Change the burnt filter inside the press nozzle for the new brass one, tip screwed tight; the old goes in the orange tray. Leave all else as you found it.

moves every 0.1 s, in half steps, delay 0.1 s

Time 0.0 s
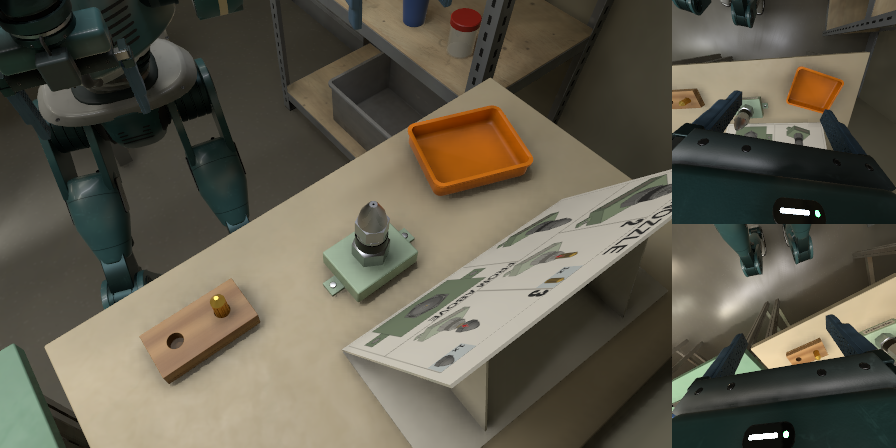C557 R423621368500600500594500535110e366595329 L518605396500600500594500535110e514570469

hold
L500506490500510500500
L496514475500526500496
L494520464500536500500
L492518460500538500497
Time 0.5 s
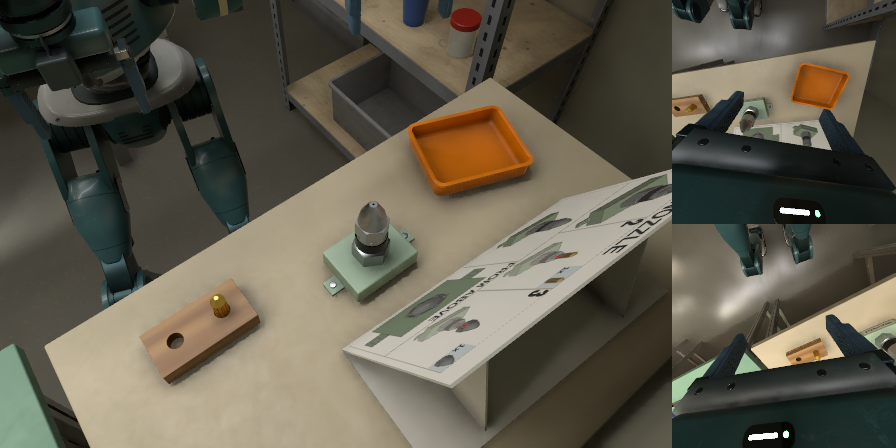C557 R423621368500600500594500535110e366595329 L517607393500600500597500523106e515569467

L492518460500538500500
L492518457500540500500
L494520458500540500500
L494518461497538500496
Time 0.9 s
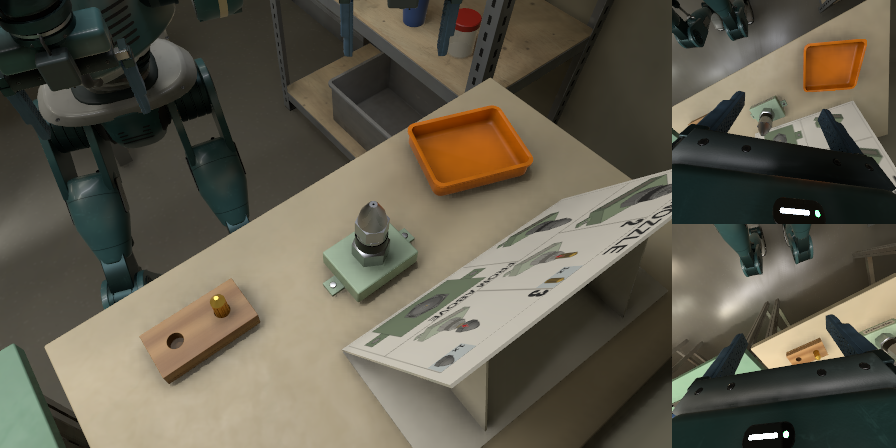C557 R423621368500600500594500535110e366595329 L515611384500600501600500495103e516567459

L493518462497538500500
L493518462500538500500
L493520462500540500500
L494522461500540500495
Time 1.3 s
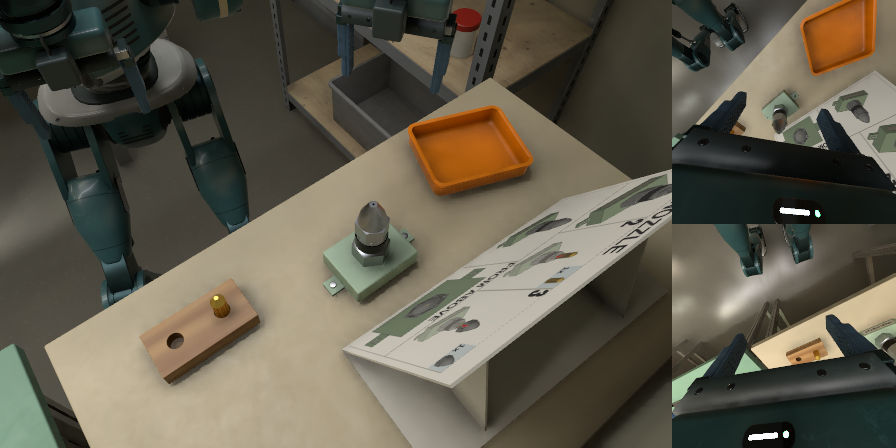C557 R423621368500600500594500535110e366595329 L514615376500600501594500467099e517566452

L496522462500538500500
L493520462500538500500
L493518462497538500500
L493520462497538500496
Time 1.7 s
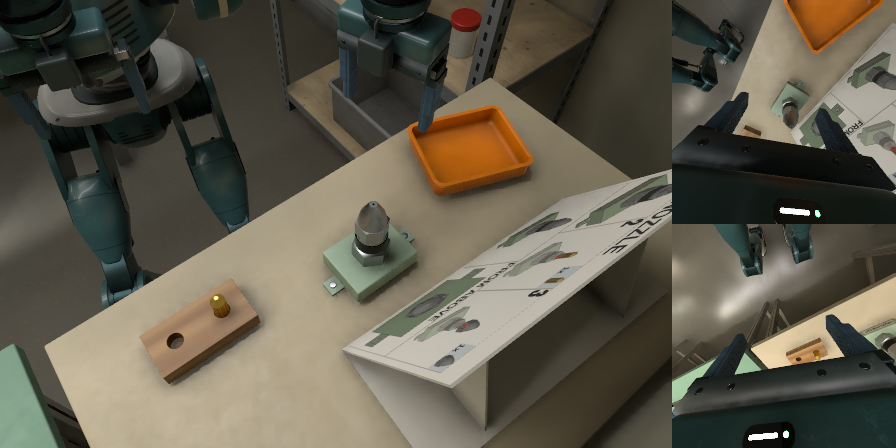C557 R423621368500600500594500535110e366595329 L512619368500600501581501441094e517565443

L494520461500538500500
L494520461500538500500
L497516470500528500500
L499508487498514499500
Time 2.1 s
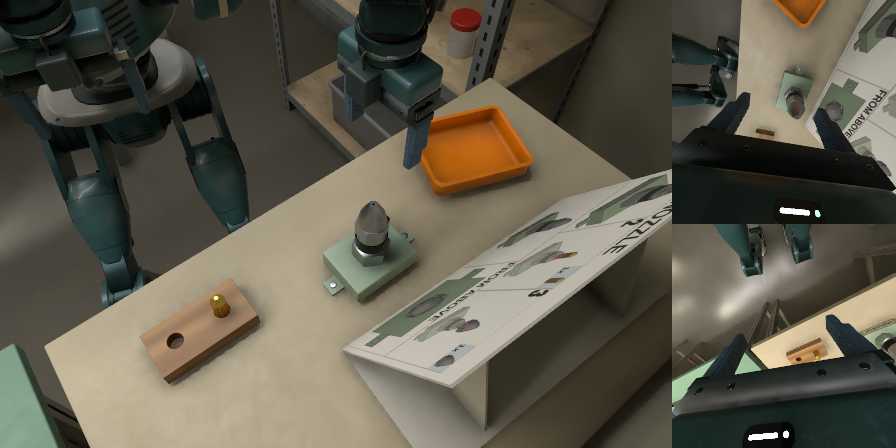C557 R423621368500600500594500535110e366595329 L511623360500600501561501421090e517565435

hold
hold
L500500500500502500503
L499504494500516500500
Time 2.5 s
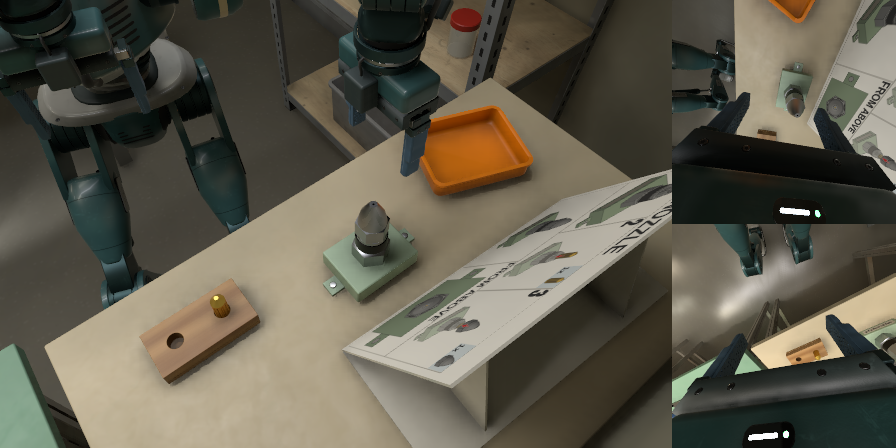C557 R423621368500600500594500535110e366595329 L511624359501600500558500419090e517565434

L497506490500530500494
L497508488500536500500
L497508488500538500493
L497508488500538500500
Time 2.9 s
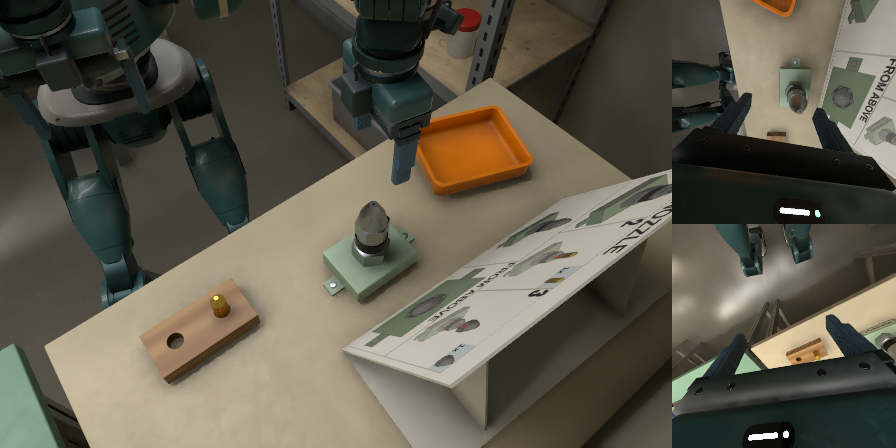C557 R423621368500600500594500535110e366595329 L510625357501600500540500408084e517566432

L497508488500538500497
L498508486500538500500
L498508486500538500500
L497508488500538500500
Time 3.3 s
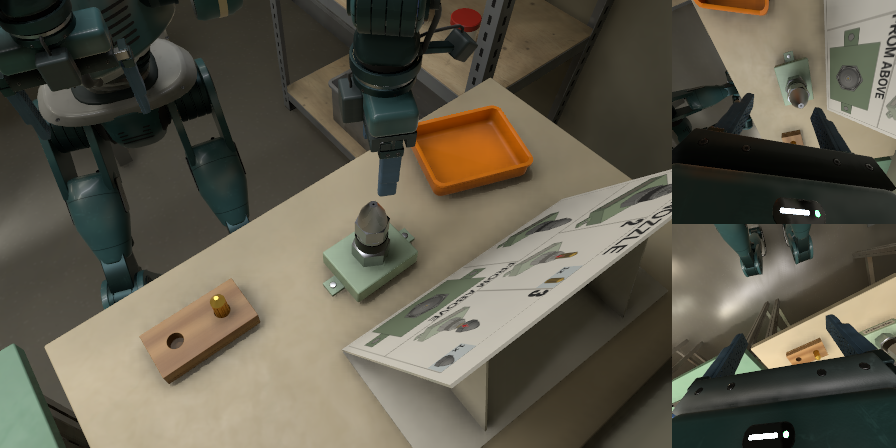C557 R423621368500600500594500535110e366595329 L510627355500600500516500401081e517568429

L497508488500538500495
L497508488499538502500
L498508489499538502500
L500510490500538500500
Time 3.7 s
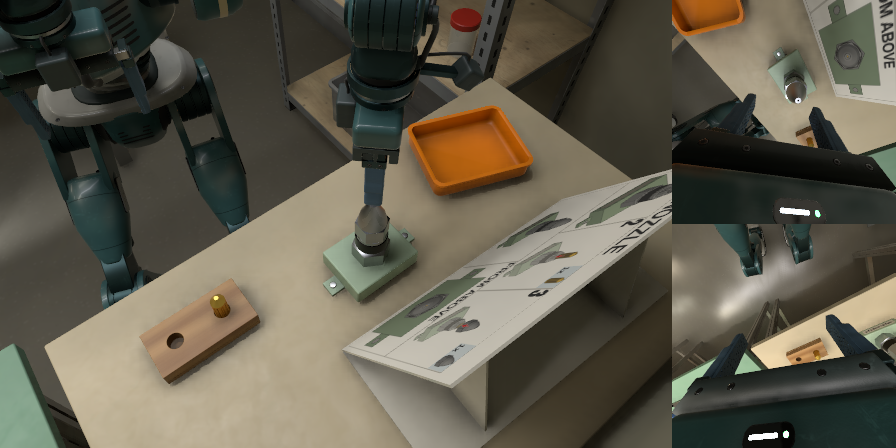C557 R423621368500600500594500535110e366595329 L509628352500600500487500401076e518569426

L498508489500538500496
L498510489500538500500
L498508489500538500497
L498508489500538500500
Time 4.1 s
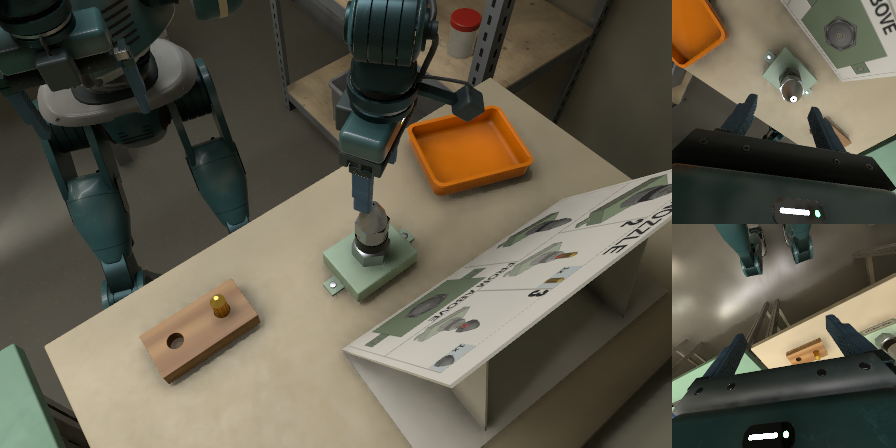C557 R423621368500600500594500535110e366595329 L509631349500600500456500410069e518571424

L498508489500538500500
L498510489500538500500
L498510489500538500496
L498508489498538499500
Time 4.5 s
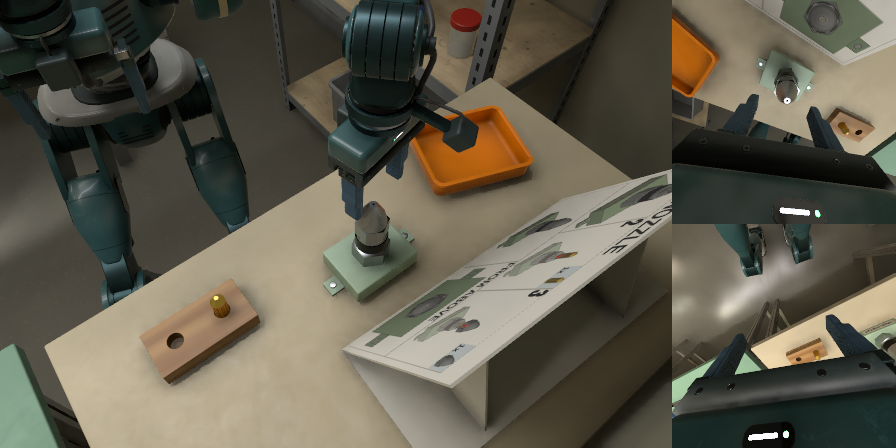C557 R423621368500600500594500535110e366595329 L509632347500600500433500426065e518572421

L498508489498536499500
L499504492500522500500
L500502497
hold
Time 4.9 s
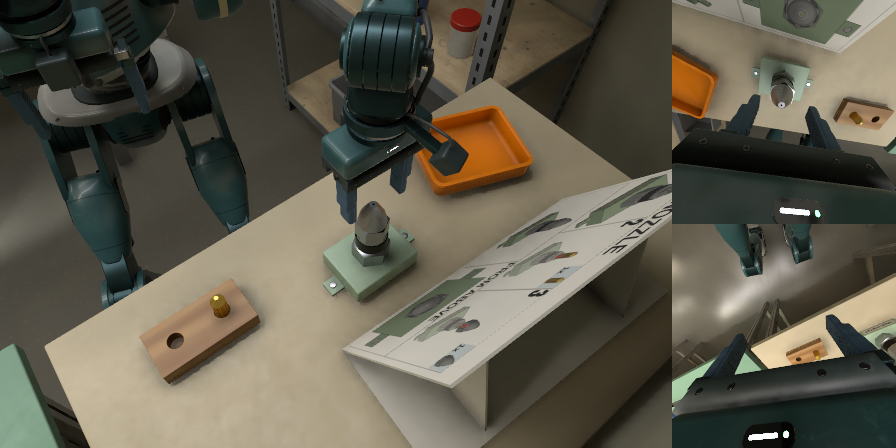C557 R423621368500600500594500535110e366595329 L508634345500600500419500441065e518573419

hold
L500522500500500500496
L499544502500498500492
L498554503
L496550505500500500496
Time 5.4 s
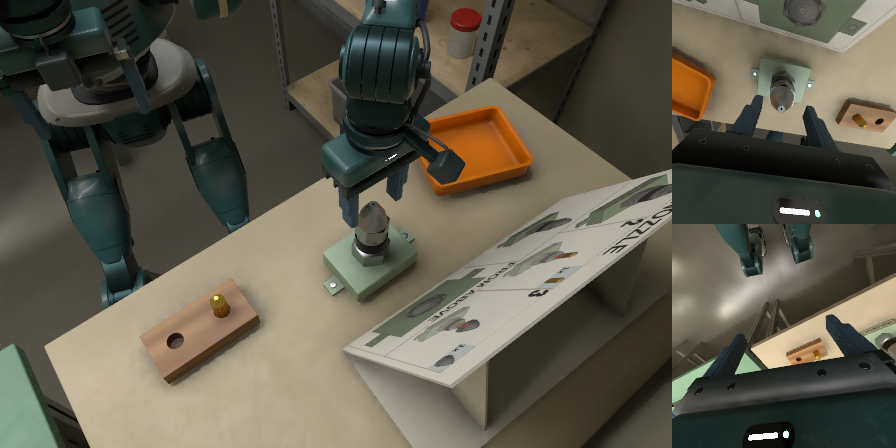C557 R423621368500600500594500535110e366595329 L508638345500600500419500441057e519575419

L498552503500500500500
L500550500
L500534500
hold
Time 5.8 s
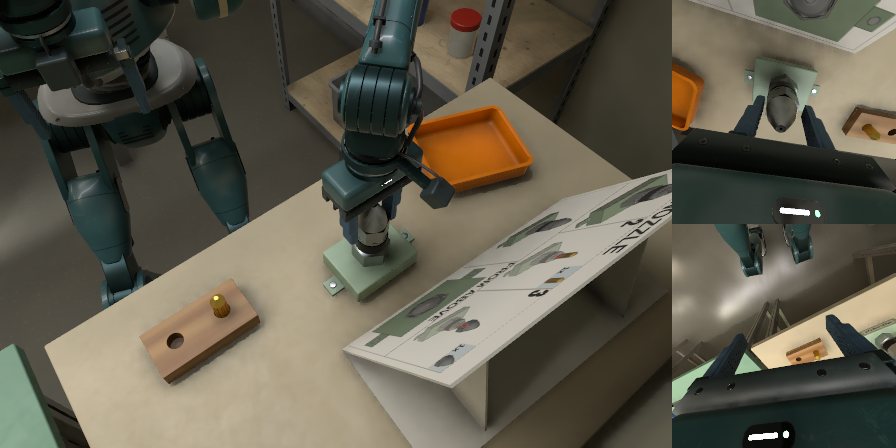C557 R423621368500600500594500535110e366595329 L508649346500600500419500441053e520578418

L500500500
hold
L501500498500498500494
L503498500
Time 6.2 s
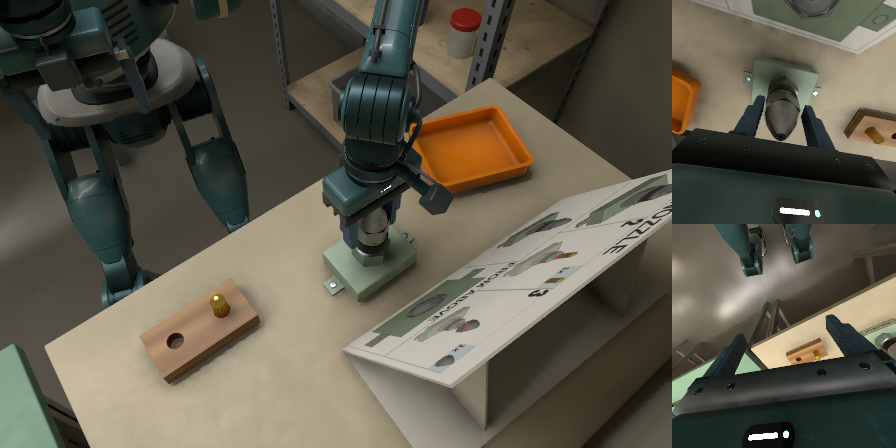C557 R423621368500600500594500535110e366595329 L508651346500600500419500441053e520579418

L506498502
hold
hold
L500500500500500500460
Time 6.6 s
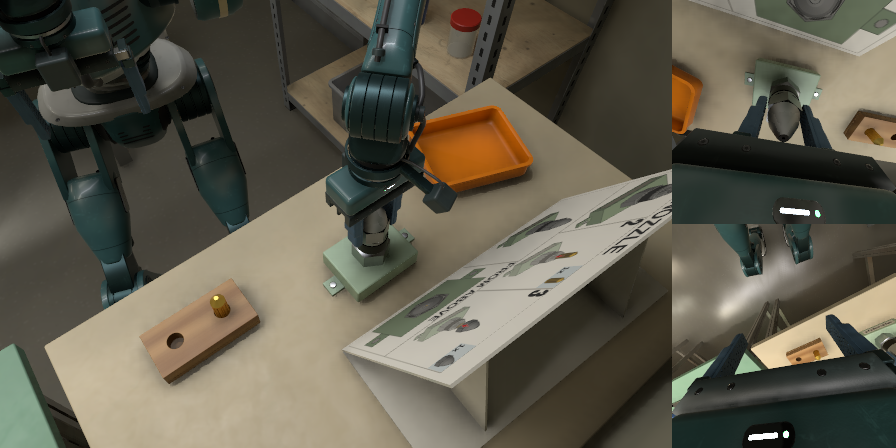C557 R423621368500600500594500535110e366595329 L509651346500600500420500440047e520579418

L500500500500500500460
L500500500500500500460
hold
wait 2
L500500500500494500500
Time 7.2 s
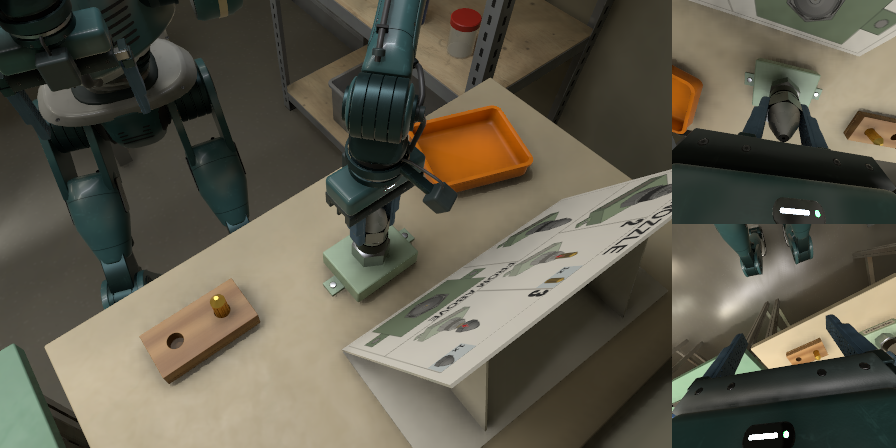C557 R423621368500600500594500535110e366595329 L509651346500600500420500440040e520579418

L502500501500488500500
L502498501500482500500
L502498501500478500500
L503498500500476500500
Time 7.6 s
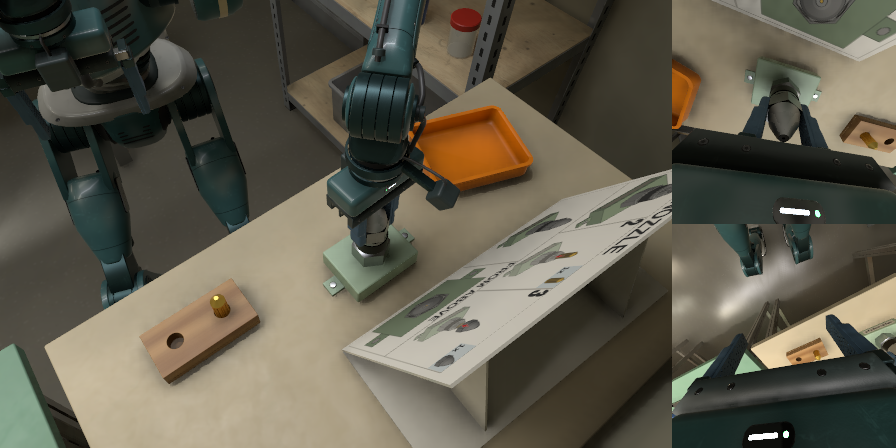C557 R423621368500600500594500535110e366595329 L509651346500600500425500434040e520579418

L503498500500474500500
L503500500500472500500
L504500498500470500500
L504498498500466500500
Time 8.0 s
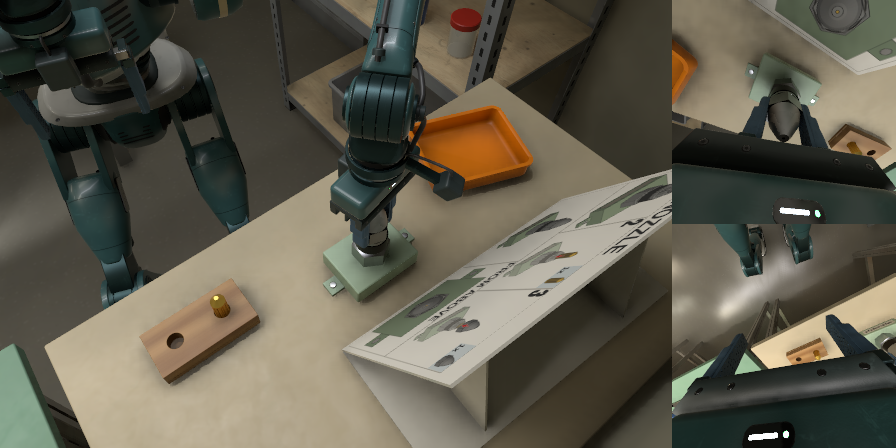C557 R423621368500600500594500535110e366595329 L509651346500600500438500421040e520578418

L504498498500462500500
L504498498500462500500
L503498500500460500500
L503498500500460500500
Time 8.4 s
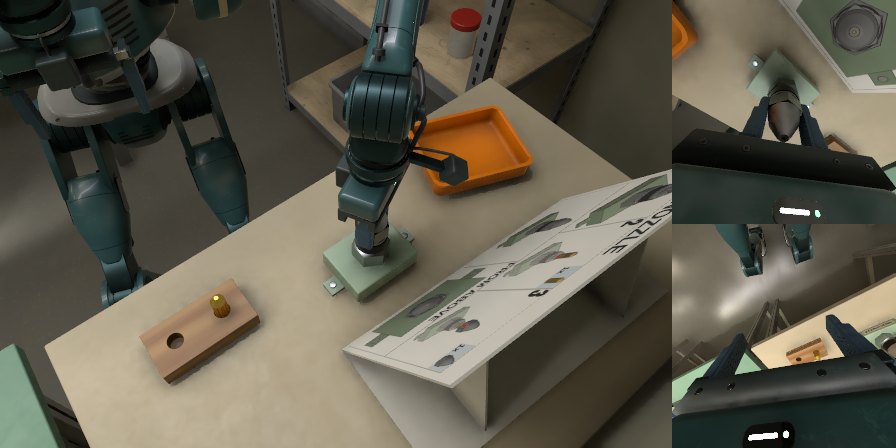C557 R423621368500600500594500535110e366595329 L509651346500600500461500408040e519577418

L503498500500462500500
L504498498500462500500
L504498498500462500500
L504498498500460500500
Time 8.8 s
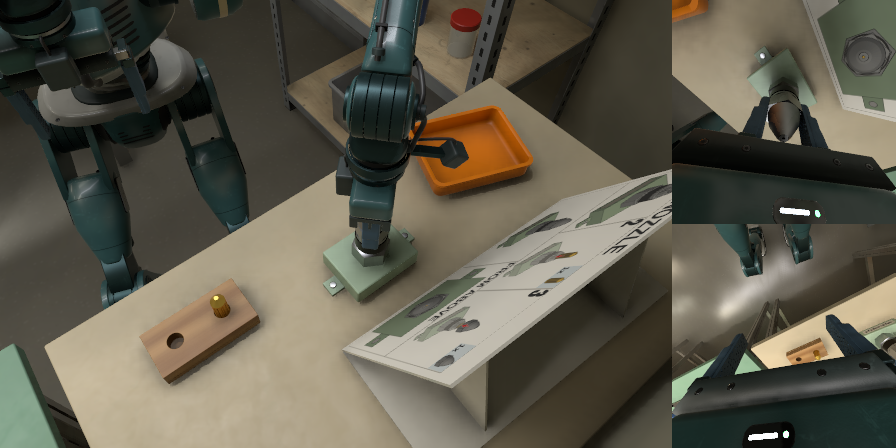C557 R423621368500600500594500535110e366595329 L509650346500600500488500401040e518576418

L503498500500460500500
L501496498500462500500
L502496497500462500500
L502496497500462500500
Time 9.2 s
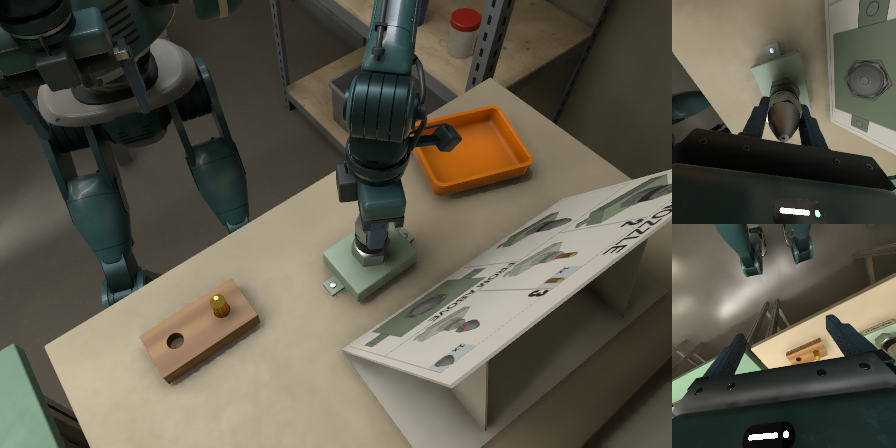C557 R423621368500600500594500535110e366595329 L509650346500600500516500401040e518574417

L504496498500462500500
L504496498500462500500
L504496498500462500500
L504496498500462500500
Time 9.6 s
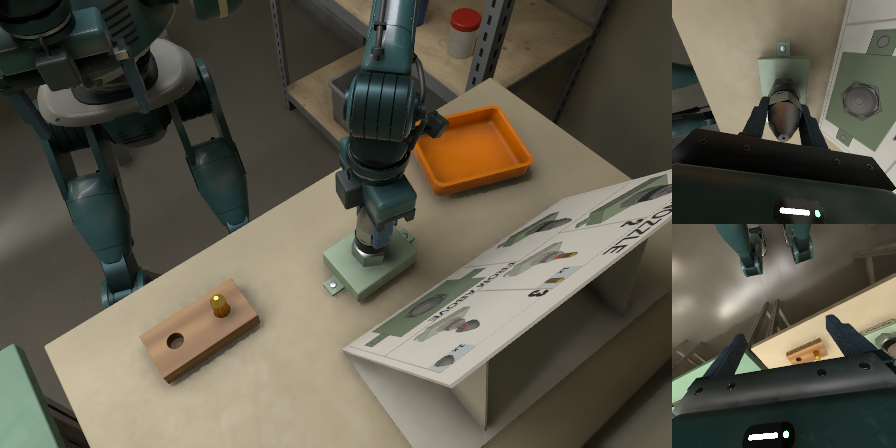C557 R423621368500600500594500535110e366595329 L509650346500600500542500409040e517573417

L504496498500464500500
L504496498500476500500
hold
hold
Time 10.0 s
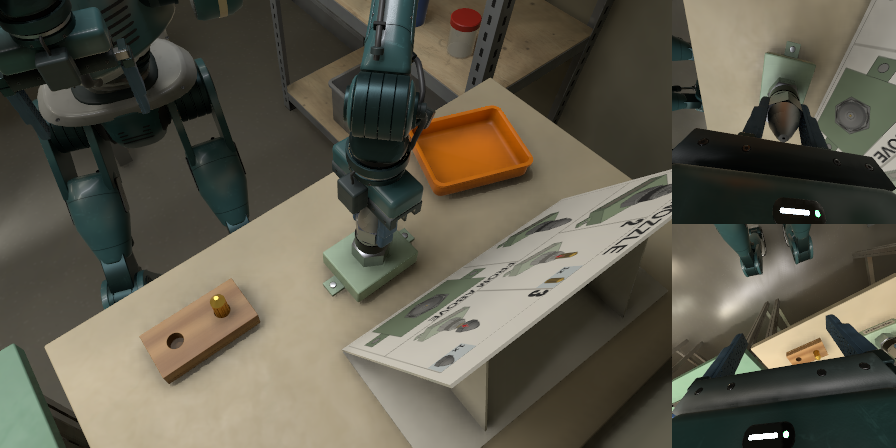C557 R423621368500600500594500535110e366595329 L508650346500600500560500420040e516572417

L504496498500484500500
L504496498500468500500
L504496498500460500500
L504496498500460500500
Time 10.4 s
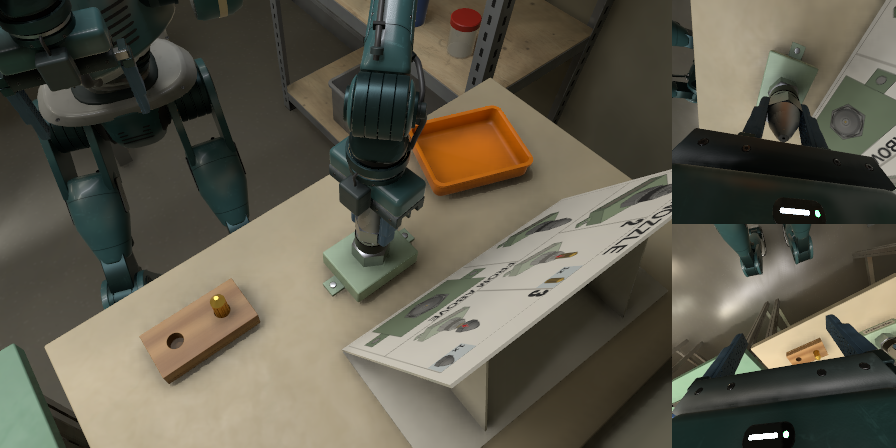C557 R423621368500600500594500535110e366595329 L508650346500600500571500430040e516571417

L504496498500460500500e498498499
L504496498500458500500e506508502
L504496498500458500500
L504496498500460500500
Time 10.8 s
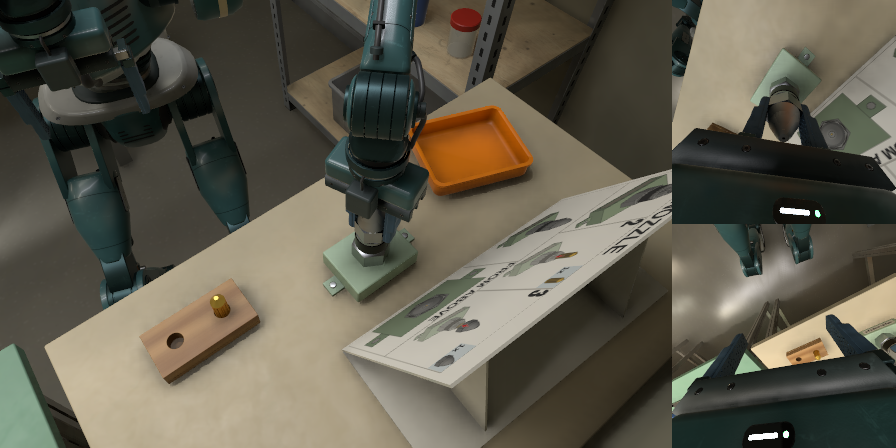C557 R423621368500600500594500535110e366595329 L508650346500600500589500454040e516571417

L504496498500460500500
L504498498500460500500
L505498496500460500500e498500499
L505498496500460500500e506512502
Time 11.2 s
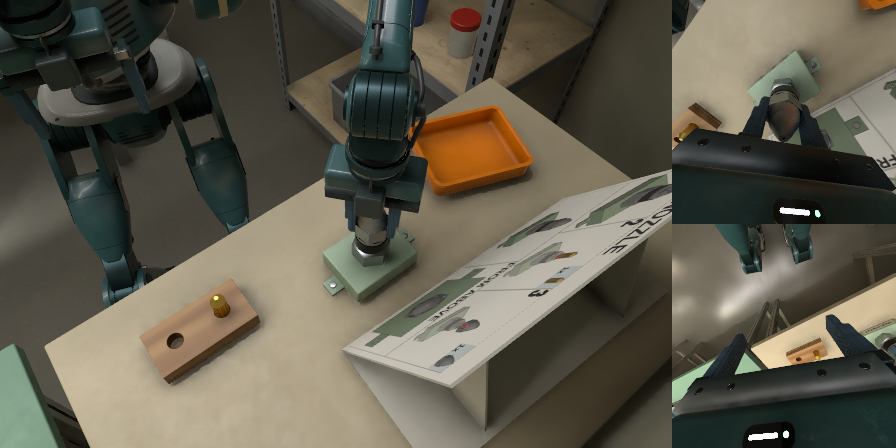C557 R423621368500600500594500535110e366595329 L508650346500600500598500481040e515570417

L505498496500458500500
L505498496500460500500
L505498496500460500500
L505496496500460500500
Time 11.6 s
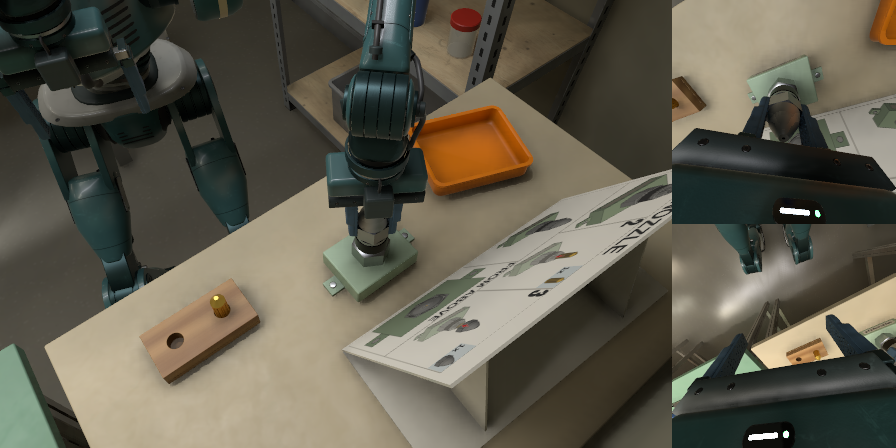C557 R423621368500600500594500535110e366595329 L508650346500600500600500510040e515571417

L505496496500458500500e501500498
L505496496500458500500e509510502
L505496496500460500500
L505496496500460500500
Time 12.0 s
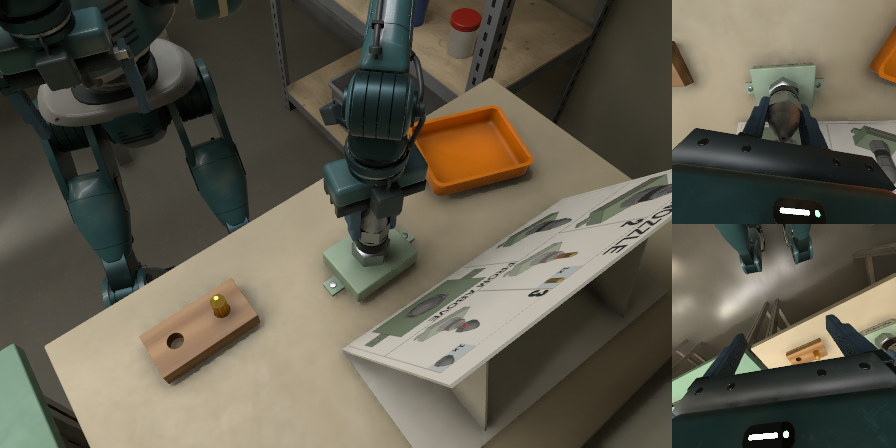C557 R423621368500600500594500535110e366595329 L508650346500600500592500539040e516571417

L505496496500460500500
L505496496500460500500
L505496496500460500500e504508501
L505496496500458500500
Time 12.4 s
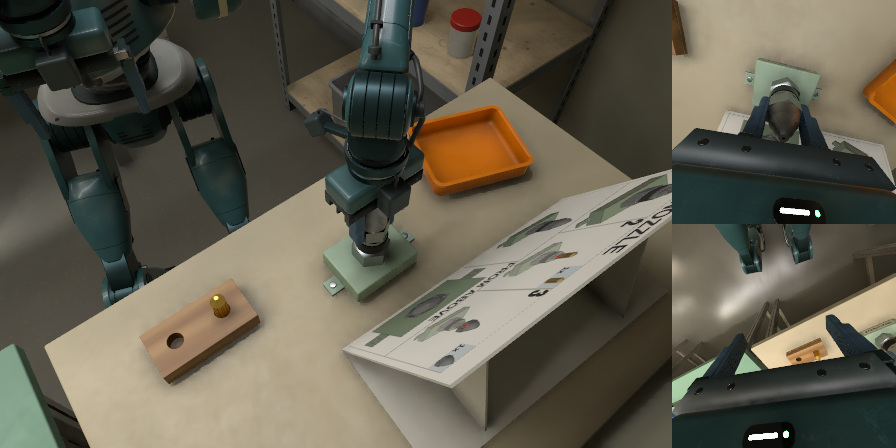C557 R423621368500600500594500535110e366595329 L508650346500600500577500564040e515570416

L505496496500458500500e503506500
L505498496500460500500
L505498496500460500500
L506498499500460500500
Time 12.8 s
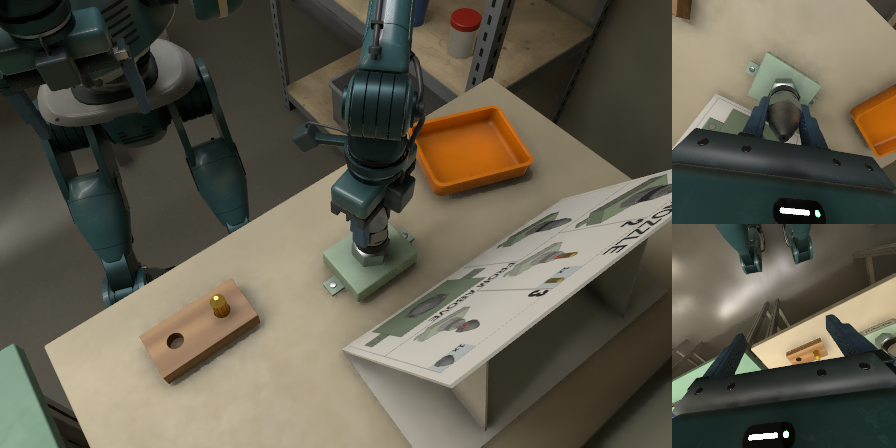C557 R423621368500600500594500535110e366595329 L508650346500600500556500583040e515571417

L506498499500460500500e504504501
L506498499500460500500
L506498499500458500500e503504500
L506498499500460500500
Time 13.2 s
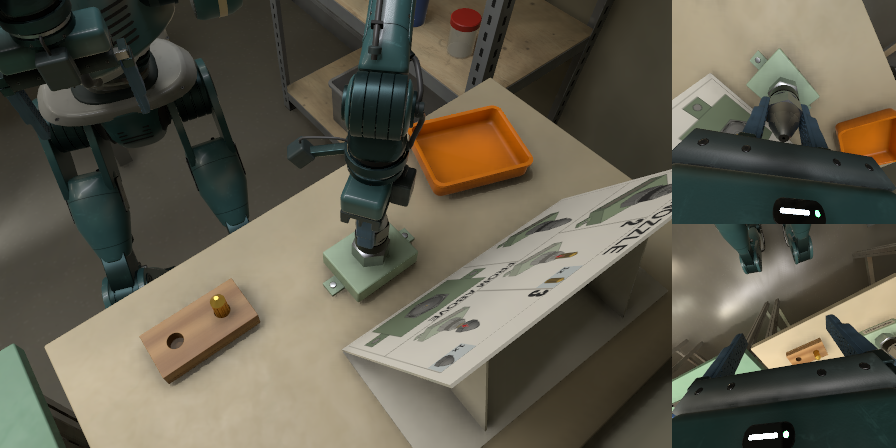C557 R423621368500600500594500535110e366595329 L508650346500600500529500596040e515571417

L506498499500460500500
L504498501500460500500
L504498501500460500500e503506502
L506496499500458500500
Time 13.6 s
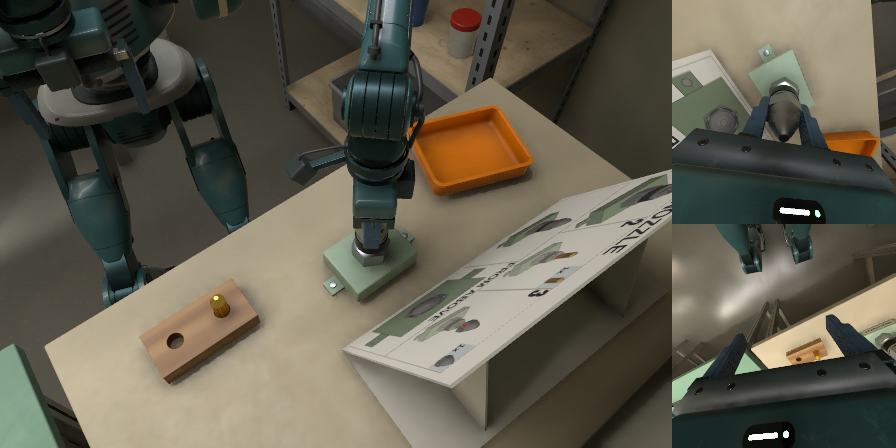C557 R423621368500600500594500535110e366595329 L509650346500600500501500600040e515570416

L506496499500458500500
L506496499500460500500e498498499
L506496499500460500500
L504496498500460500500e504504501
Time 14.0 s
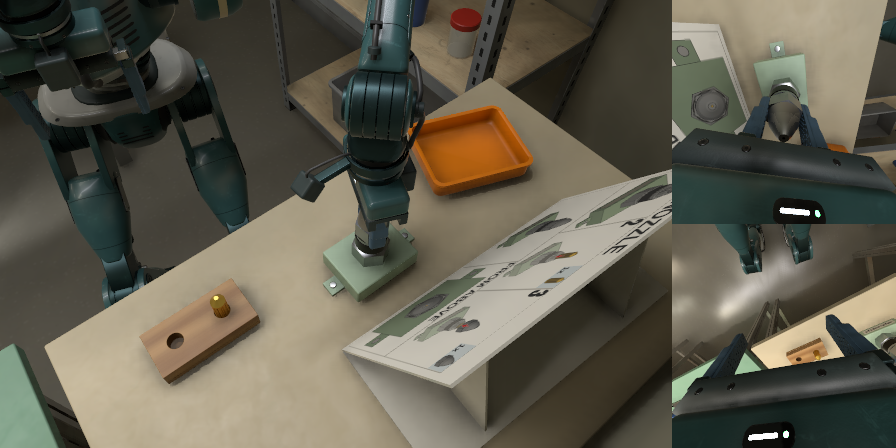C557 R423621368500600500594500535110e366595329 L509650346500600500475500597040e515570416

L503496500500460500500e508510503
L504498501500460500500
L504496501500460500500
L506496499500460500500
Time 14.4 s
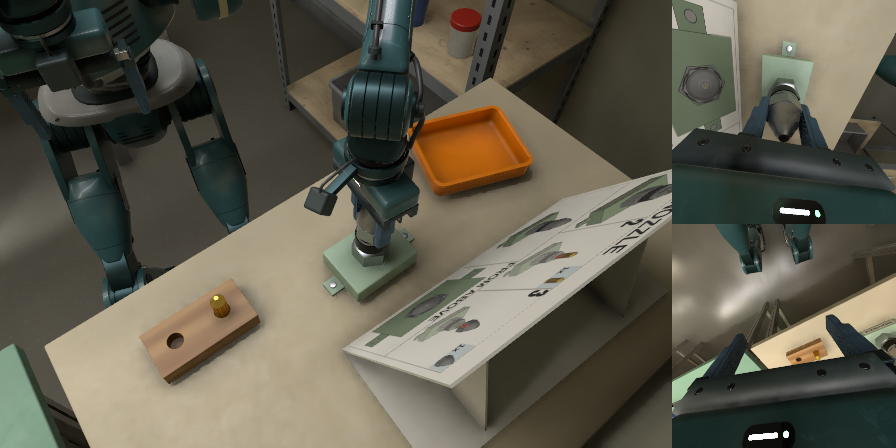C557 R423621368500600500594500535110e366595329 L509650346500600500445500583040e515571417

L506496499500460500500
L507498500500458500500
L507496500500458500500
L507496500500460500500
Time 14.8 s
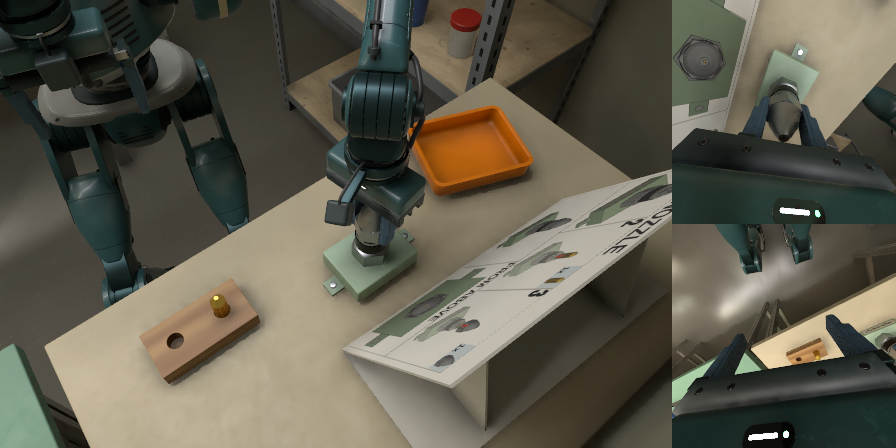C557 R423621368500600500594500535110e366595329 L509650346500600500423500564040e514569416

L507496500500460500500
L507496500500462500500
L507496500500476500500
hold
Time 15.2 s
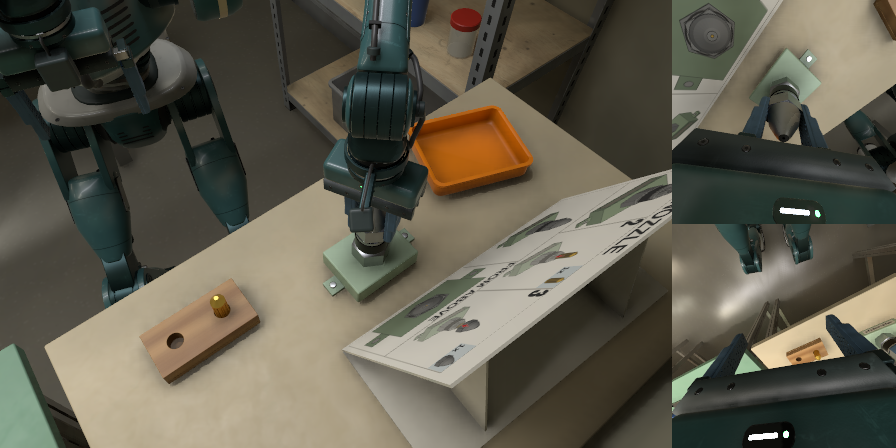C557 R423621368500600500594500535110e366595329 L509650346500600500409500541040e513568416

L507496500500498500500
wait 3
L504494501
L504492501
L506490499
hold
hold
L504494501
L504498501500500500518
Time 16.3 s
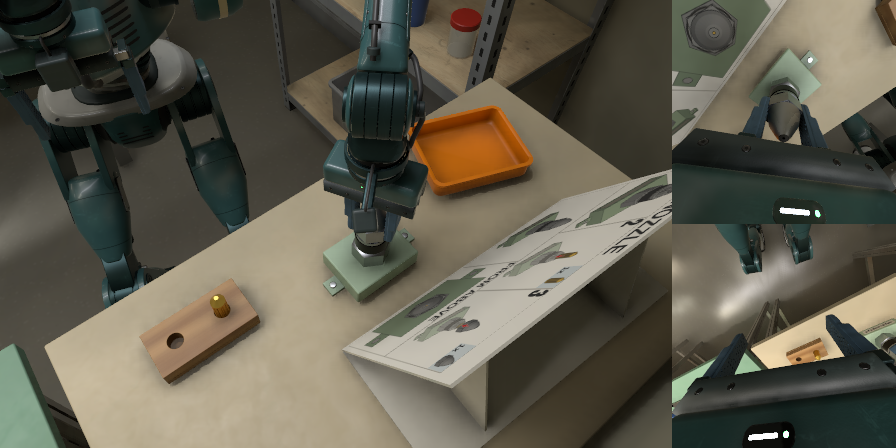C557 R423621368500600500594500535110e366595329 L509650346500600500408500539040e512567415

hold
hold
hold
L498500499500502500500
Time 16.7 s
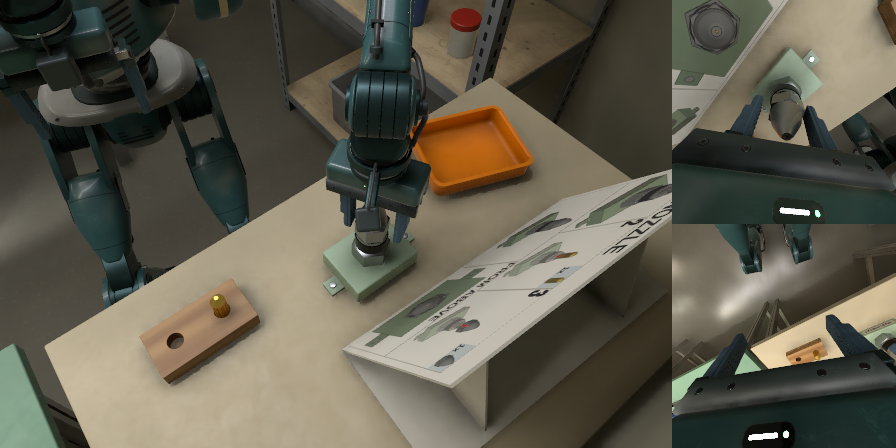C557 R423621368500600500594500535110e366595329 L509650346500600500408500539058e513567416

L498500499500516500500
L500500500500532500500
L500500500500552500500
L500500500500570500500
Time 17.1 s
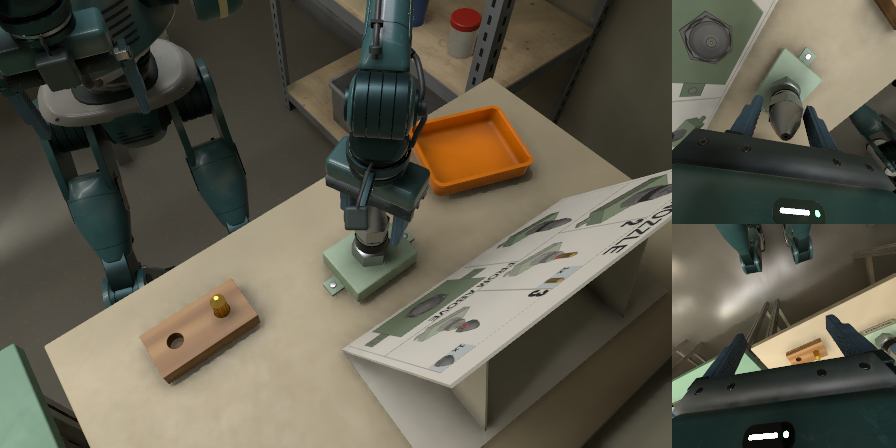C557 R423621368500600500594500535110e366595329 L509650346500600500415500553058e513568416

L500500500500588500500
L500500500500602500500
L498500499500608500500
L500502500500608500500
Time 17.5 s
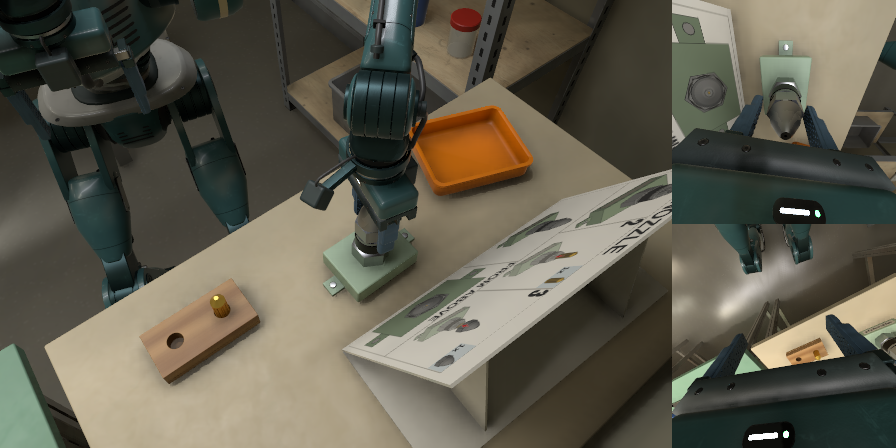C557 R423621368500600500594500535110e366595329 L509650346500600500467500594058e516572417

L500500500500608500500
L500500500500608500500
L500500500500610500500
L500502500500610500500
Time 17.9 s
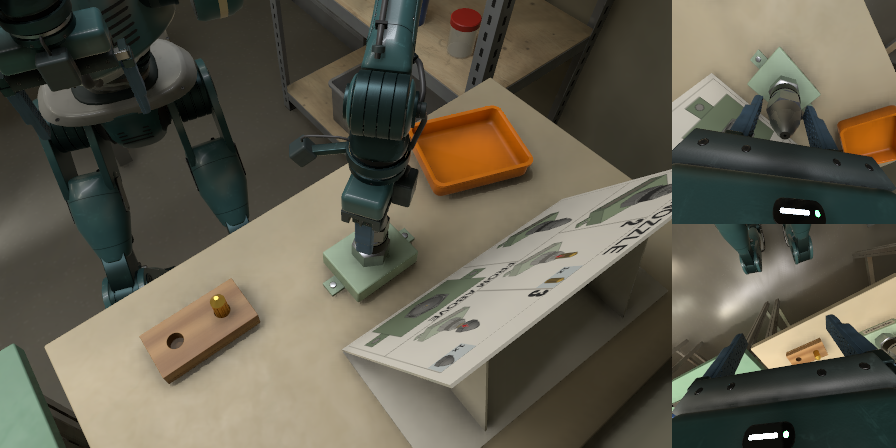C557 R423621368500600500594500535110e366595329 L509650345500600499545501590058e518575418

L500500500500608500500e512520501
L500500500500610500500
L502500501501608498500
L500500500500608500500
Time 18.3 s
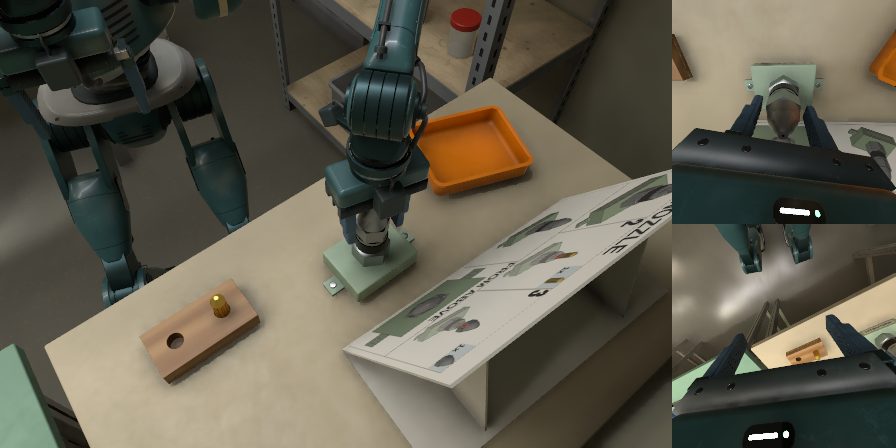C557 R423621368500600500594500535110e366595329 L509650345500600500595500530058e521579418

L500498500500610500500e500502500
L500500500500608500500
L500500500500608500500
L500500500500608500500e500498500
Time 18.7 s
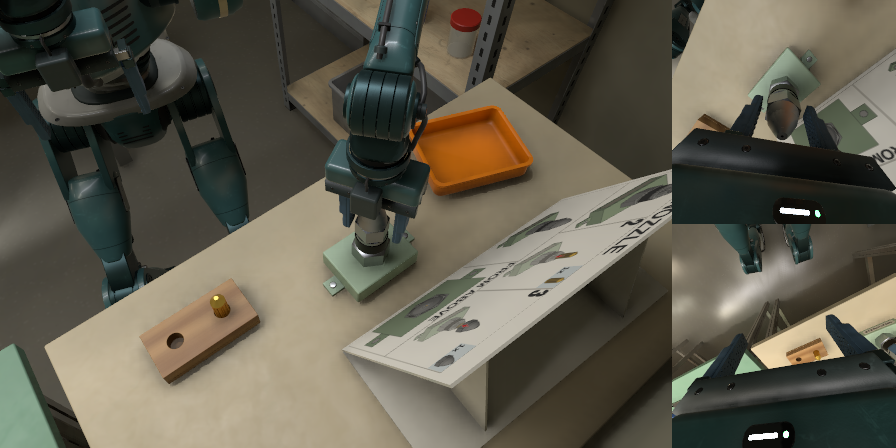C557 R423621368500600500594500535110e366595329 L509650346500600500592500462058e521580418

L500502500500608500500
L498500499500610500500
L500500500500610500500e500502500
L502498501500608500500e494490501
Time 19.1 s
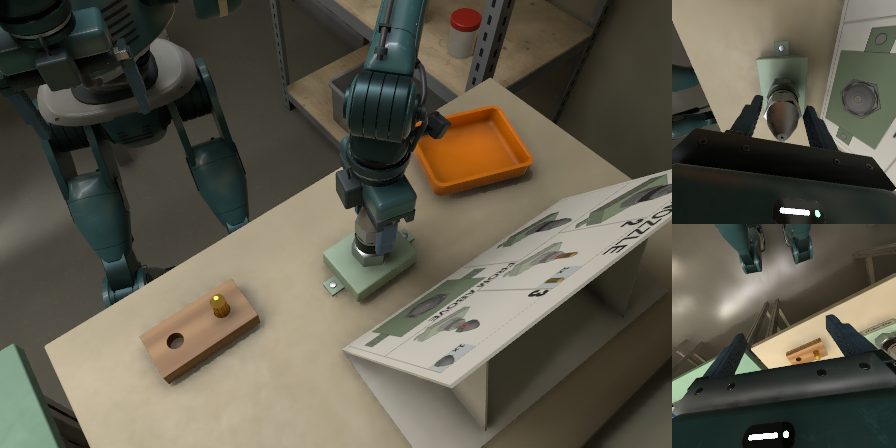C557 R423621368500600500594500535110e366595329 L509650346500600500537500407058e521581418

L499498502500608500500
L500498500500608500500
L500500500500594500500e502500501
L500502500500580500500e497492500
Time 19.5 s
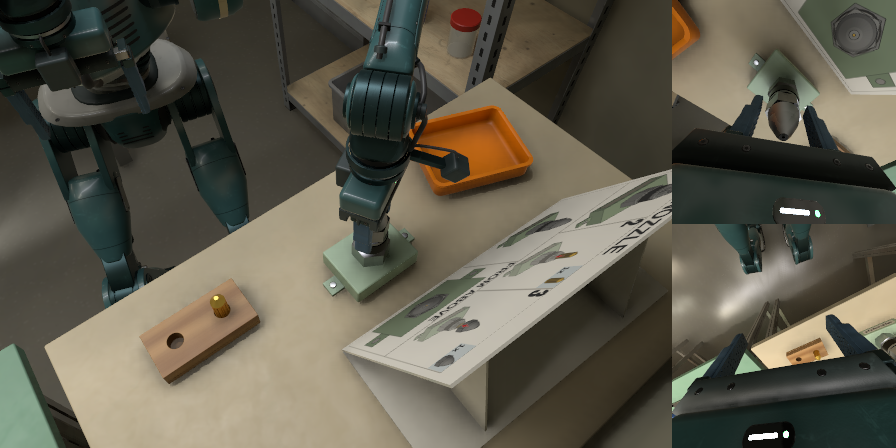C557 R423621368500600500594500535110e366595329 L509650346500600500452500412058e521581418

L498500499500562500500
L500500500500544500500
L500500500500524500500
hold
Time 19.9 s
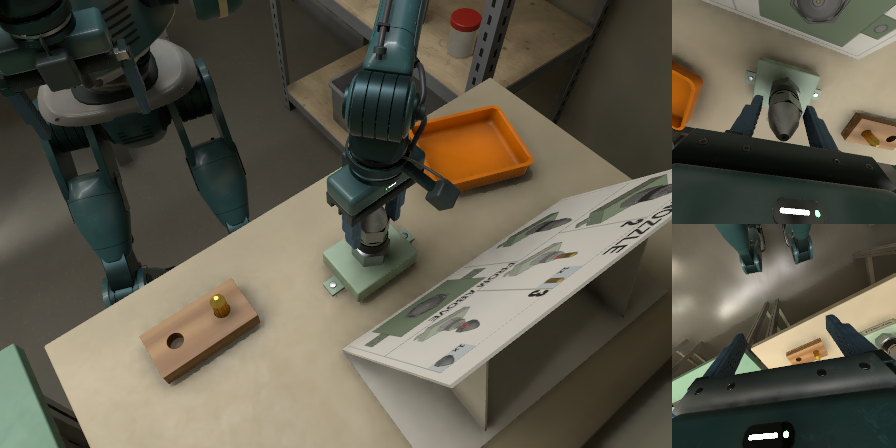C557 R423621368500600500594500535110e366595329 L509650346500600501421501439058e521580418

L500500500
L500500500500498500460
L500500500500498500460
L500500500500500500460
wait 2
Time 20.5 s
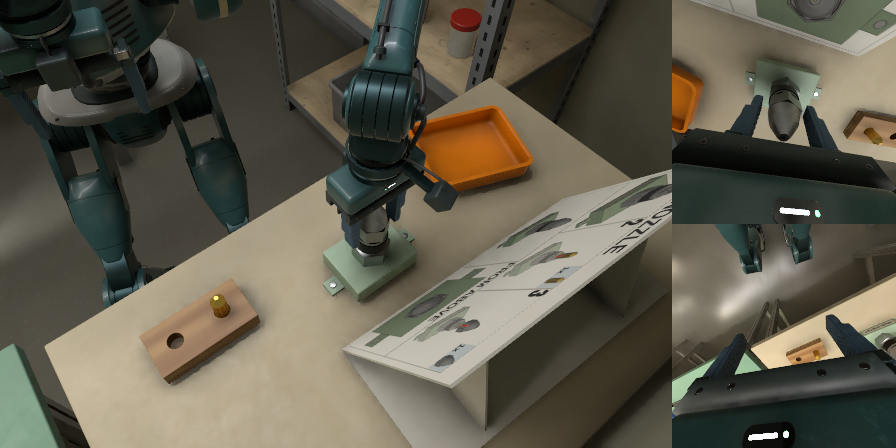C557 R423621368500600500594500535110e366595329 L509650346500600501420500440058e521580418

L500500500500500500460
L500500500500500500460
hold
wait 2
L502498501500492500500
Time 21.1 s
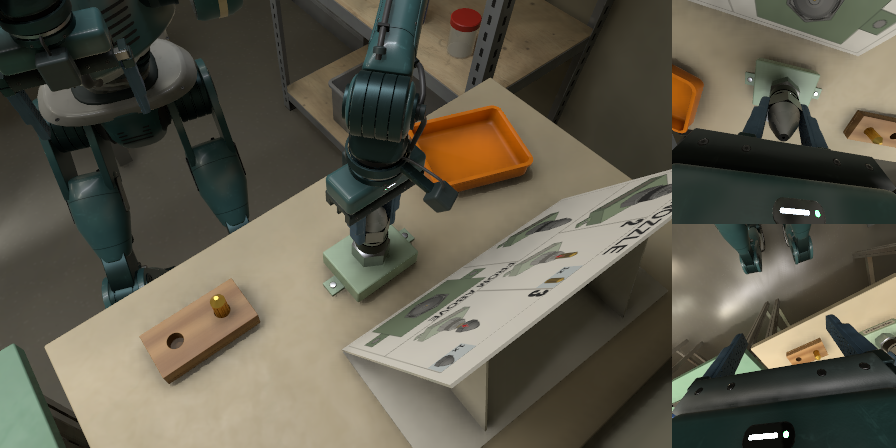C557 R423621368500600500594500535110e366595329 L509650346500600500420500440040e521580418

L503498500500482500500
L503496500500472500500
L501496498500464500500
L501496498500452500500
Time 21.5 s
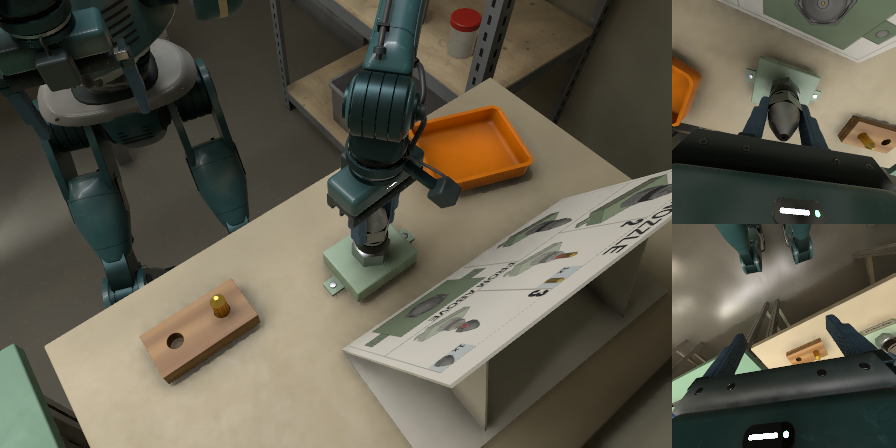C557 R423621368500600500594500535110e366595329 L509650346500600500427500431040e521580418

L503496500500438500500
L502496501498426499500
L502496501498418499500
L502496501500414500500
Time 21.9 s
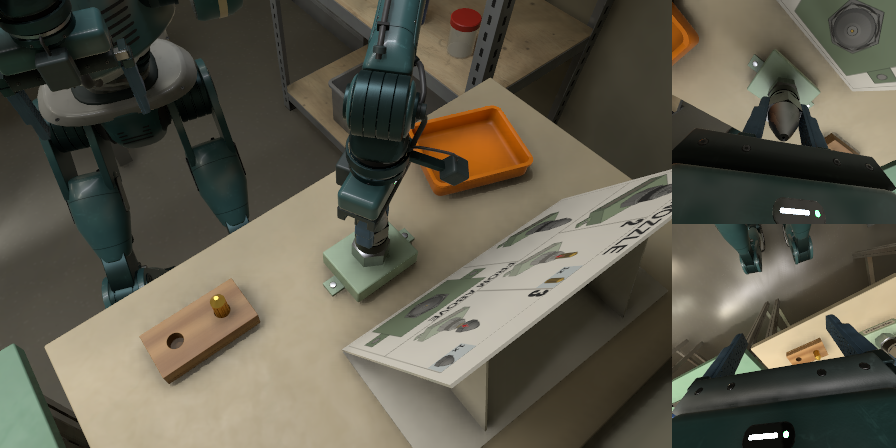C557 R423621368500600500594500535110e366595329 L509650346500600500462500407040e520578418

L503496500500414500500
L503496500500414500500
L503498500500414500500
L503496500500414500500
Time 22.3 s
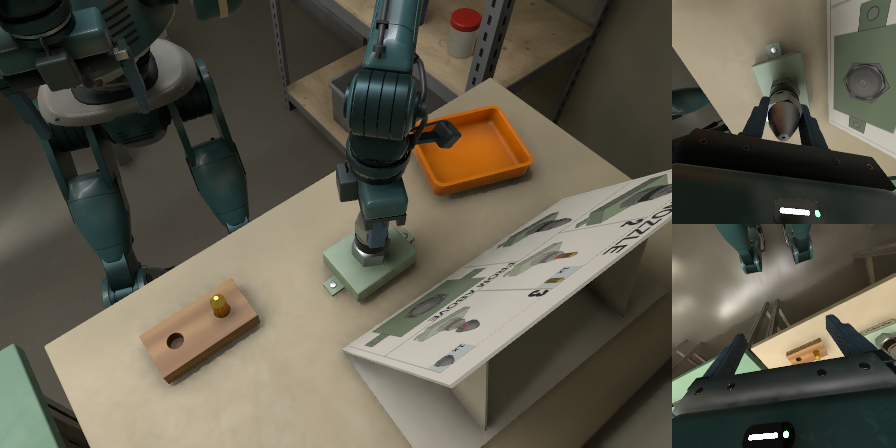C557 R423621368500600500594500535110e366595329 L509650346500600500524500403040e518575418

L502496501500414500500
L503496500500412500500
L503496500500414500500
L503496500500414500500
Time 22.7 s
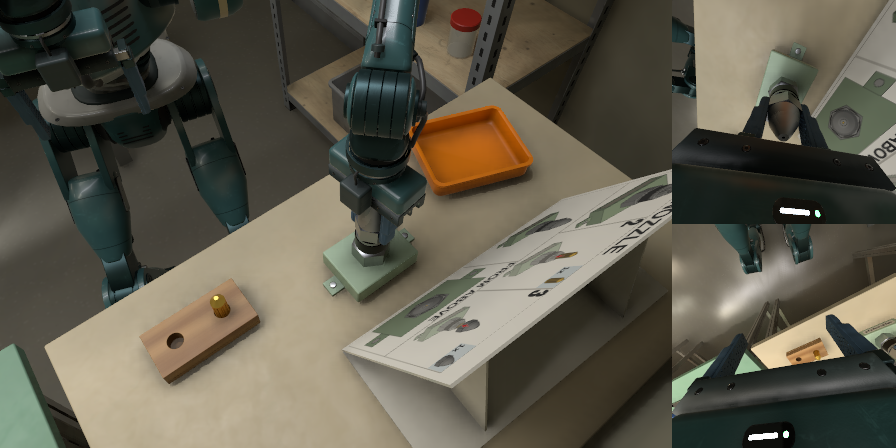C557 R423621368500600500594500535110e366595329 L508650346500600500576500435040e517572417

L503496500500412500500e498496499
L504496498500412500500
L504496498500412500500e495496496
L504496498500412500500e501504498
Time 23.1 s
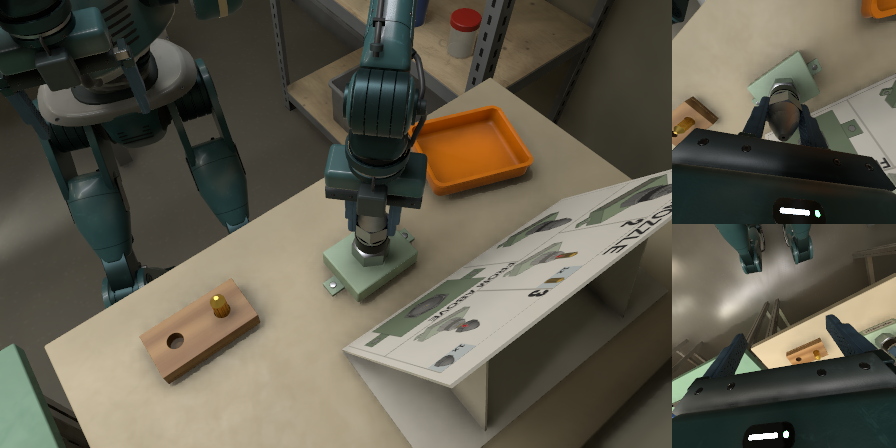C557 R423621368500600500594500535110e366595329 L508650346500600500600500492040e515570417

L504496498500414500500
L505496496500414500500e498498496
L505496496500414500500e501504498
L505496496500414500500
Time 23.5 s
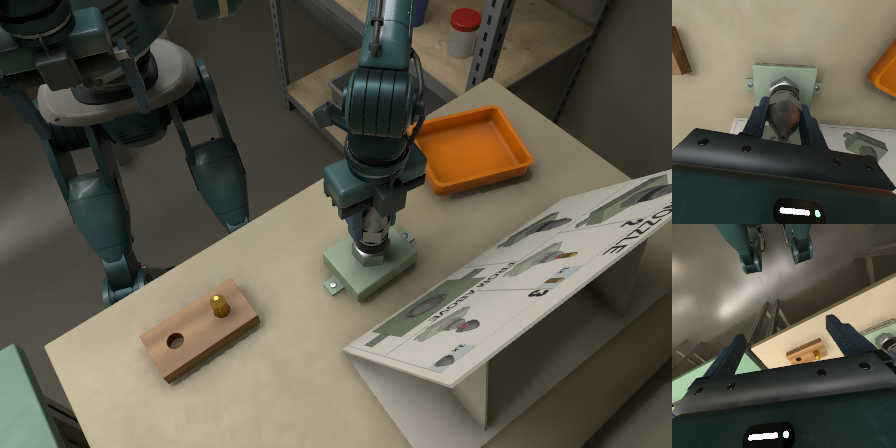C557 R423621368500600500594500535110e366595329 L508650346500600500585500553040e515570417

L505496496500414500500e500500497
L505498496500412500500e501502498
L505498496500412500500
L507498498500412500500e503504500
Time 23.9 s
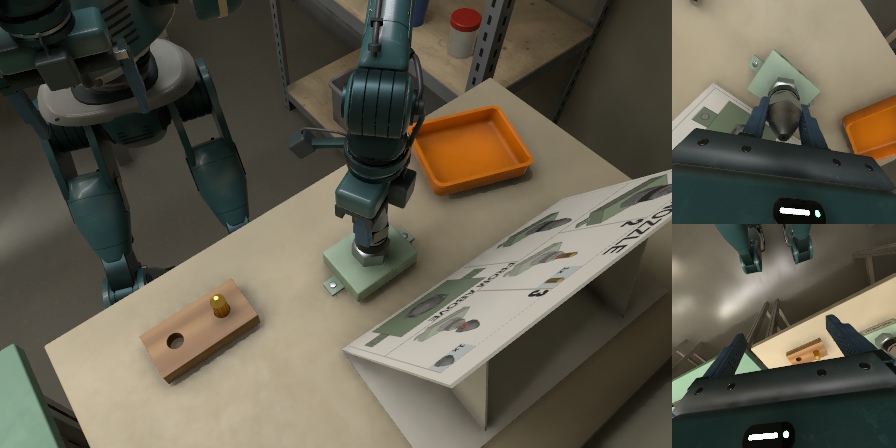C557 R423621368500600500594500535110e366595329 L508650346500600500538500592040e515570417

L507500498500412500500
L506500499500412500500e501502498
L506500499500414500500e503504500
L506498499500414500500
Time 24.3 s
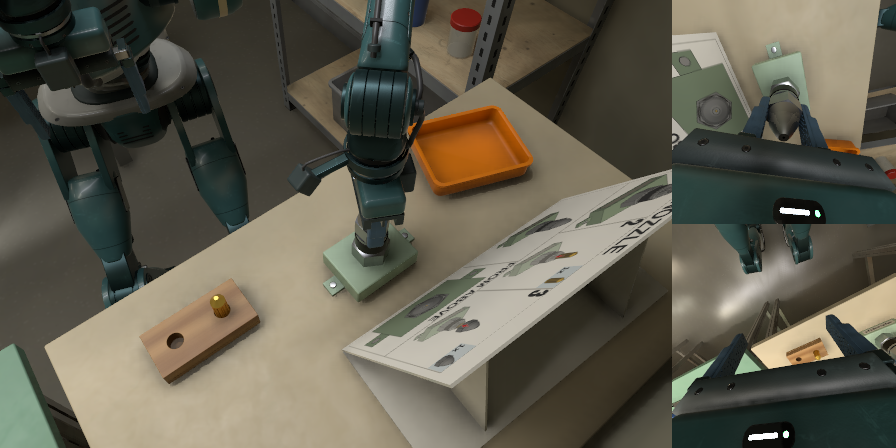C557 R423621368500600500594500535110e366595329 L509650346500600500476500597040e515570417

L506498499500414500500
L506498499500420500500
L506498499500430500500
L506496499500446500500
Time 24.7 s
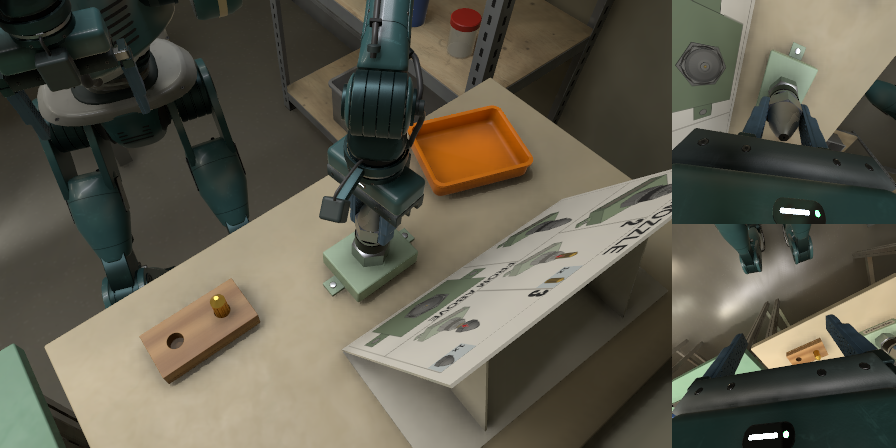C557 R423621368500600500594500535110e366595329 L509649346500600500425500567040e514568416

L504494501500462500500
L504492501500476500500
L504490501500486500500
hold
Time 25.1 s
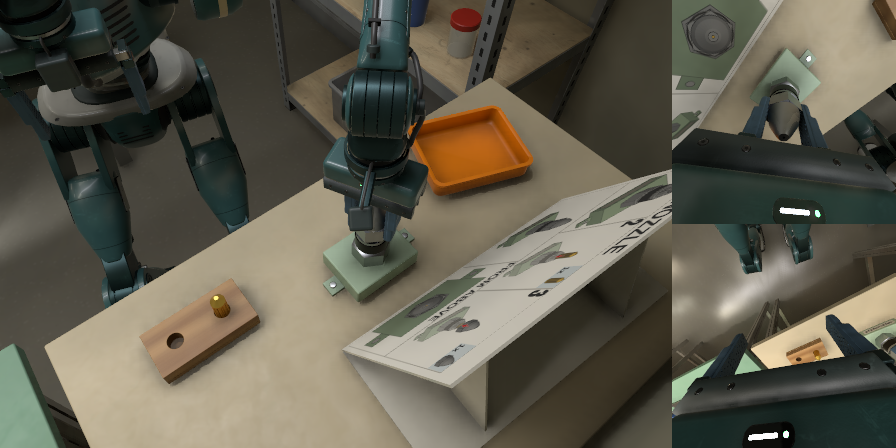C557 R423621368500600500594500535110e366595329 L509649346500600500410500543040e512566415

hold
L504494501
L504498501500498500518
hold
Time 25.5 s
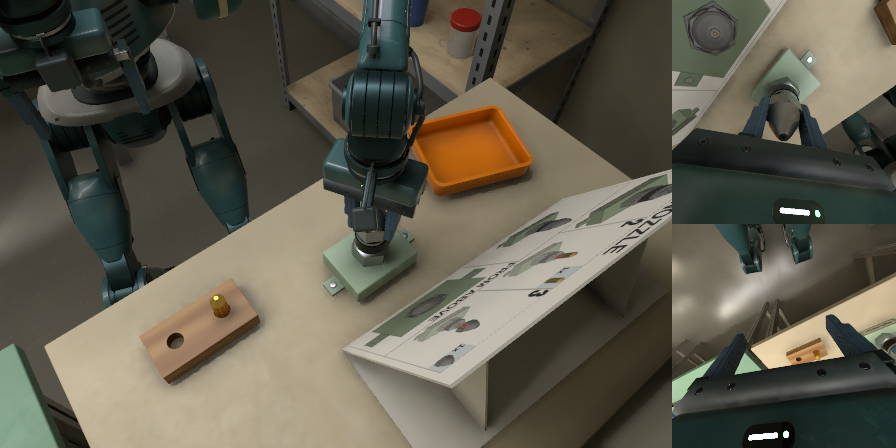C557 R423621368500600500594500535110e366595329 L509649346500600500408500540040e512566415

hold
hold
L498500499500504500500
L500500500500516500500
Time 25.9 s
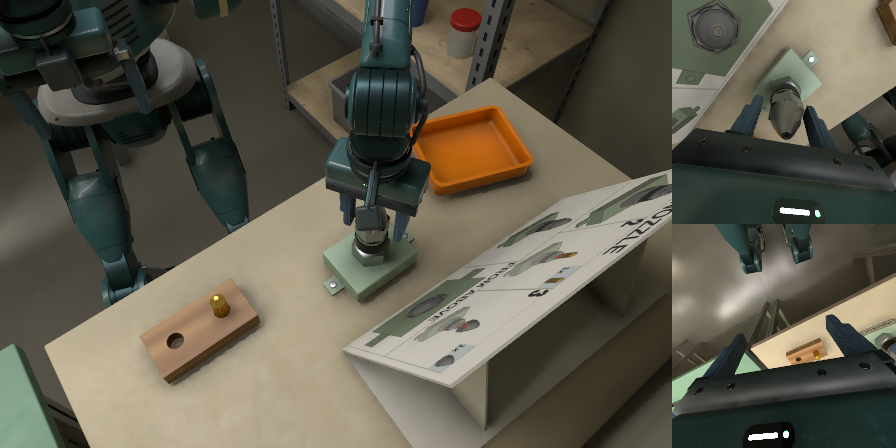C557 R423621368500600500594500535110e366595329 L509649346500600500408500539058e512566415

L500502500500532500500
L500502500500552500500
L500500500500570500500
L500500500500588500500
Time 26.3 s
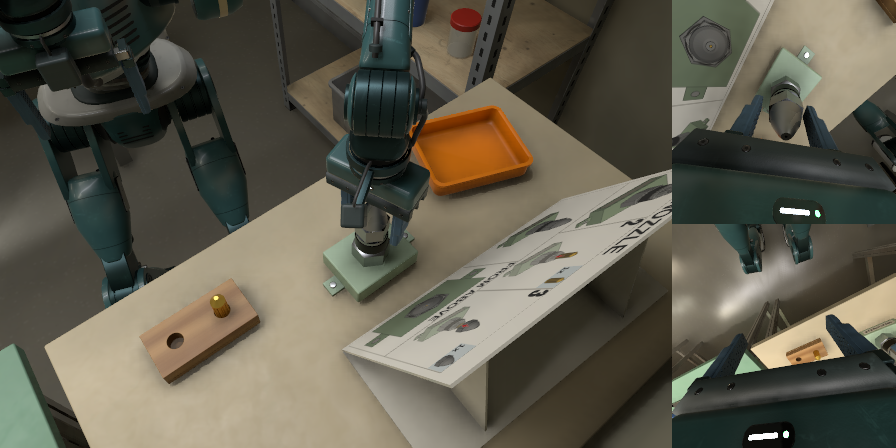C557 R423621368500600500594500535110e366595329 L509649346500600500419500559058e513568416

L497500500500602500500
L500500500500608500500
L500500500500608500500
L500500500500608500500
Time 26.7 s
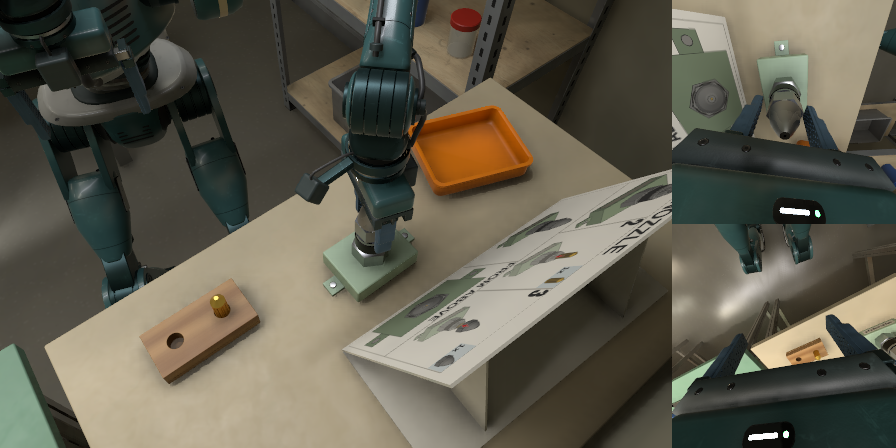C557 R423621368500600500594500535110e366595329 L509649346500600500477500597058e516572417

L502502501500608500500
L502500501500610500500e512524504
L500498500500610500500
L500500500501610498500
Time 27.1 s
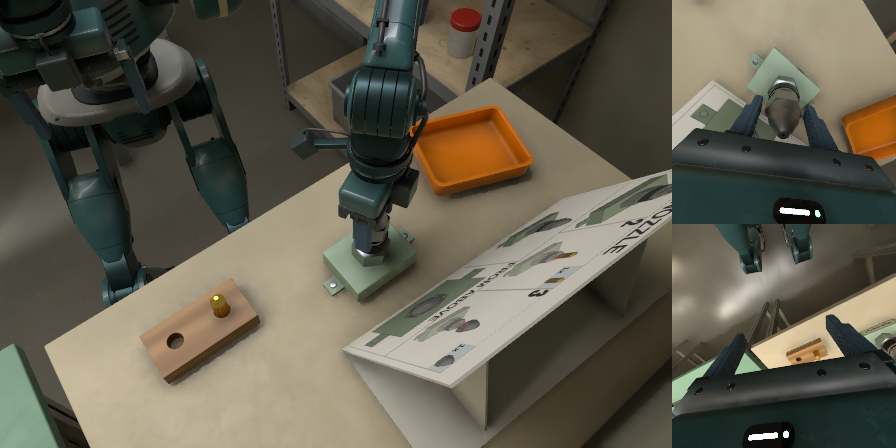C557 R423621368500600500594500535110e366595329 L509649346500600499544501590058e519576418

L500500500500608500500
L500500500500608500500
L501500498500608500500
L500500500500610500500
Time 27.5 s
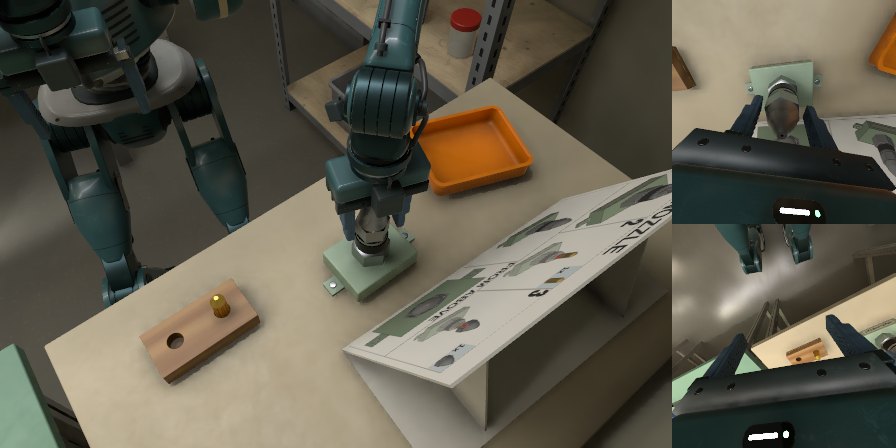C557 R423621368500600500594500535110e366595329 L509649346500600500598500521058e520579419

L500500500500610500500e501502498
L500500500500608500500
L500500500500608500500
L500500500500608500500e498496499
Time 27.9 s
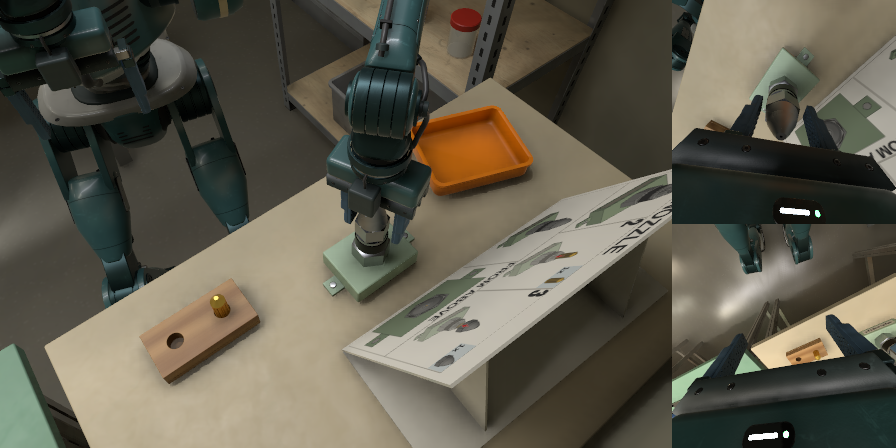C557 R423621368500600500594500535110e366595329 L509649346500600500583500444058e521580419

L500500500500608500500
L498500499498608499500
L500500500498610499500e500500500
L499500502500610500500
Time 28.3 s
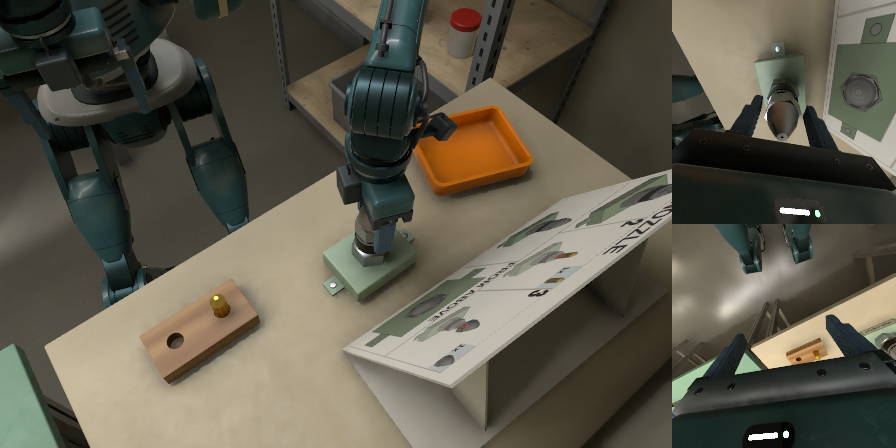C557 R423621368500600500594500535110e366595329 L509649346500600500519500402058e521581419

L497500500500608500500
L500502500500596500500
L501502498500580500500e497494498
L501498498500562500500
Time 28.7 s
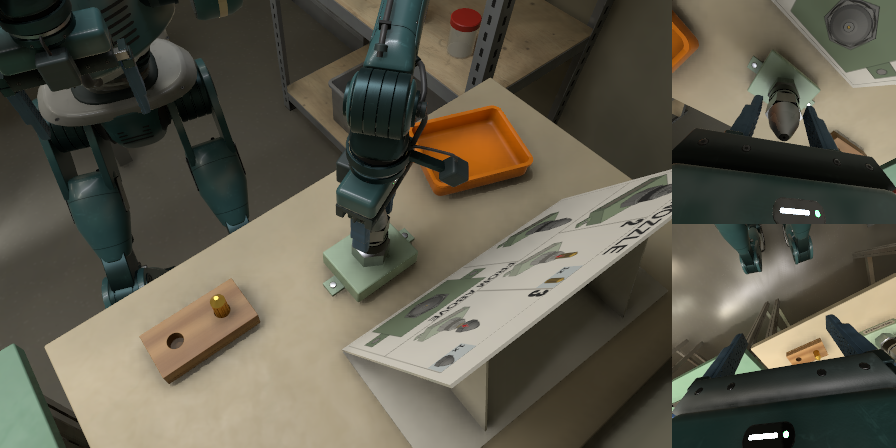C557 R423621368500600500594500535110e366595329 L509649346500600500445500416058e522582419

L498496499500544500500e494488498
L499500502500524500500
L500500500
hold
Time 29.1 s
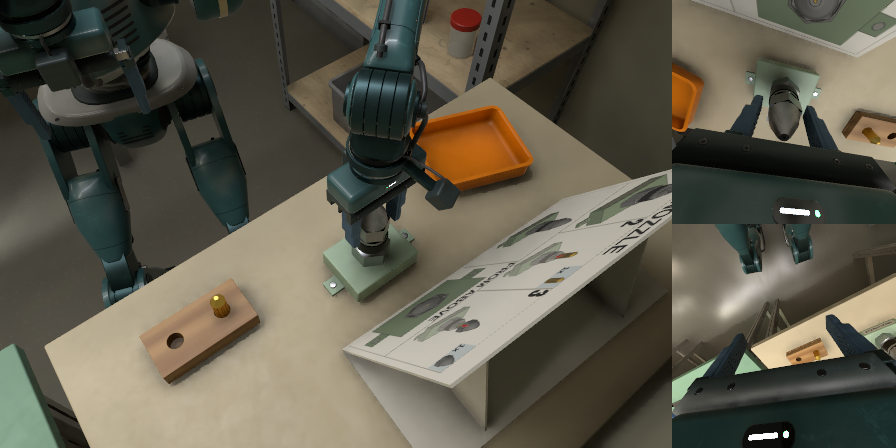C557 R423621368500600500594500535110e366595329 L509649346500600500420500440058e521579418

L500500500500498500460
L500500500500500500460
L500500500500500500460
L500500500500500500460
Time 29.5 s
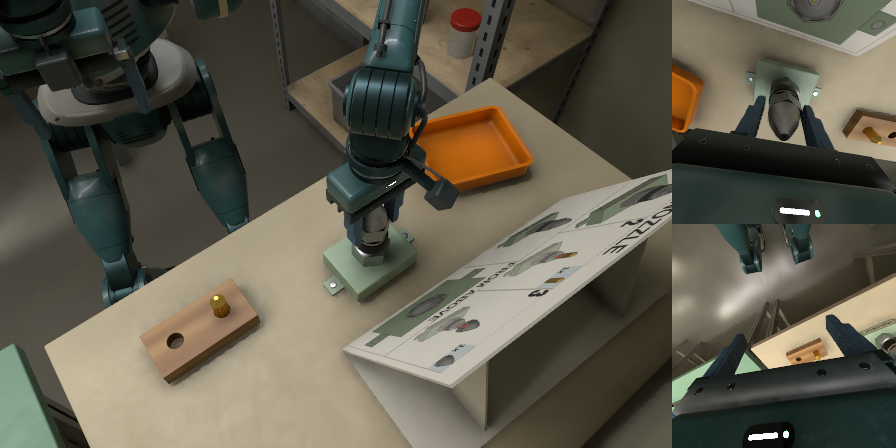C557 R423621368500600500594500535110e366595329 L509649346500600500420500440046e521579418

L500500500500500500460
hold
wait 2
L500500500500492500500
L501498498500482500500
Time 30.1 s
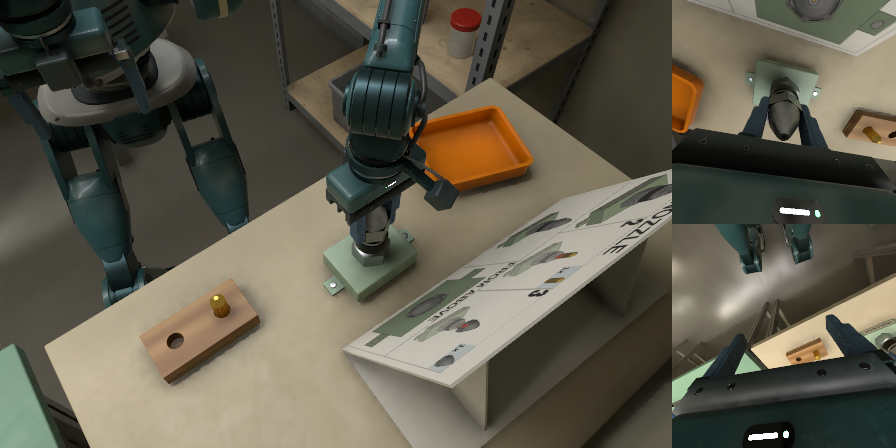C557 R423621368500600500594500535110e366595329 L509649346500600500420500440040e521580418

L500498500500472500500
L500496500500464500500
L500496500500452500500
L502496501500440500500
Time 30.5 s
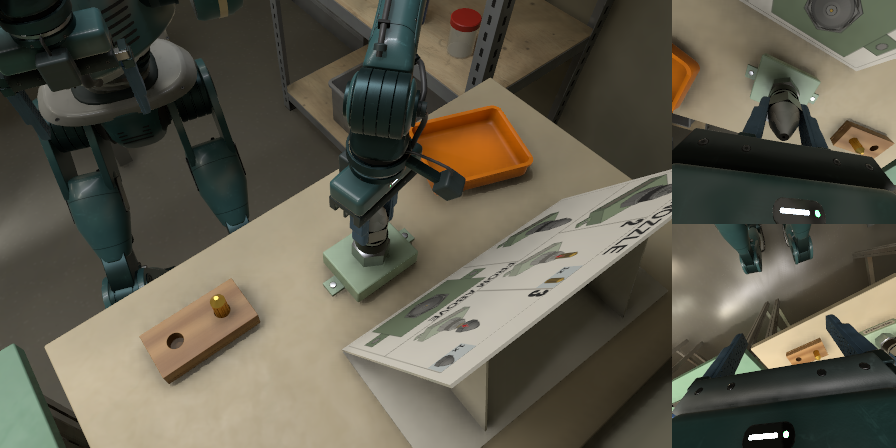C557 R423621368500600500594500535110e366595329 L509649346500600500436500423040e520579418

L500498500500426500500
L500498500500418500500
L501496498500416500500
L501496498500414500500
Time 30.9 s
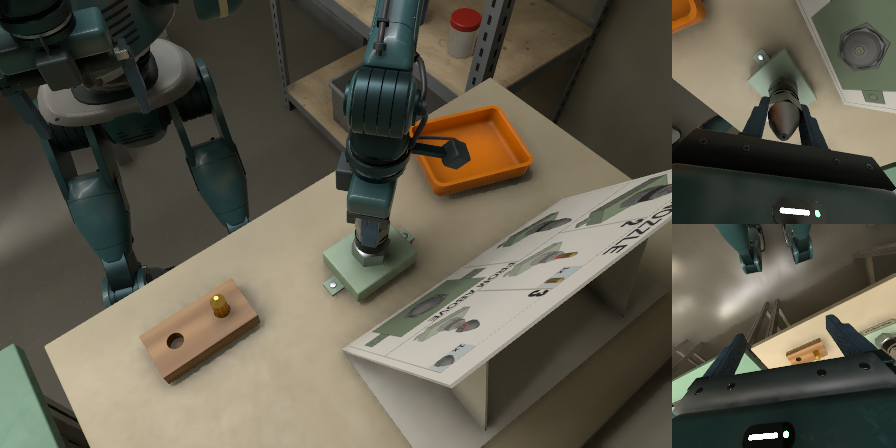C557 R423621368500600500594500535110e366595329 L509649346500600500478500403040e519576418

L501496498500416500500
L501496498500414500500
L501496498500414500500
L501496498500414500500
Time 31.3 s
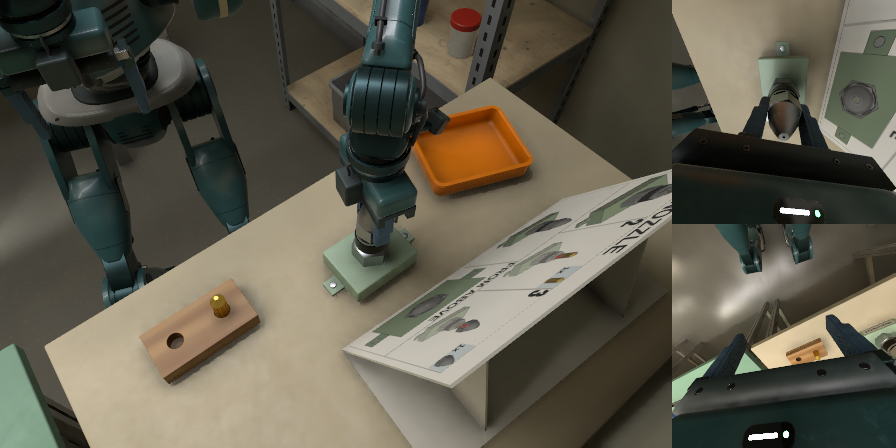C557 R423621368500600500594500535110e366595329 L509649346500600500546500411040e517573418

L501496498500414500500
L501498498500414500500
L501498498500414500500e498498499
L502498497500416500500
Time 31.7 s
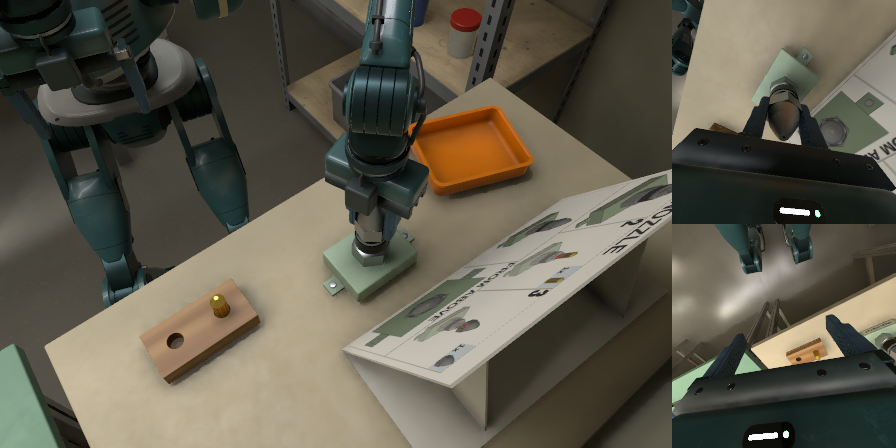C557 R423621368500600500594500535110e366595329 L509649346500600500586500449040e515570417

L502498497500416500500e497498498
L502498497500414500500e503506500
L502498497500414500500
L502498497500414500500
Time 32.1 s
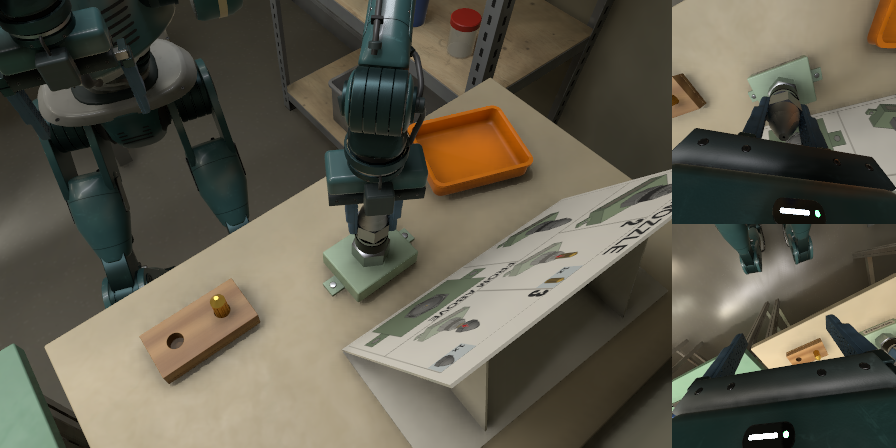C557 R423621368500600500594500535110e366595329 L508649346500600500600500509040e515571417

L504498495500414500500e501504498
L504498495500414500500
L504498495500414500500e500500497
L504500495500414500500e503502500
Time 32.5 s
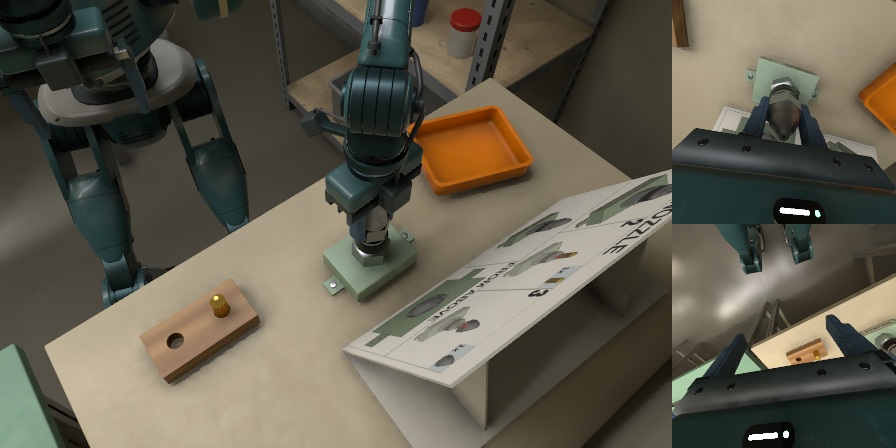C557 R423621368500600500594500535110e366595329 L508649346500600500570500571040e515570417

L505498496500414500500
L505498496500414500500e504506501
L505498496500416500500
L505498496500414500500e498498499
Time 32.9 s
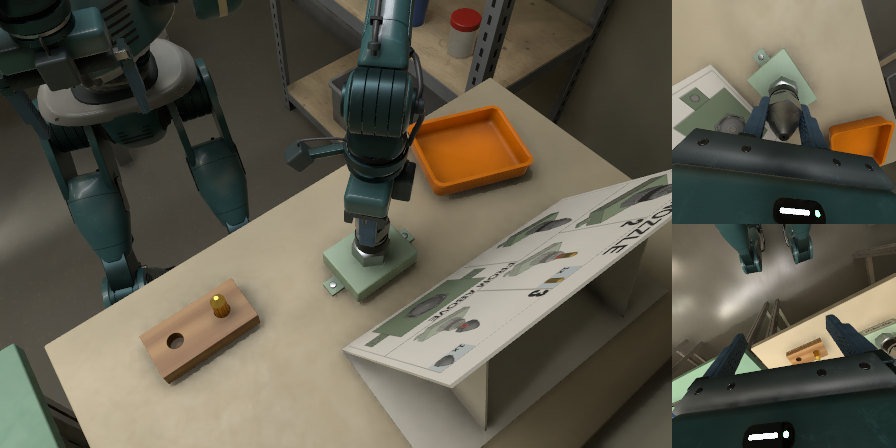C557 R423621368500600500594500535110e366595329 L508649346500600500515500599040e515570417

L505500496500414500500e502504501
L507500498500414500500
L506500499500414500500
L506500499500414500500e502502501
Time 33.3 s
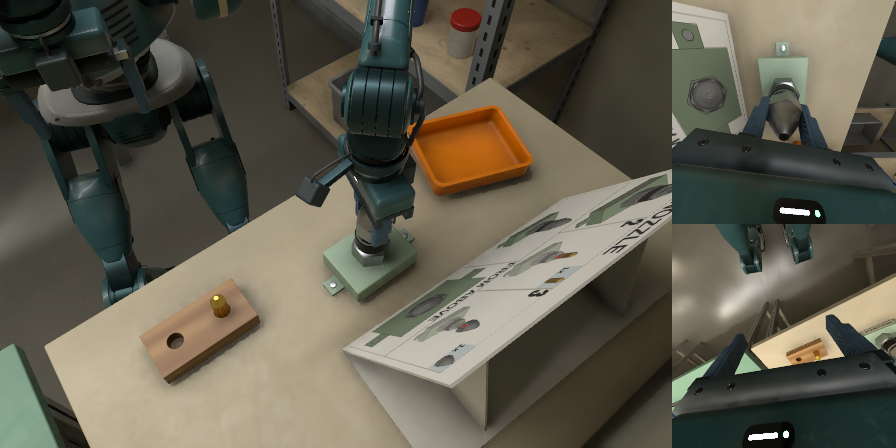C557 R423621368500600500594500535110e366595329 L508649346500600500454500589040e515570416

L506500499500422500500
L504500501500432500500
L504498501500448500500
L506496499500464500500
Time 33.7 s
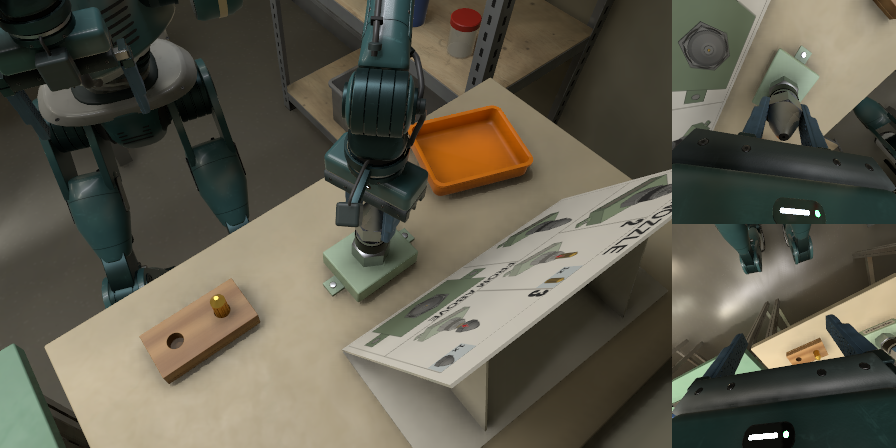C557 R423621368500600500594500535110e366595329 L509649346500600500415500553040e514569416

L506494499500478500500
L506492499500488500500
hold
hold
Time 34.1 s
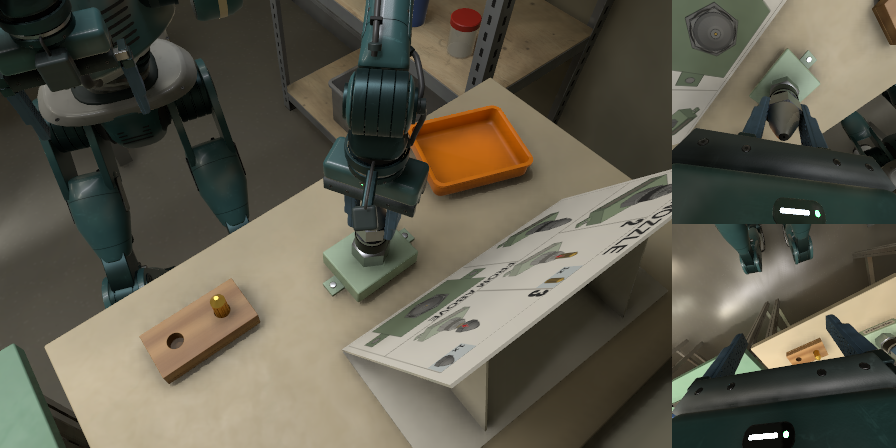C557 R423621368500600500594500535110e366595329 L509649346500600500408500539040e513568416

L504496501
L504500501500500500518
hold
L503500500
hold
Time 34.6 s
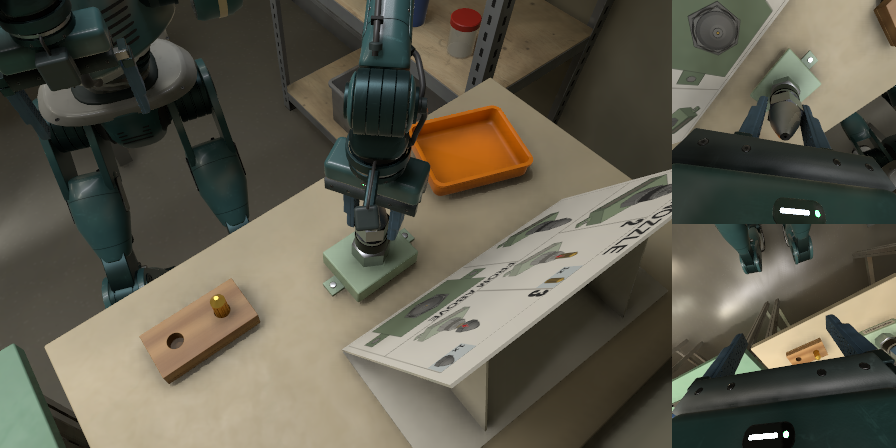C557 R423621368500600500594500535110e366595329 L509649346500600500408500539049e513568416

L500502500500504500500
L500502500500516500500
L500500500500532500500
L500500500500552500500
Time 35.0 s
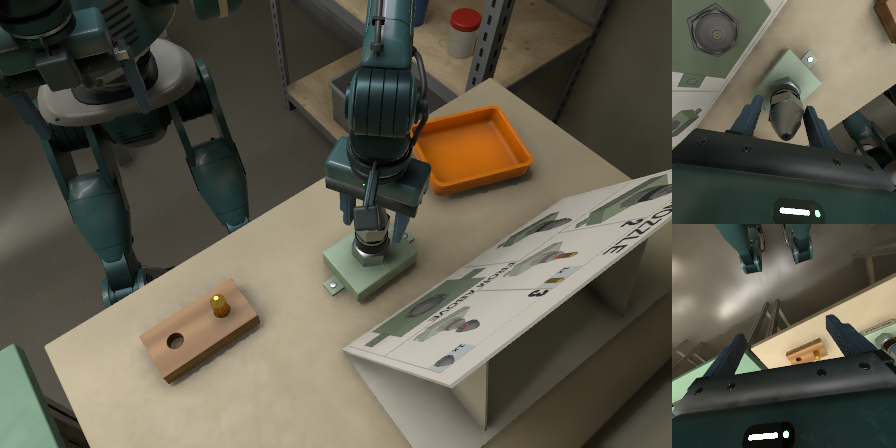C557 R423621368500600500594500535110e366595329 L509649346500600500410500543058e514568416

L499500502500570500500
L500500500500588500500
L500500500500600500500e517524507
L500500500500608500500
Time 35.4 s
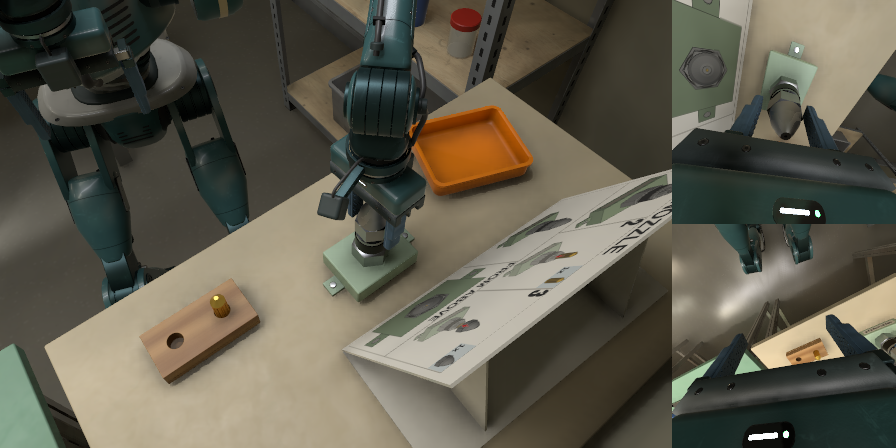C557 R423621368500600500594500535110e366595329 L509649346500600500441500581058e516571417

L499500502500608500500
L500500500500610500500
L500500500500610500500
L500500500500608500500
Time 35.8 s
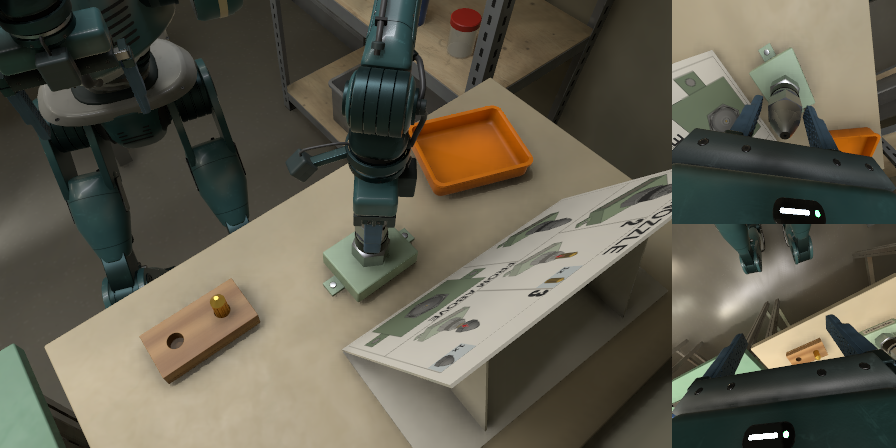C557 R423621368500600500594500535110e366595329 L509649346500600500516500599058e518575418

L500500500500610500500
L500500500500610500500
L500500500500608500500e510520503
L500500500500608500500
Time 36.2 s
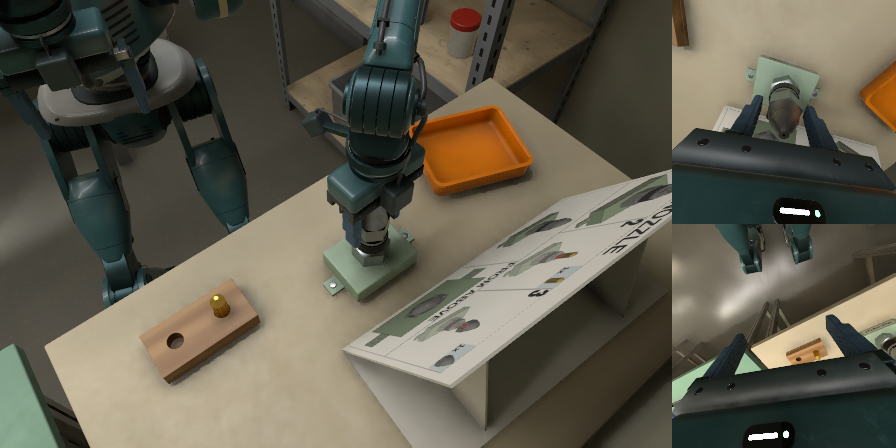C557 R423621368500600500594500535110e366595329 L509649346500600500576500565058e520578418

L502502501500606500500e500500500
L500502500500608500500
L500500500500610500500
L501500498500610500500e500500500
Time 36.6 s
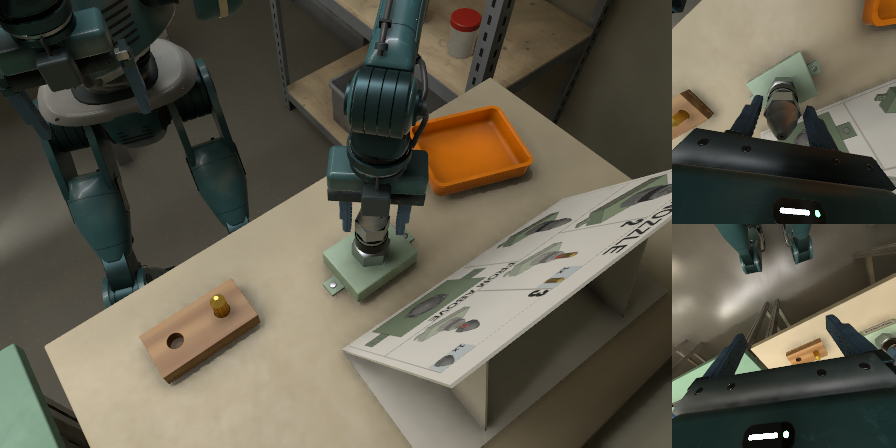C557 R423621368500600500594500535110e366595329 L509649346500600500598500482058e521580419

L502500501500608500500
L500500500500608500500
L500502500500608500500e500502500
L500500500500608500500e496490499
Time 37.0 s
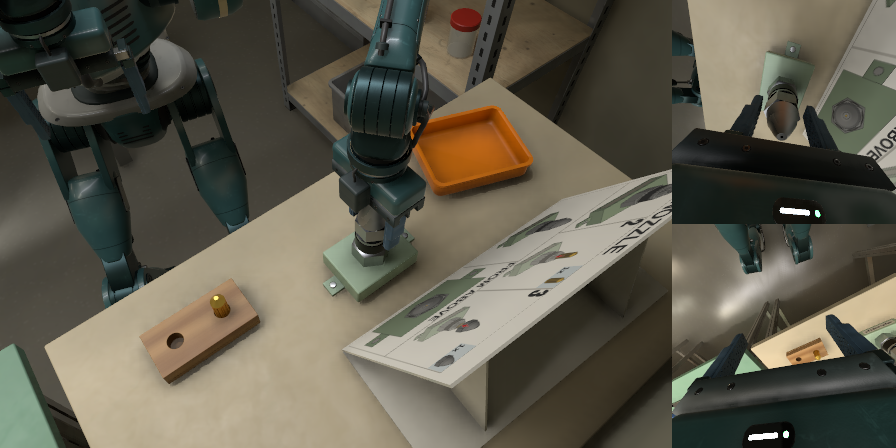C557 R423621368500600500594500535110e366595329 L509649346500600500555500416058e521581419

L500498500498608499500
L500500500498608499500
L500502500500606500500e500502500
L497500500500594500500
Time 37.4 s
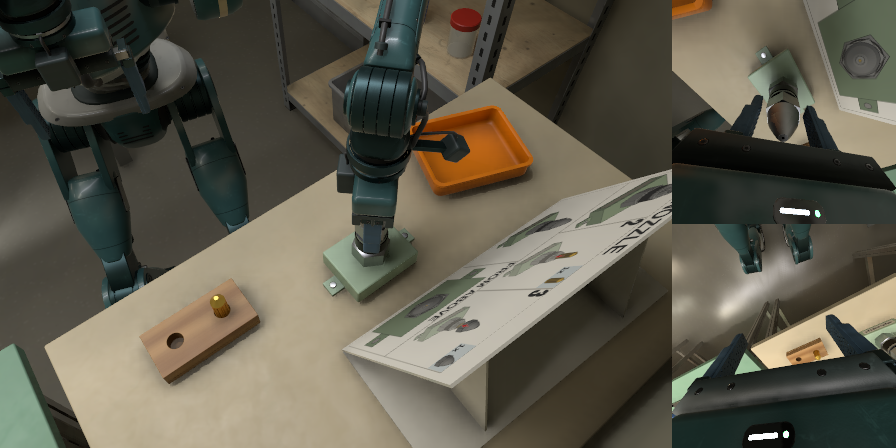C557 R423621368500600500594500535110e366595329 L509649346500600500478500402058e521581419

L498498499500580500500e498496499
L500500500500562500500
L500500500500544500500
L500502500500524500500
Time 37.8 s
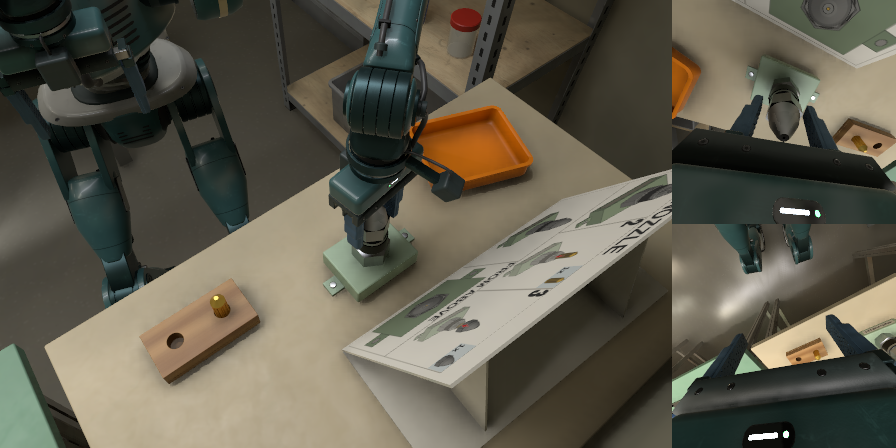C557 R423621368500600500594500535110e366595329 L509649346500600500427500432058e521580419

hold
L500500500
L500500500500500500460
L500500500500500500460
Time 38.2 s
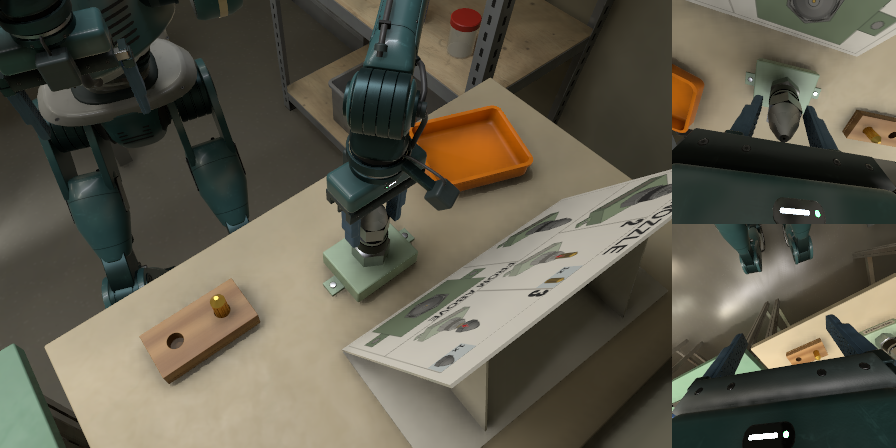C557 R423621368500600500594500535110e366595329 L509649346500600500420500440058e521581419

L500500500500500500460
L500500500500500500460
L500500500500500500460
hold
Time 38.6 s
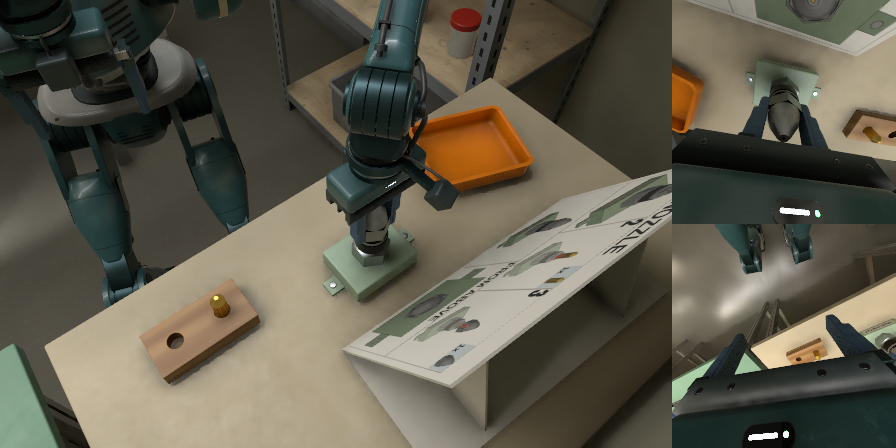C557 R423621368500600500594500535110e366595329 L509649346500600500420500440040e521581419

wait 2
L499498502500492500500
L499498502500482500500
L499496502500472500500
L499496502500464500500
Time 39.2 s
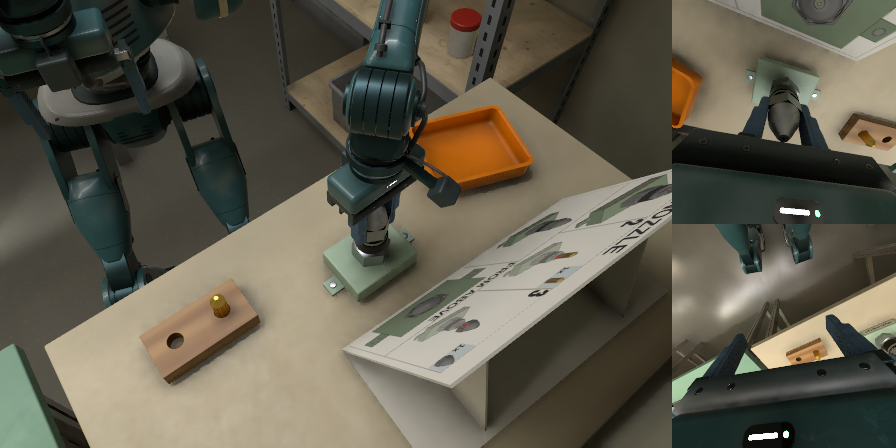C557 R423621368500600500594500535110e366595329 L509649346500600500424500435040e521580419

L500496500500452500500
L500496500500440500500
L500496500500426500500
L500494500500418500500
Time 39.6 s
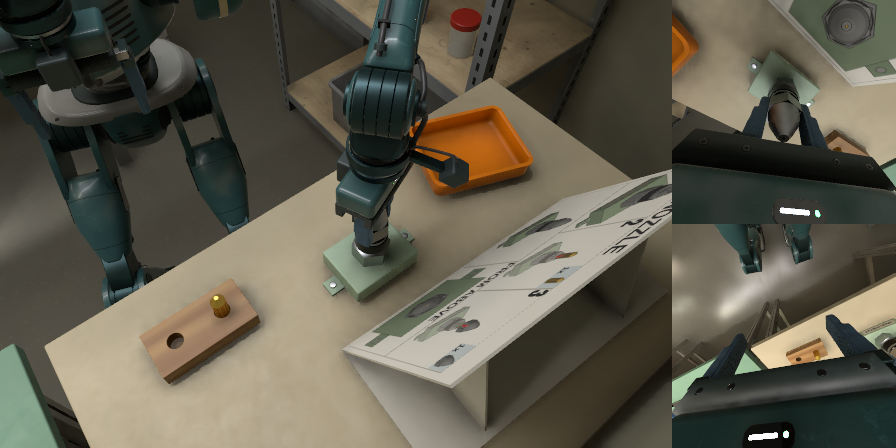C557 R423621368500600500594500535110e366595329 L509649346500600500456500410040e520579419

L500494500500416500500
L500494500500414500500
L500494500500414500500
L500494500500416500500
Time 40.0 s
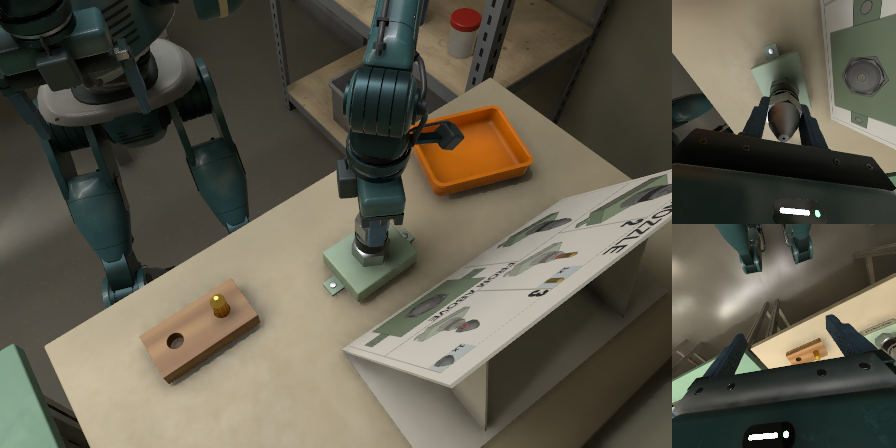C557 R423621368500600500594500535110e366595329 L509649346500600500517500401040e519576418

L501494498500416500500
L501494498500414500500
L501496498500414500500
L502496497500414500500
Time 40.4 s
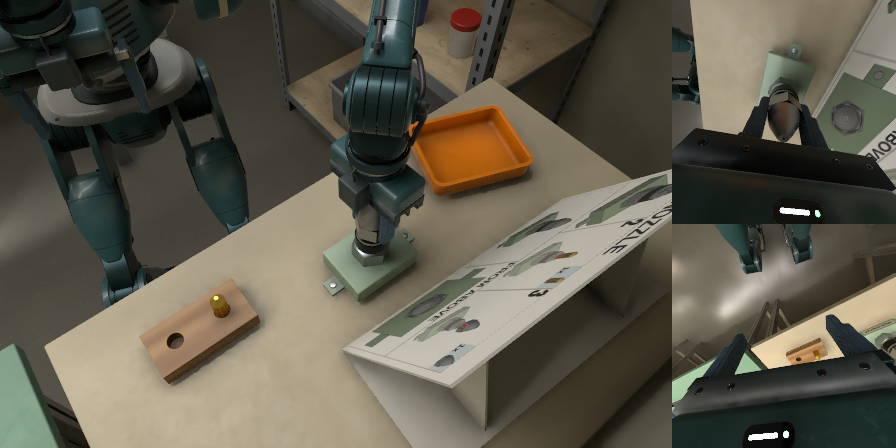C557 R423621368500600500594500535110e366595329 L509649346500600500571500430040e517573418

L501496496500414500500
L501496496500414500500
L501496496500414500500e500500497
L504496495500414500500
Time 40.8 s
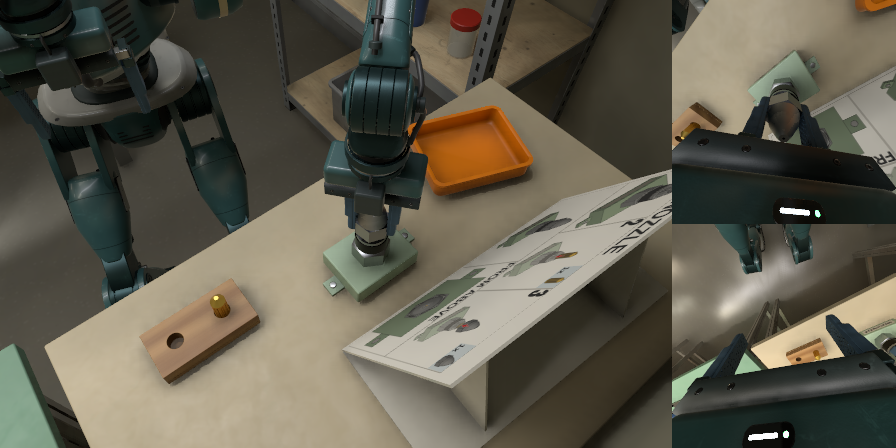C557 R423621368500600500594500535110e366595329 L508649346500600500597500478040e515570417

L504496495500414500500e497498498
L504496495500414500500e503504500
L504496495500416500500
L504496495500416500500e497496498
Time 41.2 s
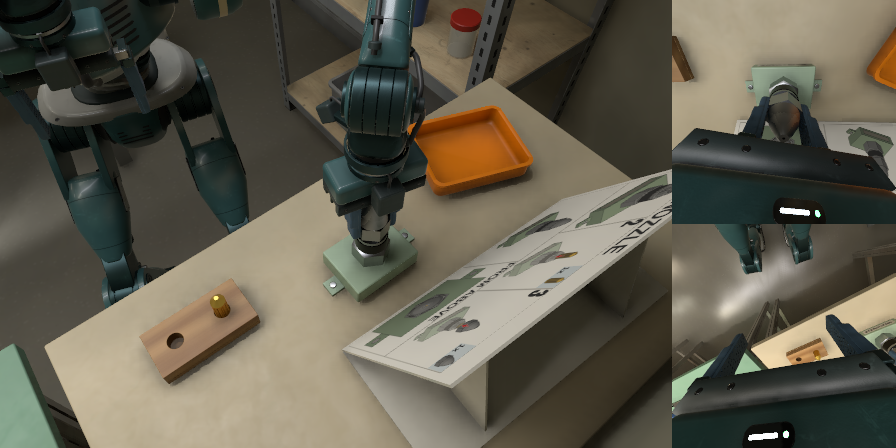C557 R423621368500600500594500535110e366595329 L508649346500600500589500546040e515570417

L504498495500414500500e500504500
L505498496500414500500
L505498496500414500500e498498499
L505496496500414500500e504504501
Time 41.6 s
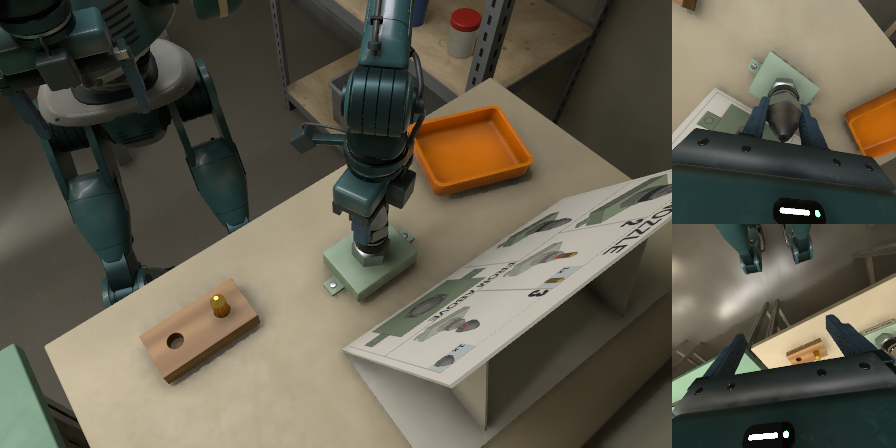C557 R423621368500600500594500535110e366595329 L508649346500600500545500590040e515570417

L505496496500414500500
L505496496500414500500e502504501
L504496498500414500500
L504496498500414500500e497498500
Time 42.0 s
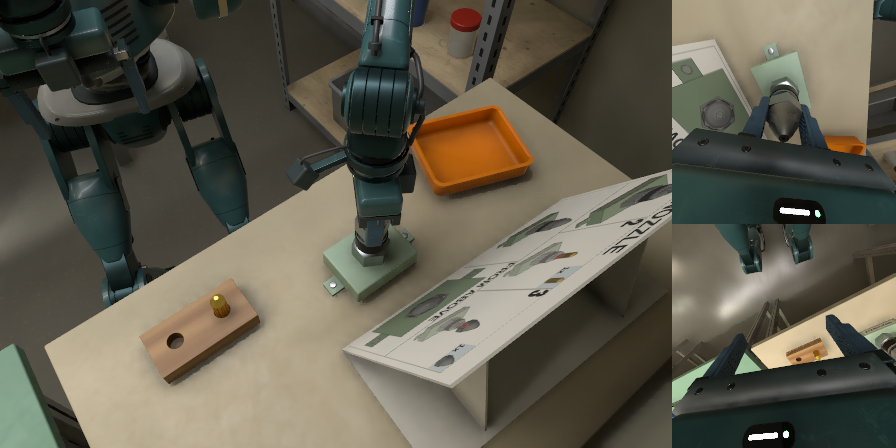C557 R423621368500600500594500535110e366595329 L508649346500600500483500599040e515570417

L504496498500414500500e503504502
L503496500500416500500
L503496500500422500500
L503496500500432500500
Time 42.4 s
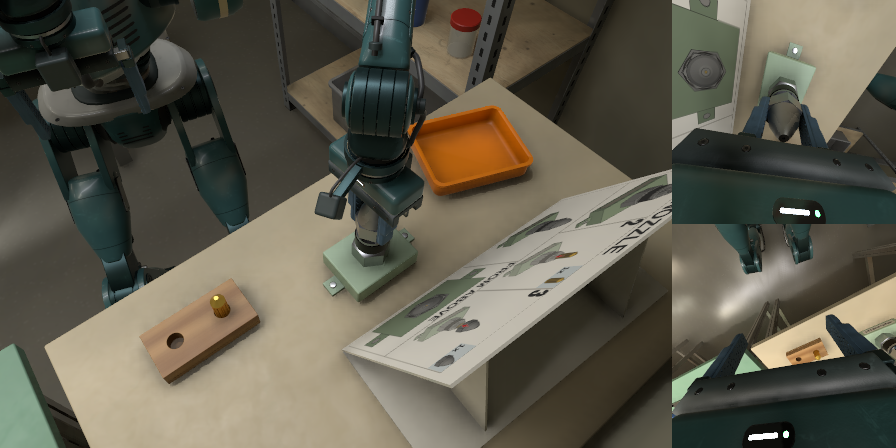C557 R423621368500600500594500535110e366595329 L508649346500600500430500571040e515570417

L503494500500448500500
L504492501500464500500
L503490502500478500500
L503488502500486500500
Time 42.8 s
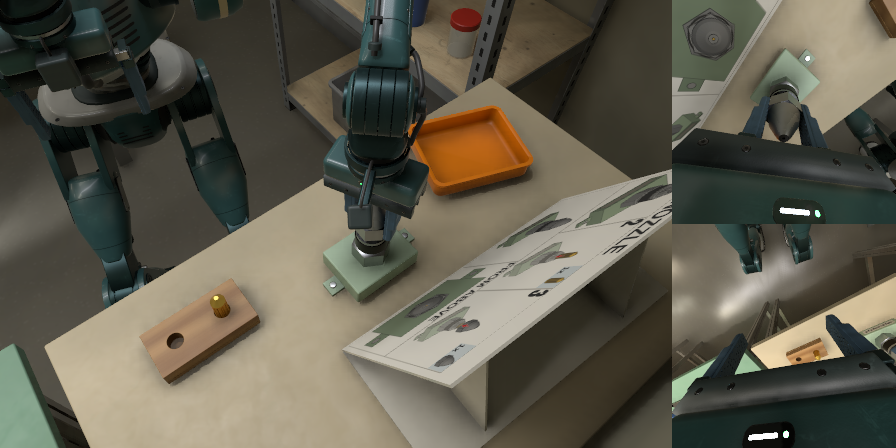C557 R423621368500600500594500535110e366595329 L509649346500600500410500543040e513568416

hold
hold
L503492502
L503496502500500500518
hold
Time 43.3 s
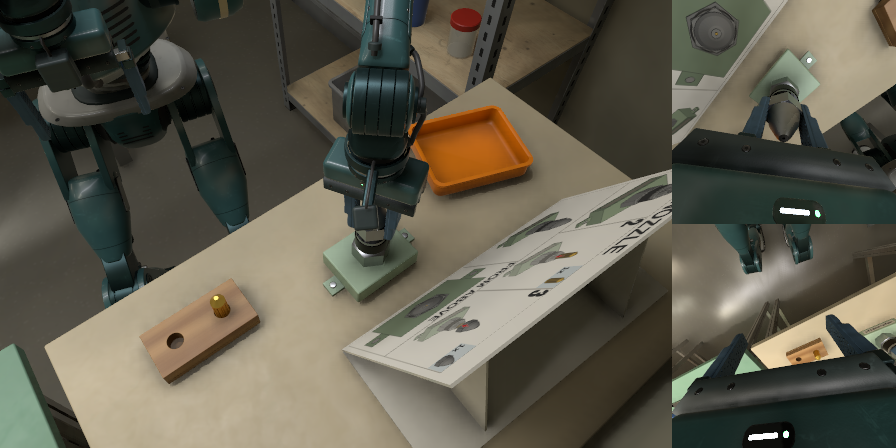C557 R423621368500600500594500535110e366595329 L509649346500600500408500539040e513567416

hold
hold
L500502500501504498500
L500502500501516498500
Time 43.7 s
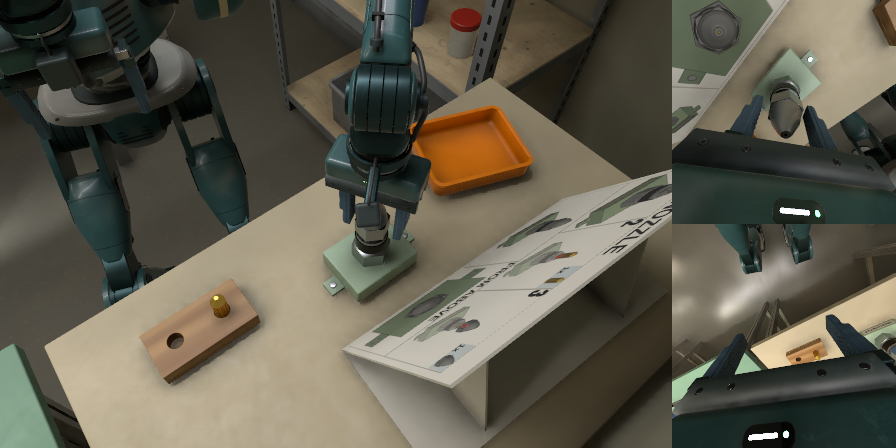C557 R423621368500600500594500535110e366595329 L509648346500600499408500539058e513567416

L500502500500532500500
L500502500500552500500
L500500500500570500500
L500500500500588500500
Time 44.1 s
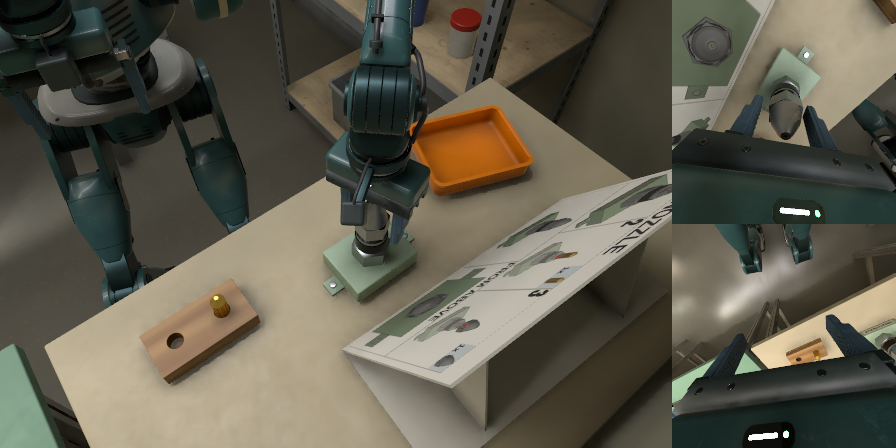C557 R423621368500600500594500535110e366595329 L509648346500600500419501559058e514569417

L500500500500600500500
L499500502502608501500e518526506
L500502500502608501500
L503502500500608500500
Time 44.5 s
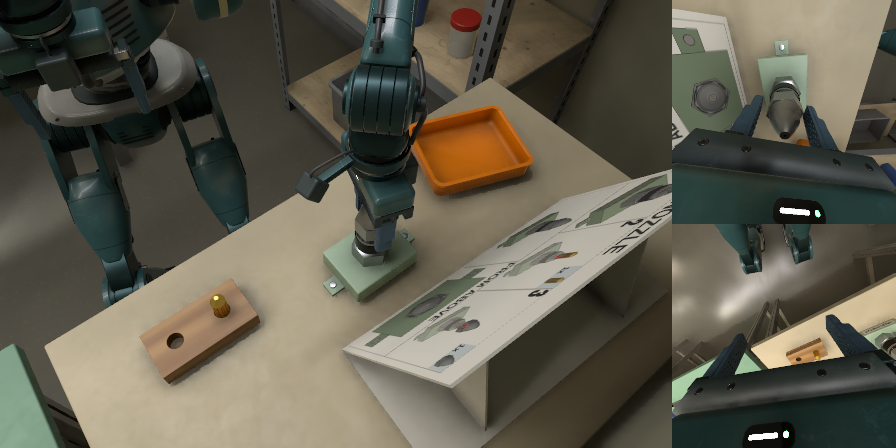C557 R423621368500600500594500535110e366595329 L509648346500600500476500597058e517573418

L501500498500608500500
L498500499500610500500
L500500500500610500500
L500500500500608500500
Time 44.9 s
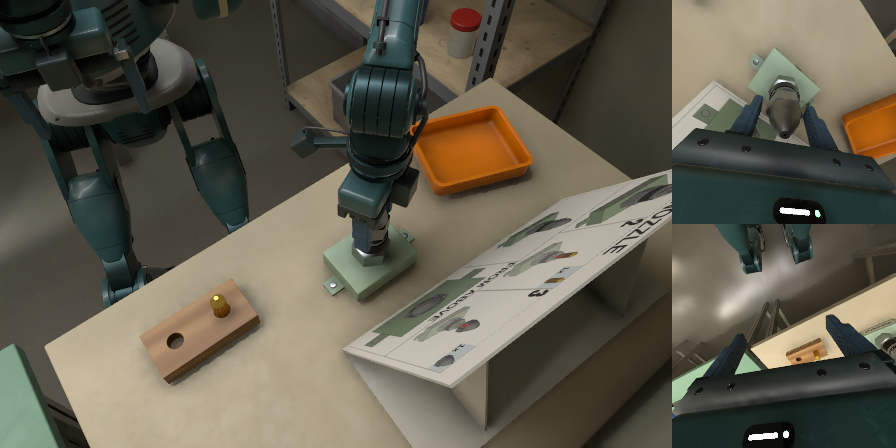C557 R423621368500600500594500535110e366595329 L509649345500600500553500584058e519577418

L500500500500610500500
L500500500500608500500
L500500500500608500500
L502500501500608500500
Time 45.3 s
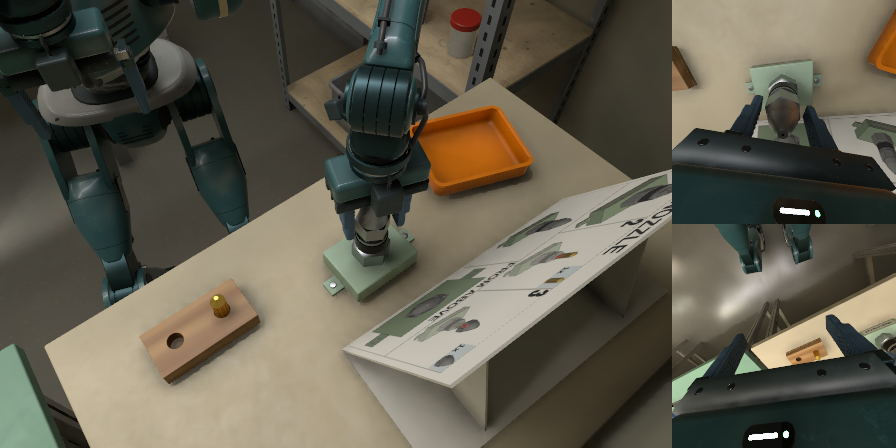C557 R423621368500600500594500535110e366595329 L509648345500600500598500521058e521579419

L500500503500608500500e502502501
L499502502500608500500
L498500499500610500500e497494498
L500500500500610500500
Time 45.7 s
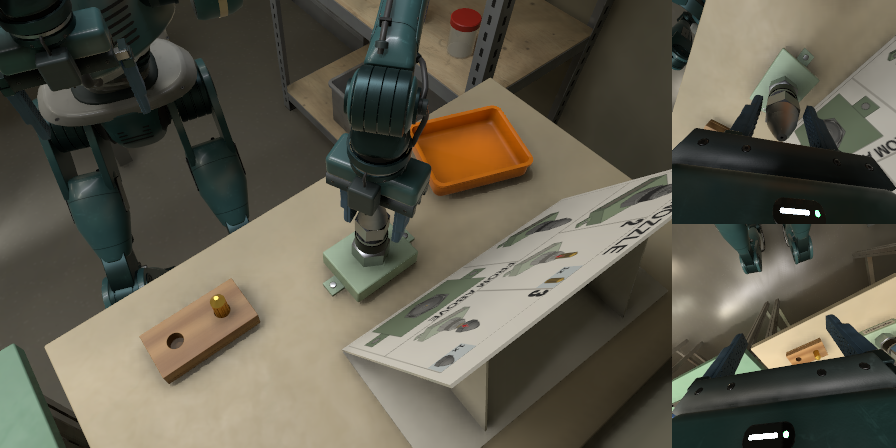C557 R423621368500600500594500535110e366595329 L509649346500600500583500445058e521580419

L500498500500610500500
L500500500500608500500e500500500
L500500500500608500500
L500498500500608500500
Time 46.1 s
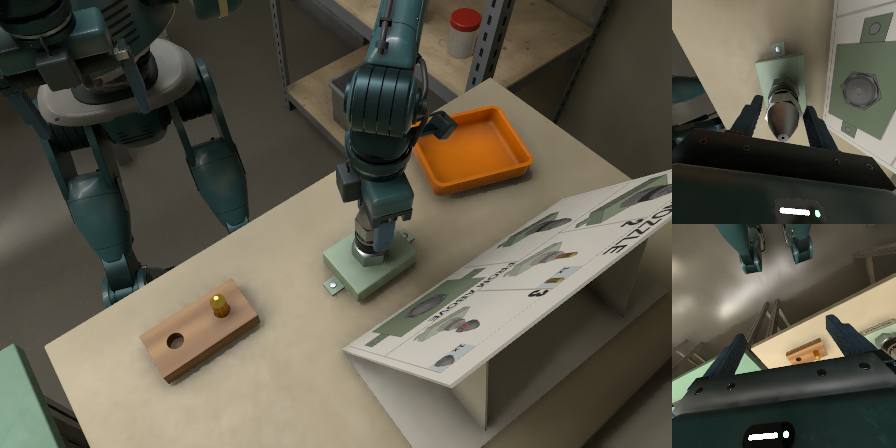C557 R423621368500600500594500535110e366595329 L509649346500600500518500402058e521580419

L500500500500608500500e500502500
L500500500500596500500e494490498
L498500499500580500500
L500500500500562500500
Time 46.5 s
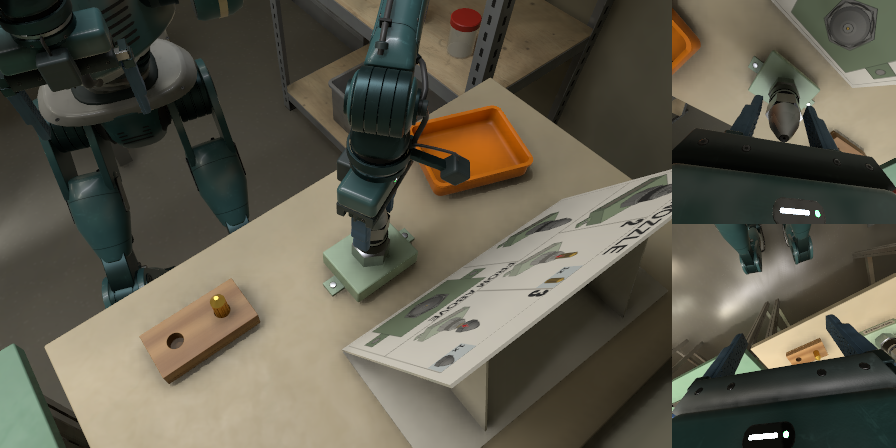C557 R423621368500600500594500535110e366595329 L509649346500600500445500416058e521580419

L500500500500544500500
L500500500500524500500
hold
hold
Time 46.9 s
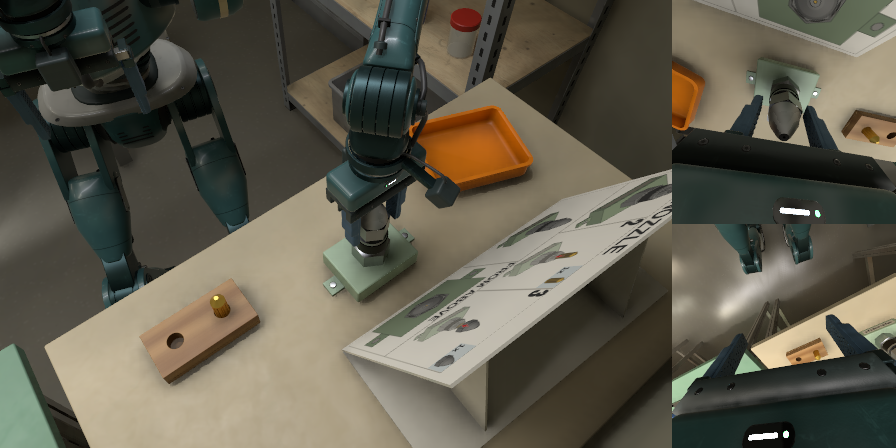C557 R423621368500600500594500535110e366595329 L509649346500600500420500440058e521580419

L500500500500500500460
L500500500500500500460
L500500500500500500460
L500500500500498500460
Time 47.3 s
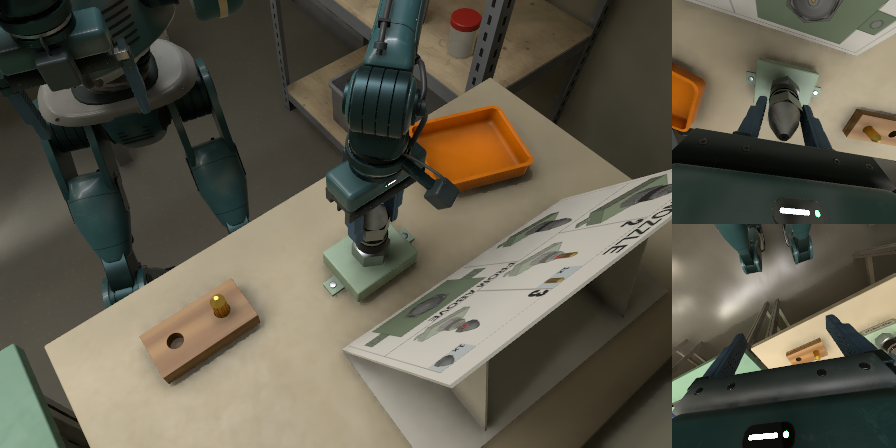C557 R423621368500600500594500535110e366595329 L509649346500600500420500440043e521581419

L500500500500498500490
L500500500500500500490
L500500500500500500490
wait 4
L500500500500492500500
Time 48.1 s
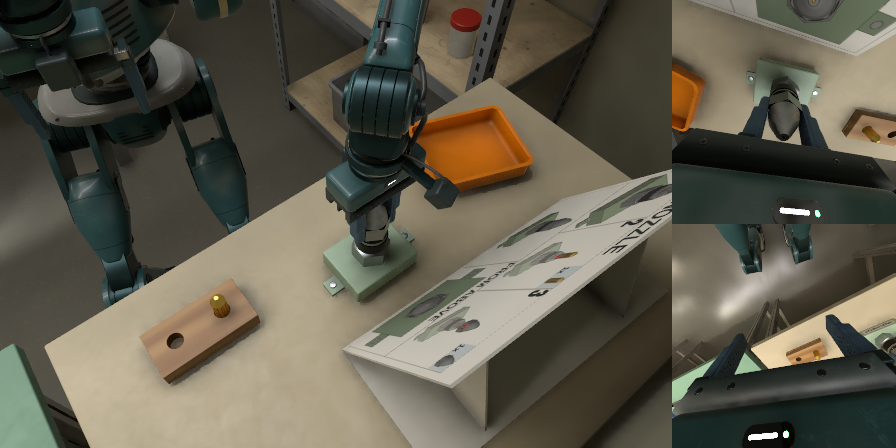C557 R423621368500600500594500535110e366595329 L509649346500600500420500440040e521581419

L502500501500484500500
L502498501500474500500
L502498501500464500500
L502498501500450500500
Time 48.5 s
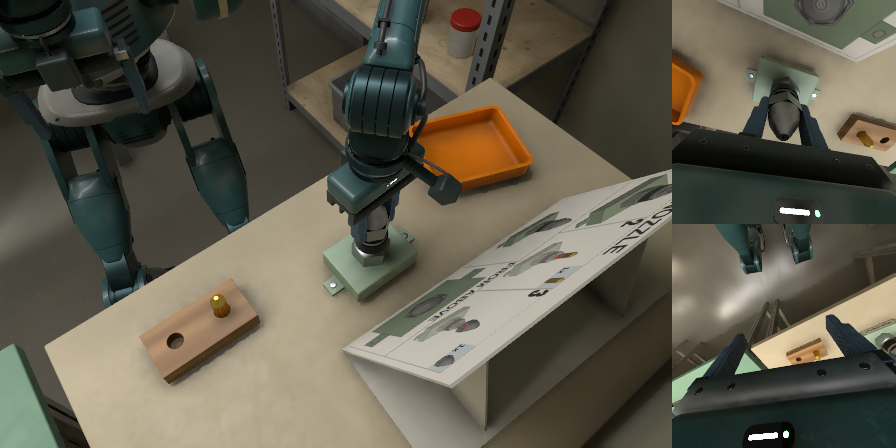C557 R423621368500600500594500535110e366595329 L509649346500600500427500432040e521580419

L502498501500438500500
L500498500500426500500
L500496500500420500500
L500496500500416500500
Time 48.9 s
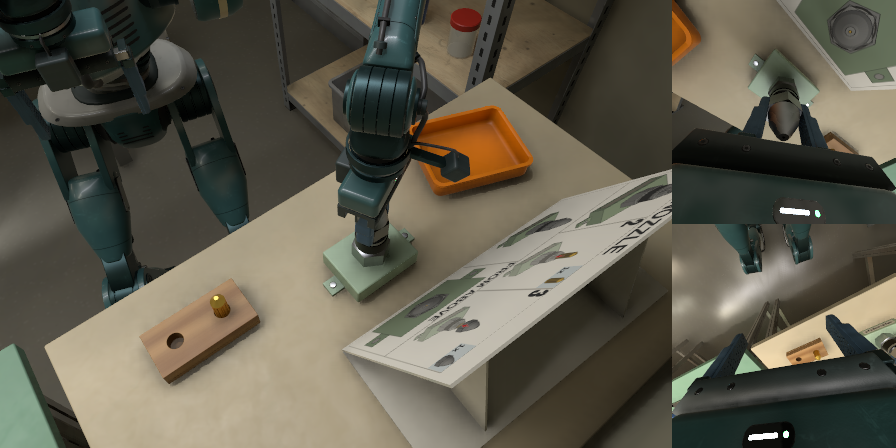C557 R423621368500600500594500535110e366595329 L509649346500600500463500407040e520578418

L501496498500414500500
L501498498500414500500
L501498498500416500500
L500496497500414500500
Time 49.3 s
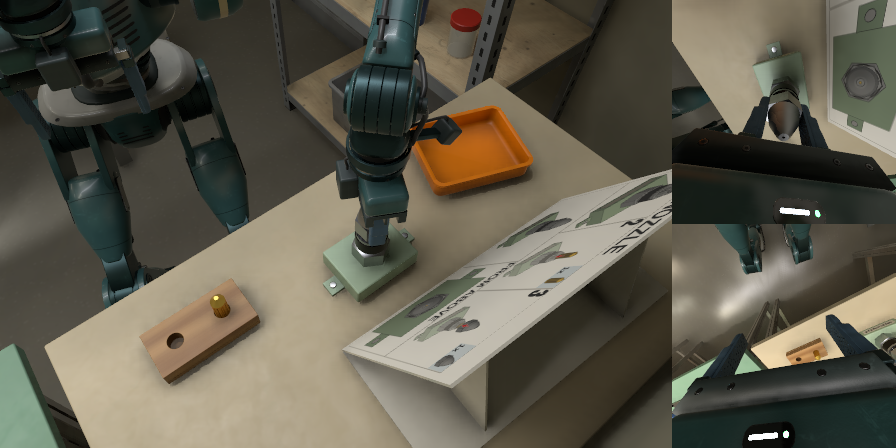C557 R423621368500600500594500535110e366595329 L509648346500600500517500401040e519576418

L500496497500414500500
L500496497500414500500
L501496498500416500500
L501496496500416500500
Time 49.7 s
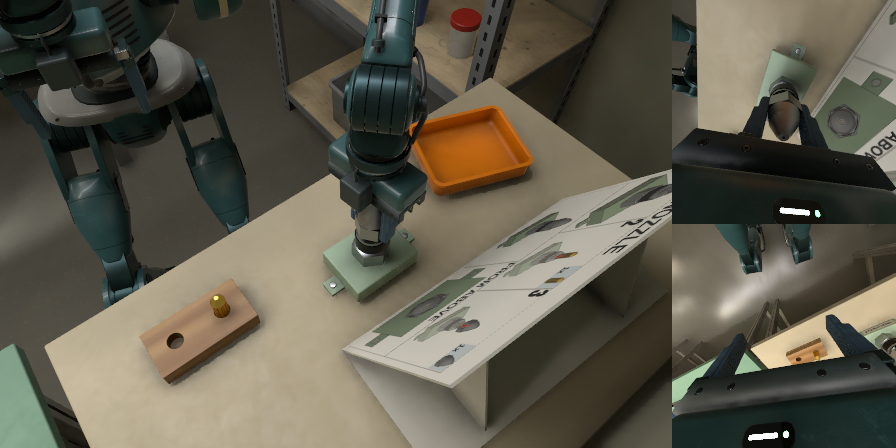C557 R423621368500600500594500535110e366595329 L509648346500600500572500430040e517572418

L501496496500414500500e494492495
L501496496500414500500e500500497
L501496496500414500500
L502496497500416500500e500500497
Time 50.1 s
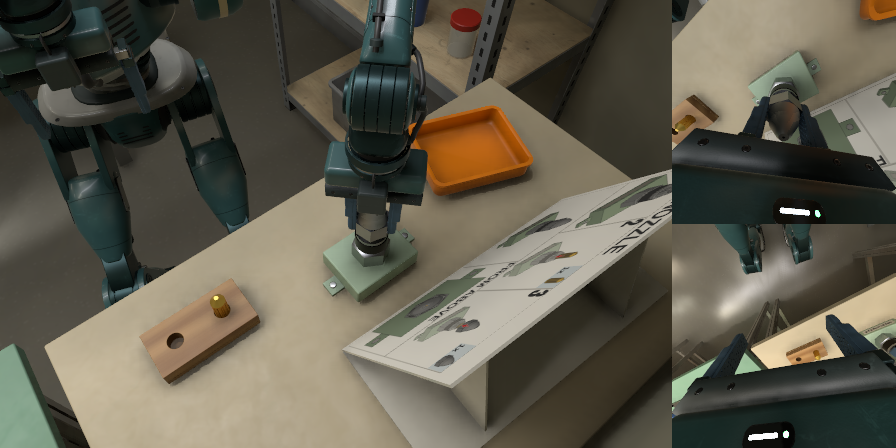C557 R423621368500600500594500535110e366595329 L508648346500600500599500486040e516571417

L501496498500414500500
L501498498500414500500e497496498
L504498498500414500500e503506500
L504498498500414500500
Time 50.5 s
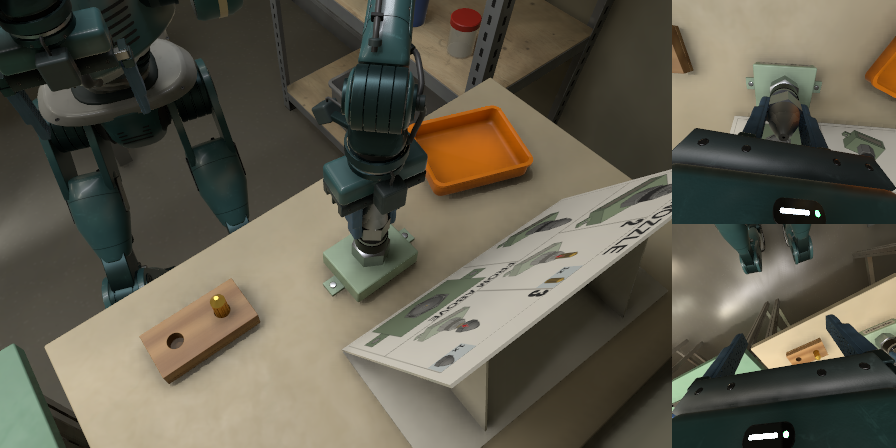C557 R423621368500600500594500535110e366595329 L508648346500600500585500553040e515570417

L504498498500416500500e498498496
L504498498500414500500e503504500
L504498498500414500500
L504498498500414500500e498498499
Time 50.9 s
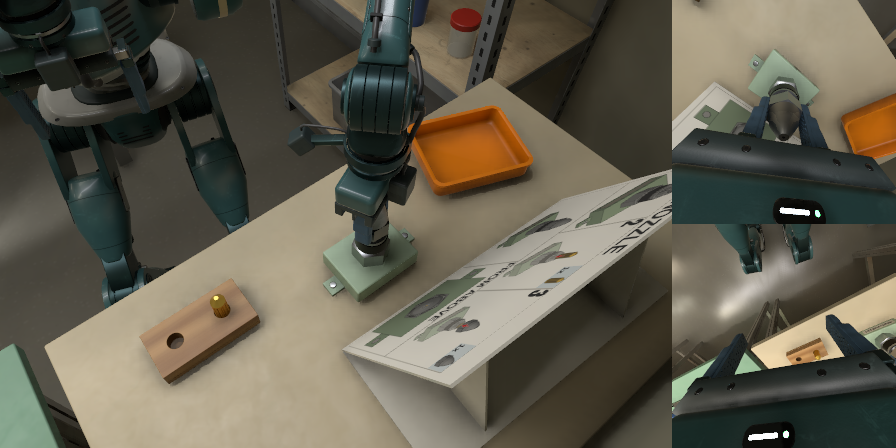C557 R423621368500600500594500535110e366595329 L508648346500600500538500592040e515570417

L504498498500414500500e503504500
L504498498500412500500
L504498498500414500500e500500500
L503498500500414500500e502504501
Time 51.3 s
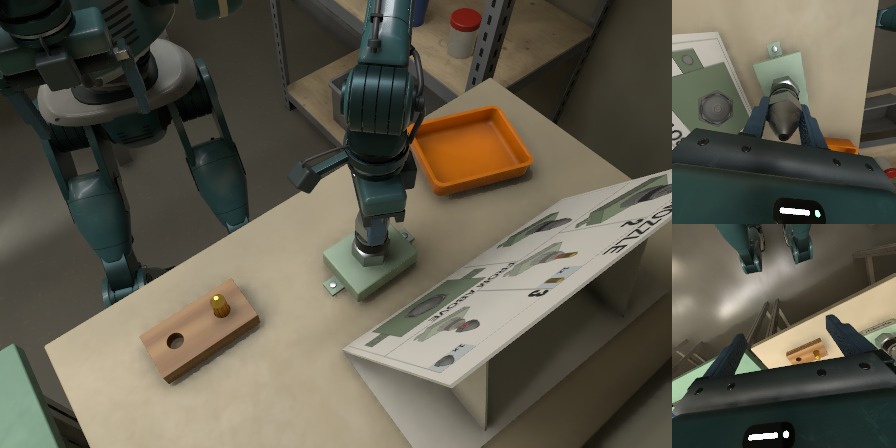C557 R423621368500600500594500535110e366595329 L509648346500600500476500597040e515570417

L503498500500418500500
L503498500500424500500
L503498500498432499500
L503496500498448499500
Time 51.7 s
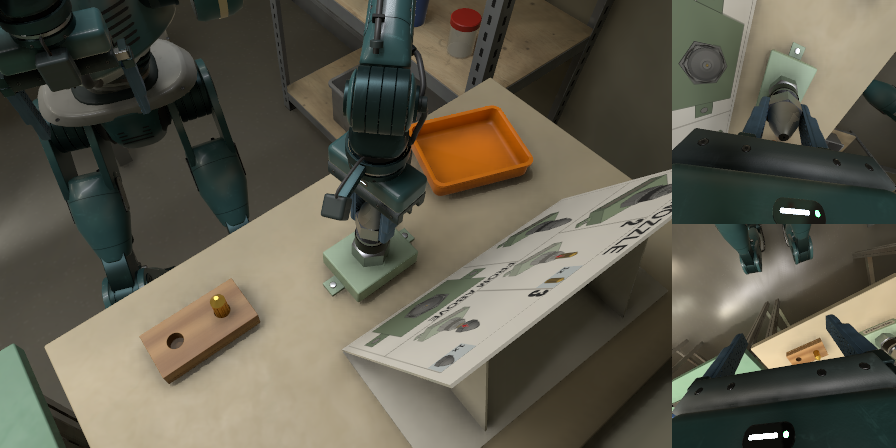C557 R423621368500600500594500535110e366595329 L509648346499600500425499566040e514569417

L503494500501464498500
L502492501501478498500
L502492501500488500500
hold
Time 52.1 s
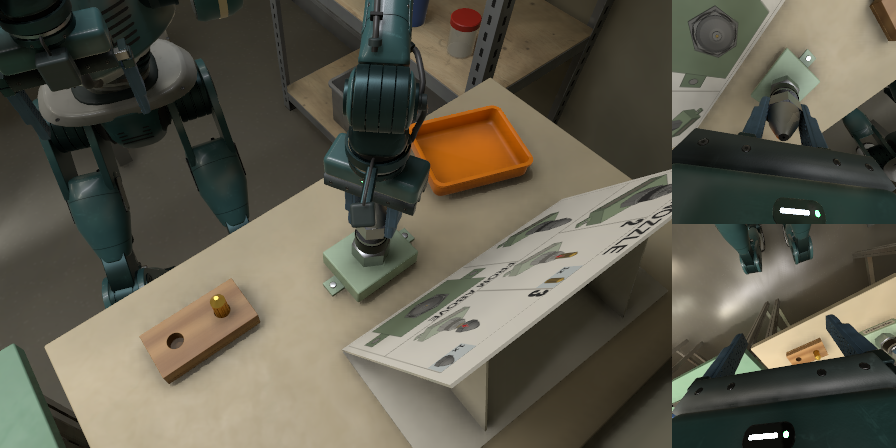C557 R423621368500600500594500535110e366595329 L509647346500600500409500541040e513567416

hold
hold
L500496500
L500492500
L500486500
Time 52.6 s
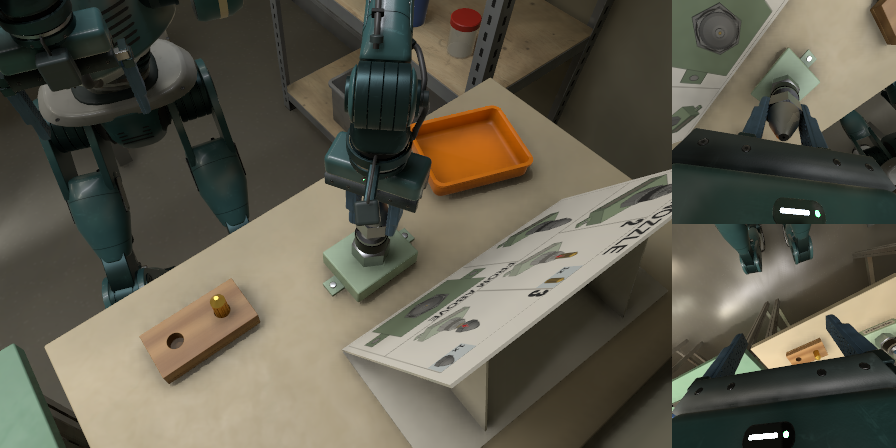C557 R423621368500600500594500535110e366595329 L509647346500600500408500539040e513567417

L500480500
L500476497
L500472497
L498470499
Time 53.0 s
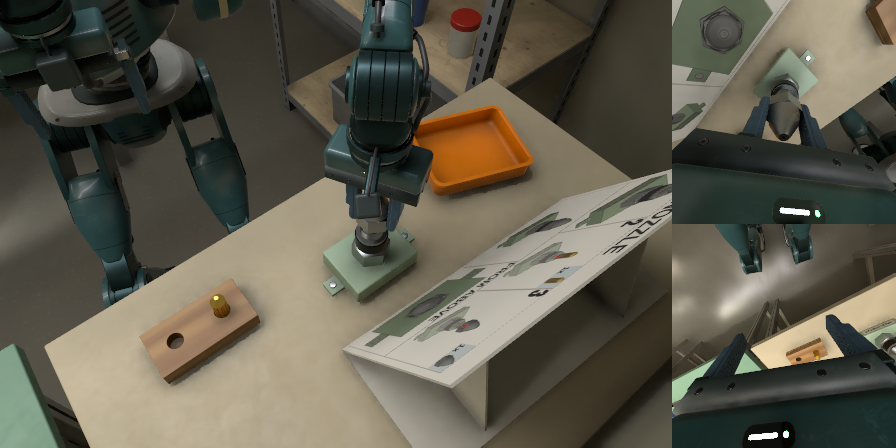C557 R423621368500600500594500535110e366595329 L509643346500600500408500539040e512566417

L498468499
L497470500
L497472500
L499476502
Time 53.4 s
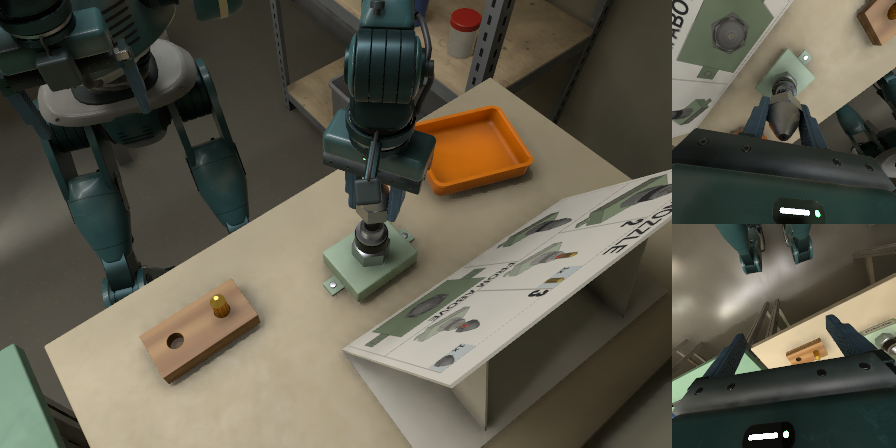C557 R423621368500600500594500535110e366595329 L509637346500600500408500539040e511564418

L502480501
L502484501e505502504
L502488501
L502494501
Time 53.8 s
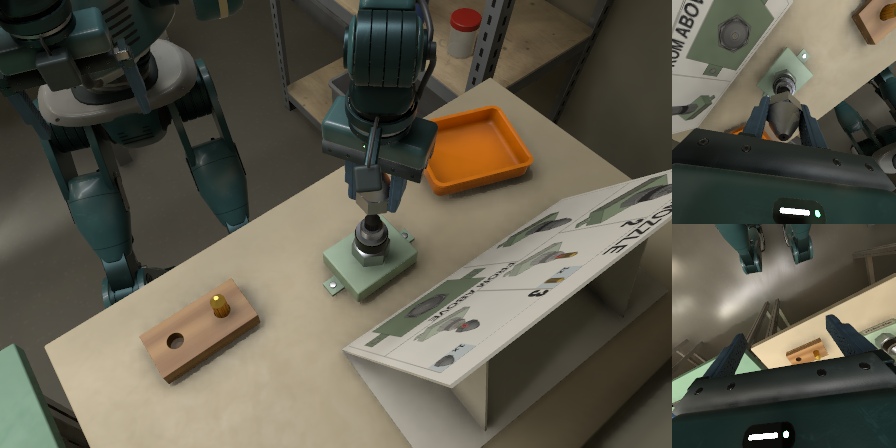C557 R423621368500600500594500535110e366595329 L509633346500600500408500540040e511563419

hold
hold
L494498501500508500500
L486498502500516500500
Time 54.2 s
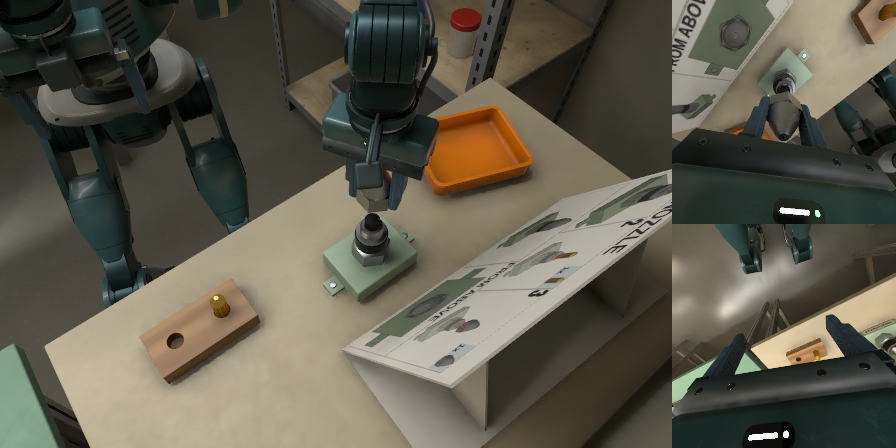C557 R423621368500600500594500535110e366595329 L509632346500600500408500540040e511563420

L473498503500522500500
L462498502500526500500
L448500504500530500500e498500496
L439504505500534500500e504508495
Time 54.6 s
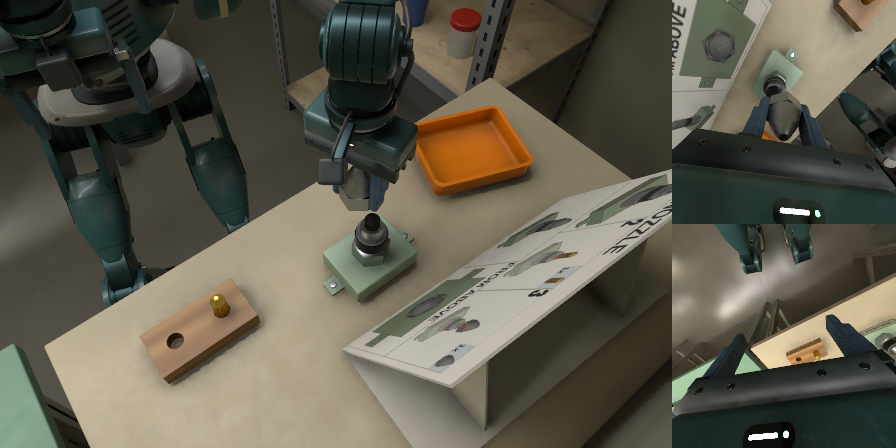C557 R423621368500600500594500535110e366595329 L504632346500600500415500553040e511563420

L432512505500536500500e507514490
L430522503500536500500
L433536503500534500500
L439550502500534500500
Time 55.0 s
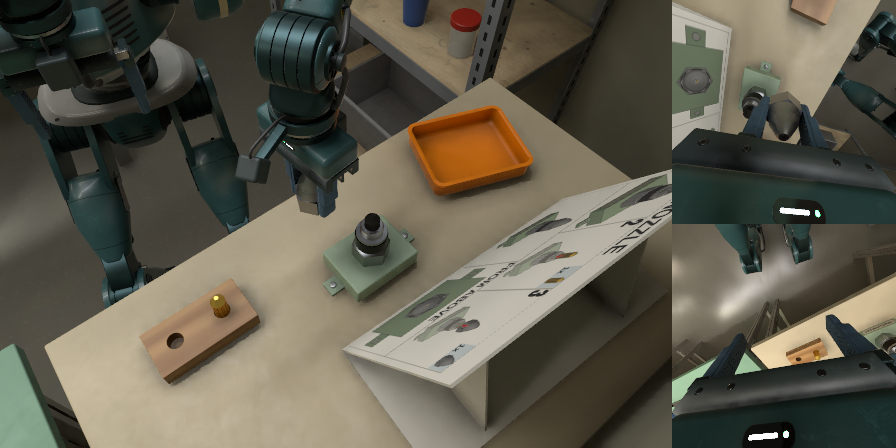C557 R423621368500600500594500535110e366595329 L490635347500600500431500573040e511564417

L450562503500534500500
L461570506500532503500
L475574504499528502500
L486574499500526500500e505534469
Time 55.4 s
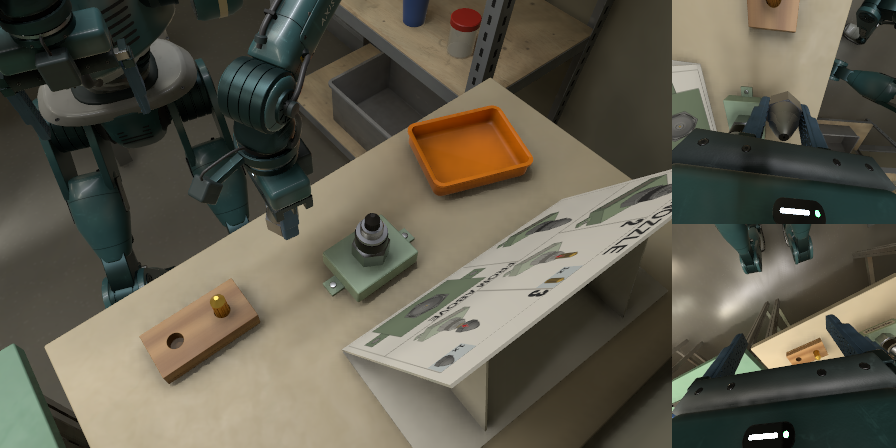C557 R423621368500600500594500535110e366595329 L479650348500600500453500588040e510567411

L493566500500518500500
L496560502500512500500
L499550502
L498542499
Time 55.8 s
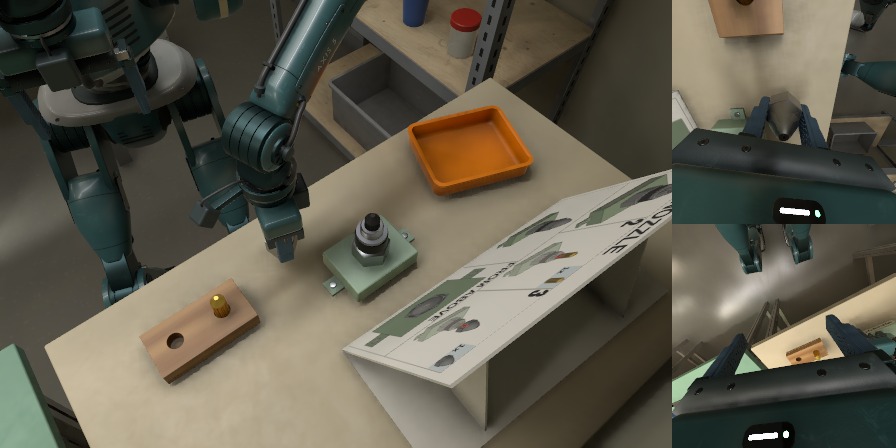C557 R423621368500600500594500535110e366595329 L477664348500600500465500594040e511573405

L500528497
L499518502
L499510502
L500506503
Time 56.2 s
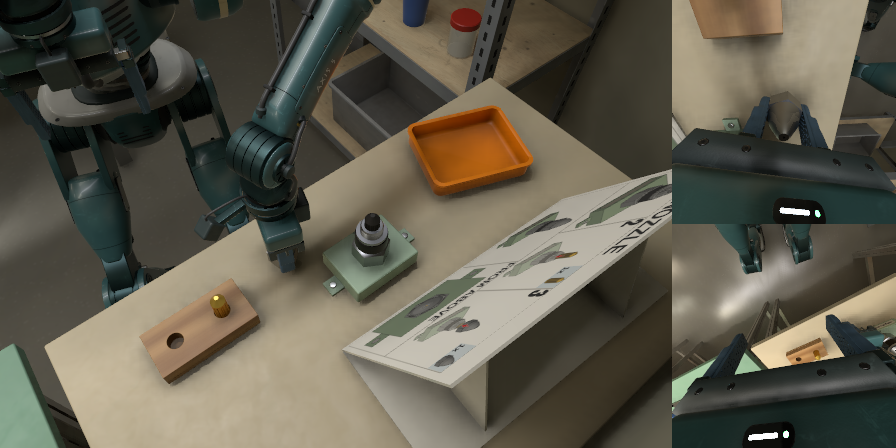C557 R423621368500600500594500535110e366595329 L477670348500600500465500594040e510576402

L502504501
L502502501
hold
hold
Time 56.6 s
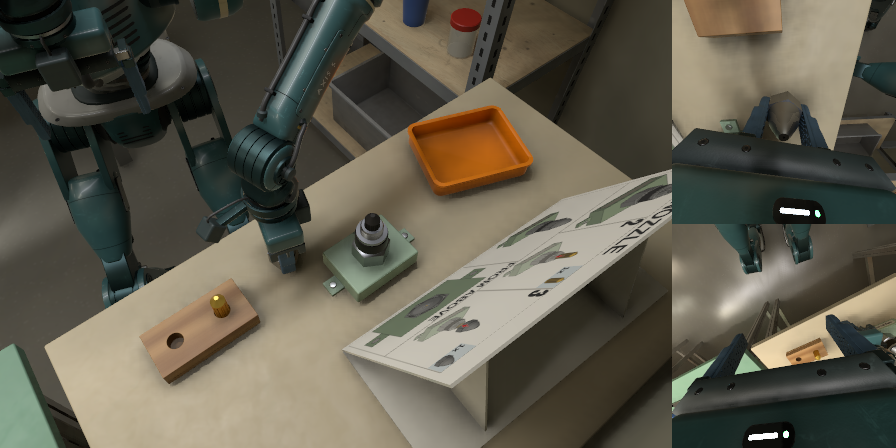C557 R423621368500600500594500535110e366595329 L477671348500600500465500594040e511576402

L502500501
hold
hold
L500500500
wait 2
L500502500500500500520
hold
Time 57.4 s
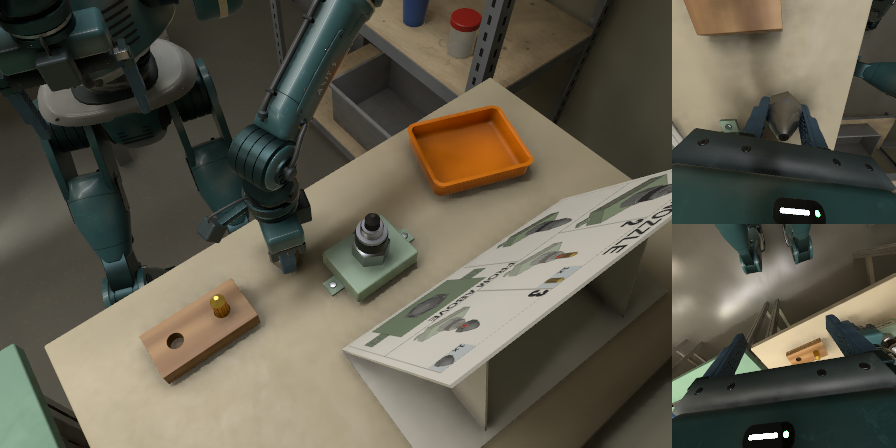C557 R423621368500600500594500535110e366595329 L477672348500600500465500594040e511576402

hold
hold
hold
hold
L499492502
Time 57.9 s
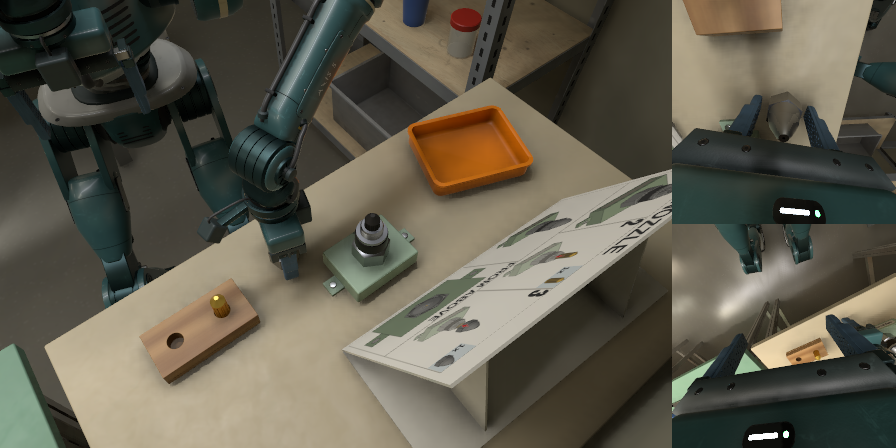C557 R423621368500600500594500535110e366595329 L477672348500600500465500594060e511576402

L499480502
L500470503
L502468501
L500466500
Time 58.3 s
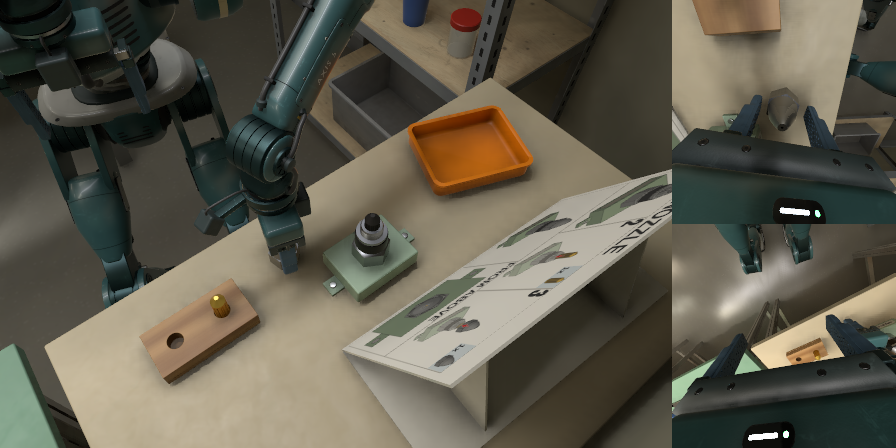C557 R423621368500600500594500535110e366595329 L477667349500600500465500594060e511575404

L500466500
L500474500
L500488500
hold
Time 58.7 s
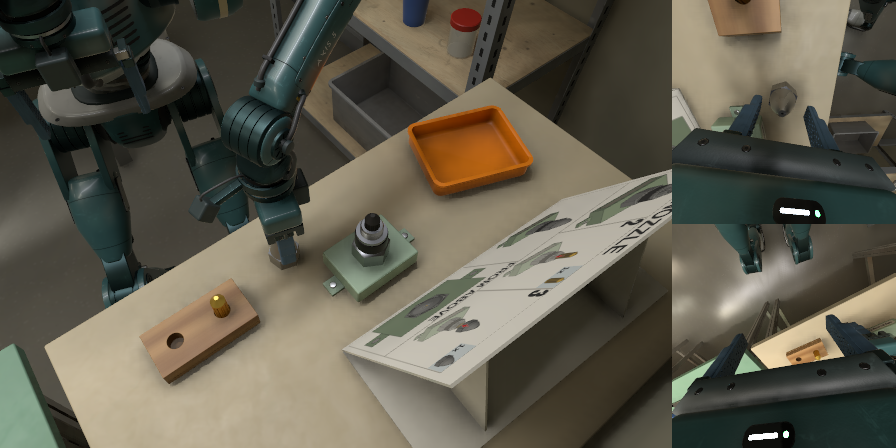C557 R423621368500600500594500535110e366595329 L477661349500600500465500594060e511572406

hold
L500492500
L500482500
L500466500
L503452500500500500503
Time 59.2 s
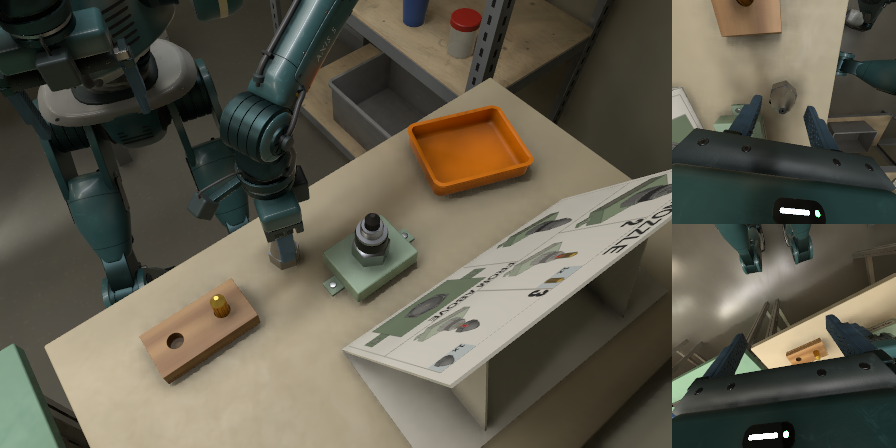C557 R423621368500600500594500535110e366595329 L477659349500600500465500594060e511571407

L511440498
L521434498500500500492e509488529
L532432496
L546434494500500500488
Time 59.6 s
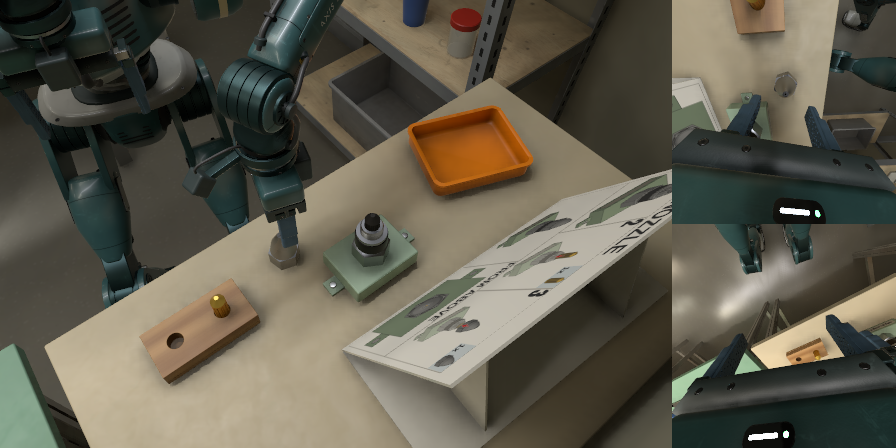C557 R423621368500600500594500535110e366595329 L480647349500600500465500594063e511568412

L562452496
L576470498502500501496
L577490497
L572502493500500500496
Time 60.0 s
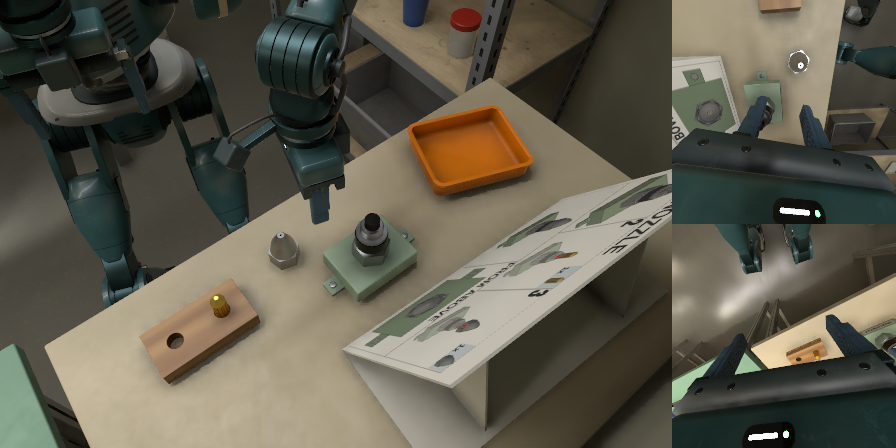C557 R423621368500600500594500535110e366595329 L492637348500600500465500594047e514568418

L565510493
L555512496
L540510497
L524508498
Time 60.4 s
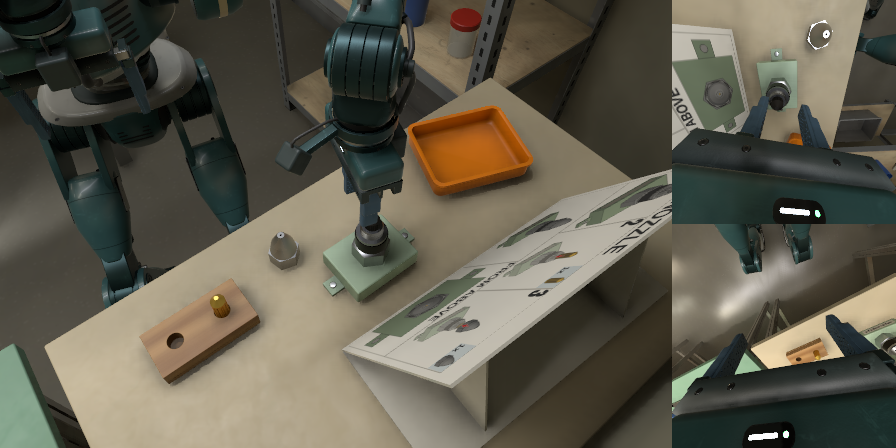C557 R423621368500600500594500535110e366595329 L506638346499600500465500594043e517571420

L511506498
L503504500
L500502500
hold
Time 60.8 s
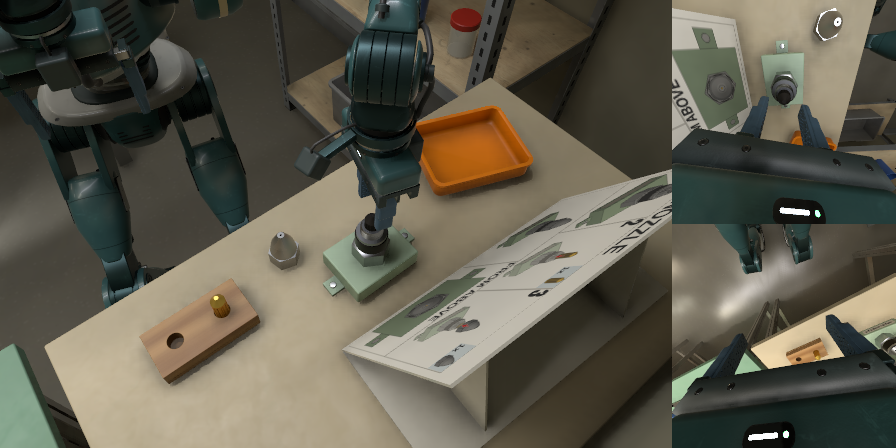C557 R423621368500600500594500535110e366595329 L509639346499600500465500594043e517572420

hold
L500506500500500500503
L500512500500500500495
L500520500
L500524497500500500493
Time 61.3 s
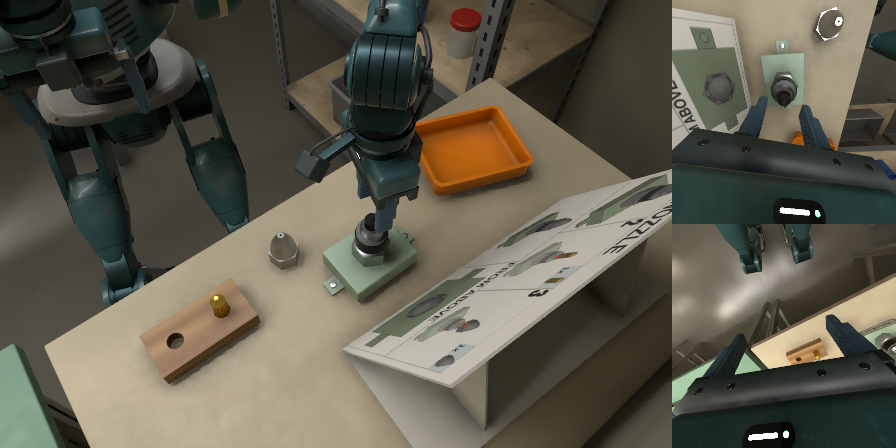C557 R423621368500600500594500535110e366595329 L509641346500600500465500594042e518572420

L500526497
L498524499e504514495
L498520499
L499514502
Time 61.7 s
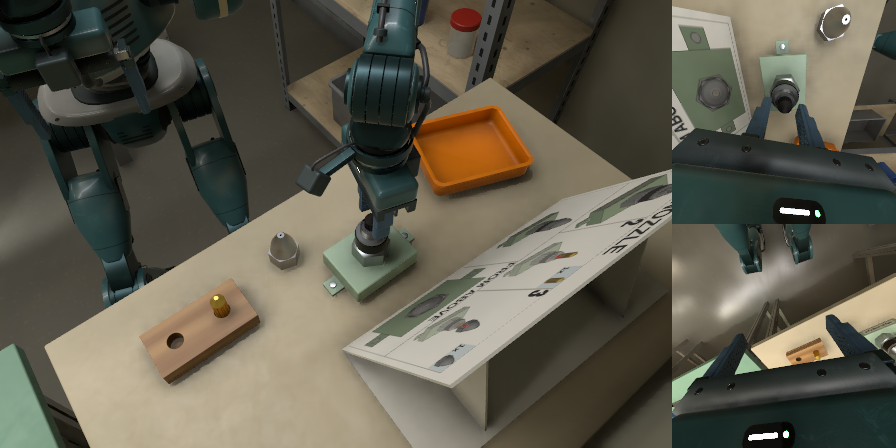C557 R423621368500600500594500535110e366595329 L509646346500600500465500594035e518574418

L499508502
L499504502500500500503
hold
hold
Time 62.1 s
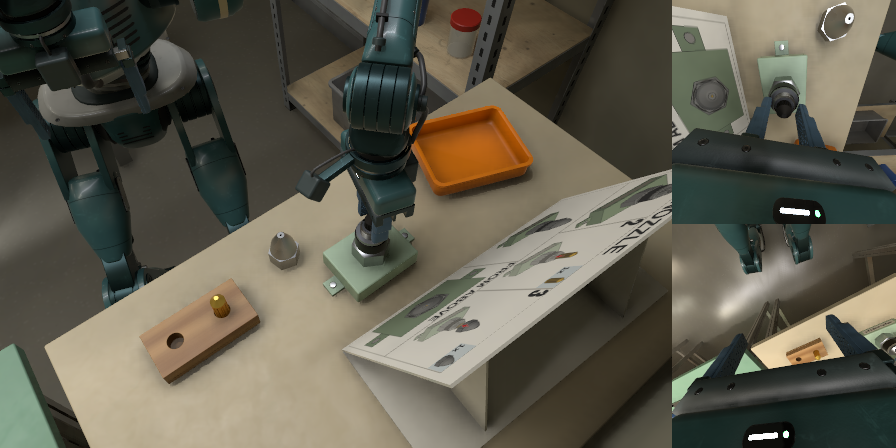C557 R423621368500600500594500535110e366595329 L509648346500600500465500594035e518575418

L500500500500500500496
hold
hold
hold
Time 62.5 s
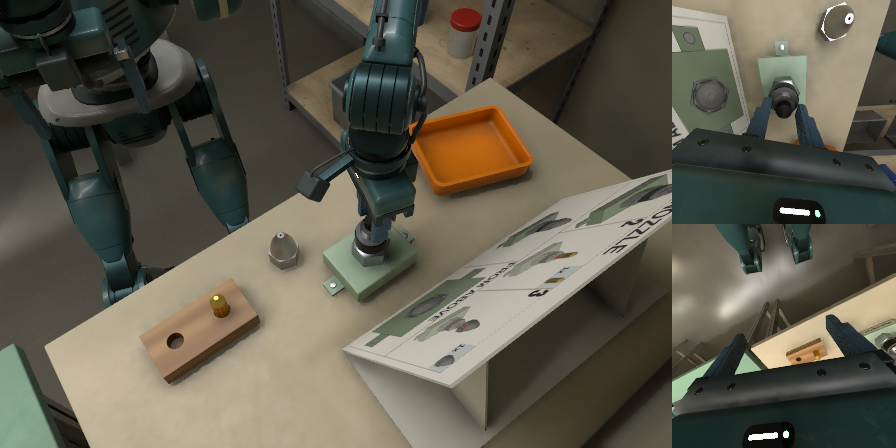C557 R423621368500600500594500535110e366595329 L509648346500600500465500594034e518575418

hold
L500500500500500500466
hold
hold
hold
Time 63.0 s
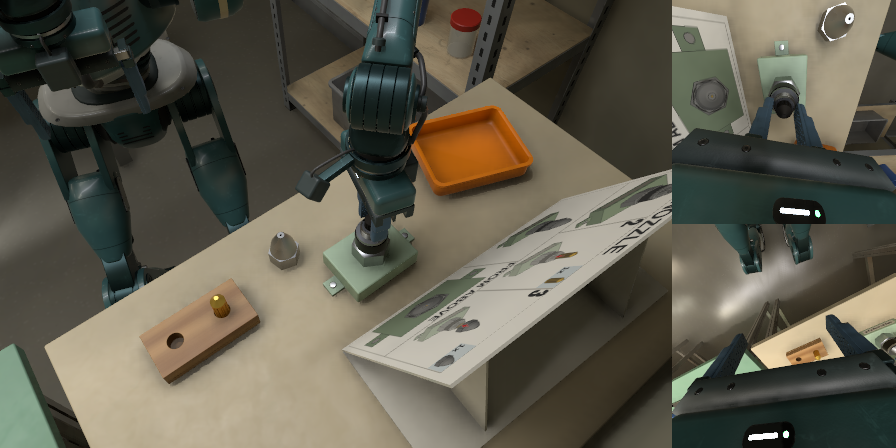C557 R423621368500600500594500535110e366595329 L509648346500600500465500594030e518575418

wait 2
L500500500500500500515
L500500500500500500504
L500498500
L500494500
L500494500500500500466
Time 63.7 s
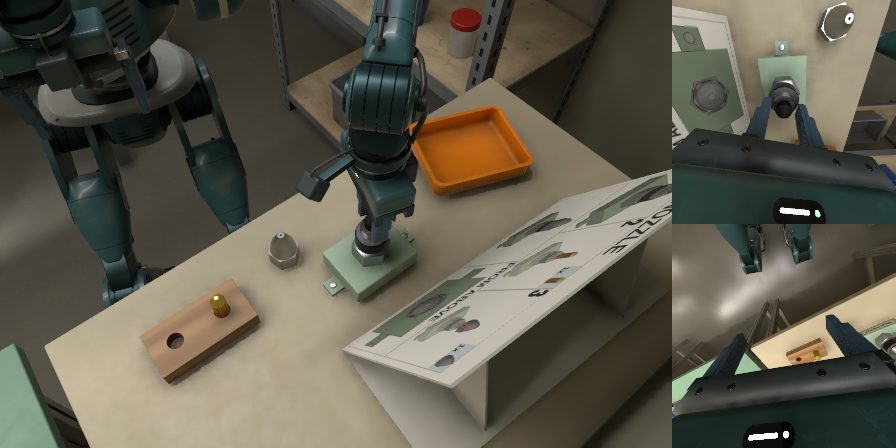C557 R423621368500600500594500535110e366595329 L509648346500600500465500594034e518575418

hold
hold
hold
hold
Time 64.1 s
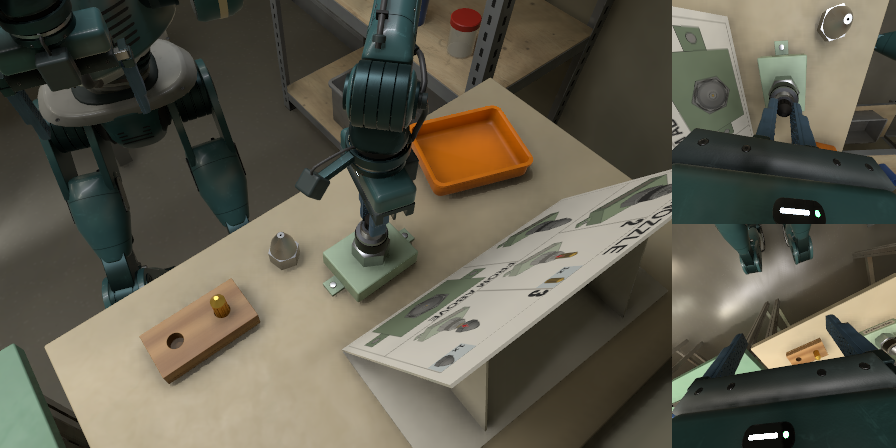C557 R423621368500600500594500535110e366595329 L509647346500600500465500594019e518575419

hold
L500498500
L500496500
L500492500
L500488500
L500486500
L500484500
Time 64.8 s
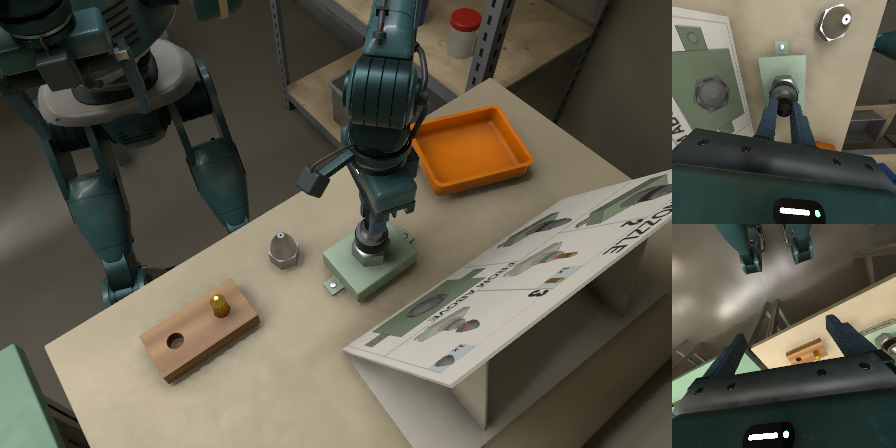C557 R423621368500600500594500535110e366595329 L509646346500600500465500594019e518575419

L500484500
L500482500
L500482500
L500480500
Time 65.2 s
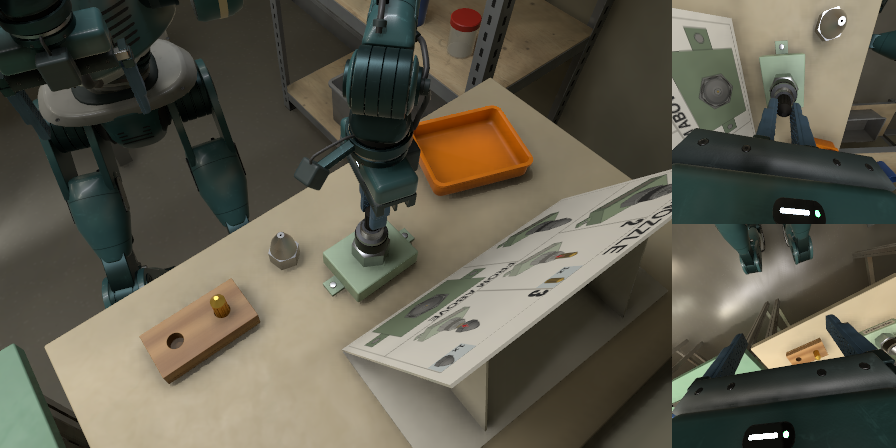C557 R423621368500600500594500535110e366595329 L509642346500600500465500594019e518573419

L500480500
L500480500
L500480500
L498480499
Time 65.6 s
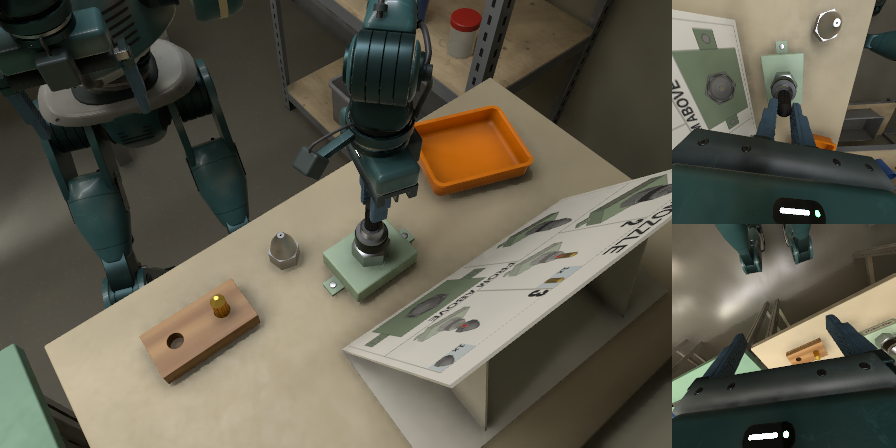C557 R423621368500600500594500535110e366595329 L509638346500600500465500594019e517572420

L498482499
L498486499
L500488500
L502488501
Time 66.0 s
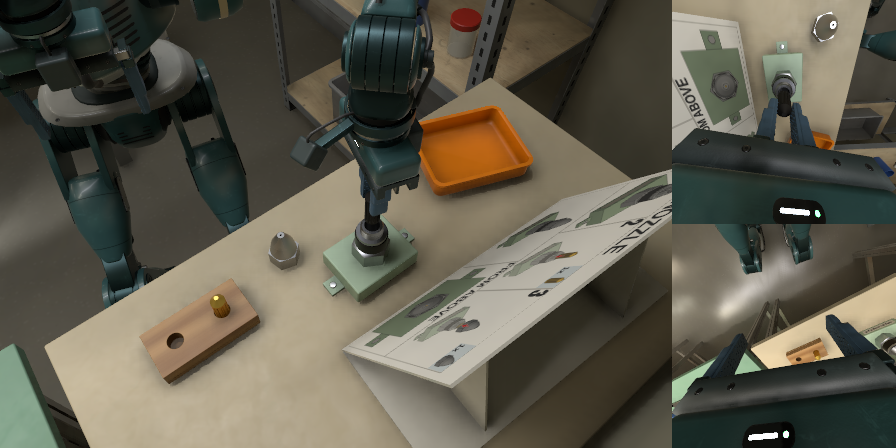C557 R423621368500600500594500535110e366595329 L509635346500600500465500594019e516571420

hold
L500496500
L500498500
hold
hold
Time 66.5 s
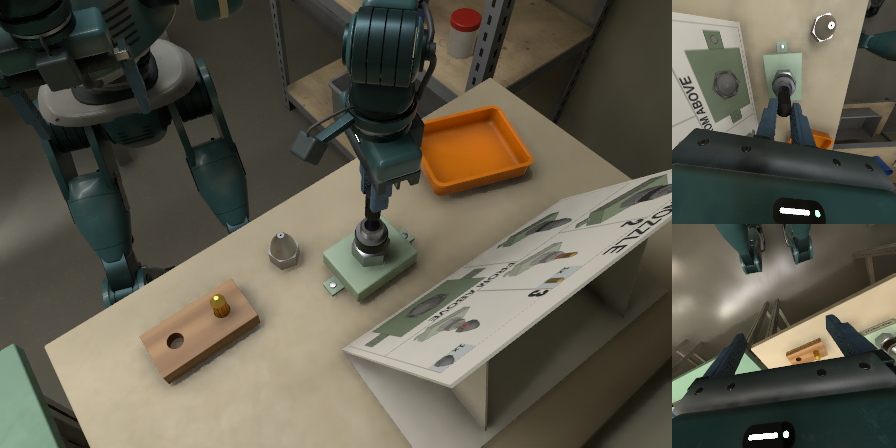C557 R423621368500600500594500535110e366595329 L509633346500600500465500594019e516570420

L504498505
L507498510
L513496517
L519496521
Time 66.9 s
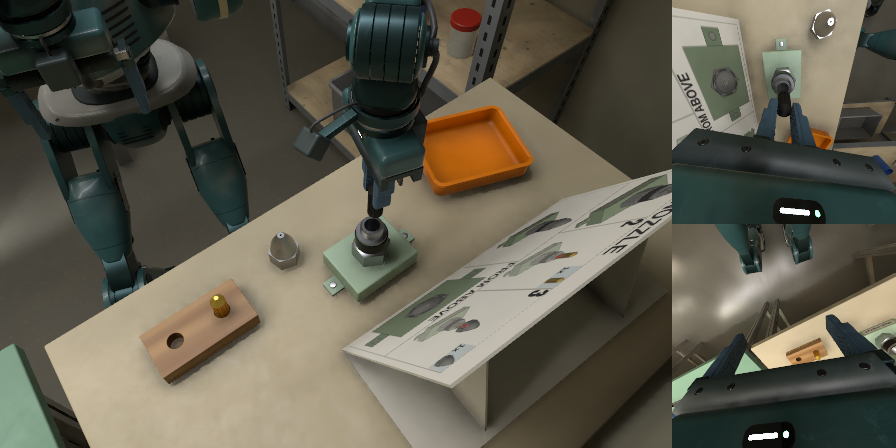C557 R423621368500600500594500535110e366595329 L510633347500600500465500594019e517570421

L525494531
L529494539
L534496542
L538500546
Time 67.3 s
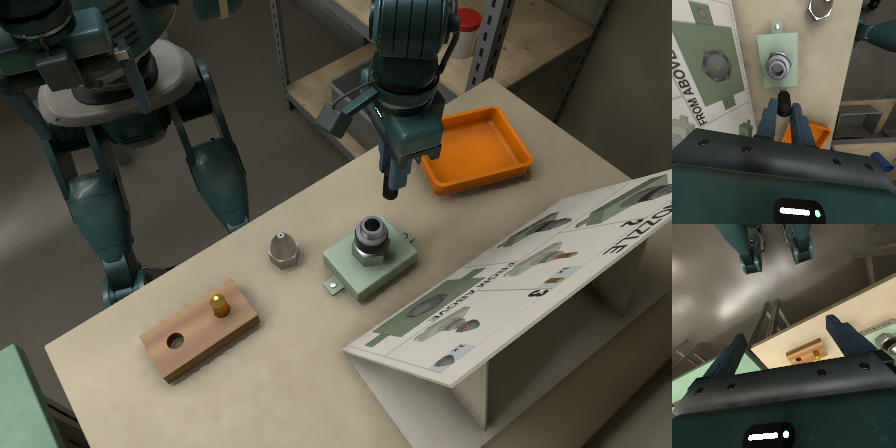C557 R423621368500600500594500535110e366595329 L516632354500600500465500594019e519572428

L544504552e522528551
L547506557
L549512561
L551516565
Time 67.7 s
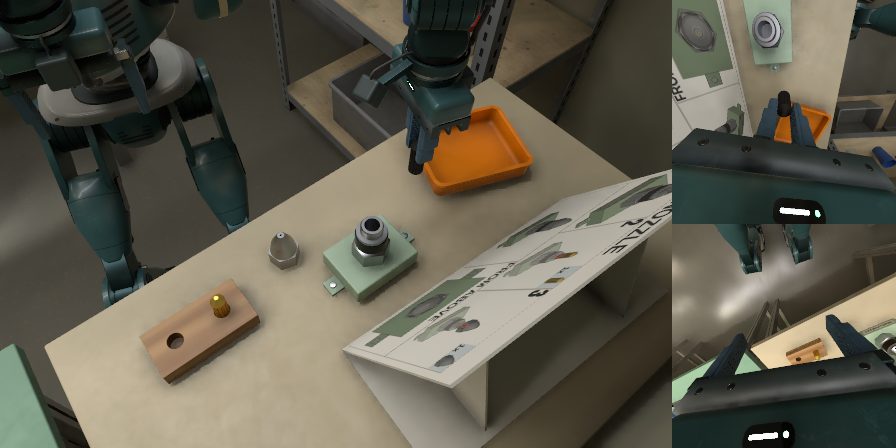C557 R423621368500600500594500535110e366595329 L525633366500600499465500594019e524577439

L551516565
L551518565
L549522561
L549528558
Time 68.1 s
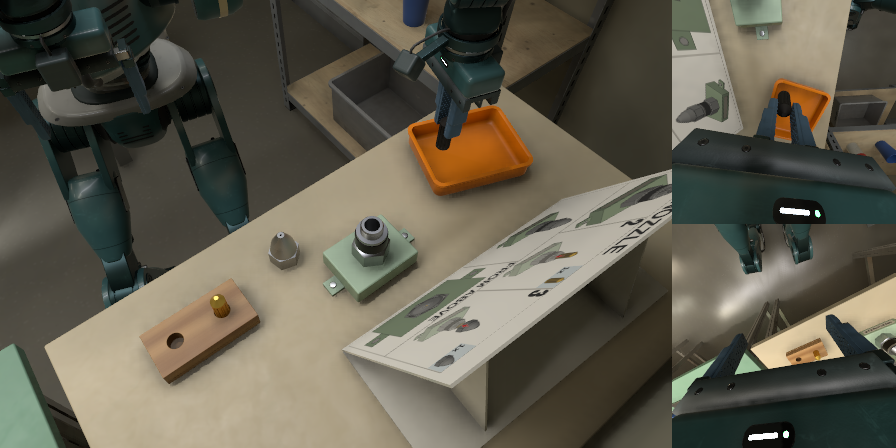C557 R423621368500600500594500535110e366595329 L536637379499600499465500594019e527587452

L545536550
L539544541
L528550533
L518556526
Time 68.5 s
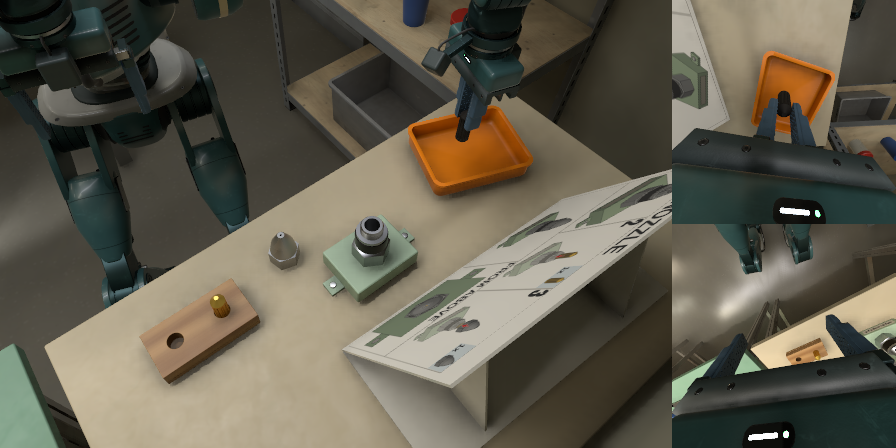C557 R423621368500600500594500535110e366595329 L545645389499600500465500594019e527600461

L510556517
L506550509
L503540502
L500534500
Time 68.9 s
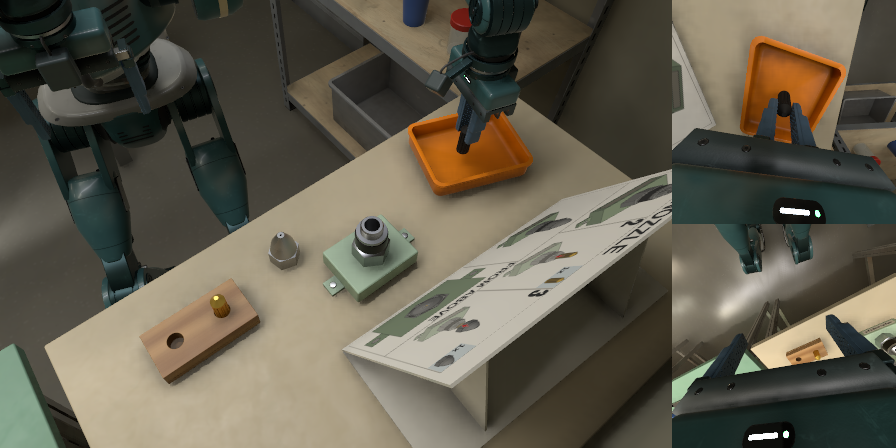C557 R423621368500600500594500535110e366595329 L547657393500600500465500594019e527608465

L500524500
L500516500
L500510500
L500508500
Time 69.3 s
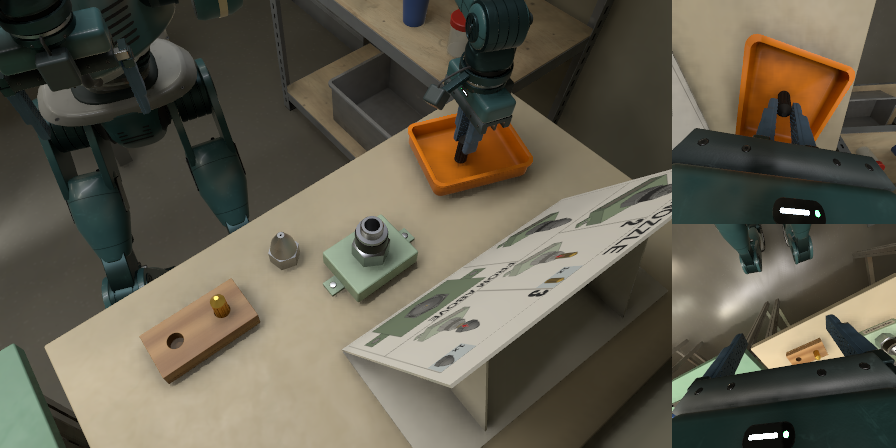C557 R423621368500600500594500535110e366595329 L547662393500600500465500594019e527609465

L500504500
L500502500
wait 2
L500504500500500500525
hold
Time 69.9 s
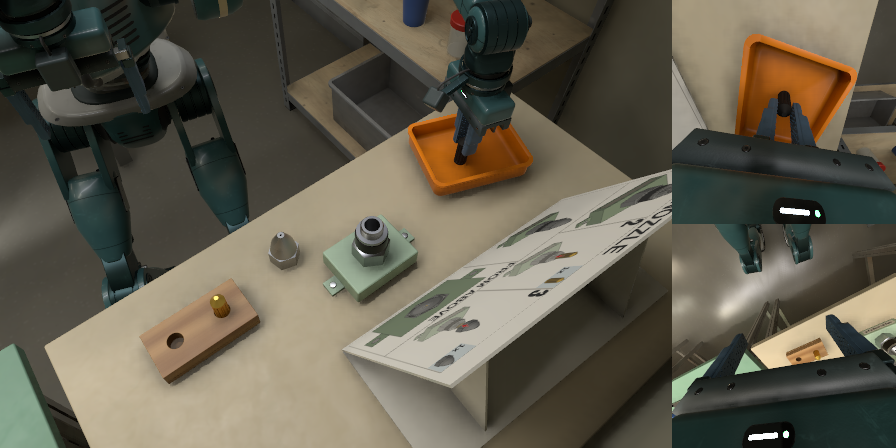C557 R423621368500600500594500535110e366595329 L548662392500600500465500594019e527609465

hold
hold
hold
hold
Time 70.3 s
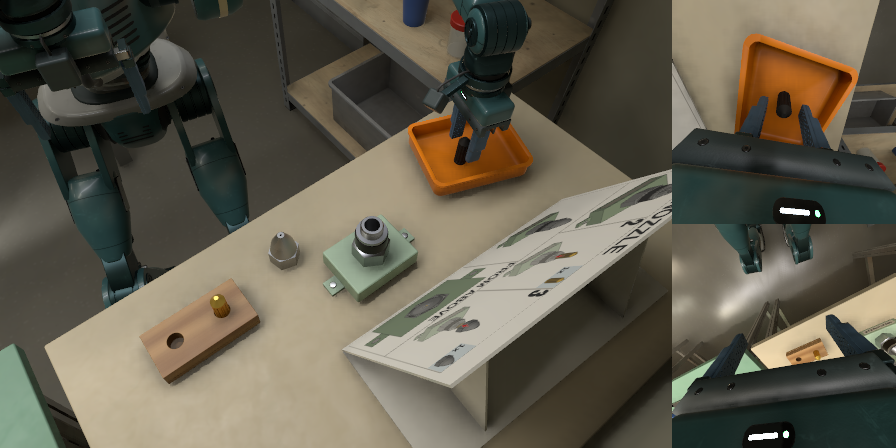C557 R423621368500600500594500535110e366595329 L548663393500600500465500594044e527609465

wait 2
L500482500
L498462499500502500503
L497440498
L492428494500502500494
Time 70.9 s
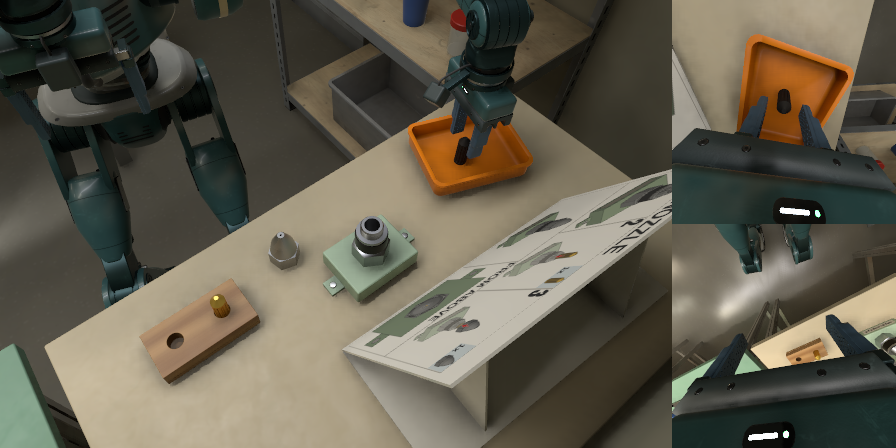C557 R423621368500600500594500535110e366595329 L547659392500600500465500594047e527609465

L481426481500502500500
L471436469500504500500e503446475
L466456468
L471480476
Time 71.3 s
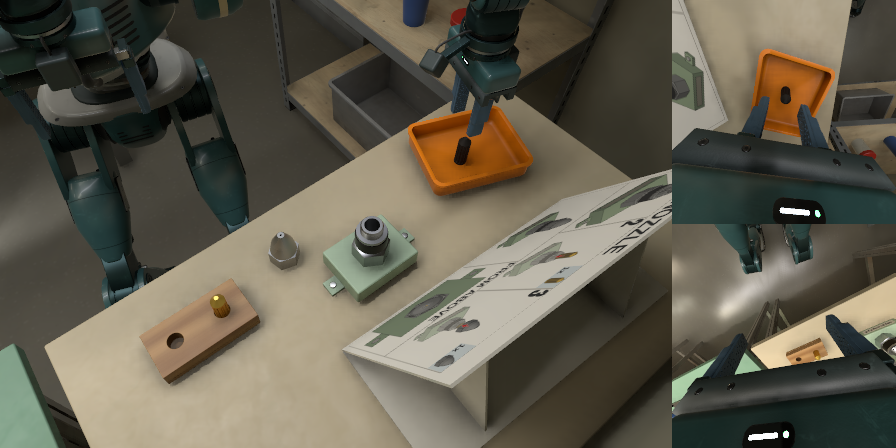C557 R423621368500600500594500535110e366595329 L545646390500600499467500594041e527601462

L482494487
hold
hold
hold
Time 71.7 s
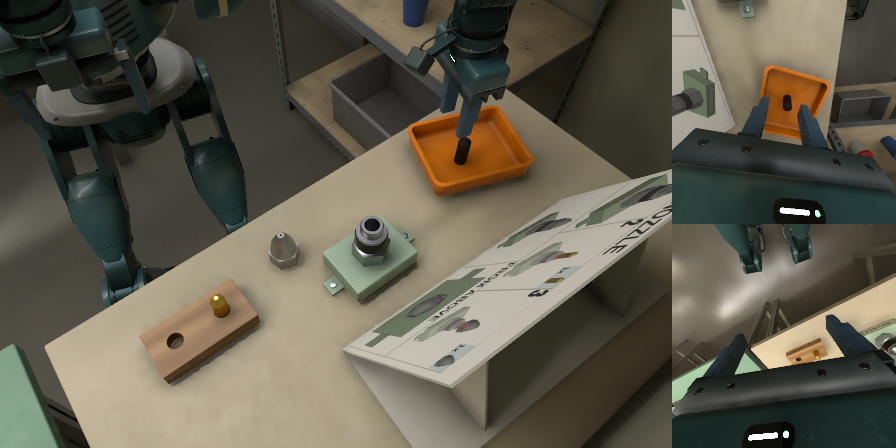C557 R423621368500600500594500535110e366595329 L539641385500600500468500595041e527596459

B500498500
B500493500
B500486500
B500479500
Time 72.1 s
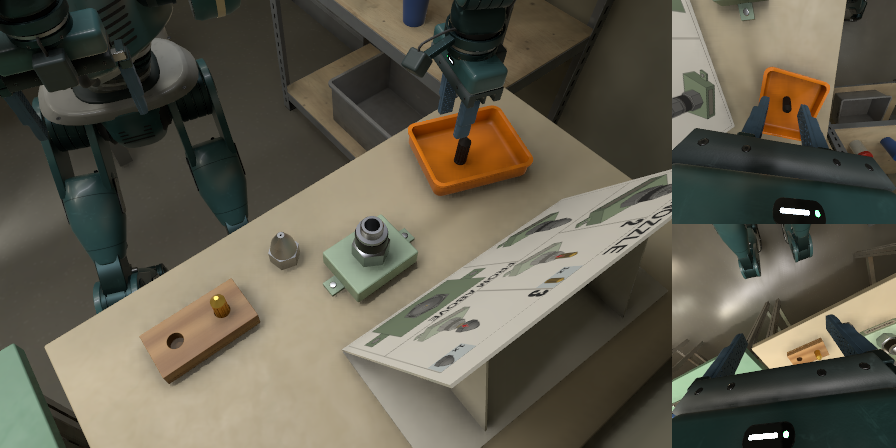C557 R422621367500600500594500535110e365595328 L539642385500600499468500595041e526597459

B500473500
B500469500
B500467500
B500466500
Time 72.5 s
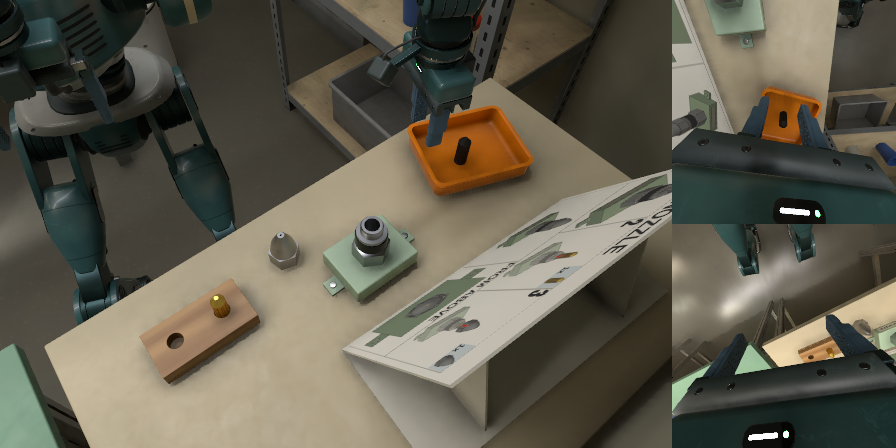C557 R411621363500600500594500535110e355595324 L527642381500600499468500595041e517597455

B500468500
B500472500
B500478500
B500484500
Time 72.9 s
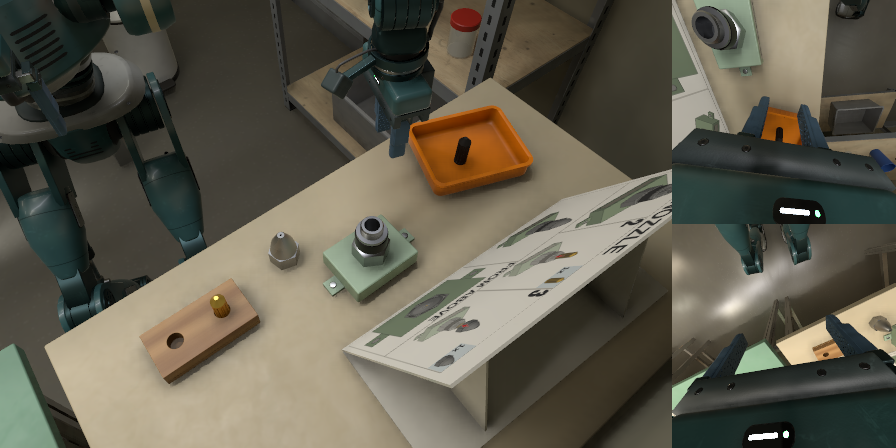C557 R398621358500600500594500535110e342595320 L515641376500600500468500595041e504597450

B500492500
hold
hold
L495500496 B500500500
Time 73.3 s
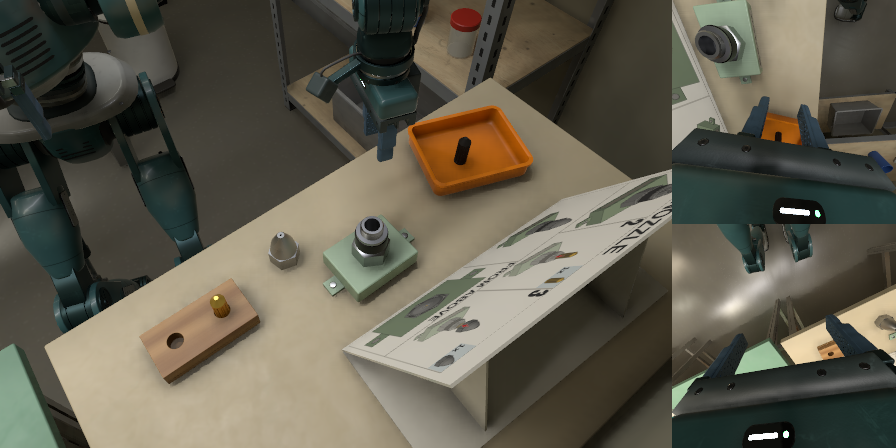C557 R395621357500600500594500535110e338595318 L512642375500600500468500595041e500597449

L487496491
L477496481
L470498473500500500503
L460498463
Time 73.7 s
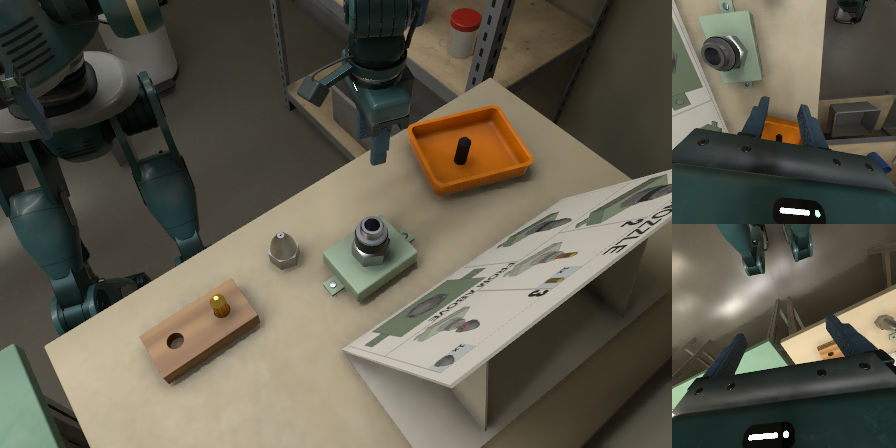C557 R395621357500600500594500535110e338595318 L508641372500600500468500595041e500594447

L452496454
L444496444500500500496
L439500438
L433504436
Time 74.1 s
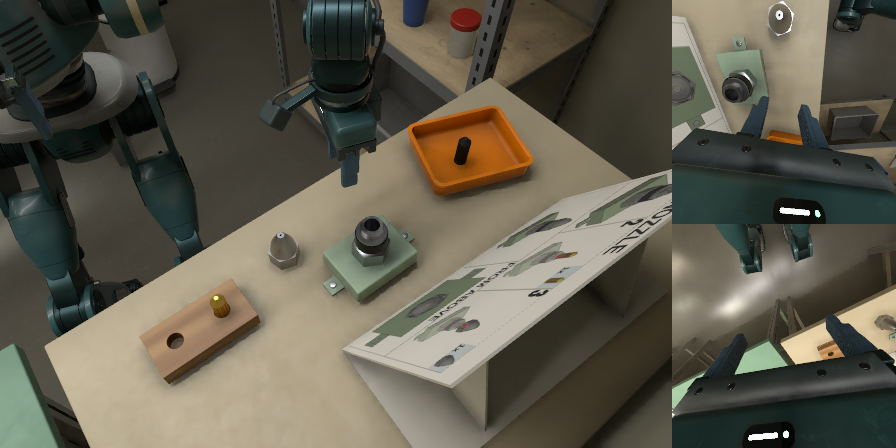C557 R395621357500600500594500535110e338595318 L498641362500600500468500595040e498585439

L430504436e485464432
L430504433
L435504433
L435506433
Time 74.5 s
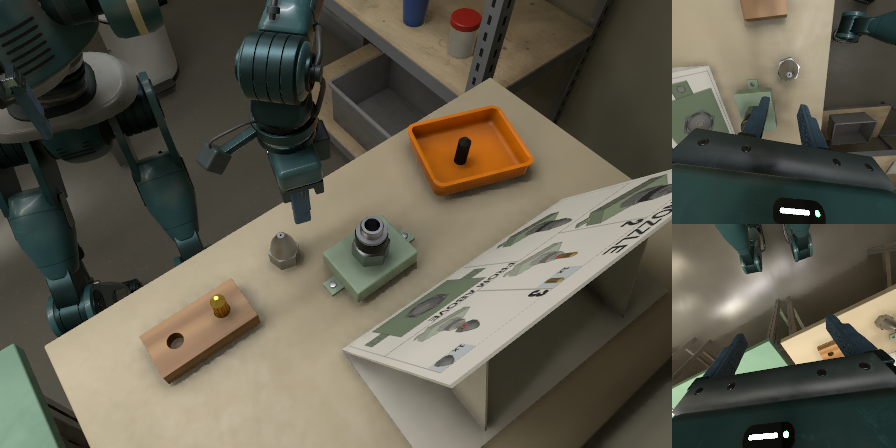C557 R395621357500600500594500535110e338595318 L483642348500600500468500595040e495576423

L433510433
L435514437
L441518442497500500503
L449522448
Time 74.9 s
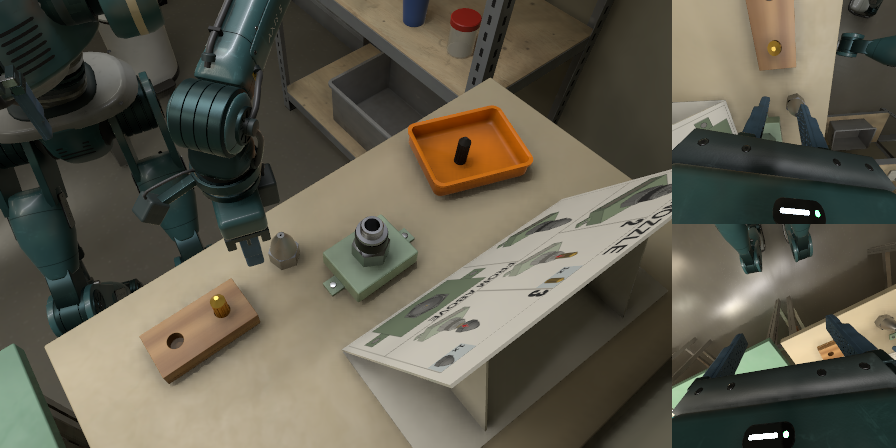C557 R395621357500600500594500535110e338595318 L469644335500600500468500595042e488571407

L456528455500500500496e477512446
L466532468
L478534479
L490528490
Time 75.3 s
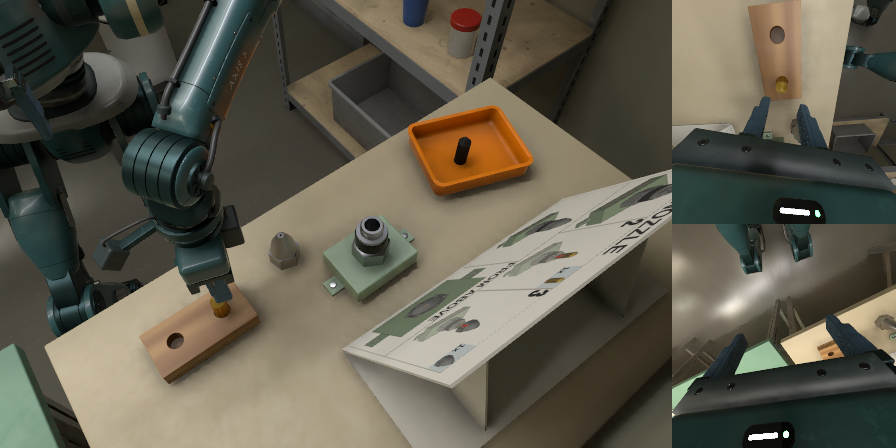C557 R395621357500600500594500535110e338595318 L460650326500600500468500595039e483572395

L495520496
L498512499
L500508500
L500504500
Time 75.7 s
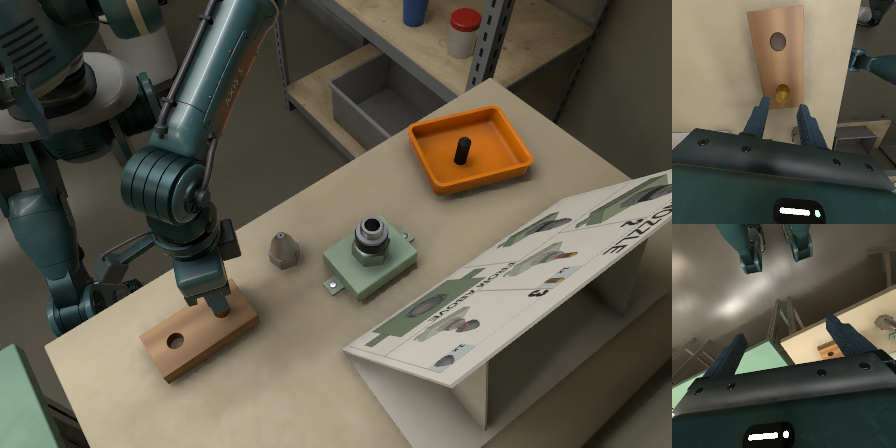C557 R395621357500600500594500535110e338595318 L459654325500600500468500595039e482574392

hold
hold
L498504499499500502503
L497508498499500502496
L495514496500500500500
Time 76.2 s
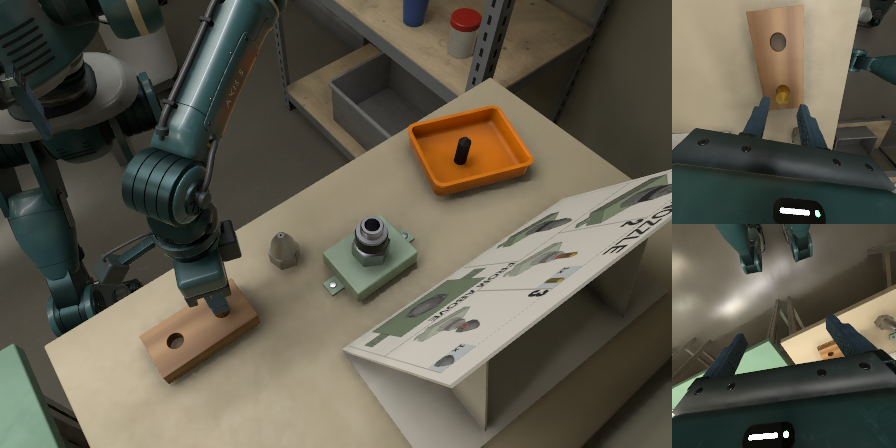C557 R395621357500600500594500535110e338595318 L459655325500600500468500595041e482574392

L495520496
L497522498e504514491
L498522499500500500497
L501518498500500500507
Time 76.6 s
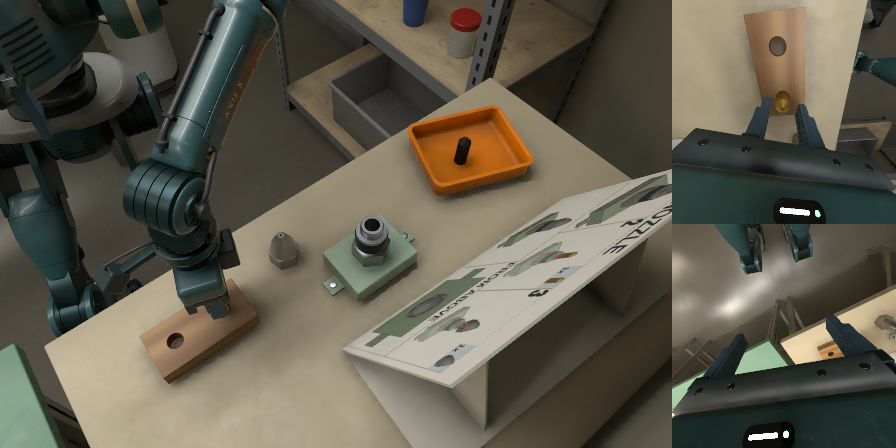C557 R395621357500600500594500535110e338595318 L458659325500600500468500595035e482576390

L501512498
L500506497
hold
hold
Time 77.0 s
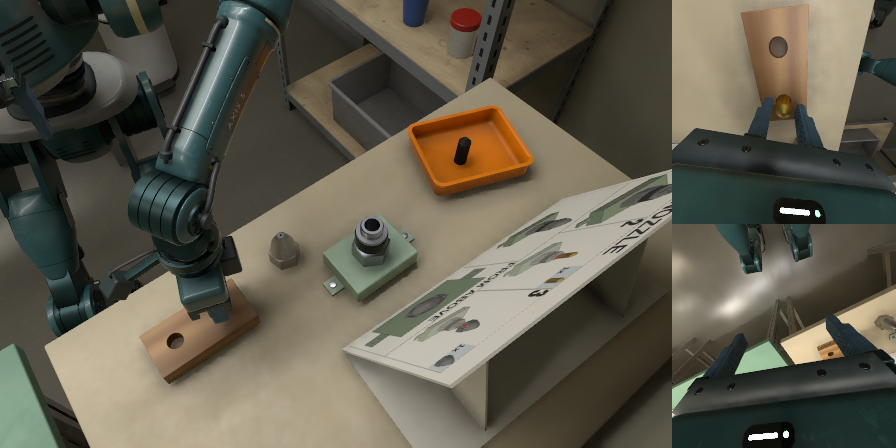C557 R395621357500600500594500535110e338595318 L458661324500600500468500595032e482578389

hold
L500498500500500500496e503506502
L498498499500500500468
hold
hold
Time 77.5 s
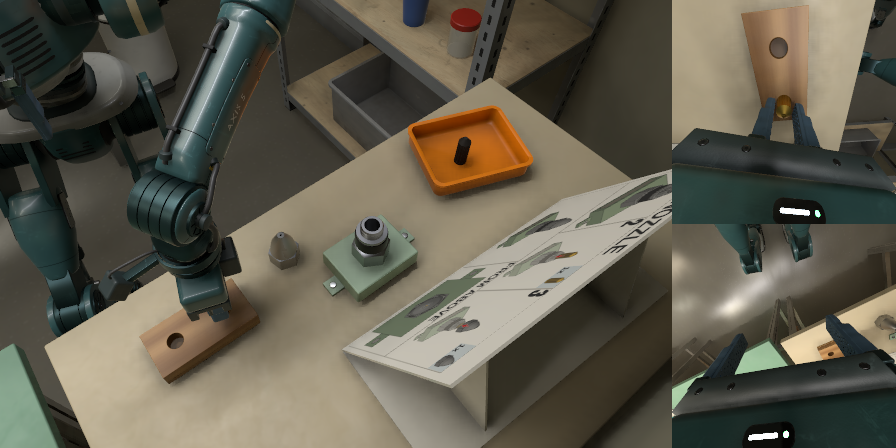C557 R395621357500600500594500535110e338595318 L458661324500600500468500595021e482578389

L500498500
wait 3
L500498500
L500494500
L500488500
L500484497
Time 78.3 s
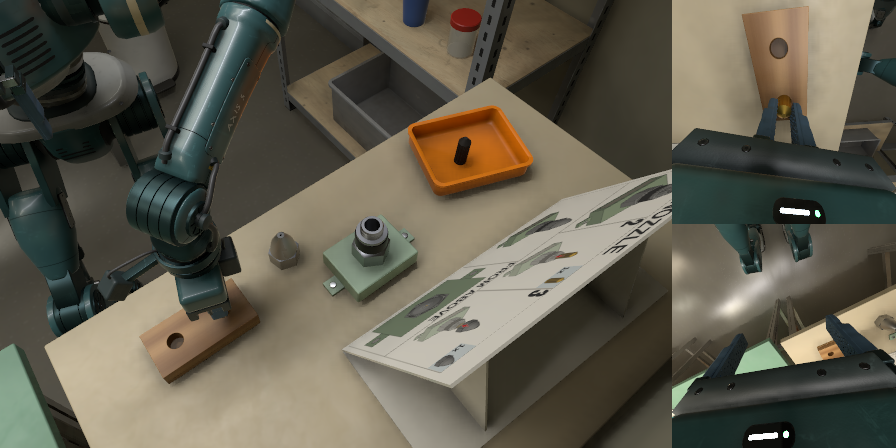C557 R395621357500600500594500535110e338595318 L458661324500600500468500595019e482578390

L501478498
L500474500
L500472500
L502470501
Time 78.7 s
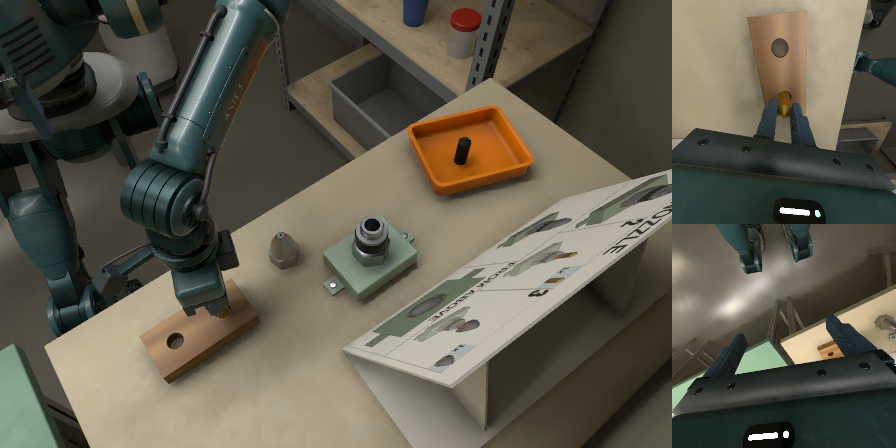C557 R395621357500600500594500535110e338595318 L458656324500600500468500595019e482576390

L503462502
L506458505
L512454507
L522452511500498500500
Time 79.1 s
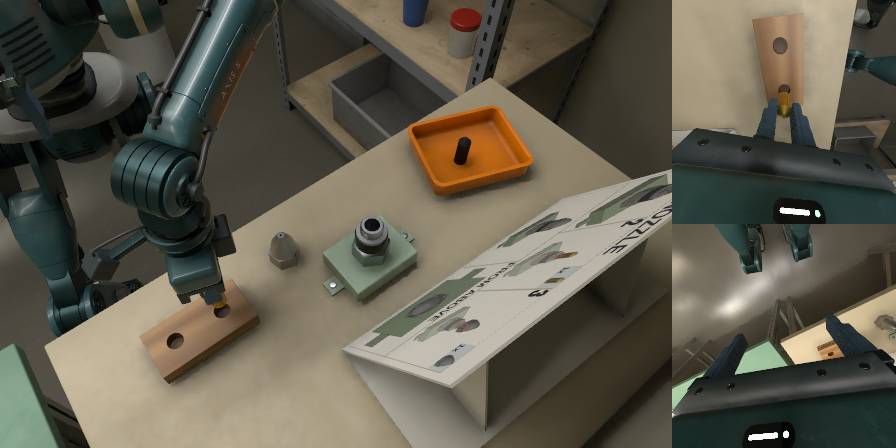C557 R395621357500600500594500535110e338595318 L458650324500600500468500595019e482573393

L534450515
L546452519
L559458524e523502539
L569468528
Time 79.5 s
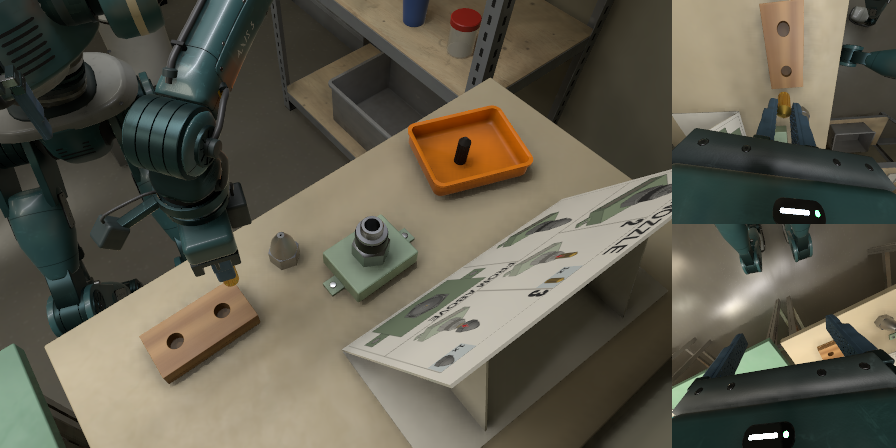C557 R395621357500600500594500535110e338595318 L466639327500600500467500594019e484570399

L575478533500498500500
L577486534
L573490532
L569494531
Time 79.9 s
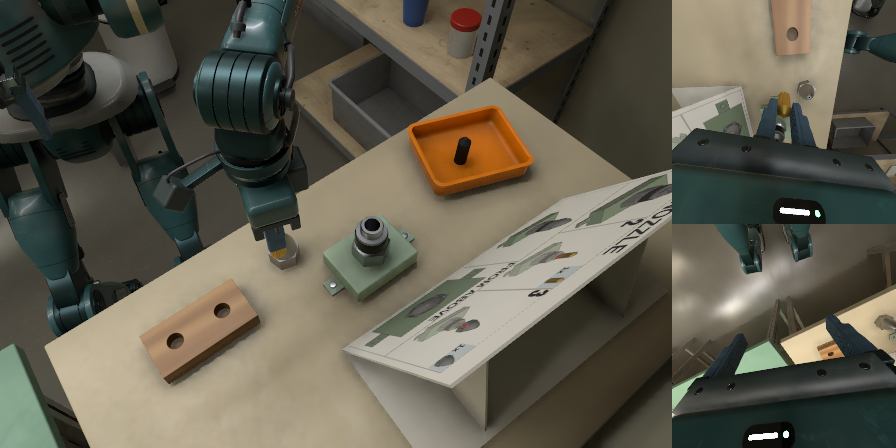C557 R395621357500600500594500535110e338595318 L481633334500600499466501594019e490572409

L566496531
L566498531500498500500
L560502527
L550504520
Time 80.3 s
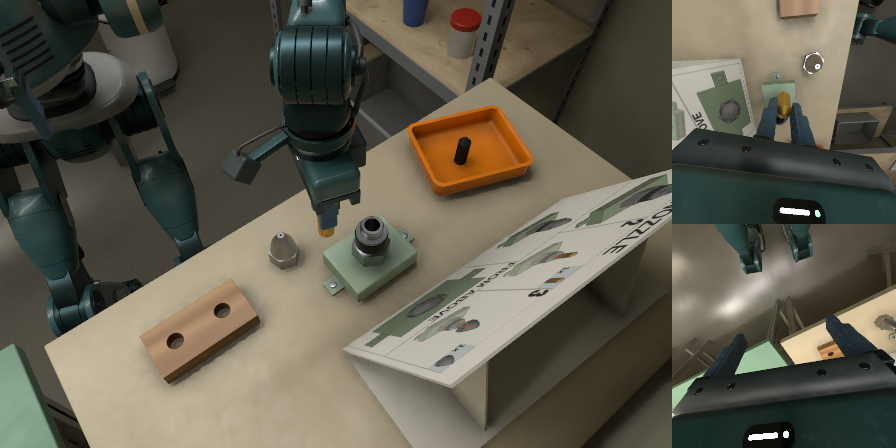C557 R395621357500600500594500535110e338595318 L496633340499600499466500594019e493575416

L540506517
L532508514
L526510512
L521510508
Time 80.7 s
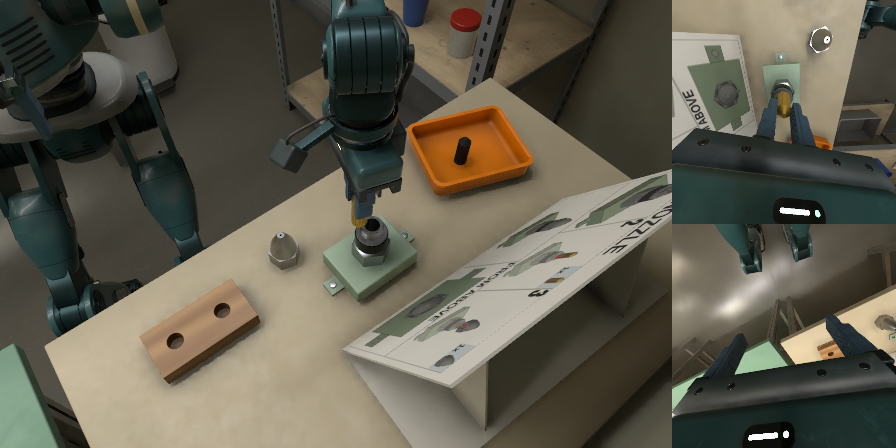C557 R395621357500600500594500535110e338595318 L504634344499600500465500594019e495577419

L514508505
L508504503
L504502501
hold
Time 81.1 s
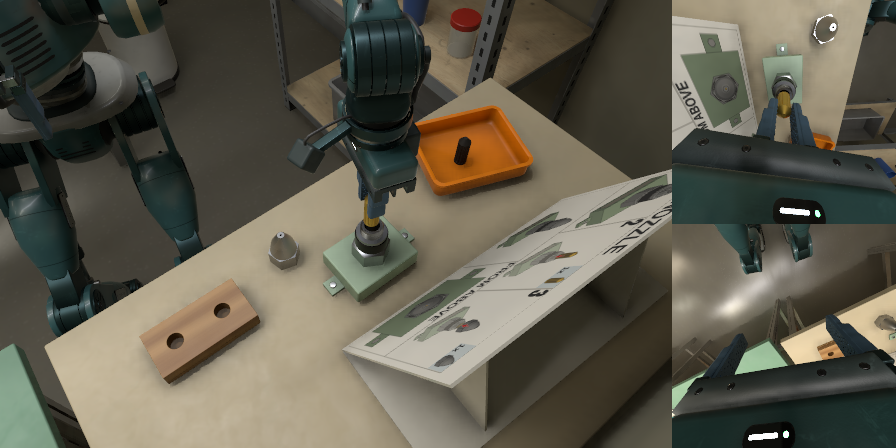C557 R395621357500600500594500535110e338595318 L508636345500600499465500594019e495578420

L500502500
L498502499
hold
hold
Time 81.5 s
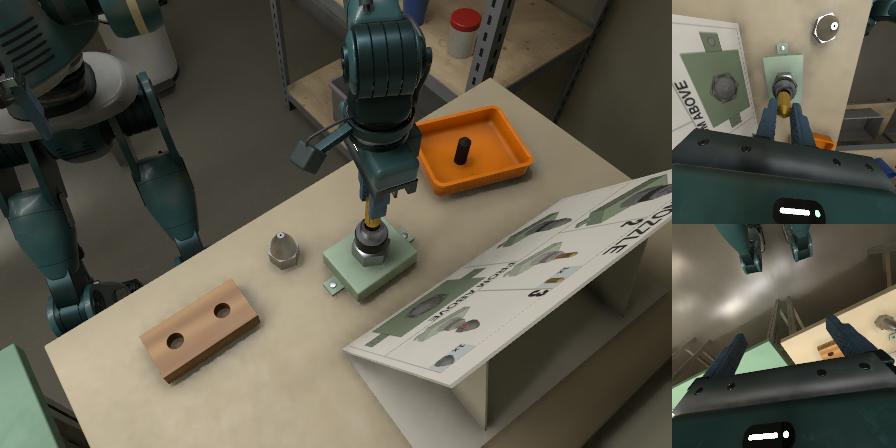C557 R395621357500600500594500535110e338595318 L508636345500600499465500594019e496579420

hold
L500504503e503508502
L502508504
L502510504
L500506500
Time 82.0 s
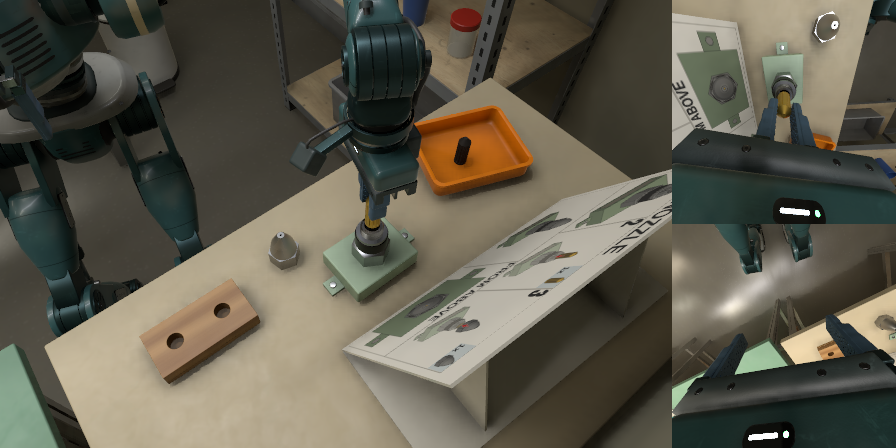C557 R395621357500600500594500535110e338595318 L508637346500600500465500594019e496580420

L500504500
L500502500
hold
hold
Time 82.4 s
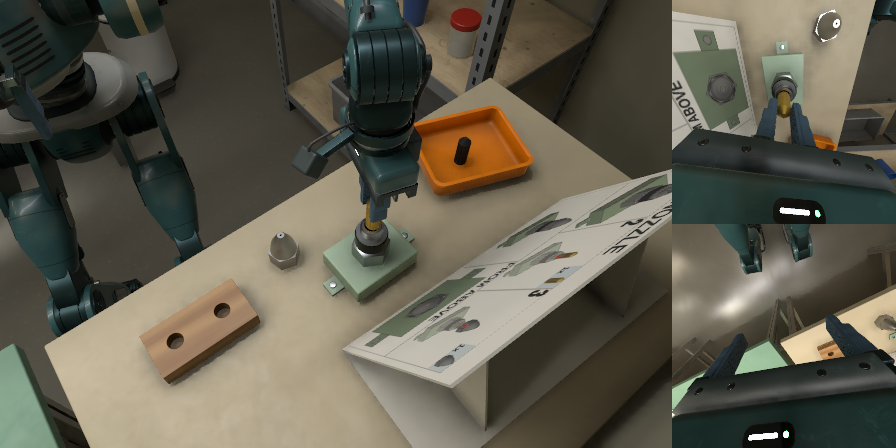C557 R395621357500600500594500535110e338595318 L509639346500600499465500594019e496580420

hold
L500500500
L502502501
L502504501
hold
L502506501
L502508501
L503510502
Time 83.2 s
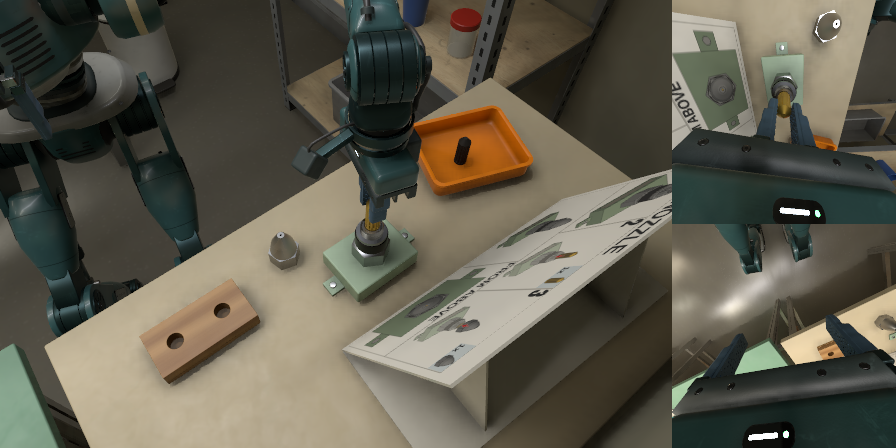C557 R395621357500600500594500535110e338595318 L509639346499600499466501594019e496580420

L503510502
hold
L502504501
hold
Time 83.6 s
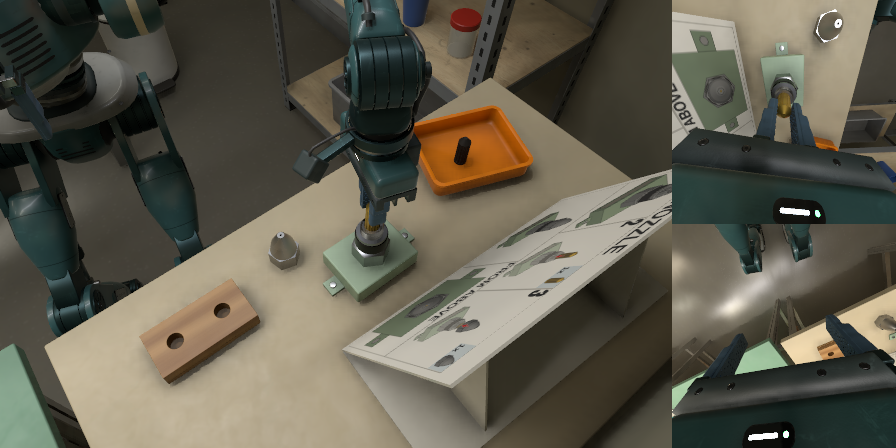C557 R395621357500600500594500535110e338595318 L509641346499600499465501594019e497581420

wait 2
L502506501
L499510502
L499512502
L500512503
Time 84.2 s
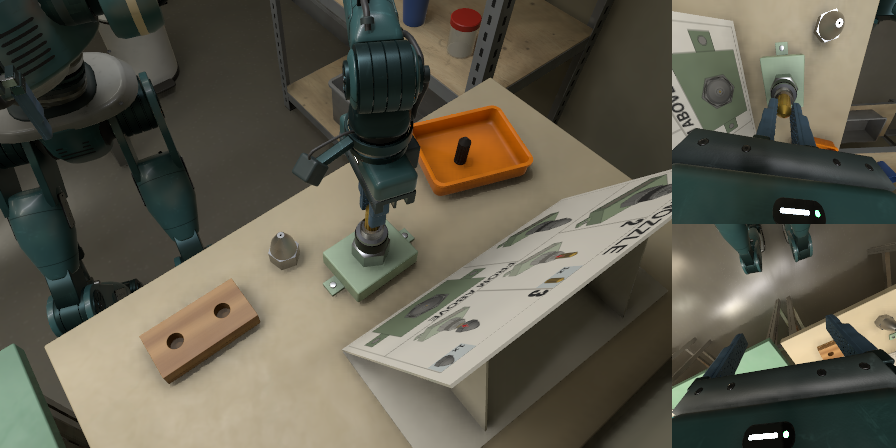C557 R395621357500600500594500535110e338595318 L508642346499600499465501594019e497581420

L500514503
L499514504
L500512503
L499510502
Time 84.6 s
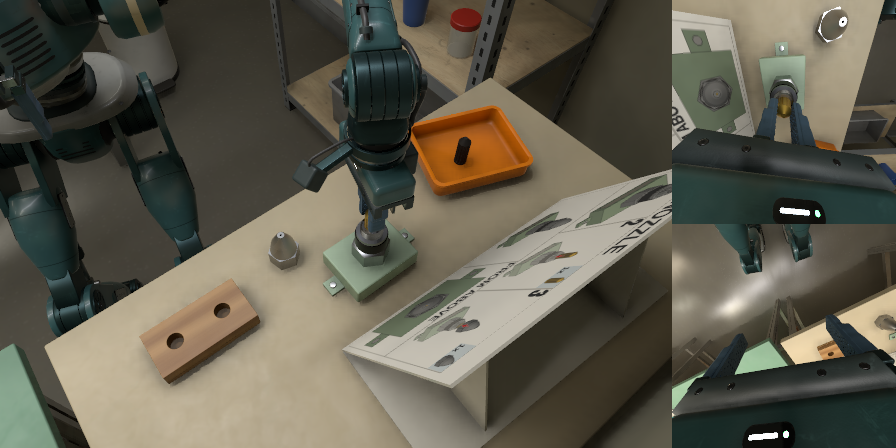C557 R395621357500600500594500535110e338595318 L508645346500600499465501594019e497582421

L500510503
L500510503
L500508503
L500506503
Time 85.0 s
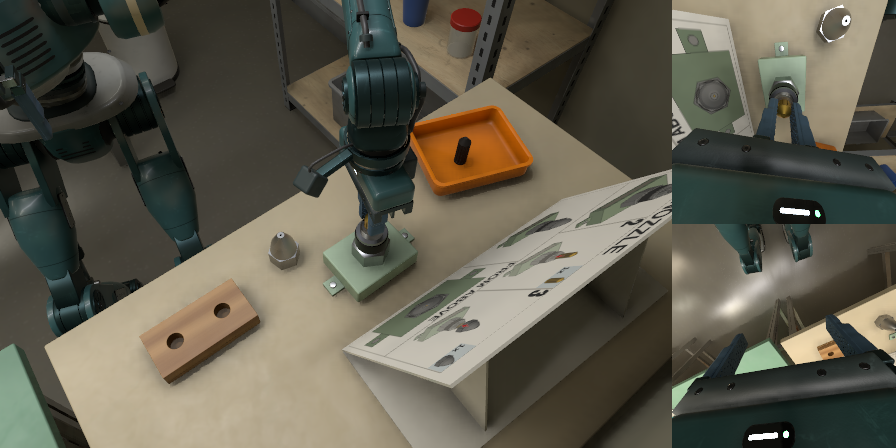C557 R395621357500600500594500535110e338595318 L508647346500600499465501594019e497583420

L500506503
L503508502
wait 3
L502504501
L502500501
L502498501
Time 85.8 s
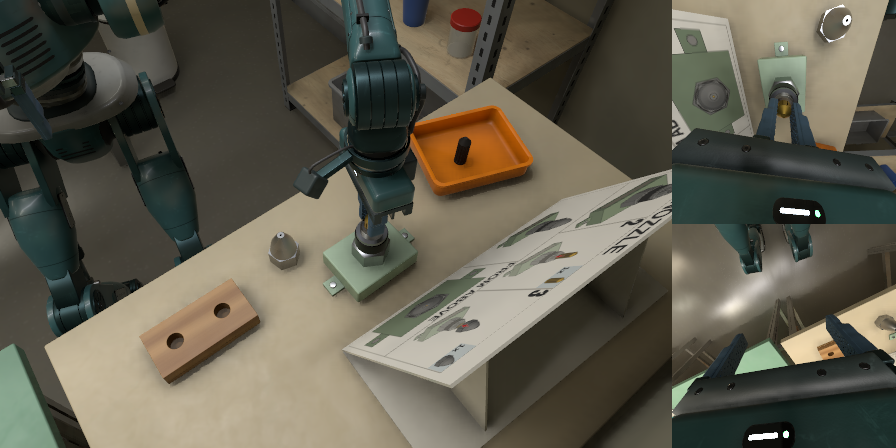C557 R395621357500600500594500535110e338595318 L508647346500600499465501594019e497583420

L502496501
hold
L502496501
L502496501
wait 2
L502500501
L502502501
L502506501
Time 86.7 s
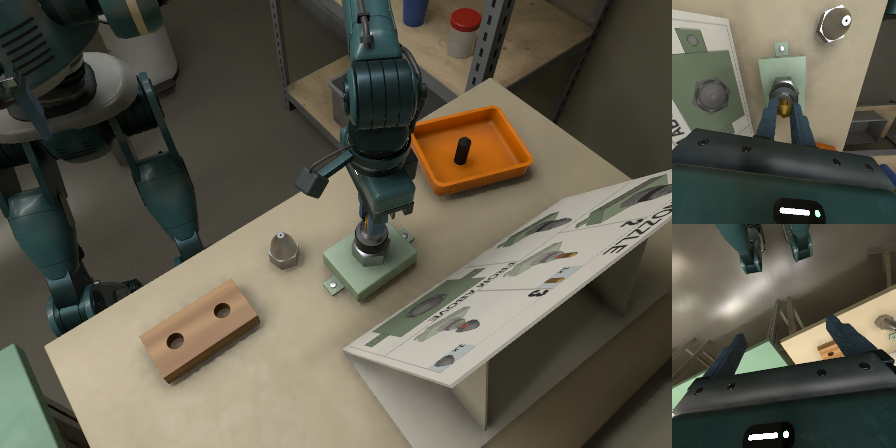C557 R395621357500600500594500535110e338595318 L509647346499600499465501594019e497582420

L500510503
L500512503
L503514502
L503516502
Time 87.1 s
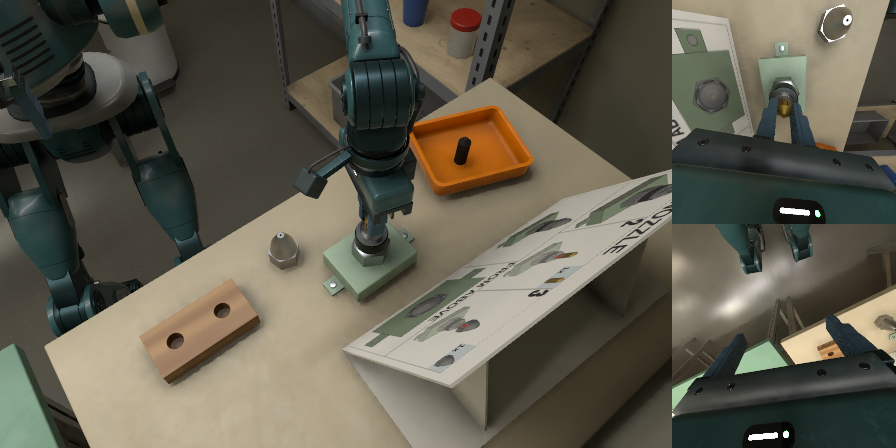C557 R395621357500600500594500535110e338595318 L508647346500600499465501594019e497583420

L502518504
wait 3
L500514503
L500510503
L500506503
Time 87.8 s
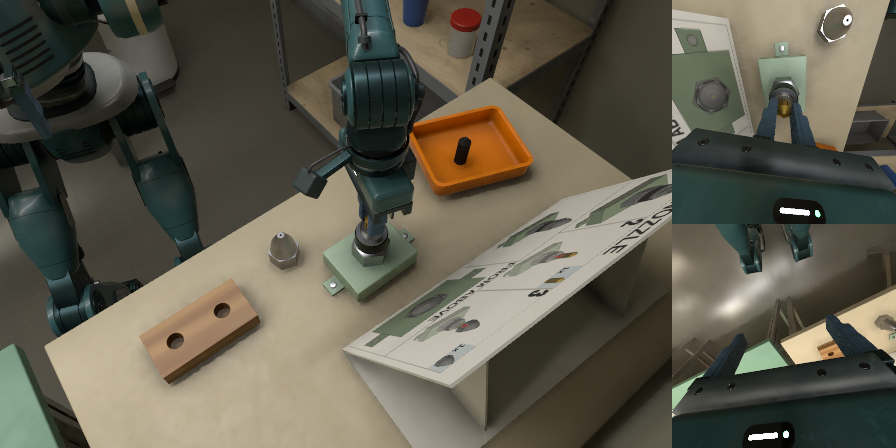C557 R395621357500600500594500535110e338595318 L508647346500600499465501594019e497583420

L500502503502500501523
hold
hold
hold
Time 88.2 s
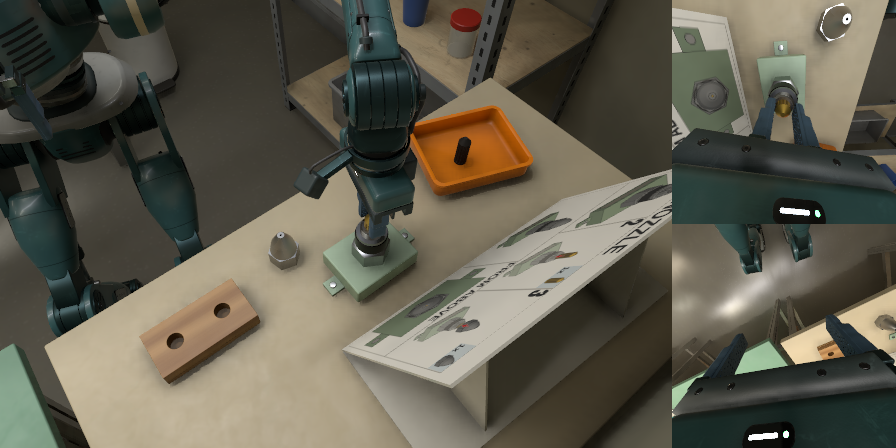C557 R395621357500600500594500535110e338595318 L509647346500600500465500594030e497583420

hold
hold
hold
L500496500
L501492498
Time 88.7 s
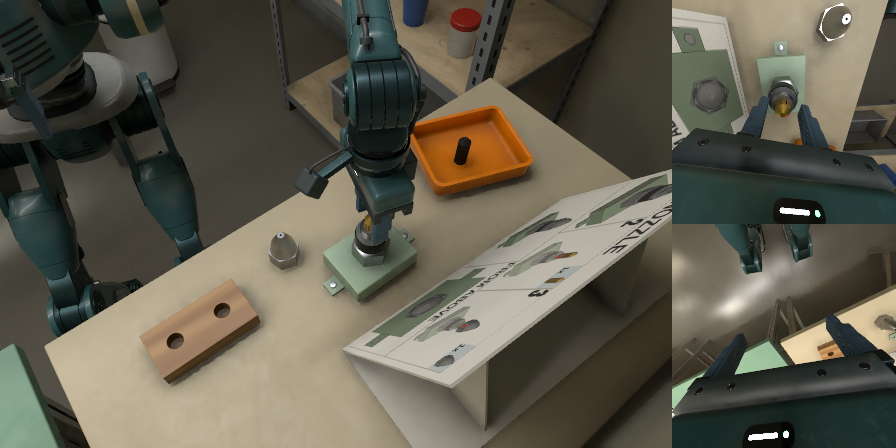C557 R395621357500600500594500535110e338595318 L509647346500600500465500594042e497583420

L501486498
L501482498
L502478501
L502478501
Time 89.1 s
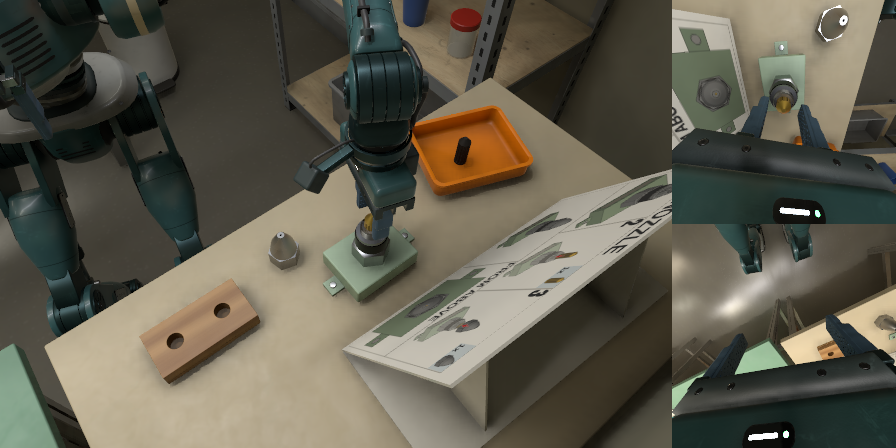C557 R395621357500600500594500535110e338595318 L509644346500600499465500594042e497582420

L499478502
L499482502
L500486500
L498492499
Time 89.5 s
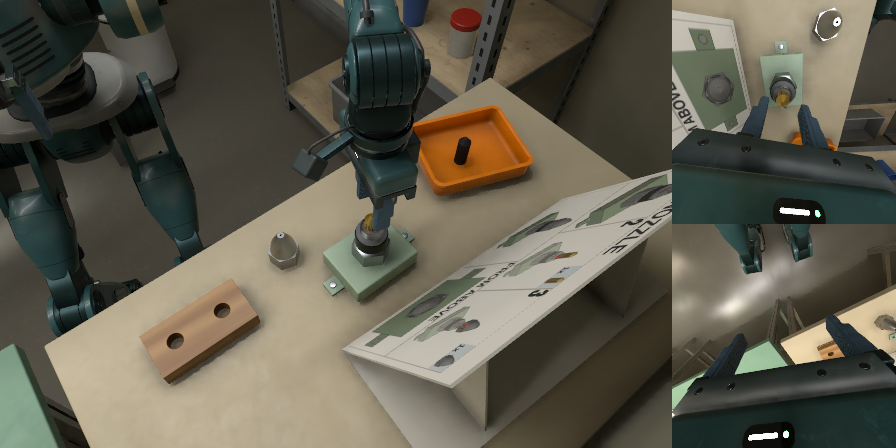C557 R395621357500600500594500535110e338595318 L509640346500600499465500594042e496580421

L498496499
hold
hold
hold
L493498500500500500504
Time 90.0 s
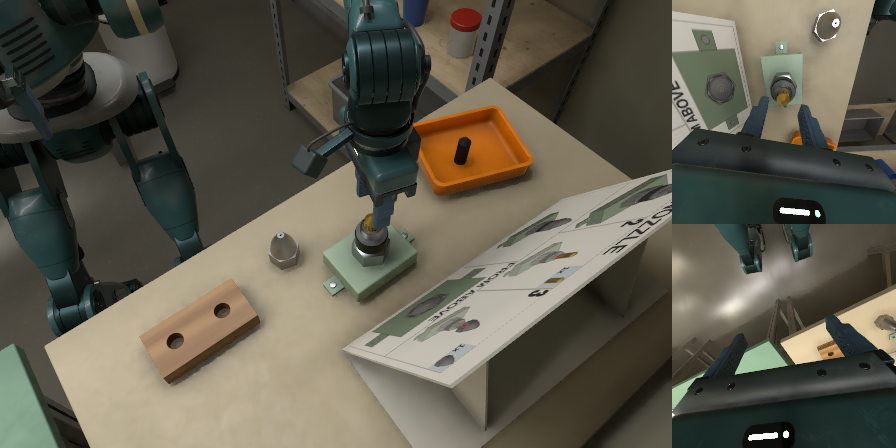C557 R395621357500600500594500535110e338595318 L509639346500600499465500594042e496580420

L482496501500500500508
L467492501
L454490501500500500503e501498506
L439492502
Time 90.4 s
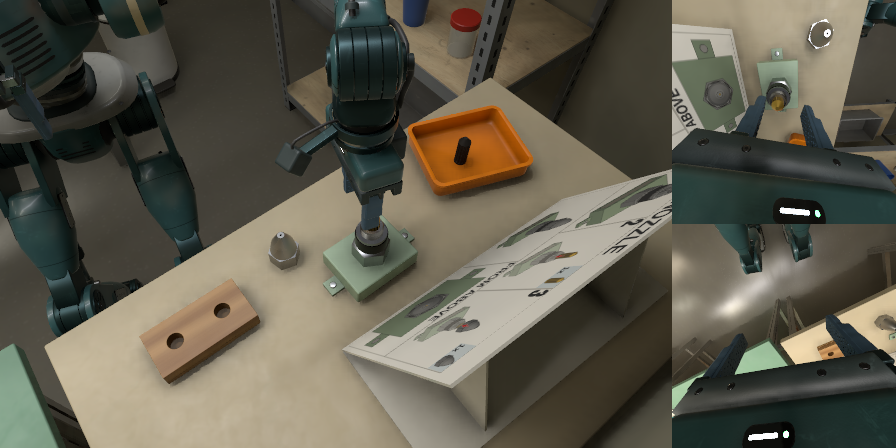C557 R395621357500600500594500535110e338595318 L504638346500600499465500594053e496579421

L429500505500500500504
L425512504
L424526502500498500503
L431542499
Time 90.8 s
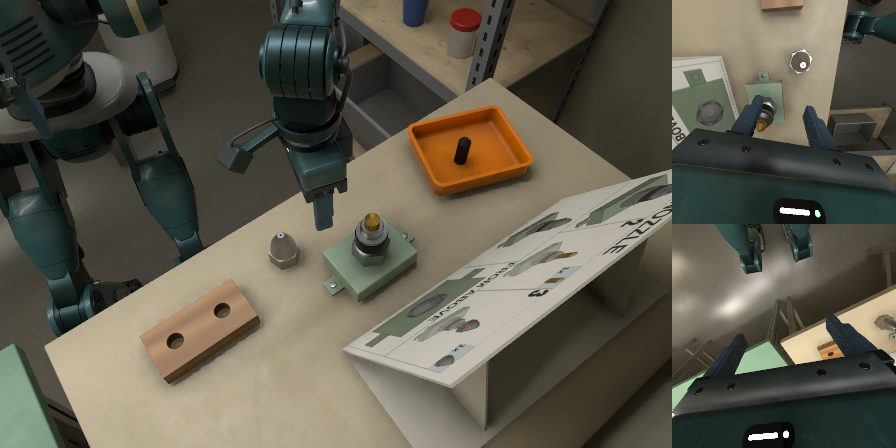C557 R395621357500600500594500535110e338595318 L489639347500600499465501594060e496578422

L444554499
L463564500
L477572501
L489566502e507524488
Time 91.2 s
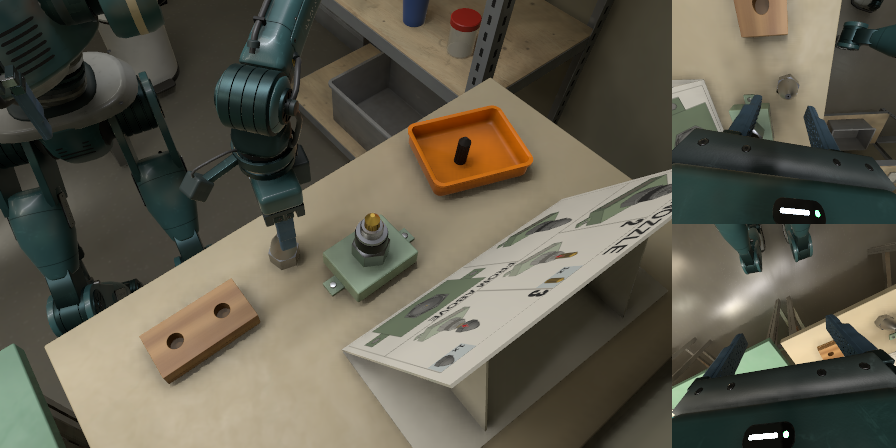C557 R395621357500600500594500535110e338595318 L478651347500600500464501593060e495578419

L495554504
L499538504
L500524503
L502512501
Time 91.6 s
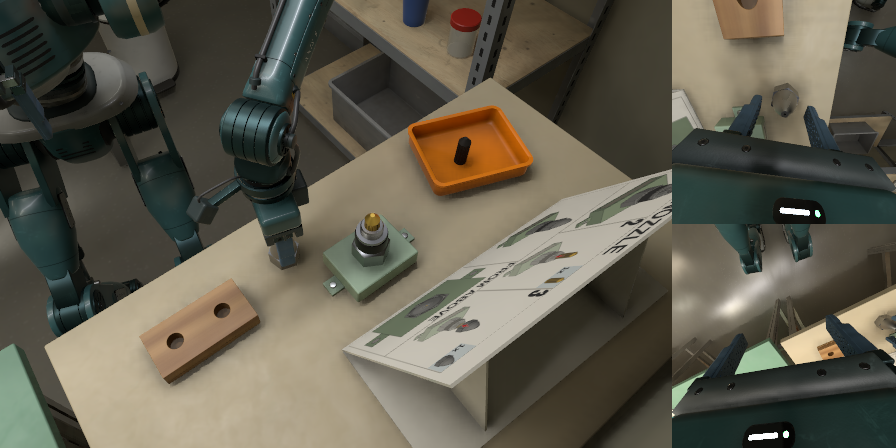C557 R395621357500600500594500535110e338595318 L477661348500600499465501594060e496582417

L502506501
hold
L500502500
hold
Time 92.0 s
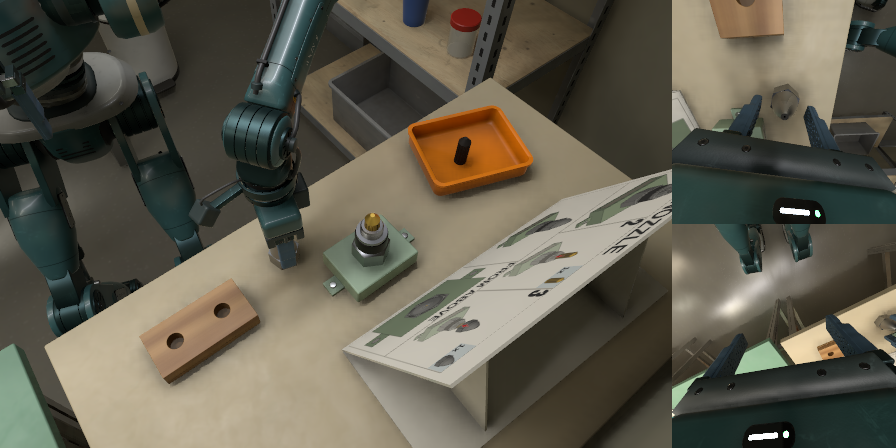C557 R395621357500600500594500535110e338595318 L477663348500600499465501594060e496582416

hold
L500504503500500500503
L500510503500500500496
L502516504
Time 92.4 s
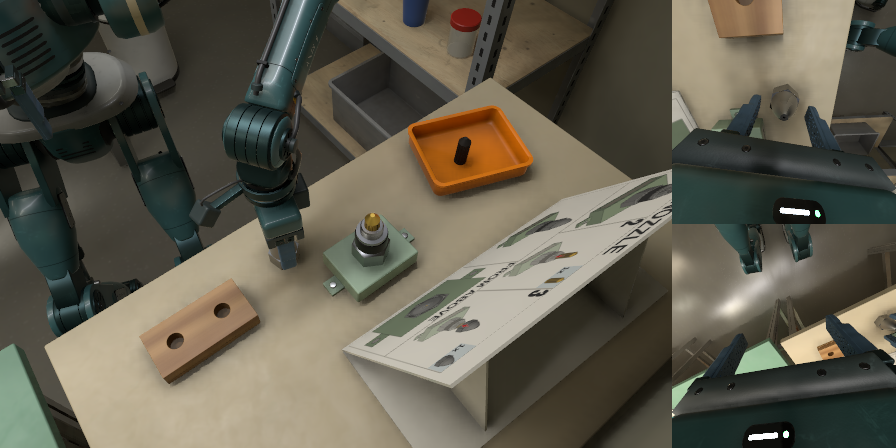C557 R395621357500600500594500535110e338595318 L477663348500600499465500594062e496583416

L503522502500502500496e498498493
L502526501
L501526498500500500500e495496486
L500522500
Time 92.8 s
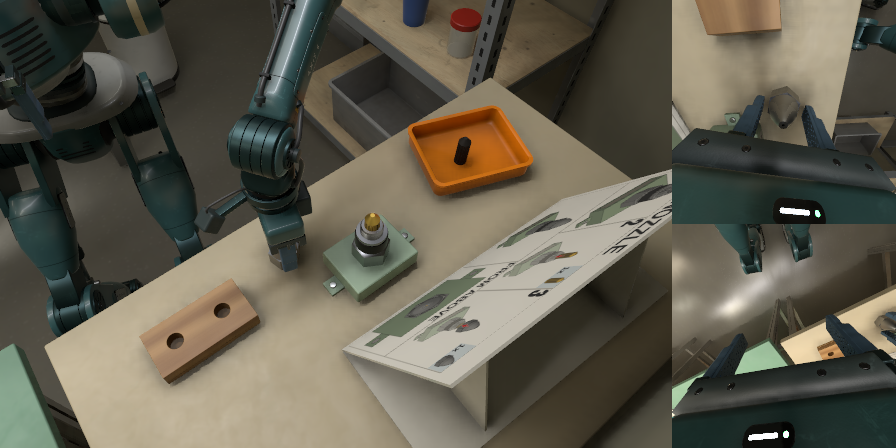C557 R395621357500600500594500535110e338595318 L478668349500600500465500594054e496583415

L500516500500500500497
hold
L500504500
hold
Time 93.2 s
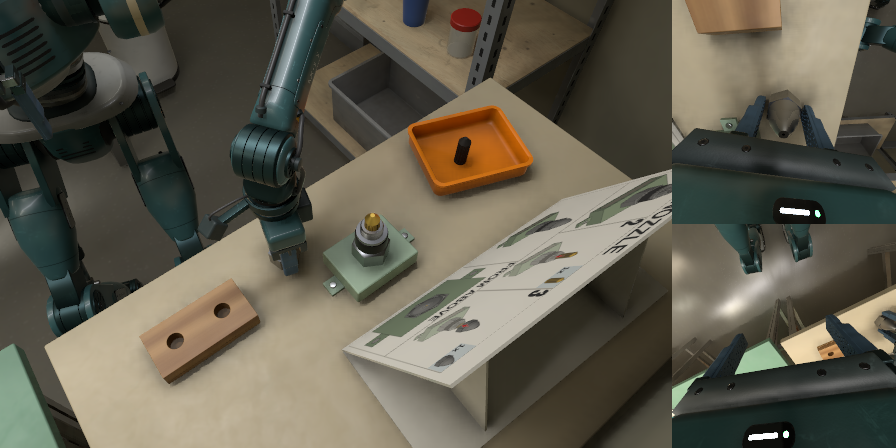C557 R395621357500600500594500535110e338595318 L478671349500600500465500594051e496583414

L499502502500500500460
L499502502500500500460
L500500500500500500460
L500500500500500500490
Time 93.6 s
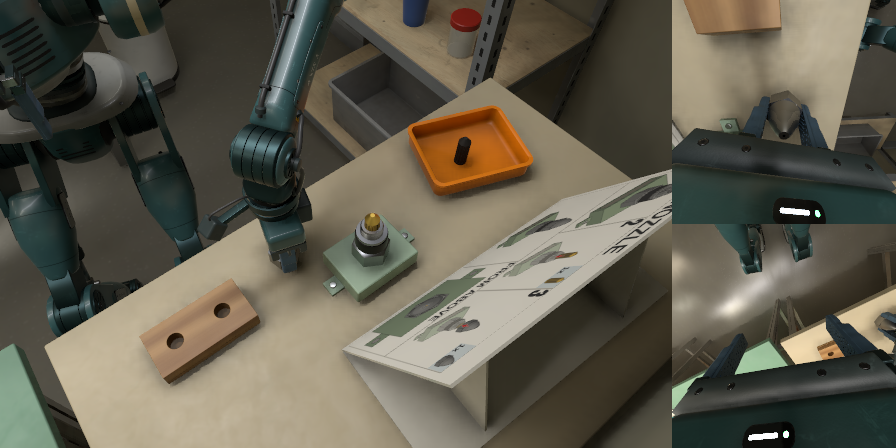C557 R395621357500600500594500535110e338595318 L477671349500600500465500594040e496583414

L500500500500500500490
L500500500500500500490
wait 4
L500494500
L500488500
L500476500500498500500
L500464500500494500500
L501454498500486500500
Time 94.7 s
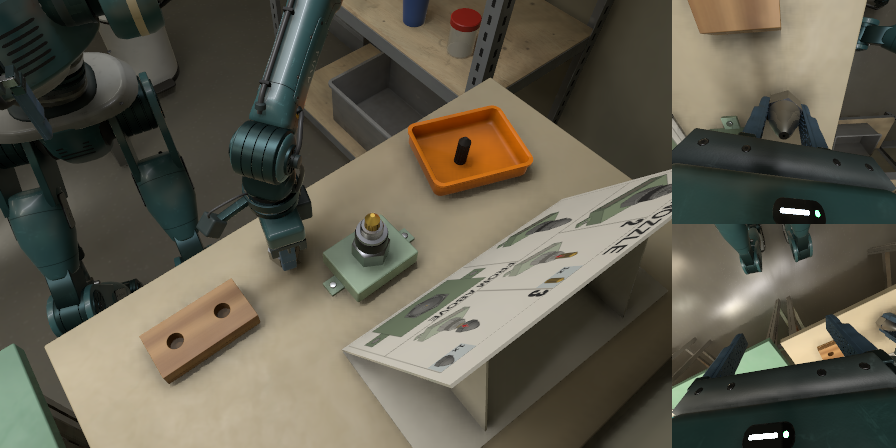C557 R395621357500600500594500535110e338595318 L478669349500600500465500594040e496582414

L502448497500480500500
L507440498500474500500
L507436500500472500500
L512434501500468500500
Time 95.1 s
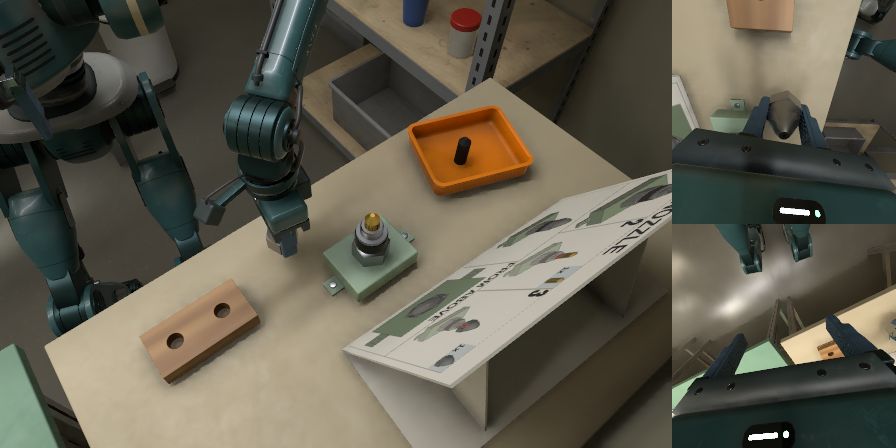C557 R395621357500600500594500535110e338595318 L478658348500600500452500588040e495578417

L518434499500466500500
L527434497500464500500
L537434497500464500500
L548440498500462500500e499492512
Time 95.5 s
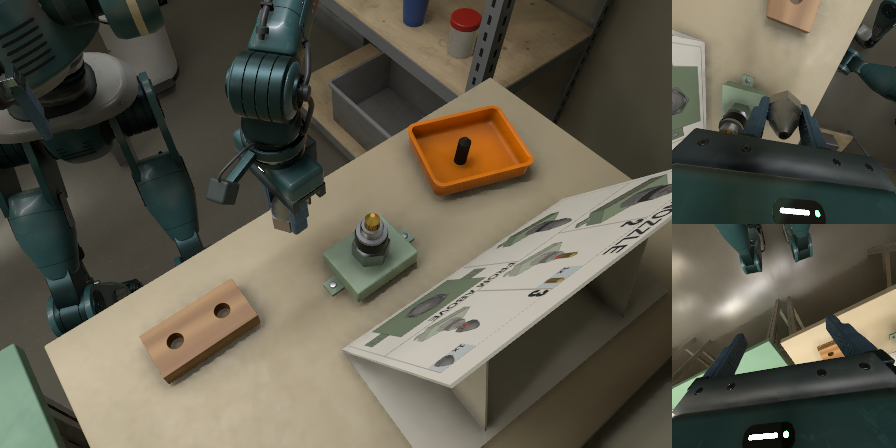C557 R395621357500600500594500535110e338595318 L482644348500600499432500573040e493574421

L560452499501464498500
L566470499501464498500
L564484497500464500500
L560498497500466500500
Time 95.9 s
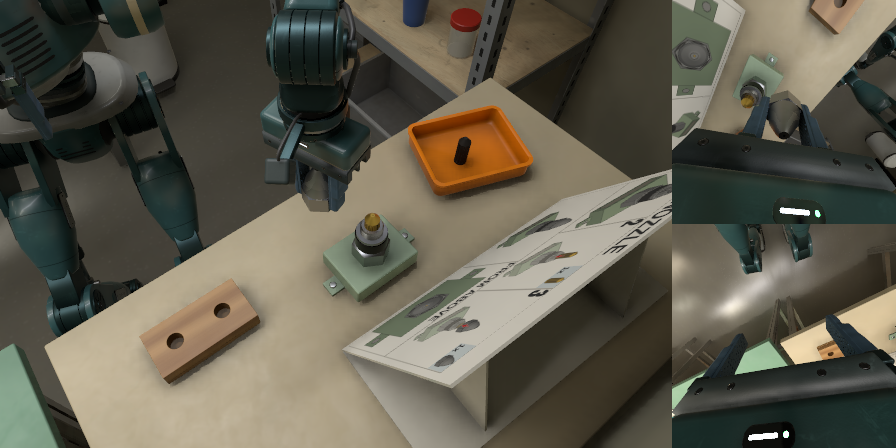C557 R395621357500600500594500535110e338595318 L494634348500600500415500552040e493572423

L555508496500470500500
L542512496500472497500
L531512495500476497500
L520512497500484500500
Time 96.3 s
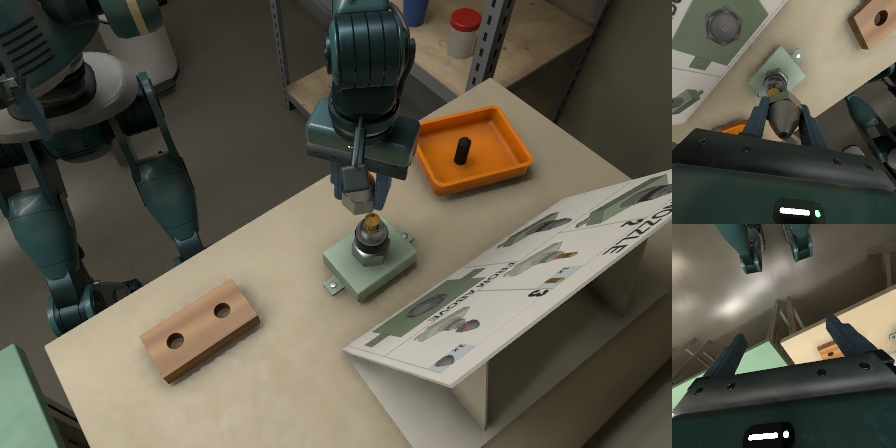C557 R395621357500600500594500535110e338595318 L505635347500600500406500533040e493573421

L512510497500490500500
hold
L501502498
L500500500500500500500
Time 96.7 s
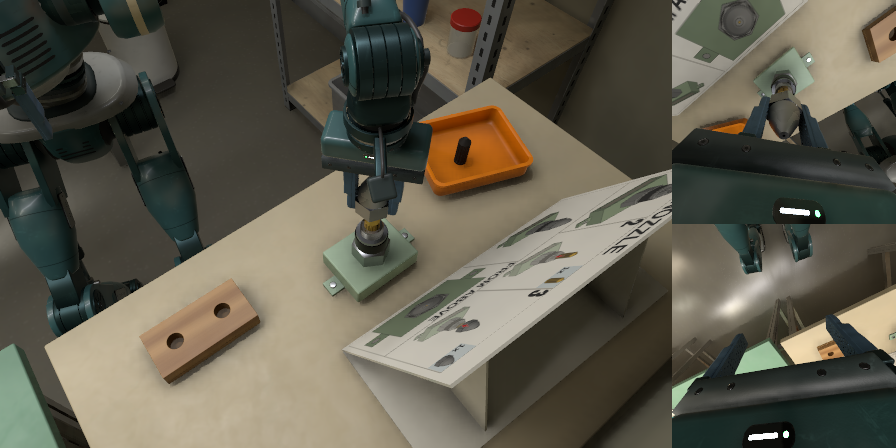C557 R395621357500600500594500535110e338595318 L509637347500600500402500522040e493574420

L500500500
hold
hold
L498504499
L500508497
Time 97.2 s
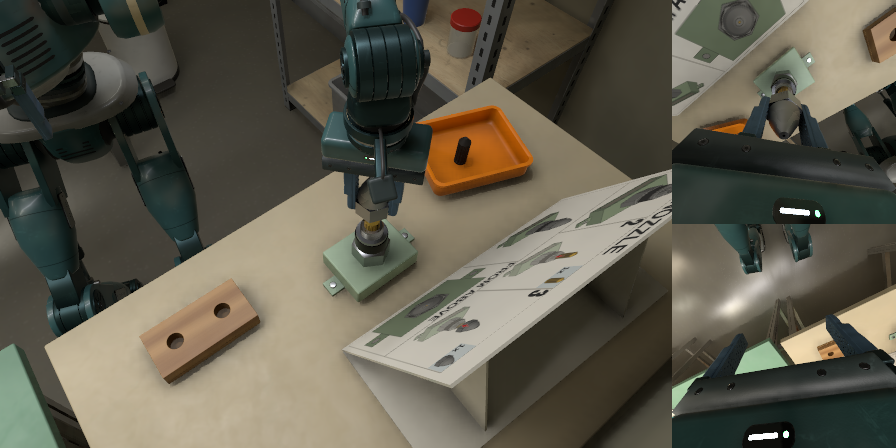C557 R395621357500600500594500535110e338595318 L509638347500600500402500522040e493574420

L500514497
L501516496
L500518497
L498518499
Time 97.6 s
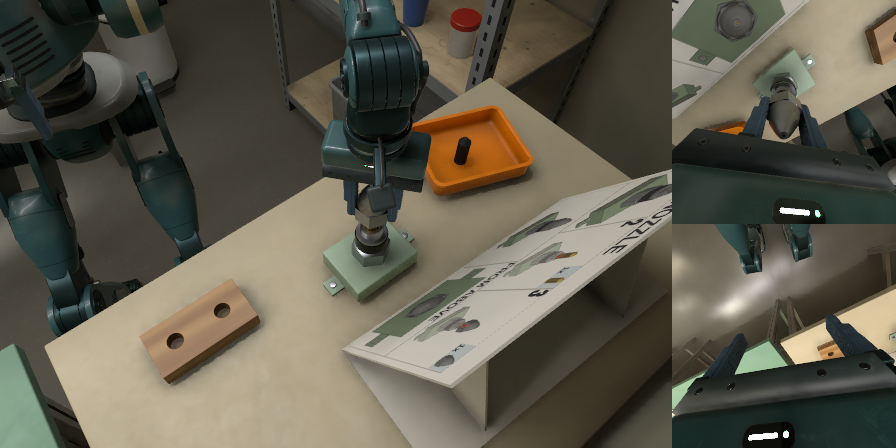C557 R395621357500600500594500535110e338595318 L509641346500600500402500522040e494575419

L500516500
L501512498
L501508498
L498502499
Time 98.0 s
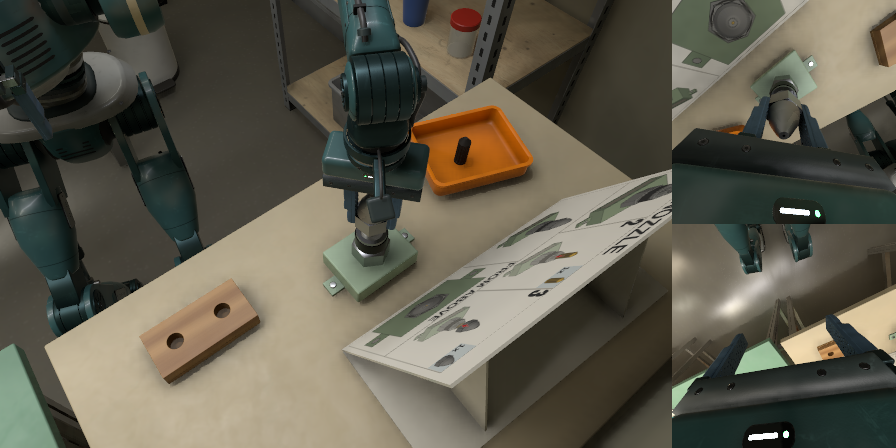C557 R395621357500600500594500535110e338595318 L509644346500600500402500522040e494576418

hold
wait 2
L500500503
L499502504
L500504503
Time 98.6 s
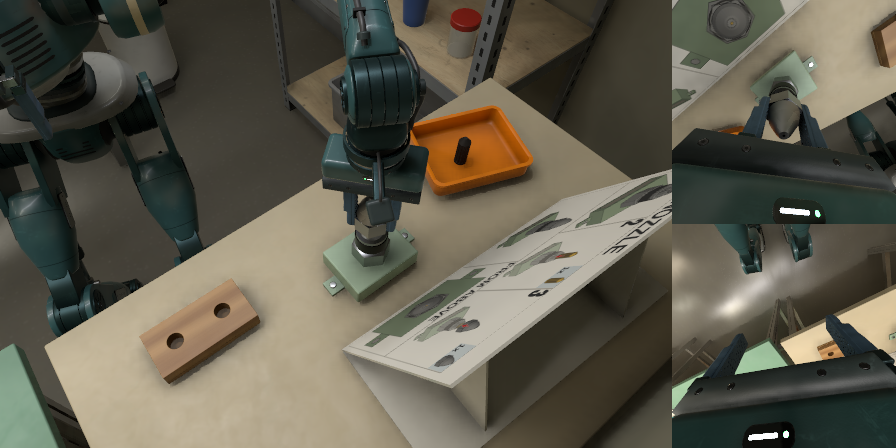C557 R395621357500600500594500535110e338595318 L508645346500600500403500522040e494576418

L502504501
L500504500
L500506500
L500506500
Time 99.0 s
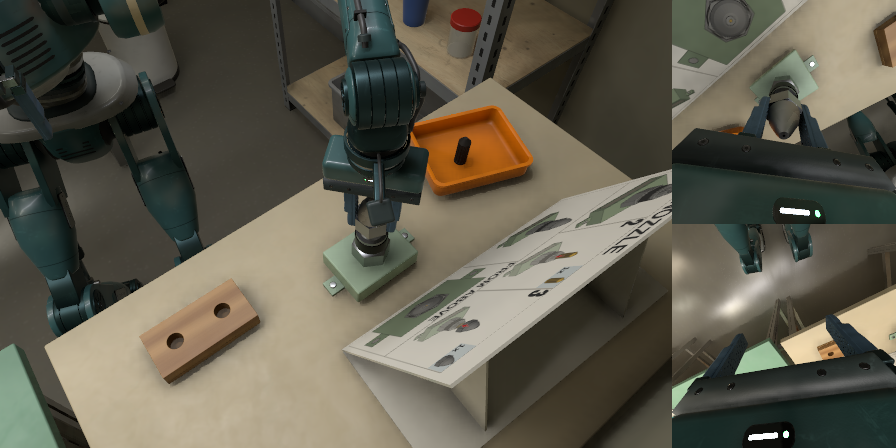C557 R395621357500600500594500535110e338595318 L509646346500600500402500522040e494576418

L500506500
L500504500
L500504500
hold
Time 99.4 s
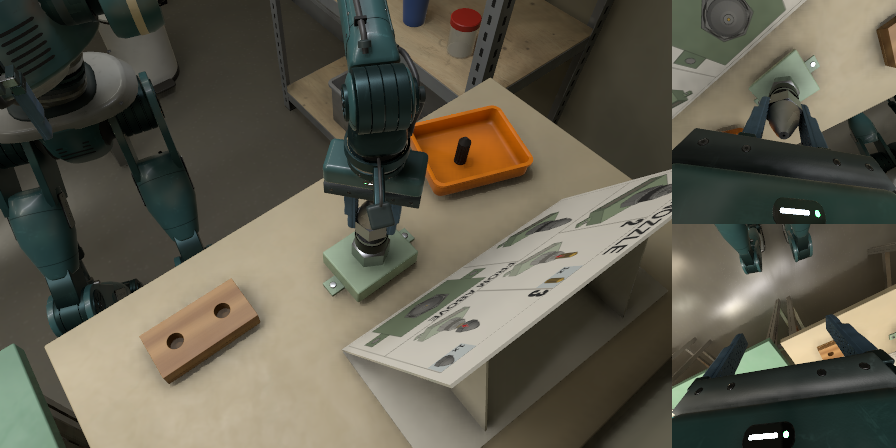C557 R395621357500600500594500535110e338595318 L509648346500600500402500522040e494577418

L500502497
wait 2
L500504500500506500500
L500504500500512500500
L500506500500524500500
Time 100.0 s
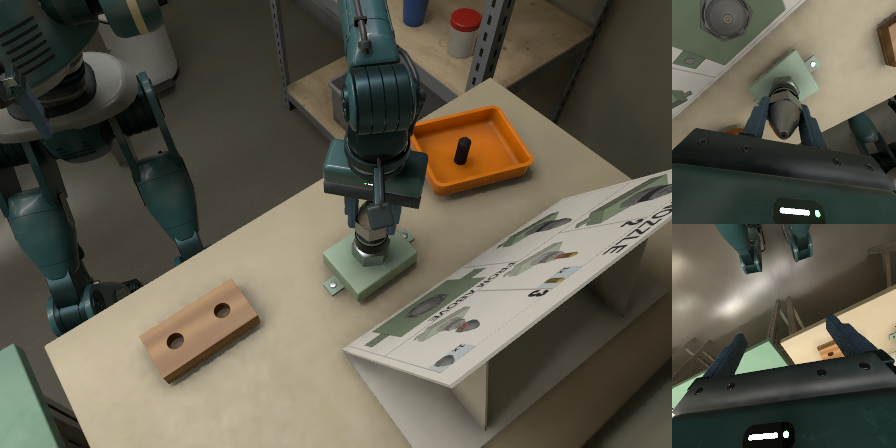C557 R395621357500600500594500535110e338595318 L509648346500600500403500523040e495577418

L501504498500536500500
L501504498500548500500
L501504498500558500500
L501504498500570500500
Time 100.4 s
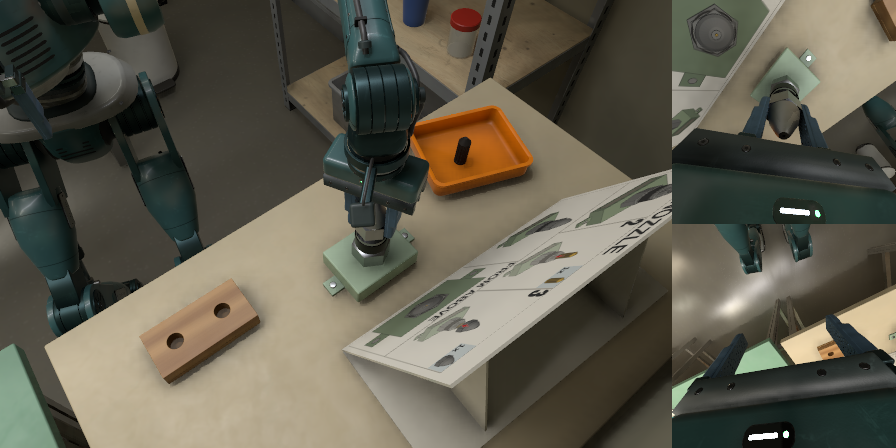C557 R395621357500600500594500535110e338595318 L509648346500600500411500546040e495578418

L501504498500578500500
L501504498500580500500
L501504498500582500500
L501502498500582500500e508516503
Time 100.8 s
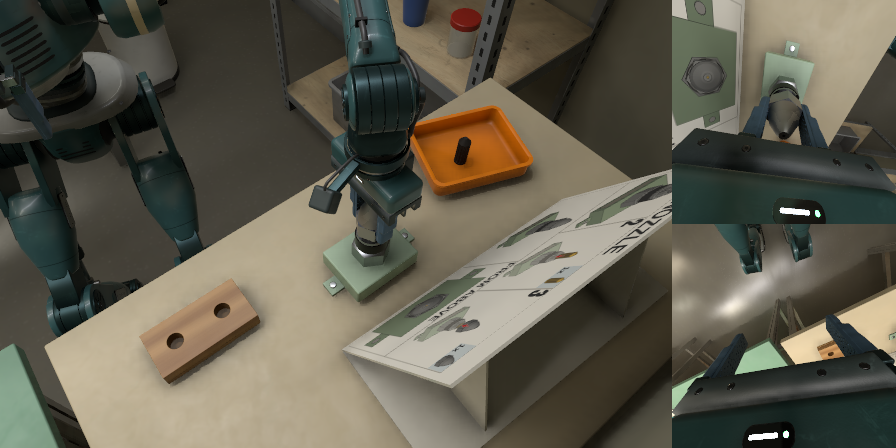C557 R395621357500600500594500535110e338595318 L509648346500600500447500585040e496580419

L500502497500584500500
L500504497500582500500
L500504500500582500500
L500504500500582500500
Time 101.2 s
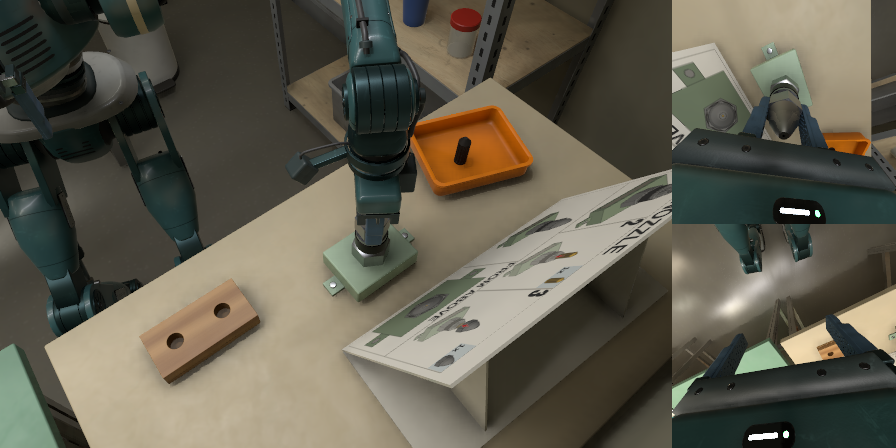C557 R395621358500600500594500535110e338595318 L509648346500600500504500600040e497582419

L500504500500584500500
L500504500500582500500
L500502500500582500500
L500504500500584500500
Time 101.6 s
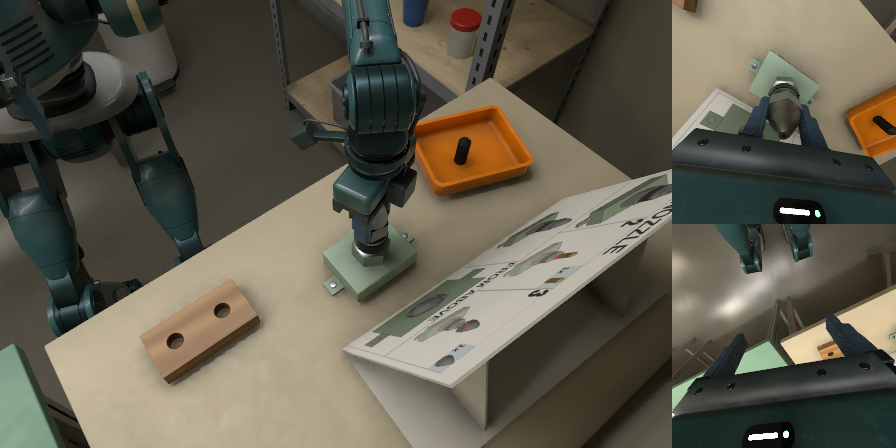C557 R395621357500600500594500535110e338595318 L509648346500600500559500580040e497583420

L500504500500582500500
L500504500500580500500
L500504500500578500500
L500504500500564500500
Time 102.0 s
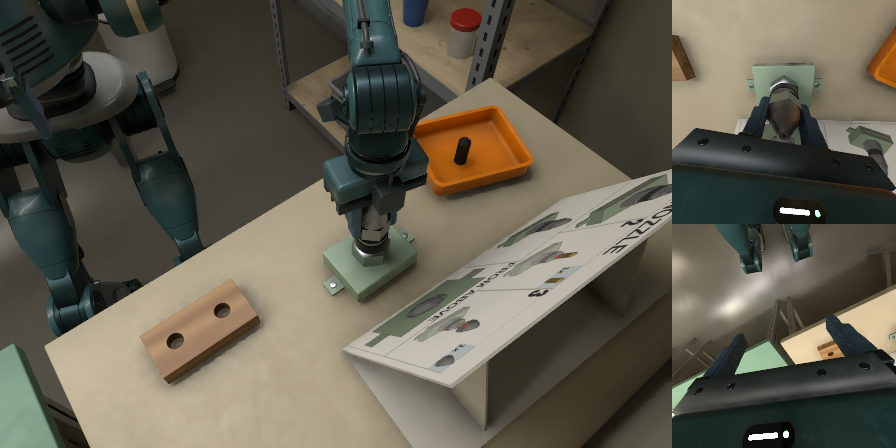C557 R395621357500600500594500535110e338595318 L508648346500600500595500532040e498584420

L500506500500552500500
L500506500500558500500
L500506500500572500500
L500506500500578500500e497492498
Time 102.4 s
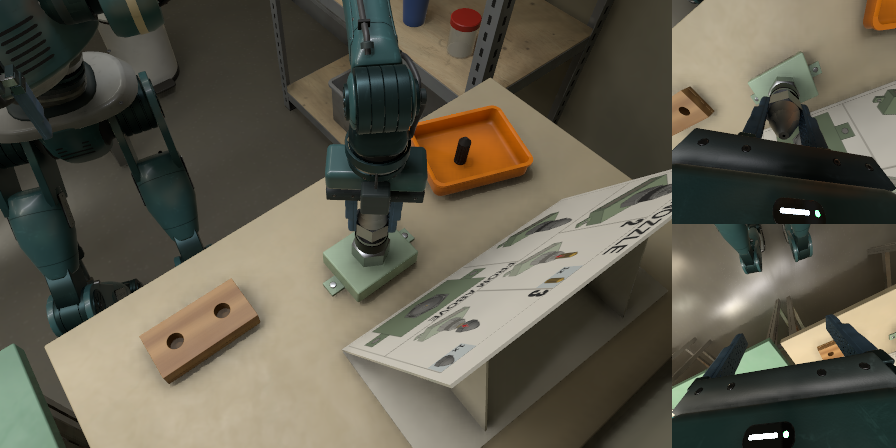C557 R395621357500600500594500535110e338595318 L508648346500600500599500488040e498585420

L502506501500582500500
L502506501500582500500
L502506501500580500500
L502506501500580500500
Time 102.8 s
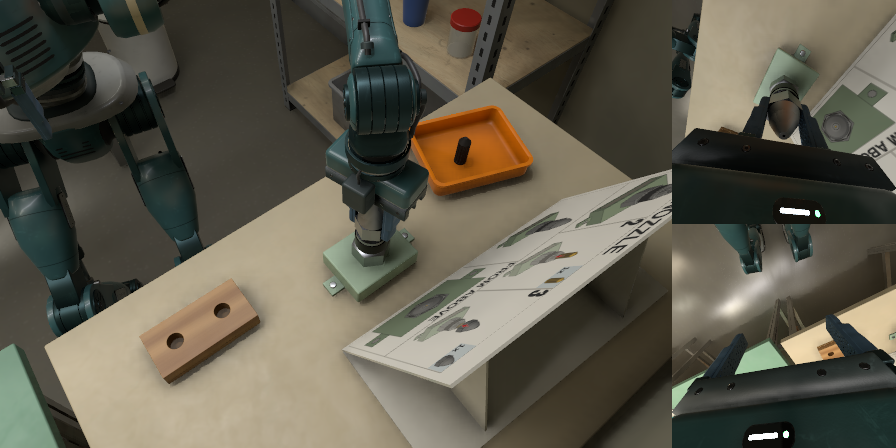C557 R395621357500600500594500535110e338595318 L508648346500600500576500435040e498584420

L502506501500582500500
L502506501500582500500e497492498
L502506501500580500500
L502506501500582500500
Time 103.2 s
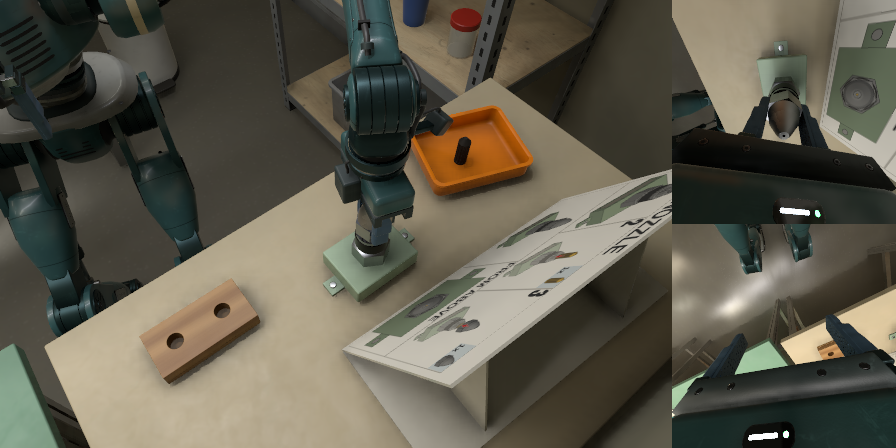C557 R395621357500600500594500535110e338595318 L508648346500600500526500404040e498584420

L500506503500582500500
L500506503500580500500
L499506502500582500500
L499506502500580500500e497494500
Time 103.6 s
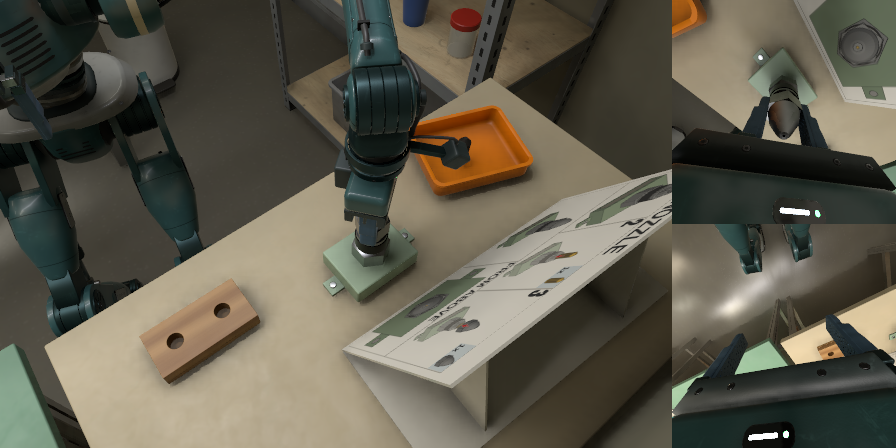C557 R395621357500600500594500535110e338595318 L508648346500600500468500405040e498585420

L500504503500580500500
L500504503500574500500
L502504501500564500500
L502506501500546500500
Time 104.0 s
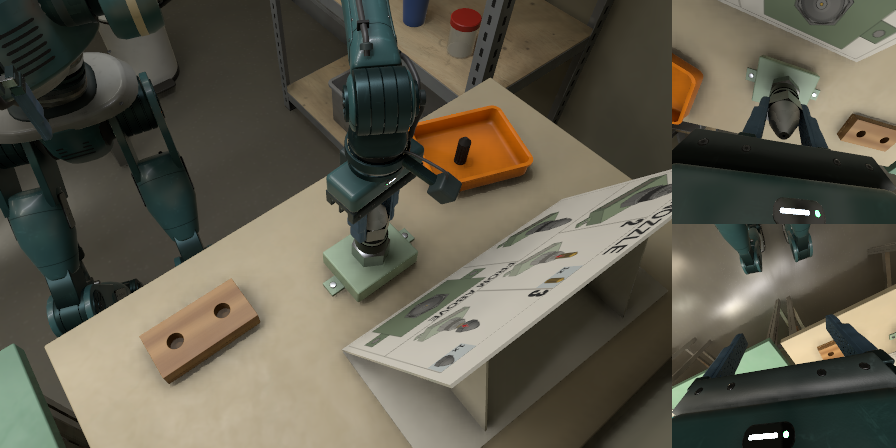C557 R395621357500600500594500535110e338595318 L509648346500600500421500438040e497584420

L502506501500532500500
L502506501500518500500
L502506501500510500500
hold
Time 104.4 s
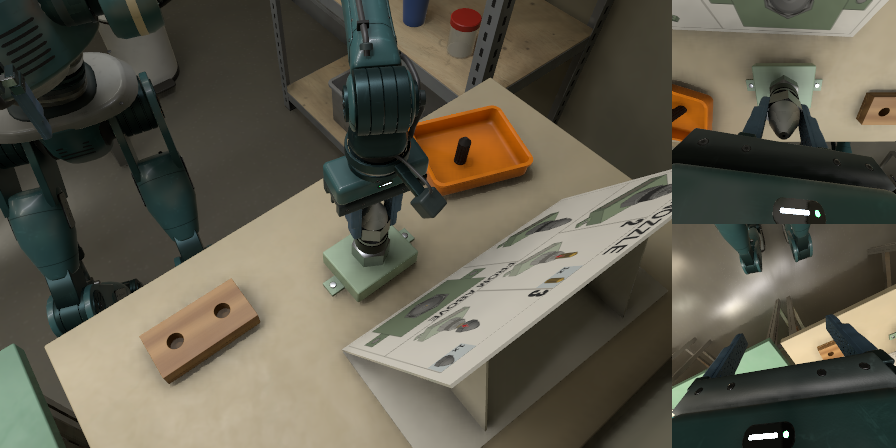C557 R395621357500600500594500535110e338595318 L509648346500600500408500460040e498585420

hold
L500504503
L500504503500500500518
hold
hold
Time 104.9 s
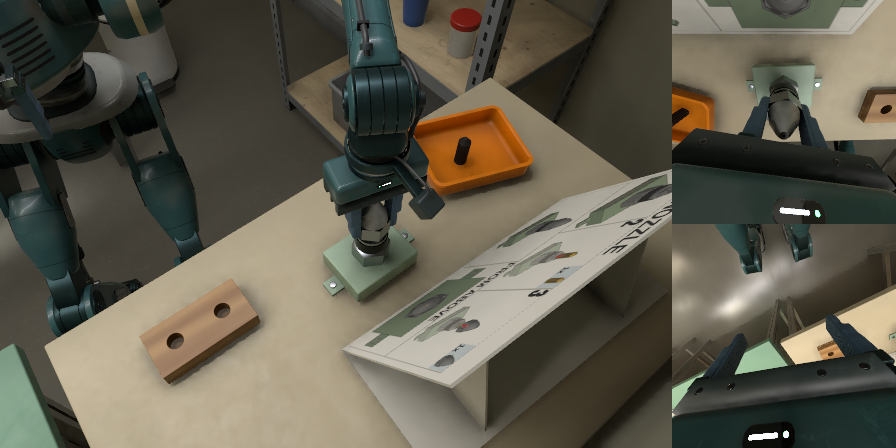C557 R395621357500600500594500535110e338595318 L509648346500600500407500463040e498585420

hold
L500500500500496500500
L500500500500484500500
L501500498500468500500
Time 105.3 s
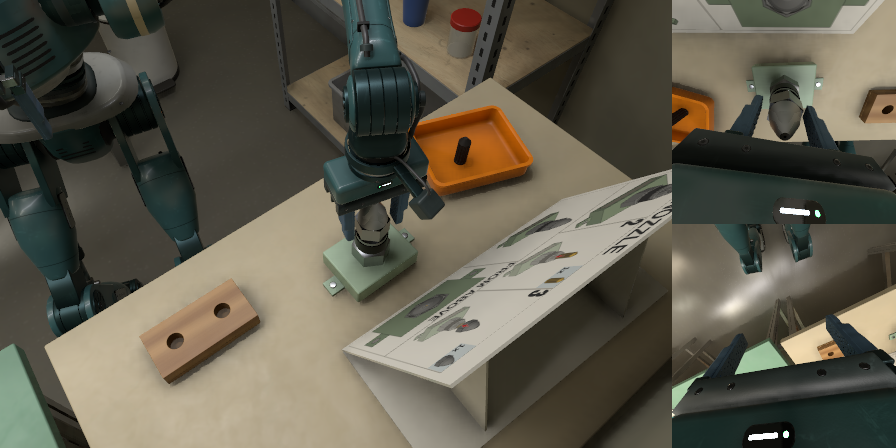C557 R395621357500600500594500535110e338595318 L509649346500600500408500462058e498585420

L501498498500448500500
L501498498500430500500
L500500500500412500500
L500500500500398500500
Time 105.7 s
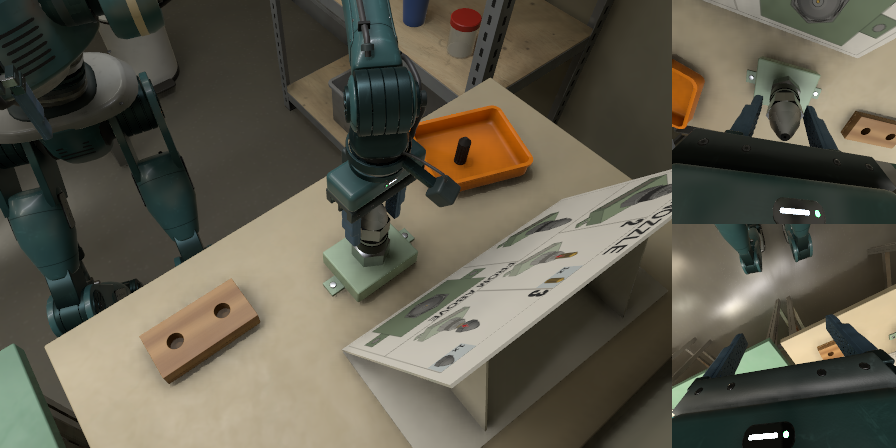C557 R395621357500600500594500535110e338595318 L509649346500600500427500432058e497584419

L500500500500392500500
L500500500500392500500
L500500500500392500500
L500500500500390500500
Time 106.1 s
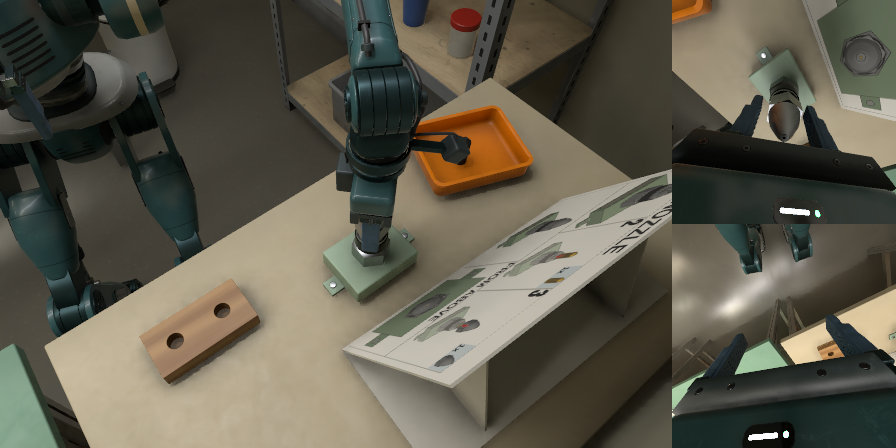C557 R395621357500600500594500535110e338595318 L509649346500600500485500401058e496581419

L500500500501392498500
L500500500500390500500
L498500499500390500500
L499500502500392500500
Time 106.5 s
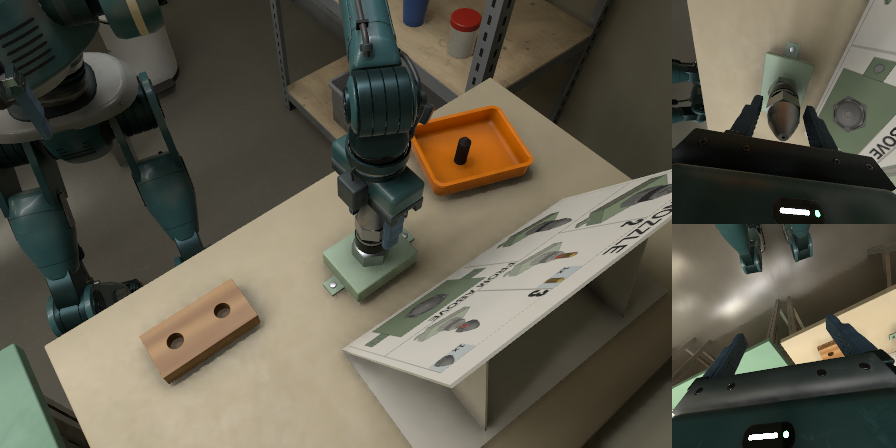C557 R395621357500600500594500535110e338595318 L509649346500600500568500427058e495579418

L500500500500392500500
L500500500500392500500
L500502500500390500500
L500500500500392500500
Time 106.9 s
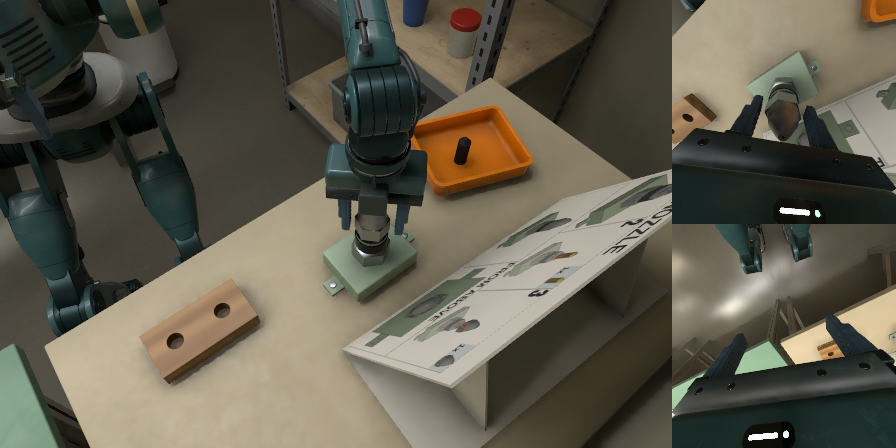C557 R395621357500600500594500535110e338595318 L509649346500600500600500498058e494576417

L498500499500394500500
L498498499500390500500
L500500500500390500500
L502500501499392502500
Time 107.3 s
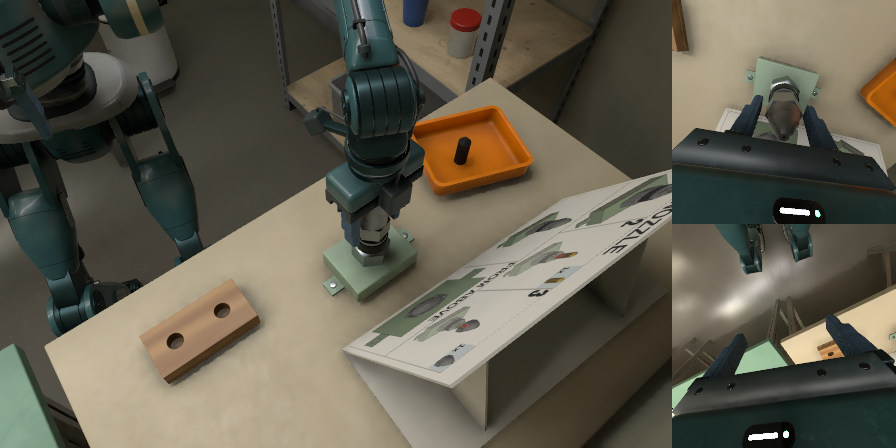C557 R395621357500600500594500535110e338595318 L509649346500600500571500570058e491572416

L502500501499392502500e494490498
L500498500500392500500e497492498
L500498500500392500500e500498500
L500500500500394500500e500498500
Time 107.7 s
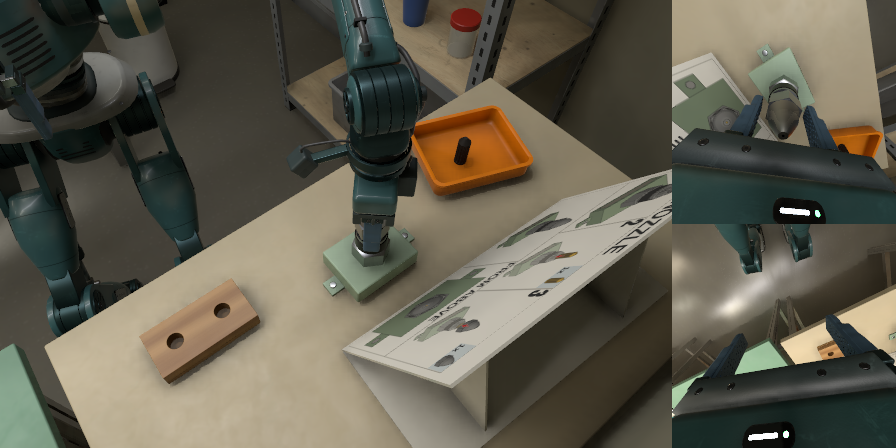C557 R395621357500600500594500535110e338595318 L509649346499600500509500600058e490569415

L500500500500404500500e502502501
L498500499500418500500e502502501
L500500500500440500500
L500500500500456500500
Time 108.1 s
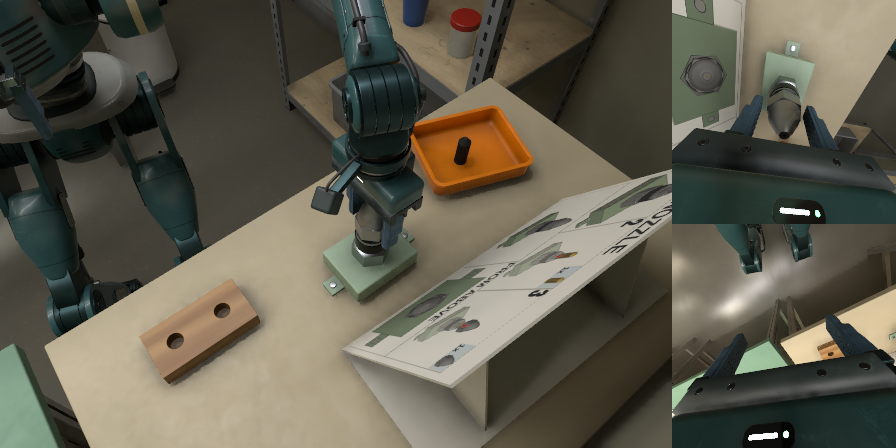C557 R395621357500600500594500535110e338595318 L509649346500600500435500576058e490570415

L500500500500476500500
L500500500
hold
L500500500500500500460
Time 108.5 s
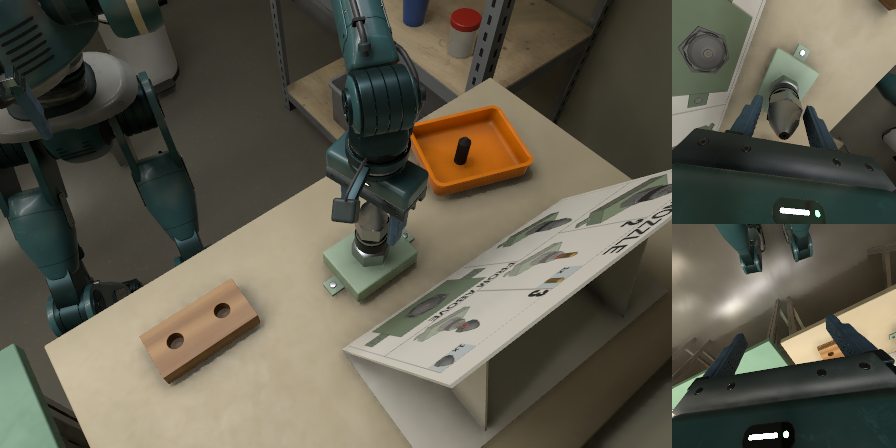C557 R395621357500600500594500535110e338595318 L509649346500600500421500561058e489569414

L500500500500500500460
L500500500500500500460
L500500500500500500460
L500500500500500500460
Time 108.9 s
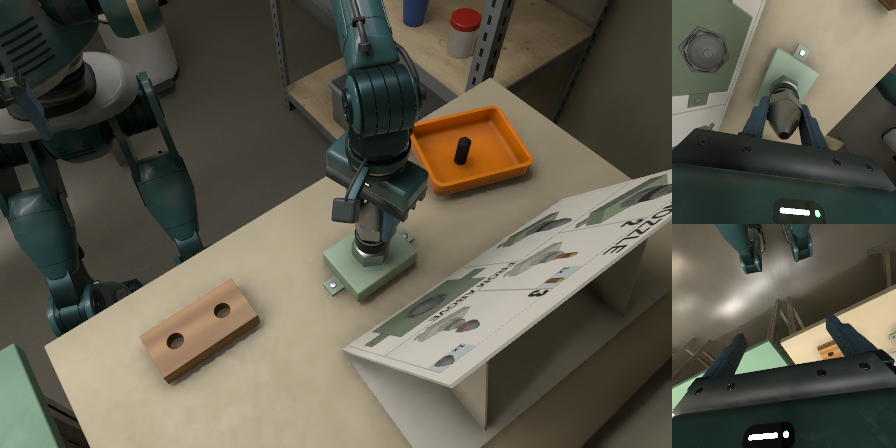C557 R395621357500600500594500535110e338595318 L509649346500600500421500561040e489569414

hold
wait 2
L500500500500506500500
L501502498500514500500
L501502498500524500500
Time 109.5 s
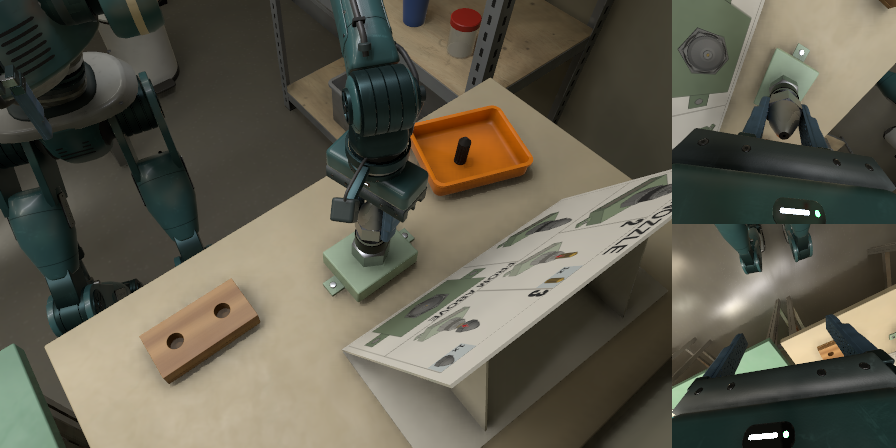C557 R395621357500600500594500535110e338595318 L509649346500600500423500563040e489569414

L501502498500534500500
L500502500500546500500
L500502500500558500500
L500504500500570500500
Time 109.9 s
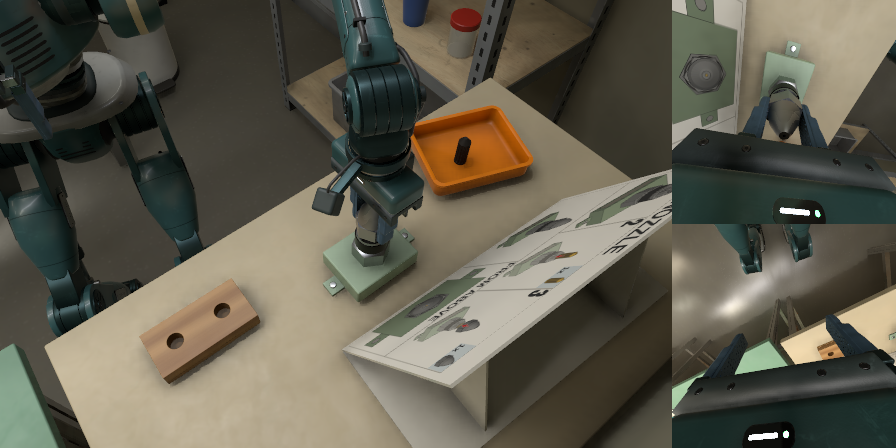C557 R395621357500600500594500535110e338595318 L509649346500600500444500583040e490570415

L500504500500580500500
L500504500500584500500
L500502500500584500500
L500504500500582500500
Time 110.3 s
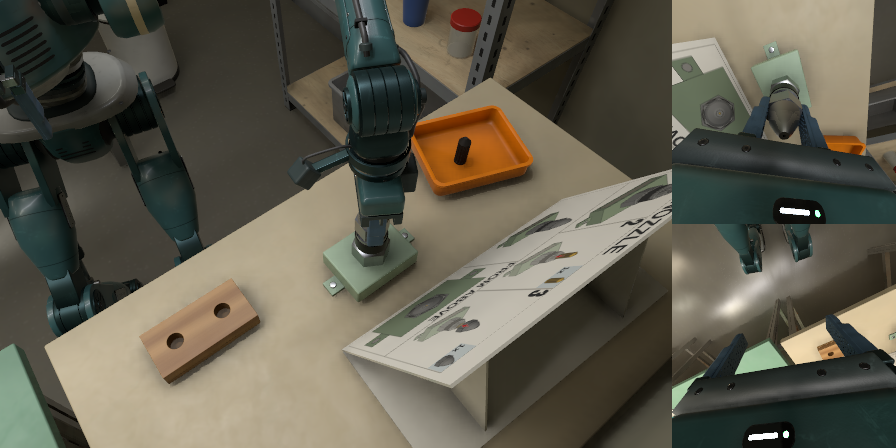C557 R395621357500600500594500535110e338595318 L509649346500600500499500600040e493574416

L499504502500584500500
L499502502500584500500
L499502502500584500500
L499502502500584500500
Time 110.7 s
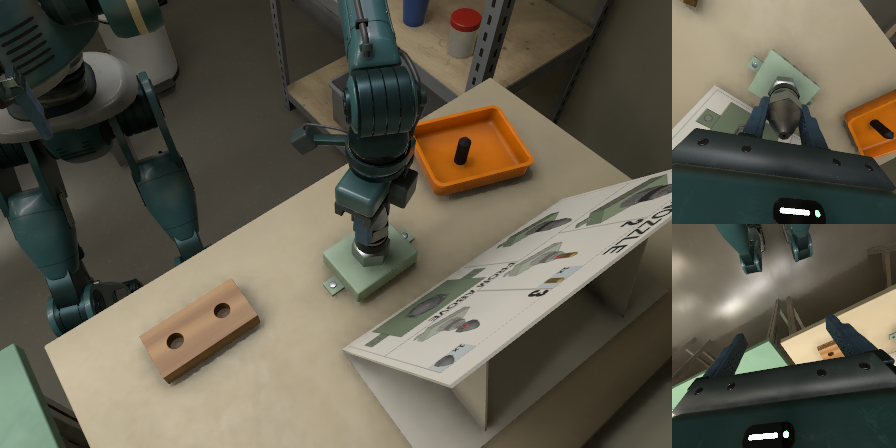C557 R395621357500600500594500535110e338595318 L509649346500600500556500583040e494576417

L499502502500584500500
L499502502500586500500
L499502502500584500500
L499502502500584500500
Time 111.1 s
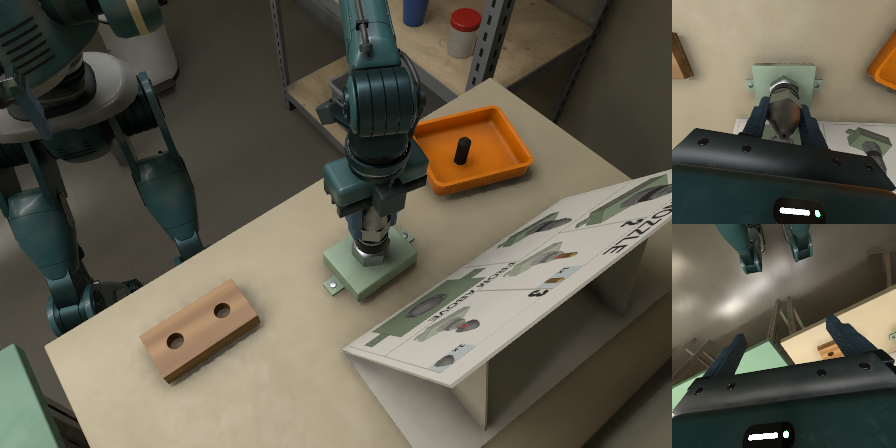C557 R395621357500600500594500535110e338595318 L509649346500600500594500534040e495579418

L499502502500582500500
L500502503500566500500
L500504503500552500500
L500504503500558500500
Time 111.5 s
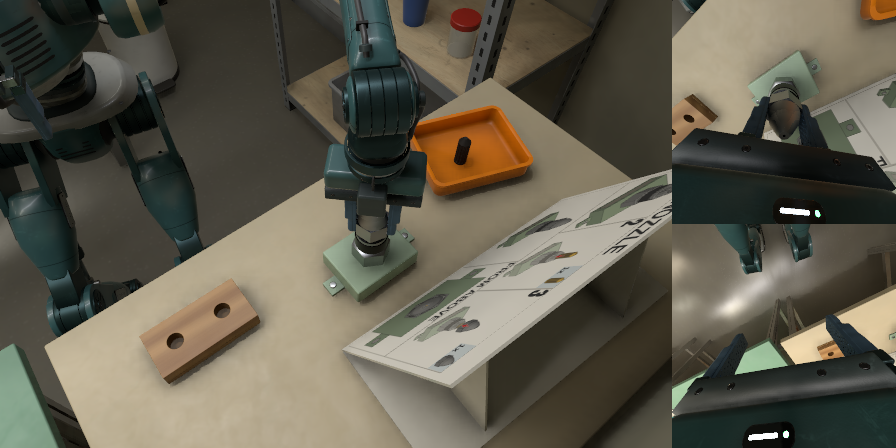C557 R395621357500600500594500535110e338595318 L508649346500600500598500482040e496580419

L500504500500572500500
L500504500500582500500
L502504501500586500500
L502504501500584500500
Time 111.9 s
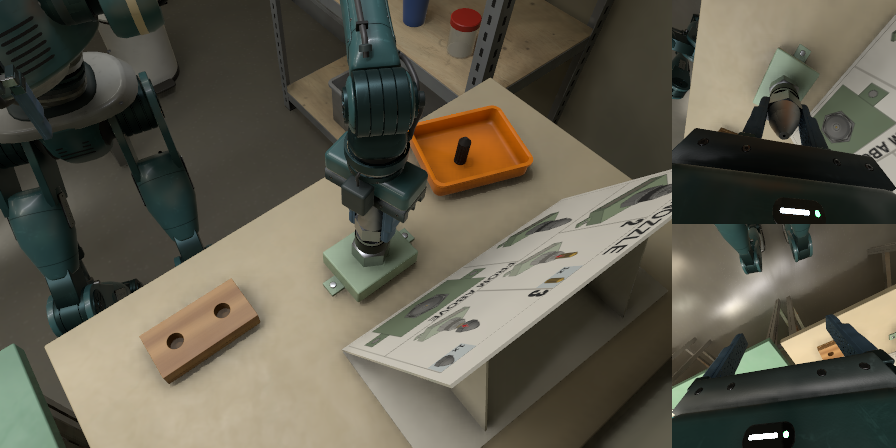C557 R395621357500600500594500535110e338595318 L508649346500600500575500434040e497582419

L502506501500584500500
L500504500500584500500
L500504500500584500500
L500504500500584500500
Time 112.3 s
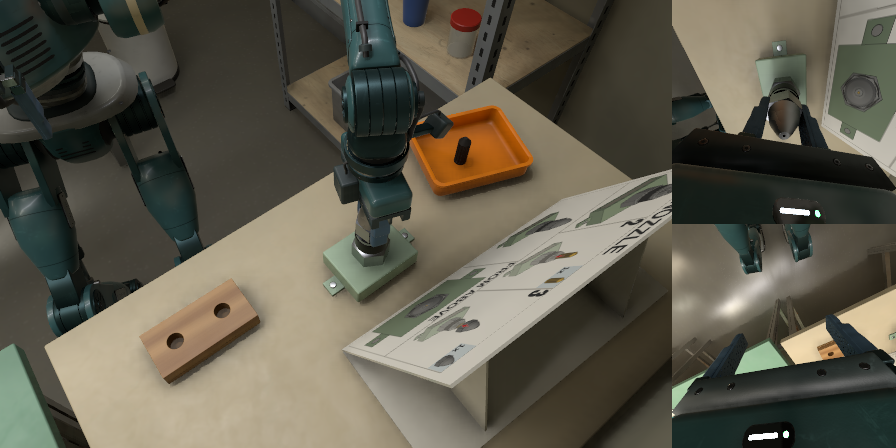C557 R395621357500600500594500535110e338595318 L508649346500600500531500405040e497583419

L500504500500584500500
L500504500500584500500e498498499
L500504500500584500500
L500504500500584500500
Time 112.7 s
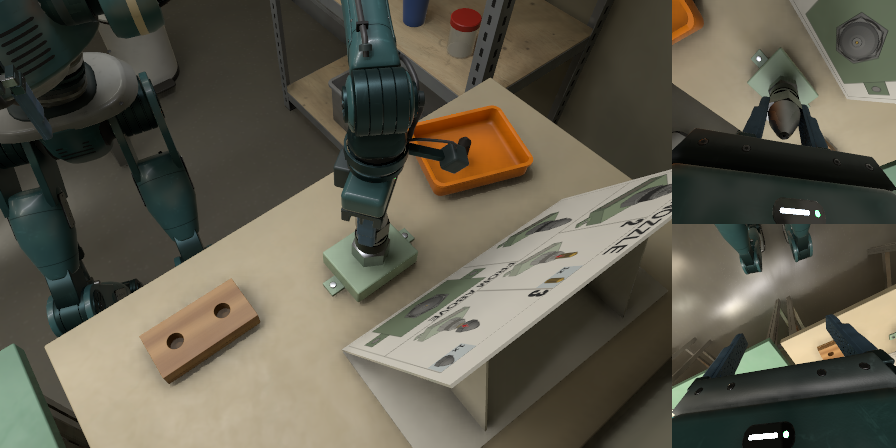C557 R395621357500600500594500535110e338595318 L508649346500600500470500405040e497584420

L500504500500582500500
L501504498500574500500
L501502498500564500500
L501502498500548500500
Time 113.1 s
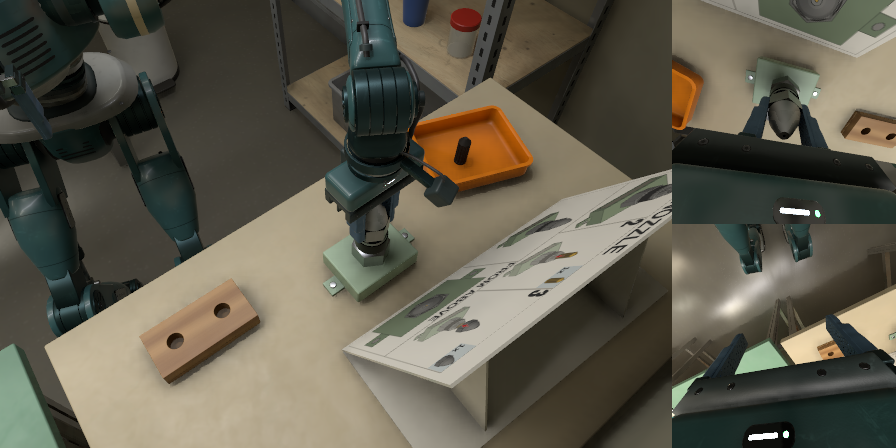C557 R395621357500600500594500535110e338595318 L508649346500600500422500438040e498585420

L501502498500532500500
L500502500500518500500
L500502500500510500500
hold
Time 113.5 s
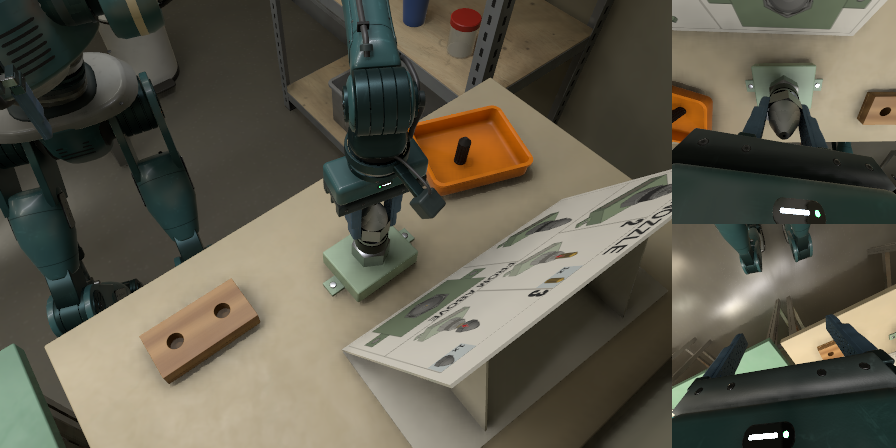C557 R395621357500600500594500535110e338595318 L509649346500600500408500461040e498585420

hold
hold
L500502500500500500518
hold
hold
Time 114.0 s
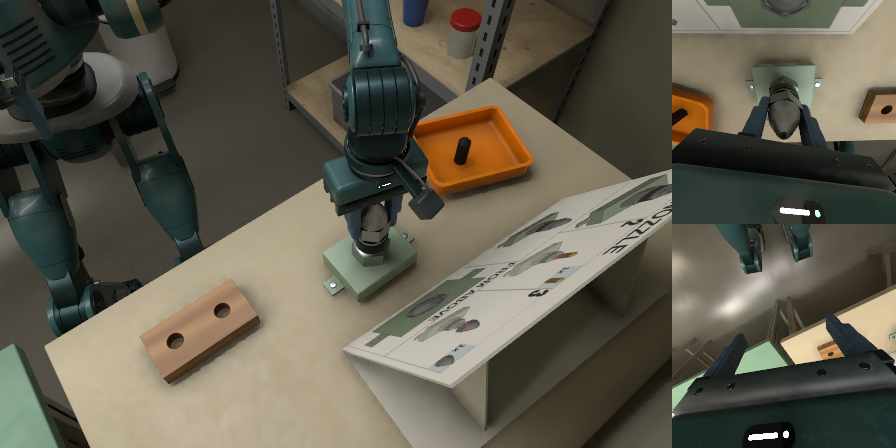C557 R395621357500600500594500535110e338595318 L509649346500600500407500462045e498585420

hold
L500500500500496500500
L501500498500484500500
L501500498500468500500
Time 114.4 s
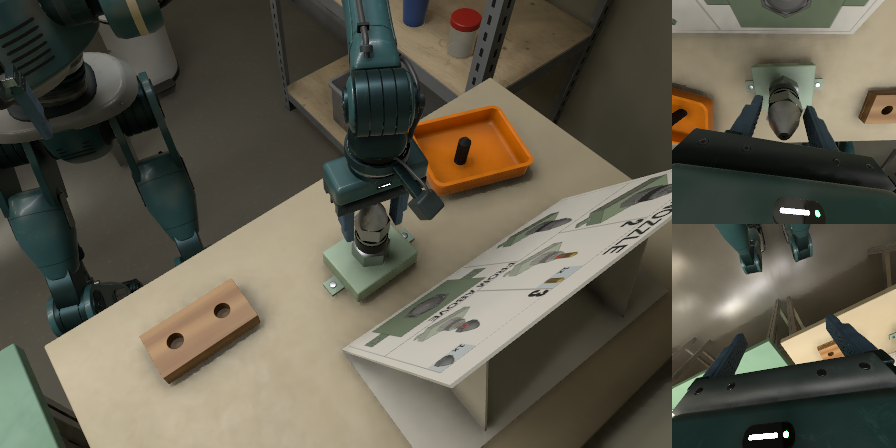C557 R395621357500600500594500535110e338595318 L509649346500600500407500462058e498585420

L500500500500448500500
L500498500500430500500
L500498500500412500500
L500500500500400500500
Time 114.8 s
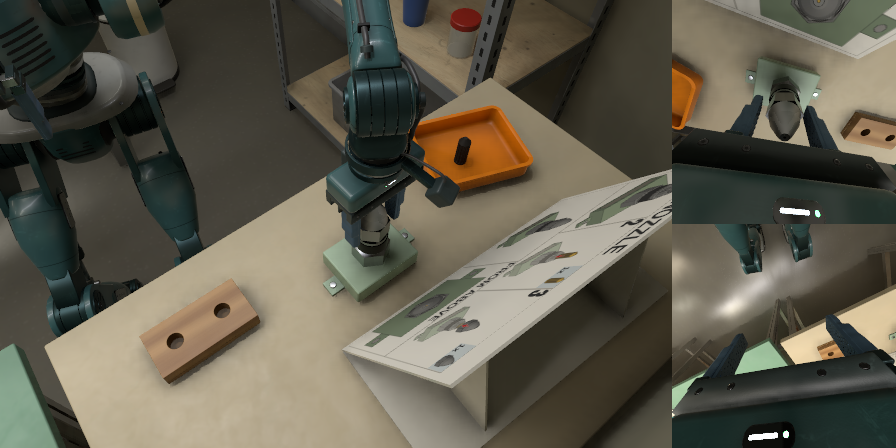C557 R395621357500600500594500535110e338595318 L509649346500600500427500431058e498584420

L500500500500394500500
L500500500500392500500
L500500500500390500500
L500500500500390500500e498494496
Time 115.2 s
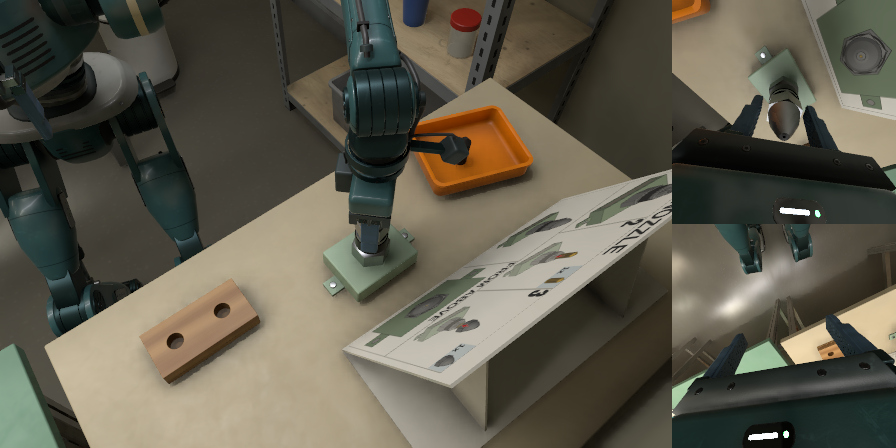C557 R395621357500600500594500535110e338595318 L509649346500600500494500400058e497582419

L500500500502392501500
L500500500502392501500
L501500498500392500500
L500500500500390500500
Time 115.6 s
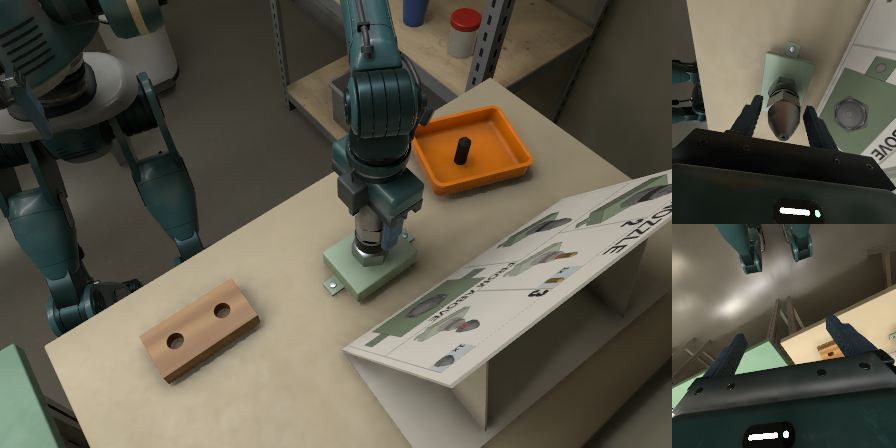C557 R395621357500600500594500535110e338595318 L508649346500600501560501420058e496580418

L500500500500392500500
L500500500500392500500
L498502499500392500500
L500500500500390500500
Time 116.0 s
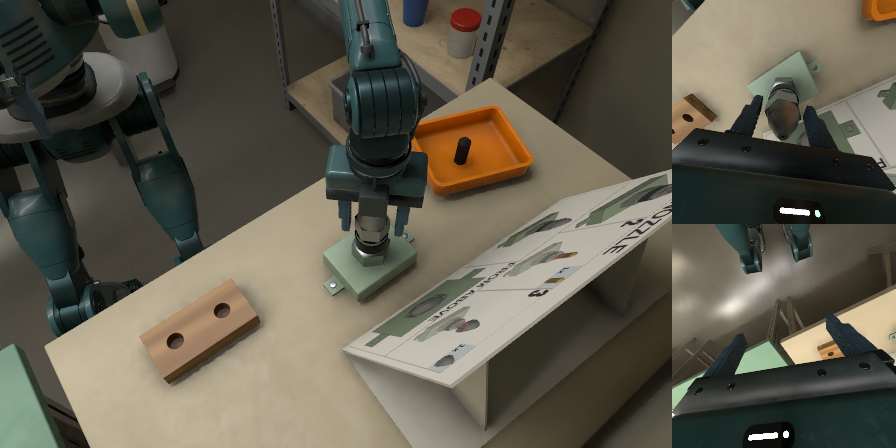C557 R395621357500600500594500535110e338595318 L509649346499600500600501497058e495577418

L500500500500390500500
L499500502500392500500
L499500502500392500500
L500500500500390500500
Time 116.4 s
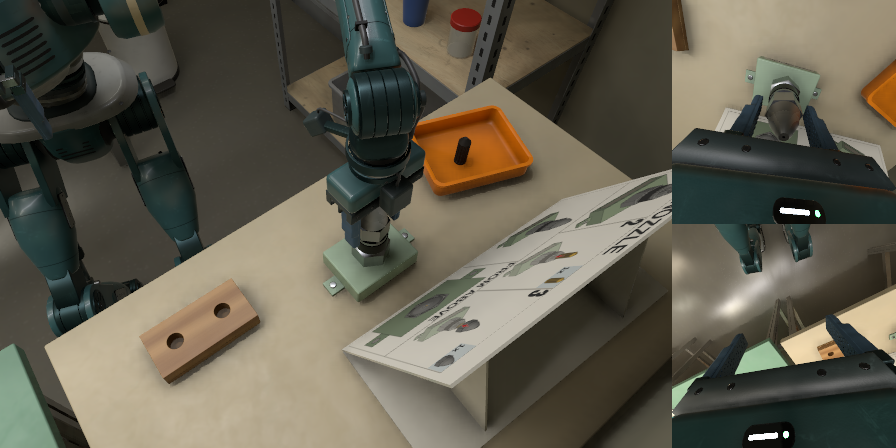C557 R395621357500600500594500535110e338595318 L509649346500600500571500570058e493574417

L501500498500392500500
L501500498500392500500
L500500500500392500500e494490495
L499500502500394500500
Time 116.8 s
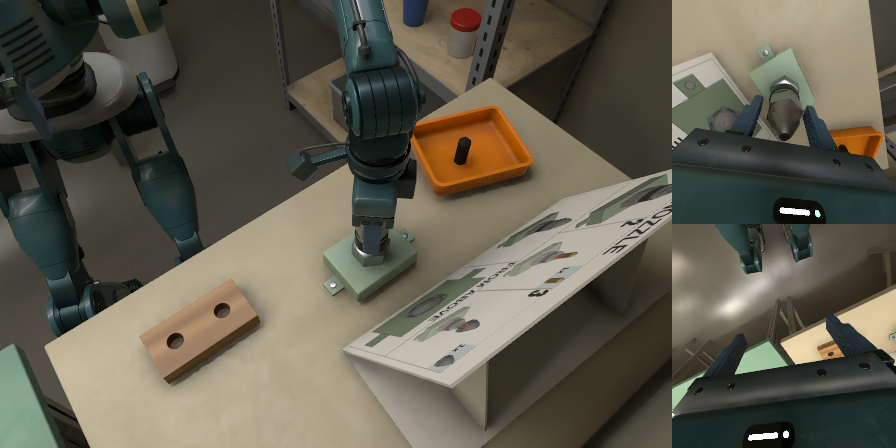C557 R395621357500600500594500535110e338595318 L509649346500600500499500600058e490570414

L497500500500404500500e499498502
L500498500500420500500
L500500500500438500500e500500503
L500500500500456500500
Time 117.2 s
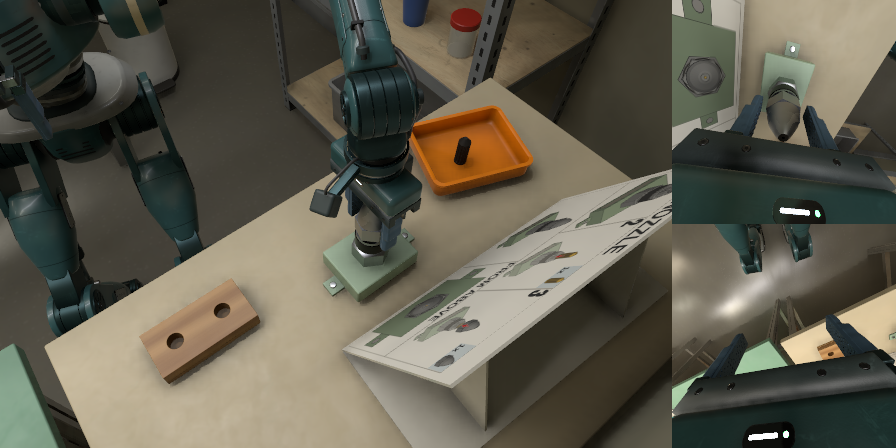C557 R395621357500600500594500535110e338595318 L509649346500600500440500580058e489569414

L499500502500478500500
L500500500
L500500500500500500500
L500500500500500500460
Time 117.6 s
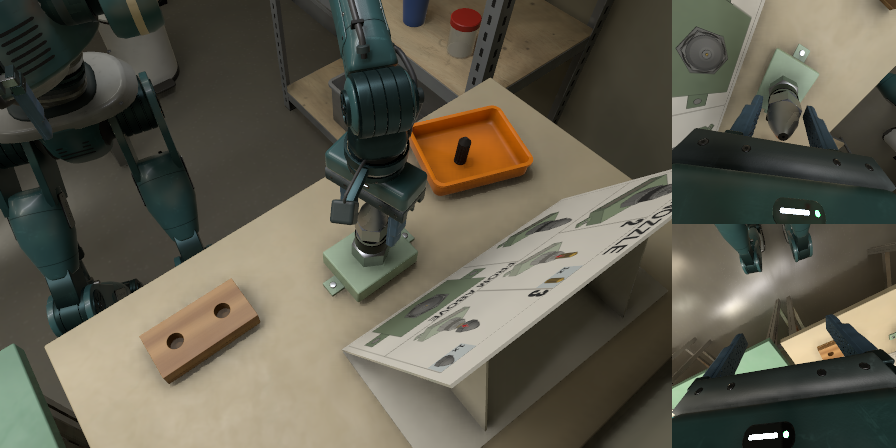C557 R395621357500600500594500535110e338595318 L509649346500600500421500561058e489569414

L500500500500500500460
L500500500500500500460
L500500500500500500460
L500500500500500500460
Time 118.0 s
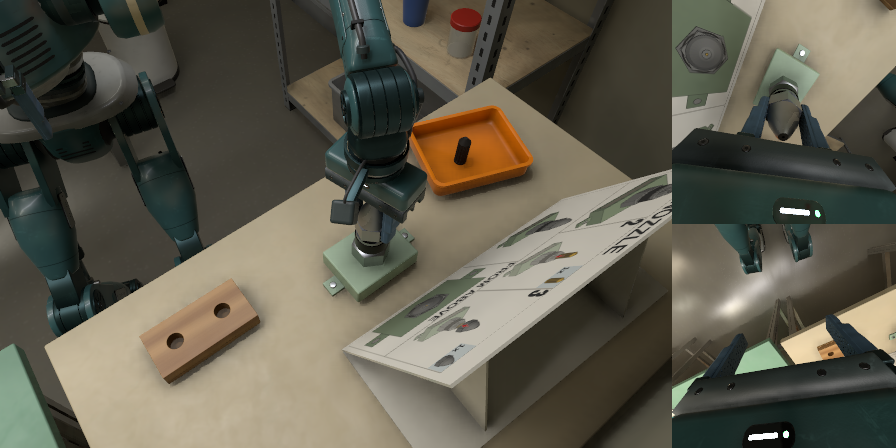C557 R395621357500600500594500535110e338595318 L509649346500600500421500561042e489569414

hold
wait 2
L500500500500506500500
L500500500500514500500
L500502500500524500500
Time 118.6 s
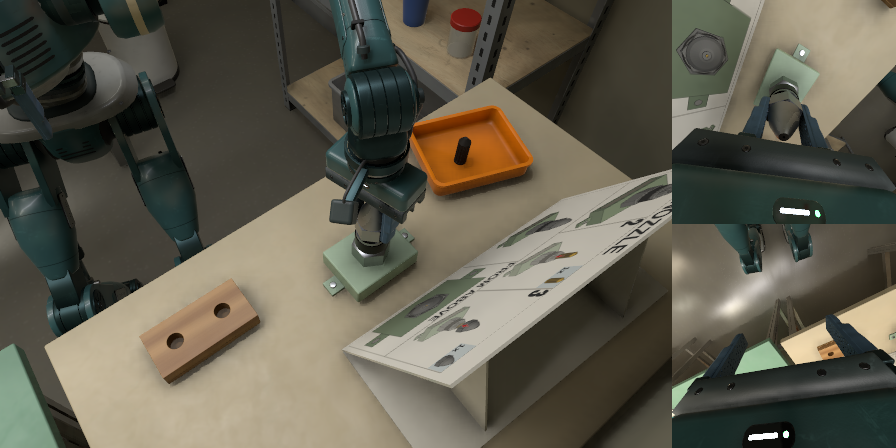C557 R395621357500600500594500535110e338595318 L509649346500600499423500563040e489569414

L500502500500534500500
L500502500500546500500
L500502500500558500500
L500502500500570500500
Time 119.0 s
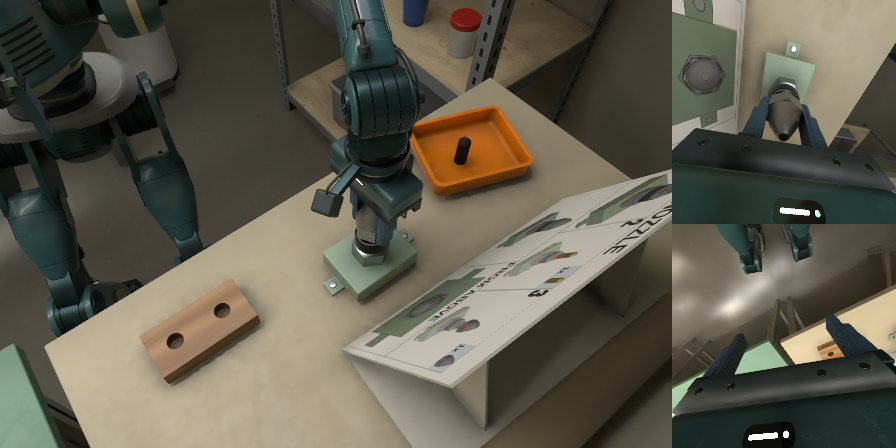C557 R395621357500600500594500535110e338595318 L509649346500600499444500583040e491571415

L500502500500578500500
L500502500500582500500
L500500500500584500500
L500500500500584500500
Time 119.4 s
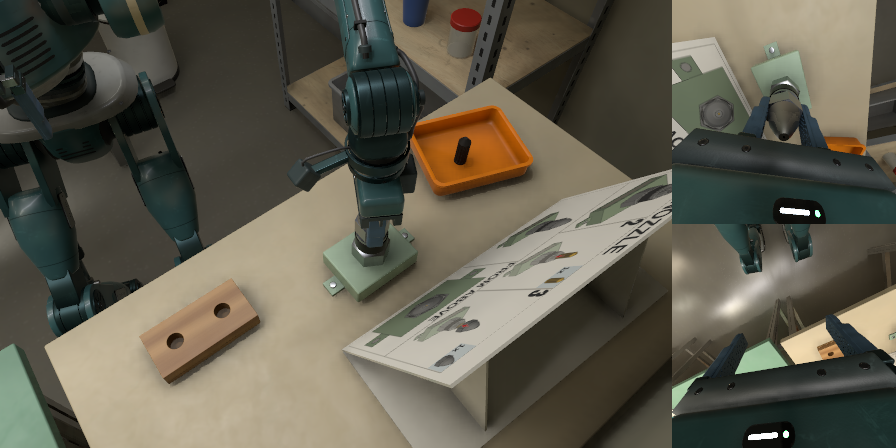C557 R395621357500600500594500535110e338595318 L509649346500600500498500600040e493574417

L500500500500584500500
L500500500500586500500
L500500500500584500500
L500500500500584500500
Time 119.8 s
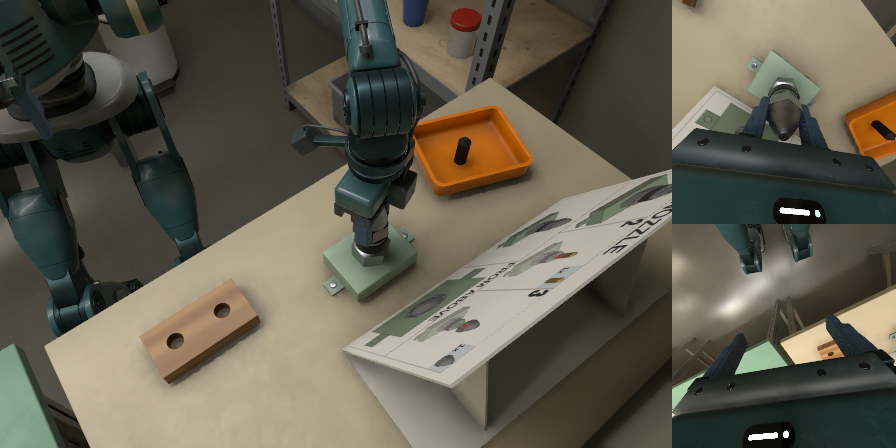C557 R395621357500600500594500535110e338595318 L509649346500600500550500587040e494577418

L500500500500584500500
L499500502500584500500
L500500500500584500500
L500500500500584500500
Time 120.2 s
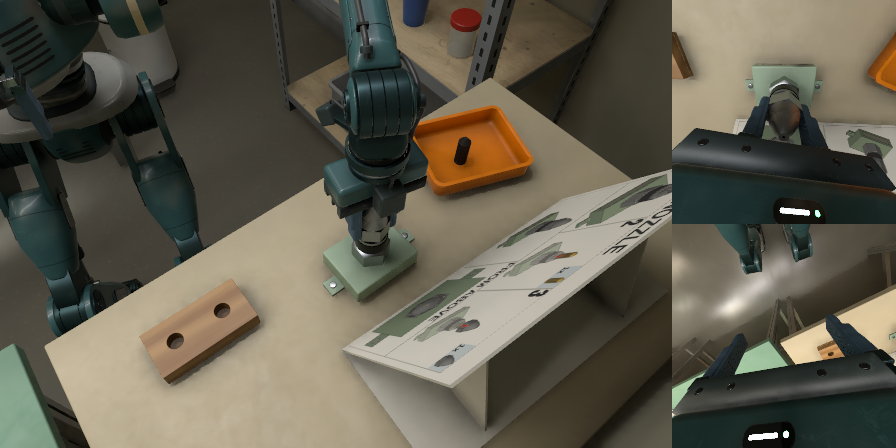C557 R395621357500600500594500535110e338595318 L508649346499600500594500535040e495579418

L500500500500582500500
L500502500500566500500
L500502500500552500500
L500502500500558500500
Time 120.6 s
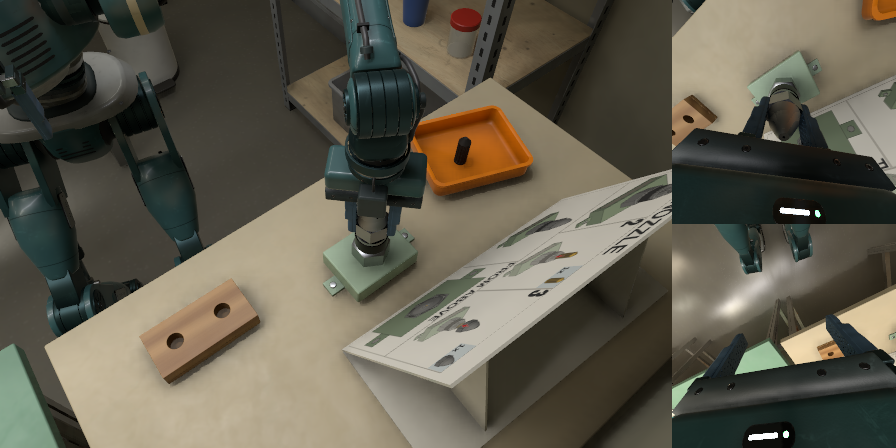C557 R395621357500600500594500535110e338595318 L508649346500600500598500482040e496581419

L500502500500574500500
L500502500500582500500
L500502500500584500500
L502502501500584500500
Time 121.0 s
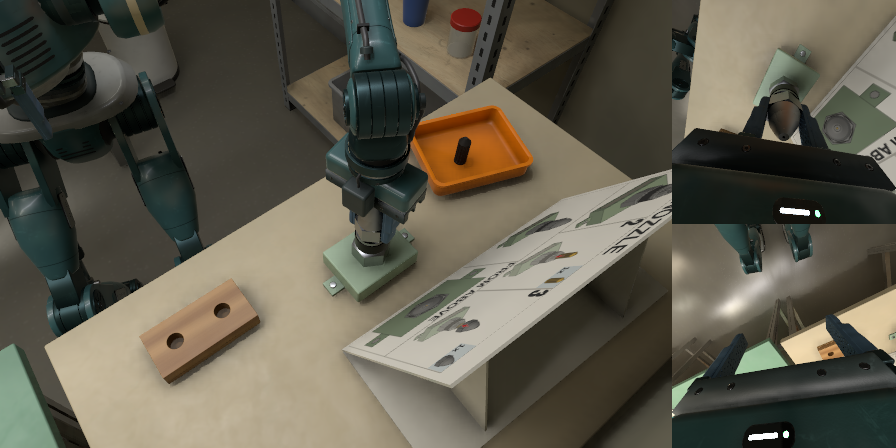C557 R395621357500600500594500535110e338595318 L508650346500600501575500434040e497582419

L502502501500584500500
L502502501500584500500
L502502501500584500500
L500502503500584500500
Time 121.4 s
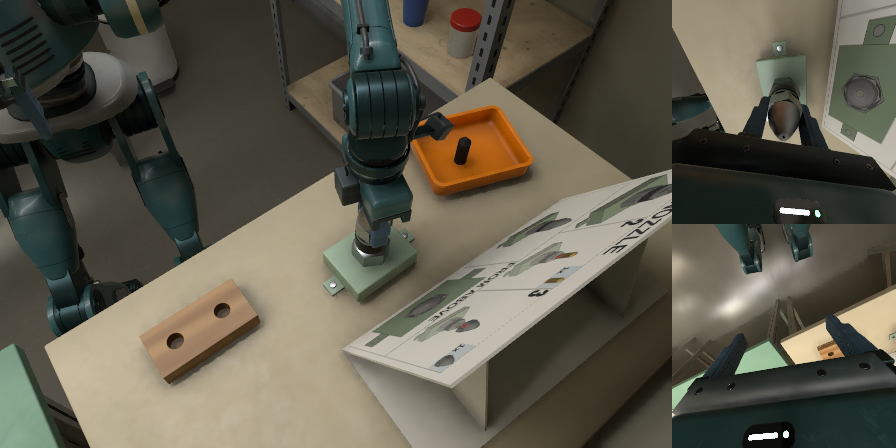C557 R395621357500600500594500535110e338595318 L508650346500600500523500403040e497584419

L500502503500584500500
L500502503500584500500e499496502
L500502503500584500500
L502500501500584500500
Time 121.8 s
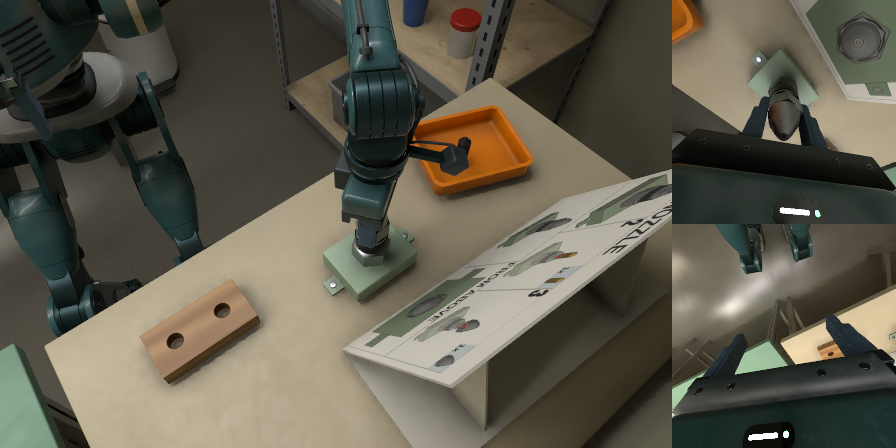C557 R395621357500600500594500535110e338595318 L508650346500600500462500407040e498584419

L502500501500582500500
L502500501500574500500
L502500501500564500500
L500500503500548500500
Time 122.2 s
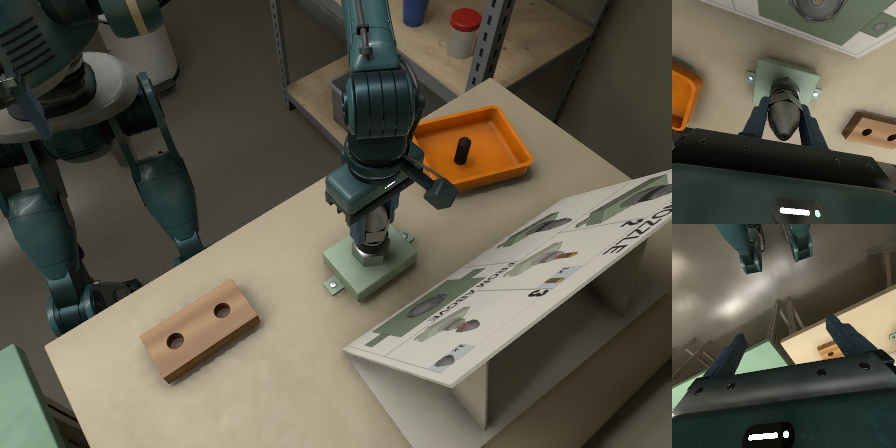C557 R395621357500600500594500535110e338595318 L509650346501600500418500443040e498585420

L500500503500532500500
L499500502500518500500
L499500502500510500500
hold
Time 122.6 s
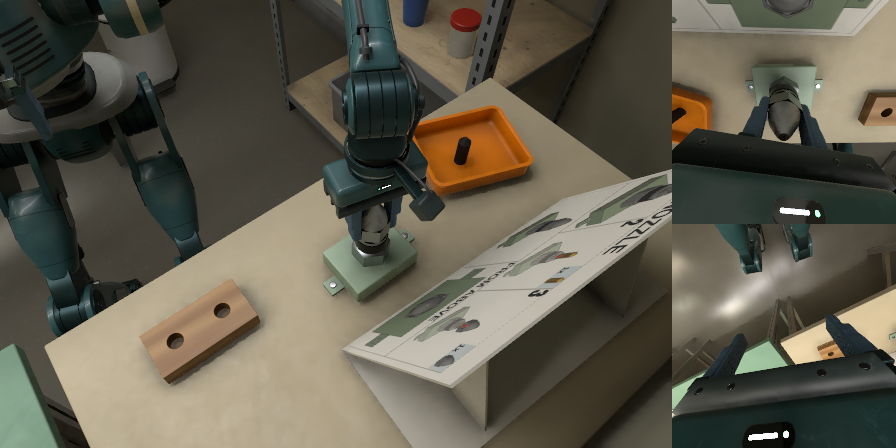C557 R395621357500600500594500535110e338595318 L509650346501600500408500461040e498585420

hold
hold
L502500501500498500518
hold
L500500500
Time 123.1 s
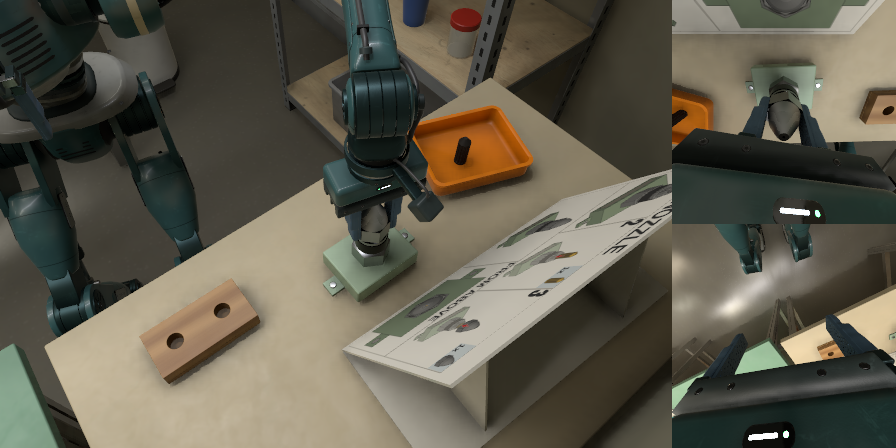C557 R395621357500600500594500535110e338595318 L509650346501600500407500463041e498585420

hold
L498500499500498500500
L500500500500484500500
L500500500500468500500
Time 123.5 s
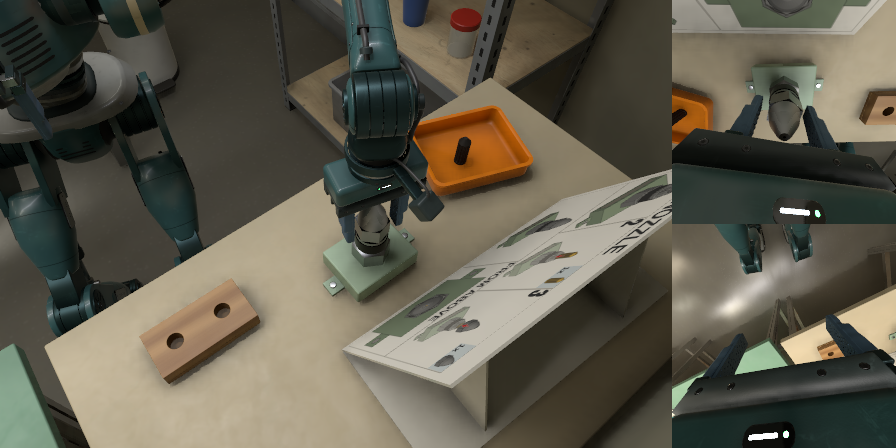C557 R395621357500600500594500535110e338595318 L509650346501600500408500462058e498585420

L498500499500448500500
L498500499500430500500
L500500500500412500500
L500500500500398500500
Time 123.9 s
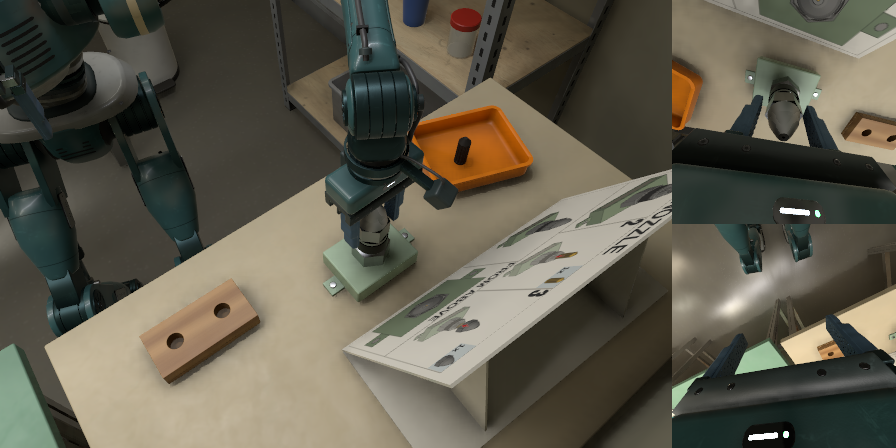C557 R395621357500600500594500535110e338595318 L508650346500600500427501432058e498584419

L500500500500392500500
L500500500500390500500
L500500500500390500500
L500500500500392500500
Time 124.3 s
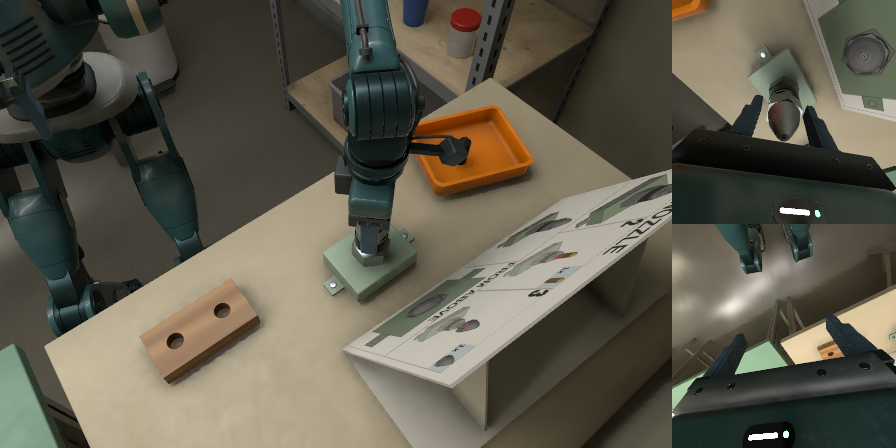C557 R395621357500600500594500535110e338595318 L508650346500600500495500400058e497582419

L500500500500392500500
L500500500500392500500e498494499
L500500500500392500500
L499500502500392500500
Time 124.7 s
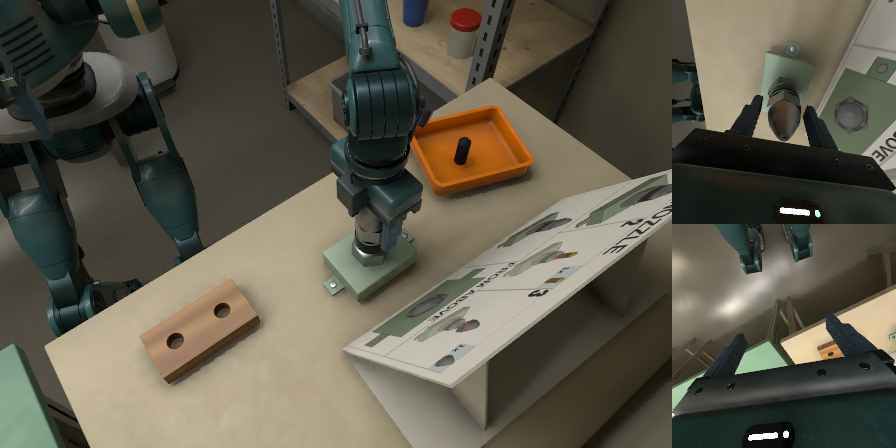C557 R395621357500600500594500535110e338595318 L508650346500600500568500427058e496580418

L499500502500390500500
L500498500500392500500
L502500501500392500500
L502500501500392500500
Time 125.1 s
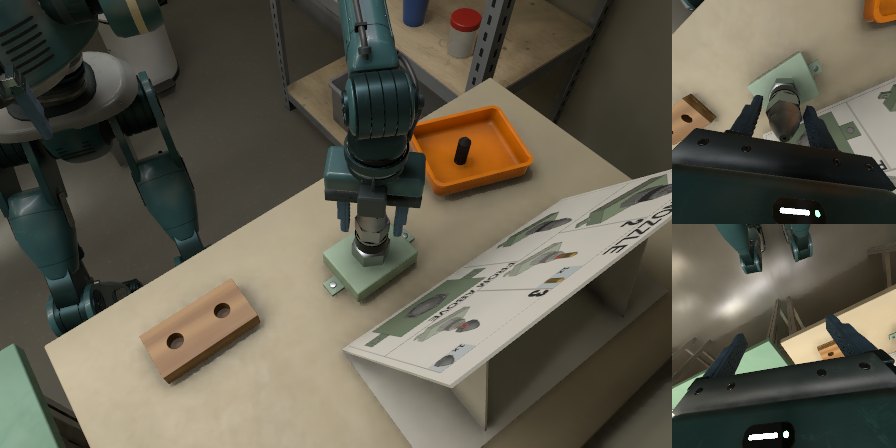C557 R395621357500600500594500535110e338595318 L508650346500600500599500488058e495577418

L501500498500392500500
L501500498500392500500
L501498498500392500500
L500498500500392500500
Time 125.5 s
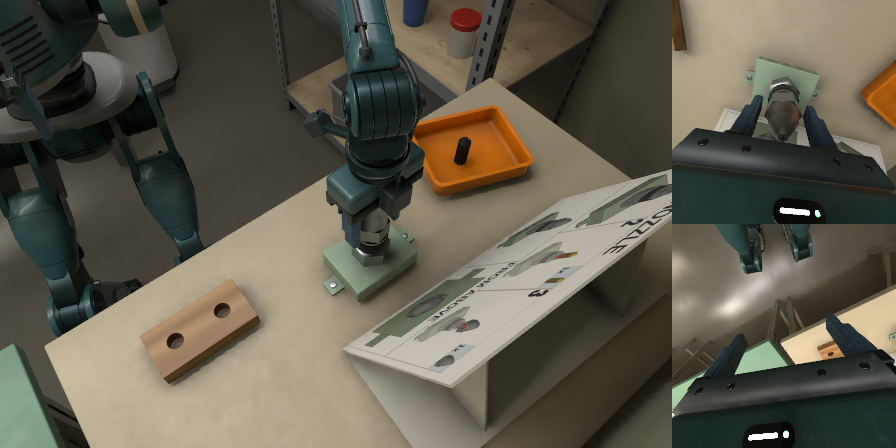C557 R395621357500600500594500535110e338595318 L509650346500600500578500563058e493574416

L500500500500390500500
L500500500500392500500
L500500500500392500500e491488496
L500500500498394499500
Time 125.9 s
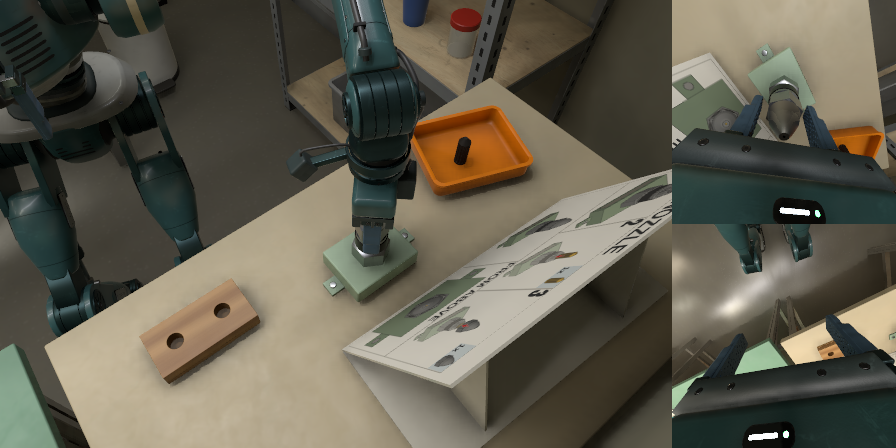C557 R395621357500600500594500535110e338595318 L509650346500600500500500600058e490570414

L500500500500404500500e502502504
L500500500500418500500
L502502501500438500500
L500500500500456500500e499500502
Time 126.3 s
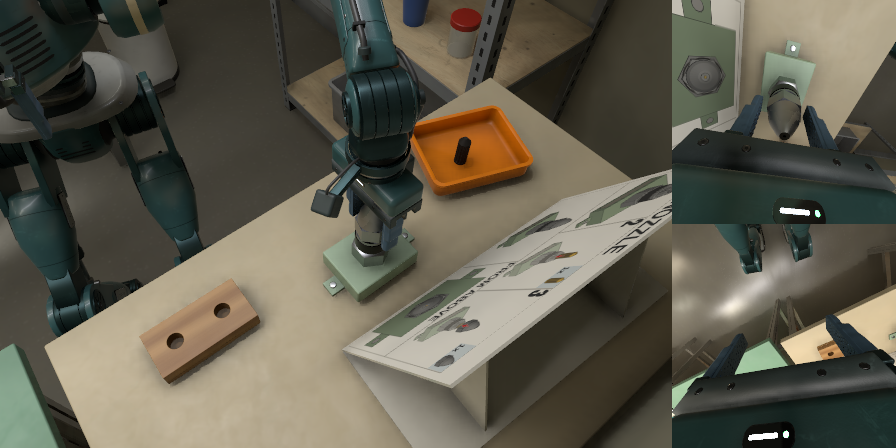C557 R395621357500600500594500535110e338595318 L509650346500600500435500576058e490570414

L500498500500478500500
hold
hold
L498500499500500500460
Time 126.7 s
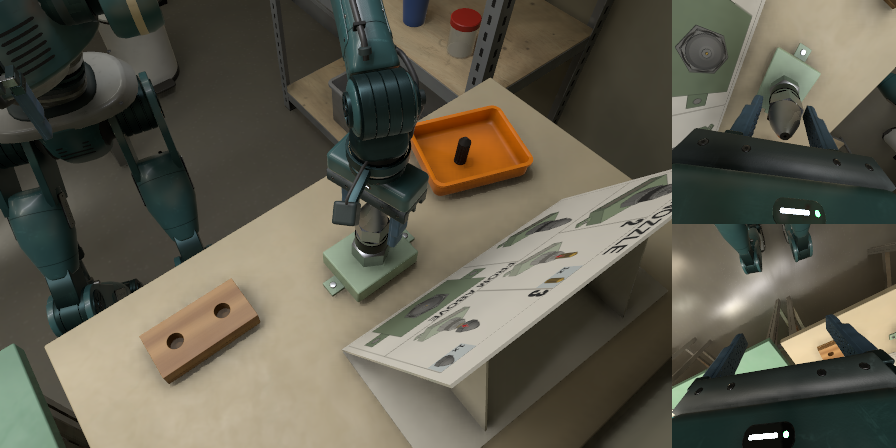C557 R395621357500600500594500535110e338595318 L509650346500600500421500561058e490570414

L500500500500500500460
L500500500500500500460
L500500500500500500460
L500500500500500500490
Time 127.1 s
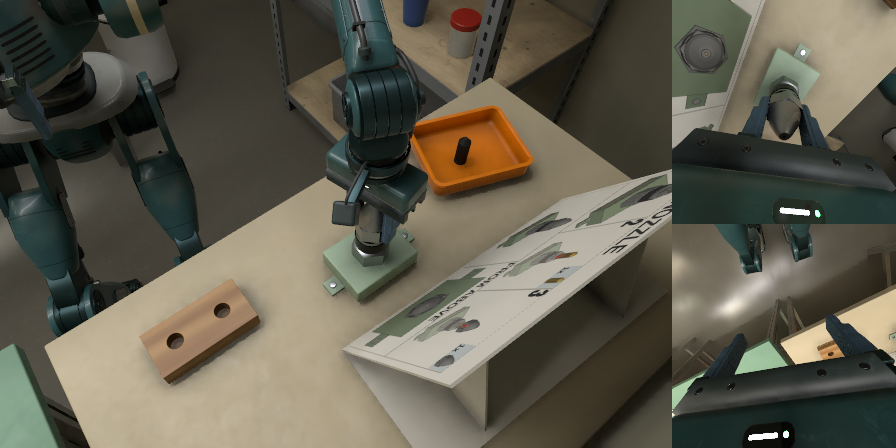C557 R395621357500600500594500535110e338595318 L509650346500600500421500561040e490570414

L500500500498500499490
L500500500500500500490
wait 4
L500500500500506500500
L500500500500514500500
L500502500500524500500
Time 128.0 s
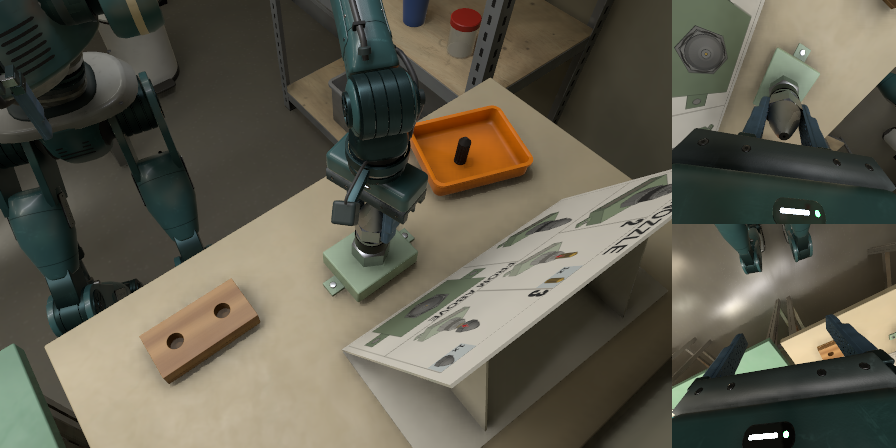C557 R395621357500600500594500535110e338595318 L509650346500600500422500562040e490570414

L500502500500534500500
L500502500500546500500
L500502500500558500500
L500502500500570500500
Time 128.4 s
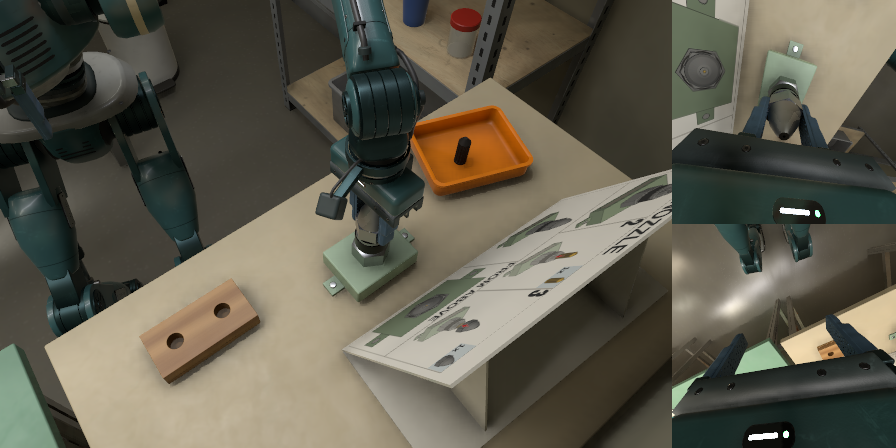C557 R395621357500600500594500535110e338595318 L509650346500600500439500579040e491571415

L498502499500580500500
L498502499500584500500
L500502500500584500500
L500502500500584500500
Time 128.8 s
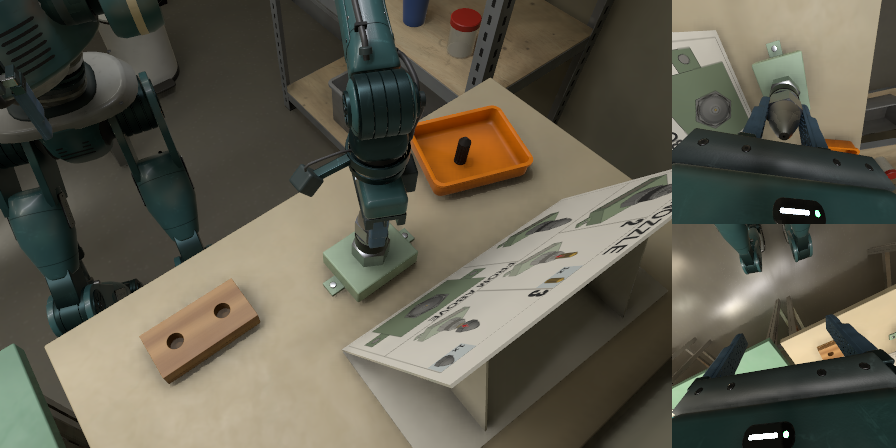C557 R395621357500600500594500535110e338595318 L509650346500600500491500600040e493574416

L500500500500584500500
L500500500500584500500
L500500500500584500500
L500500500500584500500
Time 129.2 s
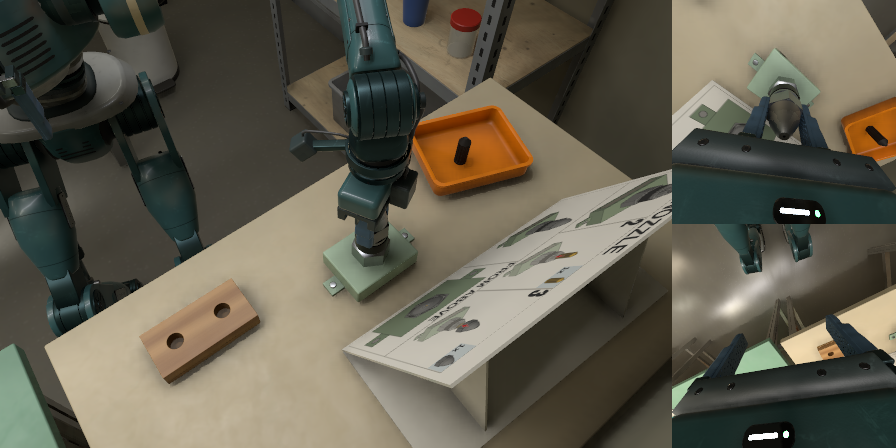C557 R395621357500600500594500535110e338595318 L509650346500600500550500587040e494577417

L500500500500586500500
L500500500500586500500
L499500502500584500500
L499500502500584500500
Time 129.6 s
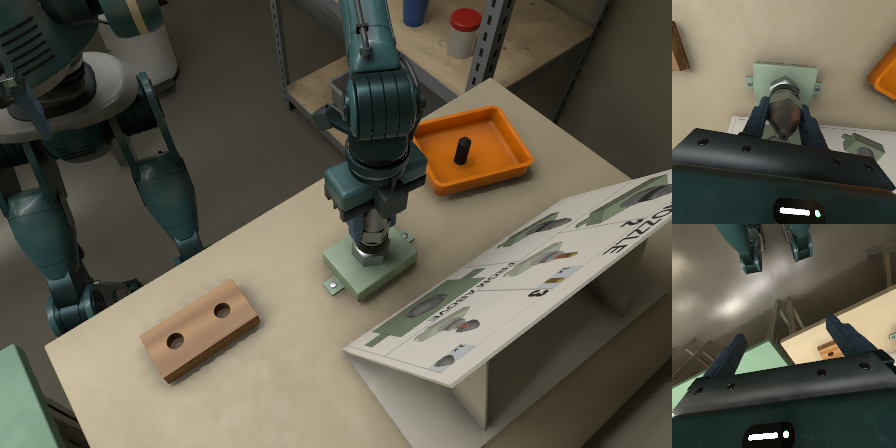C557 R395621357500600500594500535110e338595318 L509650346500600500591500541040e496579418

L500500503500582500500
L500502503500566500500
L502504501500550500500
L500504503500558500500
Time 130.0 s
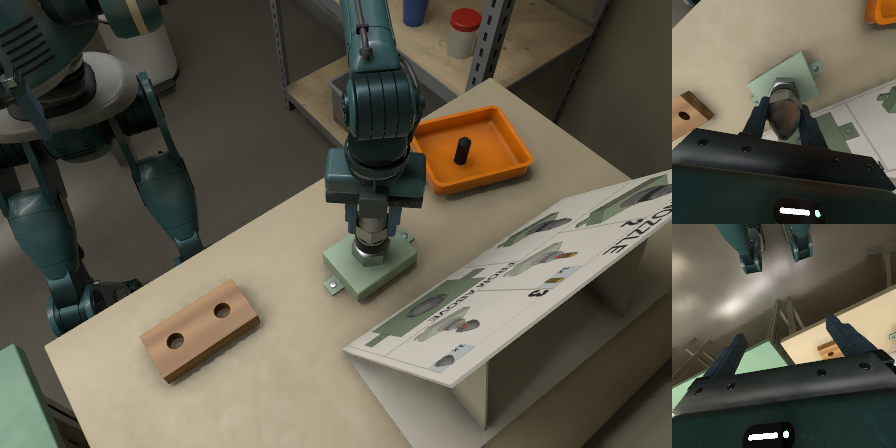C557 R395621357500600500594500535110e338595318 L508650346500600500599500486040e496581419

L500504503500574500500
L500502503500582500500
L500502503500584500500
L500502503500584500500
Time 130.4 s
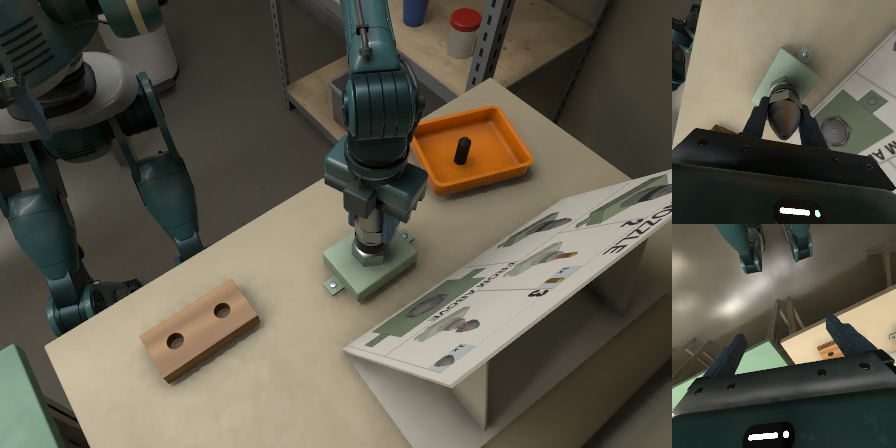C557 R395621357500600500594500535110e338595318 L508650346500600500580500440040e497582419

L500502503500586500500
L500502503500586500500
L502502501500584500500
L502502501500582500500
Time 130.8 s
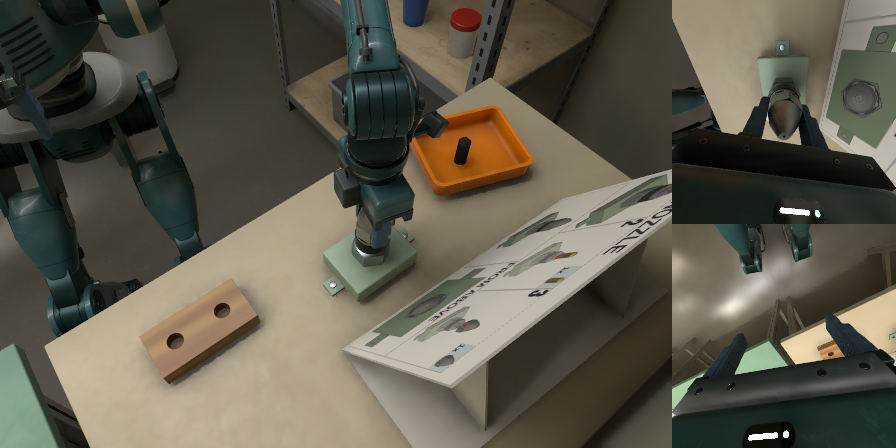C557 R395621357500600500594500535110e338595318 L508650346500600500530500405040e497584419

L502502501500584500500e498498499
L502502501500586500500
L502502501500586500500
L502502501500584500500
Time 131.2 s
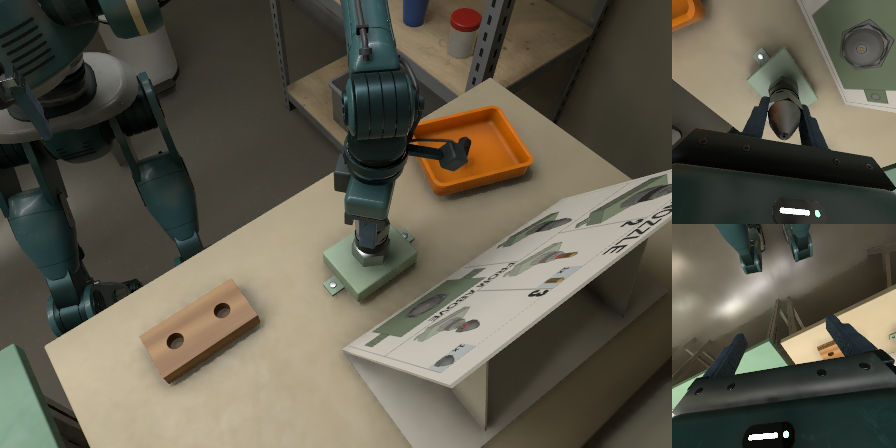C557 R395621357500600500594500535110e338595318 L508650346500600500469500405040e497584420

L503502500500582500500
L503502500500574500500
L503502500500562500500
L502502501500546500500
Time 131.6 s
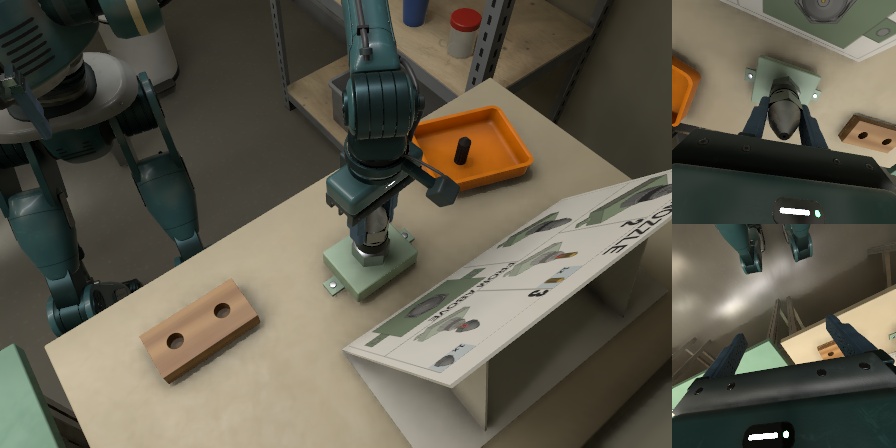C557 R395621357500600500594500535110e338595318 L508650346500600500421500438040e498585420

L502502501500532500500
L502502501500518500500
L501502498500510500500
hold
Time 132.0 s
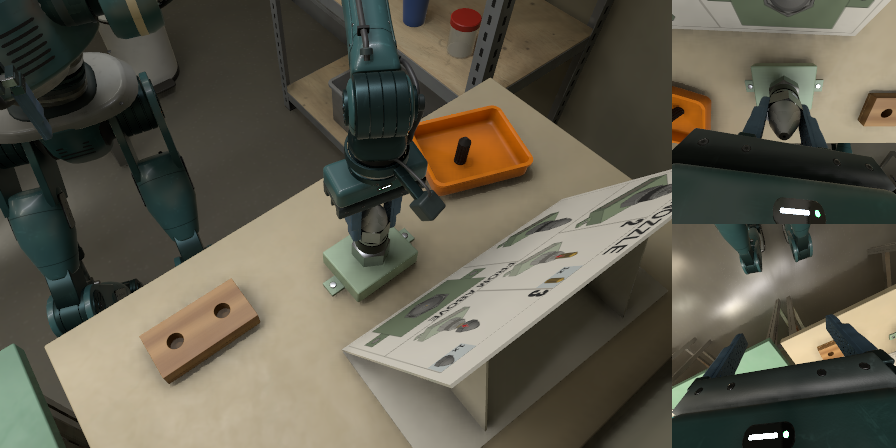C557 R395621357500600500594500535110e338595318 L509650346500600500408500460040e498586420

hold
hold
L500502500
L500502500500500500518
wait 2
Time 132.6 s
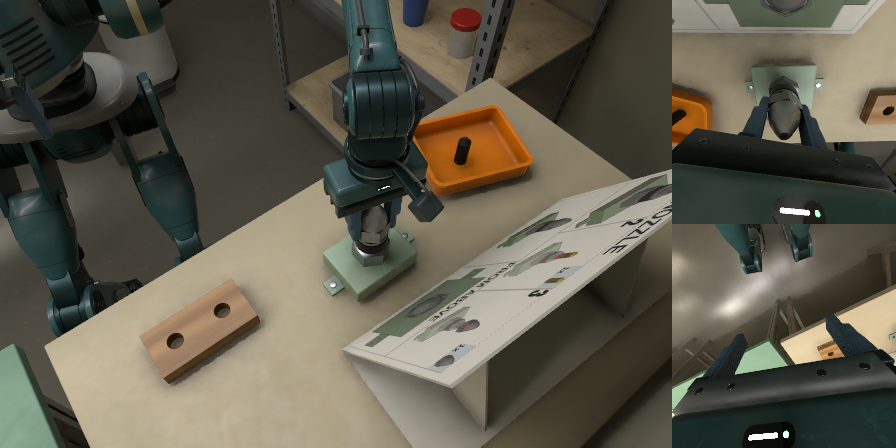C557 R395621357500600500594500535110e338595318 L509650346500600500407500462043e498586420

hold
L500500500500498500500
L500500500500484500500
L500500500500468500500
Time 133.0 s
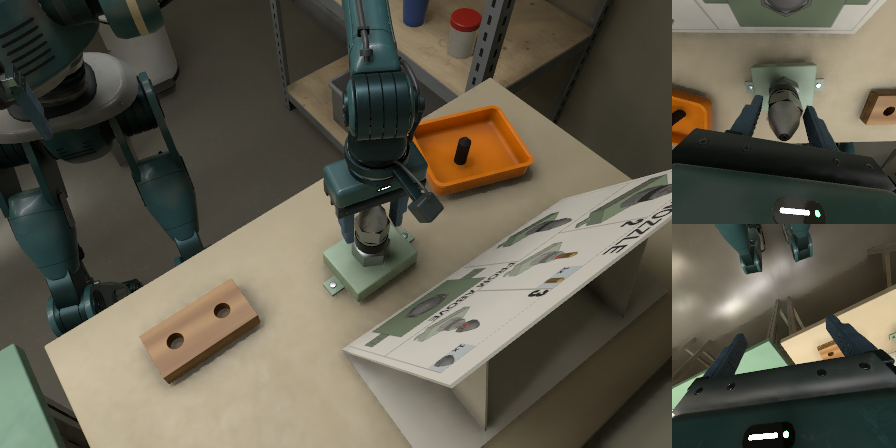C557 R395621357500600500594500535110e338595318 L509650346500600500408500462058e498586420

L501498498500448500500
L500500497500430500500
L500500497500412500500
L498500499500400500500
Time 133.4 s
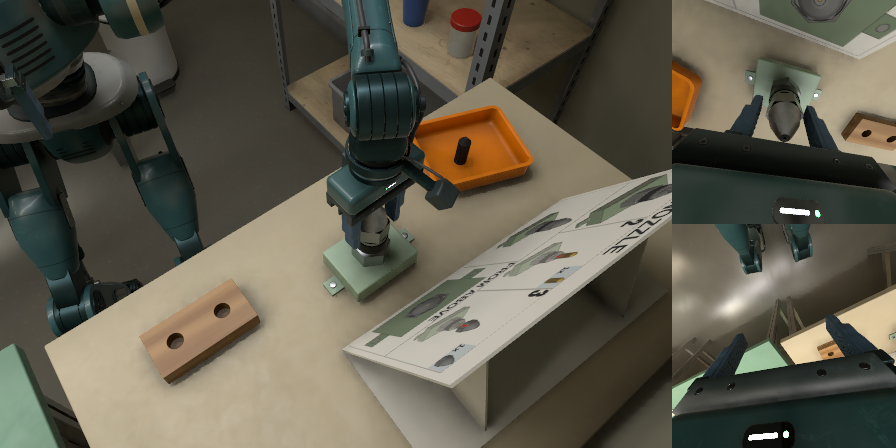C557 R395621357500600500594500535110e338595318 L509650346500600500427500431058e498585419

L500500500500394500500
L499502502500390500500
L500500500500390500500
L500498500500390500500e498494499
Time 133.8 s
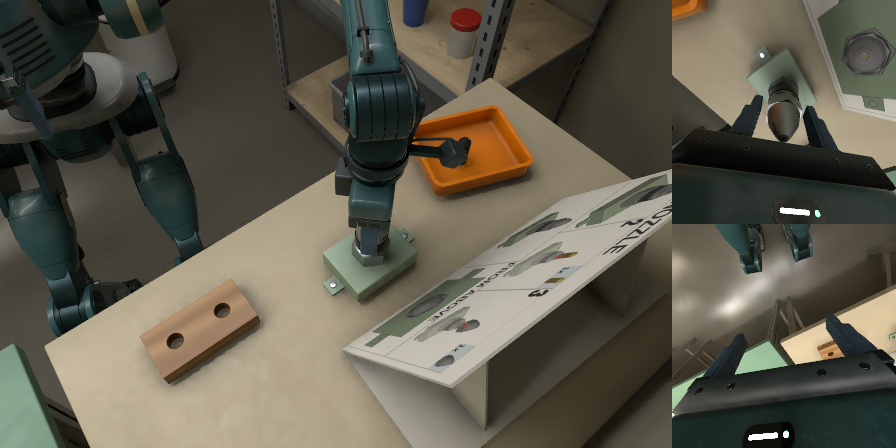C557 R395621357500600500594500535110e338595318 L508651346500600500495500400058e497583419

L500498500500392500500
L500500500500392500500
L502500501502390501500
L502500501502390501500
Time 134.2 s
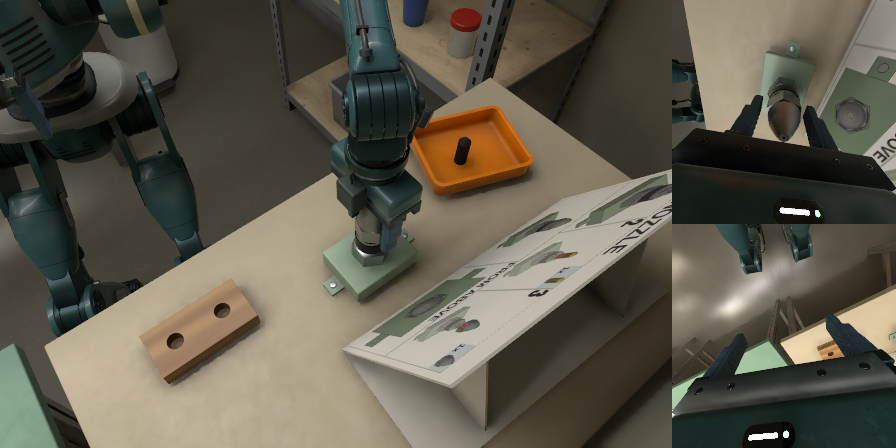C557 R395621357500600500594500535110e338595318 L508650346500600500568500427058e496581419

L500500503500392500500
L500500500500394500500
L499500502500390500500
L499500502500390500500
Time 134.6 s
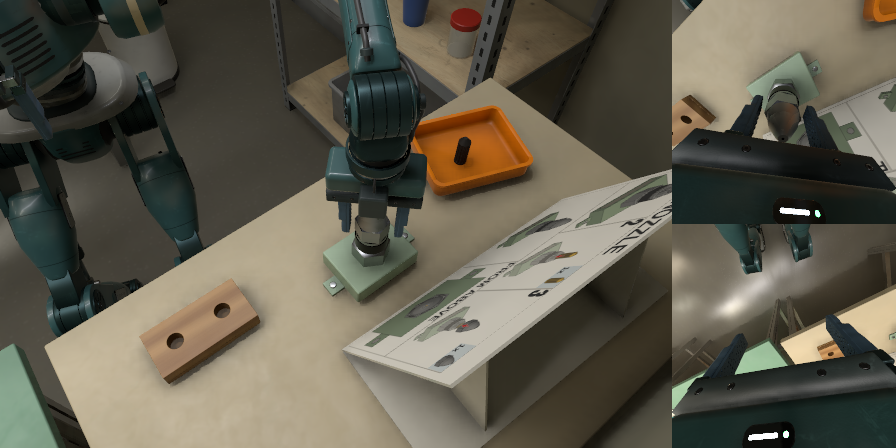C557 R395621357500600500594500535110e338595318 L509650346499600500600501497058e495578418

L498498499500392500500
L501500498500392500500
L501500498500392500500
L500500500500390500500
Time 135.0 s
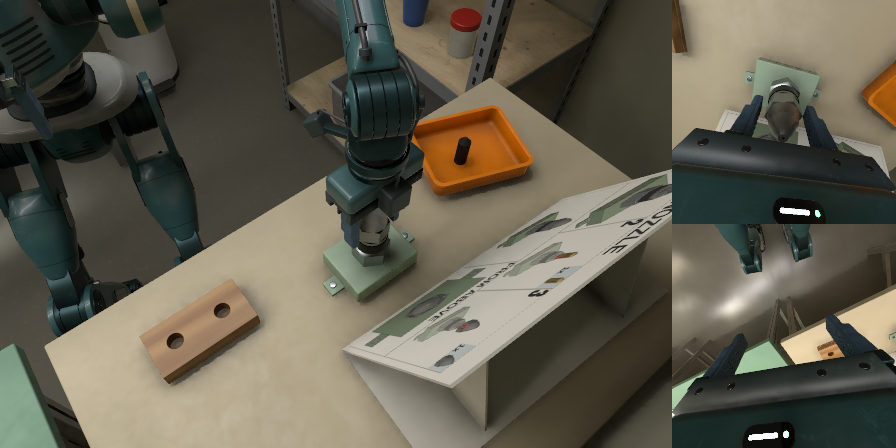C557 R395621357500600500594500535110e338595318 L509650346500600500572500570058e493575417

L499500502500392500500
L500500500500392500500
L500498500500392500500
L500500500500394500500e495492496
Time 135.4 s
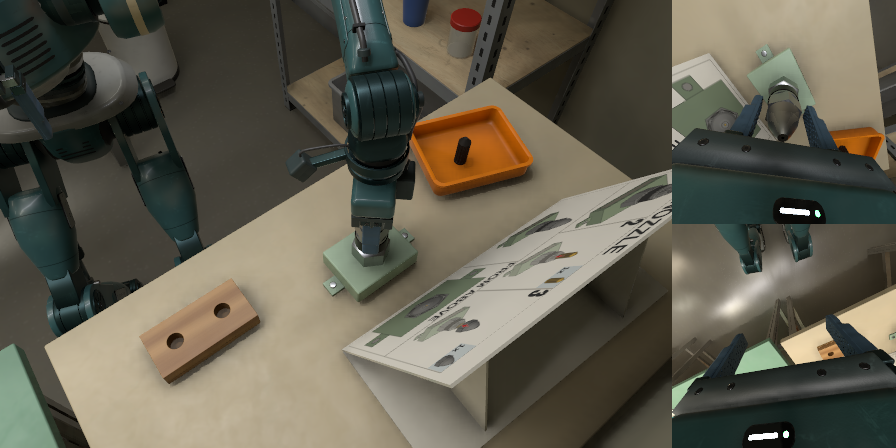C557 R395621357500600500594500535110e338595318 L509650346500600500499500600058e491571415

L500500500500406500500
L502502501500420500500e503506502
L500500500500438500500
L500500500500456500500
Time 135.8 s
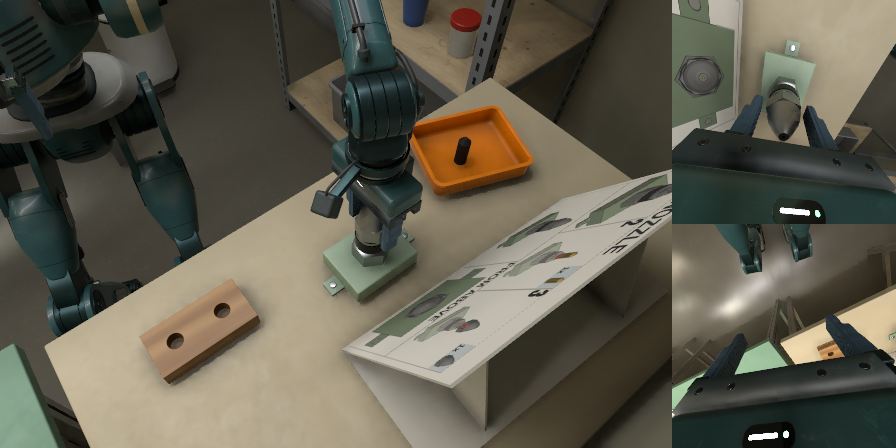C557 R395621357500600500594500535110e338595318 L509650346500600500435500576058e490570414

L501498498500476500500
L500500500
hold
L500500500500500500460
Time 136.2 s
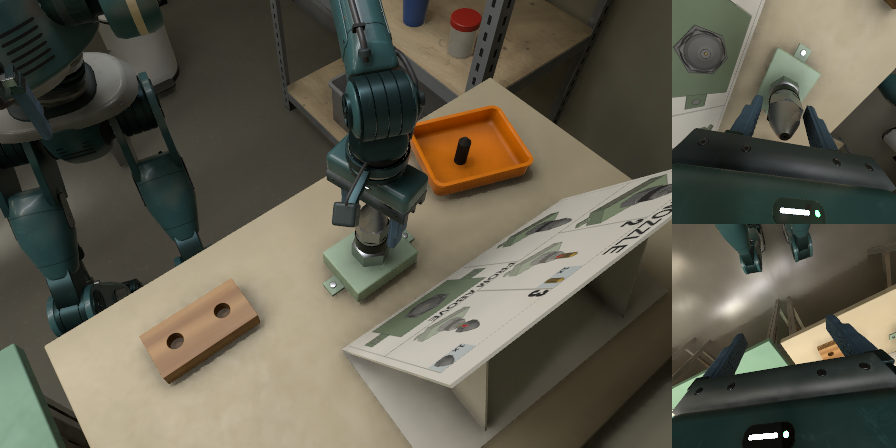C557 R395621357500600500594500535110e338595318 L509650346500600500421500561058e489569414

L500500500500500500460
L500500500500500500460
L500500500500502500460
L500500500500500500490
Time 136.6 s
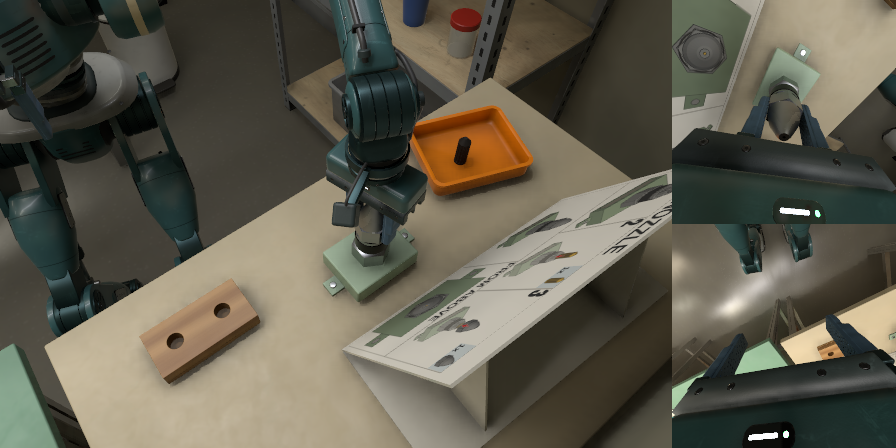C557 R395621357500600500594500535110e338595318 L509650346500600500421500561042e489569414

L500500500500500500490
L500500500500500500490
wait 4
L500500500500506500500
L498500499500514500500
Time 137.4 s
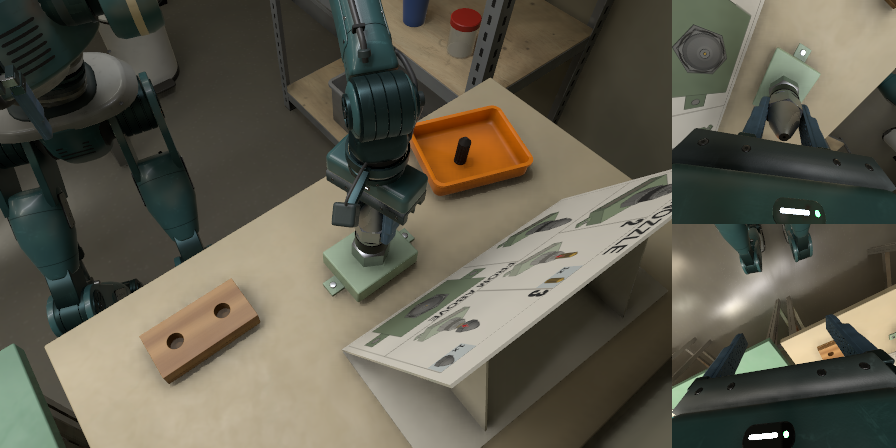C557 R395621357500600500594500535110e338595318 L509650346500600500421500561040e489569414

L497500500500524500500
L497500500500534500500
L497500500500548500500
L497502500500562500500
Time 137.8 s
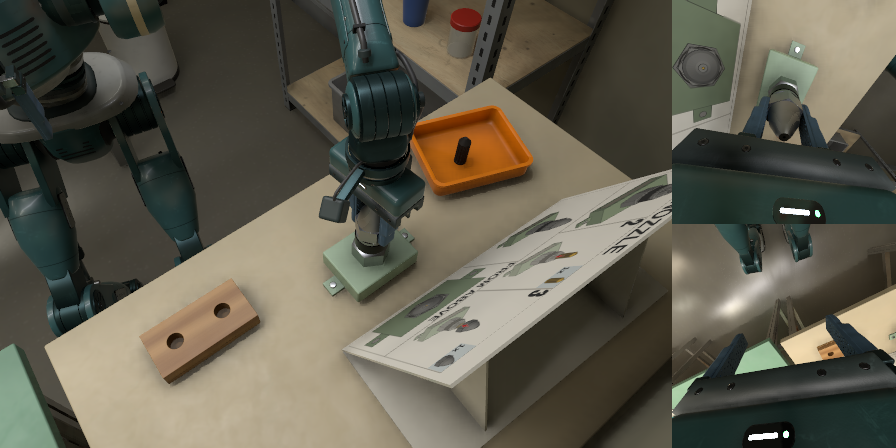C557 R395621357500600500594500535110e338595318 L509650346500600500435500576040e490570415

L498502499500574500500
L498502499500582500500
L498500499500586500500
L498500499500588500500
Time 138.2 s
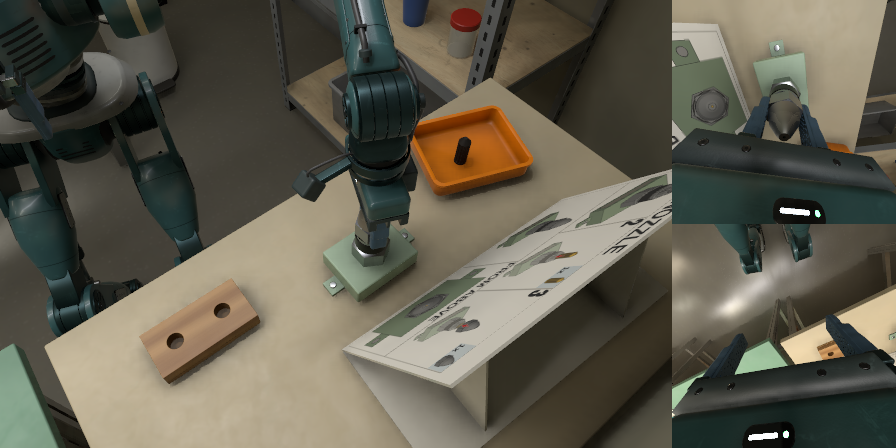C557 R395621357500600500594500535110e338595318 L509650346500600500476500597040e492573416

L497500500500586500500
L499500502500586500500
L499500502500586500500
L499500502500586500500
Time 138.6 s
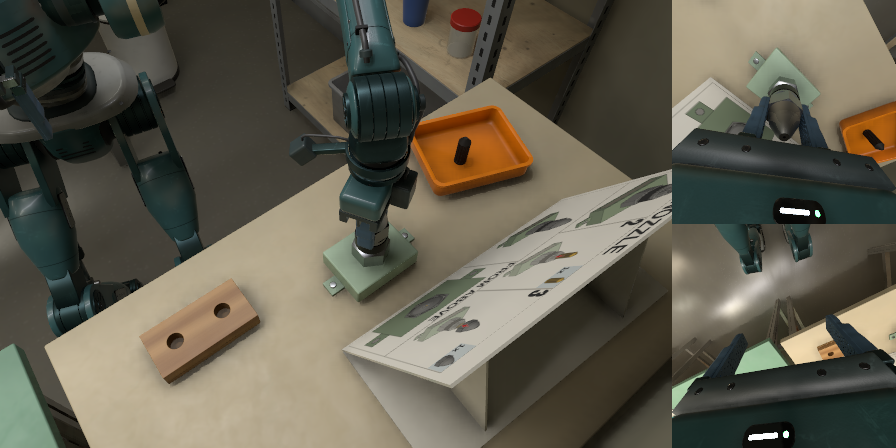C557 R395621357500600500594500535110e338595318 L509650346500600500546500589040e494576417

L499500502500584500500
L499500502500586500500
L499500502500586500500
L499500502500586500500
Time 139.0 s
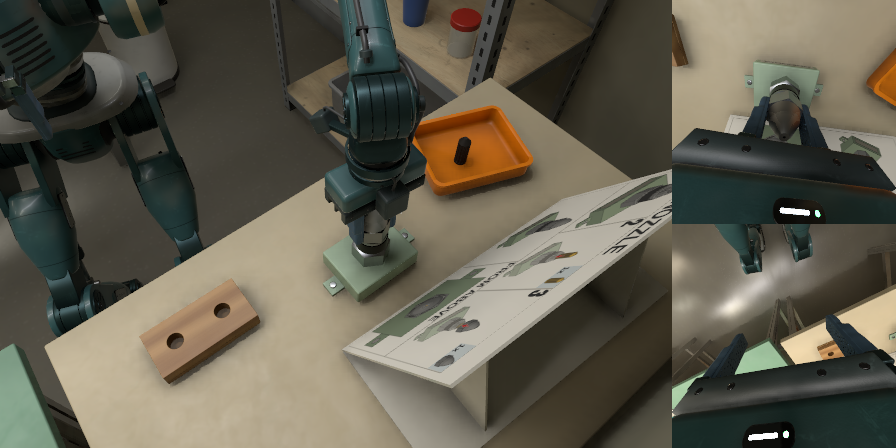C557 R395621357500600500594500535110e338595318 L509651346500600500589500545040e495579418

L500500500500586500500
L502502501500586500500
L500502503500586500500
L500502503500582500500
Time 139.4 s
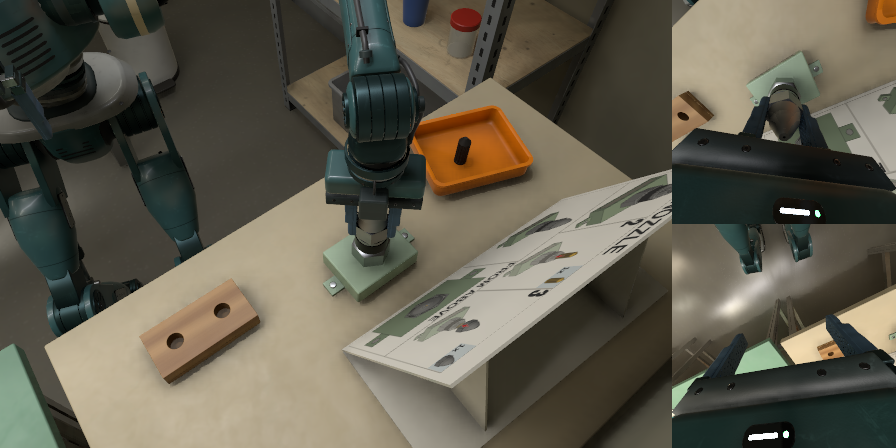C557 R395621357500600500594500535110e338595318 L508651346500600500599500484040e496581418

L500502503500578500500
L502500501500568500500
L502500501500558500500
L503502502500548500500
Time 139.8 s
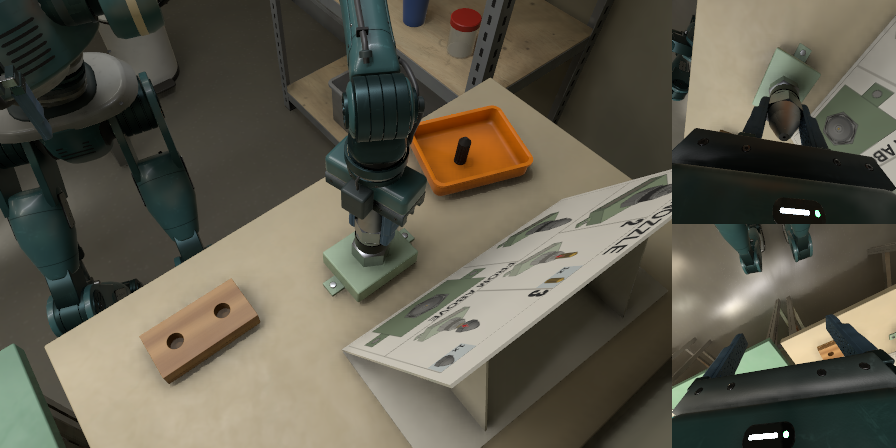C557 R395621357500600500594500535110e338595318 L508651346500600500576500435040e497583419

L503502502500538500500
L504502501500528500500
L504500501500520500500
L504500501500512500500
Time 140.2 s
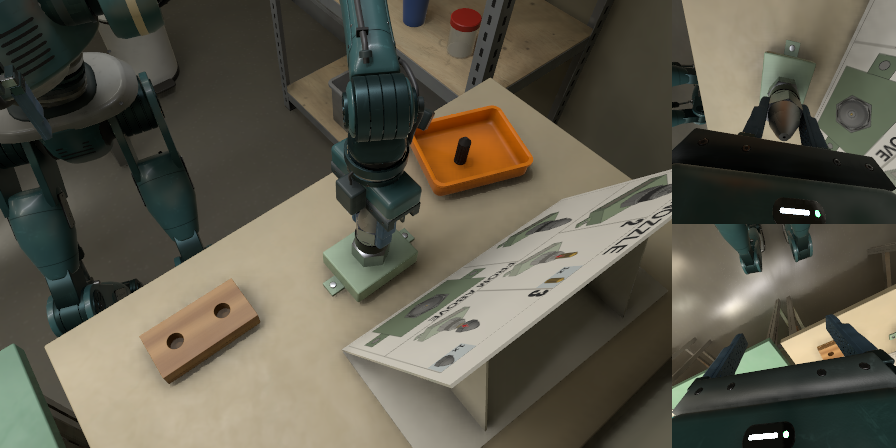C557 R395621357500600500594500535110e338595318 L508651346500600500558500419040e497583419

L503500502500506500500
hold
hold
L504502501500512500500
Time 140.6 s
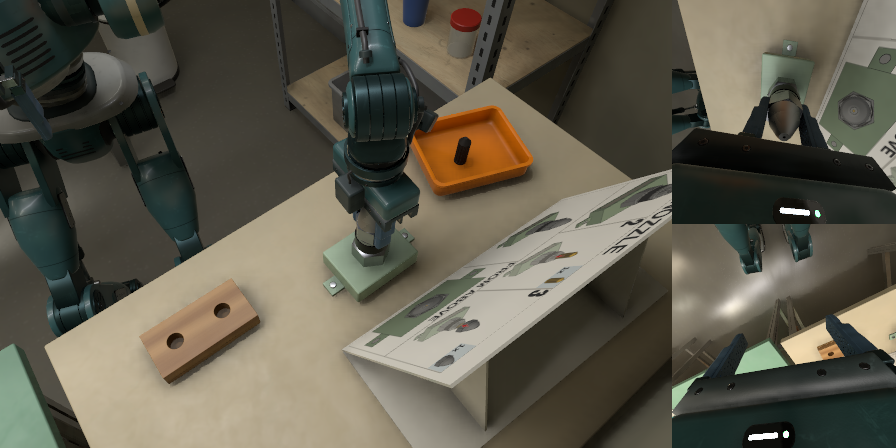C557 R395621357500600500594500535110e338595318 L508651346500600500554500416040e497584419

L504502501500524500500
L504502501500528500500
L503502502500528500500
L503502502500526500500
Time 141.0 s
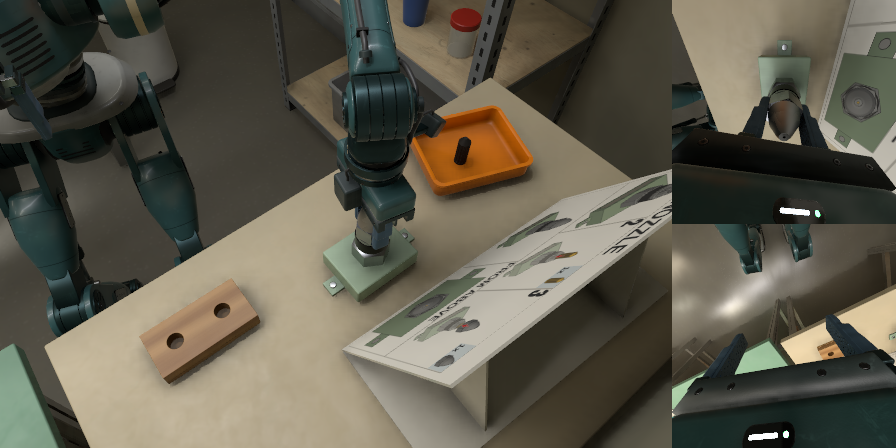C557 R395621357500600500594500535110e338595318 L508651346500600500540500408040e497584419

L503502502500522500500
hold
hold
L503502502500502500500
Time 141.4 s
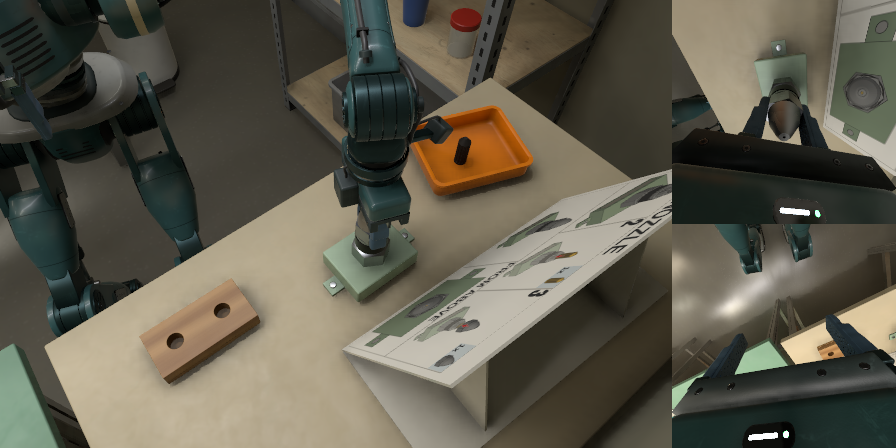C557 R395621357500600500594500535110e338595318 L508651346500600500529500404040e497584419

hold
L503502502500504500500
L503502502500512500500
L503502502500524500500
L503500502500532500500
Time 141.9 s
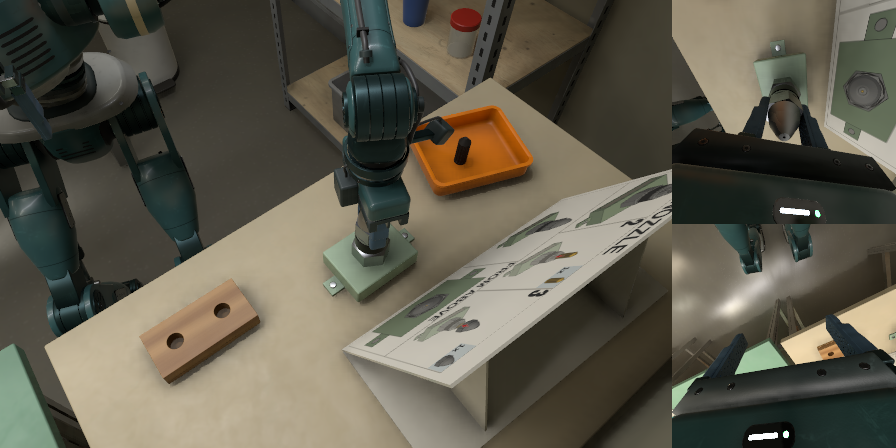C557 R395621357500600500594500535110e338595318 L508651346500600500526500403040e497584419

L502500501500536500500
L502500501501538498500
L504500501501532498500
L506500502501522498490
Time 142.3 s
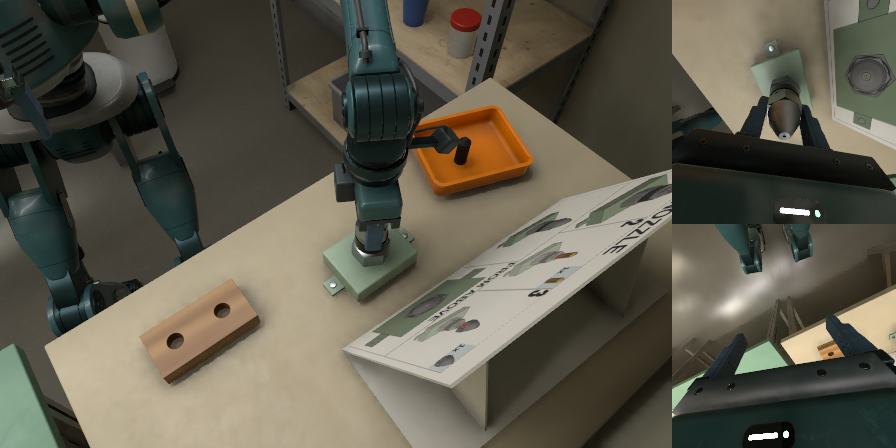C557 R395621357500600500594500535110e338595318 L508651346500600500508500400043e498585419

L507500500501514498490
L509500502501510498490
hold
hold
hold
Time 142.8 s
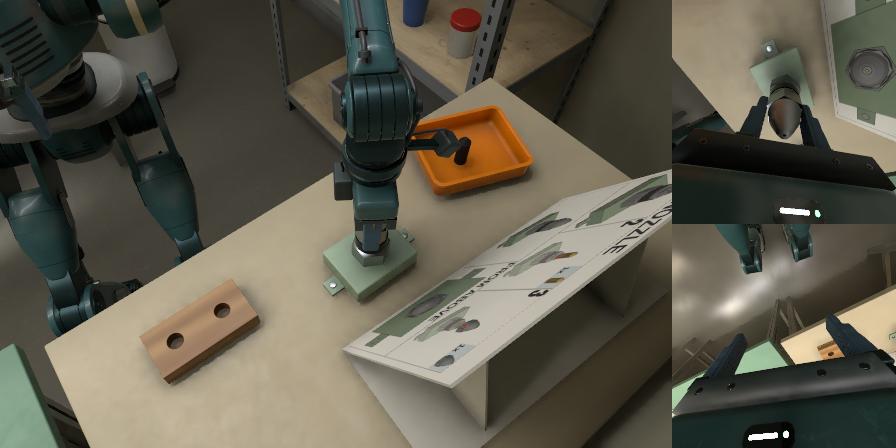C557 R395621357500600500594500535110e338595318 L507651346499600500504500400044e498585419

L509500502501508498524
hold
hold
hold
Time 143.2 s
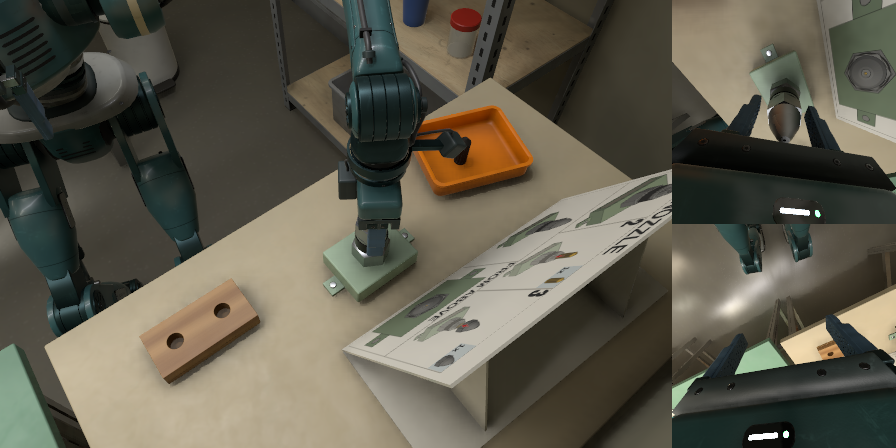C557 R396621357500600500594500535110e338595318 L509651346500600501501501400066e498585419

hold
hold
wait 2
L498494499
L498484499
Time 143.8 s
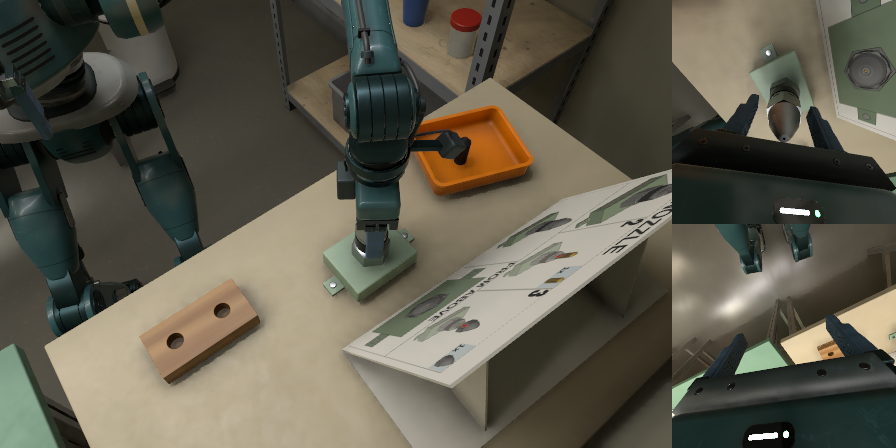C557 R395621357500600500594500535110e338595318 L509651346500600501500501400068e498585419

L498470499
L499458502500500500506
L499448504
L500440507500498500510
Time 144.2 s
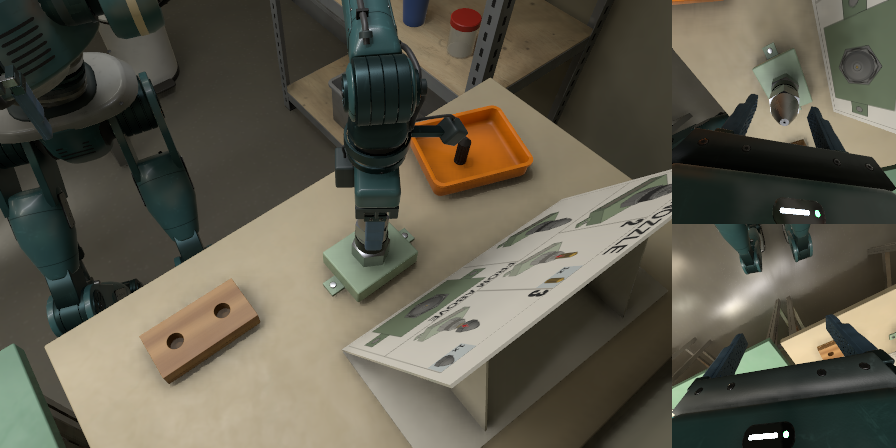C557 R395621357500600500594500535110e338595318 L508643346500600501500501400074e497583420

L497434515500492500500
L494428525500486500506
L496430539500482500500e500492537
L496436552500478500506
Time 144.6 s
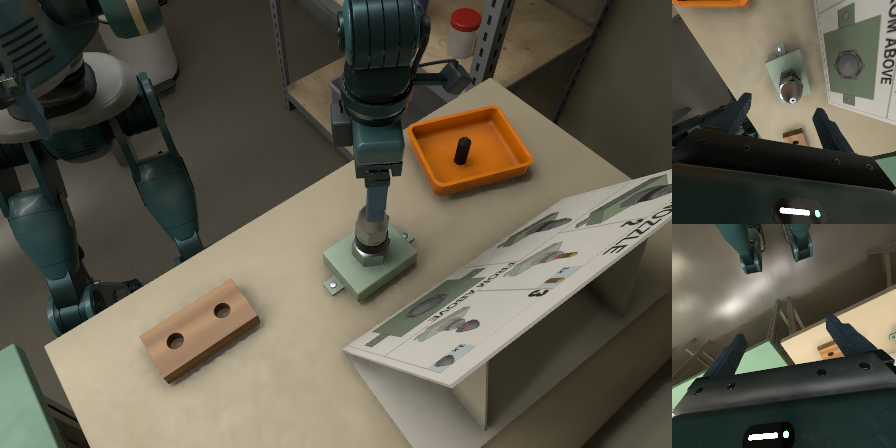C557 R395621357500600500594500535110e338595318 L507629350500600500507500400087e496579423

L494448562500474500500
L492460571500472500506
L493470577502472501500
L496476579502470501506
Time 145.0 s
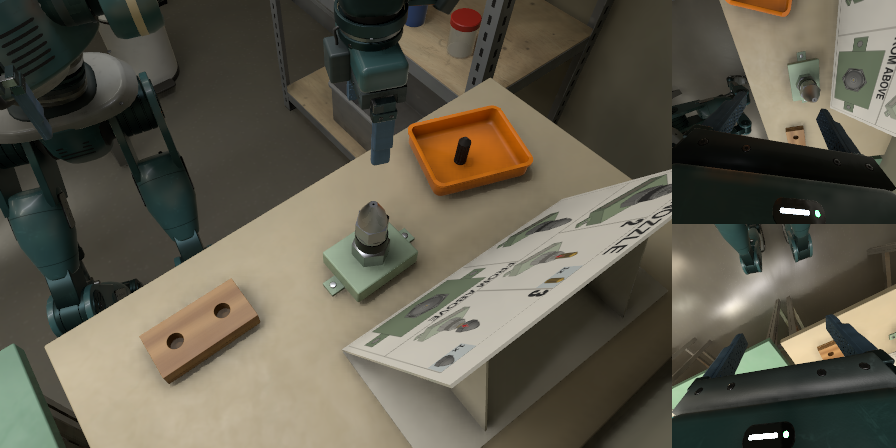C557 R395621357500600500594500535110e338595318 L506618364500600500526500403099e497580435

L498484573502470501500
L497490568502472501506
L497496555502474501500
L497500545503476500500
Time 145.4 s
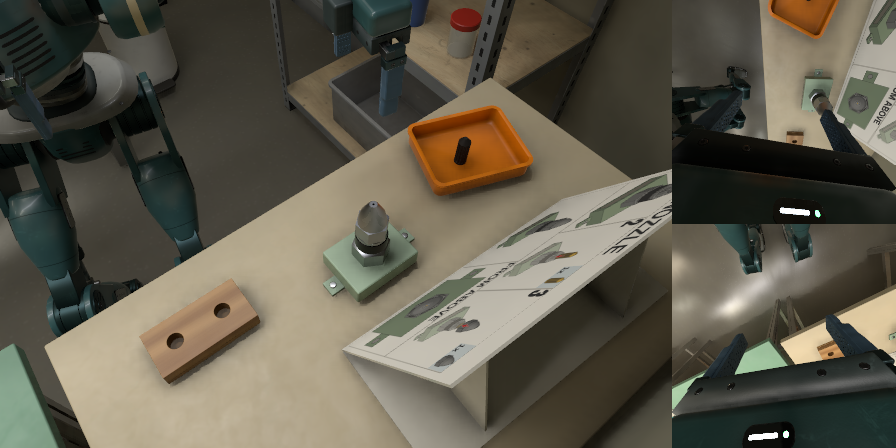C557 R395621357500600500594500535110e338595318 L506615379500600500546500411110e498588447

L499502532503480500500
L502500521500482500500e498508516
L502500511
hold
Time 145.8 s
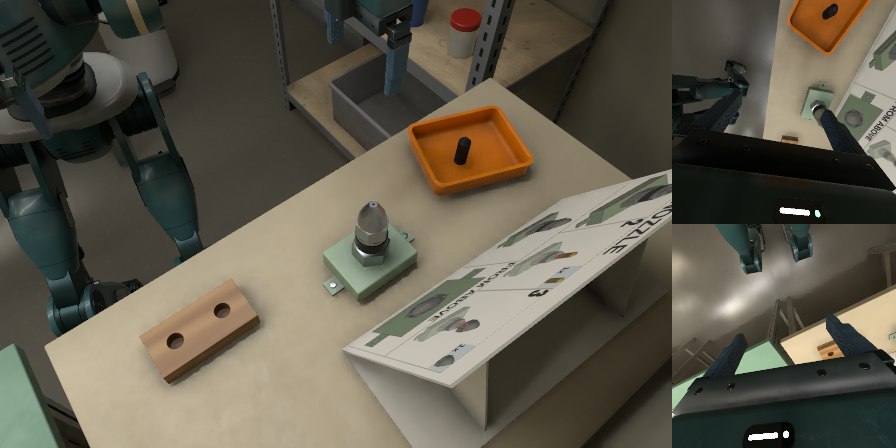C557 R395621357500600500594500535110e338595318 L506615385500600500558500419110e498594452

L500502500502500501500
hold
hold
hold
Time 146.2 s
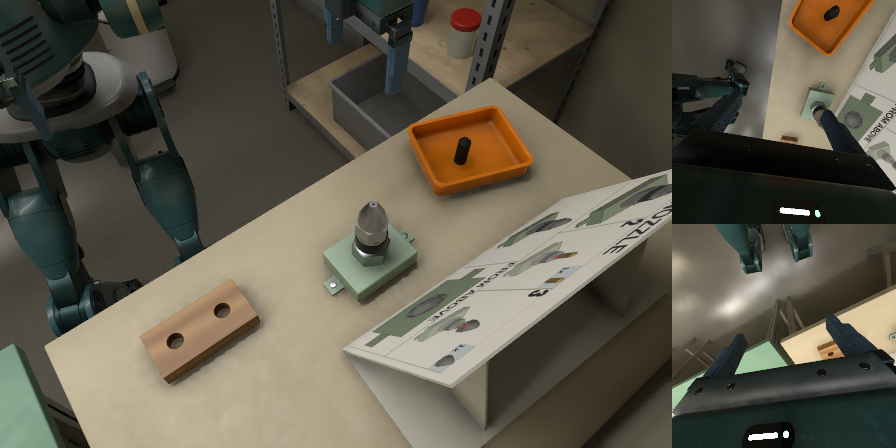C557 R395621357500600500594500535110e338595318 L506615386500600500559501419110e498594452

hold
hold
hold
hold
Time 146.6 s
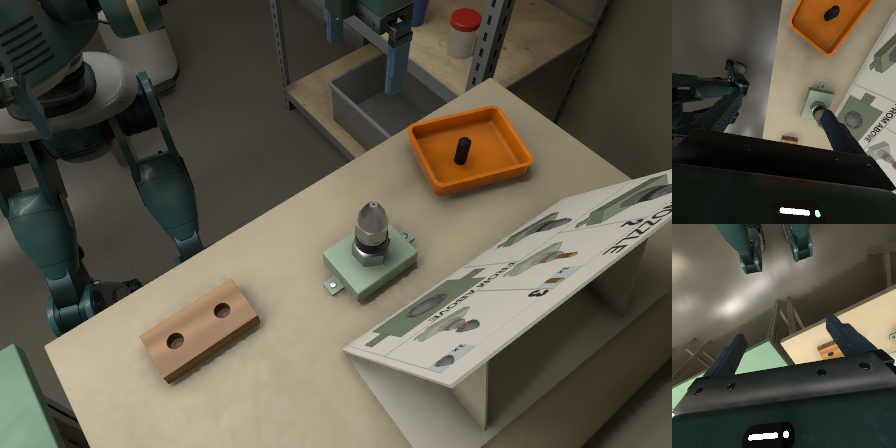C557 R395621357500600500594500535110e338595318 L506615386500600500559501419110e498593452

hold
hold
hold
hold
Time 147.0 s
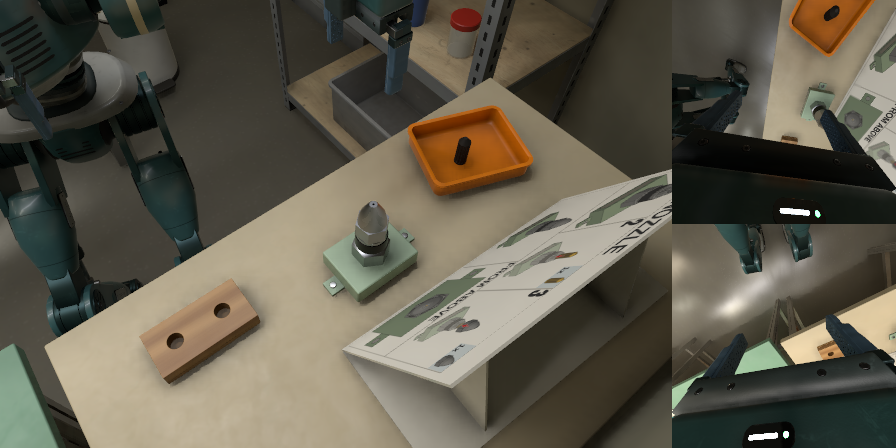C557 R395621357500600500594500535110e338595318 L506615386500600500559501419110e498593452

done
